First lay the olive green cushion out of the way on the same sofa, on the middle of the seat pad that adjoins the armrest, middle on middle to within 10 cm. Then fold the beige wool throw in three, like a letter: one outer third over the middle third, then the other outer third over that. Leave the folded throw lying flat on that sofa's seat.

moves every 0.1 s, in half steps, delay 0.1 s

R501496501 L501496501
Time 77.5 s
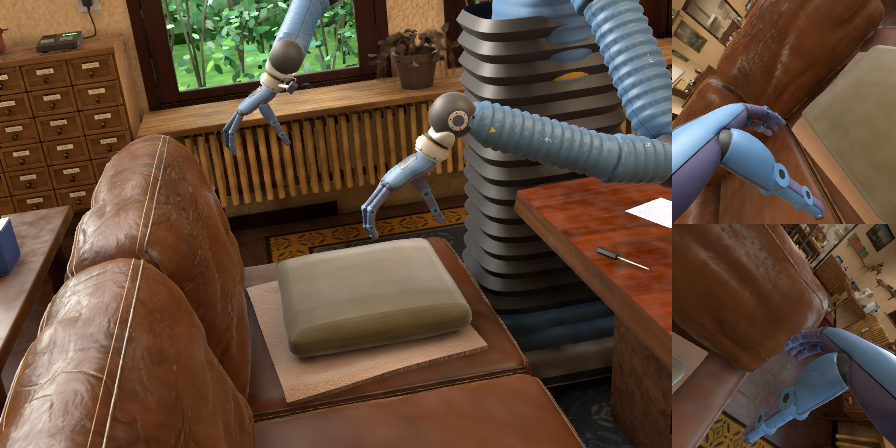C524 R437645715500600500401500487116t515473639i523611642m506611642r489611637e488565837 L519654591500600500599500513116t515527639i523389642m506389642r489389637e657641608

R501496501
R503498500497502500500
R506502497496502498500
R507506496492504497500e500504497
R510508493489506497500e500504497
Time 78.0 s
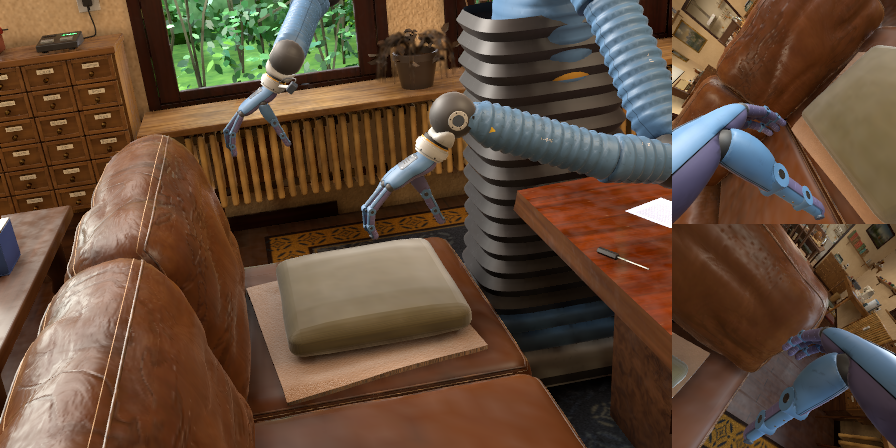C524 R437646714501600498401501488116t515473639i523611642m506611642r489611637e488566837 L519654591500600500599500513116t515527639i523389642m506389642r489389637e656641608

R515510492486508494500e501508499
R519514488482510492500e503512500
R521518484479512492500e503512500
R525520483476514489500e503514500
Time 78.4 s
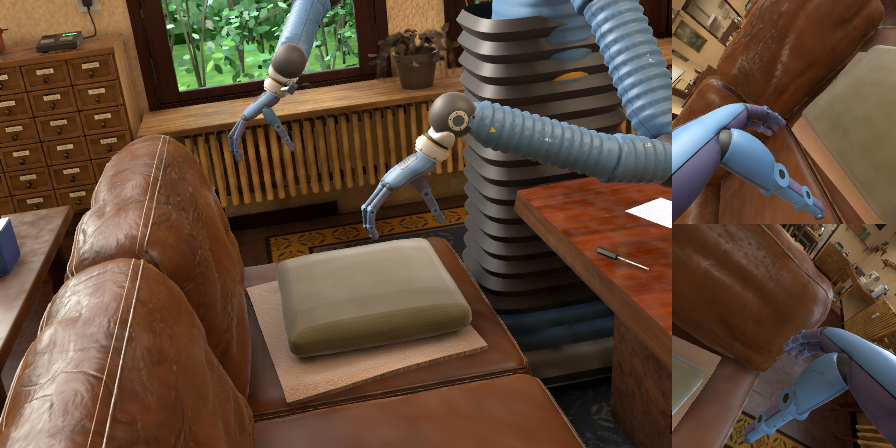C524 R441649711505599487400505494116t515473639i523611642m506611642r489611637e488567838 L519654591500600500599500513116t515527639i523389642m506389642r489389637e657641608

R528520480474516486500e504516502
R531522480472520484500e504518502
R534522478470522481500e504518502
R535522476467522478500e506518503
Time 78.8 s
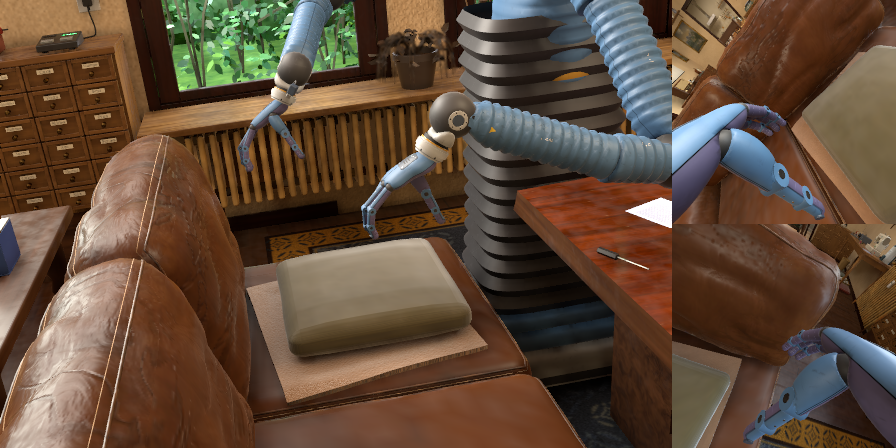C524 R447654705512594467401515505116t515473639i523611642m506611642r489612637e489569839 L519654591500600500599500513116t515527639i523389642m506389642r489389637e656641608

R537520478466524477500e507518505
R539522478466528474500e508520506
R542524478465530470500e508524506
R542520478463532468500e508524506
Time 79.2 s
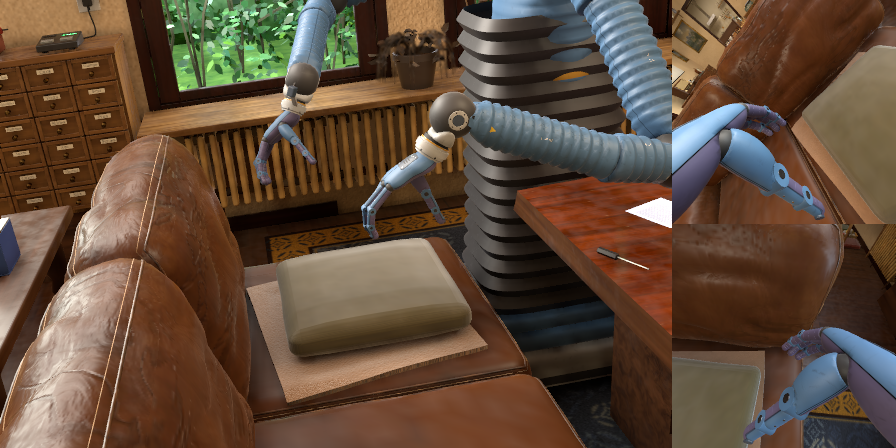C524 R455659698520580443408535518116t515473639i523611642m506611642r489612637e491573841 L519654591500600500599500513116t515527639i523389642m506389642r489389637e657641608

R544520480462534464500e510524508
R545518481464536460500e510522508
R545516484464538457500e510522508
R546516485464538454500e511524509
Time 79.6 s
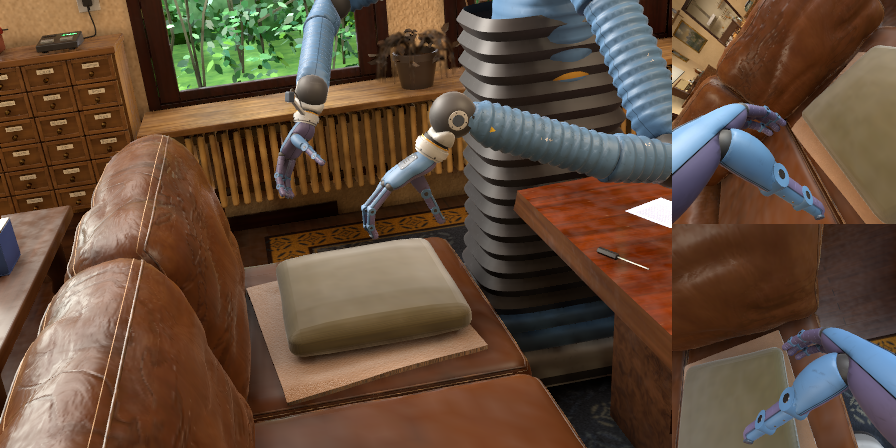C524 R464662692520555419428564526116t515473639i523611642m506611642r489612637e493577843 L519654591500600500599500513116t515527639i523389642m506389642r489389637e657641608

R546514488463540450500e512526511
R544512492463542447500e512524511
R544516498466542444500e512524511
R543516499468540440500e511522509
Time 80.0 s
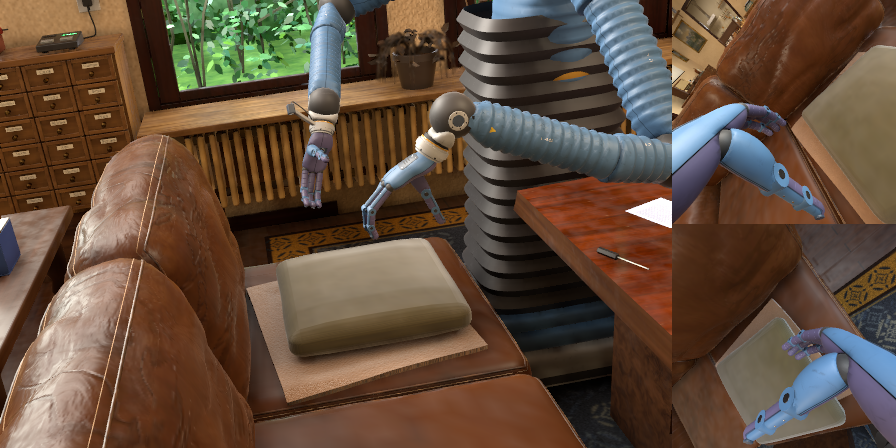C524 R473664689508526404465591522116t515473639i523611642m506611642r489612637e495583846 L519654591500600500599500513116t515527639i523389642m506389642r489389637e657641608

R544514501468540437500e511522509
R544516504471540435500e512522511
R542516508472540433500e512520511
R542518511472540431500e512518511
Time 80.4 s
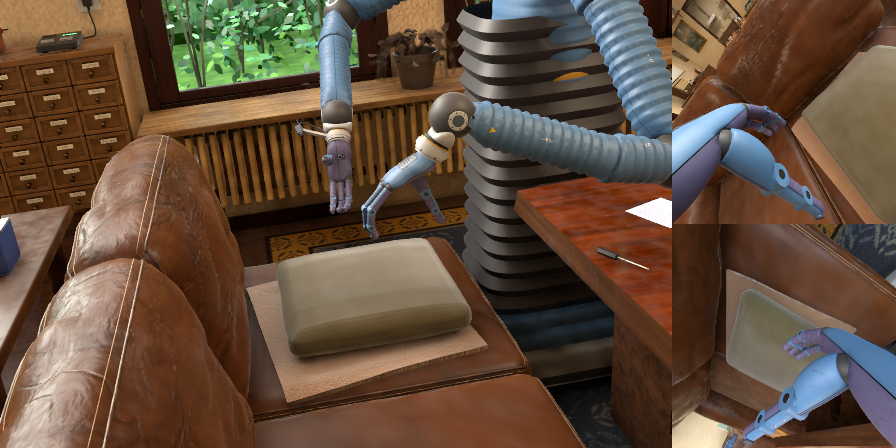C524 R480667689485505401515599503116t515473639i523611642m506611642r489612637e498588849 L519654591500600500599500513116t515527639i523389642m506389642r489389637e656641608

R545518514474538429500e511518509
R545518514475536428500e511516509
R546520515475534428500e510514508
R544518516477534427500e508510506
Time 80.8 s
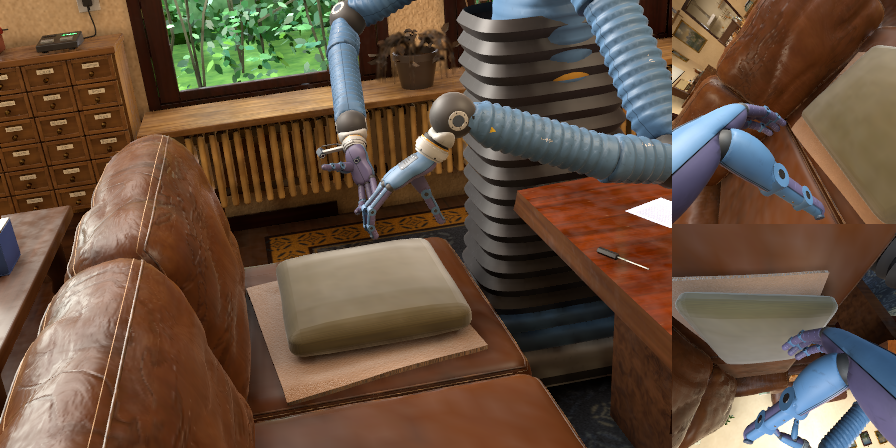C524 R488671692459503409560576475116t515473639i523611642m506611642r489612637e502594853 L519654591500600500599500513116t515527639i523389642m506389642r489389637e656641608

R546518518477530427500e508510506
R544516519477528427500e508510506
R547516517477526427500
R547516517480526427500e510514505
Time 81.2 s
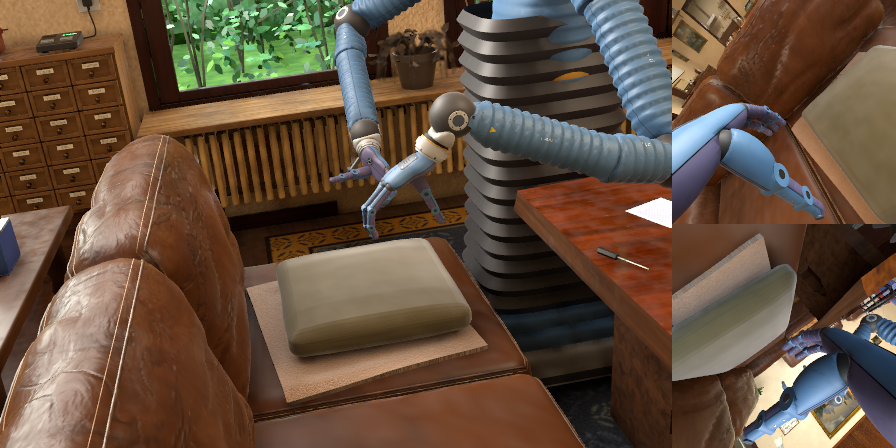C524 R496676696444516419581530450116t515473639i523611642m506611642r489612637e506597856 L519654591500600500599500513116t515527639i523389642m506389642r489389637e656641608

R546512518480522430500e512516508
R543508518479520432500
R543508518481518434500
R542506516481518437500
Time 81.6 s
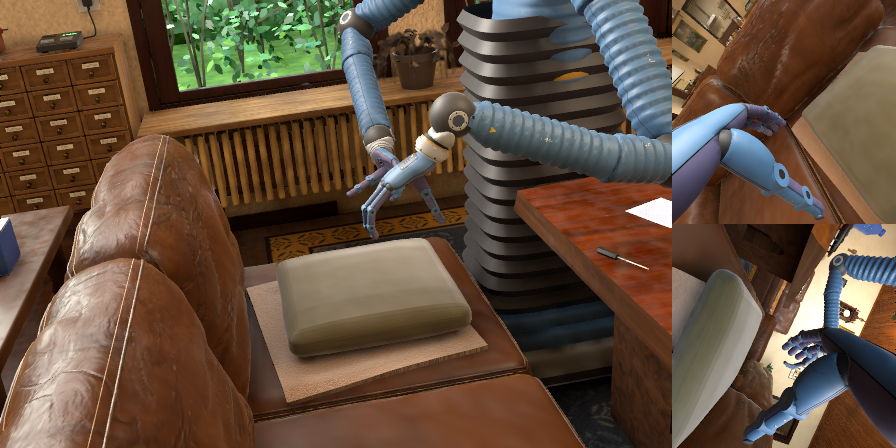C524 R505680700444535425574480436116t515473639i523611642m506611642r489612637e509601858 L519654591500600500599500513116t515527639i523389642m506389642r489389637e656641608

R539504516480516440500
R539502516480514442500
R535498515480514445500
R532498514481512449500
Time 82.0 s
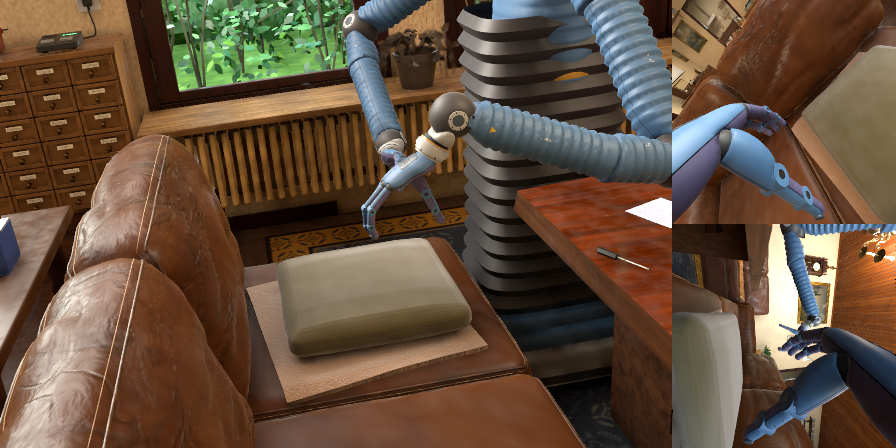C524 R514682703454548425548443434116t515473639i523611642m506611642r489612637e511603860 L519654591500600500599500513116t515527639i523389642m506389642r489389637e656641608

R529496514481510452500
R526496514482508457500
R523496514485508460500e508508503
R519494512486508464500e504506502
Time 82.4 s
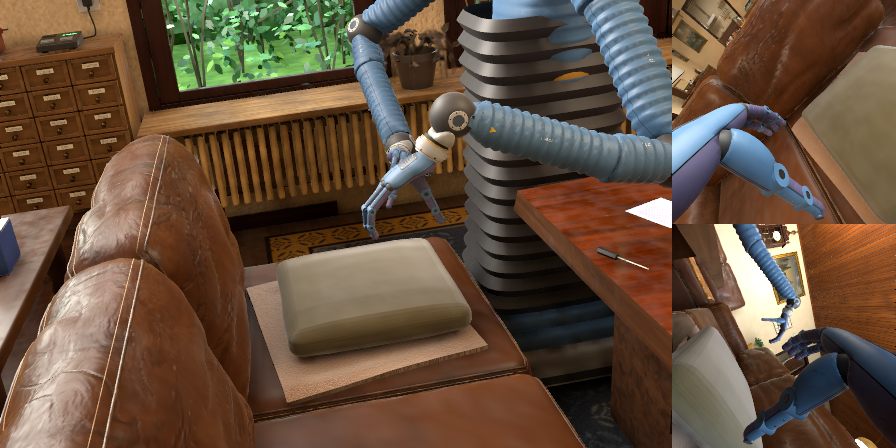C524 R520682706466552422520423440116t515473639i523611642m506611642r489612637e515607863 L519654591500600500599500513116t515527639i523389642m506389642r489389637e656641608

R518492511486506470500e507506502
R517494509486504472500e508508503
R514494509489504475500e507506502
R511496509493504480500e504506502
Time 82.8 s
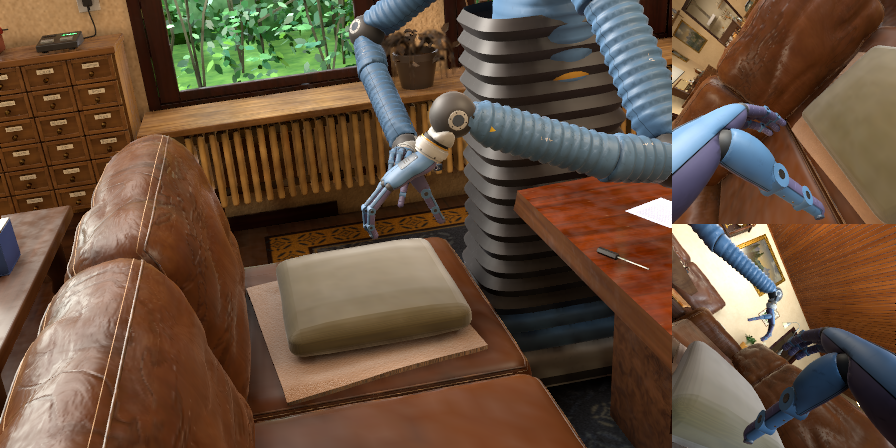C524 R524681707475551418499415447116t515473639i523611642m506611642r489612637e516607864 L519654591500600500599500513116t515527639i523389642m506389642r489389637e656641608

R510494508494504484500e504506502
R508496506495502488500
R504496504496502493500
hold
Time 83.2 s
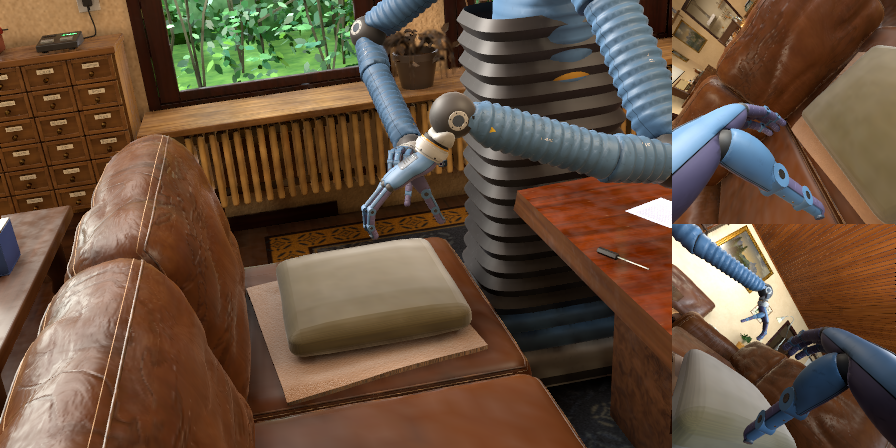C524 R526681709479551416488414451116t515473639i523611642m506611642r489612637e517608864 L519654591500600500599500513116t515527639i523389642m506389642r489389637e656641608

R501496501
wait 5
R503496503
R503494503
hold
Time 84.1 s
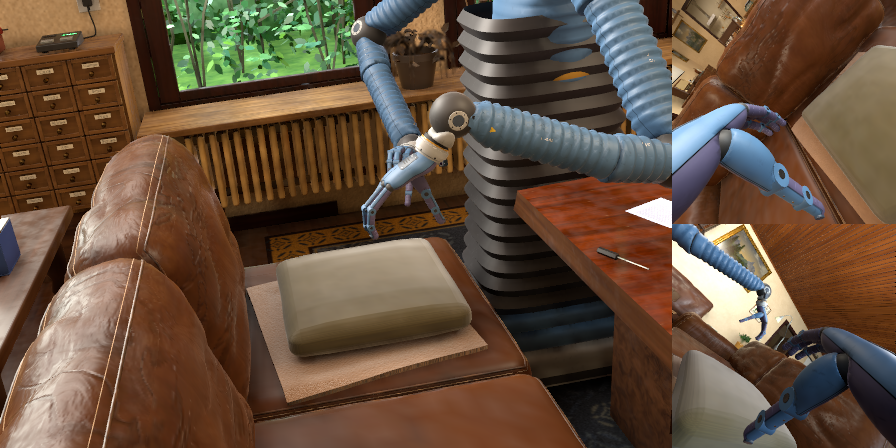C524 R526681709478550416487414451116t515473639i523611642m506611642r489612637e517609865 L519654591500600500599500513116t515527639i523389642m506389642r489389637e656641608

hold
hold
Le505490488
Le515468463
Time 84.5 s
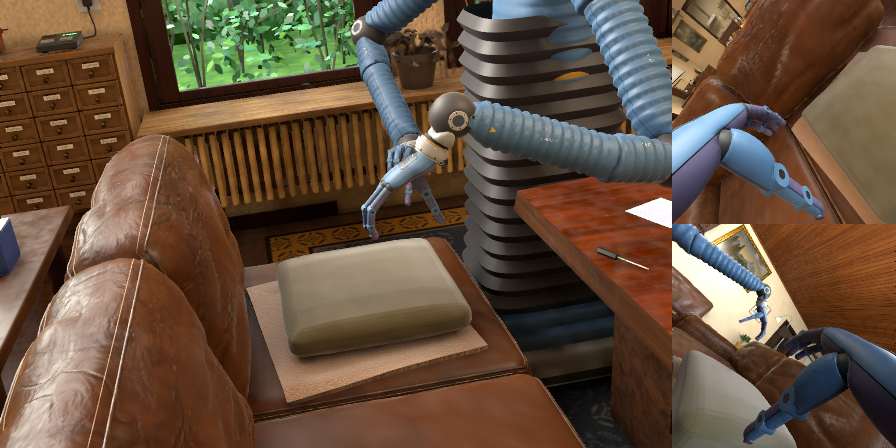C524 R526681709478550416487414451116t515473639i523611642m506611642r489612637e517609865 L519654591500600500599500514116t515527639i523389642m506389642r489389637e656641608

Le521448446
Le520442442
Le518440443
Le516438446
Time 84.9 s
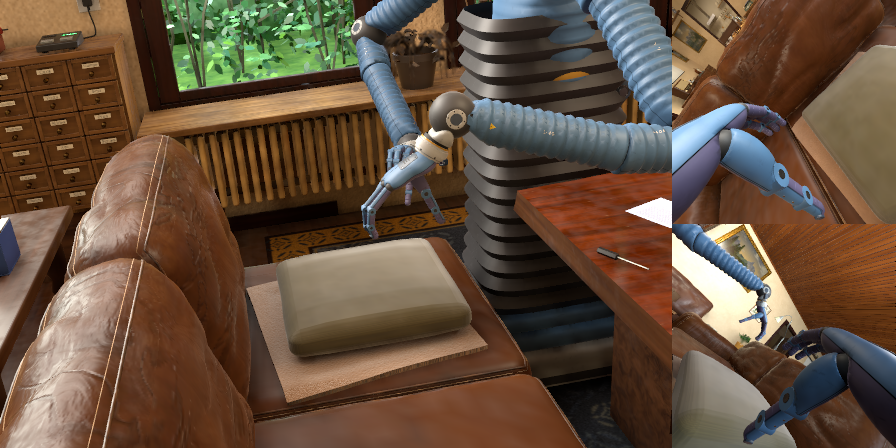C524 R526680709478550416487414451116t515473639i523611642m506611642r489612637e517609865 L519654591500600500599500514116t515527639i523389642m506389642r489388637e660632599

Le513436445
Le508434447
Le507434448
Le504440456
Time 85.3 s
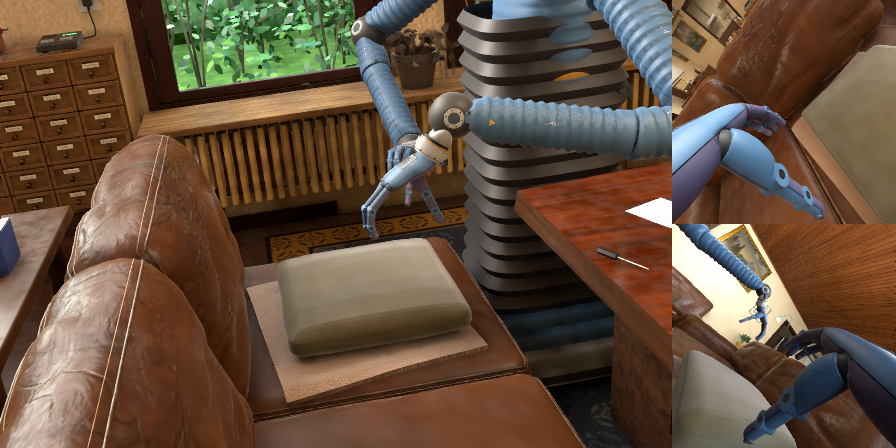C524 R526681709479550416487414451116t515473639i523611642m506611642r489612637e517609865 L519655591500600500599500514116t515527639i523389642m506389642r489388637e663618587

hold
hold
hold
hold
R503500500 L493494522500508497500
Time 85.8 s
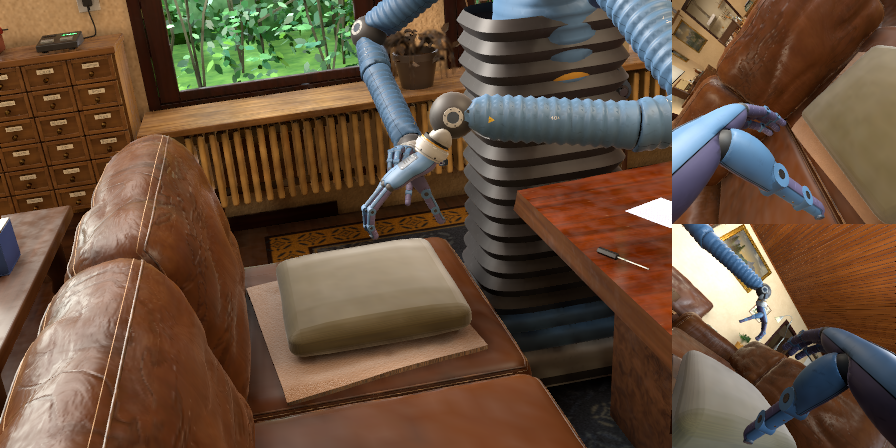C524 R526681709478550416487414451116t515473639i523611642m506611642r489612637e517609865 L519654591500600500599500514116t515527639i523389642m506389642r489388637e664611581

R504504499499498501500 L482494543503518494500
R504508499 L470494562505528493500
R504510499 L465494575505534490500
R506510497 L465490580506536489500
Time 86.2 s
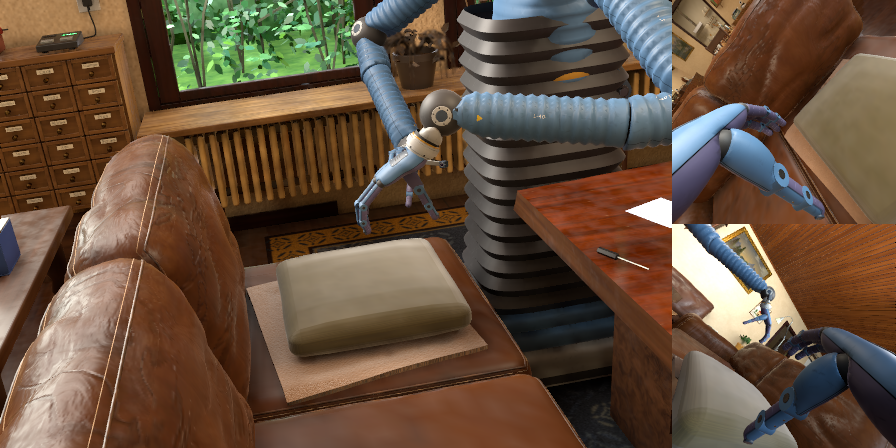C524 R527682708479550416488413452116t515473639i523611642m506611642r489612637e517609864 L515654599504600502600496502116t515527639i523389642m506389642r489388637e657608578

R506510497 L465490580506536489500
R506510497500498500500 L463492582508536490500
R509510498 L463492584508536490500
R507510496499498501500 L463492584506536489500
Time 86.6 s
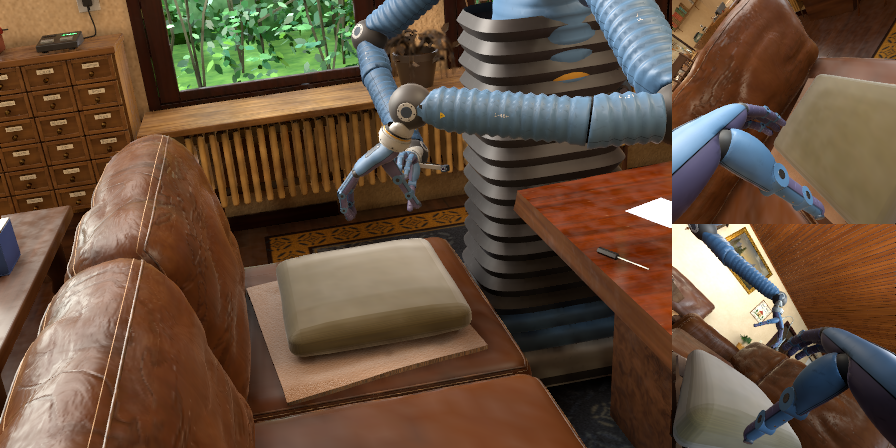C524 R528685708479550416488413452116t515473639i523611642m506611642r489612637e518611862 L508654616513599503596488475116t515527639i523389642m506389642r489388637e640606573

R507510496 L465494583505536490500
R506508497 L465496583503536489500
R507510499499498499500 L466498585501536489500
R506510497 L469502588496536490500
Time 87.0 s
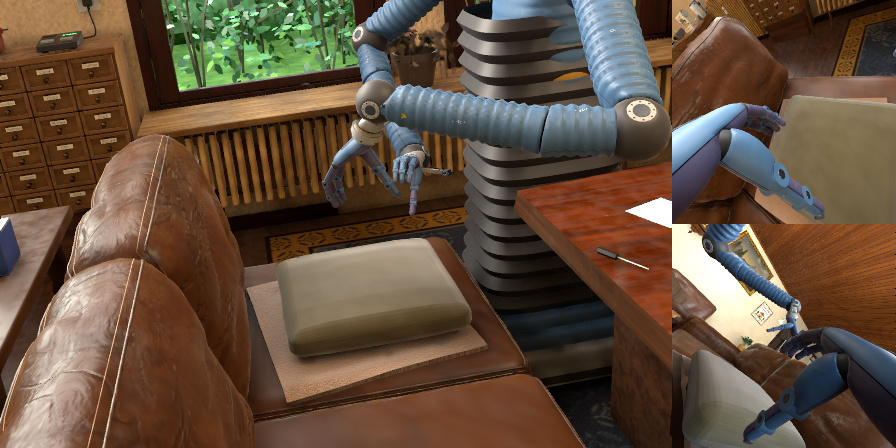C524 R529687706480549415489413452116t515473639i523611642m506611642r489612637e518613861 L501653633522598502585482450116t515527639i523389642m506389642r489388637e621613577

R506510497 L473506586492534491500e407540549
R506510497 L474510585489534491500
R506510497499498501500 L477512585486532491500
R507510496 L480516583482532492500
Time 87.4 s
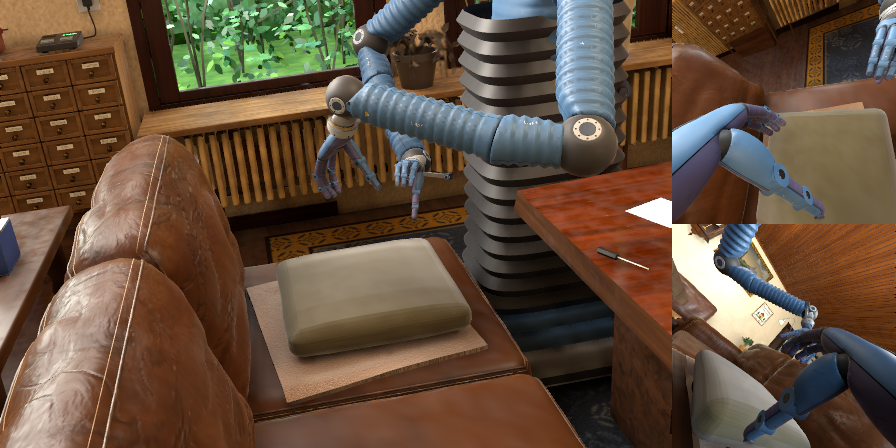C524 R530690706481549415489413453116t515473639i523611642m506611642r489612637e518614859 L494655650528595490568473432116t515527639i523389642m506389642r489388637e601621587

R507510496 L483518580479532492500
R507510499 L488520576478530493500
R507510499 L490522576476528495500
R506510497500498500500 L492524575475528496500
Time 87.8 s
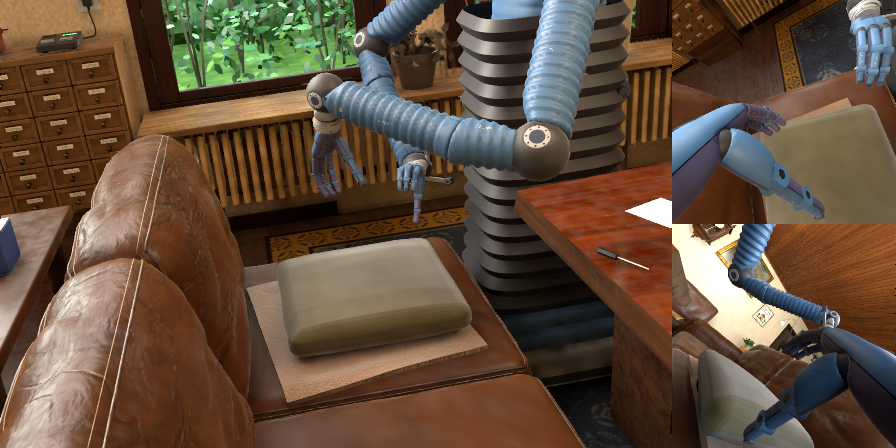C524 R531693705482548414490412453116t515473639i523611642m506611642r489612637e519616857 L490660666530590469548458423116t515527639i523389642m506389642r489388637e583624597

R506510497 L492528572475526496500
R506510497499498501500e495504483 L492530566475526496500
R507510496 L492534566475526496500
R506508495 L494538562472526496500
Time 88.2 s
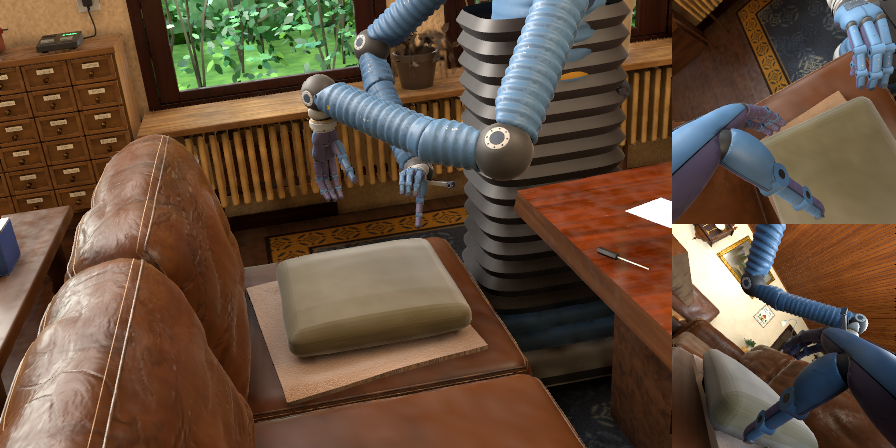C524 R532696704482548414490412453116t515473639i523611642m506611642r489612637e519617854 L488666679525581448531442425116t515527639i523389642m506389642r489388637e569627608

R507510496 L495544561472526496500
R506510497500498500500 L497552554472524496500
R506510497 L499562544471520494500
R506508497 L499566528472516496500
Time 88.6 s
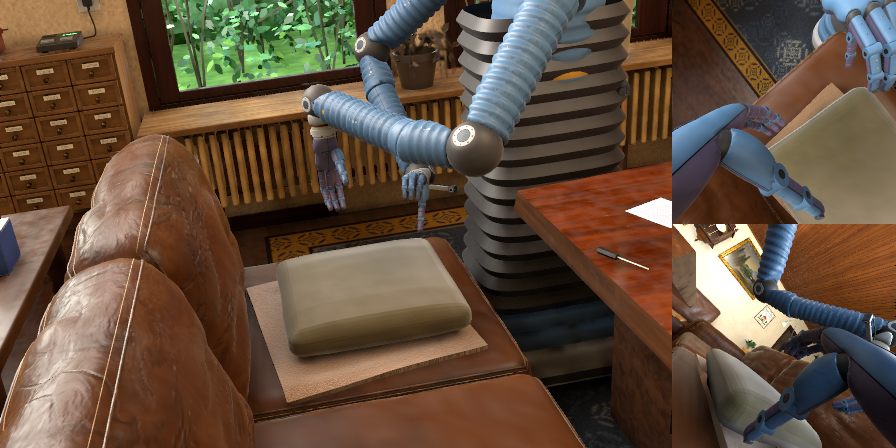C524 R533698703483547413491412454116t515473639i523611642m506611642r489612637e519619852 L486675691516568428515426434116t515527639i523389642m506389642r489388637e558628621

R506506497 L500564518475512496500
R504504496 L501552510482508498500
R503502497 L503536506489506499500
R503500497499498501500 L503518503494502500500
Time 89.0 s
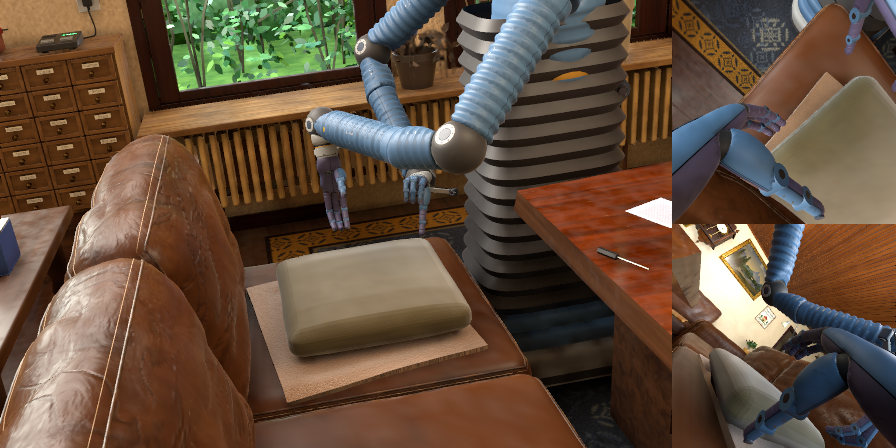C524 R534700703483547413491412454116t515473639i523611642m506611642r489612637e519620851 L486688695512552415507415448116t515527639i523389642m506389642r489388637e552630631

hold
R503498500500500500500
R501498501
hold
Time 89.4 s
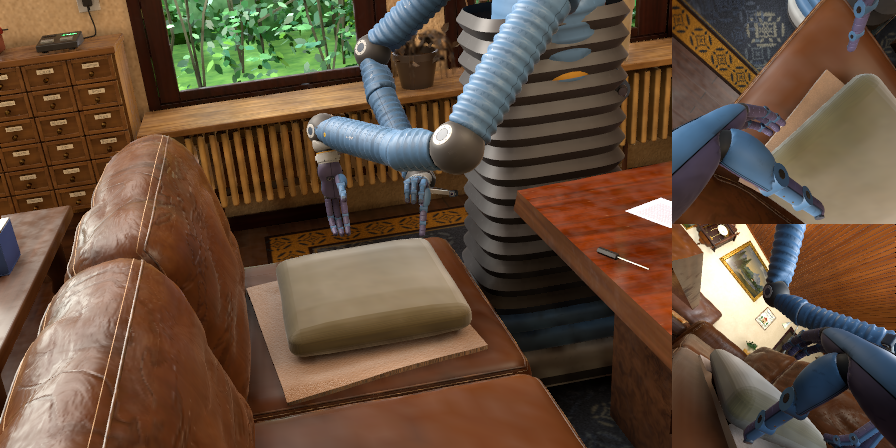C524 R534701703484547413492411454116t515473639i523611642m506611642r489612637e519620850 L486691695511550414506413451116t515527639i523389642m506389642r489388637e552631633

hold
hold
R501498499 L501494499
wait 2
R501496499
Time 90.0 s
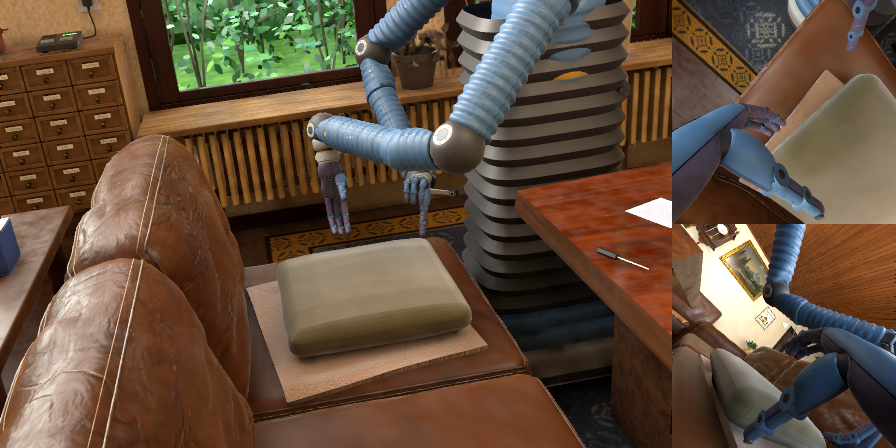C524 R534701703484547413492412454116t515473639i523611642m506611642r489612637e519620850 L486690695511550414506413450116t515527639i523389642m506389642r489388637e552631633

hold
hold
Le489490497
Le472470487
Le460452482
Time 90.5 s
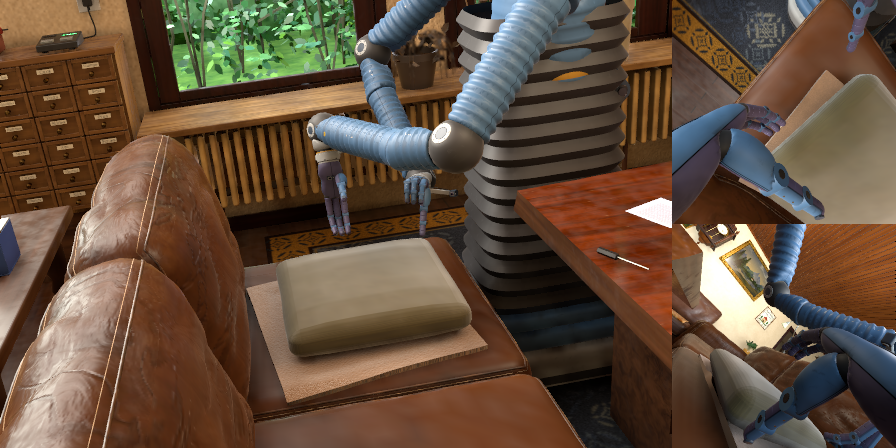C524 R534701702484547413492412454116t515473639i523611642m506611642r489612637e519620850 L486690695511550414506413451116t515527639i523389642m506389642r489388637e551630632

Le457446482
Le457444485
Le457444488
Le457442491
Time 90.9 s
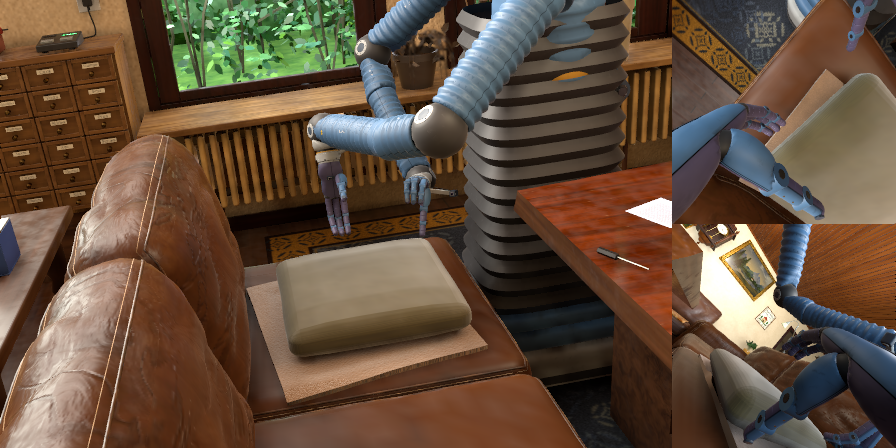C524 R534701702484547413492412454116t515473639i523611642m506611642r489612637e519620850 L486690695511549414506413451116t515527639i523389642m506389642r489388637e543619628

Le456442494
Le458442498
Le459440502
Le459438505
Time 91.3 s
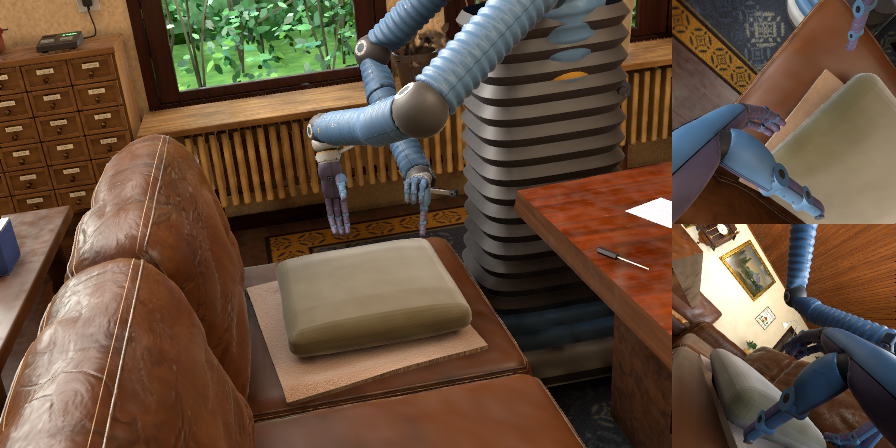C524 R534701702484547413492412454116t515473639i523611642m506611642r489612637e519621851 L486690695511549414506413451116t515527639i523389642m506389642r489388637e533607626

Le461442508
hold
hold
hold
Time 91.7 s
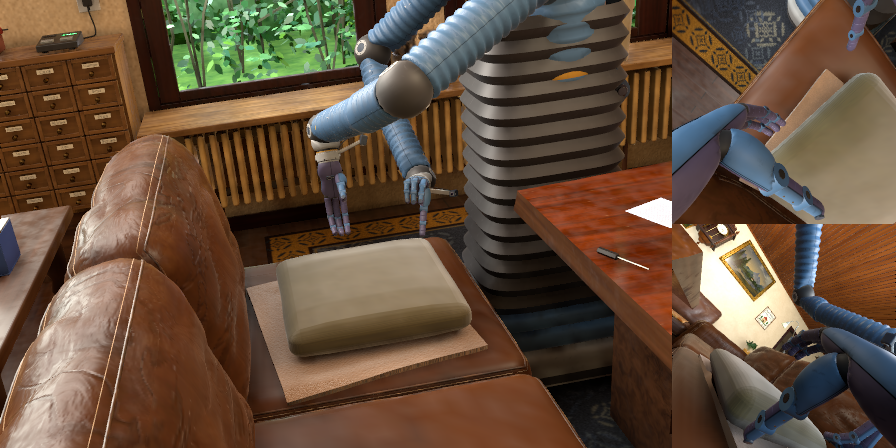C524 R534701702484547413492412454116t515473639i523611642m506611642r489612637e519620850 L486690695511550414506413451116t515527639i523389642m506389642r489388637e526595627

hold
R499510493 L503502500497500500500
R497522484 L501508501494500500500
R496534477 L501514501492500500500e489506524
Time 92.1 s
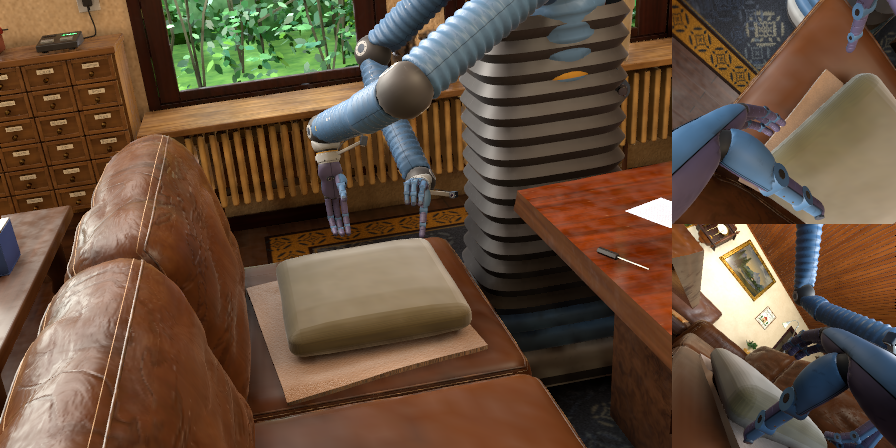C524 R534702701484547413492412454116t515473639i523611642m506611642r489612637e519621850 L486691695511549413506413452116t515527639i523389642m506389642r489388637e526596627

R493540471500498500500 L500516500492500500500
R490536466 L500516500490500498500
R488526457 L500516503490500498500
R490516453 L500516503490500498500
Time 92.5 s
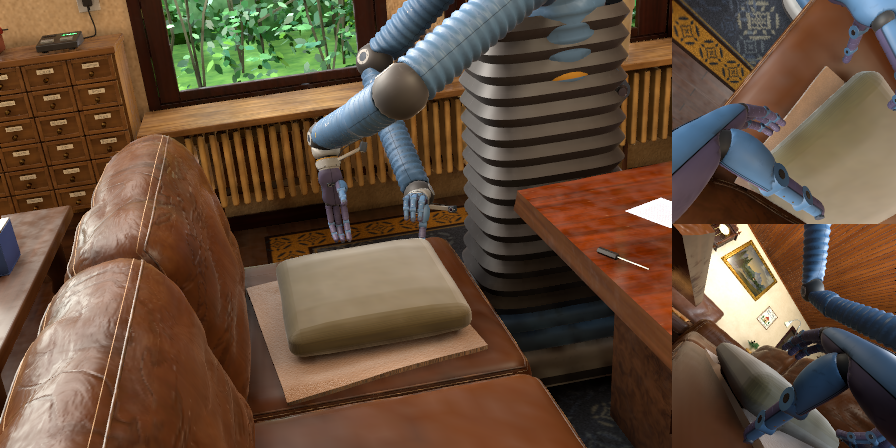C524 R532710695485546413492411454116t515473639i523611642m506611642r489612637e520625841 L486694695512542410505409458116t515527639i523389642m506389642r489388637e524597632

R491506449 L501516501490500501500
R491498454 L501516501490500501500
R493496463 L500518500490500498500
R496496471 L499518501490500498500
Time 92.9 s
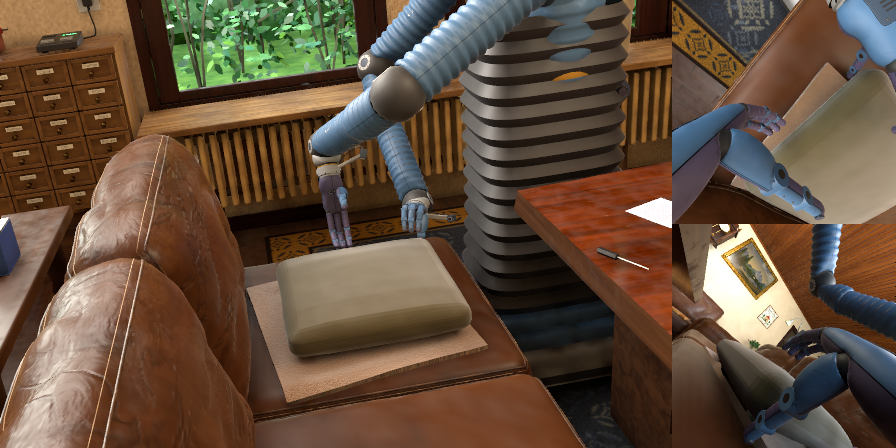C524 R530712685485546413492411454116t515473639i523611642m506611642r489612637e520629832 L486698695512536407505407465116t515527639i523389642m506389642r489388637e523600637

R496496477 L500516503490500498500
R496484487 L501516501490500501500
R499470493 L501518501490500501500
R499458496e485480508 L501518501490500498500
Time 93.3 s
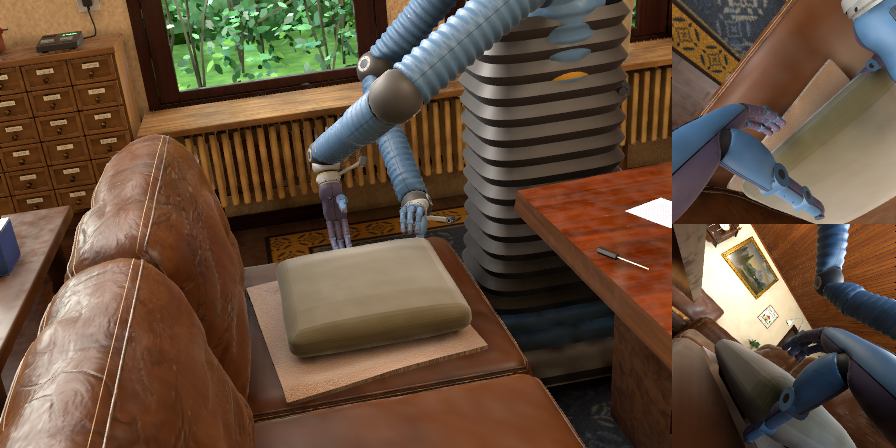C524 R529710681485547413492412454116t515473639i523611642m506611642r489612637e520629829 L485702695513529405504404472116t515527639i523389642m506389642r489388637e523603643

R497450497 L500516500490500498500
R497446497 L500514503492500500500
R499446496 L501512501493500501500
R499452496 L500508500494500500500
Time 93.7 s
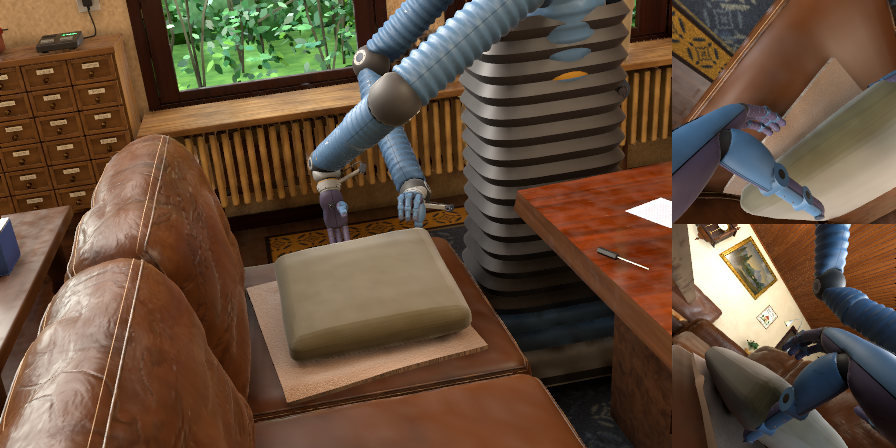C524 R528700680484547413492412454116t515472638i523611642m506611642r489612637e517625832 L485706695514522403503402479116t515527639i523389642m506389642r489388637e522606649

R499464496 L501504501
R499478499 L503502500
Rt500501501
hold
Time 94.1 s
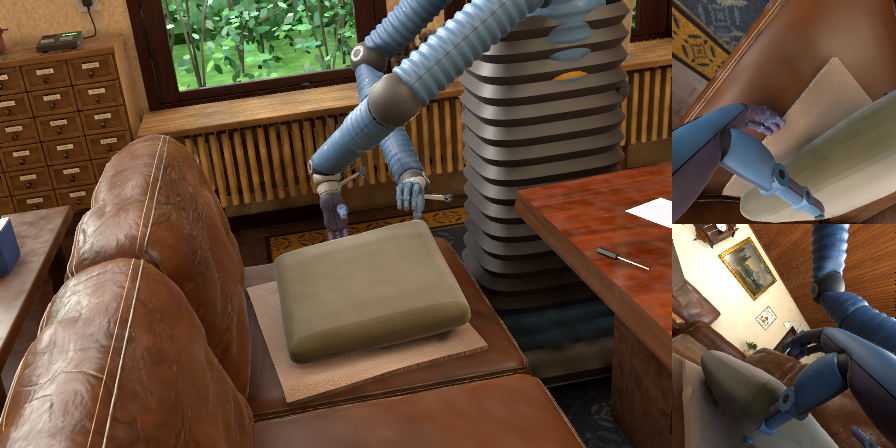C524 R528694680485547413492412454116t515472638i523611642m506611642r489612637e515622834 L485707695514520403503402480116t515527639i523389642m506389642r489388637e522607651

Rt500502501
hold
Rt500502501
L500496492
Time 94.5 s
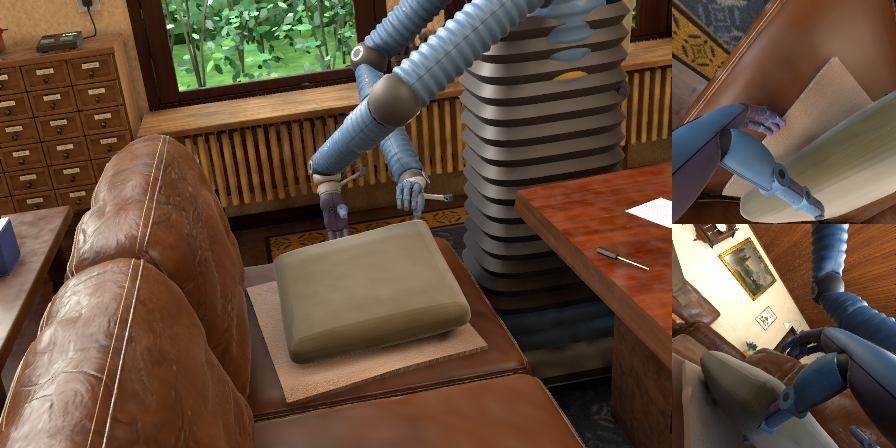C524 R528694679485547413492411454116t515473639i523611642m506611642r489612637e515622835 L485707695514520403503402480116t515527639i523389642m506389642r489388637e522607651

L503498476
L505498461497500500500
L507500448e504490469
L506498438
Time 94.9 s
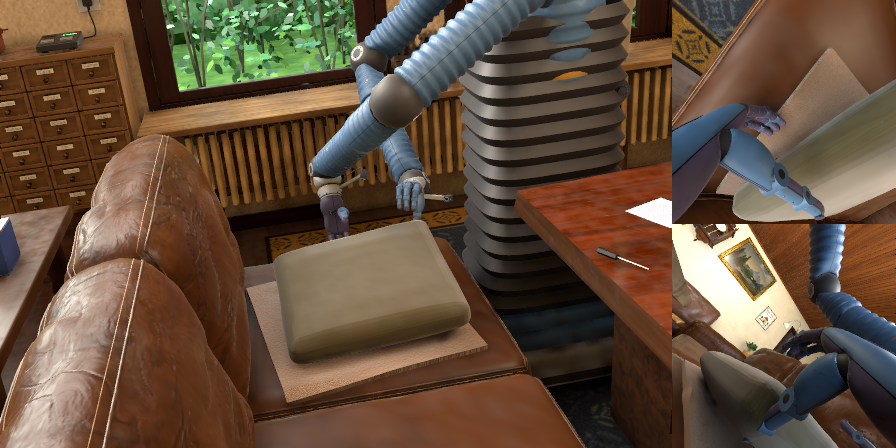C524 R528694679485546413492411454116t515473639i523611642m506611642r489612637e515622834 L486707690514519403503402481116t515527639i523389642m506389642r489388637e523606648

L506498435
L507498439
L505498449
L504498459
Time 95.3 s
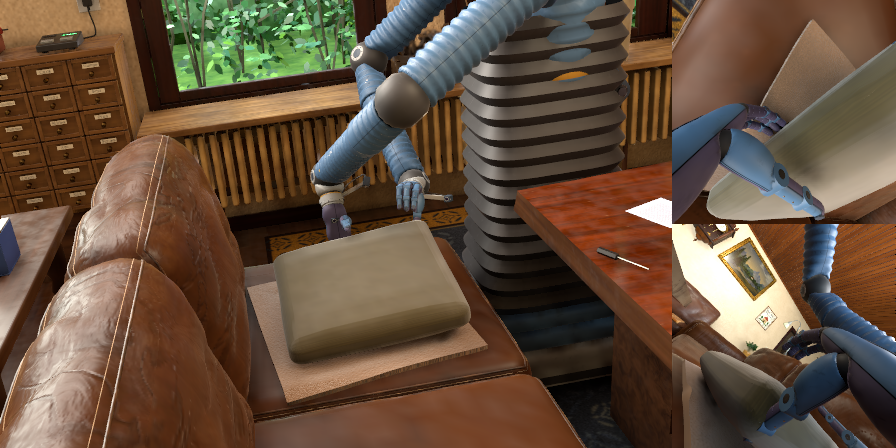C524 R528694679485547413492411454116t515473639i523611642m506611642r489612637e515622835 L487708677514519403503402481116t515527639i523389642m506389642r489388637e525604638

Rt500501500 L504498469
Rt499500500 L504498480
Rt500499500
hold
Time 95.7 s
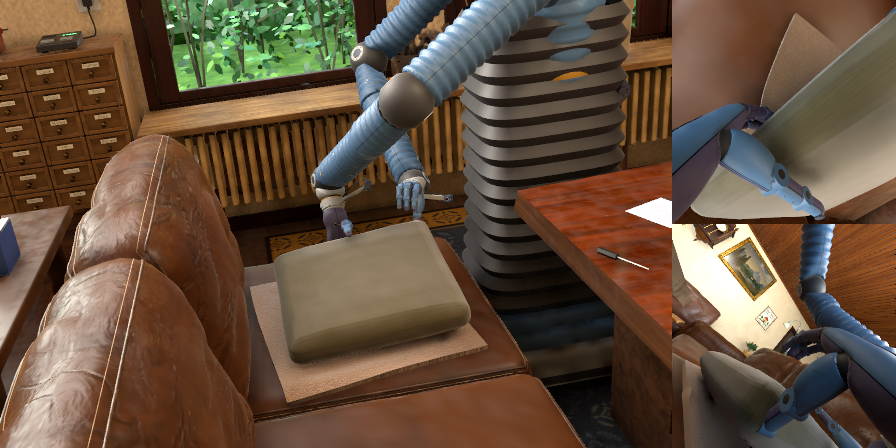C524 R528694679485547413492411454116t515473638i523611642m506611642r489612637e515622835 L487708671514519403503402481116t515527639i523389642m506389642r489388637e527603633

Rt500501500
Rt500502501
Lt500499501i500502500m500502500r500502500
Lt500496502i500505500m500505500r500505500
Rt500502501 Li500505500m500505500r500505500
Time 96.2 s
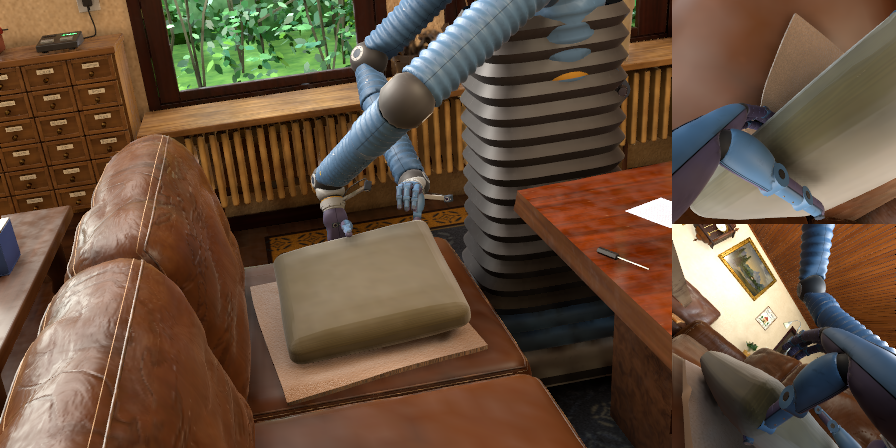C524 R528694679485547413492412454116t515473639i523611642m506611642r489612637e515622835 L487708671514519403503402481116t515527639i523390642m506390642r489389637e527603633

Lt500496502i500505500m500505500r500505500
Lt500495501i500505500m500505500r500505500
Lt500494501i500505500m500505500r500505500
Li500505500m500505500r500505500
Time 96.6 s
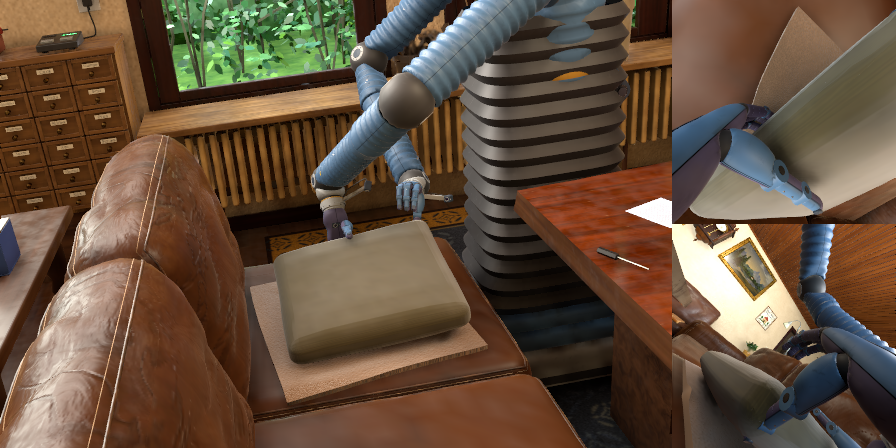C524 R528695679485547413492412454116t515473639i523611642m506611642r489612637e515623835 L487708671514519403503402481110t515522641i523397642m506396642r490396637e527603633

Lt500493500i500505500m500505500r500505500
Lt500494503i500505500m500505500r500505500
Rt500501500 Lt500490499i500505500m500505500r500505500
Lt500494498i500505500m500505500r500505500
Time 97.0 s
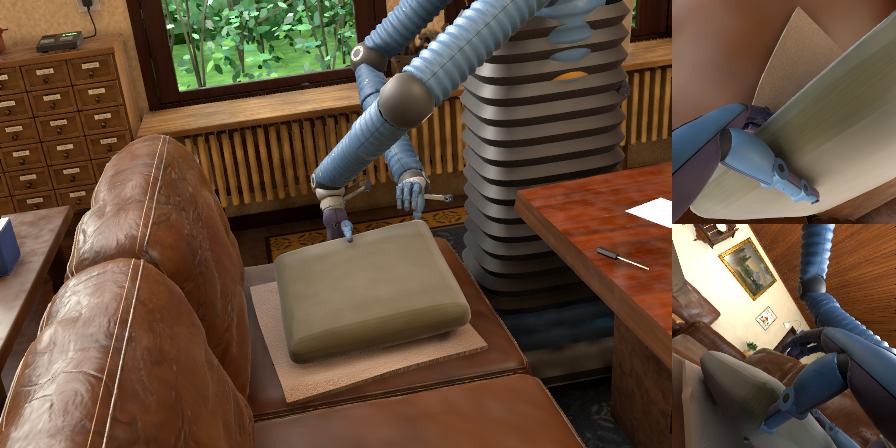C524 R528694679485547413492411454116t515473639i523611642m506611642r489612637e515622835 L487708671514519403503402481095t515513643i523403642m506403642r490402637e527603633

Rt499500500 Li500505500m500505500r500505500
Li500505500m500505500r500505500
Li500505500m500505500r500505500
Rt500502501 Lt499500503i500505500m500505500r500505500
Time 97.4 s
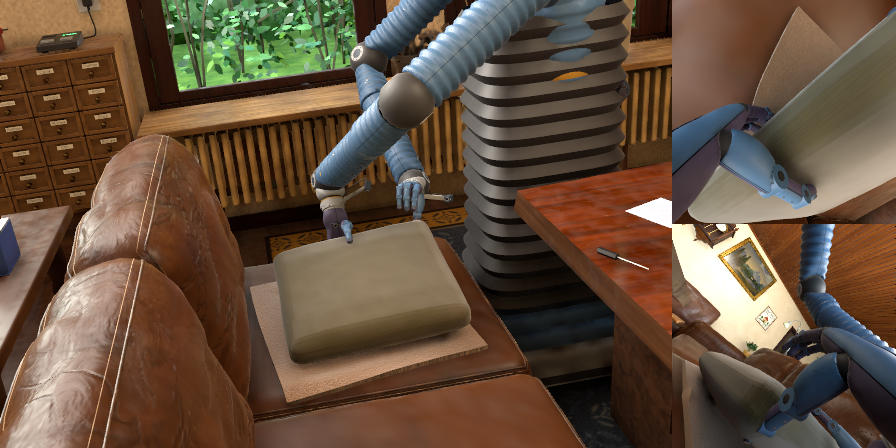C524 R528694679485547413492412454116t515473639i523611642m506611642r489612637e515623835 L487708671514519403503402481087t515510641i523408642m506407642r489406637e527603633

Lt500501500i500505500m500505500r500505500
Lt500486505i500506500m500503500r500501500
Lt501471507i499513499m500508499r500503500
Lt501457505i499521498m500511498r500505500
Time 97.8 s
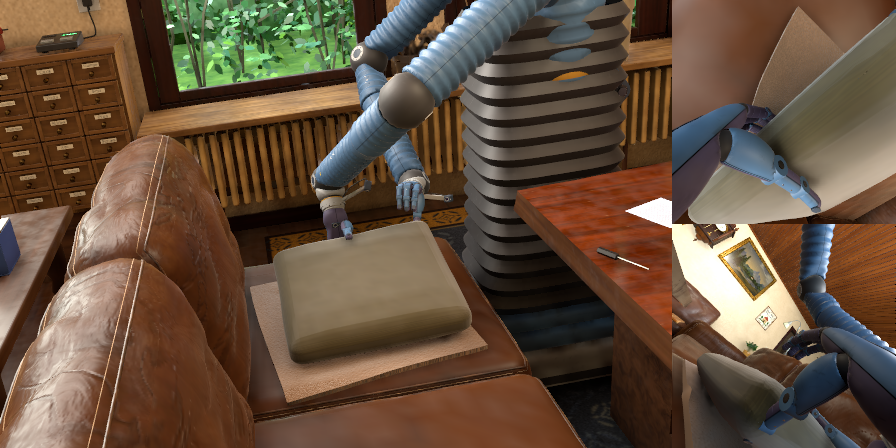C524 R528695679485547413492411454116t515473639i523611642m506611642r489612637e515623835 L487708671514519403502402482096t515519641i523408642m506408642r489407638e527603633

Lt501458502i499523497m500513498
hold
Lr500505500
Lt501465501
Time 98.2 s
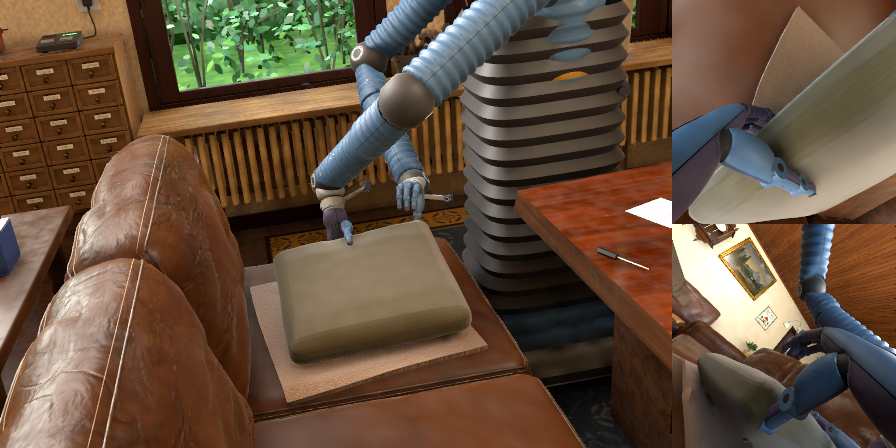C524 R528694679485547413492412454116t515473639i523611642m506611642r489612637e515623835 L487708671514518403503402482081t515505646i523409642m506409642r489408638e527603633

Lt502463504r500505500
Lr500505500
hold
R504498513 L500496500
R509500537 L500492500
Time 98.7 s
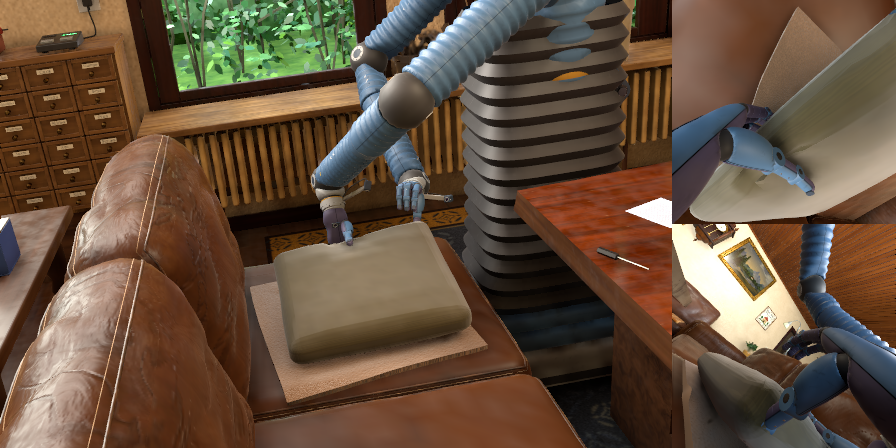C524 R528695679485546413492411454116t515473639i523611642m506611642r489612637e515623834 L487708671514518403502402482083t514504644i523406642m506406642r490405638e527603633

R515504562504502499500 L503486500499502501500
R520508579510504499500t501500500 L503480500
R515508570517506498500t500499500e512484564 L501474501e492486500
R505508544526510498500e513490550 L500466500497498500500
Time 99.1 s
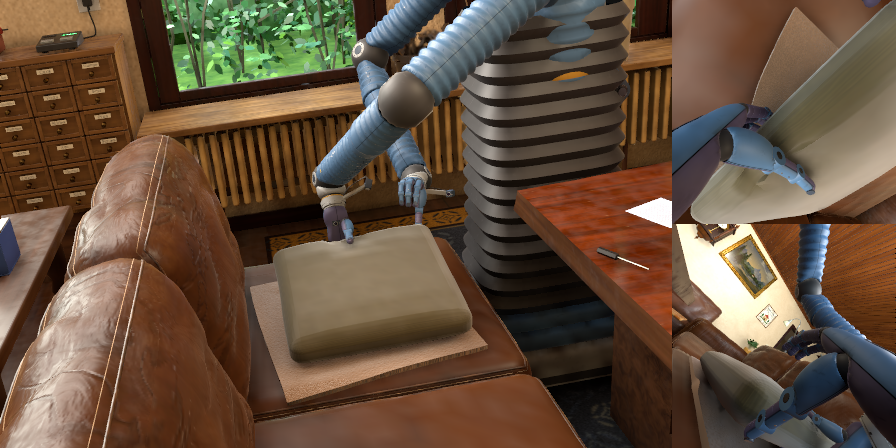C524 R530696691483550415491413451116t515474639i523611642m506611642r489612637e517621845 L487706671512518402503402482083t516503644i523406642m506406642r489405638e527602632

R498506521531514499500e515498538 L501456501496498498500
R494506511533514497500 L501442499493500498500
R493502504534514496500 L503430492492500500500
R492502500534514496500 L504420478490500498500
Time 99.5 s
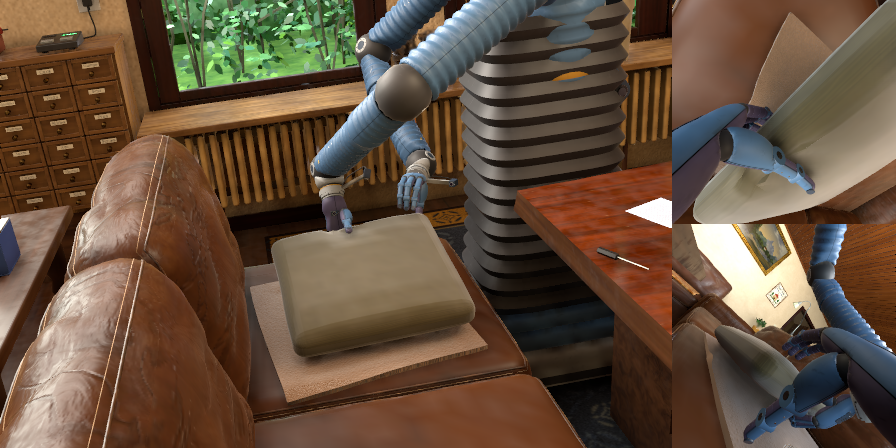C524 R530699698477566429484425435116t515473639i523611642m506611642r489612637e520620854 L487698671513517402502401483083t516503644i523405642m506406642r489405638e526597629

R493502498533514497500 L506426456490498498500
R489504497533514497500e457470458 L512442435r501505499e511460450
R486510496536516498500i498496501e446464443 L514458426494500497500i501529498r501505499e517464447
R485510495536516498500i498494502e444460432 L512468430496500496500r500505499e518472454
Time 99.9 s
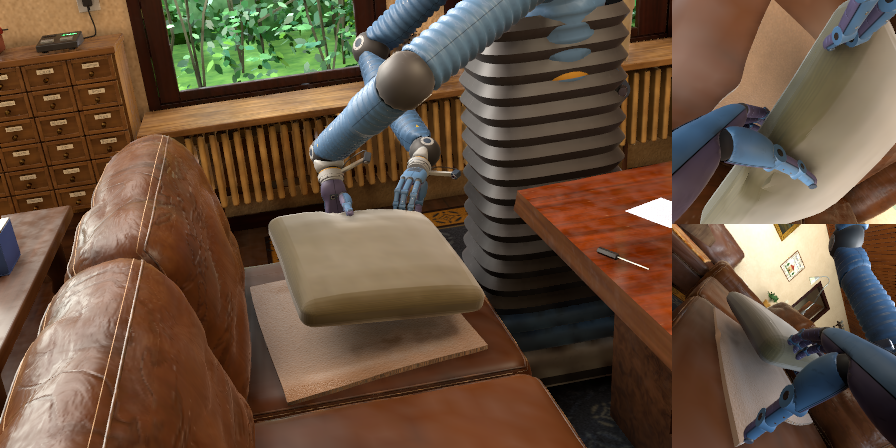C524 R528700699473581448476442422116t515473639i525615641m506611642r489612637e517617851 L489684662513513402504401487080t522498645i520401641m504405643r489408638e527588619

R486512496537516496500i498493502 L510474445t494473501r500505500
R487510498537516496500i499491503 L508476461r500506500
R490512498536514498500i500489503 L504484478
R492510500528510499500t500499500e466474436 L502490490500500492500r500505500
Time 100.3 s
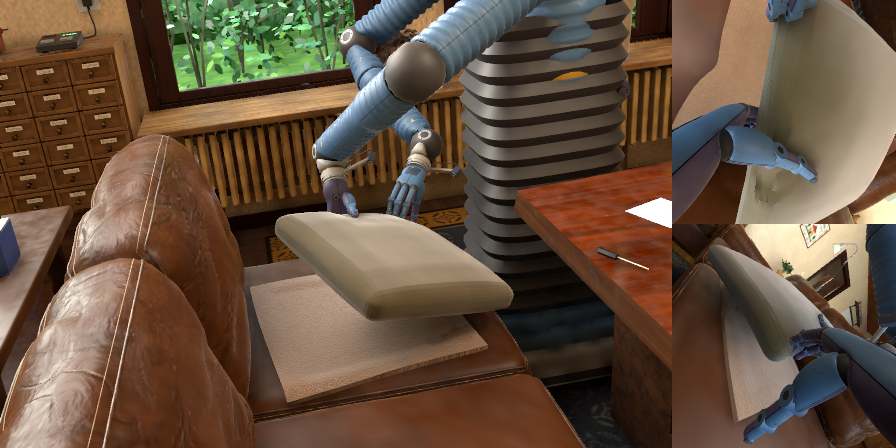C524 R525703699471591472466462414116t515474639i522616641m506611642r489612637e507610838 L490679650512511401505401490077t526495646i517399641m504406643r489411637e531583610

R494506503520508498500i501488503 L501492499502500490500r500505499
R497504503i502488503 L501492501503500489500r500505499
Ri502488503 L500490503505500488500r500505499
Ri502489503 L500492503505500490500r500505499
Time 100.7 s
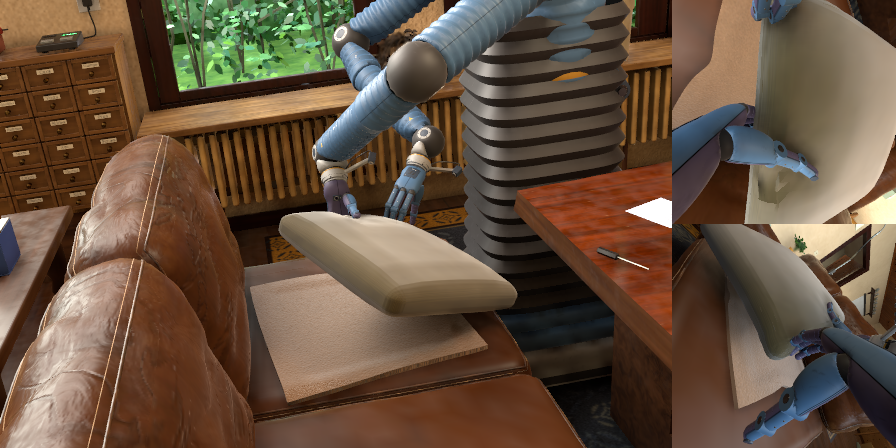C524 R523704699470594485461473412116t515473639i521613641m506611642r489612637e503607831 L491679648513510401504401491075t528493646i517399641m504407643r489413638e531583610

Ri502489503 L501492501
Ri502489503
hold
hold
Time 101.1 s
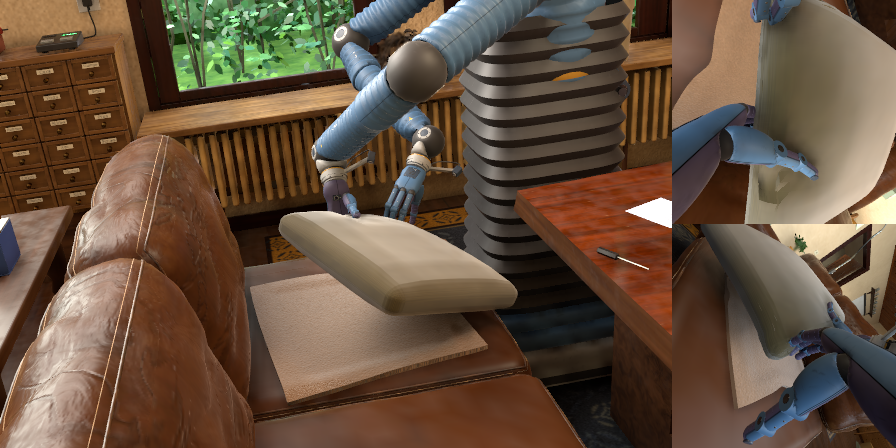C524 R523704699470594485461474412116t515473639i523610643m506611642r489612637e503607830 L491678648513510401503400490074t528492646i517399641m504407643r489413637e531583610

hold
Ri501492501 L501494501505500490500
hold
Ri501493501
L501492501
Ri501494501
L501492501506500492500r500505500
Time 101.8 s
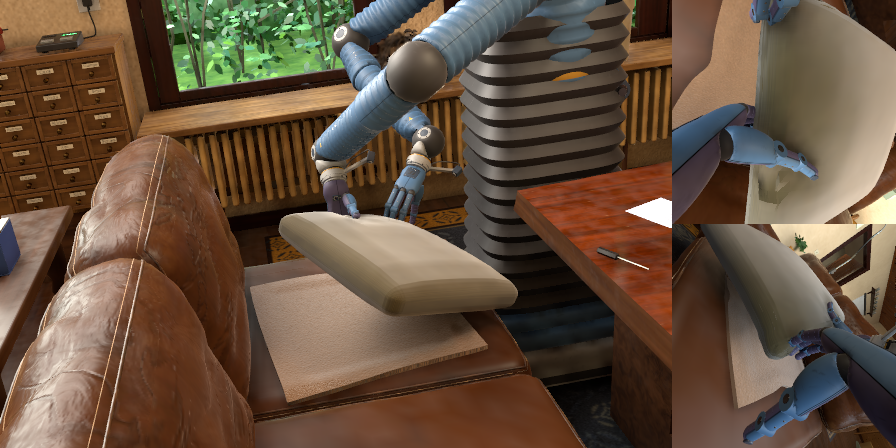C524 R523704699470594485461474412116t515473639i523609642m506611642r489612637e503607830 L491678648513510401502401490074t528492646i517399641m504407643r489413637e531583610

hold
Ri501494502
hold
Ri501495502
hold
R500496506
R499476514
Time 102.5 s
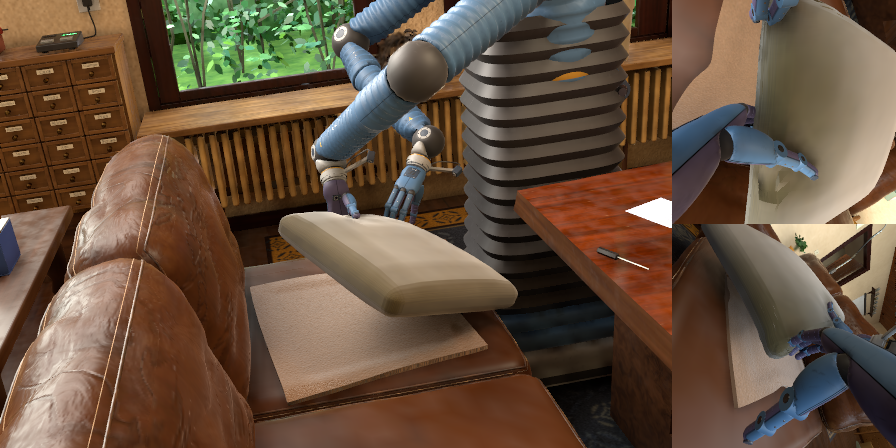C524 R523704700470594485461474412116t515473639i523611642m506611642r489612637e503607831 L491678648513511401502401489074t528492646i517400641m504407643r489413638e532582609

R496456528503498500500e481458520
R493442546504492502500e474438534
R490444558506488503500e476432548
R493462563506482503500e483436556
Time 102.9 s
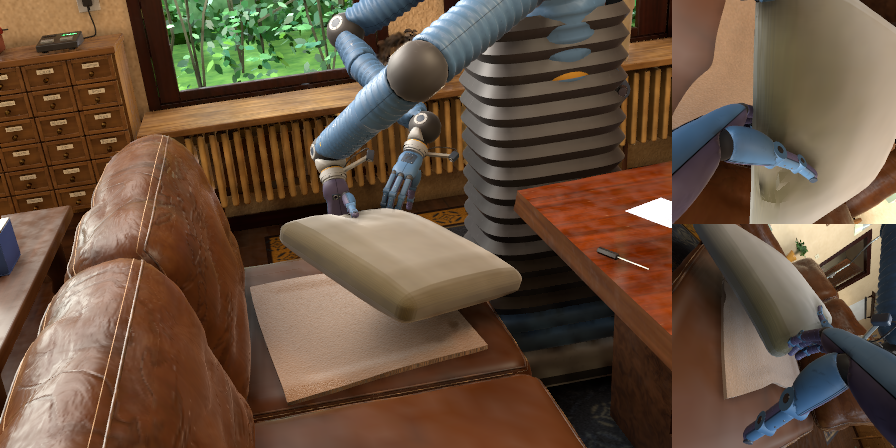C524 R523694706470594485465474410116t515473639i524608643m506611642r489612637e500600836 L490678649513512402501401488076t524495646i518400641m505407643r489412638e532582609

R493476558504482504500i500499500e488444549 Lr501505499
R493484546504484504500i499503499e494456538
R496490531504490502500i499505498e496470525 Lr500505499
R499492514e497484511 Lt496473502
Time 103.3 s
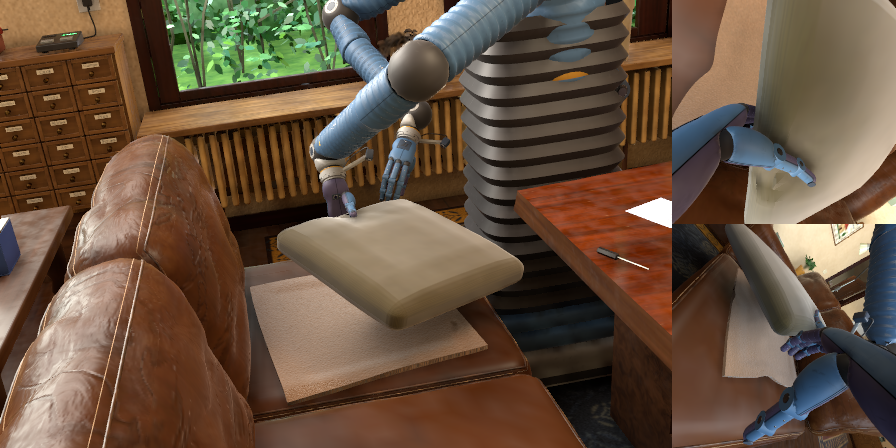C524 R521690717469594484477476406116t515472638i524607643m506611642r489612637e498589846 L491678648513513402499401487078t521497645i520401641m506407643r490411638e532582608

Ri500503499e499496501
Ri500501500
R500496500
hold
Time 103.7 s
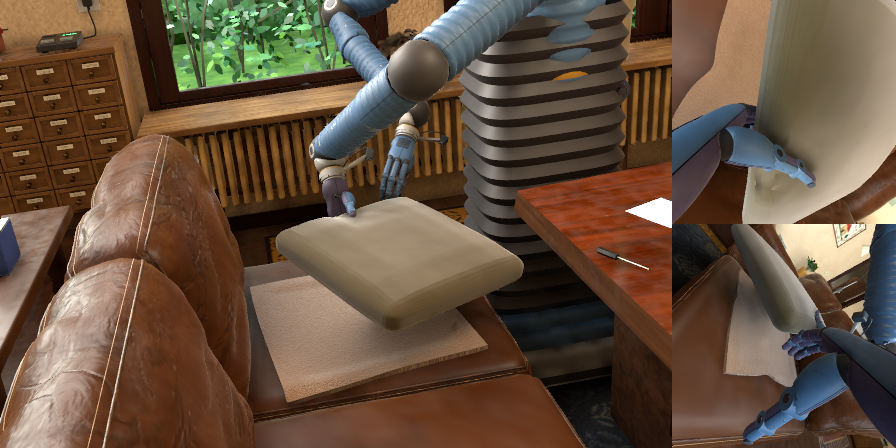C524 R521689718469594485477477405116t515473639i523611642m506611642r489612637e497587848 L491678648513513402499401486078t520497646i520402641m506407643r489411637e532582608

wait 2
Re515522519
Re532544536
Re542554543
R501496501499500501500e545552543
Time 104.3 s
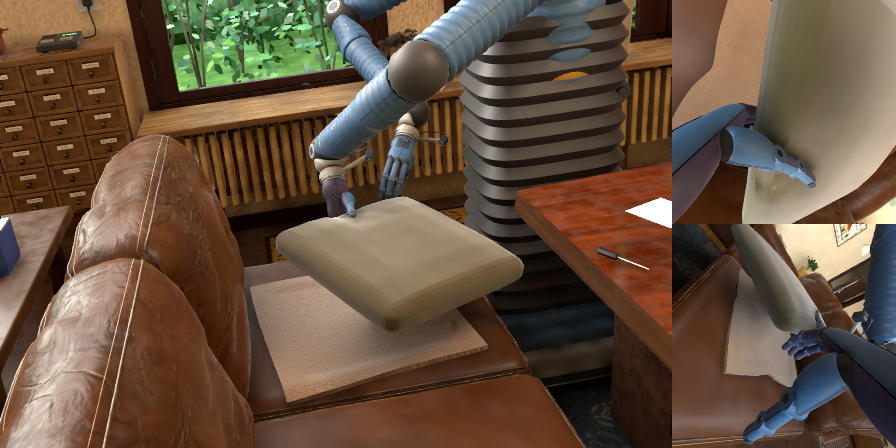C524 R521690718469594485477478405116t515473639i523611642m506611642r489612637e500591851 L491679648513513402499401486078t520498646i520402641m506407643r489411637e532582608

R501498501e547554541
Re549554536
Re549552534
Re549550531
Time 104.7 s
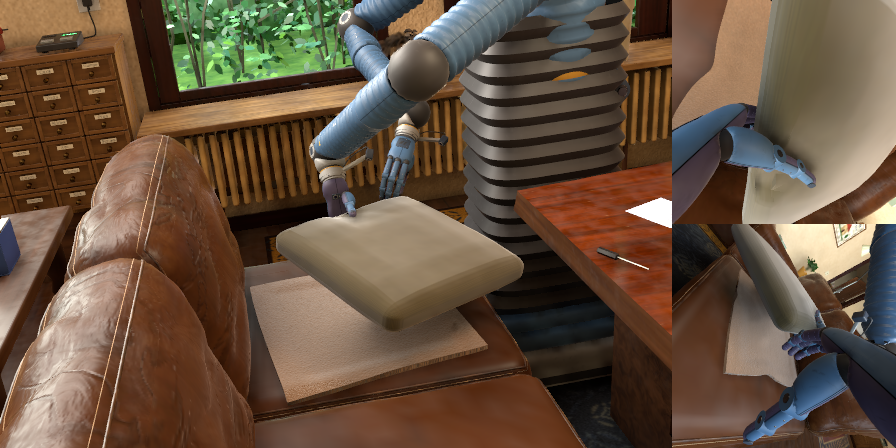C524 R521689718469594485477477405116t515473639i523611642m506611642r489612637e510602859 L491678648513513402499401486078t520498646i520402641m506407643r489411637e532582608

Re551550527
Re553550525
Re553548523
Re553548520
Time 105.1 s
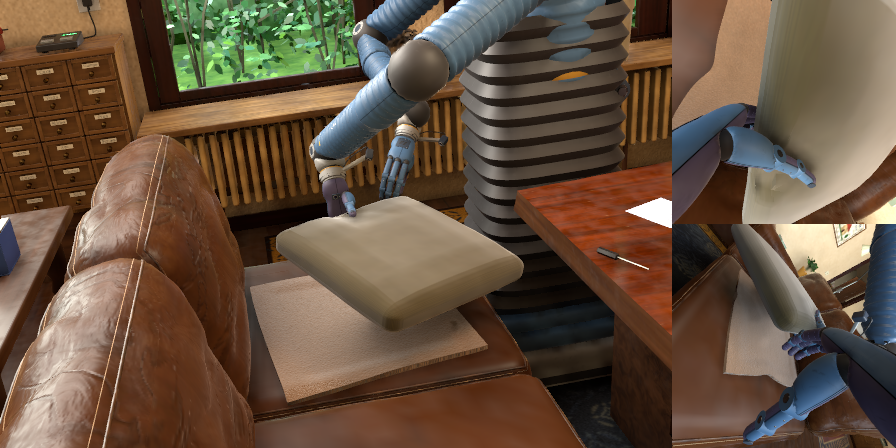C524 R521689718469594485477477405116t515473639i523611642m506611642r489612637e520612865 L491678648513513402499401486078t520498646i520402641m506407643r489411637e532582608

Re553546517
Re553546514
Re541532509
hold
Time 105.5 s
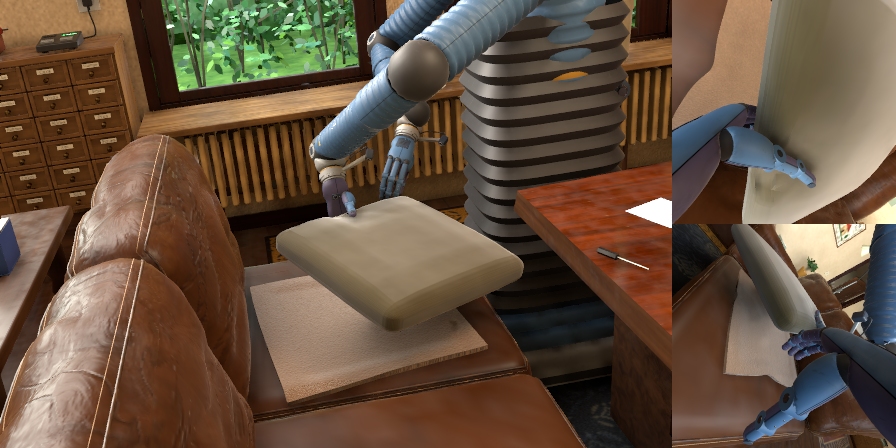C524 R521689718469594485477477405116t515473639i523611642m506611642r489612637e531622869 L491678648513513402499401486078t520498646i520402641m506407643r489411637e532582608

hold
hold
hold
R502494496501498501500t500502501i500498500m500498500r500498500 L507496475497502497500
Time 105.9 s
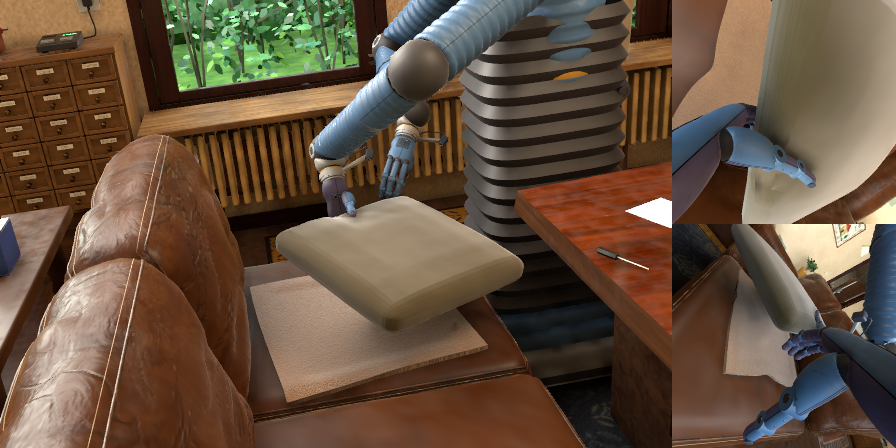C524 R521690718469594485477477405116t515473639i523611642m506611642r489612637e534623869 L491678648513513402499401486078t520498646i520402641m506407643r489411637e532582608

R502490493501494501500t500505502i500494500m500495500r500495500 L513496445497506497500
R503488489503492503500t500508502i500491500m500492500r500492500 L517496417497508500500e528480456
R502488487506492503500t500510502i500490500m500490500r500490500 L519500402496512501500e534474448
R504486486506490503500t500510501i500490500m500489500r500489500 L521500392493512501500e543474443
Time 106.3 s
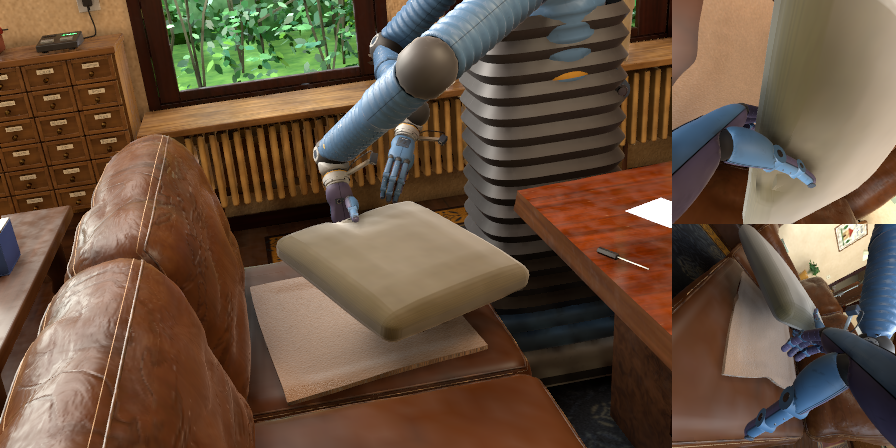C524 R521688717468594484481478404113t515478640i523605642m506606642r490606637e532622868 L492678639510513401499401487078t520498646i520402641m506407643r489411637e536579602

R504486486504490504500t500507503i500490500m500489500r500489500 L522498394493512501500e547476444
R502484485504490504500t500510500i500490500m500489500r500489500 L521496395494512500500e550472444
R504486486504490502500i500489500m500489500r500490500 L522498396496512498500e552474447
R502486487504492502500t500505498i500489500m500489500r500490500 L521498395497512497500e554474449
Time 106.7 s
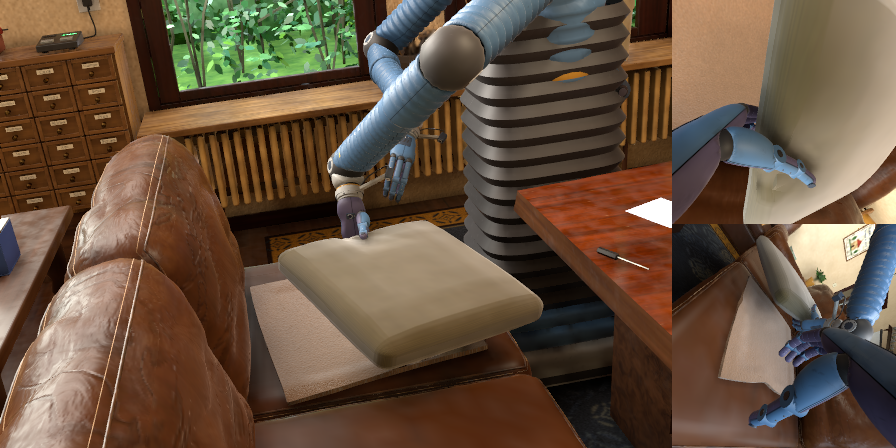C524 R521686713467593486488481403088t515489644i523591642m506592642r490592637e526620864 L496679616501511401500401489078t520498646i520402641m506407643r489411637e547573589

R502486487504492504500t499503500i500495500m500495500r500495500 L519494396497512497500e552472453
R504488486504490504500t500507499i500496500m500495500r500495500 L521496395496514498500e556476455
R502486487506490503500t500510499 L521496395496514498500
R502486487506490503500t500507500 L521498395496512498500e576498456
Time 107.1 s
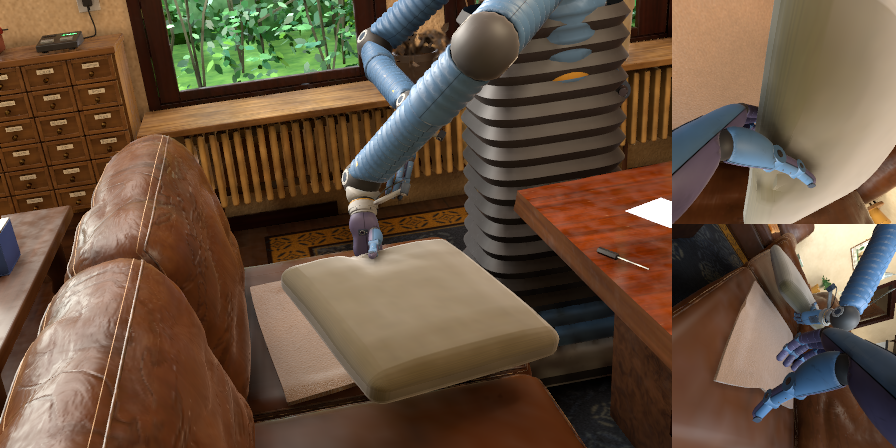C524 R522684710465593486495484401072t515495643i523582642m506582642r490583637e521617860 L500679593491510401499401490078t520498646i520402641m506407643r489411637e560567577

R502486487504490504500t500504501i500495499m500497499 L521496395496512498500
R504486486503490503500t500501500i500499500m501500500 L522496394496512498500
R502486487504490502500m500501500 L519494396497512500500
R502486487506492503500 L521496395497514500500
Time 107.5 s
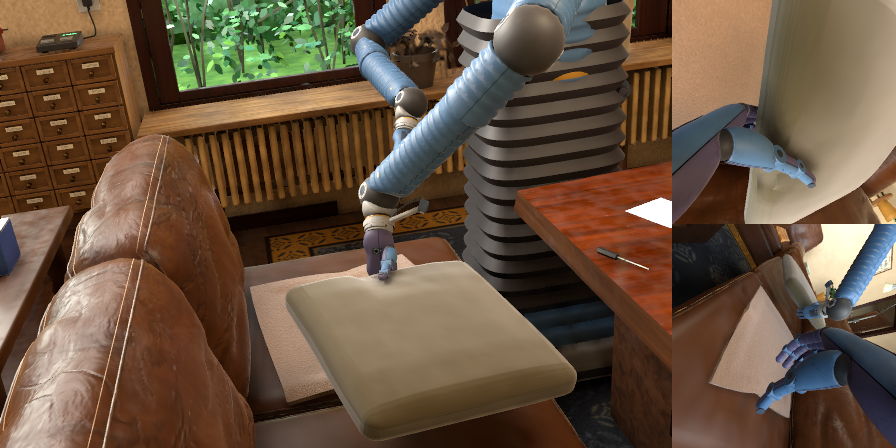C524 R522681707464592487503487401061t515503643i523578642m506579642r490581637e516613856 L503680570483510402498400490078t520498646i520402641m506407643r489411637e576564568

R502486487506492503500i500501500 L521496395496514498500e568496474
R505486488504490502500 L521496395496512498500
R502484487503490503500 L521498395496512498500
R502486487504490504500 L521498395496514498500
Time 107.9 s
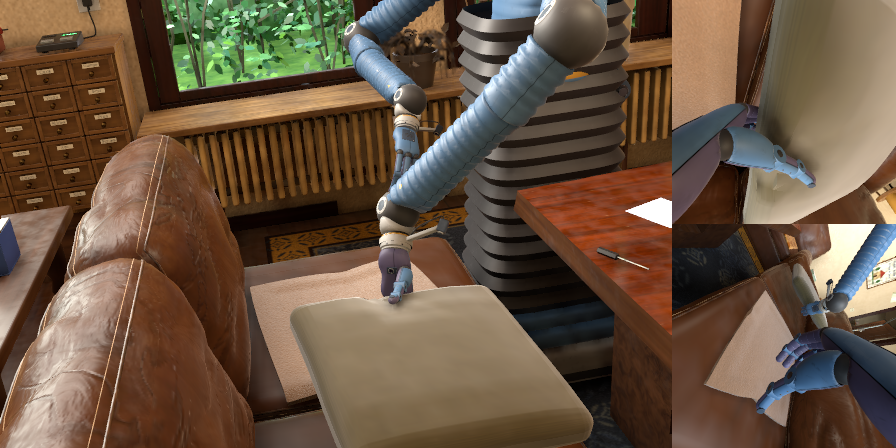C524 R522679704463592488510491401062t515503643i523580642m506580642r490581637e511609851 L507680548474509404498400491078t520498646i520402641m506407643r489411637e592562562

R502486487504490504500 L521504395497514500500
R504486486506490503500 L519518399499512499500e524500494
R504486486506492503500 L519534408500510497500e506508500
R502486487504492502500 L514556423504506496500e485522508
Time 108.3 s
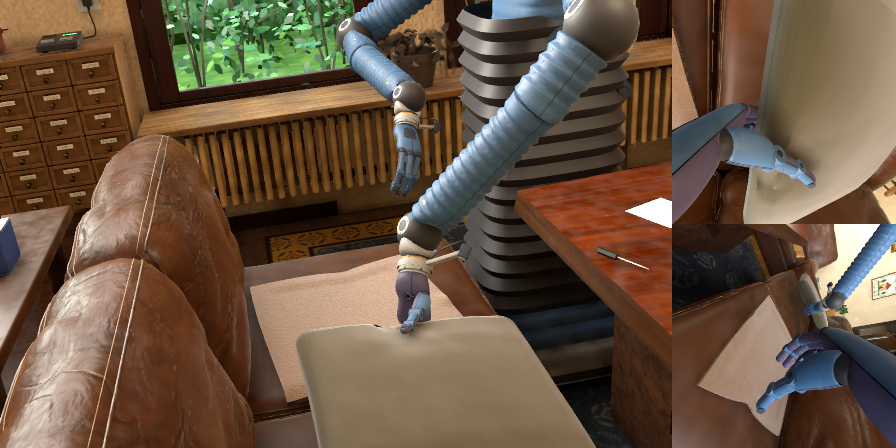C524 R522677701461591488517495402062t515503643i523580642m506580642r490581637e506605846 L511683525466510407497400491078t520498646i520402641m506407643r489411637e601560559

R503486489504490502500 L509572444507504496500e465536515
R502486490503490503500 L505574463509502495500e455542519
R502488490503494503500 L504566475506500495500e455542522
R502490493503496503500 L502548485504500496500e465536518
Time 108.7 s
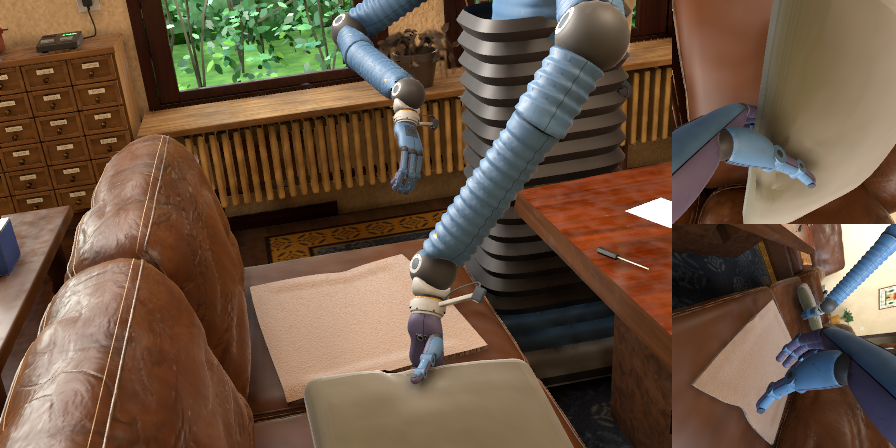C524 R522675698460591488524498403062t515503643i523580642m506580642r490581637e502601842 L512698512463516409494401485078t520498646i520402641m506407643r489411637e597565561

R503492494501496501500 L502532490503500497500e471528516
R504496499 L502516496t499472501r500505500e482520510
Le490512507
L503496500500500503500t500471502
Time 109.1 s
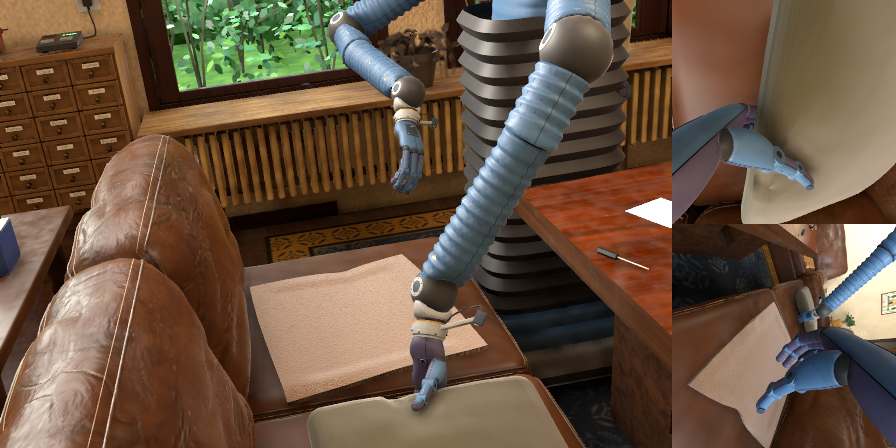C524 R523674697459591488526500404062t515503643i523580642m506580642r490581637e501599839 L512707509463520409492402482079t516499645i521403642m506407643r490409637e592570563

Lt500470503
hold
hold
L501494501499500501500
hold
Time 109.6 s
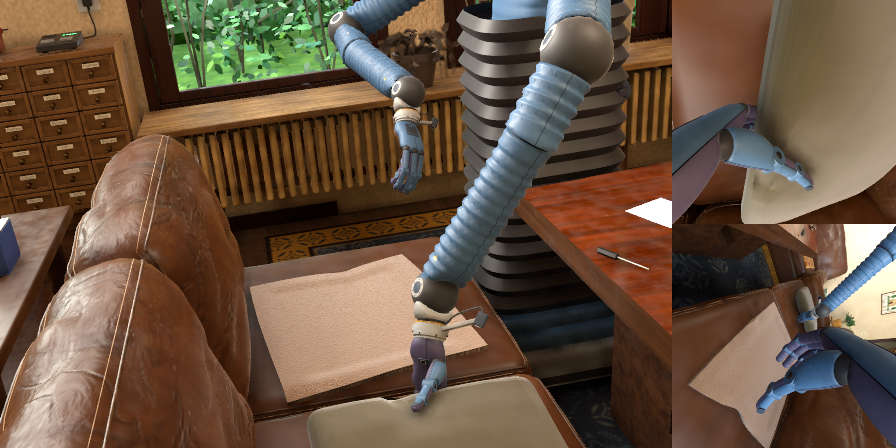C524 R523674697459591488526500404062t515503643i523580642m506580642r490581637e501599839 L513708509463520409493402482078t515499645i521403642m506407643r490409638e593571563

R501496504
hold
hold
hold
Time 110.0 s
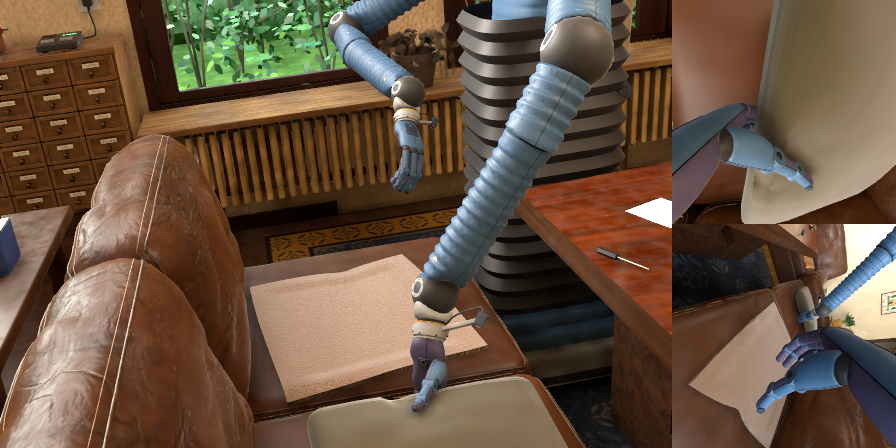C524 R523674697459591488526500404062t515503643i523580642m506580642r490581637e501599840 L513708509463519409493402482078t515499646i521403642m506407643r490409638e593571563

L501498501t500477502i500525499m500511498r500503500
L501500501t500498501i501510501m500499499r500494501
L500502500t500520496i501492501m500487499r500485500
L500500500t501523494i501487500m500483499r500483499
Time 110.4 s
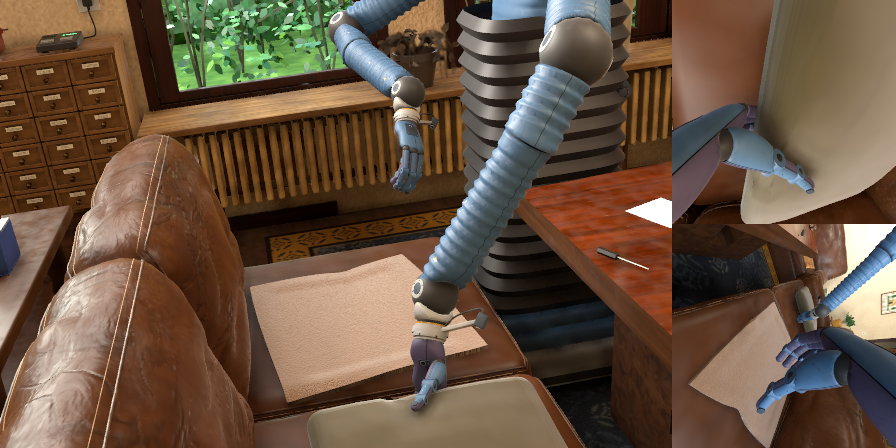C524 R523674697459591488526500404062t515503643i523580642m506580642r490581637e501599840 L513708509463519409493402482087t515504645i522401642m506404643r490405638e592571564

L501500501t500525492i501487499m500485499r500486499
L501502504501500501500t500513495i501492499m500493499
L500502508509500498500t500504499i501496500m500499500
L498502513517502492500i500499501e500500500
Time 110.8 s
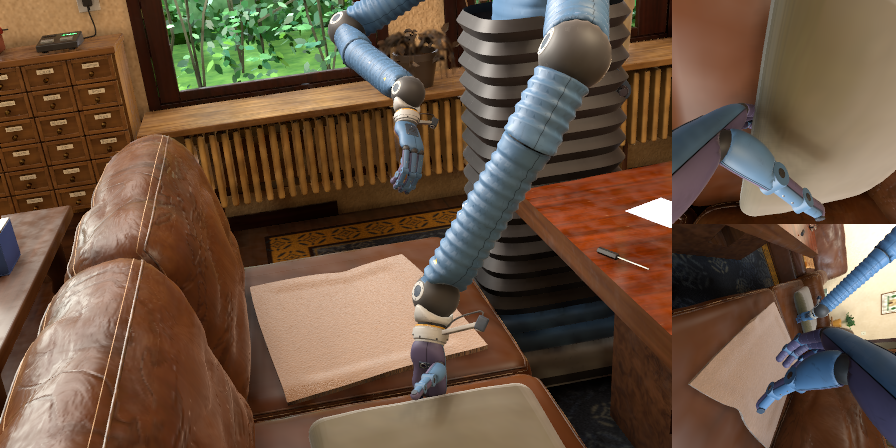C524 R523674697459591488526500404062t515503643i523580642m506580642r490581637e501599840 L513710509463520409494402481116t515528638i523386641m507391642r490389637e592572564

L496504520525502489500i500503501e499496499
L497506524530500486500m499496499e490488501
L494506529533500486500i500503499m499494498e490490501
L496502531533500486500m499491498e497498500
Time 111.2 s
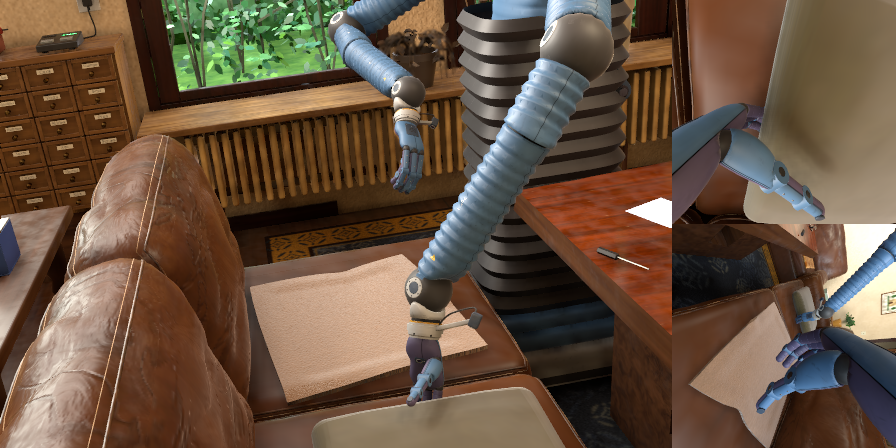C524 R523674697459591488526500404062t515503643i523580642m506580642r490581637e501599840 L512712513465540415485408463116t515527639i523390643m506395643r490388637e592569563

L501500540533500486500m499491498e497496500
L500492551535498488500i500498500m499490498
L504482567526494490500
L510472577517490492500m500497500
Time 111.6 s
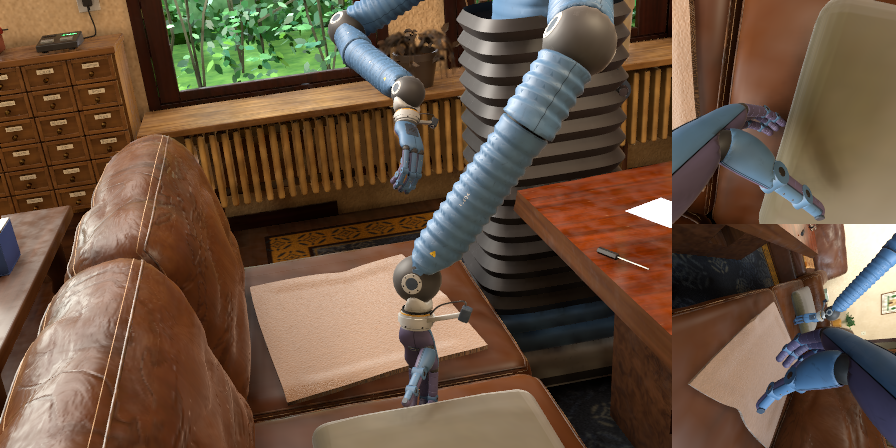C524 R523674697459591488526500404062t515503643i523580642m506580642r490581637e501599840 L512713523471562427478421442116t515527639i523389642m505385641r490388637e593566562

R501496501 L513458577514486495500m501503501
L513448574516484497500m501505501
L513440569520482495500
L515436562522480494500e523472490
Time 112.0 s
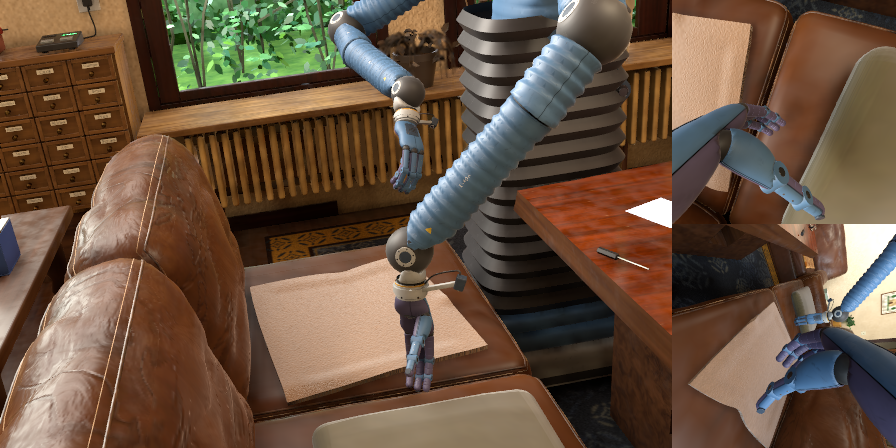C524 R523673697459591488526500404062t515503643i523580642m506580642r490581637e501599840 L515706539480571432481429432116t515527639i523389642m506388642r490388637e598562560

L513438553520482495500
L509448546517484495500
L510460534513488496500
L506470524509492498500
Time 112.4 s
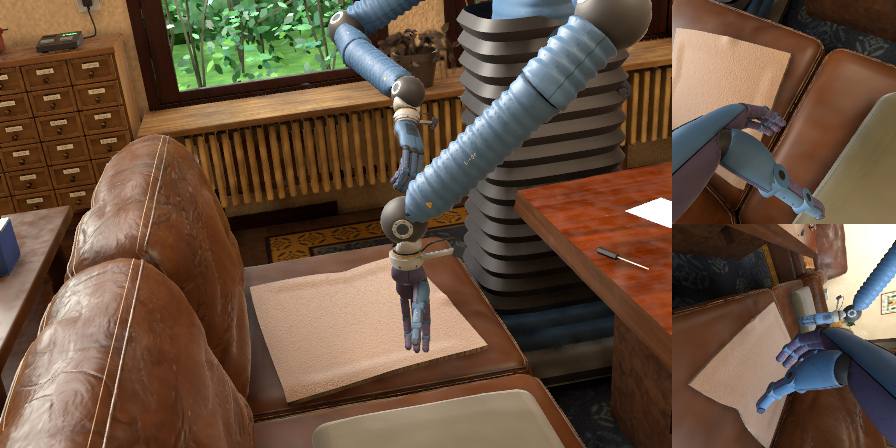C524 R523673697459591488526500404062t515503643i523580642m506580642r490581637e501599840 L517695550490580441488440421116t515527639i523389642m506389642r490388637e605556558

L504480513
hold
hold
hold
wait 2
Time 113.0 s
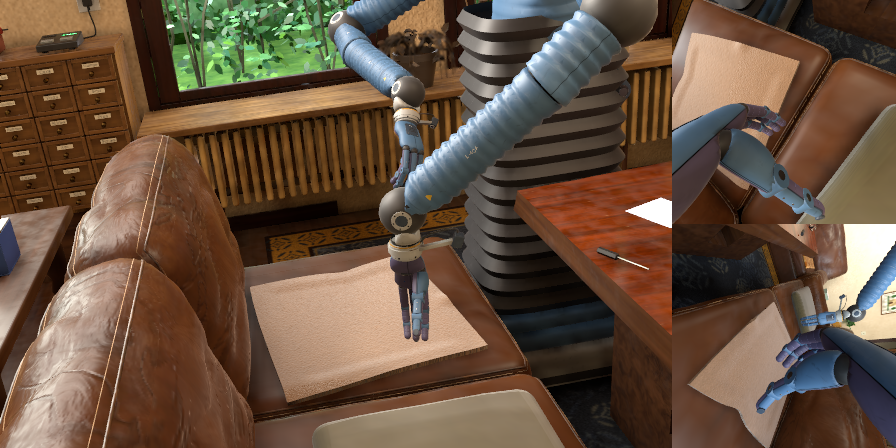C524 R523674697459591488526500404062t515503643i523580642m506580642r490581637e501599840 L518693552492582443490442419116t515527639i523389642m506389642r490388637e607555557

L501494504
hold
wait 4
L515488519508496503500t500492502i500501500m500502500r500501500
L529478538515492508500t500489502i500505500m500505500r500505500
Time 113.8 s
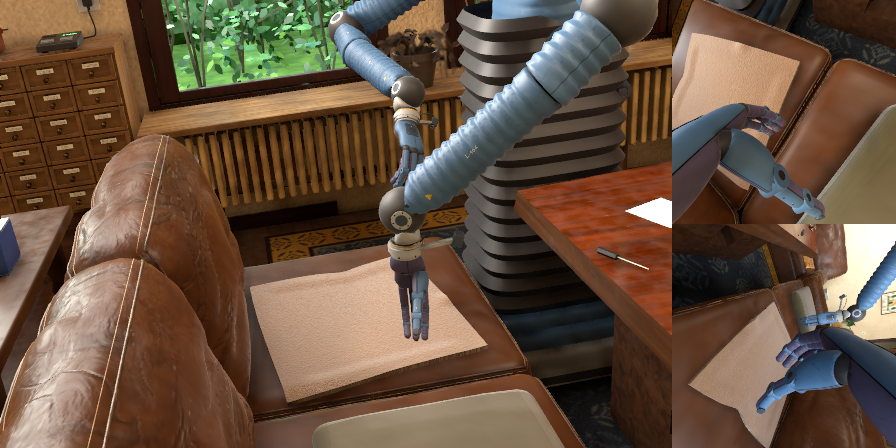C524 R523674697459591488526500404062t515503643i523580642m506580642r490581637e501599840 L518692553492582443490442419116t515527639i523389642m506389642r490388637e607554557

L544468555521488511500t499487502i500508500m500508500r500508500
L550464565526486514500t499491503i500510500m500510500r500510500
L555464569529486514500t500489501i500510500m500511500r500510500
L555464569529486514500t500488501i500511500m500511500r500510500
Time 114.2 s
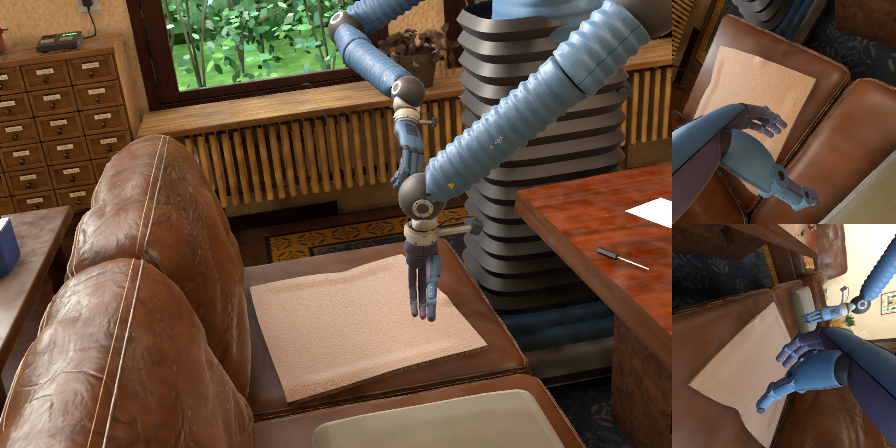C524 R523673697459591488526500404062t515503643i523580642m506580642r490581637e501599840 L526688564490588454500454411101t515513642i523397642m506397642r490396637e620551555

L553464571530486513500t500490500i500511500m500510500r500511500
L554464572530486513500i500511500m500510500r500511500
L554464572530486516500i500510500m500511500r500511500
L555466569529486514500i500505500m500505500r500505500
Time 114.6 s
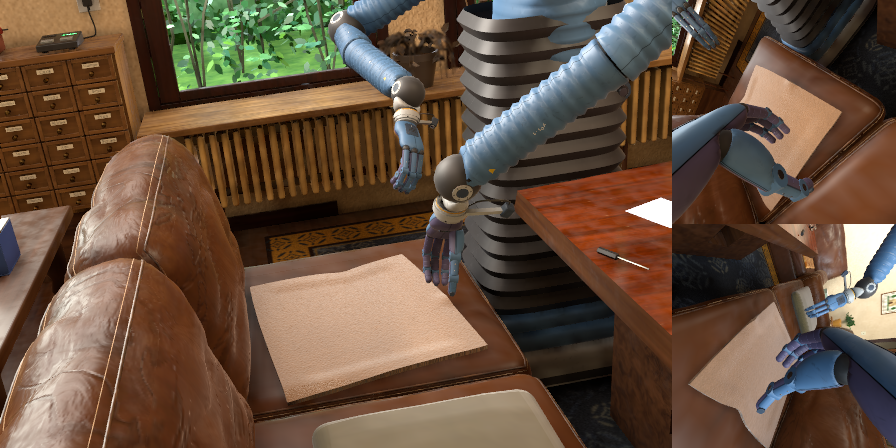C524 R523674697459591488526500404062t515503643i523580642m506580642r490581637e501599840 L536681579485595472513474404075t515501643i523412642m506411642r490410637e636546555

L548468562525486513500t500497498i500505500m500505500r500505500
L541474554524488511500t500495498m500503500e551488508
L532480541518492508500t500502499i500501500m500500501e538494506
L524486530512496505500t500494502i500506500m500503500e525498507
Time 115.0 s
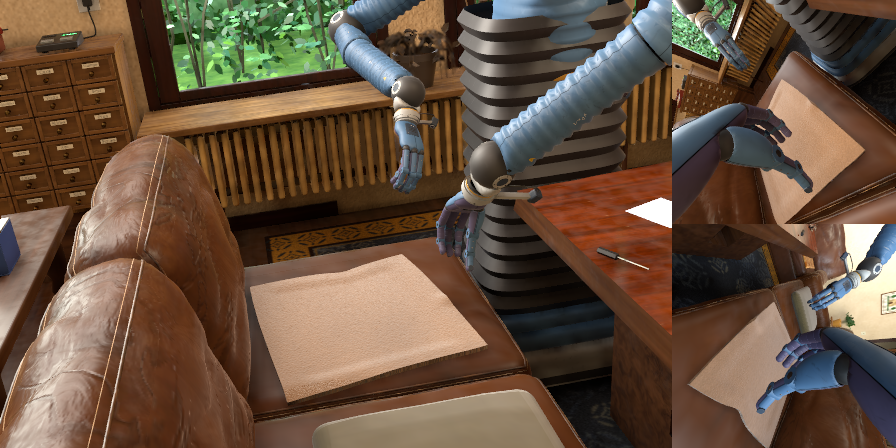C524 R523673697459591488526500404062t515503643i523580642m506580642r490581637e501599840 L546675593477597488525494403066t515500643i523419642m506419642r490418637e650542556

L512488516507498505500t500498500i500501500m500501500
Lt500495501i500502500
Lt500500499i500498500
hold
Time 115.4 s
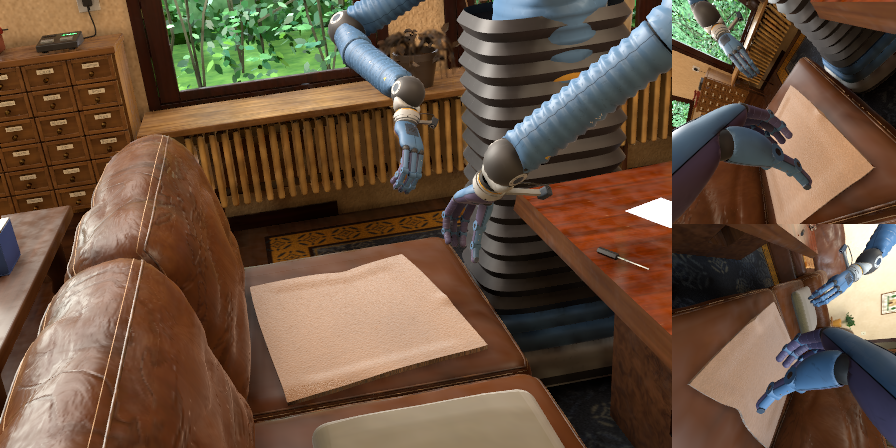C524 R523673697459591488526500404062t515503643i523580642m506580642r490581637e500599840 L549674597475596493527500404061t515497643i523422642m506420642r490419637e654541557

hold
R501500501 L503500503i500499500
R503510503e514536504 L503510503t500501500e487510498
R503526503e525572510 L503524503e485520498
R503542503e529594511 L503538503500500497500e485534498
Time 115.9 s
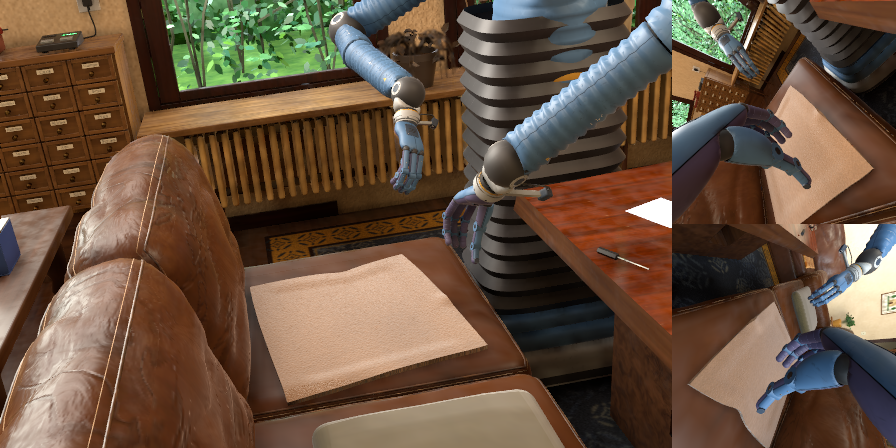C524 R523674697459591488526500404062t515503643i523580642m506580642r490581637e502602840 L549675597475596493527500404061t515496643i523420642m506420642r490419637e653542557

R501548501500500500500e529596509 L501546501e485540498
R501550501e529592506 L500550500e480542496
R501546501e522582504 L503546500e485538498
R501540501e515574502 L503538503e490538498
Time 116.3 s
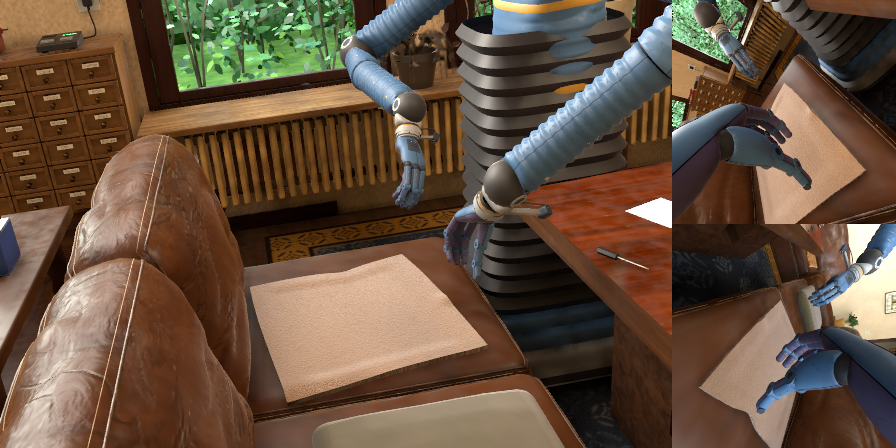C524 R523685697460591489526500404062t515503643i523580642m506580642r490581637e508621843 L549686597476597494527500404062t515497643i523420642m506420642r490419637e650549556

R501538501e514572501 L503536503e492538500
R503538503500500500500e514572501 L501536501e492540500
R501540501e514572501 L501540501e490540498
R501540501e516574499 L499540501e489540499
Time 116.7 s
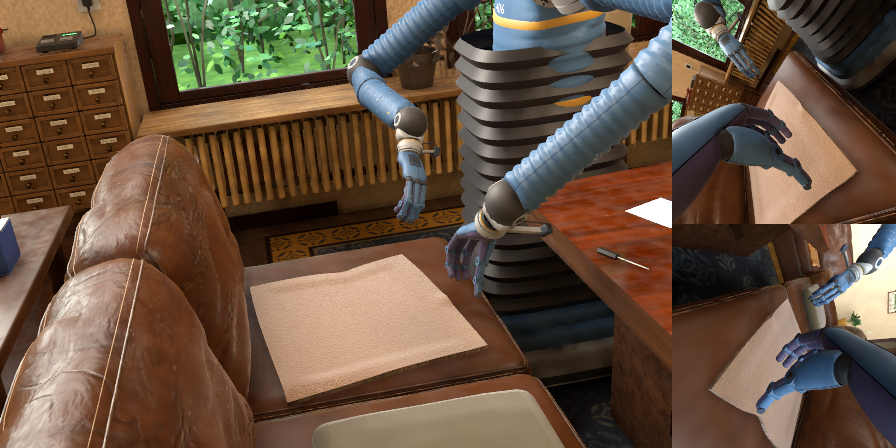C524 R523695697460591489526500404062t515503643i523580642m506580642r490581637e511637844 L550695597476597494527500404062t515497643i523420642m506420642r490419637e649557556

R501540501e516574499 L501538501e490540498
R501538501e516574499 L501536501e492538500
R500536500e518576500 L499534501e490538498
R499530501e520576498 L499530501e492536500
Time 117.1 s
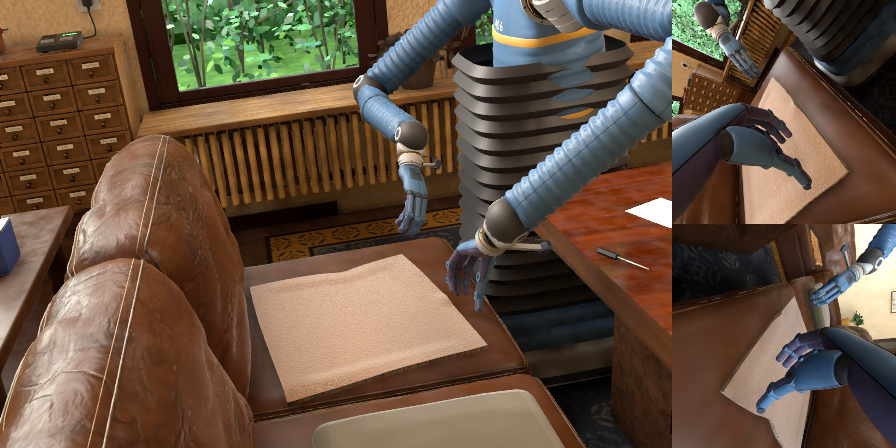C524 R523704697460591489527500404062t515503643i523580642m506580642r490581637e515652845 L549704597476597493527500404062t515497643i523420642m506420642r490419637e647564556

R497518500e517566498 L499518501e494526500
R499504501500500503500e516542497 L499504501500500503500
R500494500e510516496
hold
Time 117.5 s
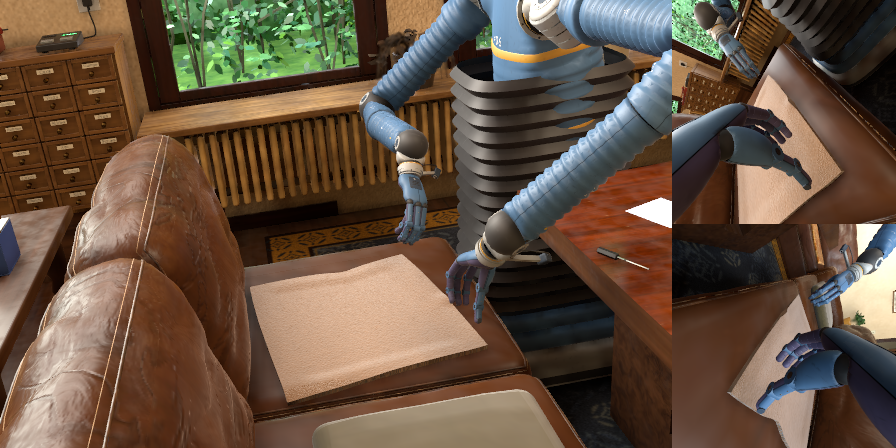C524 R523709697460591489527500404062t515503643i523580642m506580642r490581637e519665846 L549709597475597494527500404062t515497643i523420642m506420642r490419637e647569556

hold
hold
hold
R497514500500496500500 L501512501
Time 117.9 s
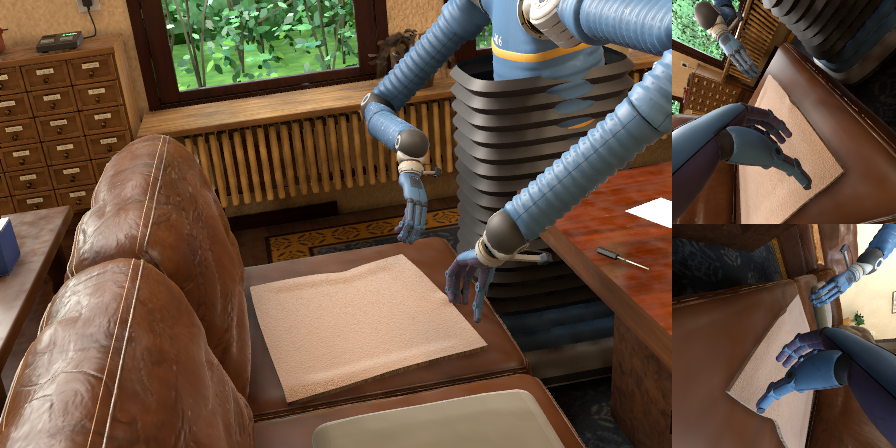C524 R523708697459590489527500404062t515503643i523580642m506580642r490581637e519665846 L549709597475597494527501404062t515497643i523420642m506420642r490419637e647569556

R492532500500492500500 L501530501499500499500
R487548498499490499500 L500548503
R486556496499490499500 L500556503
R490554498500492500500 L503552503
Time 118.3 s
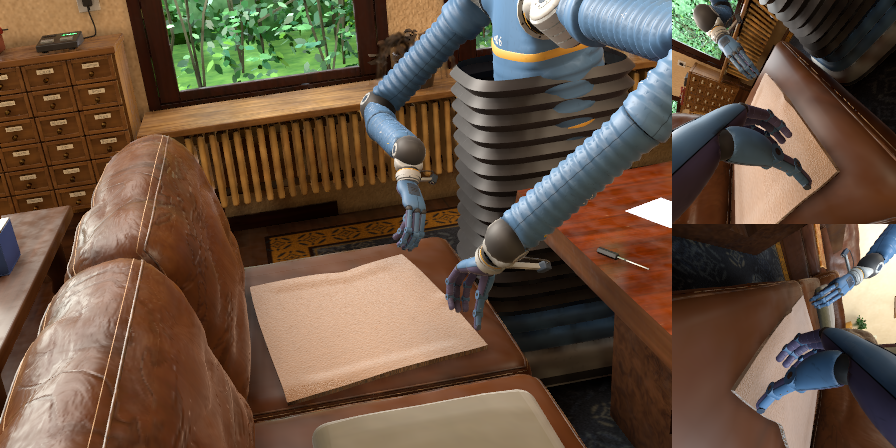C524 R521715696460591487531500405062t515503643i523580642m506580642r490581637e519665846 L549715597475597493527500404062t515497643i523420642m506420642r490419637e644573555

R494544500 L503544503
R500534500500498500500 L503532503
R504526502 L501522501
R503512503 L501510501
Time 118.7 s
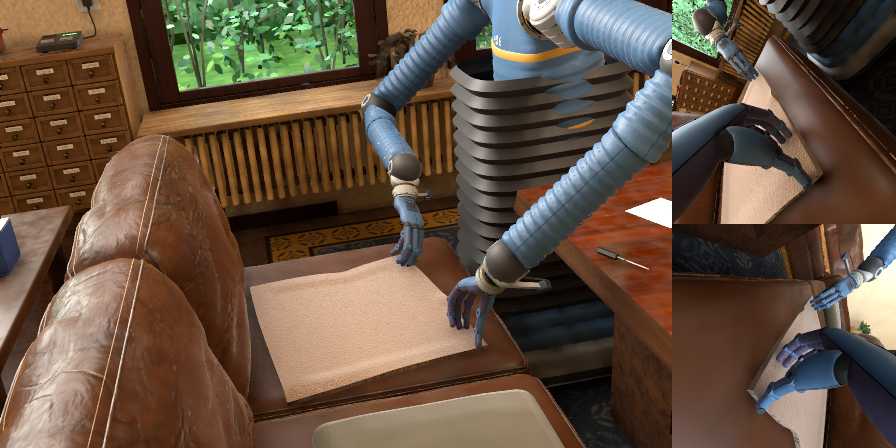C524 R519725696460591486535500406062t515503643i523580642m506580642r490581637e520666846 L549725598475597493527500404062t515497643i523420642m506420642r490419637e639579555

hold
hold
Ri502501501
hold
hold
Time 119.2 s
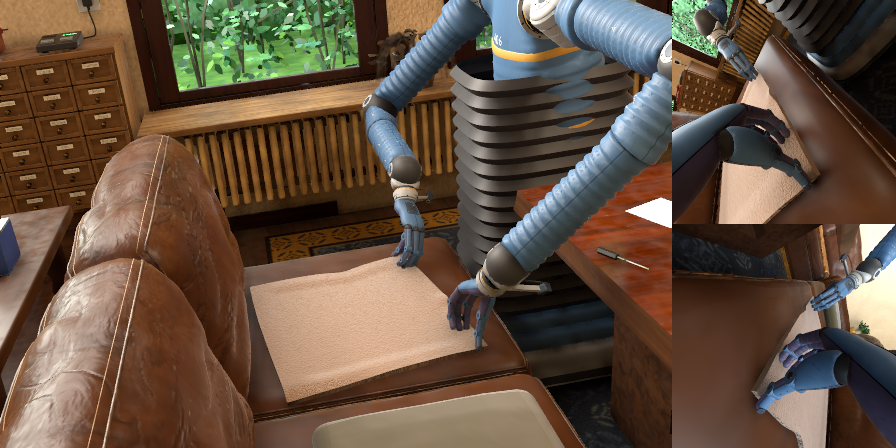C524 R520726696461591484535499406062t515503643i522579642m506580642r490581637e520666846 L549726598475597494527501404063t514498643i523420641m506420642r490419637e638579555

L501502499t501499500i501499501
Ri502502502 L501500499497502500500
Ri503502502
Lt501500500i501500501
R503504503
R503504503i503503501 Lt501501500
hold
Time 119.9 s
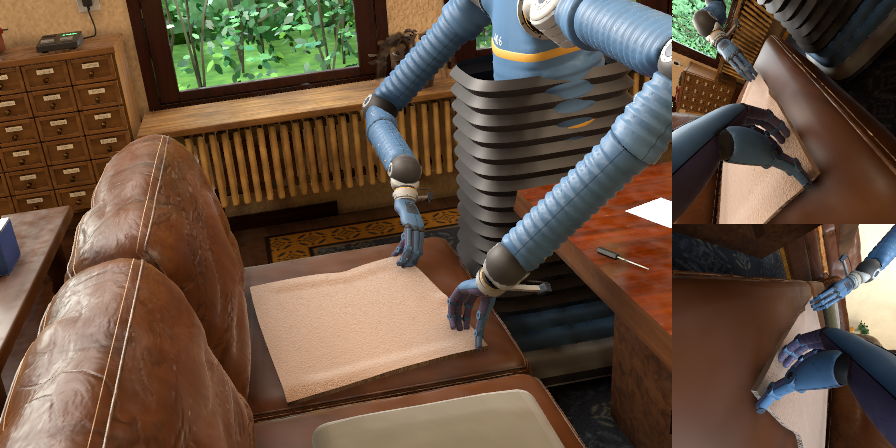C524 R520726696461591484535499406062t515503643i523579643m506580642r490581637e521666846 L549726597475597493526500403062t515497643i523420642m506420642r490419637e638579555

hold
R501504501t500504500i501496500m500497500r500497500 L501502501t500496500i500504500m500503500r500503500
R503504500t500505501i500494500m500495501r500495500 L501500504t500495501i500505500m500505500r500505500
R504502499t500505500m500495500r500495500 L501500507t500495501m500505500
R503502497t500505501i500495500m500495500r500495500 L501502507t500495500i500505500m500505500r500505500
R503504497t500505501i501495500m500494500r500495500 L498500507i500505500m500505500r500505500
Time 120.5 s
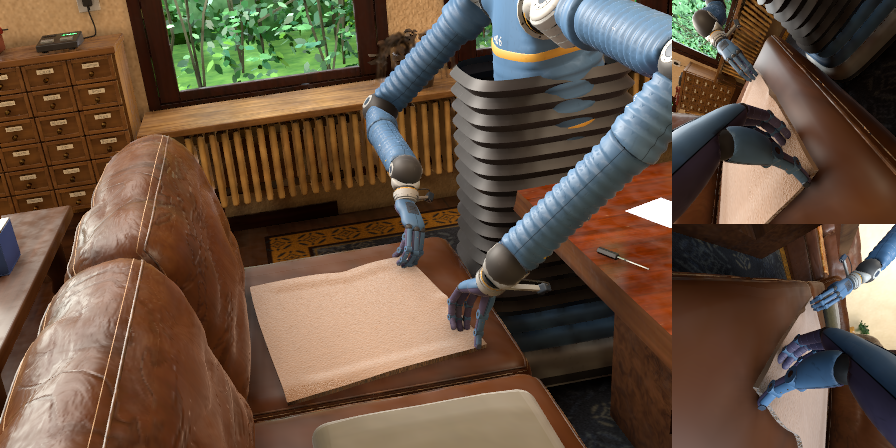C524 R520726695461591484535499406053t515507644i522575642m506576642r490576637e521667846 L549726598475597493526500403056t515494644i523423642m506425642r490423637e638579555

R503502497t500505500i501495500r500495500 L498500507t500495500m500505500r500505500
R501502499i501495500m500495500r500495500 L500500506t500495500i501504500m500505500r500505500
R501504499t500504500i501495500m500494500r500495500 L500500506t500495500i501504500m500505500r500505500
R503504497t500505500r500495500 L498500507t501495500i501504500m500505500r500505500
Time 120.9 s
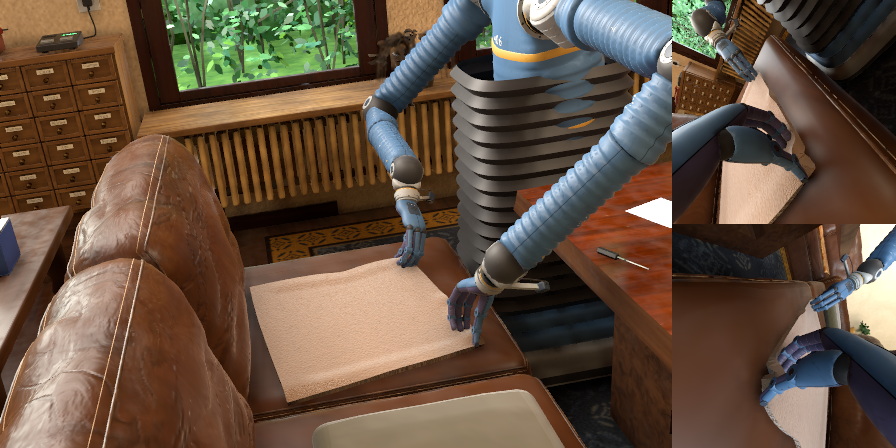C524 R520726694461591485535499406042t515513644i522570642m506570642r490570637e520667844 L549726599475597493526500403044t514488644i522427642m506431642r490429637e638580555

R503502497t500505500i501496500m500495500r500495500 L500500508500500500500t501495500i500504500m500505500r500505500
R501502499t500505500i501496500m500494499r500495500 L500502508t501495500i500504500m500505500r500505500
R501504499t500505500i501496501m500495500r500495500 L500502508t501495500i500504501m500505500r500505500
R503504497t500505500m500495500r500495500 L500500508t501495500i500503501m500505500r500505500
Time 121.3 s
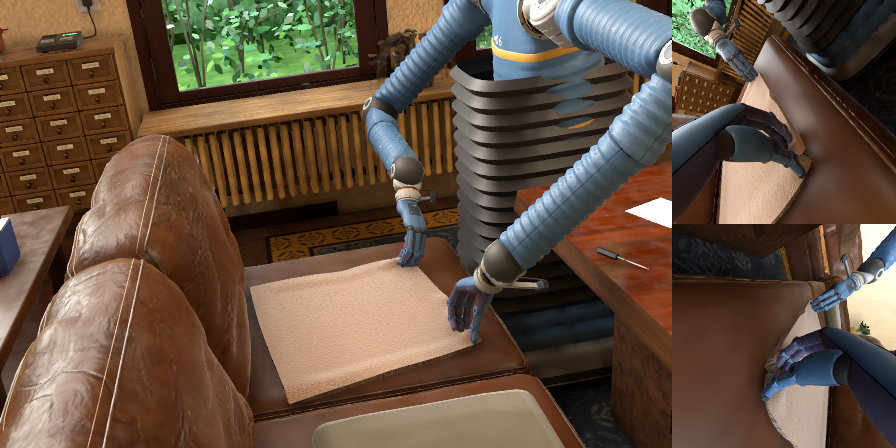C524 R521726693461591485535499406030t515519644i523565642m506562642r490564637e521668843 L548726600475597493526500404033t514483644i523432641m506437642r490436637e638580555

R503504497t500505500i500496501m500495500r500495500 L498500507t501495500i500504501m500505500r500505500
R501504499t500505500i500496500m500495500r500495500 L498500507t500495500i500504500m500505500r500505500
R501504499t500505500i501496501m500495500r500495500 L498500507t500495500i500505500m500505500r500505500
R500504497t500505500i501496501m500495500r500495500 L500502508t500495500i500505500m500505500r500505500
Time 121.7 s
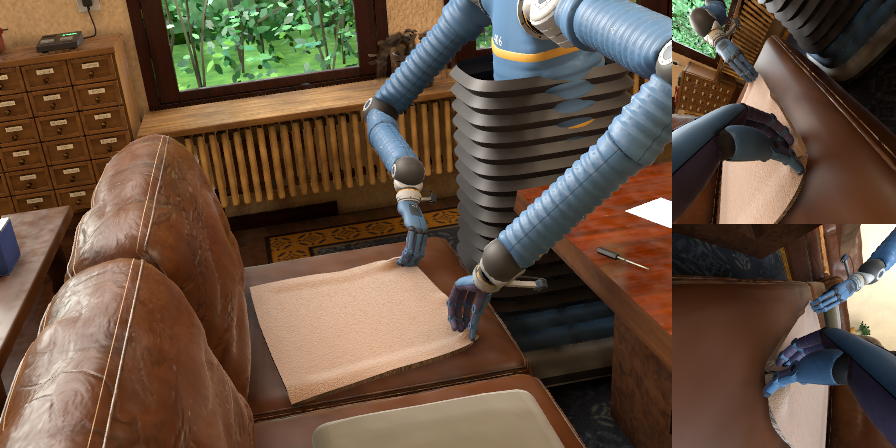C524 R521726692461591485535499406018t515525644i522560642m506556642r490557637e521668842 L548726601475597493526500404023t514478644i523437642m506444642r490442637e637580555

R501502499t500504500i501496501m500495500r500495500 L500500508t501495500m500505500r500505500
R501504499t500504499i500496500m500495500r500495500 L500500508t501495500i501504500m500505500r500505500
R501504499t500504499i500495500m500495500r500495500 L500500508t501495500i501504500m500505500r500505500
R501504499t500505499i500496500m500494499r500495500 Lt501495500i500504501m500506500r500505500
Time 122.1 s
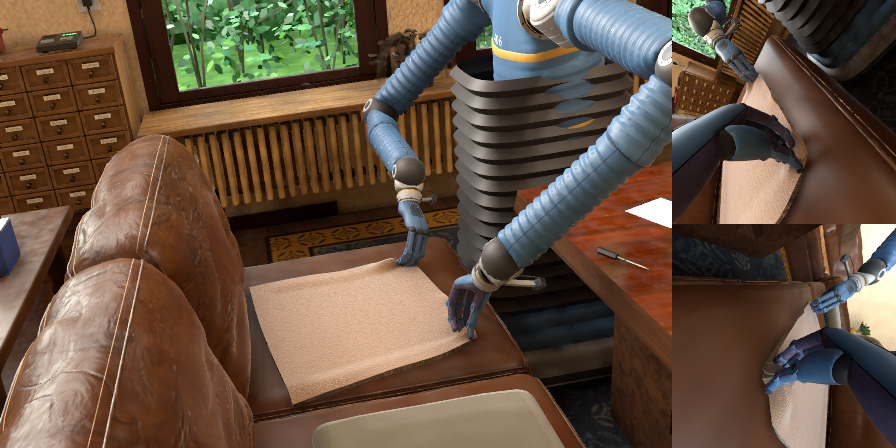C524 R522726690461591485535499406009t515528644i523554642m506551643r490551638e521668841 L548726602475597493526500404015t514476644i523443642m506449642r490449637e637581555

Rt500501500i500499500m500499499r500495500 Lt501495500i500504501m500506500r500505500
Rt501514499i499495498m500495497r500497500 Lt501500500i500504500m500507499r500505500
Rt502530496i498489494m500492495 Li500505500r500505500
Rt503542493i497483492m499489494r500499499 L501502501i500505500
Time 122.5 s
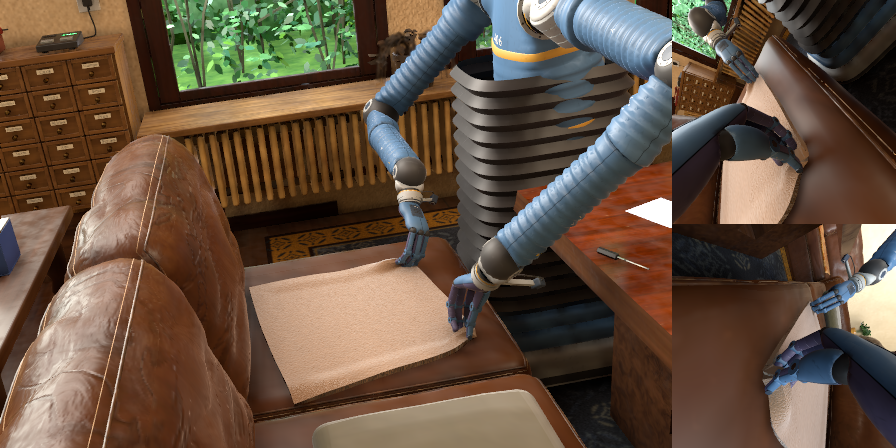C524 R522726690461591485535500406007t515528644i522552641m506549642r490547638e521669840 L547726603475597493526500403009t514475644i523448642m506454644r490455638e637581555

Rm499489494r500494497 L501502501i500505500
Lt501492500i499503498m500505497
Lt502477499i498510495m499508495
Lt503462496i496516491m499512493
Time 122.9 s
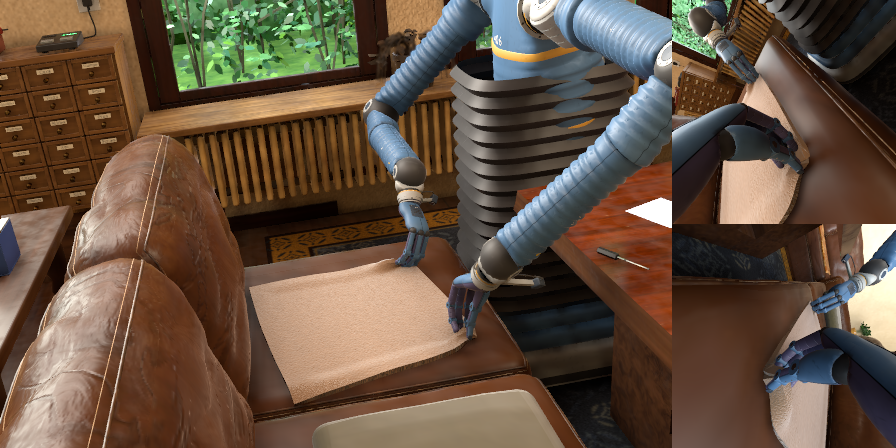C524 R522726690460591485535500406004t514531645i522551641m505549642r489548638e521669840 L547726603475597493526500404008t514476644i523452642m506455644r490458638e637581555

Lt504460494i497515492m499514492
Lt504460494
hold
Li495514493
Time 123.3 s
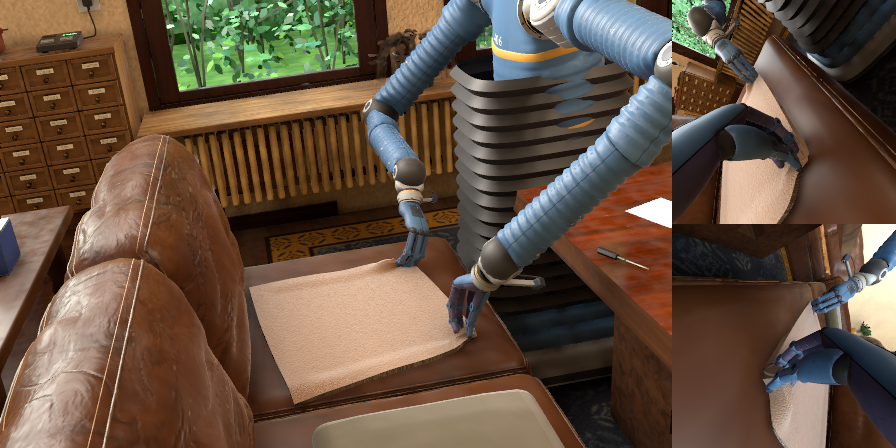C524 R522726690460591485535500406004t514531645i522551641m505549642r489548638e520669840 L547726603475597493526499404004t514473644i524455640m507454644r490458638e637581555

Li495514493
Lt504460494
Li498515492
hold
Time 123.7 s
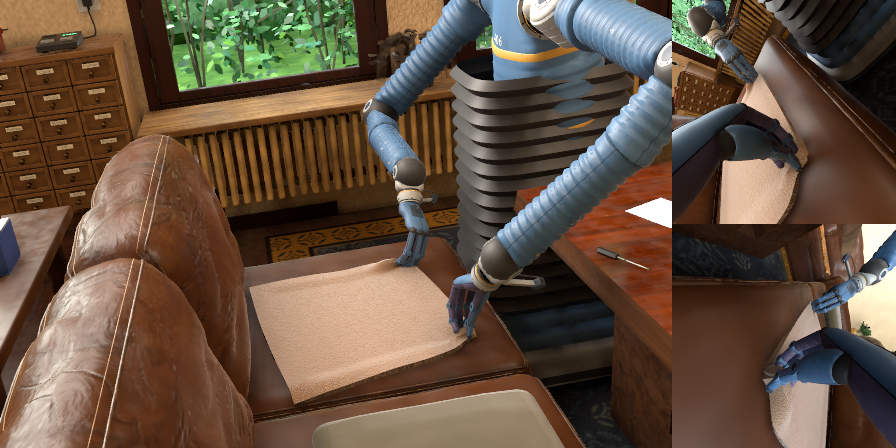C524 R522726690460591485535500406004t514531645i522551641m505549642r489548638e520669840 L547726603475597493526499404004t513473644i522455640m506454644r490458638e637581555

R500502503 L503498503
R504488507502504493500 L505486506502500496500
R509472513504508486500 L510472508503500492500i496514493
R515454519507510481500 L517454509505500488500
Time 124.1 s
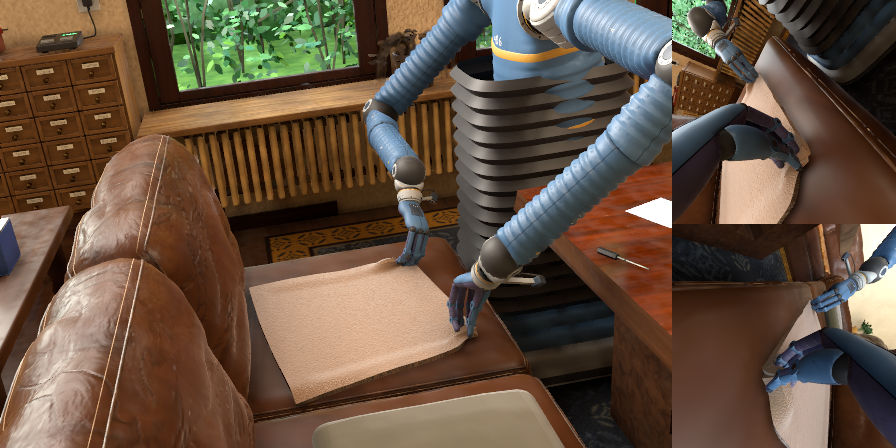C524 R523725691463592487533499406004t514531645i522552641m505549642r489547638e520668840 L548724604477597493526500404003t514473645i523455640m507454644r490458638e637580555

R521442524508510474500 L521442511505498482500
R527440527510508469500t504539491 L528438513505498482500
R531446531512506468500 L535444515505500482500
R528452528509502471500 L533454513505500482500
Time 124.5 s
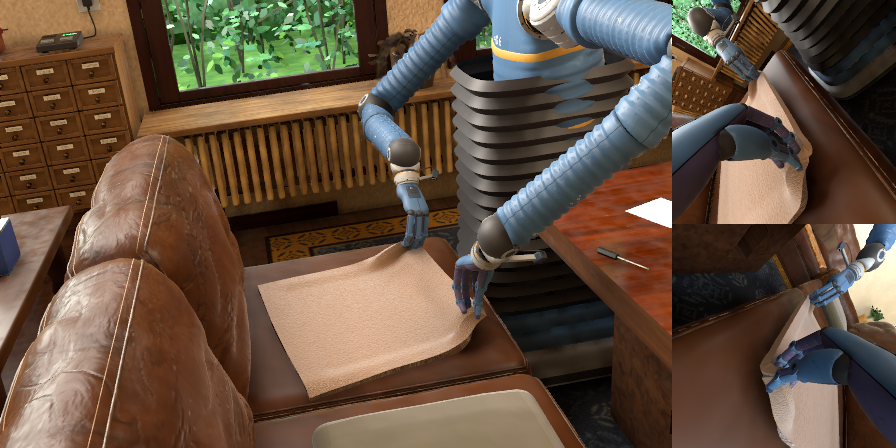C524 R528714696481598494527500404005t514531645i522552641m505549642r489546638e517665842 L554713606489599497527500404003t514472645i524455640m507454644r490458638e642574555

R526462525507500475500 L529464511504500483500
R520472519507500481500m500488494 L525472507502500487500
R513478515505500485500i497481491 L521478505503500492500
R507488510m500487494 L511486503502500496500
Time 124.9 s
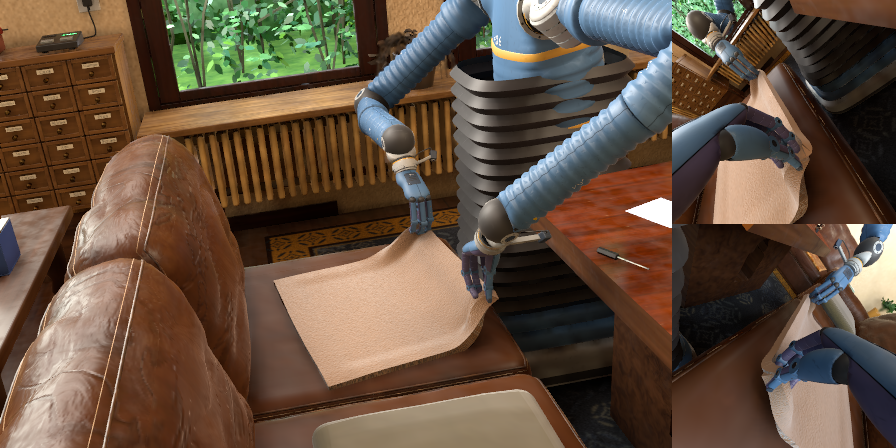C524 R534707701498600499527500404005t515532644i522553642m506550643r489546637e514661844 L560707608499600500527500404003t514472645i525455641m507453644r490458638e645569556

Rt503539492
hold
R500498503
hold
R493500501501496499500 L495498494500504497500
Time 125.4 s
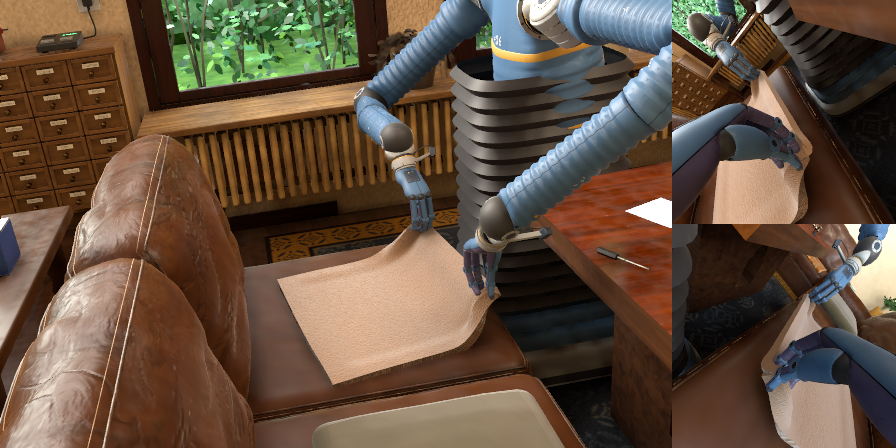C524 R535706701500600499527499404004t515532644i523553642m507550643r489546637e514660845 L561706609500600501527501404003t514472645i525454641m507453644r490458638e646568556

R475500496502488496500 L478498488502512493500
R454500491503480492500 L458498484503520489500
R437500487502472487500 L443500479506526486500
R427500485502466485500 L435500475507530483500
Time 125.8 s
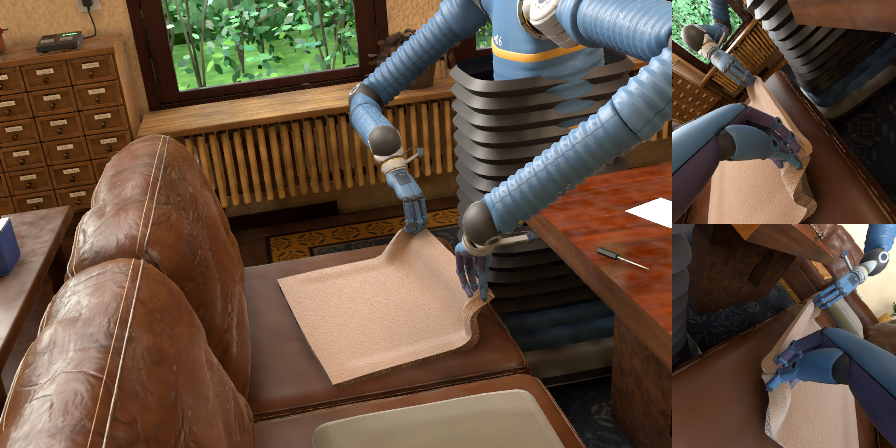C524 R529706700505600501536499407004t515532644i523554642m507550643r489545637e510657842 L555706607506600503518502402003t515471645i525453641m507453645r490458638e642573555

R426498483502464485500i497479490r501496498 L433500474508532482500t503462493
R427500485502466485500 L433500474508532482500
R430504485501466486500i496478490 L435502475509532483500
R430506485499464484500 L439508477509532483500t502465492i494515492
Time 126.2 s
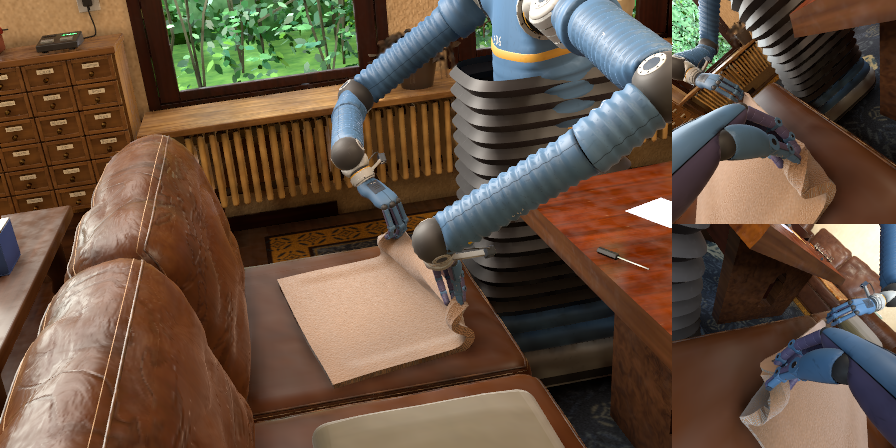C524 R514706696516599504558494419004t517533644i524554642m507550643r490545637e502651833 L542706602520598508496509400000t516464645i524458639m507449646r490458638e627587554

R434510484498464483500r500496498 L440512481509532483500m498521489e403572515
R434514484498466483500 L437514481511532485500i495514493e397568520
R430516482498470486500 L432514481511530485500t504467493i497515492e395568527
R432516481498474489500 L433516482509524486500e399564532
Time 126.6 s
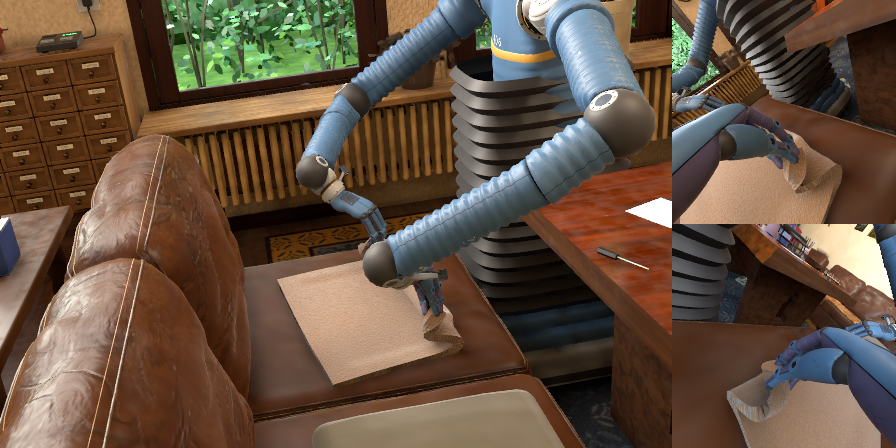C524 R501709692527596508575484435004t517533644i522554643m507549643r489544637e499650819 L529709598532594511475520405000t512462644i522457640m499449646r490459637e609601557

R439516483498480491500 L441516483508518490500t505468493i496515492
R451514488499486493500t501538492 L453512486503512494500
R464508492499490496500 L467506490502510496500
R478502496 L479502495i499518491
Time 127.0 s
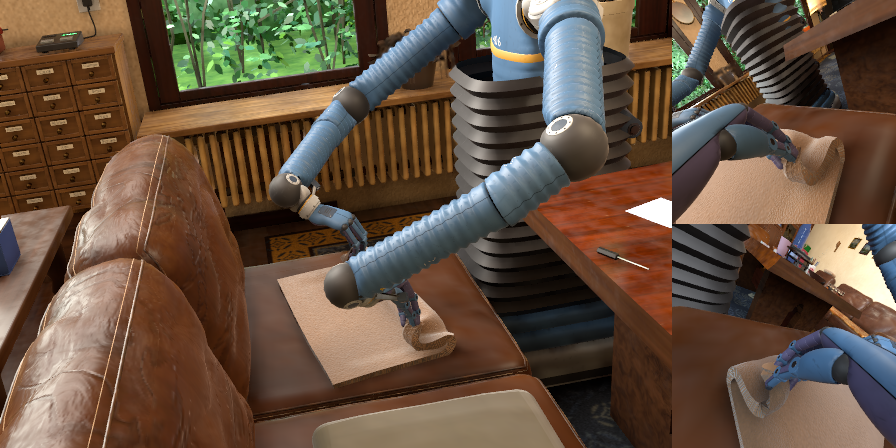C524 R489713688533594510581477446003t517534644i522554643m507549643r489544637e498649804 L518713594540591513465528410000t511461644i518456641m499449646r490460637e592611562

R490500498
R497498503501498501500e496492487
L501496499i496513492
hold
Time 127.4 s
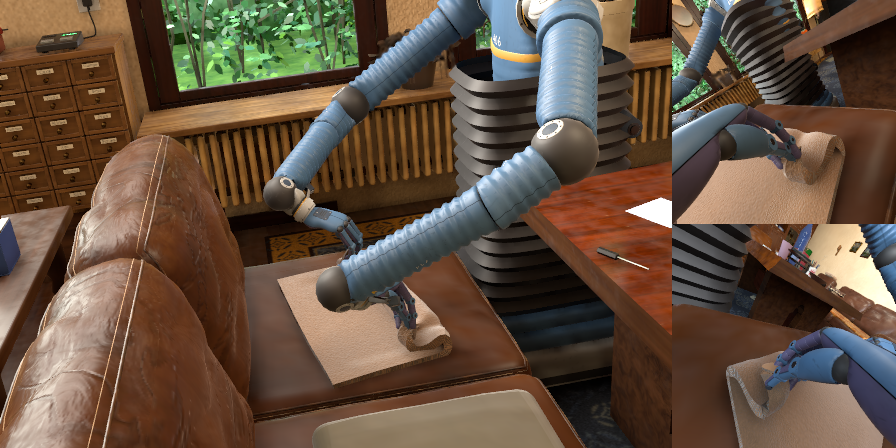C524 R487713688533594510582477447003t517534644i522554643m507549643r489544637e497648801 L516713594541591512464528411000t512460644i522462639m499449646r490459637e588613564

hold
Li498513492
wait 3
R498498507t501535493i497480491m499489494r500498499 L500496497t507472493i498511493m507516492r500497501
R495498507t499516499i499493496m499501498r500510501 L500494494t505491499i501496499m507507494r499487502
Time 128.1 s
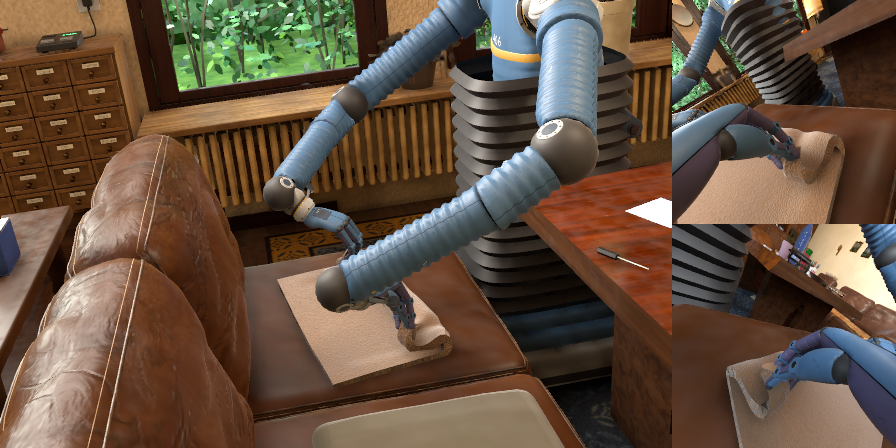C524 R487713687533594510582477447003t517534644i522554643m507549643r489544637e497647801 L516713594541591512464528411000t511460644i520461640m498448646r490459637e588613564

R494496508t498486501i501513499m499514499r500526502 L500494492t503521502i503476503m506487497r498473504
R494496511t497469499i502523499m500527499r500529501 L500494492t501538500i504464503m503482496r500464501
R494496511t497463497i501523499m500525500 L500494492t501540498i502468502m502477496r501474498
R495496507t499478497m500517500r500512499 L499492493t501523497i499477499m501481496r501488497
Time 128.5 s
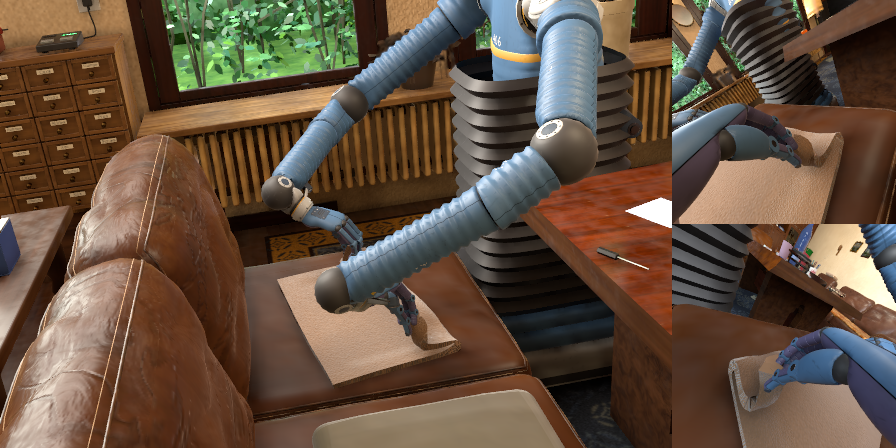C524 R486713689533594511582477447028t516522646i523567642m506564642r489567638e497647801 L515713592541591512464528411025t514477646i524439642m505434644r488433641e588613564

R495494507t500494499i500504500m500505500r500508500 L499492493t502506499i497486499m501488497r500496498
R494492508i500499500m500501500 L499490493i497491499m500494498
R488478511t500501500 L496480487m501499499r500499500
R482464513i500499500 L494464481i499499500m501502499
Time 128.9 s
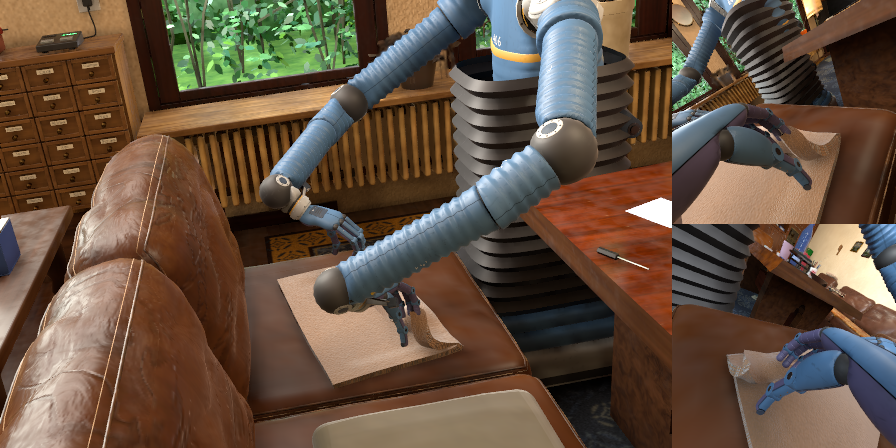C524 R484712690533594511582477447064t515502643i523581642m506580642r489580638e496646802 L515712590541591512464528411069t515498643i523415641m506413641r489419637e588613564

R471448518500504503500 L486450472499498501500i499501501m501504500
R461444519500510506500e482470519 L478444466497494503500i499502501m501506500
R450460507499518511500e482472516 L465458470493484504500i499502501m501507501
R448484493499526514500e491484508 L453478478490474507500i499502501m502507501e481494503
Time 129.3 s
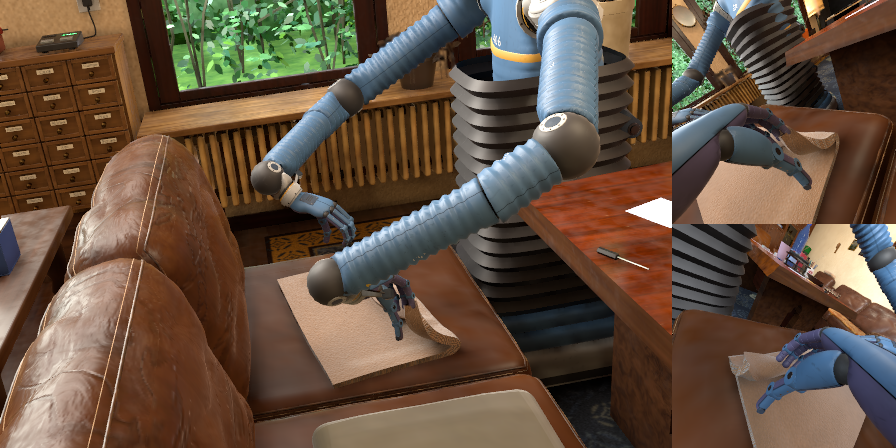C524 R478703693531594510581479445062t515503643i523580642m506580642r489581638e494642807 L512704584539591512465527410068t515498643i523416642m505414641r489419638e589610563

R451498482499530517500 L445498487488470508500i499501501m502507501
R452502479498532518500 L444502491488470511500
R454506479498530518500 L449506495487470509500m501506499
R456508478498530518500 L449504495487470509500
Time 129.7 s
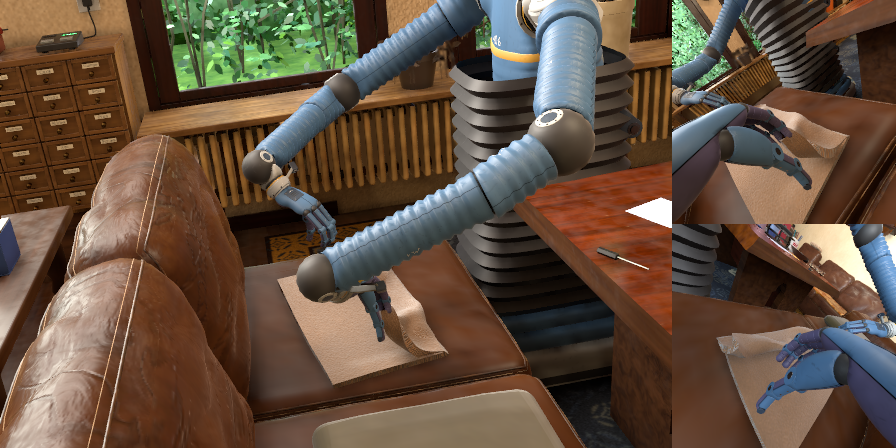C524 R467702690522598504569487429062t515503643i523580642m506580642r489581638e492639809 L500702581532594512483518403063t515498643i523421643m506418642r489419638e586609563

R456508478498532518500 L448504496488470511500
R456508478498532518500e497496497 L448506496488470511500i500497500m501506499
R456508478499530520500e495492494 L448506496488470511500i500496500
R456508478499530520500e496494490 L448506496487470509500
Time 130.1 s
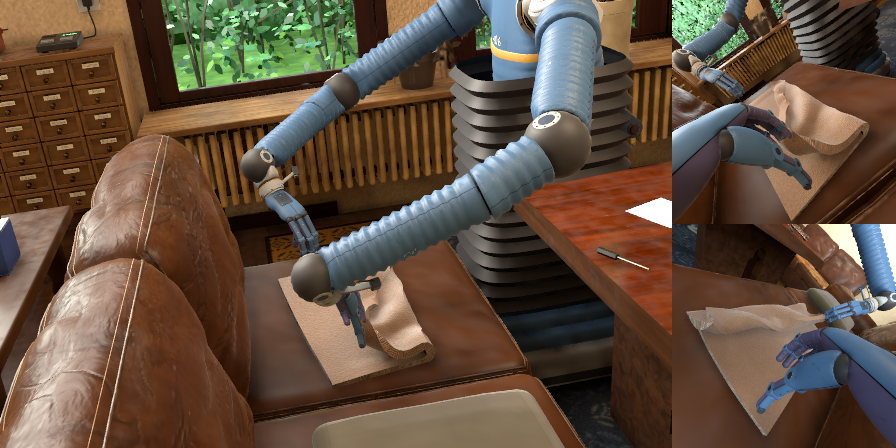C524 R456705684510599500552494415062t515503643i523580642m506580642r489581638e492639810 L488705579524597510505509400062t515498643i523422642m506419642r489419638e585610564

R463508480499528517500 L453506496488474508500i499495500m501506499
R468504483499524514500 L460504498490478509500
R478504485499518511500 L472502499493482507500i499494500e488502505
R485502489498512510500 L482500500494488505500i499493500
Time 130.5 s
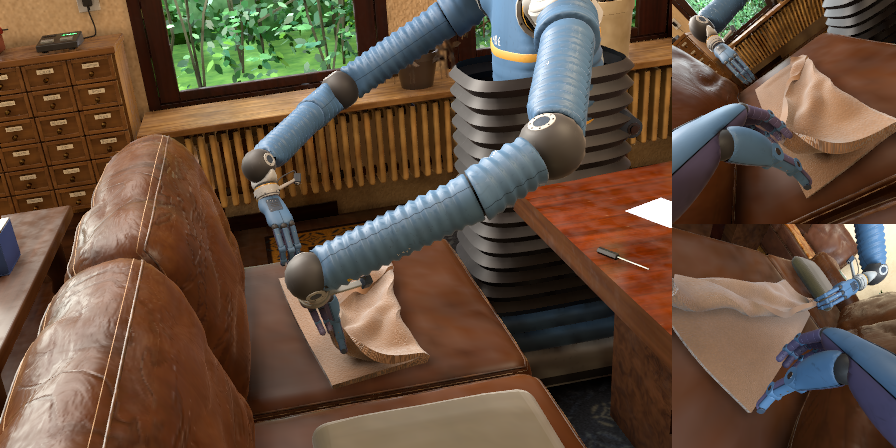C524 R447707680498600499535500406062t515503643i523580642m506580642r489581638e491637809 L478707578517598506523501403062t515498643i523423642m506419642r489419638e583611565

R493498495 L490496501
L500496503499498501500i500492500m501507498
hold
L501496501
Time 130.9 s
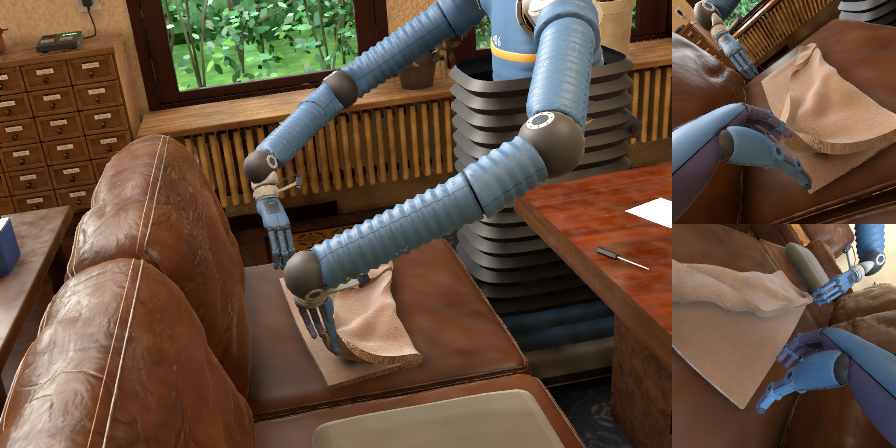C524 R445708678494600499530500404062t515503643i523580642m506580642r489581638e491637809 L475707578515599504529499404062t515498643i523422642m506419642r489419638e583610565

Li499492501
hold
hold
hold
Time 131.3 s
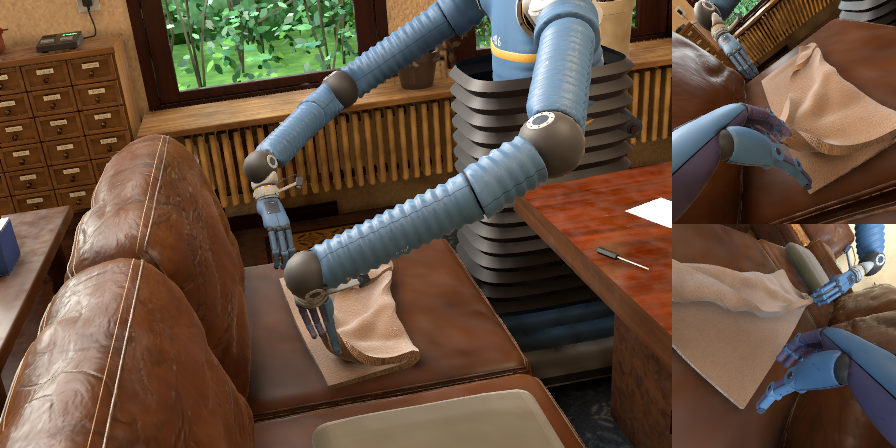C524 R445708678494600498530500405062t515503643i523580642m506580642r489581638e491637809 L475708578515599504529499404063t515498643i523419642m506420642r489419638e583610565

Li499495500
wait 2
Lm501506499
hold
L518494502500500503500i498496500
L539492505i498496501
L561492507500500503500
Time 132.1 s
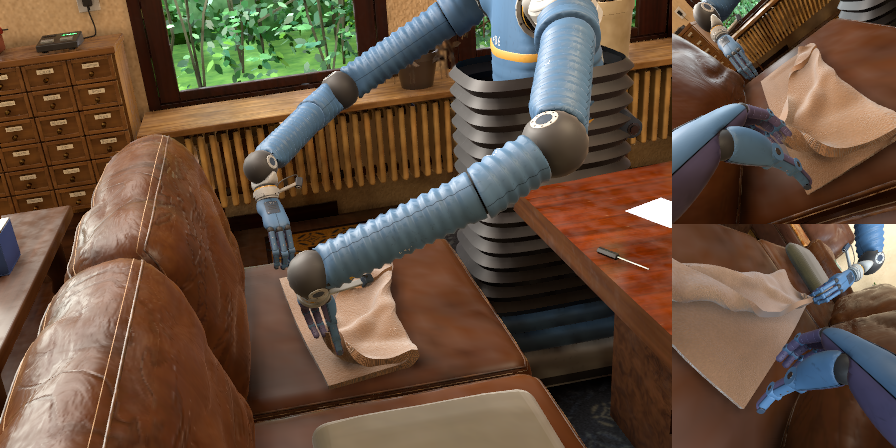C524 R445708678494600498530500405062t515503643i523580642m506580642r489581638e491637809 L477708578514599504529500404063t515497643i523419642m506420642r489419638e584609564

L572496508500500506500
L580508508500500506500
L579518510500502506500i499496500e556482484
L568524509m502505499e542486489
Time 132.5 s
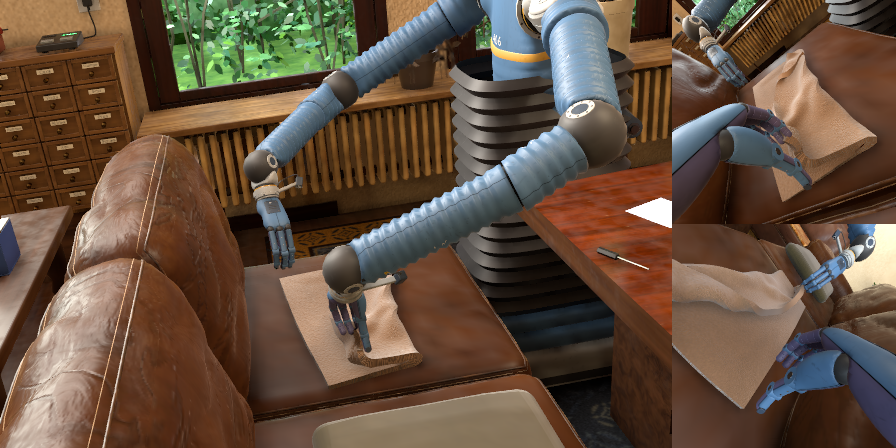C524 R445708678494600498530500405062t515503643i523580642m506580642r489581638e491637809 L492709579511599503528500404063t515497643i523419643m506421642r489419638e598605559

L556526506500502503500
L542524505500502503500
L531514504i499497500
R500496503 L518506502
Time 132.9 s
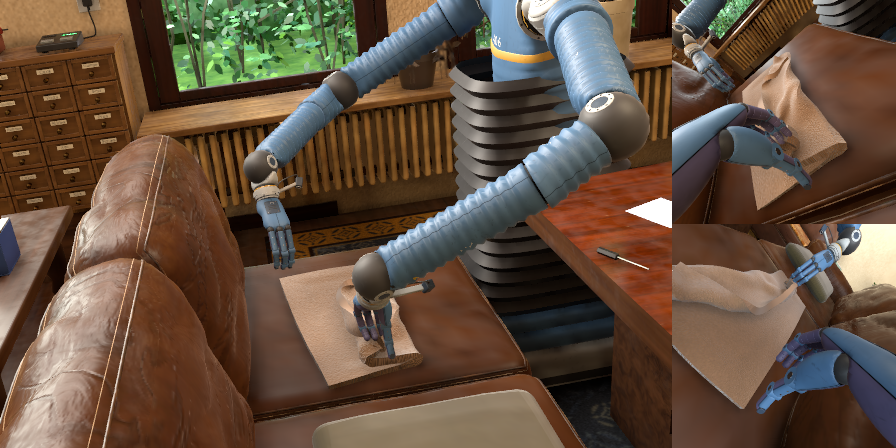C524 R445708678494600498530500405062t515503643i523580642m506580642r489581638e491638809 L503715580508600503527500404063t515497643i523420642m506421642r489419638e607602557

L507500502i498497500m501504499
hold
hold
hold
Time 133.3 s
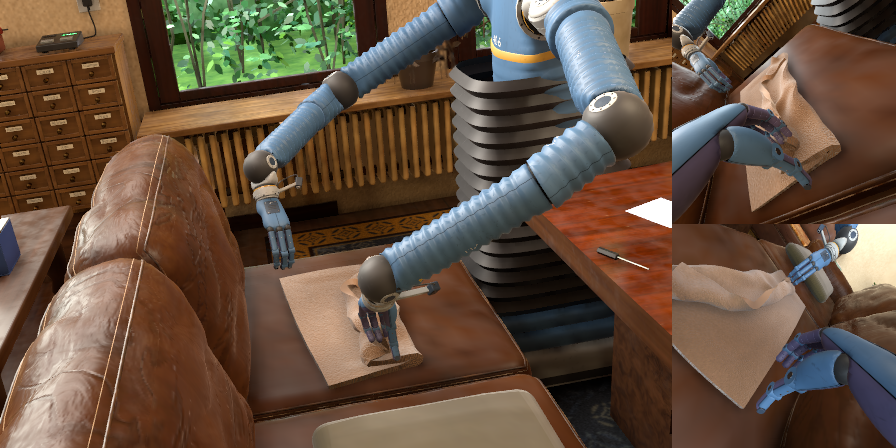C524 R444708678494600498530500405062t515503643i523580642m506580642r489581638e491638809 L504716580508600503527500404062t515497643i523420642m506421642r489419638e608602557

L501494501499500501500
R501496501 Lm501503500
hold
Li500496500
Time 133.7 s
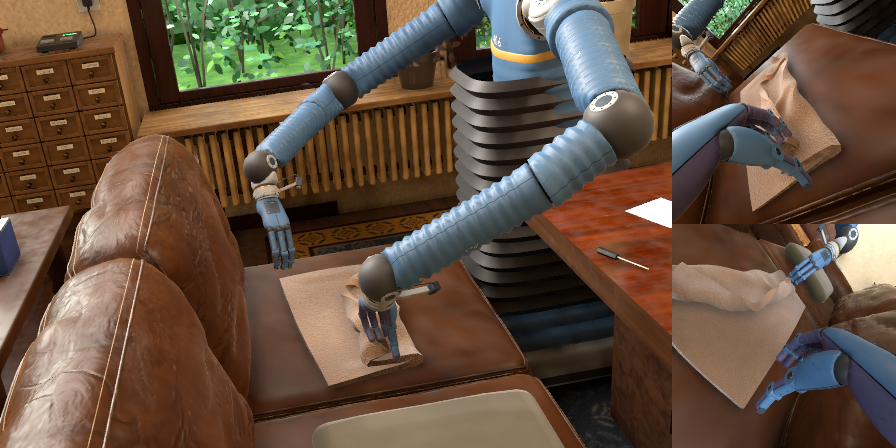C524 R444708678494600498530500405062t515503643i523580642m506580642r489581638e491638809 L504715580508600502527500404062t515497643i523420642m506421642r489419638e609601557

Li500484500
Li499484500
Li499484499
Li500484498
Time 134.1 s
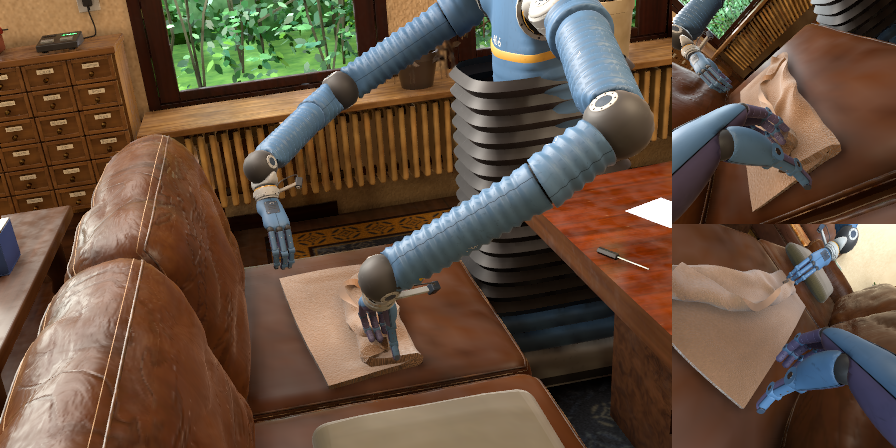C524 R444708678494600498530500405062t515503643i523580642m506580642r489581638e491638809 L504715580508600502527500404068t515497643i523405643m507423642r489419638e609602557

Lm501500500
Li500491499
Li500494500
Li500495500
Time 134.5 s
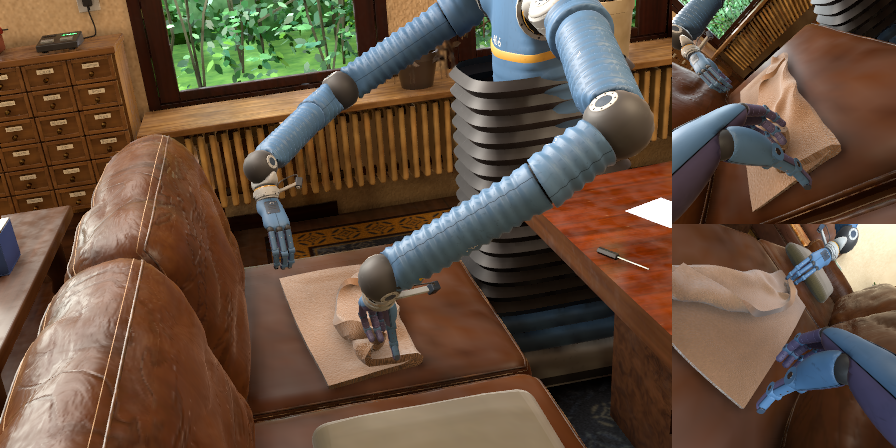C524 R444708678494600498530500405062t515503643i523580642m506580642r489581638e491638809 L504715580508600502527500404075t515497643i523391641m508424642r489419638e608602557

Li500495500
Li500496500
hold
hold
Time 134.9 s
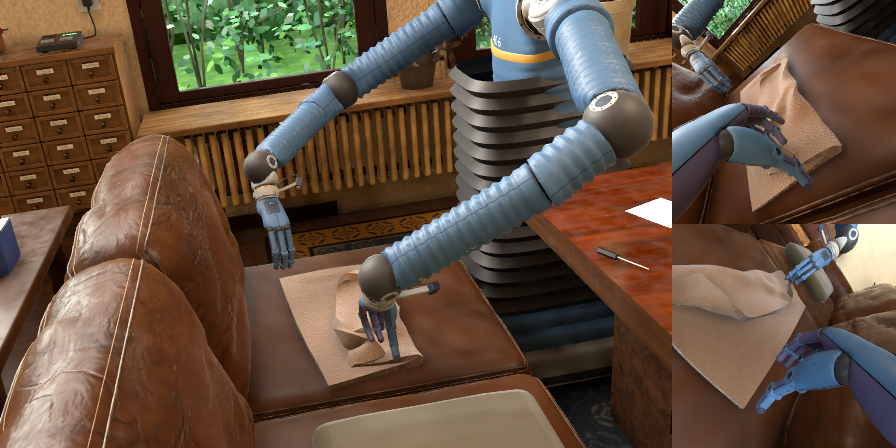C524 R444708678494600498530500405062t515503643i523580642m506580642r489581638e491638809 L504715580508600502527500404079t515497643i523384641m508424642r489419638e608601557

hold
hold
hold
hold
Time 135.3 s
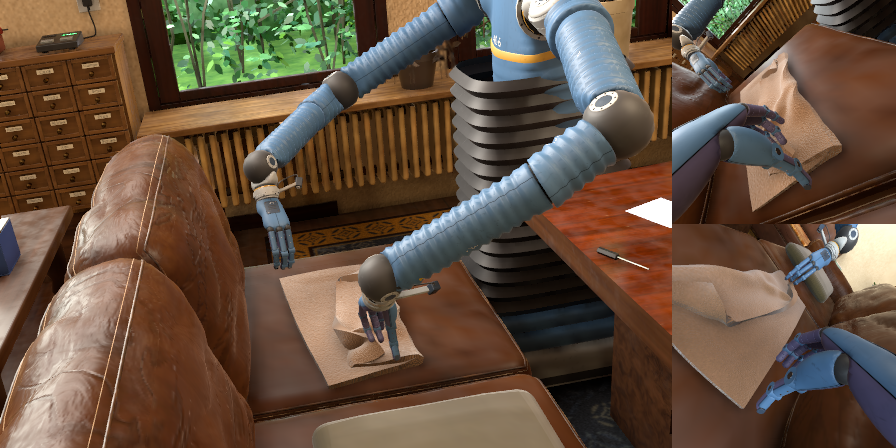C524 R444708678494600498530500405062t515503643i523580642m506580642r489581638e491638809 L504715580508600502527500404079t515497643i523383641m508424642r489419638e608601557

hold
L499494501i500506501m499497500
R501502501500502500500 L486486499i500509501m498496500
R504512502500504500500 L470476497i500512501
R506520503500504500500 L453470496i500511500m499499500
R506524503499504501500 L442472496500498503500i500511500
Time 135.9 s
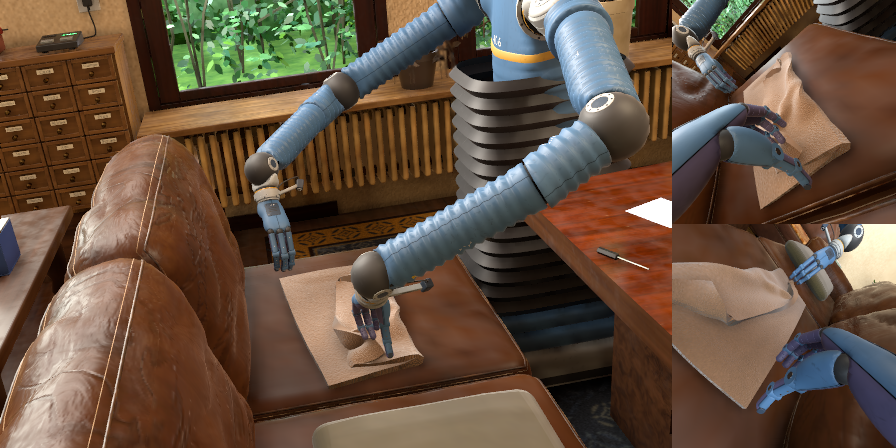C524 R445710678494600499528500404062t515503643i523580642m506580642r489581638e491638809 L500713580508600502527500404075t515497643i523395642m506420642r489419638e607602557

R506524503499506501500 L434484495498498504500i500510500
R506526503500506500500 L431496495497498506500i500510500e441528518
R503526503500504500500 L431504495497498508500i500510500e442526520
R503524503499504501500 L434508495497496508500i500511500e445528520
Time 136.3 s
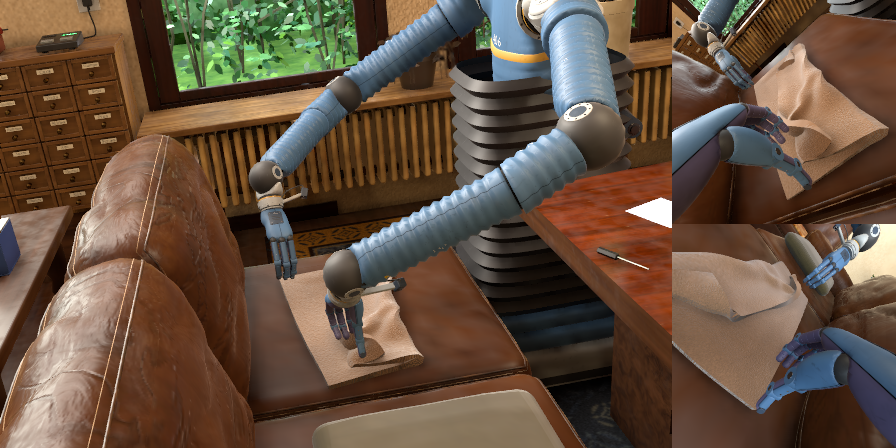C524 R446716679494600499525500403062t515503643i523580642m506580642r489581638e493641809 L485711578505600502528500404069t515497643i523408642m506420642r489419638e598606560

R506526503 L444524497498496507500t500499500i500501500
R504526502e505512488 L455538498497498506500t500494501i500501500m500502500
R501520501e505506485 L475546499t499500500i500502500m501500500
R501516501 L493544501t500502500i500505500
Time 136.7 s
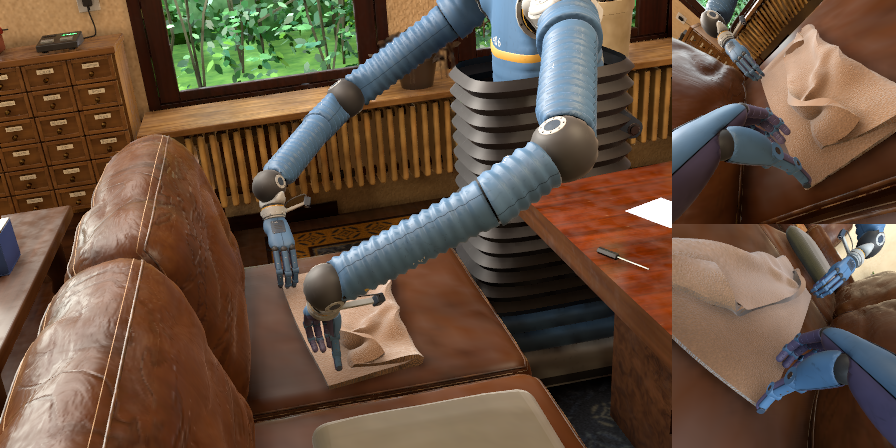C524 R446722679494600498523500403062t515503643i523580642m506580642r489581638e495644809 L474718577501600501530500405062t515494644i523414642m506421642r489419638e588612563

R503514500500502500500 L501536501i500505500m500499500
R501508501 L501524501
L501512501i500502500
R501498501
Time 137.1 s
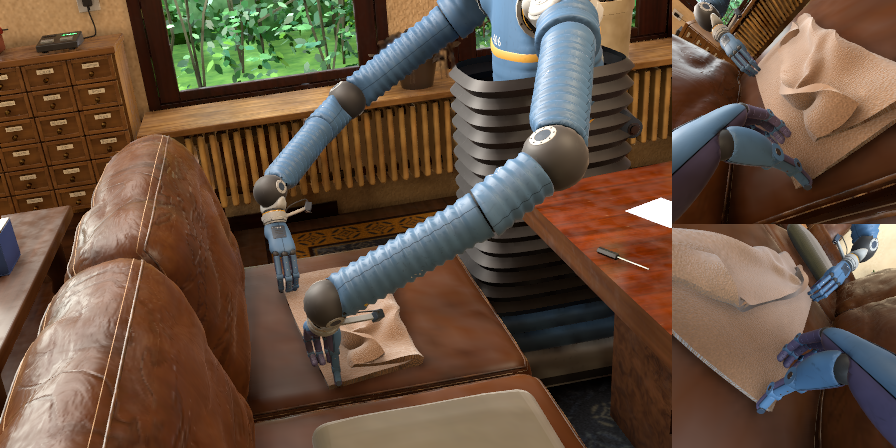C524 R446725679494600499522500402062t515503643i523580642m506580642r489581638e495645808 L473726577501600500530500405063t515498643i523419642m506420642r489419638e585617566

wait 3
R501498501 Lt500499500i500501501
R501500501 L501498501
L501500501i500502501
R501502501
Rt501499500i500499501 Li500501500
hold
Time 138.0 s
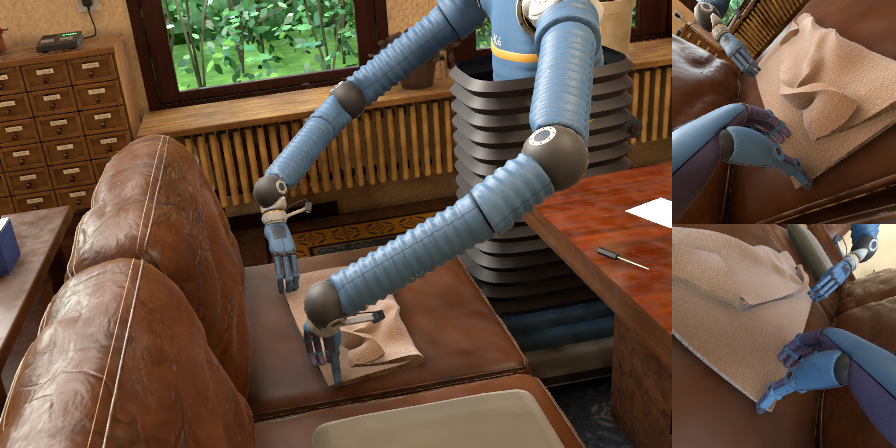C524 R446725679494600499522500403062t515502643i523580643m506580642r489581638e496645808 L473726577500600501530500405063t515497643i523420642m506420642r489419638e585617566

hold
Lt499499500
Lm500499501
Li500501500
hold
Rt500501500i500497500m500498500r500498500 L501500501t500498500i500503500m500502500r500502500
R500502500t500505501i500494500m500495500r500495500 L501500504t500495501i500505500m500505500r500505500
R501502499r500495500 L500500506m500505500r500505500
R503502497i500494500m500495500r500495500 L500502506t501495501i500505500m500505500r500505500
R503502497t500505501i500494500m500495500r500494500 L500500506i500505500m500505500r500505500
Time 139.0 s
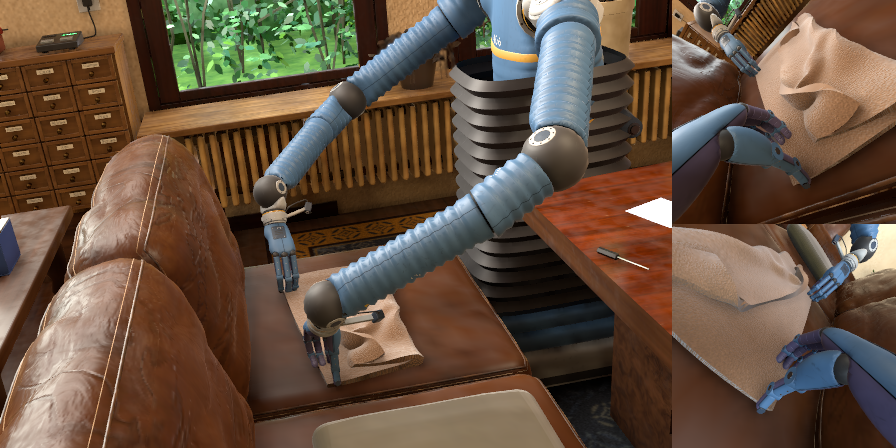C524 R446725678494600498522500403057t515504643i523576643m506576642r489577638e496645807 L473726578500600500530500405057t514495643i523423642m506424642r489423638e585617566

R502502496i500494499m500495500r500494500 L501500507i500505500m500505500r500505500
R502502496i500494499m500495500r500494500 L501502507t500495501i500505500m500505500r500505500
R503502497t500505501i500494500m500495500r500494500 L501500507i500505500m500506500r500505500
R503502497i500495500m500495500r500494500 L501500507i500505500m500506500r500505500
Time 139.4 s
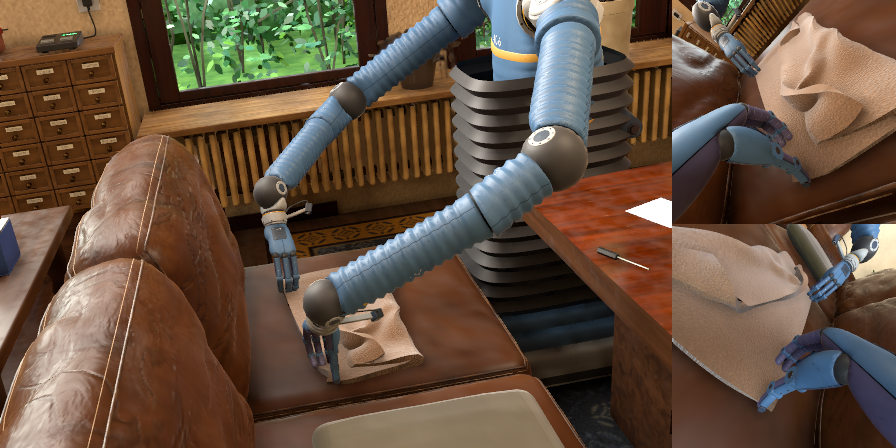C524 R446725677494600498522500403050t514505643i523571642m506570642r489570638e496645806 L473726579500600500530500405052t515495644i523427642m506429642r489430638e584617566

R503502497i500495500m500495500r500494500 L500500506t500495501i500505500m500506500r500505500
R501502499t501505501i500494500m500495500r500494500 L500500506i500505500m500506500r500505500
R501502499i500494500m500495500r500494500 L501502507i500506500m500506500r500506500
R503504497i500494500m500495500r500494500 L501502507t500495501i500506500m500506500r500506500
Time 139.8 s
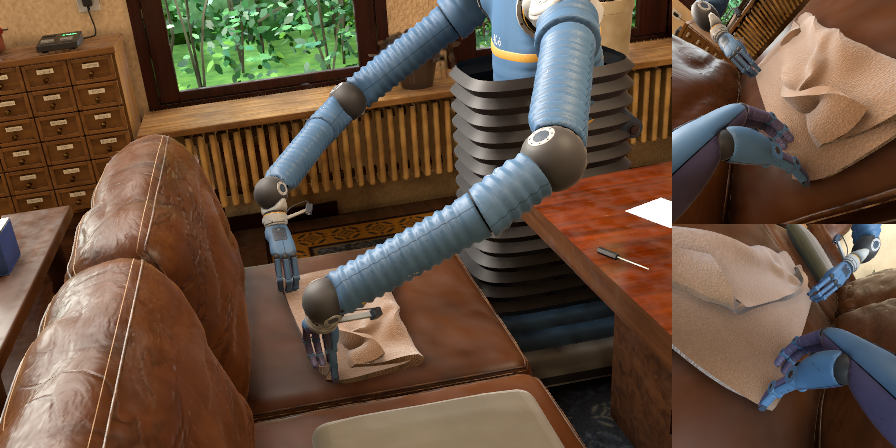C524 R446725676494600499522500402043t514507644i523567643m506563642r489562638e496645805 L472725580500600500530500405045t514493644i523432642m506435643r489436638e584617566

R503504497t501505500i500493499m500495500r500494500 L500500506i500506500m500506500r500506500
R503502497i500493499m500495500r500494500 L500500506i500506499m500506499r500506500
R503502497t500505500i500493499m500495500r500494500 L500502506t501495500i500507499m500506499r500506500
R503502497t500505501i500494500m500495500r500494500 L501502504i500506499m500506499r500506500
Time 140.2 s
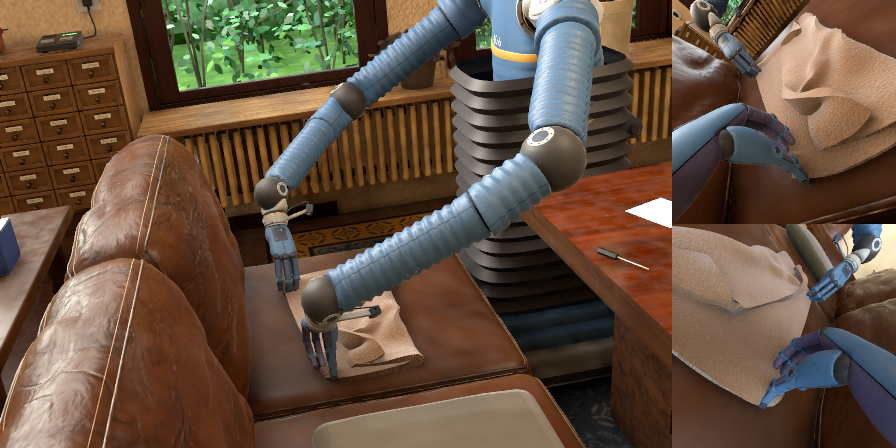C524 R447725675494600499522500402034t515510644i523561643m506557642r489554638e496645804 L472725581500600500530500405037t514492644i523438643m506443643r489444638e584617567

R502502496t500505500i500495500m500495500r500494499 L501500507t500495500i499505500m500505500r500506500
R503502494i499494500m500495500r500494499 L501500507t500495500i499505500m500505500r500506500
R503502494i499494500m500495500r500494500 L501500507t500495500i500505500m500505500r500506500
R503502497t500505501i500494500m500495500 L501502507t500495500i500505500m500505500r500506500
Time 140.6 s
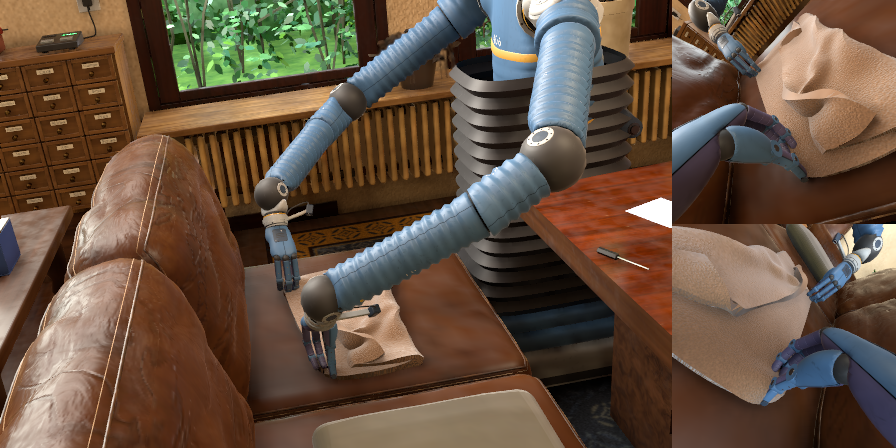C524 R447725674494600499522500402024t514514644i523555643m506551642r489546637e496645803 L472725582500600500530499405026t515488644i523444642m506449642r489451638e584617567

Rt501500500i500494499m500494499r500497500 Lt500495500i500505500m500505500r500505500
Ri500493499m500494499 L501500504t500495500i500506500m500505500
R501502501i500493499m500493499 Lt501500500i500506500m500505500
Ri499493499m500499499 Li500507499
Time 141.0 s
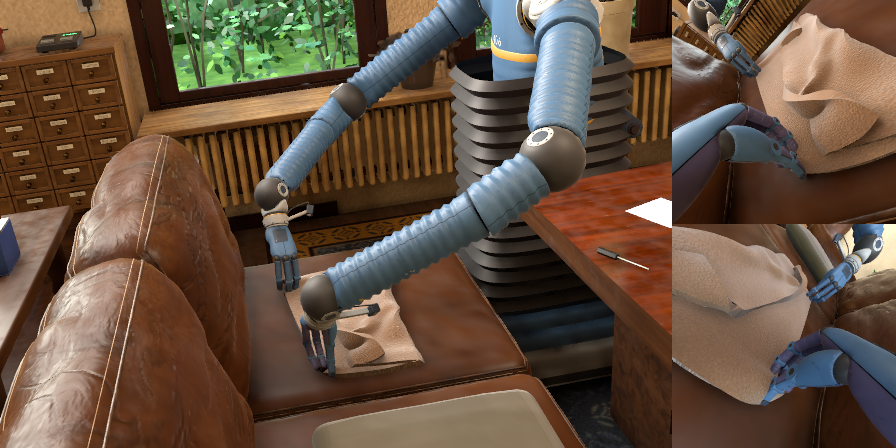C524 R447725673494600499522500403020t515513644i524549643m506547643r489542637e496645802 L472725583500600500530499405017t514484644i523449643m506455642r489458638e584617567

Rt500501500i499496499m500498499 Li499508499
Rt500515502i497492496m499494497 Lt500499500i499506499
Rt501530501i495485492m499490495 Lt501485501i497508496m499504498
Rt502541498i494480489m499487493 Lt501470500i496514492m499508496
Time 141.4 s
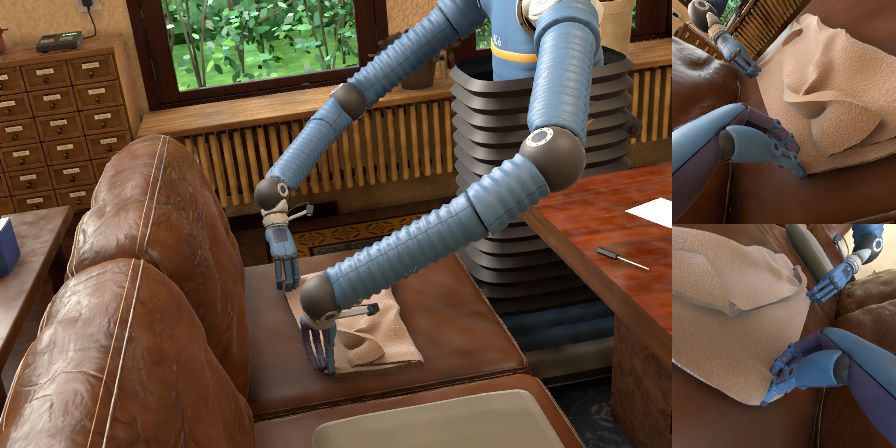C524 R447725673494600499522500403019t515513644i524547643m506546643r489542637e496645802 L471725583500600500530500405014t515485644i524454644m506458643r489458638e584618567

Rt502537497 Lt503459497i494519489m499511494
Rt503533495i495481490m499487493 Lt503464495i496514492
Rt502534495 L503500500i495513493m500511493
Lt504469494
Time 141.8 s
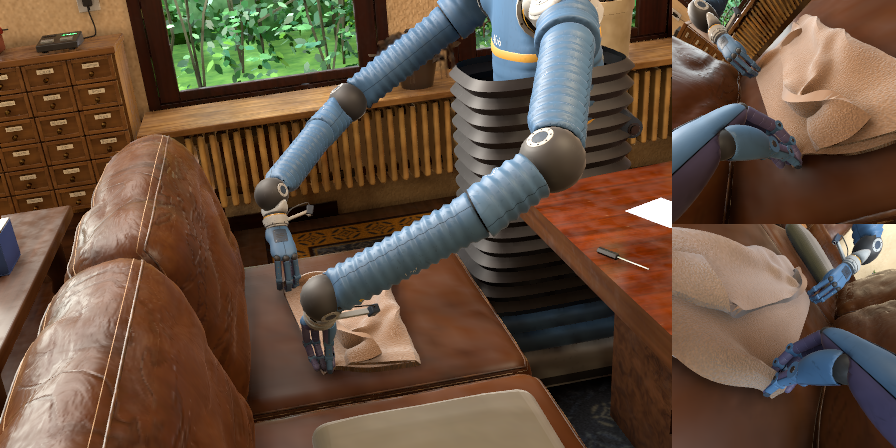C524 R447725673494600498522500403004t515525646i524542641m505544642r489542637e496645802 L472726583500600500530500405000t513467645i522463639m504461641r489458638e584618567

Rt503536496i494482491 Lt504469494i495515492
Li494515492
Rt503536496
Ri494481490
Lt503468494
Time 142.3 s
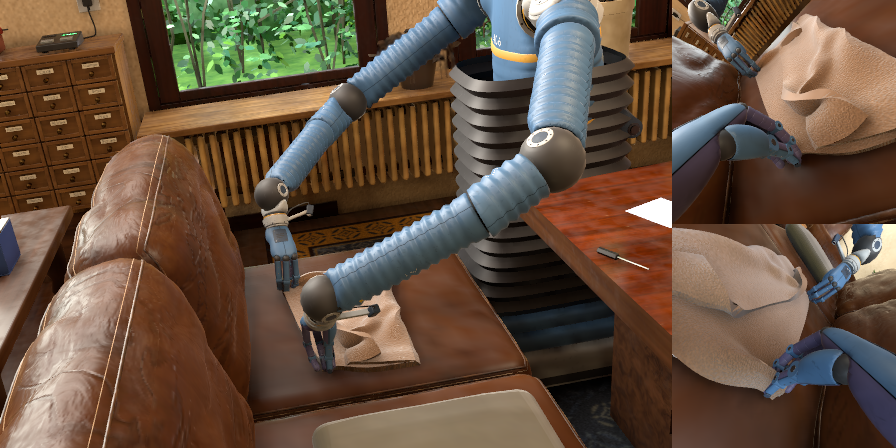C524 R447725673494600499522500402003t514524645i523542642m503543642r489542637e496645802 L472726583500600500530500405000t514466645i523462641m508459642r489458638e584618567

L501494501t503473496i495511493m498507495r500497500
L501488501t502494500i500494499m500492499r500490500
L501480501t501521500i501467504m500471501r500469501
L503472500t500533498i501462502m501462502r500466500
L503468497t500531498i499471500m499473500
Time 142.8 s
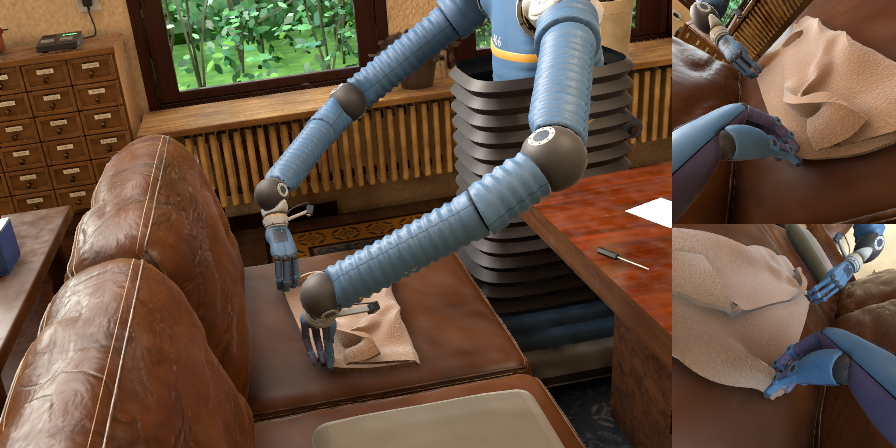C524 R447725673494600499522500402003t514524645i523542642m503543642r489542637e496645802 L472723583500600500530500405018t515474645i525442643m508441643r489437639e584617566

L503468494i498487498m498487499r500489499
L503472492
L505476488i499498500
L505482488
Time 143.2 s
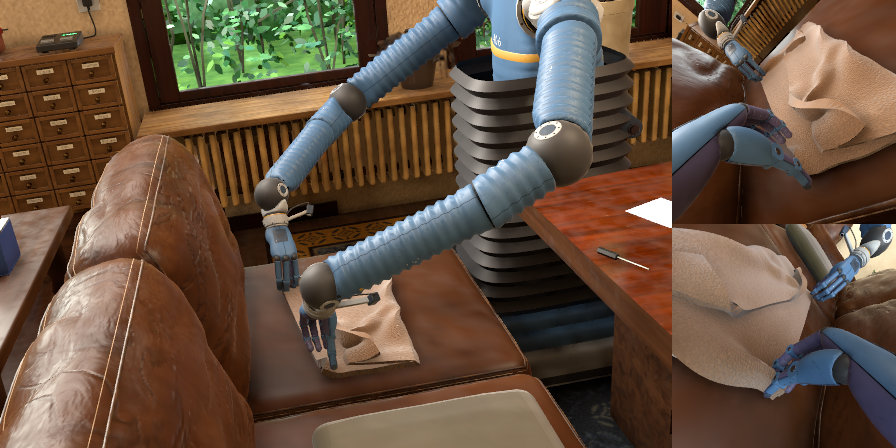C524 R447725673494600499522500402003t514524645i523542642m503543642r489542637e496645802 L472718581500600500530500405062t515497643i523421642m506420642r489420638e586614565

L505486490
L503490494
hold
hold
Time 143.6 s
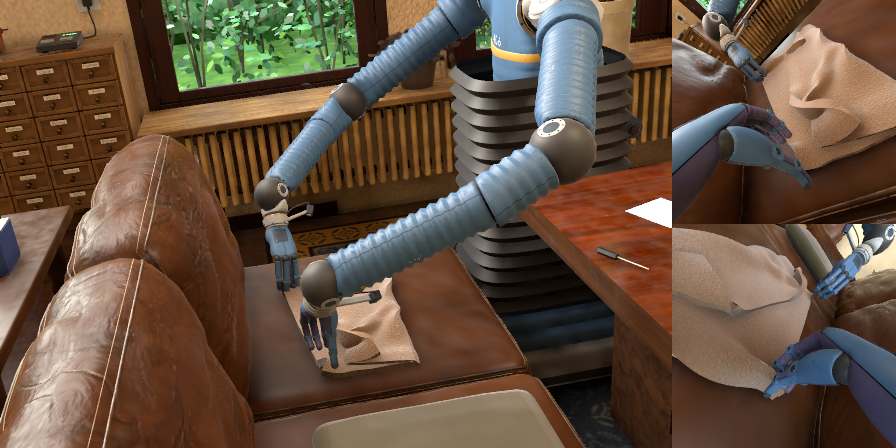C524 R447725673494600499522500402003t514524645i523542642m503543642r489542637e496645802 L473716579500600500530500405062t515497643i523421642m506420642r489420638e587613564

hold
L498504515498502507500
L496516528496504514500
L497528530495504515500
L497532524496504514500e495518507
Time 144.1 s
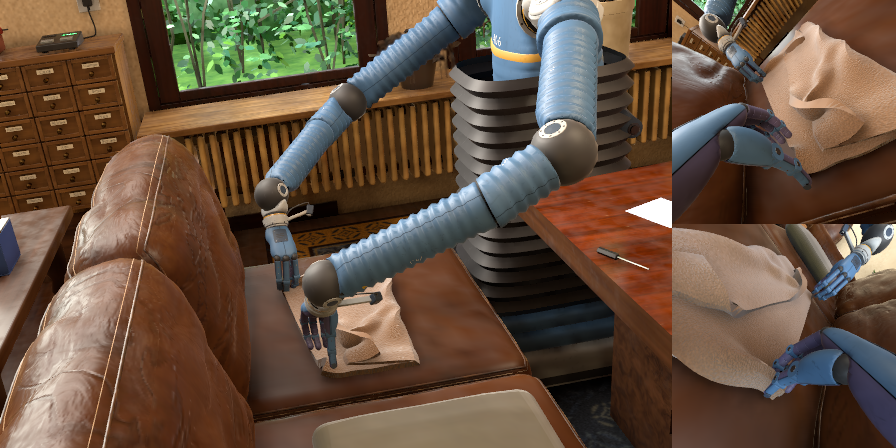C524 R447725673494600499522500402003t514524645i523542642m503543642r489542637e496645802 L472718582496600499529500404062t515497643i523421642m506420642r489420638e588614564

L499530514
L500522506
L501510501
hold
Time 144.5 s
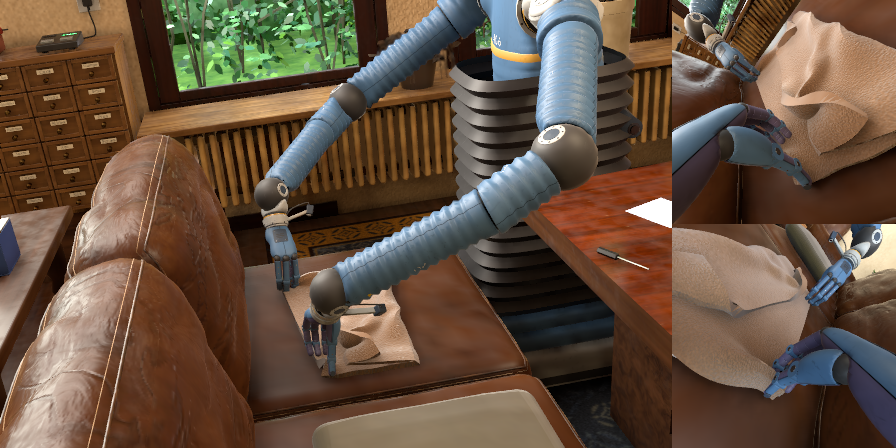C524 R447725673494600499522500402003t514524645i523542642m503543642r489542637e496645802 L471725585490599498527500404062t515497643i523421642m506420642r489420638e588617565

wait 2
L501498501
L501500501
L501502501
hold
Li501499501
L500502500
hold
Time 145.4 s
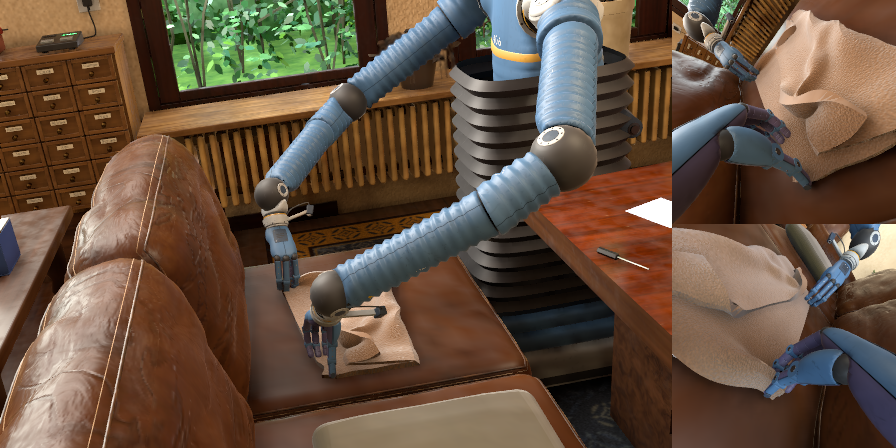C524 R447725673494600498522500402003t514524645i523542642m503543642r489542637e496645802 L471726585490599498527501404062t515498643i523420642m506420642r489420638e588617565

hold
hold
Lt500496501i500504500m500504500r500504500
L501504504t500495501i499505500m500505500r500505500
L501502507m500505500r500506500
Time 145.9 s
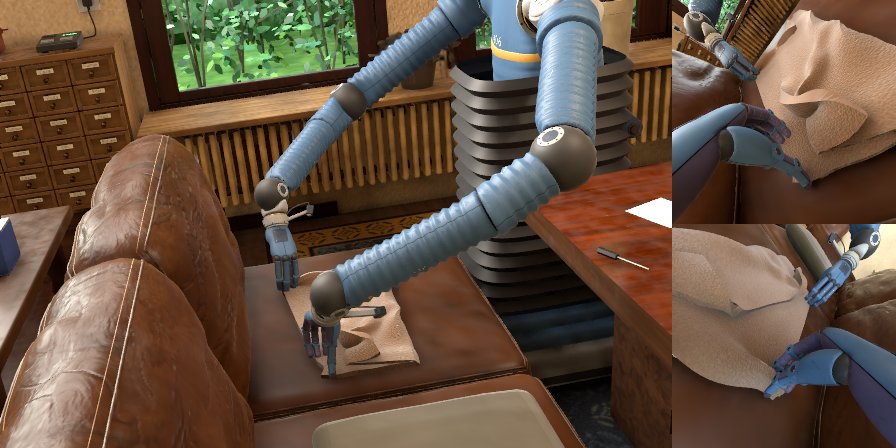C524 R447725673494600499522500402003t514524645i523542642m503543642r489542637e496645802 L471725585490599498527501404062t515497643i524421642m506421642r489420638e588617565

L501502507i500505500m500505500r500506500
L501504507t500495501i500505500m500505500r500506500
L500502508i500505500m500505500r500506500
Li500505500m500505500r500506500
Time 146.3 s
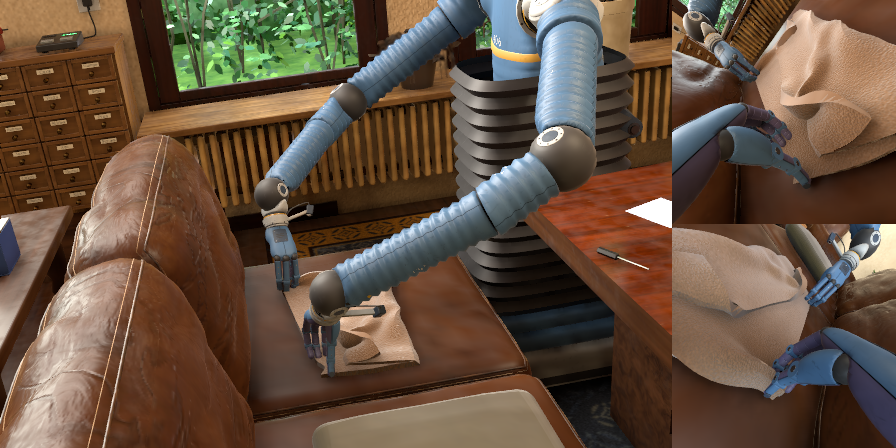C524 R447725673494600499522500402003t514524645i523542642m503543642r489542637e496645802 L471726586490599498527501404054t514495643i523426642m506428642r489429638e588617565

L500504506t501495501i500505501m500505500r500506500
L501504507m500505500r500506500
L501502507i500505500m500505500r500506500
L501504507t501495501i500506500m500505500r500506500
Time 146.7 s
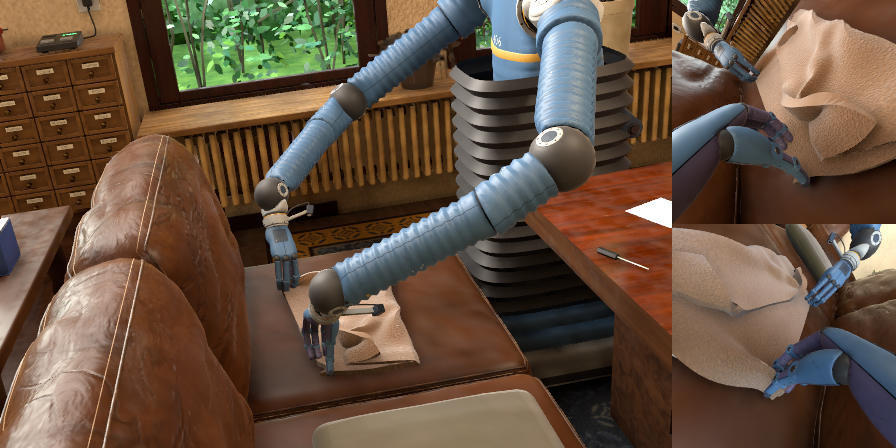C524 R447725673494600499522500402003t514524645i523542642m503543642r489542637e496645802 L470725587490599498527501404046t514494644i523431642m506434642r489436638e588617566

L500504508m500505500r500506500
Lt501495501i500505500m500505500r500506500
L500502506i500505500m500505500r500506500
L501504507t501495500i500505500m500505500r500506499
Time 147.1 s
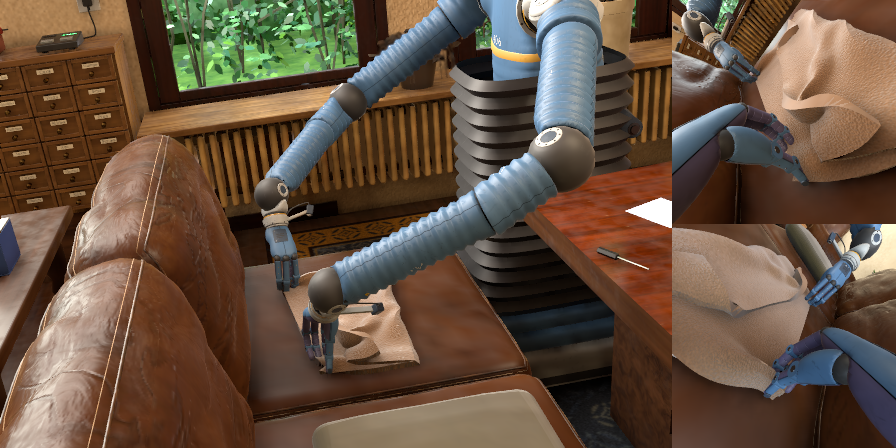C524 R447725673494600499522500402003t514524645i523542642m503543642r489542637e496645802 L470725588490599498527500404038t514492644i523437642m506440642r489444638e587618566

L500504508i500505500m500505500r500506499
L500502508t501495500i500504500m500505499r500506500
L500504508t500495500i500504500m500505499r500505500
L500504508t500495500i500504500m500505500r500505500
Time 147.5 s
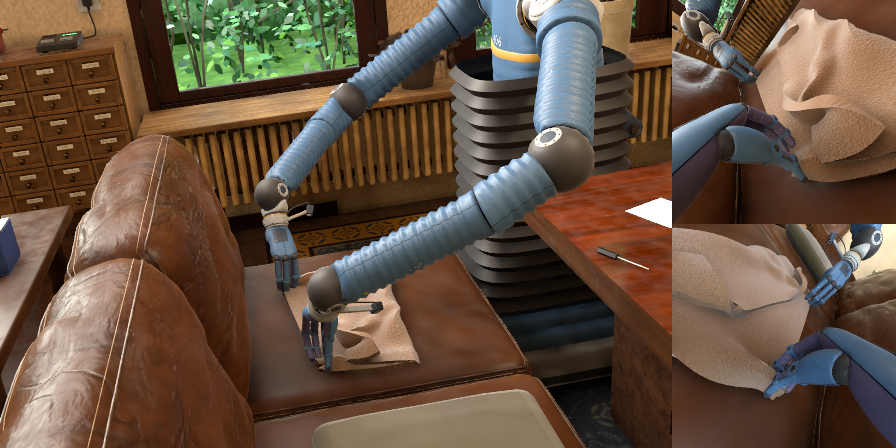C524 R447725673494600499522500402003t514524645i523542642m503543642r489542637e496645802 L470725589490599497527500404028t515488644i523443642m506447642r489452637e587618566

L501502510t500499500i500504500m500504500r500505500
L500504508i500504500m500504500
Lt501501500i500504500m500505500
Li500504500
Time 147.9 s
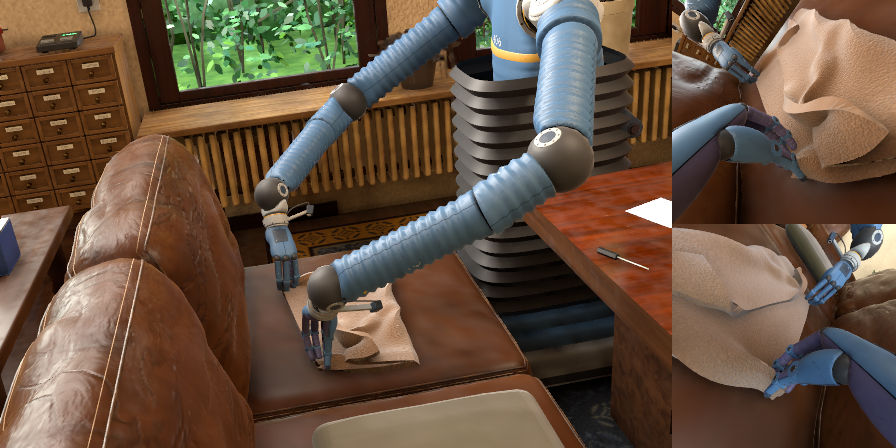C524 R447725673494600499522500402003t514524645i523542642m503543642r489542637e496645802 L469726590490599497527500404022t514487644i523448642m506452642r489458638e587618566

Li500504500m500504500
Li500505500m500504500
L503504503i500505500
Li500505500
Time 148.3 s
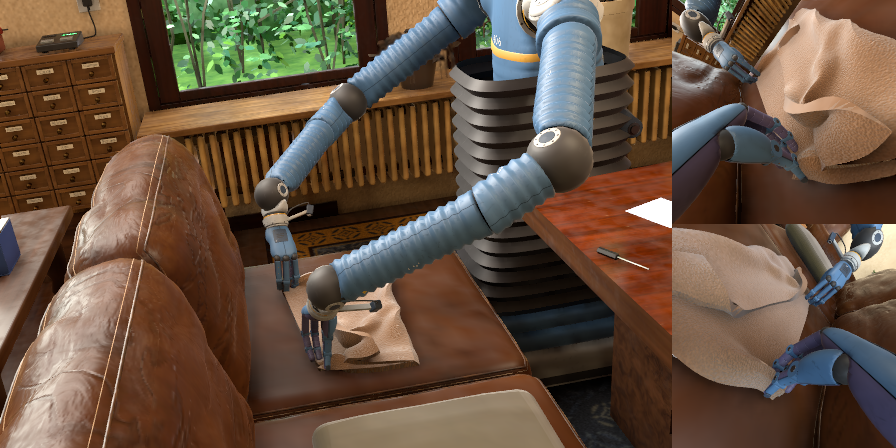C524 R447725673494600498522500402003t514524645i523542642m503543642r489542637e496645802 L469725591490599497527500404019t515488644i523452642m506458642r489458638e587618566

Lt501491501i499504498m500501499
Lt501476501i497510494m500505496
Lt502462499i495516491m500509495
Lt503461498i496515492m500509495
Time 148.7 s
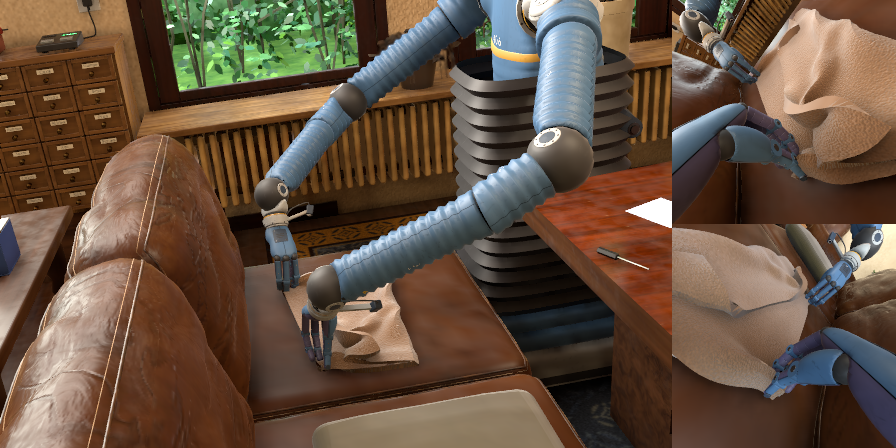C524 R447725673494600498522500402003t514524645i523542642m503543642r489542637e496646802 L469725591490599497527500404010t514484644i522458640m506460641r489458638e587618566

Lt503463497i496514494
Li497515493
L501504504t503464496
Lt503463496
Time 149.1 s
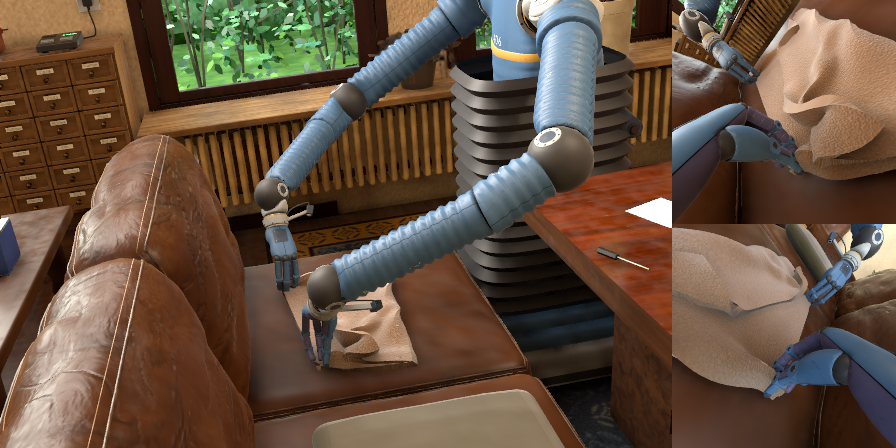C524 R447725673494600499522500403003t514524645i523542642m503543642r489542637e496645802 L469725590490599497527500404002t514478645i522462640m508461641r489458638e587618566

hold
Li495514492
R503500503 L501502504
R507488505498498504500 L504490504500502503500
R512472508498498510500 L507472505500502506500
R516450512496498514500 L510452502500504508500i495515492
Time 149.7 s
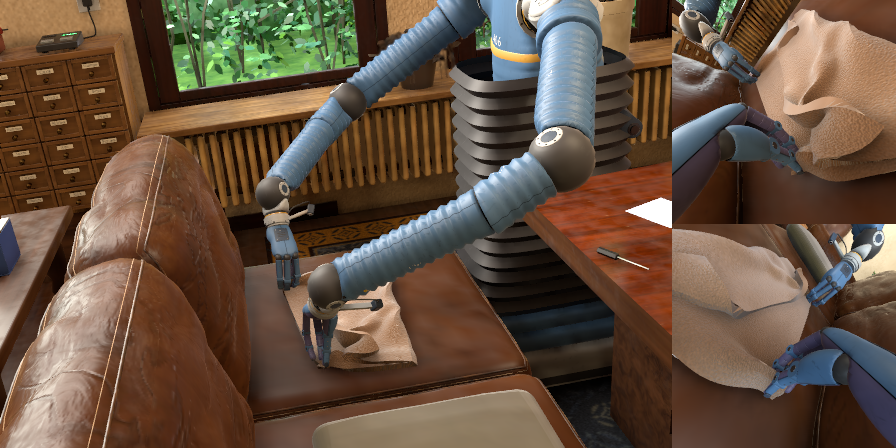C524 R448724673492600498523500403003t514524645i523542643m503543642r489542637e496645803 L470724591489599497527500404000t513476645i522461640m508460641r489458638e587617565

R521436514495498515500 L514436501498504513500
R521440514496498514500 L514438504497504511500
R518450511497500511500e490482525 L513446502498504510500t504464496
R510470505498500507500 L507468502
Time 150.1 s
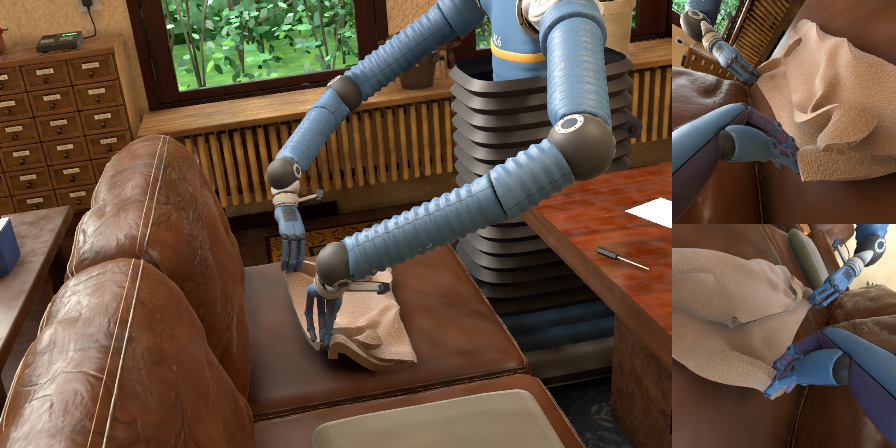C524 R451712675481598495524500403003t514524645i523542643m503543642r489542637e494642813 L472713591481598495524500403000t512476645i522461641m508460641r489458638e595611562

R503488503
hold
L501496501
hold
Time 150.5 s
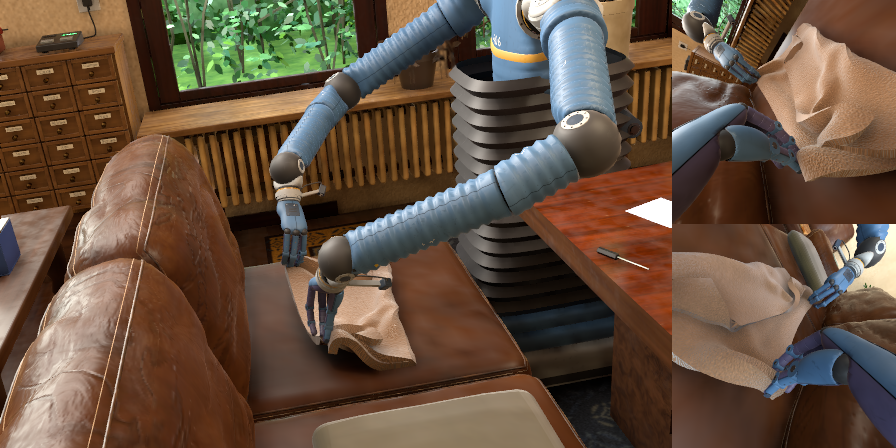C524 R452710676479598495524500403003t514524645i523542643m503543642r489542637e493640815 L472711591480598496523501403000t512475645i522461641m508460642r489458638e597610561

hold
hold
hold
R504474504498500504500 L504474502498500504500
R507448507498500510500 L507446502497500508500e518474490
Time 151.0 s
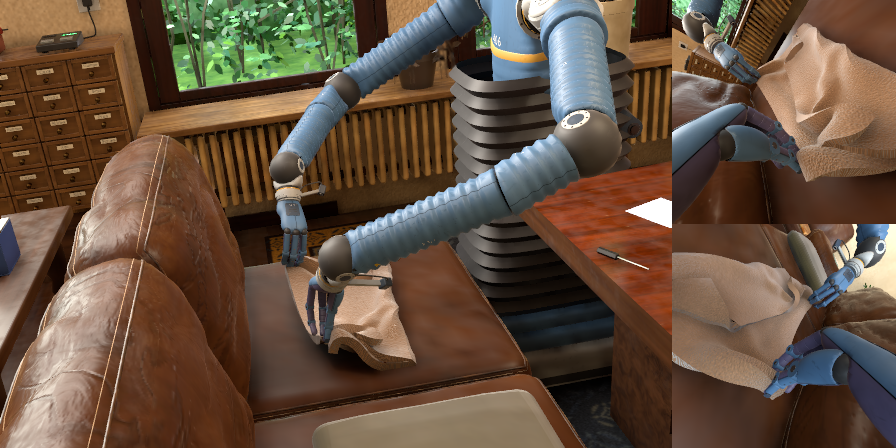C524 R452710676479598495524500403003t514524645i523542643m503543642r489542637e493640815 L472710591480598496523501403000t512475645i522461641m508460642r489458638e597610561

R508422509496500514500 L508420503496500514500e530464486
R509412510496500517500 L510410505496500517500e538460485
R507404510496500517500 L510406505495500518500
R508406512496500517500 L510404505495500518500
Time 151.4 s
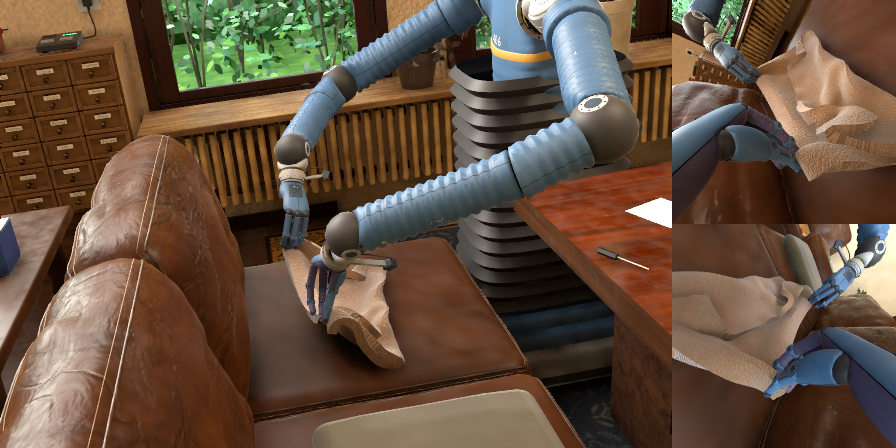C524 R452696677470595493524500403003t514524645i523542643m503543642r489542637e490635821 L473696591471595493524500403000t513475645i522461641m508460642r489458638e604601558

R505404509496500517500 L508402503495500518500
R504402507496500517500 L507402502496500517500
R501404507496500517500e485462511 L501402501496500517500
R497404506496500517500e485460508 L499404501496500517500
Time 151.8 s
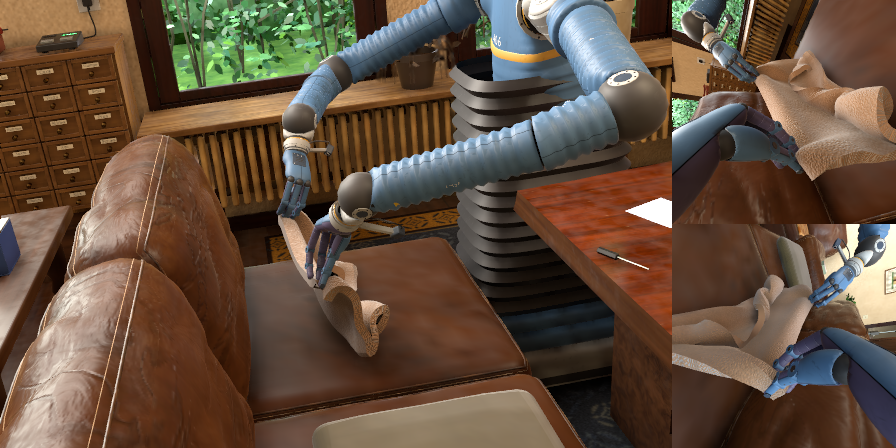C524 R453676678459591490524500403003t514524645i523542643m503543642r489542637e488628826 L474676591459590490524500403000t513475645i522461641m508460642r489458638e614592555

R494404503496500517500e486462502 L494404500496500517500t504465495
R491404502498500515500e486462499 L492404500498500515500
R487406501498500515500e485460498 L487406501496500514500
R485406498496500514500e485458495 L483404496496500514500t504464495i494516490
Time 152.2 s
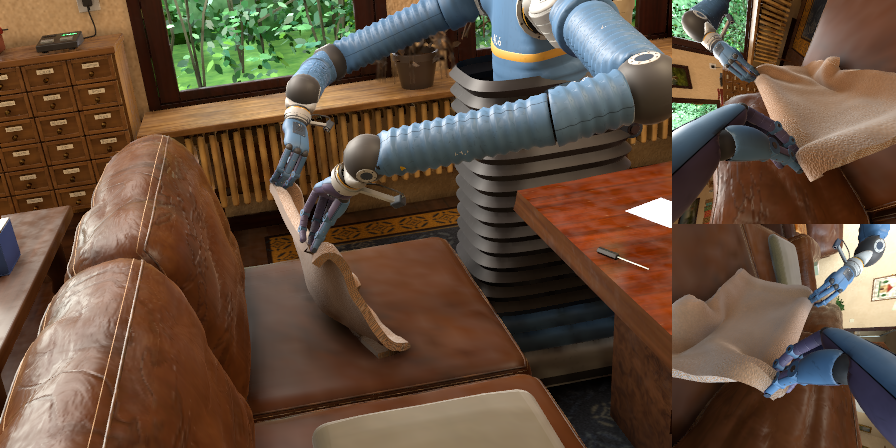C524 R451656679448585487524500403003t514524645i523542643m503543642r489542637e485619829 L472656591448585487524500403000t513475645i522461641m508460642r489458638e620586554

R483406499496500514500e485458492 L483406496496502514500
R482404498496500514500e486458491 L482404498496500514500
R482406498496500514500e488458489 L483406499496500514500
R485408498496500514500e488458489 L483406496496500514500
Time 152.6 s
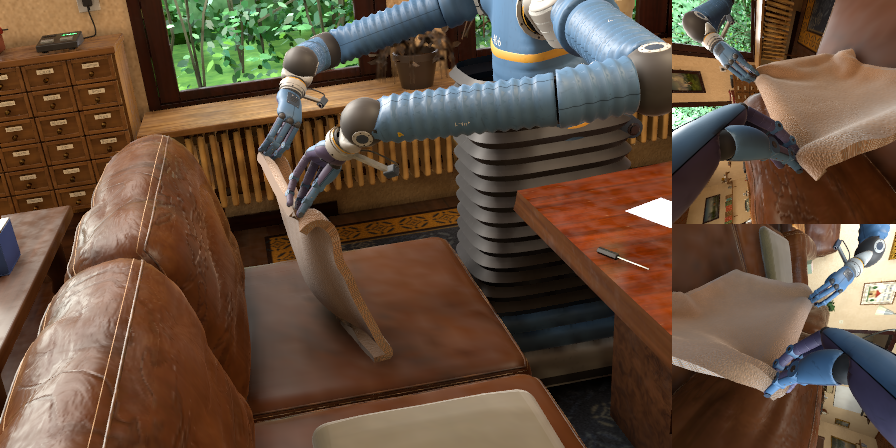C524 R447636678440578485524500403003t514524645i523542643m503543642r489542637e482610828 L468637590440579485524500403000t513475645i523461641m508460642r489458638e622583554

R486416499498502513500 L486416496497500511500
R487430498498502510500 L487430498498500510500
R489446499498500507500 L489444499498500510500
R493460501498500507500 L494460500
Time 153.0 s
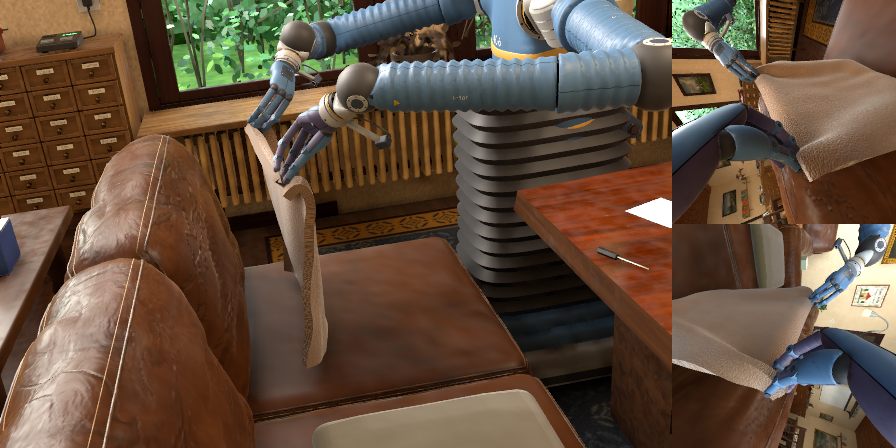C524 R443619677433573484523500403003t514524645i523542643m503543642r489542637e480602827 L464619589434573484524500403000t513475645i523461641m508460642r489458638e622581554

R497476503 L499476501498500504500
L500488503499500501500
hold
L501496501
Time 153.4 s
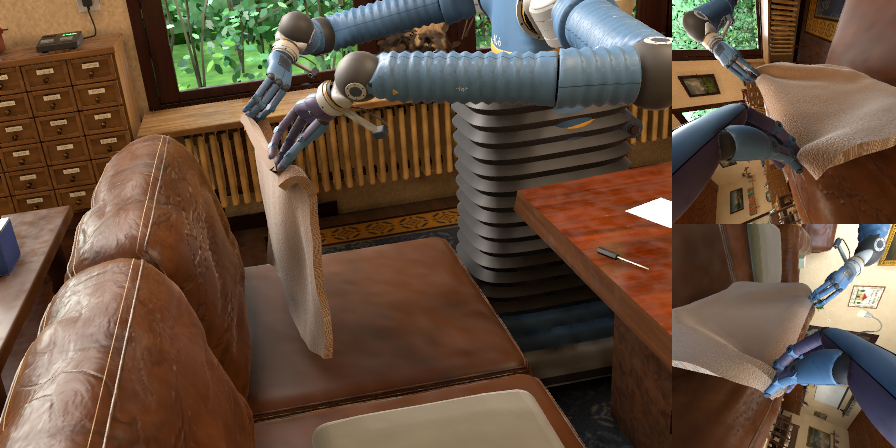C524 R441614677431571484523500403003t514524645i523542643m503543642r489542637e479600827 L463615589431571483524500403000t513475645i523461641m508460642r489458638e622581554

hold
hold
hold
hold
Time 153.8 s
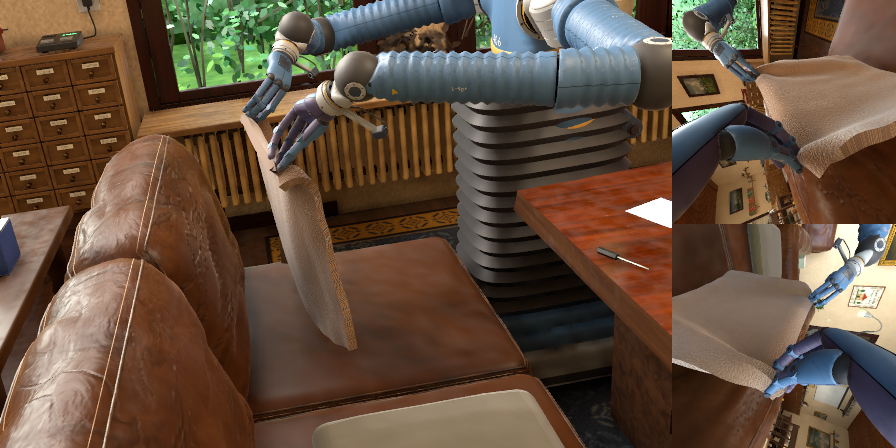C524 R441614677431571484523500403003t514524645i523542643m503543642r489542637e479600827 L463615589432571483524500403000t513475645i523461641m508459642r489458638e622581554

hold
hold
hold
hold
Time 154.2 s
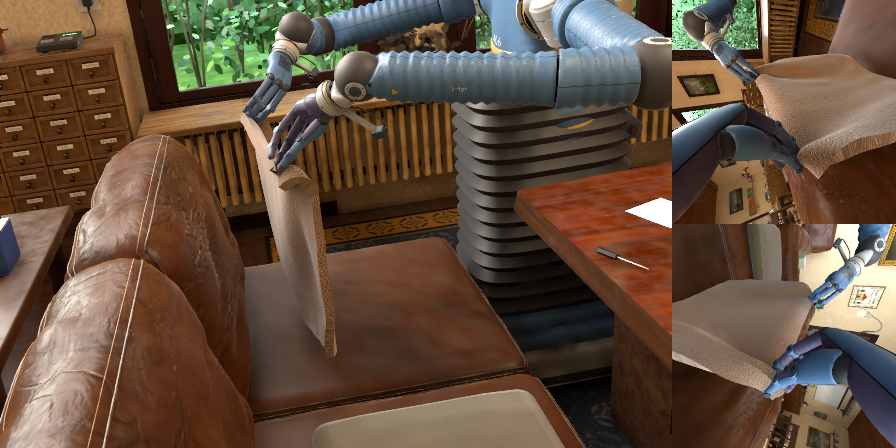C524 R441614677431571484523500403003t514524645i523542643m503543642r489542637e479600827 L463615589432571483524500403000t513475645i523461641m508459642r489458638e622581554

hold
hold
hold
hold
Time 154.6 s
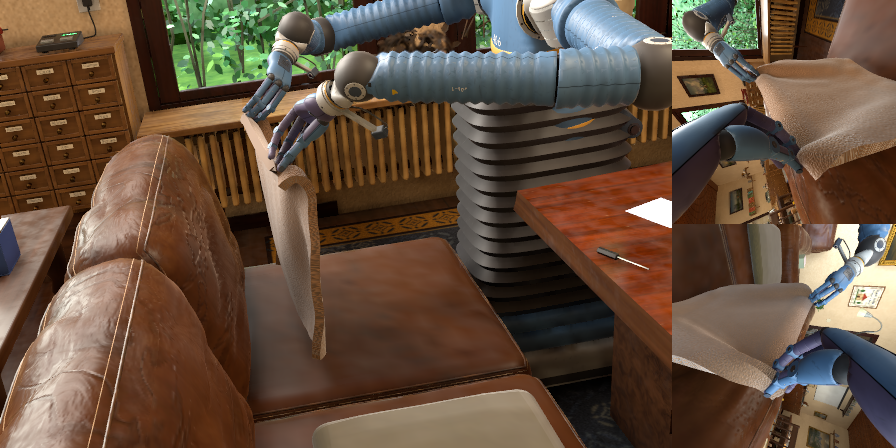C524 R441614677431571484523500403003t514524645i523542643m503543642r489542637e479600827 L463615589432571483524500403000t513475645i523461641m508460642r489458638e622581554

hold
hold
hold
hold
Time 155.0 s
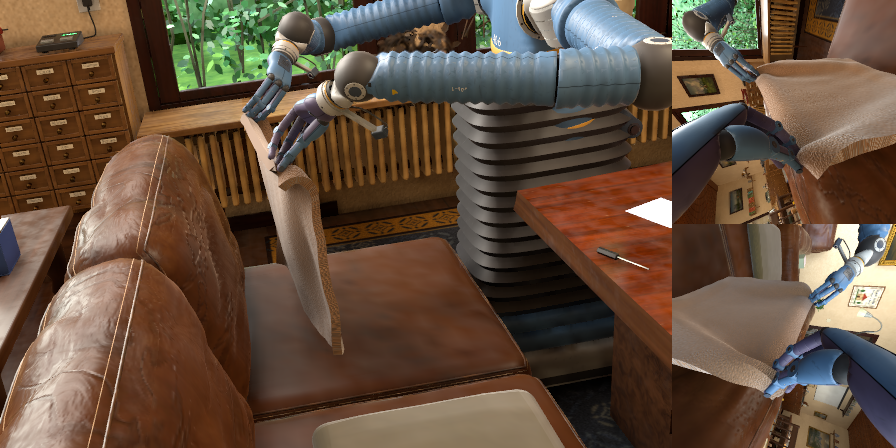C524 R441614677431571484523500403003t514524645i523542643m503543642r489542637e479600827 L463615589432571483524500403000t513475645i523461641m508460642r489458638e622581554

hold
R506518503500500497500 L506516503
R511542503 L511540503500500497500
R519564507500500494500 L521564505500500494500
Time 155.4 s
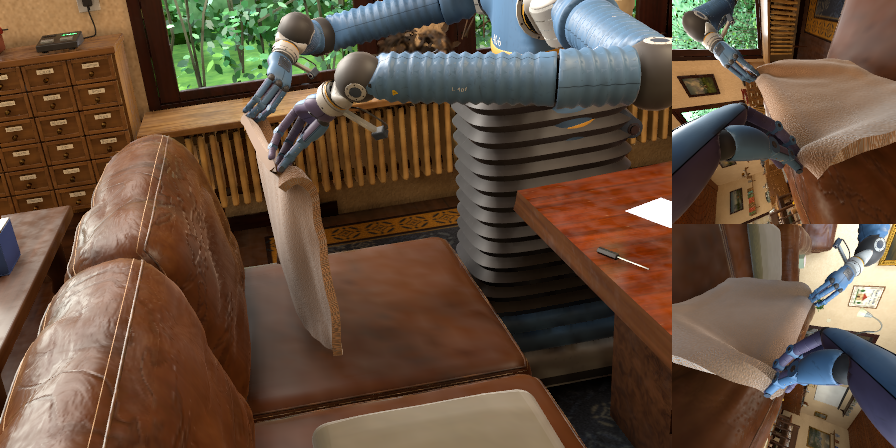C524 R442616677432571484524500403003t514524645i523542643m503543642r489542637e480600827 L463616589432571483524500403000t513475645i523461641m508460642r489458638e622581554

R531570510502500493500 L532570509502500493500
R550566514502500490500 L550564514502500493500
R567554518502500490500e511532512 L566554516502500490500
R575546521502500490500 L576544518503500489500
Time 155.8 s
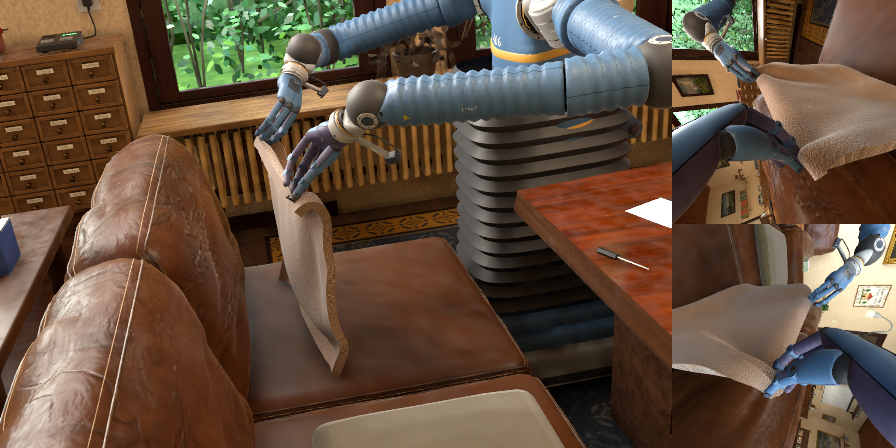C524 R448631678436575484524500403003t514524645i523542643m503543642r489542637e482610829 L470631590435574484524500403000t513475645i523461641m508460642r489458638e627580554

R578542521503500489500 L577540520502500487500
R577544520505500488500 L575542521502500487500
R574544519505500488500 L574544519502500487500
R574546519502500487500 L573546518502500487500
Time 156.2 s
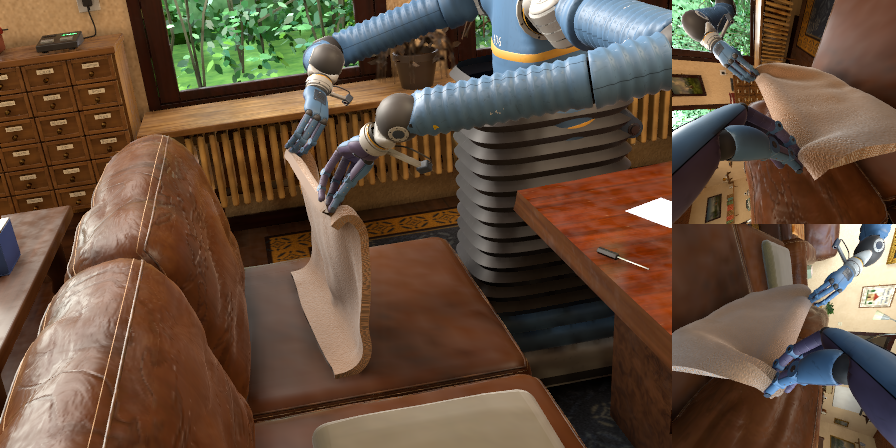C524 R464641682441580486524500403003t514524645i523542643m503543642r489542637e485616833 L486641594441580485524500403000t513475645i523461641m508459642r489458638e637573554

R571546519502500487500 L573550518504500486500e528486504
R571550519504500486500 L570550518504502486500e522490504
R570552518504500486500 L570550518504502486500e522492504
R570552518504500486500 L570550518504500486500e520486504
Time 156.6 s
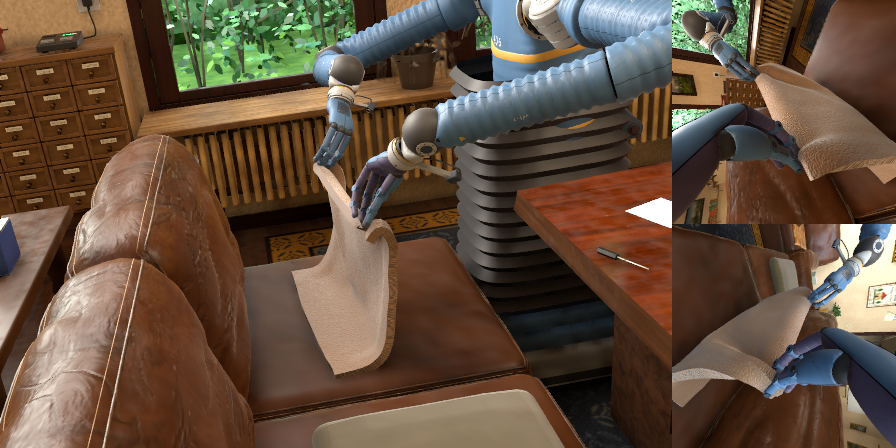C524 R480652686449585487524500403003t514524645i523542643m503543642r489542637e488624835 L501653598449585487524500403000t513475645i523461641m508459642r489458638e644569556

R568554519504500486500 L570552518504500486500
R567552518505500488500 L569552516504500486500
R567558518504500486500 L567556518504500486500
R566558516504500486500 L564558517502500485500
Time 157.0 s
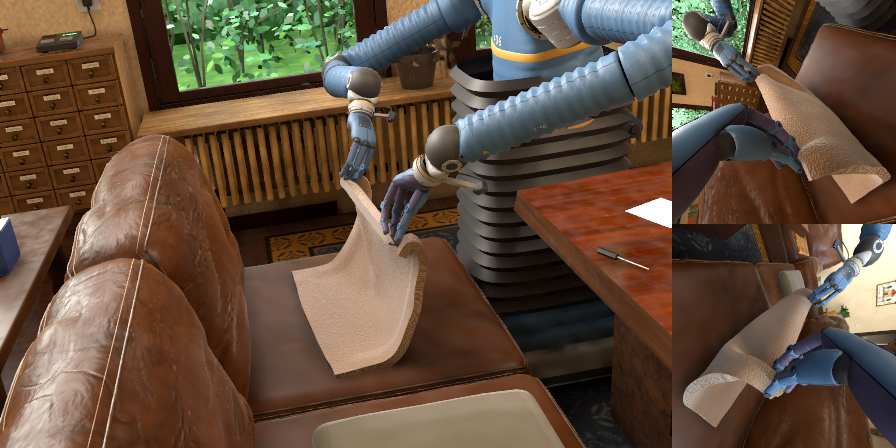C524 R495665690458590490524500403003t514524645i523542643m503543642r489542637e492632837 L516665602457590490524500403000t512475645i523461641m508459642r489458638e649565557

R564556517504500486500e522536507 L563558516502500485500
R564558517504500486500e522534507 L563558516504500486500
R564558517504500486500 L563558516504500486500
R563560516504500483500 L563560516502500485500
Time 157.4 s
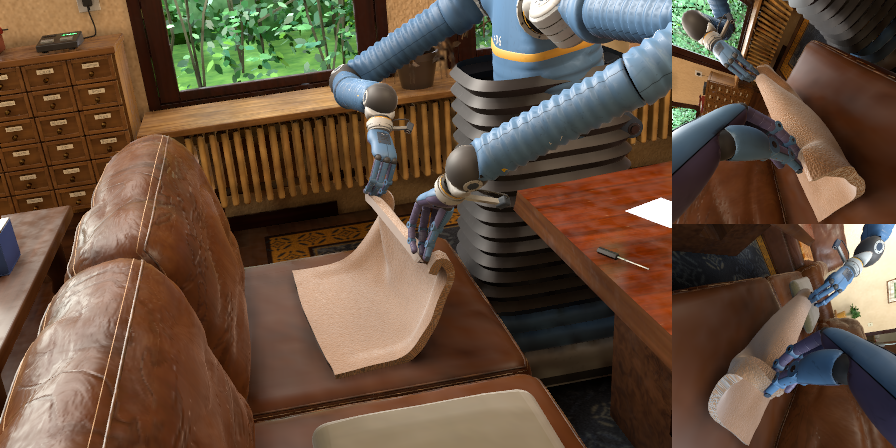C524 R509678693467594492524500403003t514524645i523542643m503543642r489542637e498640839 L530678605467594492524500403000t512475645i523461641m508459642r489458638e650563557

R561562517504500483500 L560558516502500485500
R560562516505500485500 L560560516504500483500
R560560516504500486500 L559560514504500483500
R553556514504500486500 L553556511504500486500
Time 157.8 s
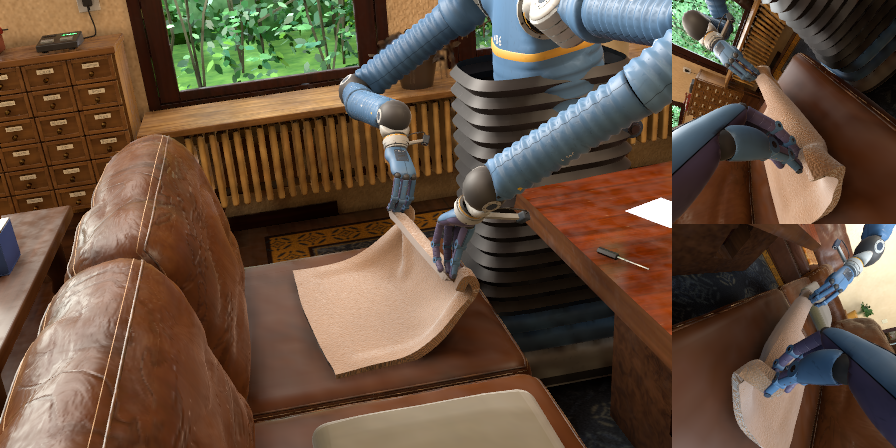C524 R523692696478597495524500403003t514524645i523542643m503543642r489542637e504649841 L543692608477597494524500403000t512475645i523461641m508459642r489458638e648564557

R543546512502500487500 L545546511502500487500
R532534509502500490500 L533534510502500490500
R524524508502500493500 L524522508502500493500
R512512505 L514510504
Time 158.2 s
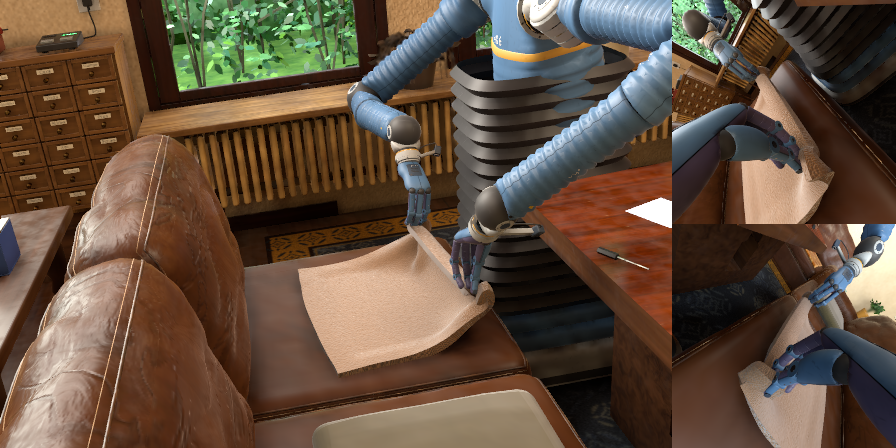C524 R532702699487599497524500403003t514524645i523542643m503543642r489542637e510656843 L553703611486599497524500403000t512475645i523461641m508459642r489458638e646567556

hold
hold
hold
hold
hold
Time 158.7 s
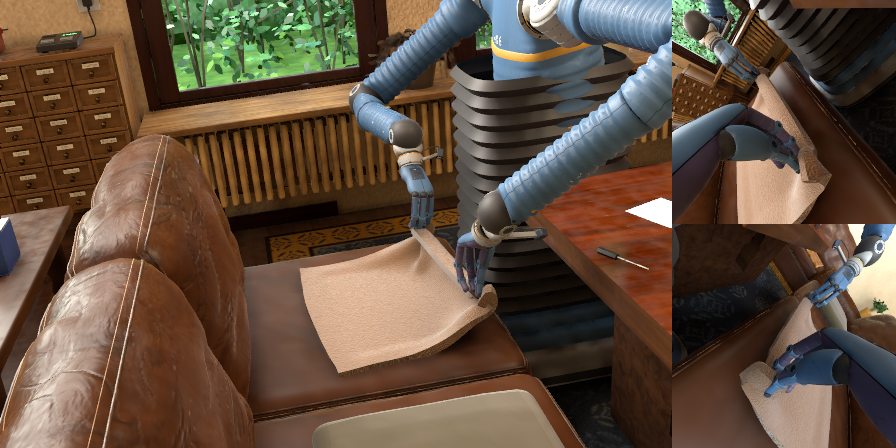C524 R534704699488599497524500403003t514524645i523542643m503543642r489542637e510657843 L555705611488599497524500403000t512475645i523461641m508459642r489458638e646568556

R482496500501500499500 L482496498500502497500
R462498497502502496500 L459498494
R441500494500502494500 L438498491500504494500
R431502492500502494500e475472493 L427500488500504494500
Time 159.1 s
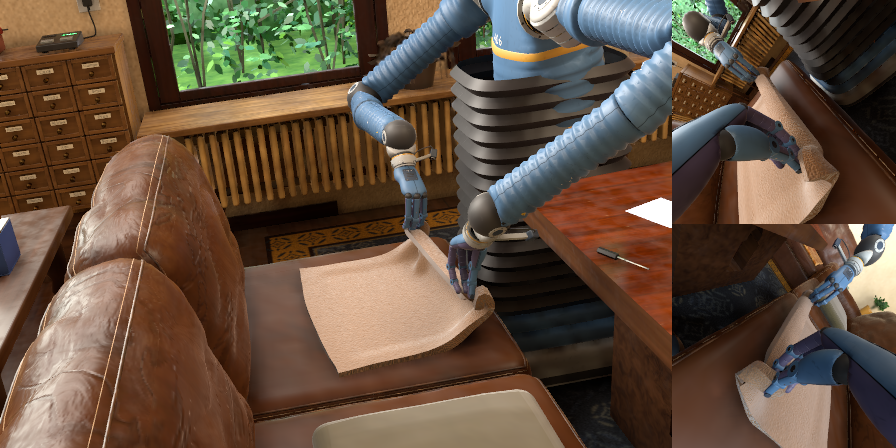C524 R529704698490599498523500403003t514524645i523542643m503543642r489542637e509655843 L549705610489599498523500403000t512475645i523461641m508459642r489458638e643570555

R425506492502502493500 L424504488500504492500
R426512489503502492500 L423510486500502492500
R430522488502502490500 L426518486500502492500
R433528488500502492500 L428526486500500492500
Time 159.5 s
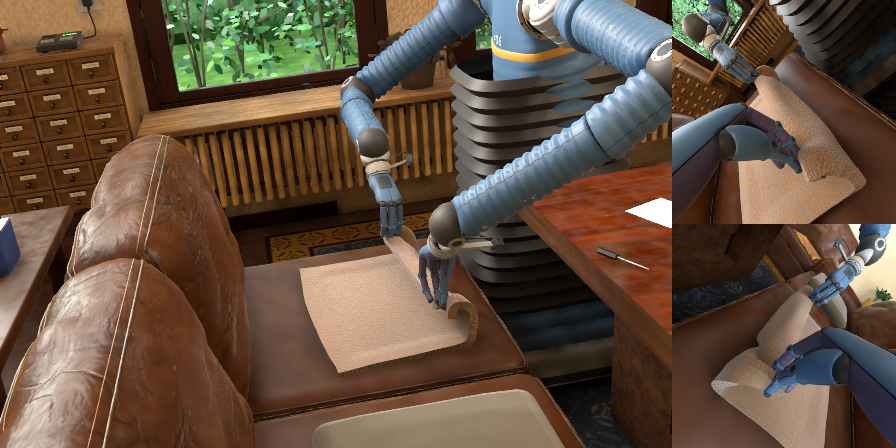C524 R513707696496600500522500402003t514524645i523542643m503543642r489542637e504650841 L533707607495600499521500402000t512475644i523461641m508459642r489458638e633582554

R437538490500500492500 L433536488500500492500
R442542490502500493500 L438540488500500492500
R451542493502500493500 L450540489499500493500e439552510
R461536495502500493500 L459536491500500494500
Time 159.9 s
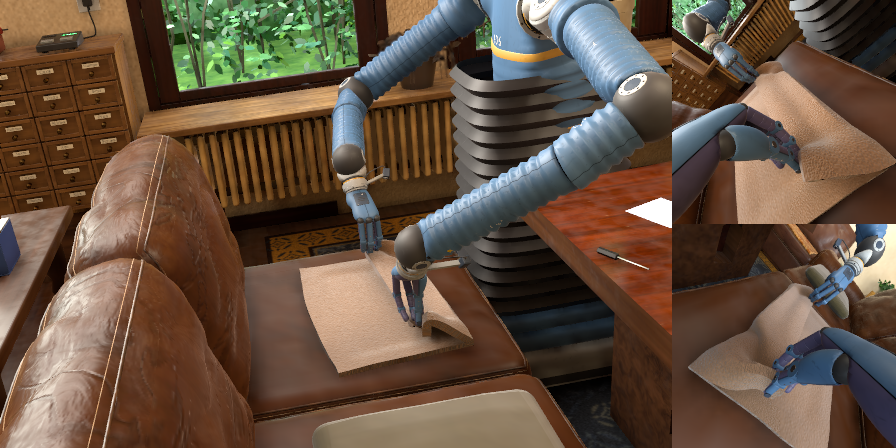C524 R500716693502600501521500402003t514524645i523542643m503543642r489542637e503649837 L520716604502600501521500402000t512475644i523461641m508459642r489458638e620595555

R472528496 L471528494
R482520498501500499500 L480520496500500497500
R492510500 L490508498
R499502501500500500500
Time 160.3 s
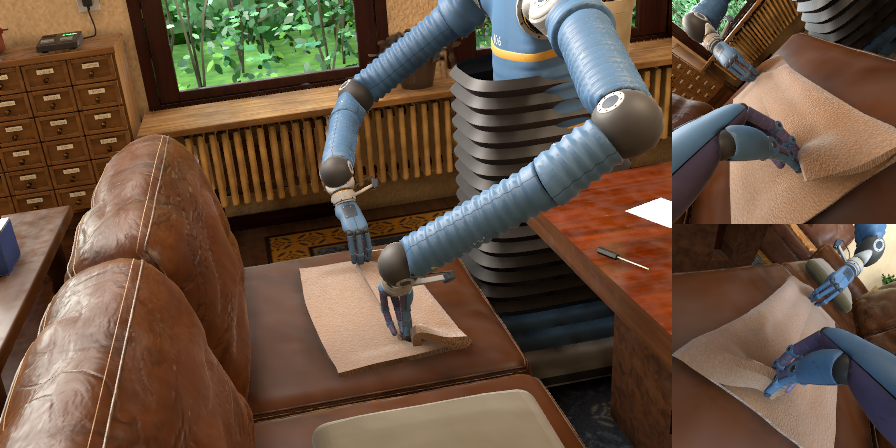C524 R495721692505600501521500402003t514524645i523542643m503543642r489542637e502650834 L514722603505600501520500402000t512474644i523461641m508459642r489458638e612602557

hold
hold
hold
R501496504t502530497i495485491m502492495r500504501 L503496497t505470497i495511493m497506495r500496501
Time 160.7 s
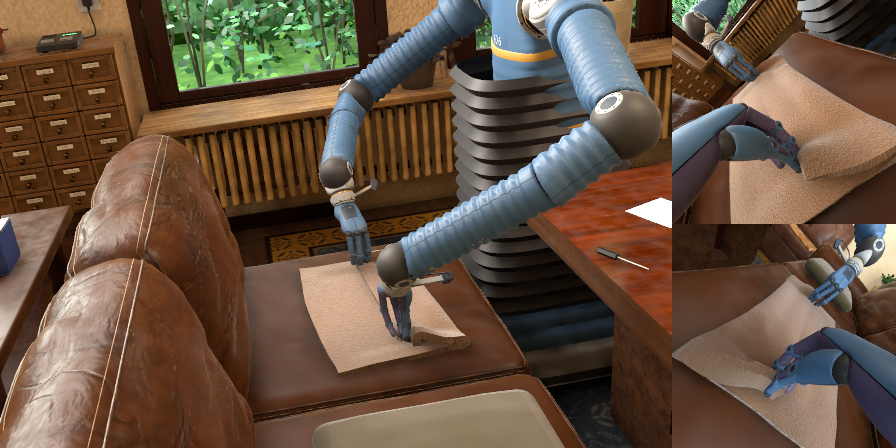C524 R495722692505600501521500402003t514524645i523542643m503543642r489542637e503650833 L514722603505600501521500402000t512474644i523461641m508459642r489458638e612602557

R501496507t501510501i500506498m502509500r500514502 L503494494t503491501i500492499m498490499r500486501
R501496510t500487500i502528501m502531502r500527501 L502492493t504515500i503467502m500469501r500472502
R501496510t500477498i501530501m500535501r501529500 L502494493t505525499i503464501m501467503r500470500
R500494508t500473496i499523499m500526498r501519499 L503494494t502528497i501472500m499478500r501481499
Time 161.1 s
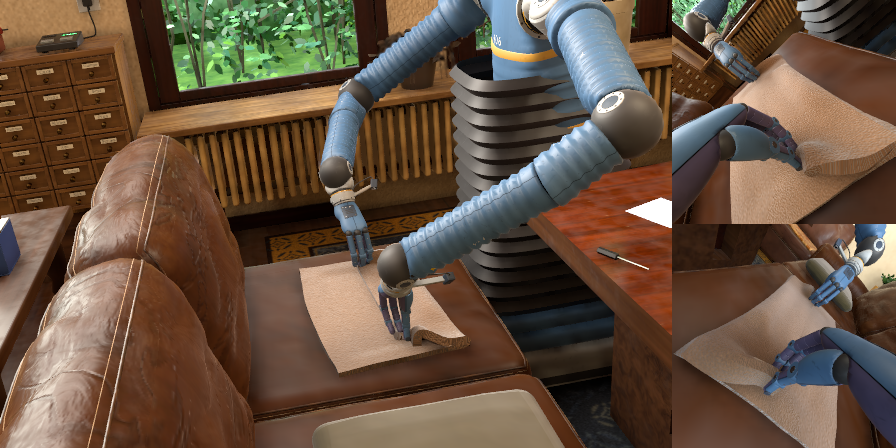C524 R495722694505600501521500402025t515521646i525560643m506563644r489562639e503650834 L514722601505600501521500402025t514478645i523439643m507438643r489437639e612602557

R498494507t500487498i498515499m500510498r500511499 L503494494t500513498i500488499m498488499r500489498
R500494508t500497499i498507499r500507499 L502494496m499495498r500494499
R500494508 L502492496i500499500
R497486508i500501500 L500486494r500498500
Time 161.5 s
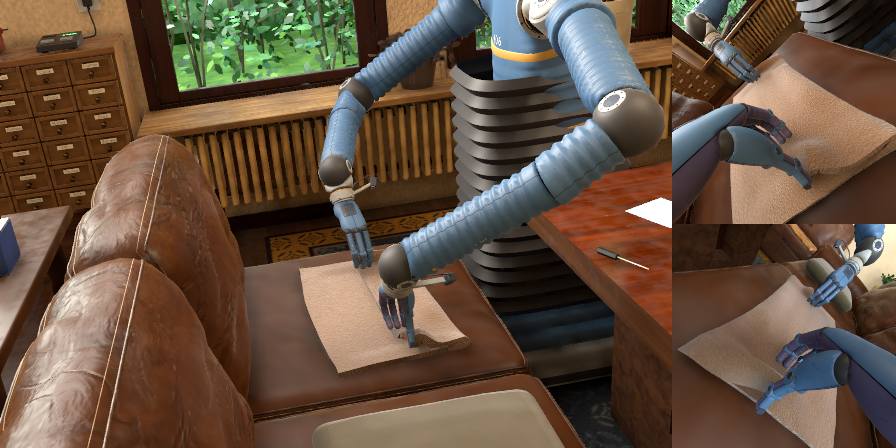C524 R494721695505600501521500402063t515503643i523580642m506580642r490579638e503650836 L514721600505600501520500402062t515497643i523420642m506420642r489421638e613601557

R495478507 L497478494
R493468507 L495468491
R490462509e486480505 L494462487
R484460509 L488458487
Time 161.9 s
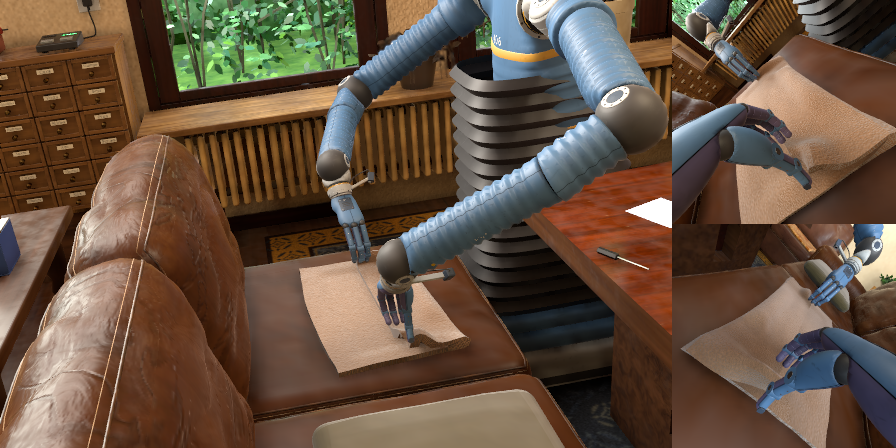C524 R493717696505600501521500402062t515503643i523580642m506580642r490580638e502648837 L513717598505600501520500402062t515497643i523420642m506420642r489420638e614600556

R480462507 L485462489
R480468502 L481466493
R479474498 L480474496
R482482495 L483480499
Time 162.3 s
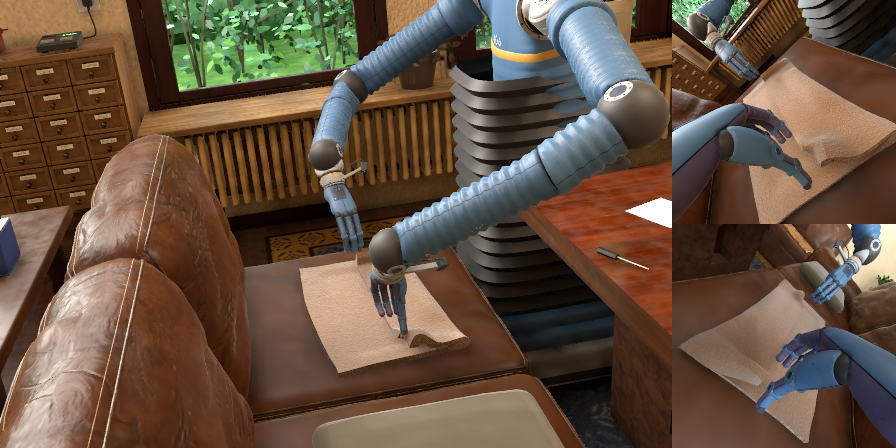C524 R489710697505600501521500402062t515503643i523580642m506580642r490580638e499644839 L510710596505600501520500402062t515497643i523420642m506420642r489420638e614598556

R489486497 L487486501
R496492498
L499494501
hold
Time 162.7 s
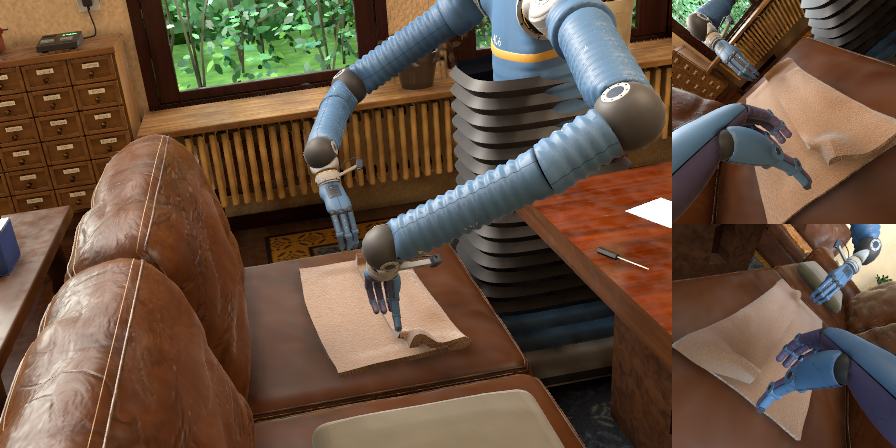C524 R486708696505600501521500402062t515503643i523580642m506580642r490580638e498643837 L508708596505600501520500402062t515497643i523420642m506420642r489420638e613598556

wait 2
R496496498 L519500497499500501500
R490498498499500501500 L536506492
R483498496498500504500 L552510486498498504500
R478500496 L560512483500498506500
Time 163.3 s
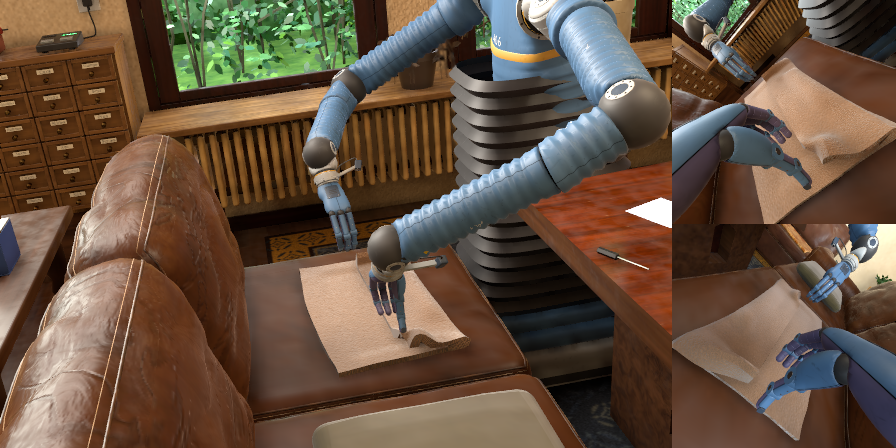C524 R485708696505600501521500402062t515503643i523580642m506580642r490580638e498643837 L511709594505600500521499402062t515497643i523420642m506420642r489420638e615597556

R476498495498500504500 L566512478500498506500
R476498495 L565518482498500504500
R476498495498500504500 L549532486500500503500
R476500495 L529544490500500503500
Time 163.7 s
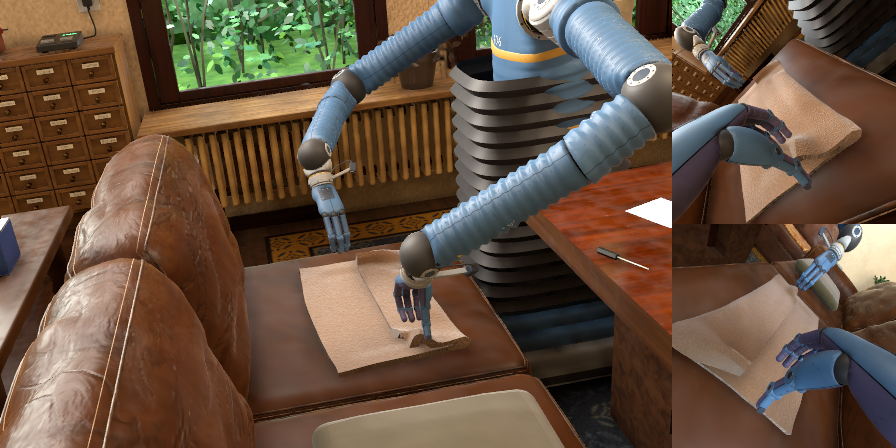C524 R480709695503600500521500402062t515503643i523580642m506580642r490580638e498643835 L524713590501600500522499402062t515497643i523420642m506420642r489420638e624591555

R476500495500502506500 L493542490
R478498496 L461528487e459534505
R476498497498500504500 L441510486
R476500495498500504500 L434496484
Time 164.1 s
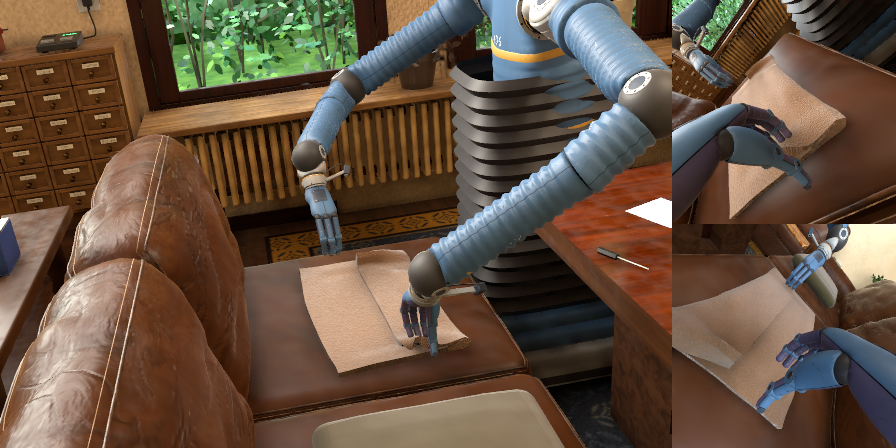C524 R475709693500600500520500402062t515503643i523580642m506580642r490580638e497642833 L523722588500600500522500402062t515497643i523420642m506420642r489420638e621595555

R476500495498500504500e494494484 L435484488
R478498496498500504500 L437472493
R478498496498500504500 L441464497
R479500495498500504500 L442460498
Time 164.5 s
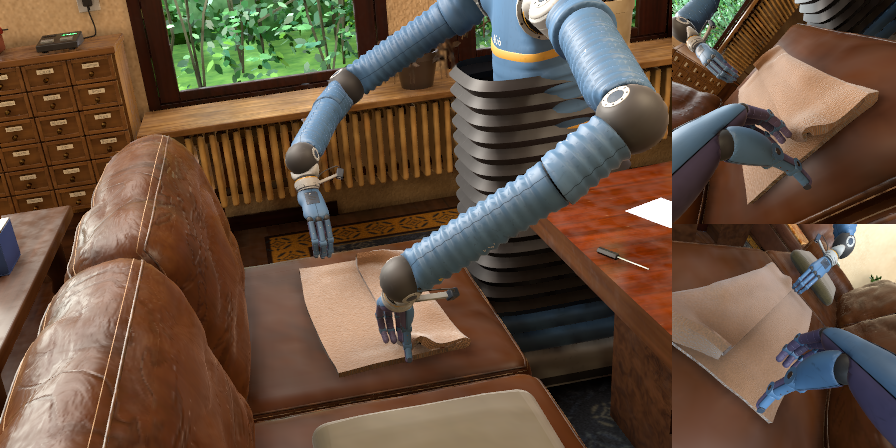C524 R469710692497600499521500402062t515503643i523580642m506580642r490580638e496641831 L510720585500600500522500402062t515497643i523420642m506420642r489420638e613600556

R476498495 L439466504498500504500
R476498495500500503500 L436474507498500507500
R479500495500502506500 L436482509498502507500
R479500495 L434484508498502507500
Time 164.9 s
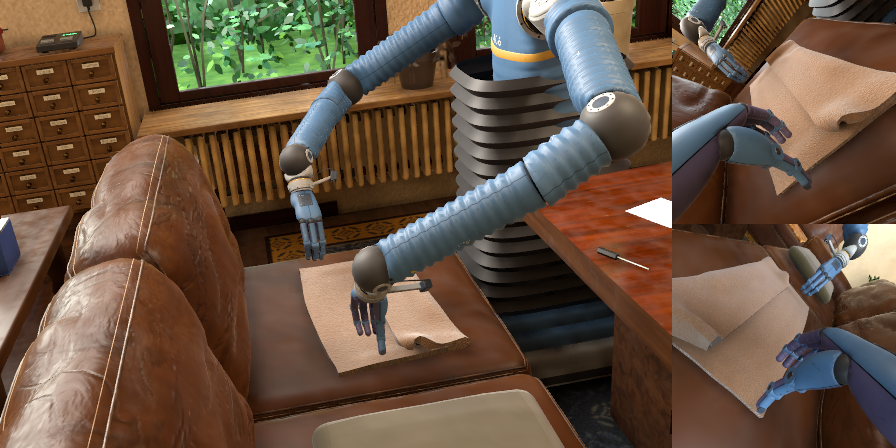C524 R464710690495600499521500402062t515503643i523580642m506580642r490580638e495641829 L496714585498600499521500402062t515497643i523420642m506420642r489420638e606603558

R480498496498500504500 L442486507498502507500e454518512
R483498496 L452488506498500507500
R487498498500500503500 L463490507497500506500
R492496500 L474490504498500504500
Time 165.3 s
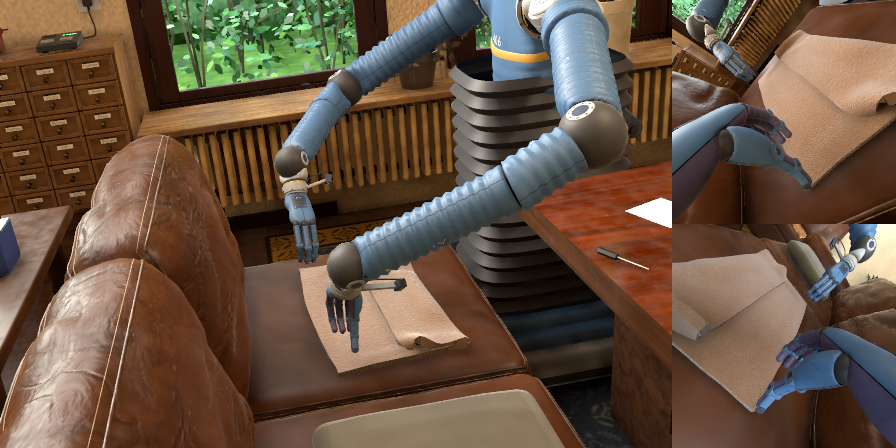C524 R459711689492600498520500402062t515503643i523580642m506580642r490580638e495641827 L483712586493600499520500402062t515497643i523420642m506420642r489420638e598606559

R497496500
hold
R501496501 L501496501
hold
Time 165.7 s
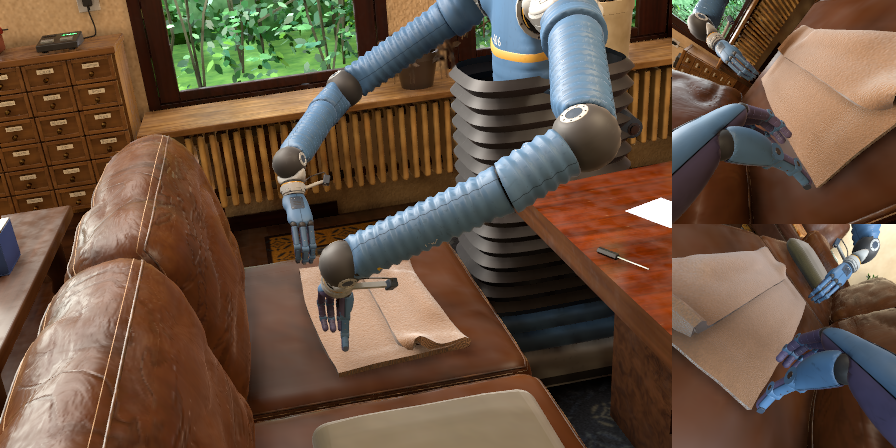C524 R458711689492600498520500402062t515503643i523580642m506580642r490580638e495641826 L480711586492600498520500402062t515497643i523420642m506420642r489420638e596607560

hold
R501516501500504500500 L501516501499496501500
R500538503499510501500 L501536501500490503500
R503552503500510500500 L501550501500488503500
R500550503500508500500e511520488 L500550500500492503500
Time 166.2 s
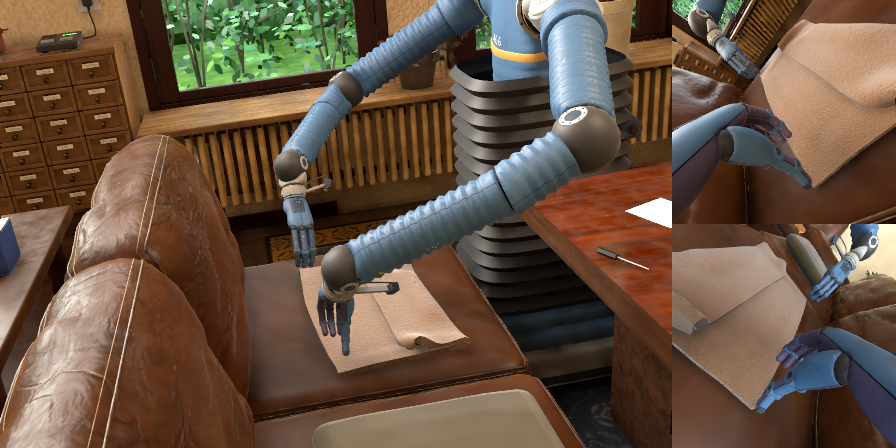C524 R458715689492600498517500401062t515503643i523580642m506580642r490580638e496643826 L480715586491600498523500403062t515497643i523420642m506420642r489420638e596609561

R501540501 L501540501499496501500
R501528501 L501528501
R501512501 L501512501
R501502501
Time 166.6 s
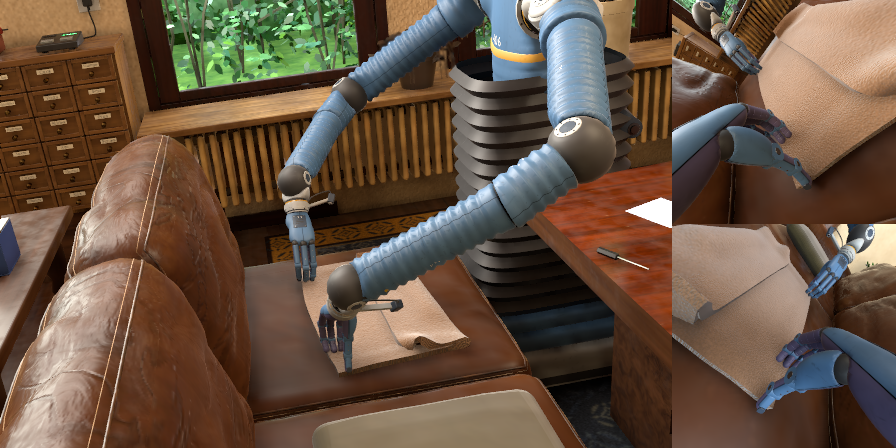C524 R458725689492600499513500401062t515503643i523580642m506580642r490580638e498647825 L480725586490599497527500404062t515497643i523420642m506420642r489420638e595613562

hold
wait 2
Rt500499500 L501500501i501501500
R500500500
R500502500t500498500 L501500501
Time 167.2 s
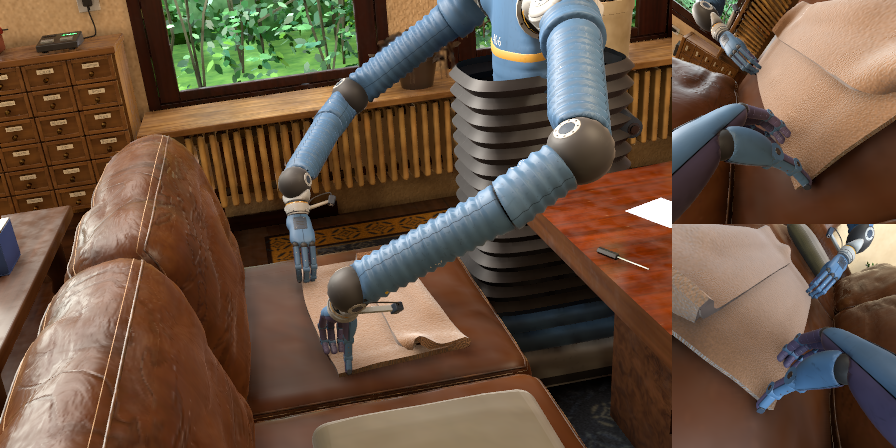C524 R458725689492600499513500401062t515503643i523580642m506580642r490580638e498647825 L480725586490599497527500404063t515498643i523420642m506420642r489420638e595613562

R501502501 L503502500
R501502501
R501504501 L501502501
Ri500499500r500499500 Li500500501
Rt500505501i500497500m500499500r500496500
Rt500509502i500495500m500498500r500494500
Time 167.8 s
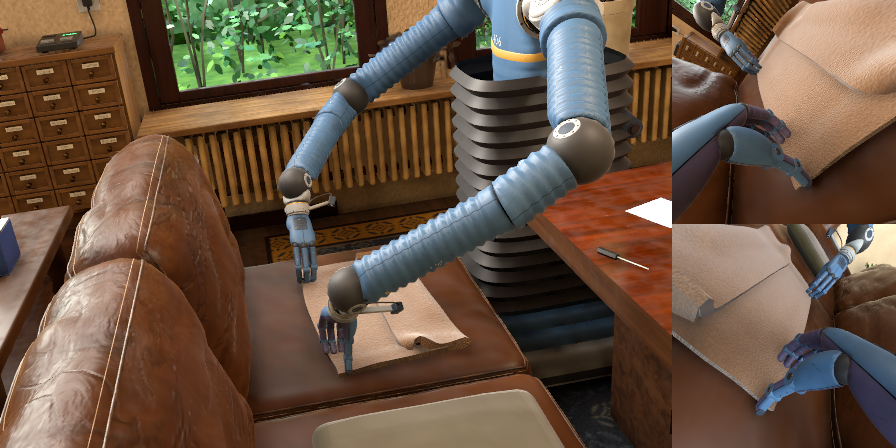C524 R458726689492600498513499401064t515501643i523579642m506580642r490580638e498647825 L479725587490599497528500404063t515498643i523421642m506420642r489420638e595614562

R500502503t500510502m500497500
Rt500507501r500497500 Lt500499500
Rt501503500i500497500m500498500r500497500
Rm500498500r500497500
Rt501504501i500496500m500497500r500497500 Lt500498500i500502500m500501500r500502500
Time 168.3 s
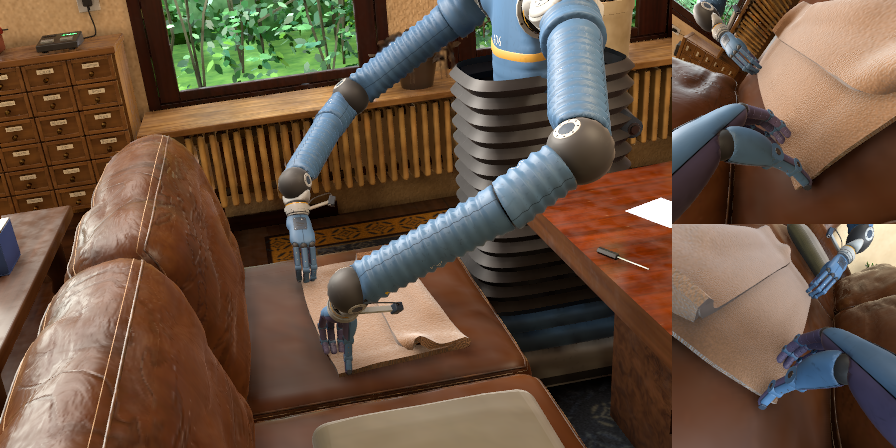C524 R458726689492600498513500401054t514508644i523576642m506577642r490574638e498647824 L479725586490599497527500404063t515498643i523421642m506420642r489420638e595614562

R500504500t501516502i499489499m500494499r500498500 Lt500495501i500505500m500505500r500505500
R501504499t501530501i499482496m500490497r500498500 L501502504r500505500
R503504497t502537499i498479494m500489497r500497500 L500502506t500495500i500505500m500505500r500505500
R502504496t502533497i498480494m500488497r500494500 L500502506i500505500m500505500r500505500
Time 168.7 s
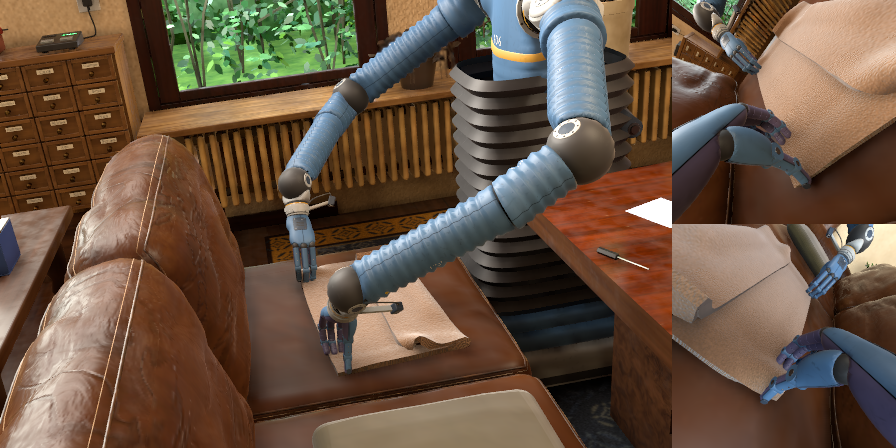C524 R458726688492600498513500401034t515520646i522569641m506570641r490570638e498647824 L479725587490599497527500404058t515496643i523422642m506424642r489424638e595614562

R502502496t502526496i499482496m500487499r499492500 L501502507t500495500i500505500r500505500
R500502497t502523495i499480496m500487499r499490500 L501502507t500495500i500505500m500505500r500505500
R501504499t502523494i498480495m500488498r500490500 L501502507t500495500i500505500m500504500r500505500
R501504499t502525493i497481494m500488497r500491500 L500502506t501495500i500505500m500505500r500505500
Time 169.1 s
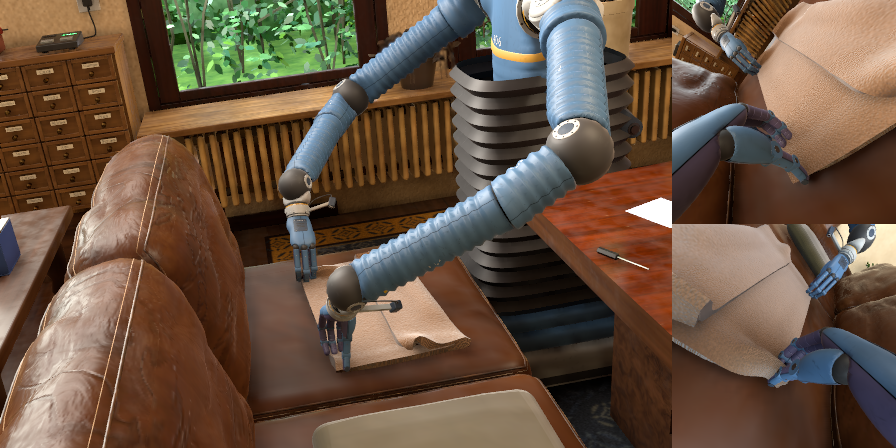C524 R458726687492600499513500401004t515540645i523558640m506559640r489562638e498648823 L479725588490599497527500404048t514490644i523425642m506429642r490430638e594614563

R501504499t502528493i497481494m500488497r500493500 L500504506t501495500i500505500m500504500r500505500
R500504500t503530494i498480494m499488497r500494500 L501504507t501495500i500505500m500504500r500505500
R500504500t503532493i498480493m499488496r500496500 L501502507t500495500i499505500m500504500r500505500
R501506499m499488496r500497500 L501502507t500495500i500505500m500504500r500505500
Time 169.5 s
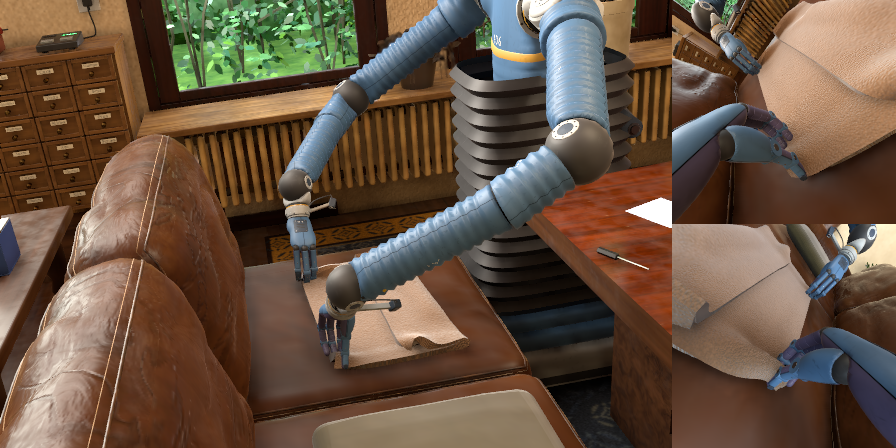C524 R458726686492600498513499401004t515536644i522554640m506555641r489551638e498648822 L479725589490599497527500404038t515485644i523429642m506435642r490436638e594614563

R503506497i496481493 L501504507t500495500i500506500m500504500r500505500
R503504497t502535493m500489496r500498500 L501504507t501495500i500506500m500504500r500505500
R502506496i496482493m500489496 L500502508t501495500i500506500m500504500r500505500
R502506496 Lt501495500i500506500m500504500r500505500
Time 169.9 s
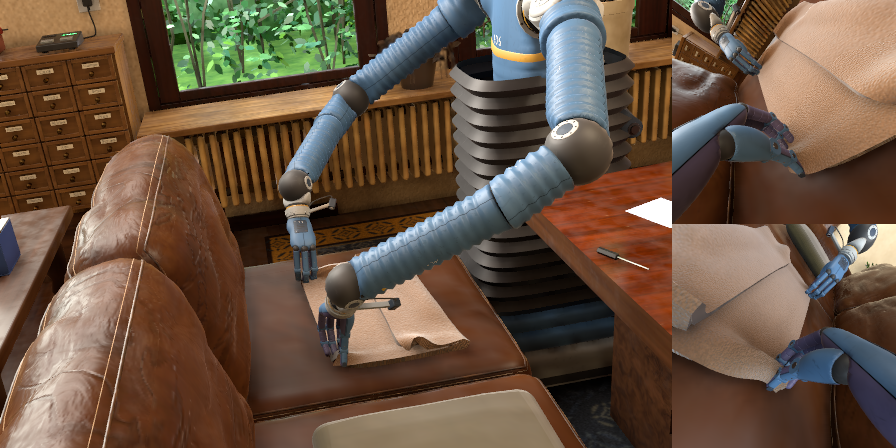C524 R458726685492600498513500401004t515534644i523552641m505553641r489548638e498648821 L478725590490599497528500404029t514481644i523433643m506440642r490443638e594614563

R502504496t503536492 L500504506t500495500i500506500m500504501r500505500
R502504496 L500504508t500495500i499507500m500505501r500505500
R502504496 L500504508t500495500i499507499m500505500r500505500
R502504496 L501502507t501495500i499507500m500506500r500505500
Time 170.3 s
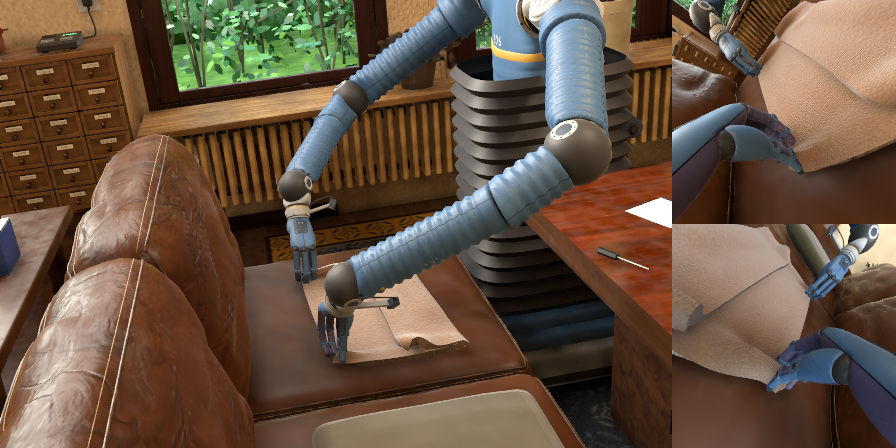C524 R458726684492600499513500401004t515533645i522551641m506552641r489547638e498648820 L478725591490599497528500404020t514477644i524439643m506446643r490449638e593614563

R503504497 Lt501495500i500506500m500506500r500506500
L501504504t501495500i500506500m500506500r500506500
Lt500499500i500507499m500507499
Li500507499m500508498
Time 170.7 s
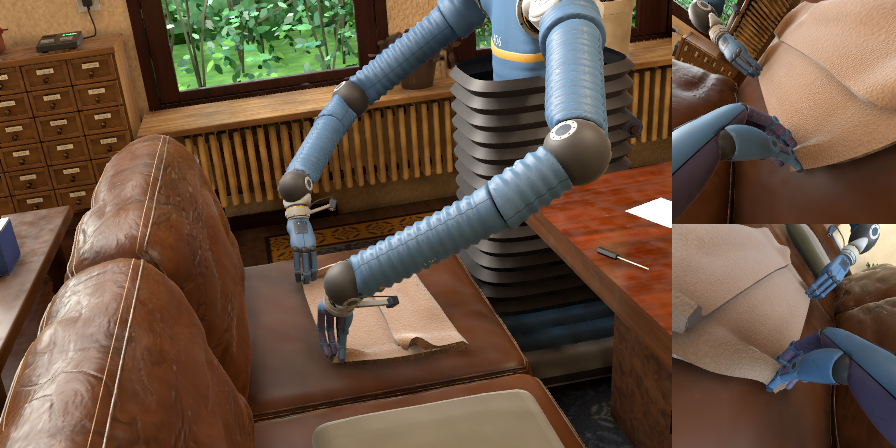C524 R459726683491600499513500401004t515532644i522551641m506552641r489547638e498648819 L478725592490599497527500404012t515475644i523445643m506451644r489456638e593614563

Li500502499m500503498r500499500
Lt501485500i498507497m499506497
Lt502470497i497514493m499509494
R506496503500498503500 L507496502500502503500t503459494i496518491m499513493
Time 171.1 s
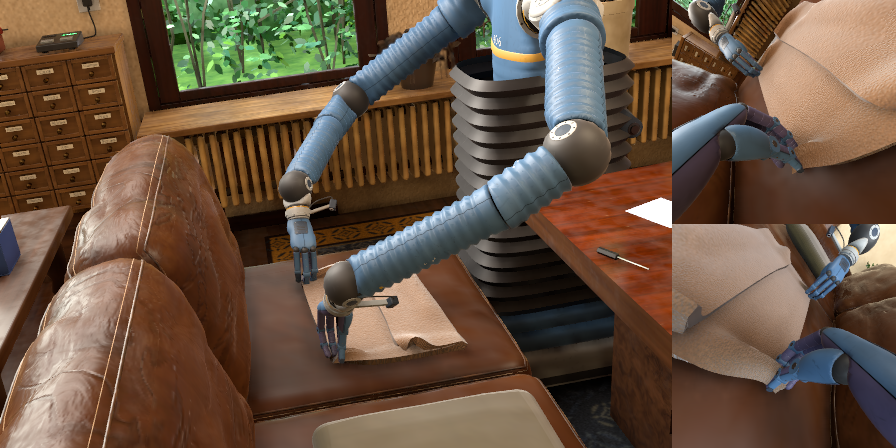C524 R459726683491600499513500401004t515532644i522551641m506552641r489547638e498648819 L478725592490599497527500404007t515474644i522452641m506453643r490457638e593614563

R512484505500496506500 L514484504498504504500t503460494r500501500
R524468505498492510500i497482492 L525468504498506507500i497516492m499515493
R531450507498490515500r500499500 L532452506498508513500t503462493i497517492
R539446510498492518500t503537492m500489495 L541448506496508517500t503462493
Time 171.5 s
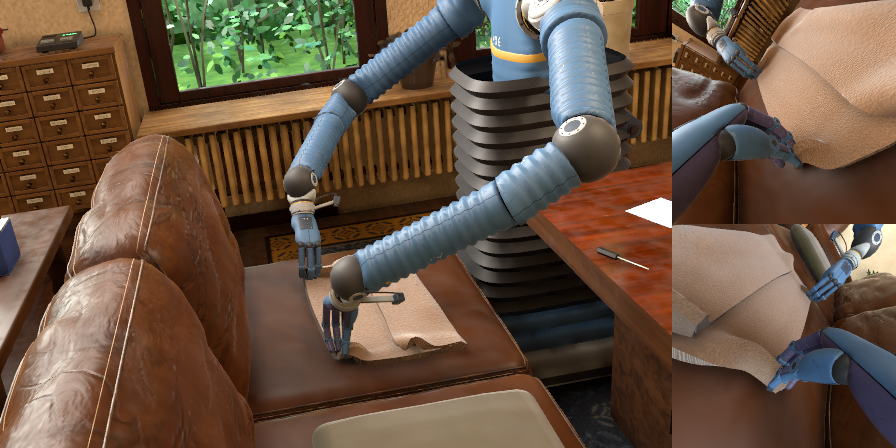C524 R462722683486599497518500402004t515533644i523551642m506553641r489547638e498647822 L481721592486599496524500403004t515470645i524452641m508452644r490458638e597612561

R546452515496496520500 L548452508496506517500
R547462514498498518500 L549460507496504517500
R542468513496498517500i496481491 L542466505496502517500t503462492
R533472510496500514500 L535474503496500514500i496518491
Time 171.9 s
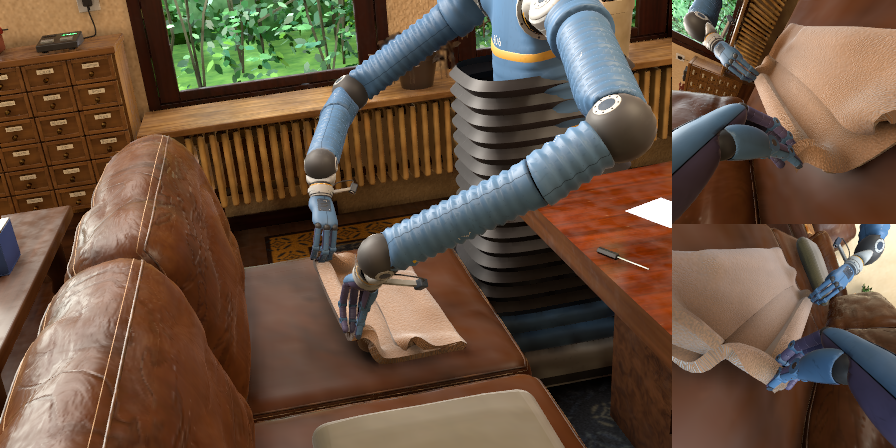C524 R470712686472596494521500402003t515534644i523552642m506553641r489547638e498646830 L490712594473596494520500402003t515469645i523451642m508451644r490458638e610603557

R526480511498500510500 L525480504498500510500
R517488507500500506500m499488495r500499500 L517486501500500506500t503462493i496520491m497517492
Li497520490m497517491
R501498504
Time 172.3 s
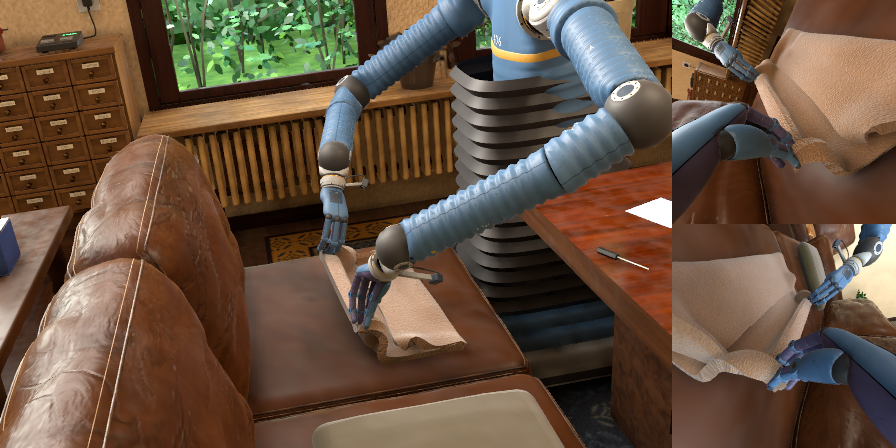C524 R474709687466594492521499402003t515534644i524552642m506553642r489546638e500647834 L494709595467594493520500402003t514468644i522450642m506451645r490458638e617598556

Lm500518491
Lt502462492i490518491m500518491
Lt503466491i488520491
Li490522490
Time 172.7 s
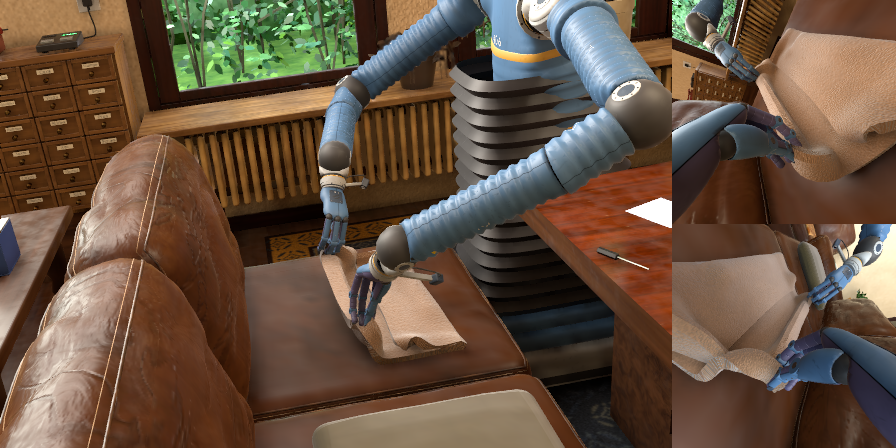C524 R474709687466594493521500402003t515534644i524552642m506553642r489546638e500647834 L494709594467594493520500402000t512460644i525449643m504458642r490458638e617598556

Li493525489
L501496501t505469491i488523489m503509495
hold
Li490524488r500499500
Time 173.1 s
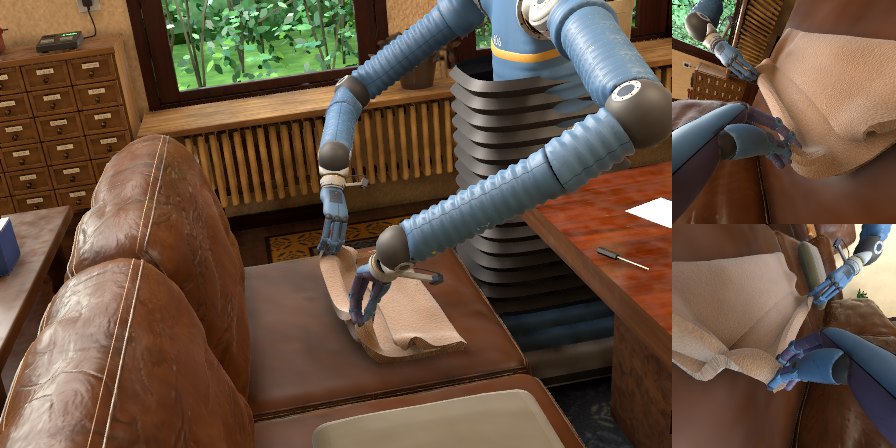C524 R474709687466594493520500402003t515534644i524552642m506553642r489546638e500647834 L494709594467594493520500402000t513456643i527451644m504459641r489459638e617598556

Lt505469491
Li489524488
Lt504468491
hold
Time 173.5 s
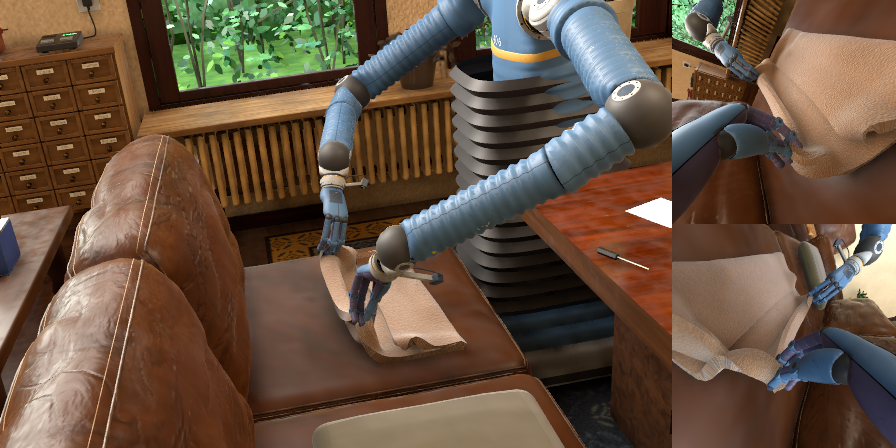C524 R474709687467594493520500402003t515534644i524552642m506553642r489546638e500647834 L494709594467594493520500402000t514456643i528452644m505459641r489458637e617598556

hold
Li489525488
hold
hold
hold
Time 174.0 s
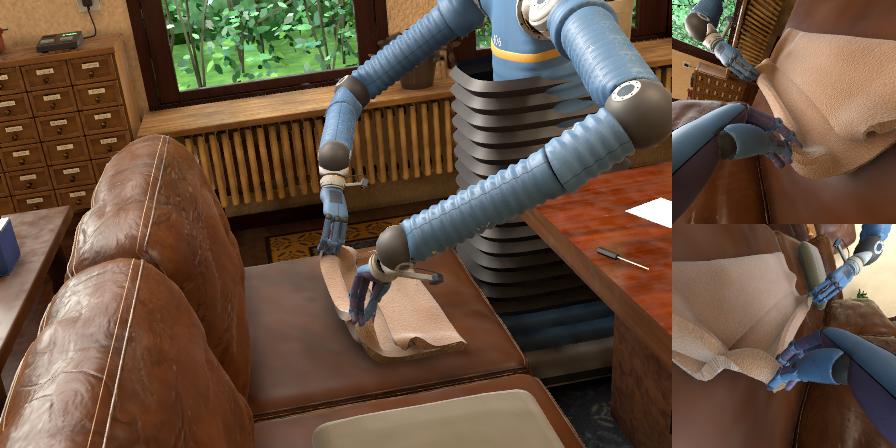C524 R474709687467594493520500402003t515534644i524552642m506553642r489546638e500647834 L494709594467594493520500402000t514456643i528452644m505459642r489458637e617598556

hold
hold
hold
hold
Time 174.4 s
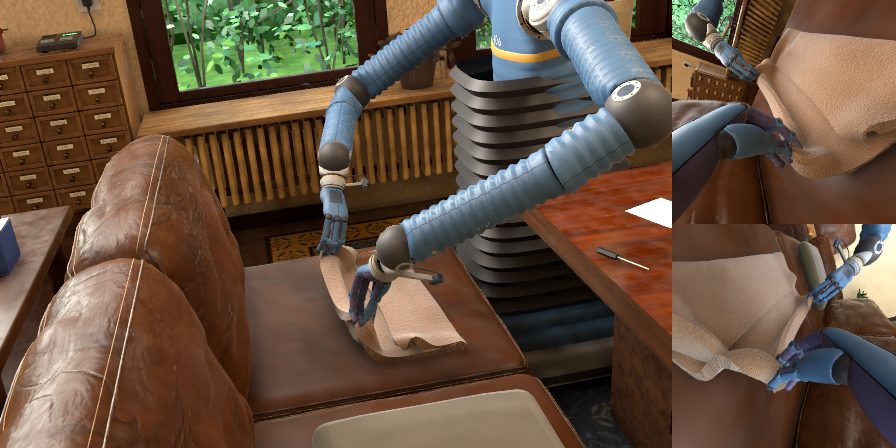C524 R474709687467594493520500402003t515534644i524552642m506553642r489546638e500647834 L494709594467594493520500402000t514456643i528452644m505459641r489458637e617598556

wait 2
R514496504501506507500 L515494505
R527494506502514511500 L531492507501500501500
R539494508502520517500 L545488508
R545492508503524521500e534548493 L552488513501498501500
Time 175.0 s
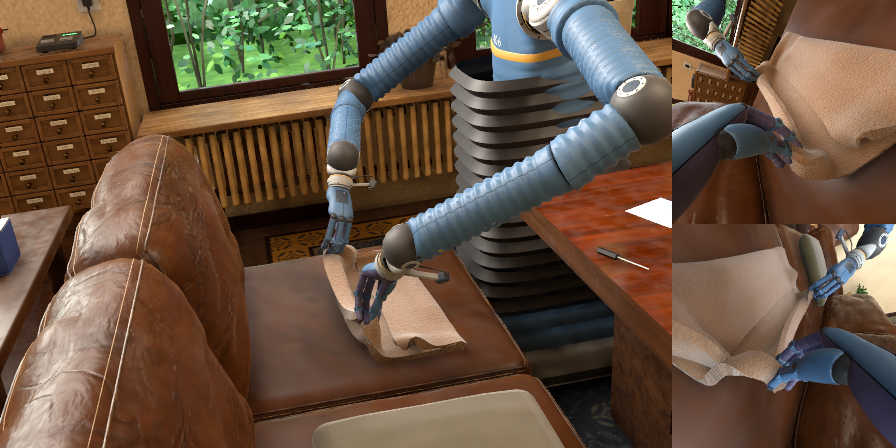C524 R477709688461592496514502401003t515534644i524552642m506553642r489546638e502650834 L498708595466594494520501402000t514456643i528452644m505459642r489458637e619596555

R551492508503526524500t503537492 L556492511503498500500
R551494508502526526500 L557496513503500500500
R555500510500524527500 L556502511503500500500
R559504509500524527500 L556506511503500500500
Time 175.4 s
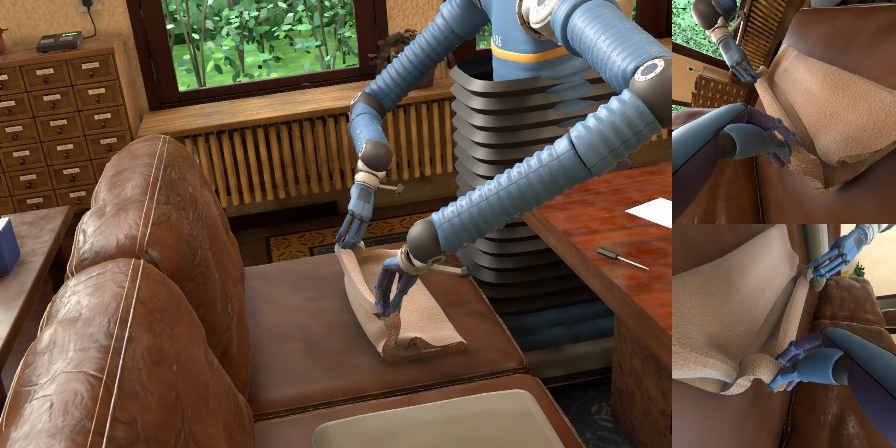C524 R486708690447584506495504400003t514534644i524551642m506553642r489546638e511661833 L509708598466594495521502402000t514456643i528452644m505459642r489458637e627589554

R562508509499522528500 L555510510
R563512510497520527500e555554483 L556514511501500501500
R565514512497516524500 L553516511
R562514512498514521500 L550516511503500500500
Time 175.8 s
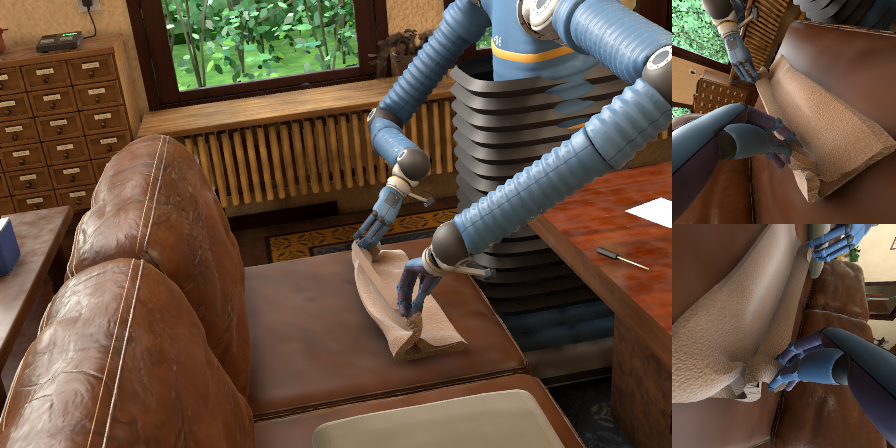C524 R498710693433573513480499402003t514534644i523551642m506553642r489546638e523674831 L521711600465594496521504402000t514456643i528452644m505459642r489458637e632584554

R555512510498510518500 L546516509
R546510509498506513500 L539514508
R535508509500504508500e520514495 L531510507
R525504507500504506500 L521506505
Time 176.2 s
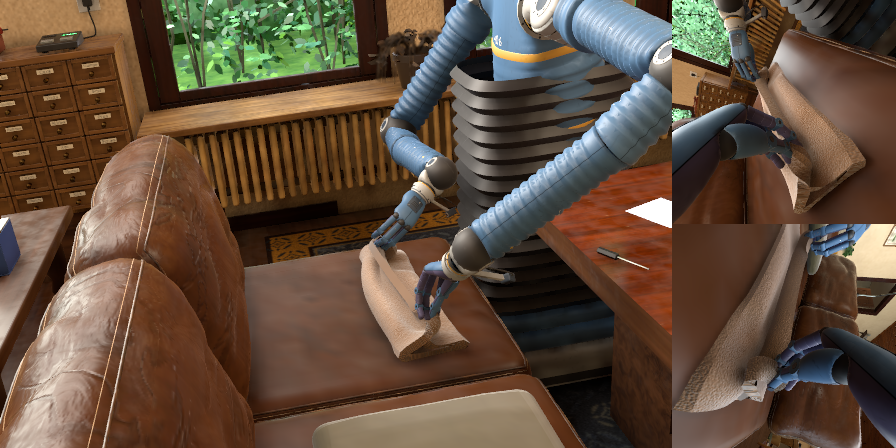C524 R509712695427566516474495404003t514534644i523551642m506553642r489546638e533681830 L530715601465594497521505402000t514456643i528452644m505459642r489458637e634581554

R514500504 L511500503
hold
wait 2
Lt496524501i499492500
hold
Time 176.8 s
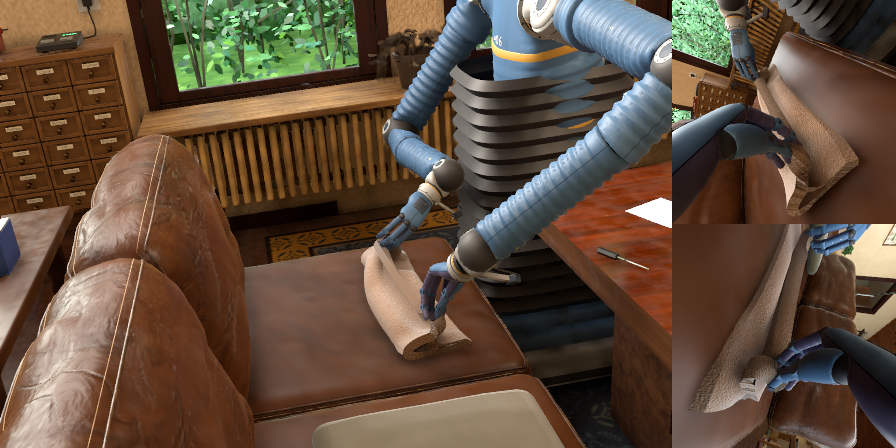C524 R511713695426565517473494404003t514534644i523551642m506553642r489546638e535683830 L532716602465594497521505402000t514456643i528452644m505459642r489458637e635581554

Lt495525501i500489502
Lt492523499i500484503
L501496501t492522498i499484503
Lt492522498i498485502
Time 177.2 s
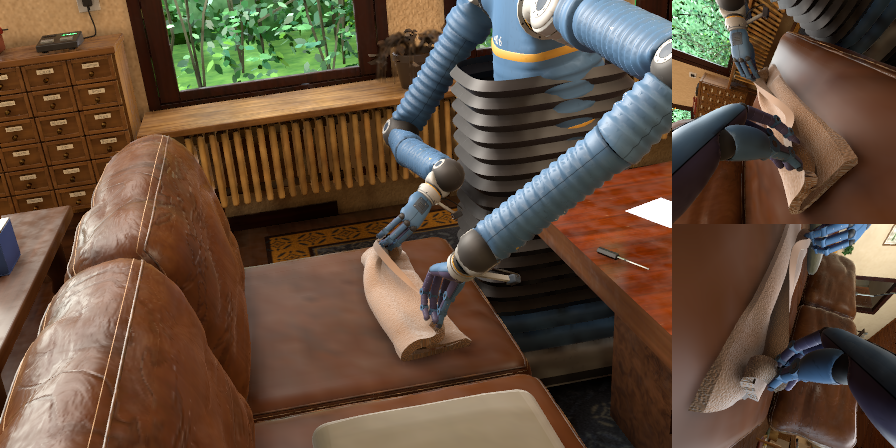C524 R511713695426565517473494404003t514534644i523551642m506553642r489546638e534683830 L532716602465594497521505402005t515474645i527439646m505471636r489458637e635581554

Li497486501
Li496487500
Li496488499
Li498489498
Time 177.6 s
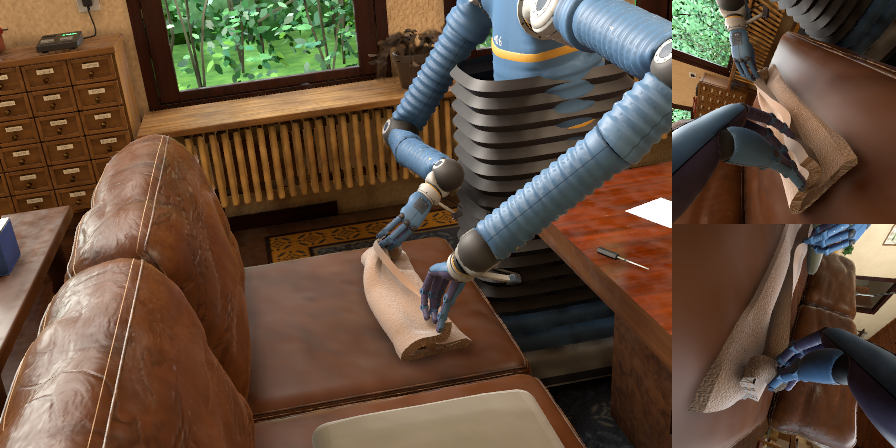C524 R511713695426565517473494404003t514534644i523551642m506553642r489546638e534683830 L532716602465594497521505402037t507496643i524419648m505469636r489458637e635581554

Li500489498
Li501488498
Li501487498
Li501488497
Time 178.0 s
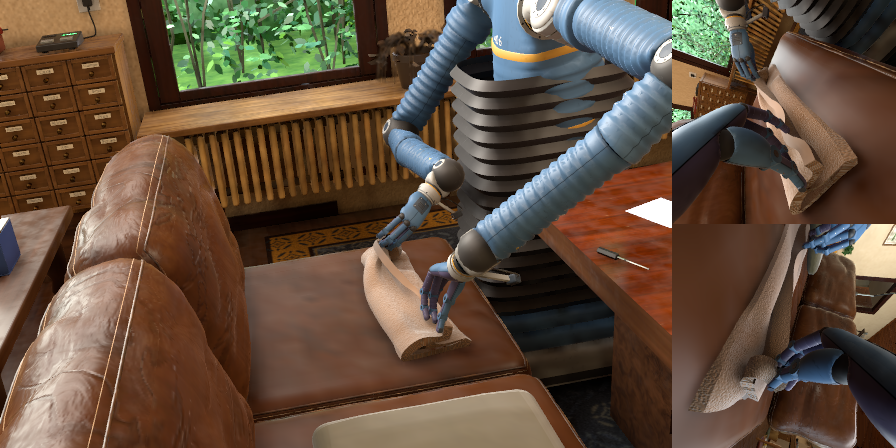C524 R511713695426565517473494404003t514534644i523551642m506553642r489546638e534683830 L532716602465594497521505402045t507496643i522404646m505469636r489458637e635581554

Li500489497
Li500493498
hold
hold
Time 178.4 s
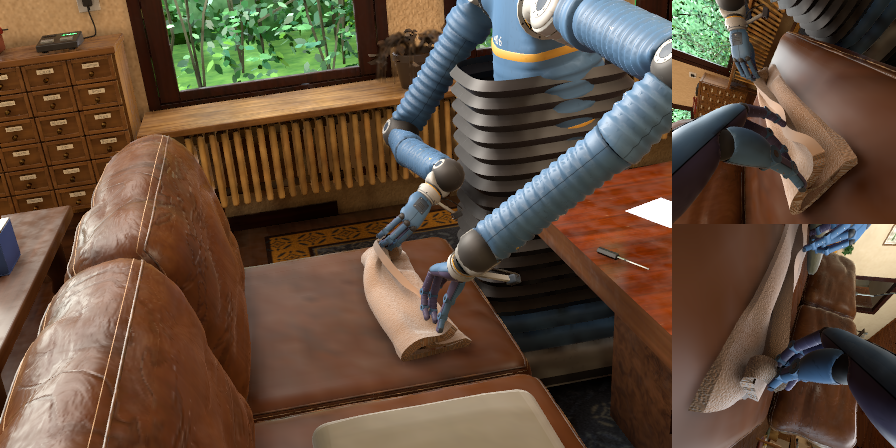C524 R511713695426565517473494404003t514534644i523551642m506553642r489546638e534683830 L532716602465594497521505402052t507496643i523390643m505469636r489458637e635581554

hold
R501496504t504536492 L504492502
R503496506t503523497i497490495m500496497r500507501 L506488503
R504496507t502494501i499510500m500512500r500518501 L508486503
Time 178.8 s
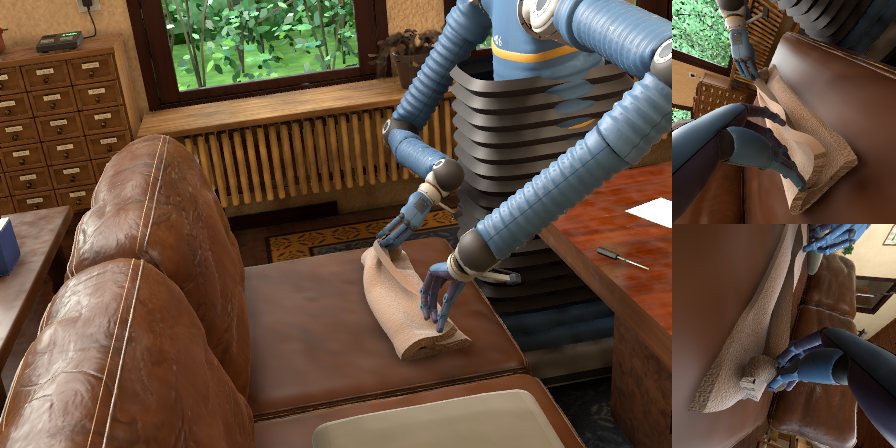C524 R511713695426565517473494404003t514534644i523551642m506553642r489546638e535682830 L532715602465594497521505402052t507496643i523389643m505469636r489458637e635580554

R504494507t501472500i499521501m500518500r500531500 L508488503
R504494507t502466498i500524500m500523500r500523499 L508488503
R503494506i500520500m500517500 L506486503
R503494506t500491499i501510500m500509500r500507499 L506486503
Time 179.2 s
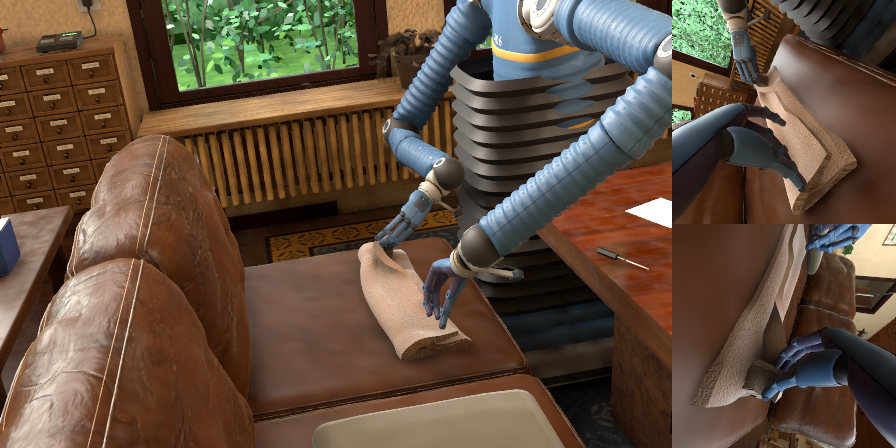C524 R512712697426565517473494404045t515511645i522571642m506571642r489574638e535682831 L534714602465594497521505402052t507496643i523389642m505469636r489458637e636578554

R502492509i500503500 L508486503
R502480511 L510480502
R501462516 L510470499
R498442521500496492500e474478516 L510458496
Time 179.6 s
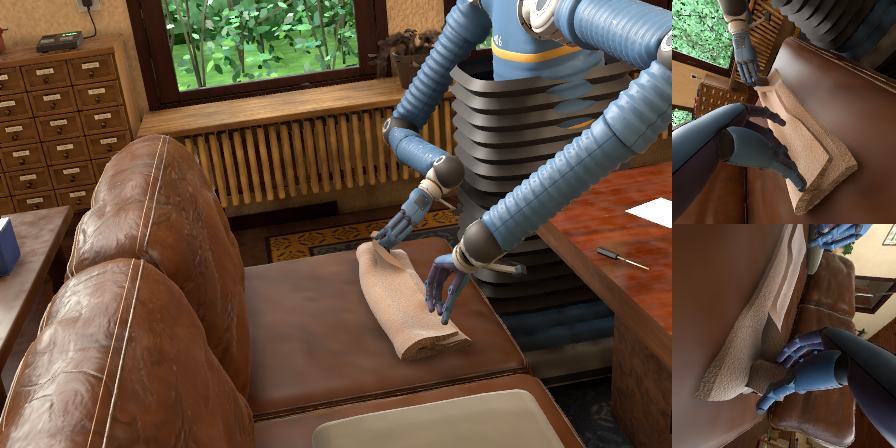C524 R512711698426565517473494404063t515502644i523580642m506580642r489581637e535682833 L535711602465594497521505402052t507496643i523389642m505469636r489458637e638575555

R493432525502490482500e459466523 L510450493500502497500
R488436522503486473500e455458525 L505444485499502493500e520476504
R486446518503484468500e455458522 L500446482499500487500
R485450513505484466500e452454519 L494446476498500486500
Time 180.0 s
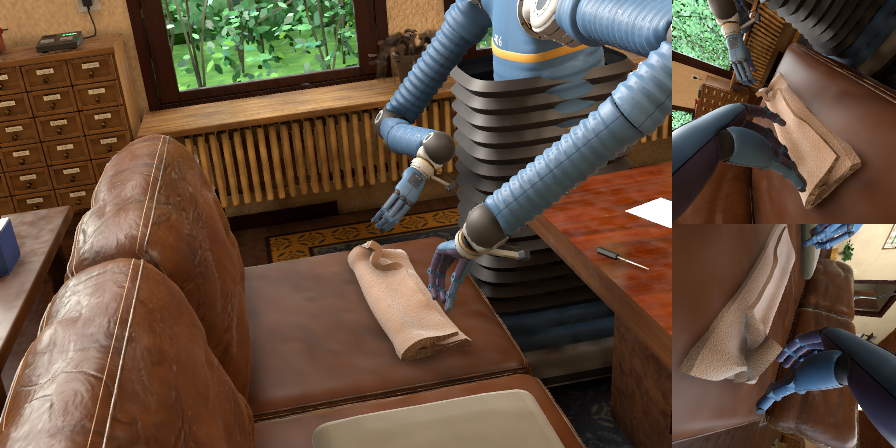C524 R511699702433573514479499402063t515502644i523580642m506580642r489581637e528676838 L537702600468595497521504402052t507496643i523389642m505469636r489458637e642569555

R485456513505484466500e455454516 L493450474499502484500
R487460509502486469500e460458512 L491452475499502484500
R488468508503488473500 L493462480499500487500
R491476505502492479500 L494472484499500490500
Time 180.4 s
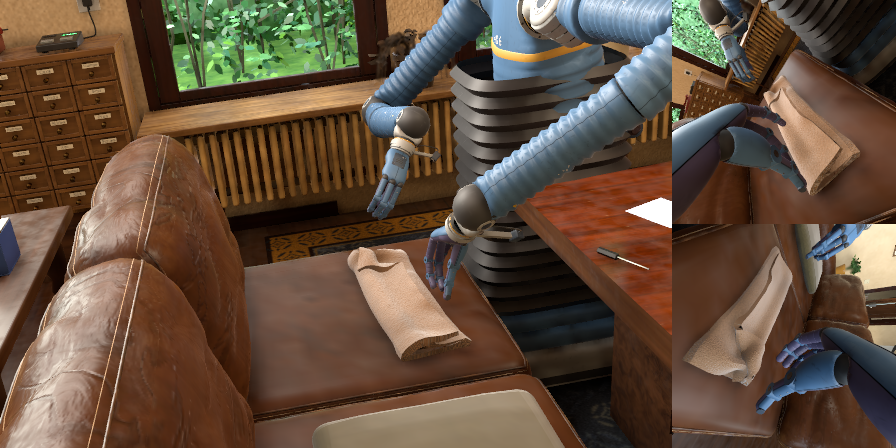C524 R509691704450586509491505401063t515502644i523580642m506580642r489581637e519666842 L536692595478598497520501402052t507496643i523389642m505469636r489458637e644565556

R493480504501494486500 L493480490
L497488497500500497500
R499494501500498497500
L501496501
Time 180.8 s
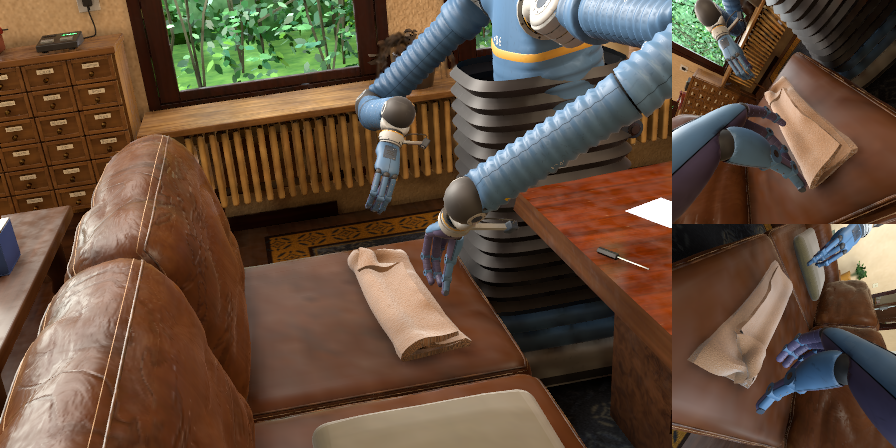C524 R508688705459591508496507400063t515502644i523580642m506580642r489581637e515662843 L535688592483598497520500402052t507496643i523389642m505469636r489458637e644565556

hold
hold
R498504489503506494500
R491512475508512488500
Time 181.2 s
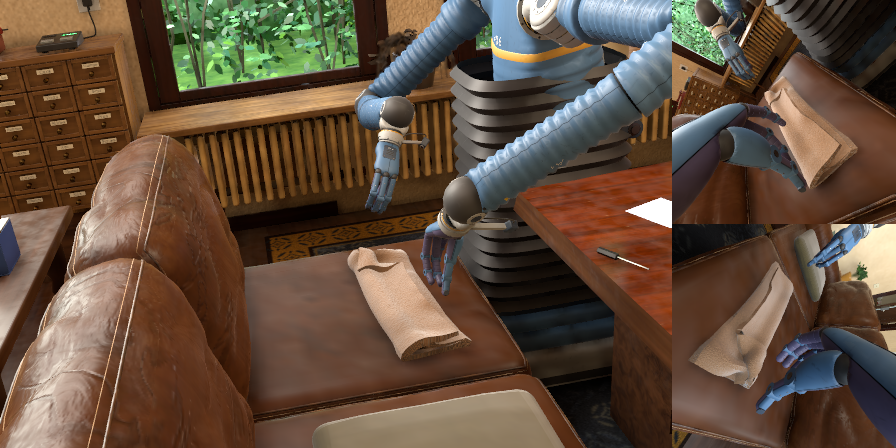C524 R508688705460591508497507400063t515502644i523580642m506580642r489581637e515662843 L535688592483599497520500402052t507496643i523389642m505469636r489458637e643565556

R486520461512516484500
R484524455515518481500
R483526451515520478500
R481524452515520478500
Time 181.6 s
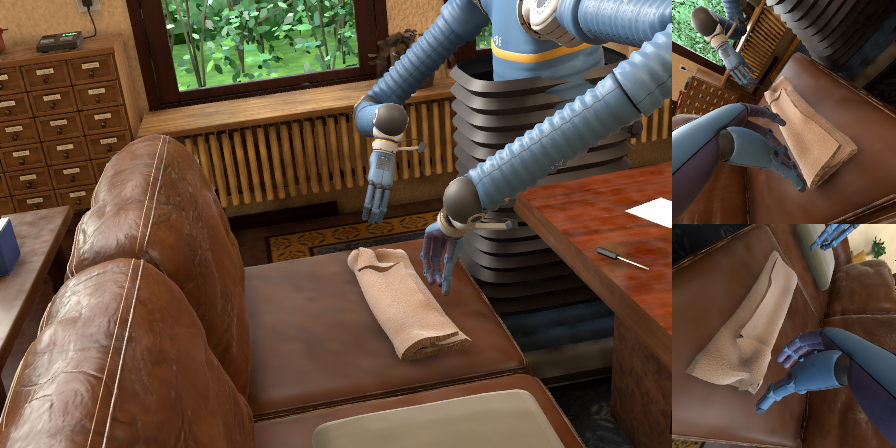C524 R506693698472594520487517402063t515502644i523580642m506580642r489581637e513664830 L535688592483599497520500402052t507496643i523389642m505469636r489458637e643565556

R481526452515520478500
R481526452515520478500
R481526452515520478500
R483528451515520478500
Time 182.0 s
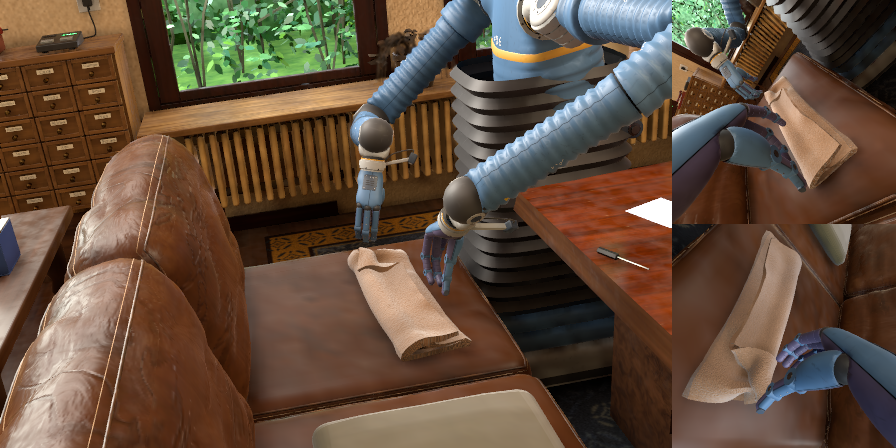C524 R503699689492594534477531408063t515502644i523580642m506580642r489581637e512666813 L535688592483599497520500402052t507496643i523389642m505469636r489458637e643565556

R484534452515520478500
R485540457515518481500
R489546470511514485500
R494548484506508492500e509504468
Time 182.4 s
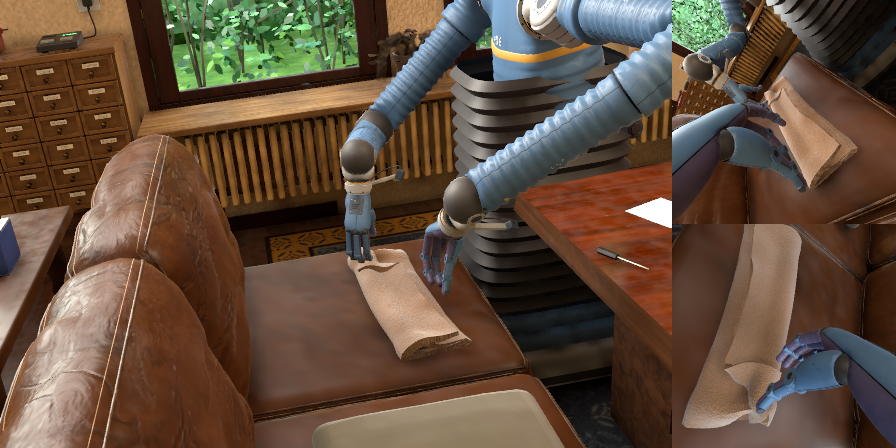C524 R500707679512589545471546416063t515502644i523580642m506580642r489581637e513667796 L535688592483599497520500402052t507496643i523389642m505469636r489458637e644565556

R497542494
R500532500
R501524504
R503516506
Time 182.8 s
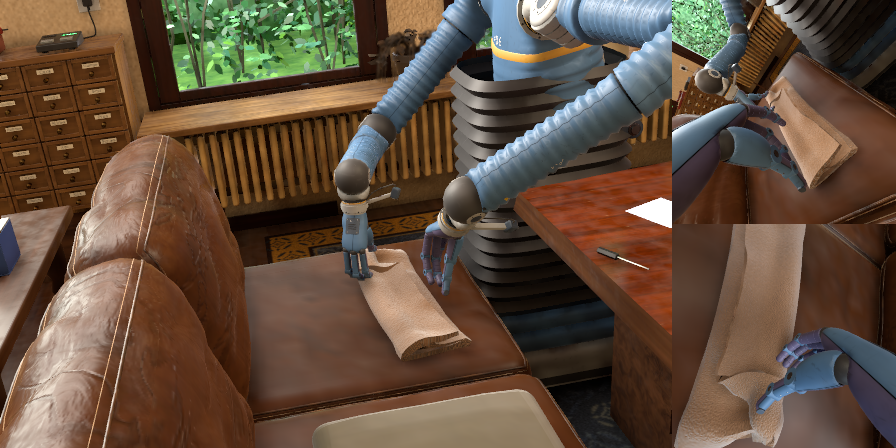C524 R499716677518587547470550419063t515502644i523580642m506580642r489581637e515668792 L535688592483598497520500402052t507496643i523389642m505469636r489458637e644565556

R505508512
R509500522
R511498530i501501500
R515498535
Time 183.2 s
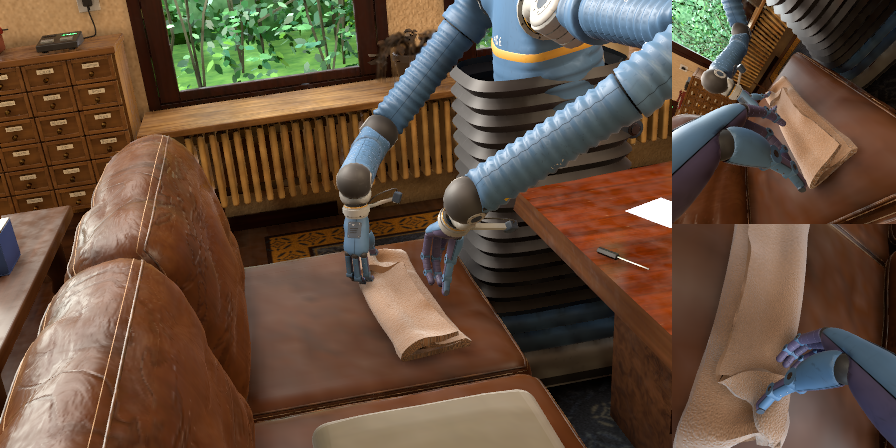C524 R500719679517587547470550419063t515502644i523580642m506580642r489581637e516670795 L535688592483599497520500402052t507496643i523389642m505469636r489458637e644565556

R517498536
R517498536
R515498538
R517496536i499499501
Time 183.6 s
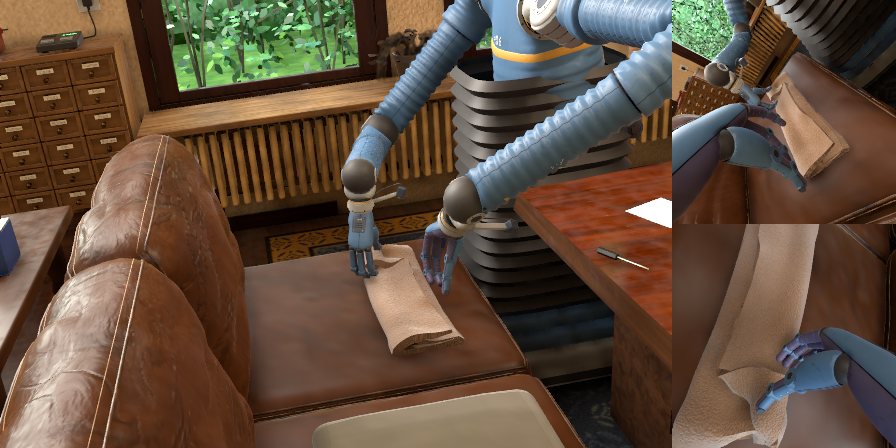C524 R503719686517587546469549419063t515503644i524581642m506580642r489581637e517671802 L535688592483598497520500402052t507496643i523389642m505469636r489458637e644565556

R517494536
R515494538
R517492536
R517492536
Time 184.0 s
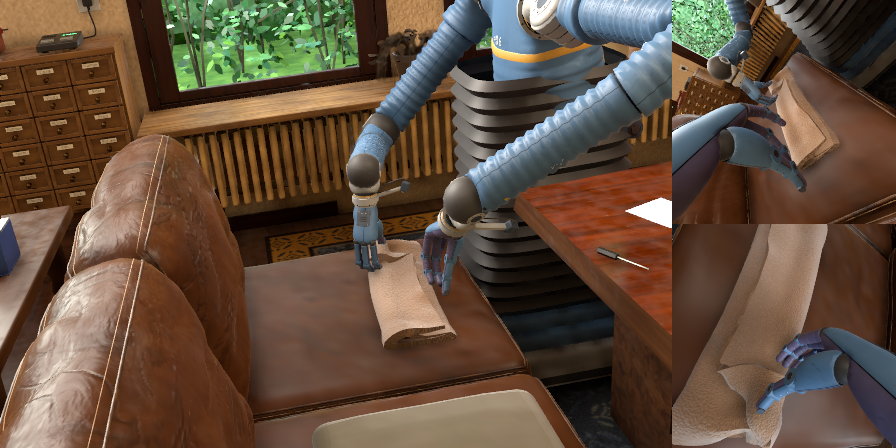C524 R506718694517587546469549418063t515503644i523580643m506580642r489581637e519673810 L535688592483599497520500402052t507496643i523389642m505469636r489458637e643565556

R515492535
R514492536i500500499
R514490536
R514490536m500499500
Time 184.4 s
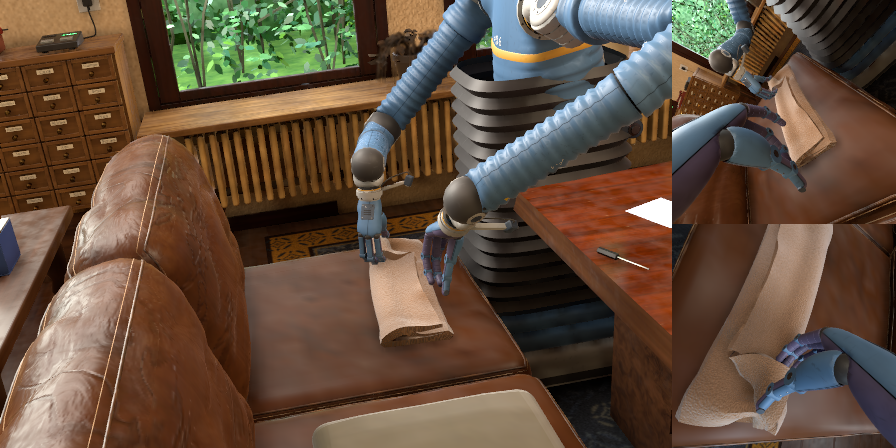C524 R509717701517587546470549419063t515503644i523580643m506581642r489581637e520674817 L535688592483598497520500402052t507496643i523389642m505469636r489458637e643565556

R514490536
R512490537e501496531
R512490537e501494531
R512490537
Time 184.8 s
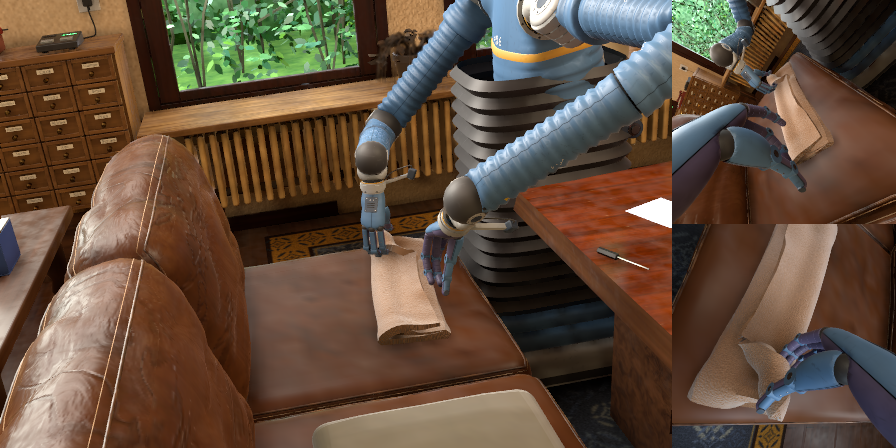C524 R512716709517587546470549419062t515503644i523580642m506580642r489581637e521673825 L535688592483598497520500402052t507496643i523389642m505469636r489458637e643565556

R512478540493498501500
R510462547487494504500
R507446553481490506500
R506432551477486507500
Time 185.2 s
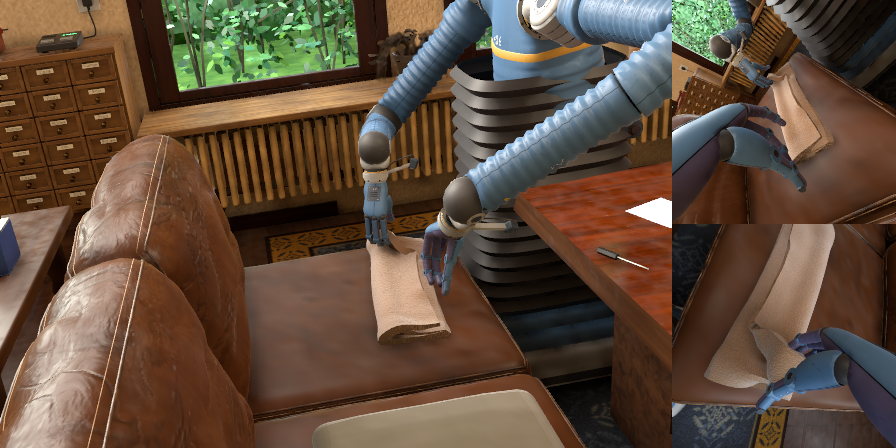C524 R514711717515589542471545416062t515503644i523580642m506580642r489581637e523672835 L535688592483599497520500402052t507496643i523389642m505469636r489458637e643565556

R501422537474484507500
R496416520473482506500
R493422507474484504500
R491434502479486503500
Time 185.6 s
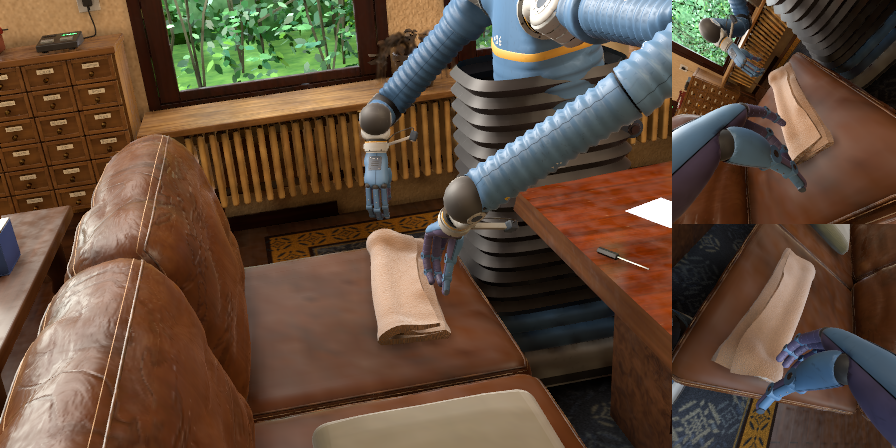C524 R514696723506596526479527406062t515503644i523580642m506580642r489581637e524667851 L535688592483598497520500402052t507496643i523389642m505469636r489458637e643565556

R493450501484490503500
R496464501489494502500
R499480501
hold
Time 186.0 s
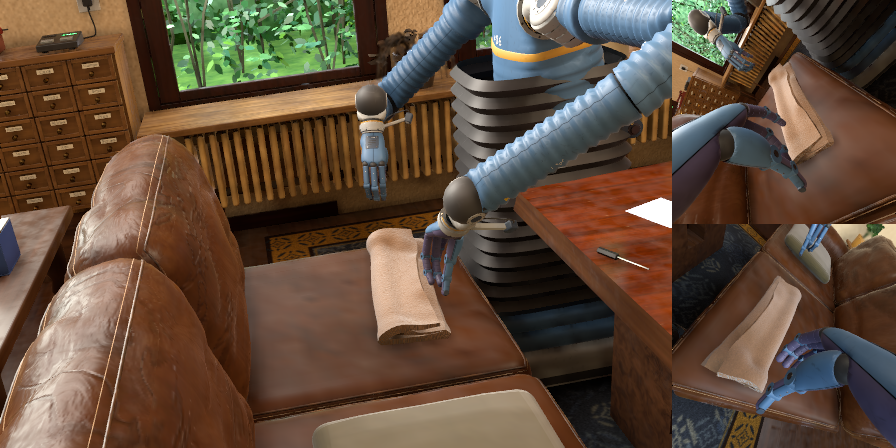C524 R512686723502599514486514402062t515503644i523580642m506580642r489581637e523664856 L535688592483599497520500402052t507496643i523389642m505469636r489458637e643565556

hold
hold
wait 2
R504516504501498499500
R507538507504496499500
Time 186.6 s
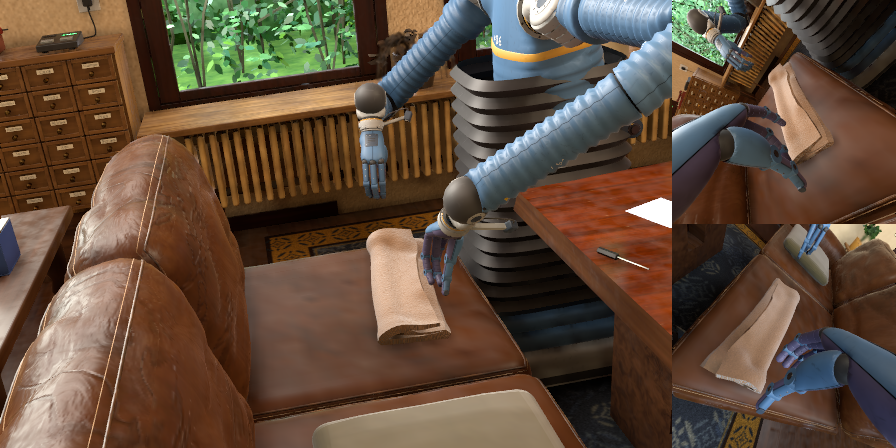C524 R512685723502599514486514402062t515503644i523580642m506580642r489581637e523664856 L535688592483599497520500402052t507496643i523389642m505469636r489458637e643565556

R509558510506496500500
R511568512508494500500
R509572513508494500500
R509572513507494499500
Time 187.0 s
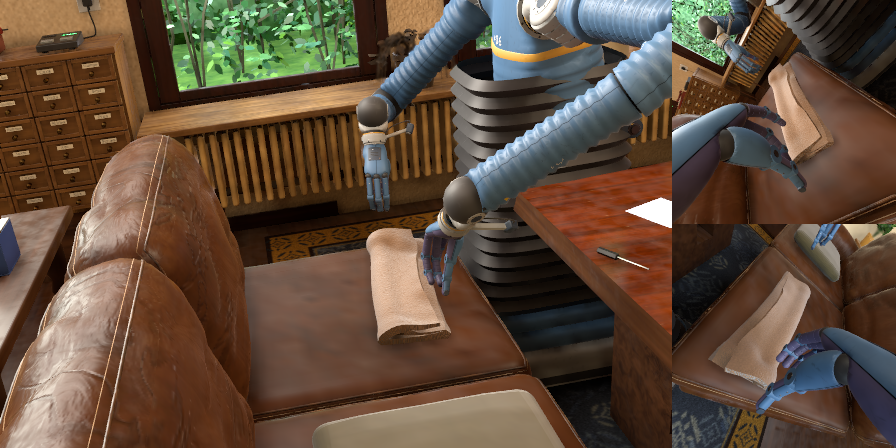C524 R513696725502598518490518402062t515503644i523580642m506580642r489581637e526666857 L535688592483599497520500402052t507496643i523389642m505469636r489458637e643565556

R511562512507496499500
R508546509506498500500
R504522504503498500500
R503506503
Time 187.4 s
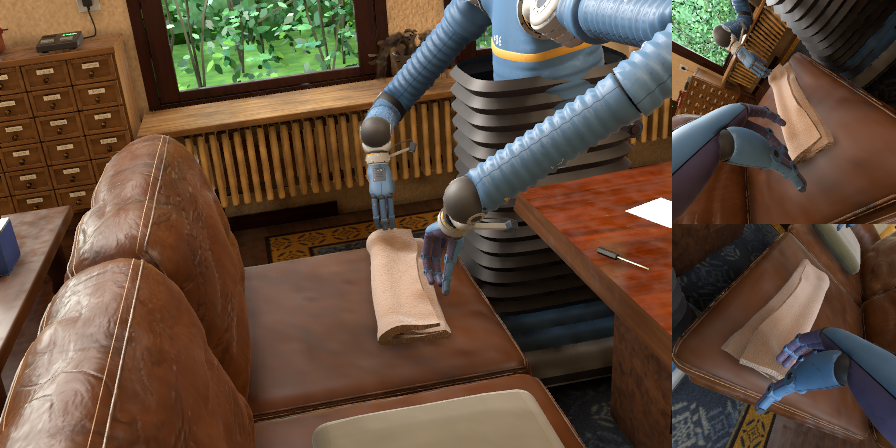C524 R515710727502597524493524403062t515503644i523580642m506580642r489581637e529669858 L535688592483599497520500402052t507496643i523389642m505469636r489458637e643565556

hold
R501498501
hold
R501500501
R501504501
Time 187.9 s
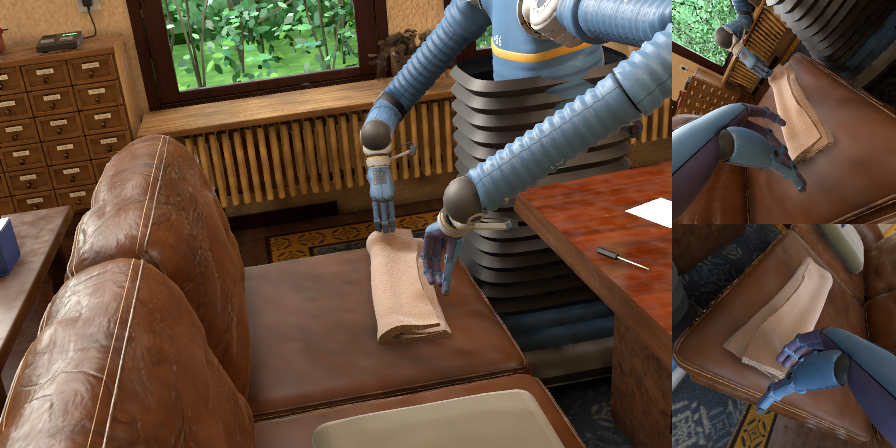C524 R515711727502597524493524403062t515503644i523580642m506580642r489581637e530669858 L535688592483599497520500402052t507496643i523389642m505469636r489458637e643565556

R501508501
R501508501
R501508501
R501508501
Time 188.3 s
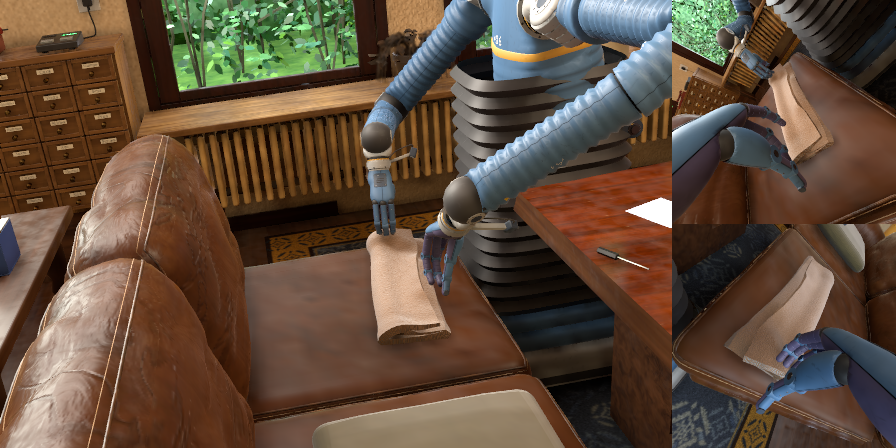C524 R515713727502597524493524403062t515503644i523580642m506580642r489581637e530669858 L535688592483599497520500402052t507496643i523389642m505469636r489458637e643565556

R501510501e497500500
R499510501
R499508501
R501508501
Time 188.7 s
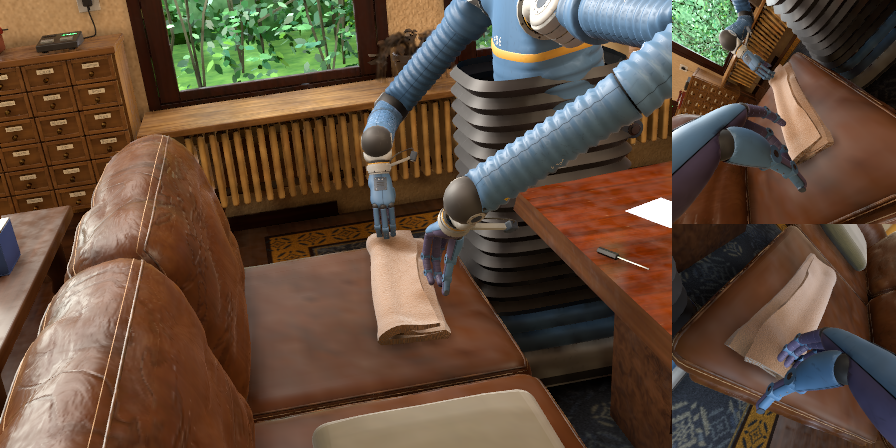C524 R515716727502597524493524403062t515503644i523580642m506579642r489581637e530669858 L535688592483599497520500402052t507496643i523389642m505469636r489458637e643565556

R501510501m500501500
R501510501
R501510501
R501510501m500503501
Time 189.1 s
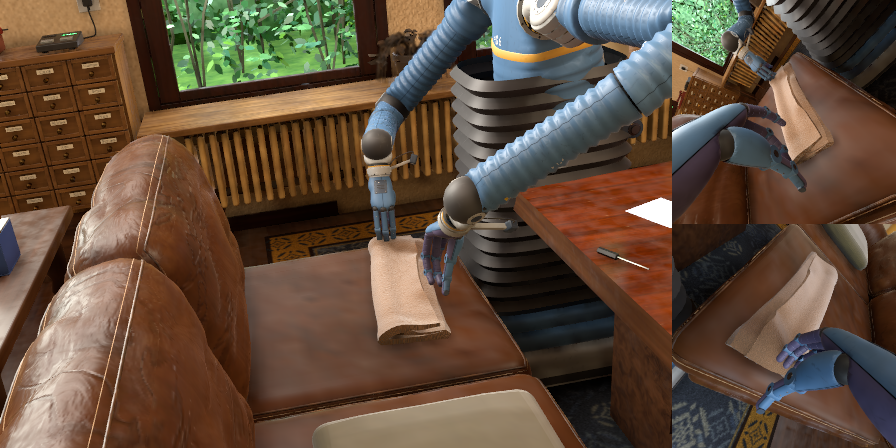C524 R515718728502597524493524403062t515503644i523579642m506579642r489581637e531670858 L535688592483598497520500402052t507496643i523389642m505469636r489458637e643565556

R500508500
R500508500
R501510501
R501510501
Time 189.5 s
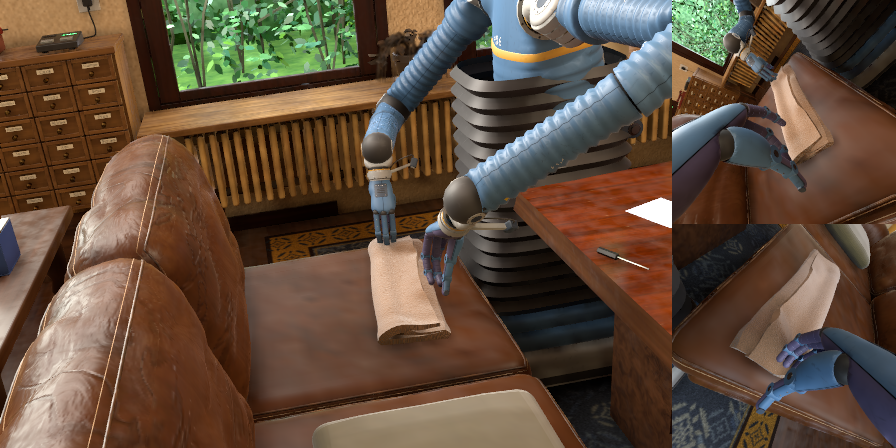C524 R515721727502597524493524403063t515503644i523580642m506580642r489580637e532670858 L535688592483599497520500402052t507496643i523389642m505469636r489458637e643565556

Rr500501501
R501498501
R501498501500500500500m500500501
Ri501501501
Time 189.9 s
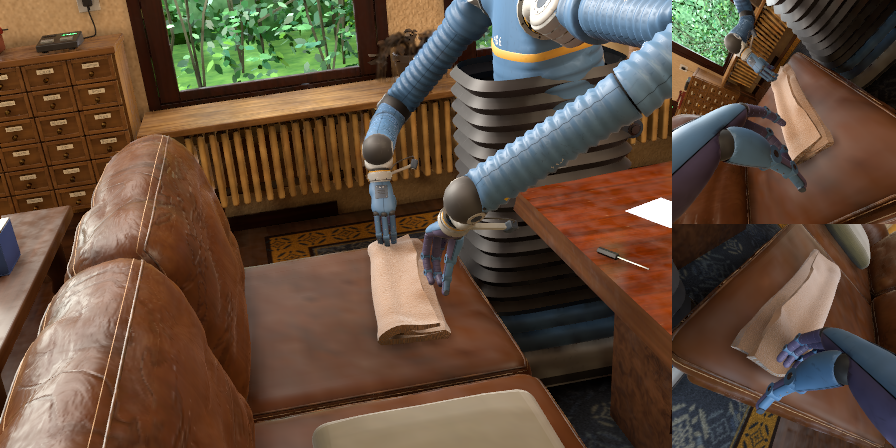C524 R515721727502597523493524403062t515503644i523579642m506580642r490580637e532671858 L535688592483599497520500402052t507496643i523389642m505469636r489458637e643565556

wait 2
Rm500500499r499502500
hold
R500496503
R500474503
R500442503i500502500
R501418501i500501500
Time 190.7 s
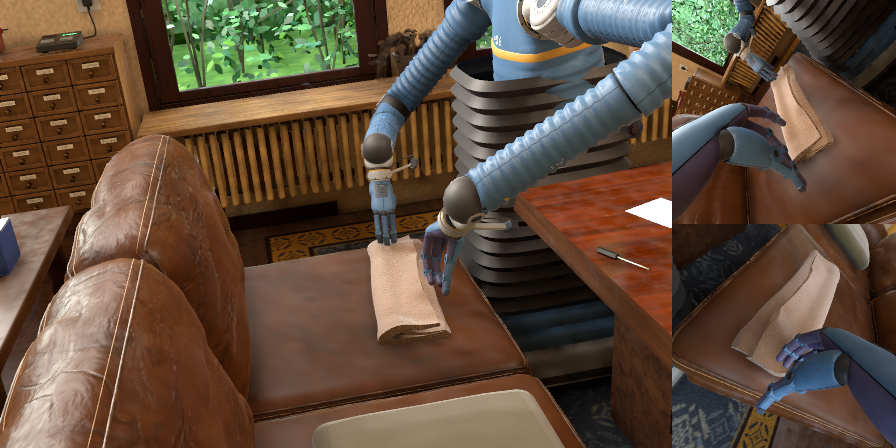C524 R515720727502597523494524403062t515503644i523580643m506580642r489581637e532670858 L535688592483599497520500402052t507496643i523389642m505469636r489458637e643565556

R501406501i500500499r500499500
R501408501
R501412501i500499500
R501430501
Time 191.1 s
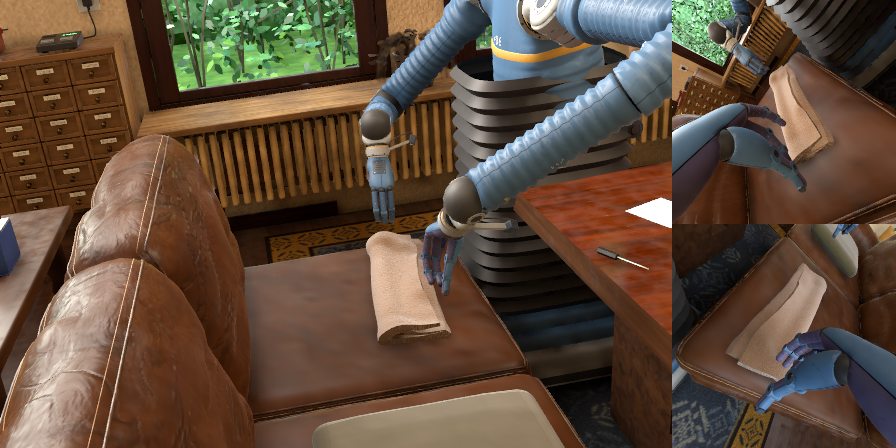C524 R515702727501597523493523403063t515503644i523580642m506580642r489581637e526666857 L535688592483598497520500402052t507496643i523389642m505469636r489458637e643565556

R501450501
R501472501
hold
hold
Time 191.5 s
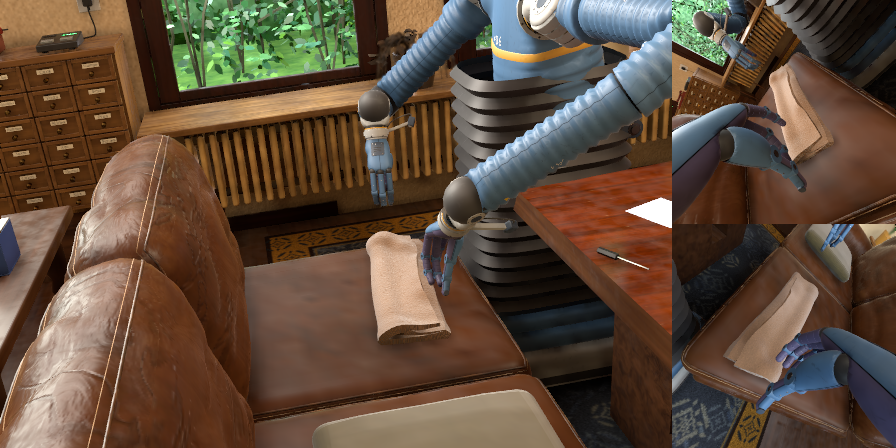C524 R515691727502597523493524403062t515503644i523580642m506580642r489581637e522663856 L535688592483599497520500402052t507496643i523389642m505469636r489458637e643565556

hold
R494488508497500500500t500497499i500504500m500504501r500503500 L499486490t508502500i500527501m501471507r499473502
R488478516496498501500t500493499i500507500m500507501r500507500 L498474477t508505500i500524501m501447508r500457501
R483468526493496501500t500490498i500510500m500510500r501510500 L499464466t506508499i500517499m501455505r501464500
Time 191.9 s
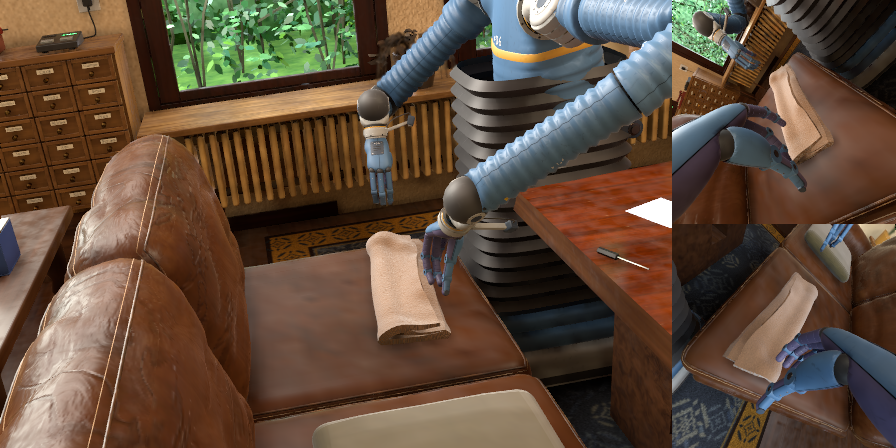C524 R515690728502597523494523403064t515502643i523581642m506580642r489581637e522663857 L535688592483599497520500402053t509497643i523396643m505463638r489452638e644565556

R480464529492494500500t500489500i500510500m500511500r501511500 L498460459t502510498i500499498m500469499r501475498
R479462530489494499500t500490500i500511500m500511500r500511500 L497456455t500510501i500493499m500482498r500485499
R479462530490494501500t501495501i500511500m500511500r500511500 L497456455t500511499i500490500m500485499r500486499
R477462531490496501500t500488498i500511500m500511500r500510500 L497456455t500509500i500489500m500487500r500488500
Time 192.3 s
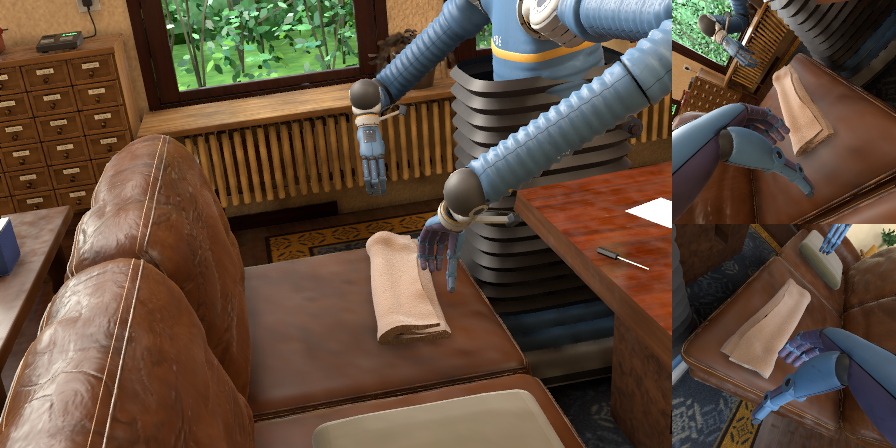C524 R510683733501599517497517402089t515490643i523594643m506594642r490595638e523658864 L534680583483598497520500402082t515507642i523409642m506411642r490410638e646561557

R477464531492496500500t500488497i500510500m500511500r500510500 L495456456t500512498i500489500m500489500r500489500
R480468529492496500500t500487496i500510500m500510500r500510500 L496460460t501511497i500489500m500489500r500489500
R483470523492496500500 L500466467t500511497i500491500m500491500r500490500
R488476519494496500500 L500474476m500494500
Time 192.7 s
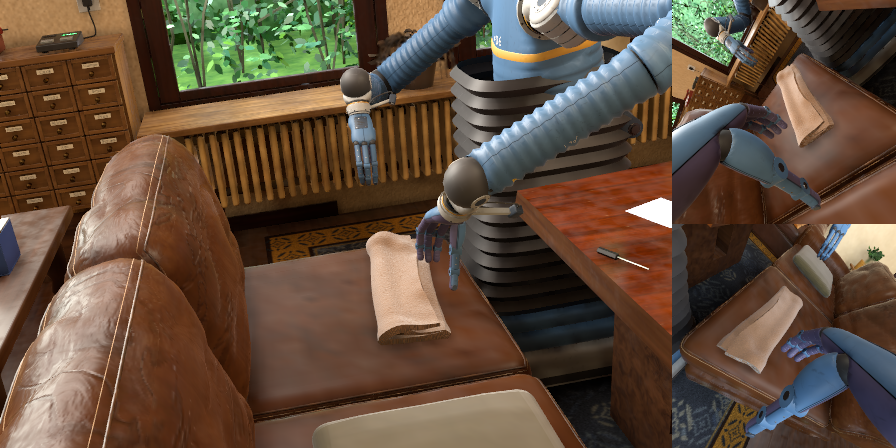C524 R505676739500599510500510401116t515477640i523608643m506608643r490608638e524653872 L533672574483598497520501402111t515520641i523395642m506395642r489394638e649558558

R492482512 L498480483
R495490507499498501500
L501494499t500501500
hold
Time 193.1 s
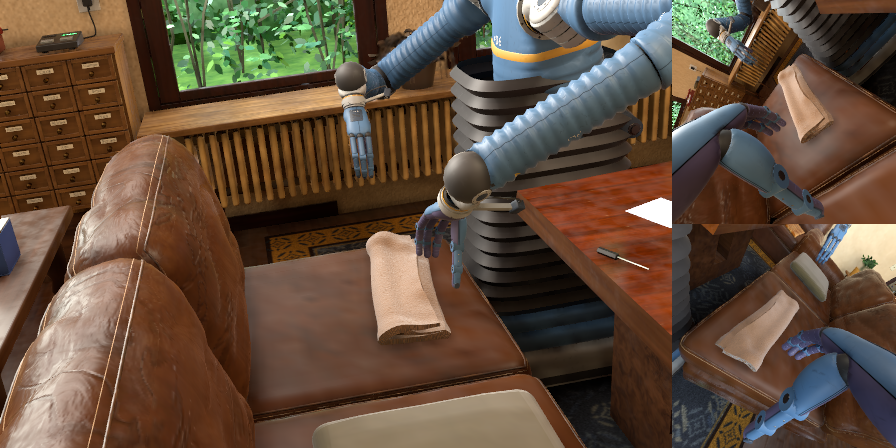C524 R503673741500600508503508400116t515473639i523611643m506611642r490612638e524651875 L533668569483598497520500402116t515527638i523390642m506389642r489388638e649557558

hold
hold
hold
hold
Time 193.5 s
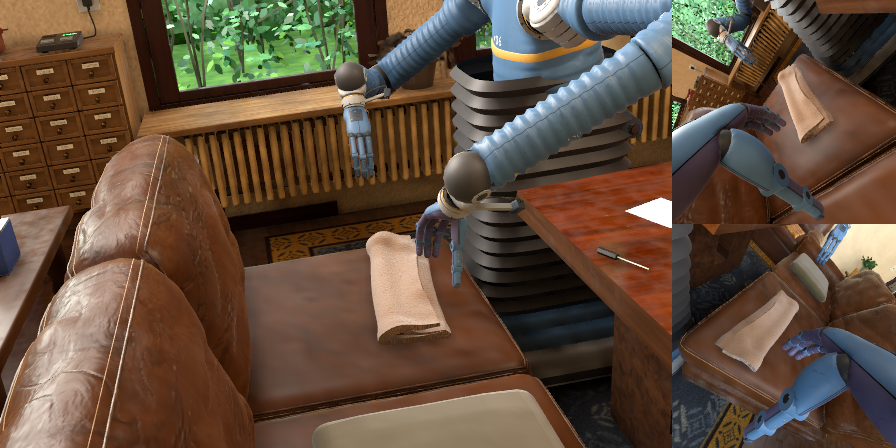C524 R503673741500600508503508400116t515473639i523611643m506611642r490612638e524651875 L533668569483599497520500402116t515527639i523390642m506389642r489388638e650557558

hold
hold
hold
hold
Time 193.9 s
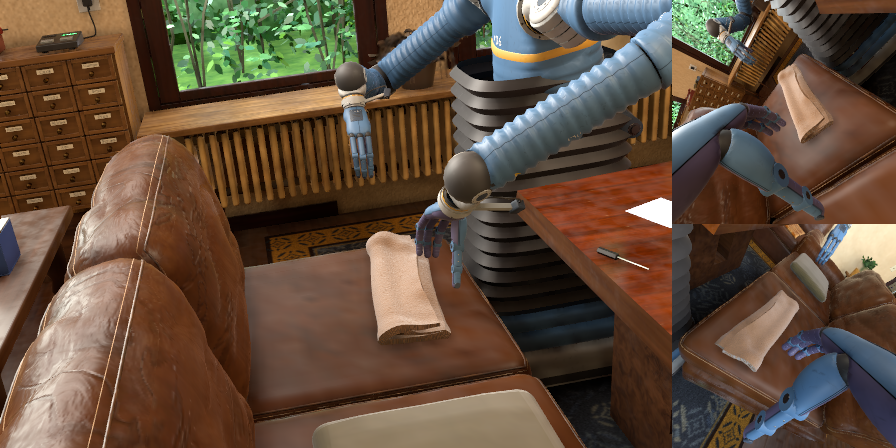C524 R503673741500600508503508400116t515473639i523611643m506611642r490612638e524651875 L533668569483599497520500402116t515527639i523390642m506389642r489388638e650557558

hold
hold
hold
hold
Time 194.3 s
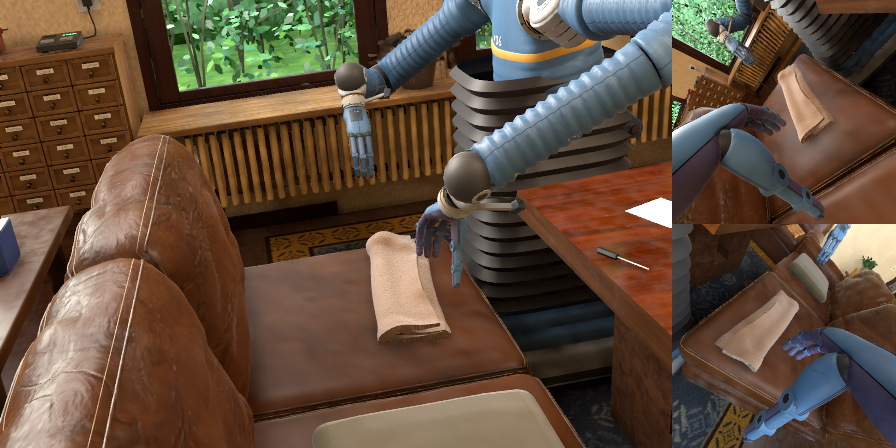C524 R503673741500600508503508400116t515473639i523611643m506611642r490612638e524651875 L533668569483599497520500402116t515527639i523390642m506389642r489388638e650557558

done
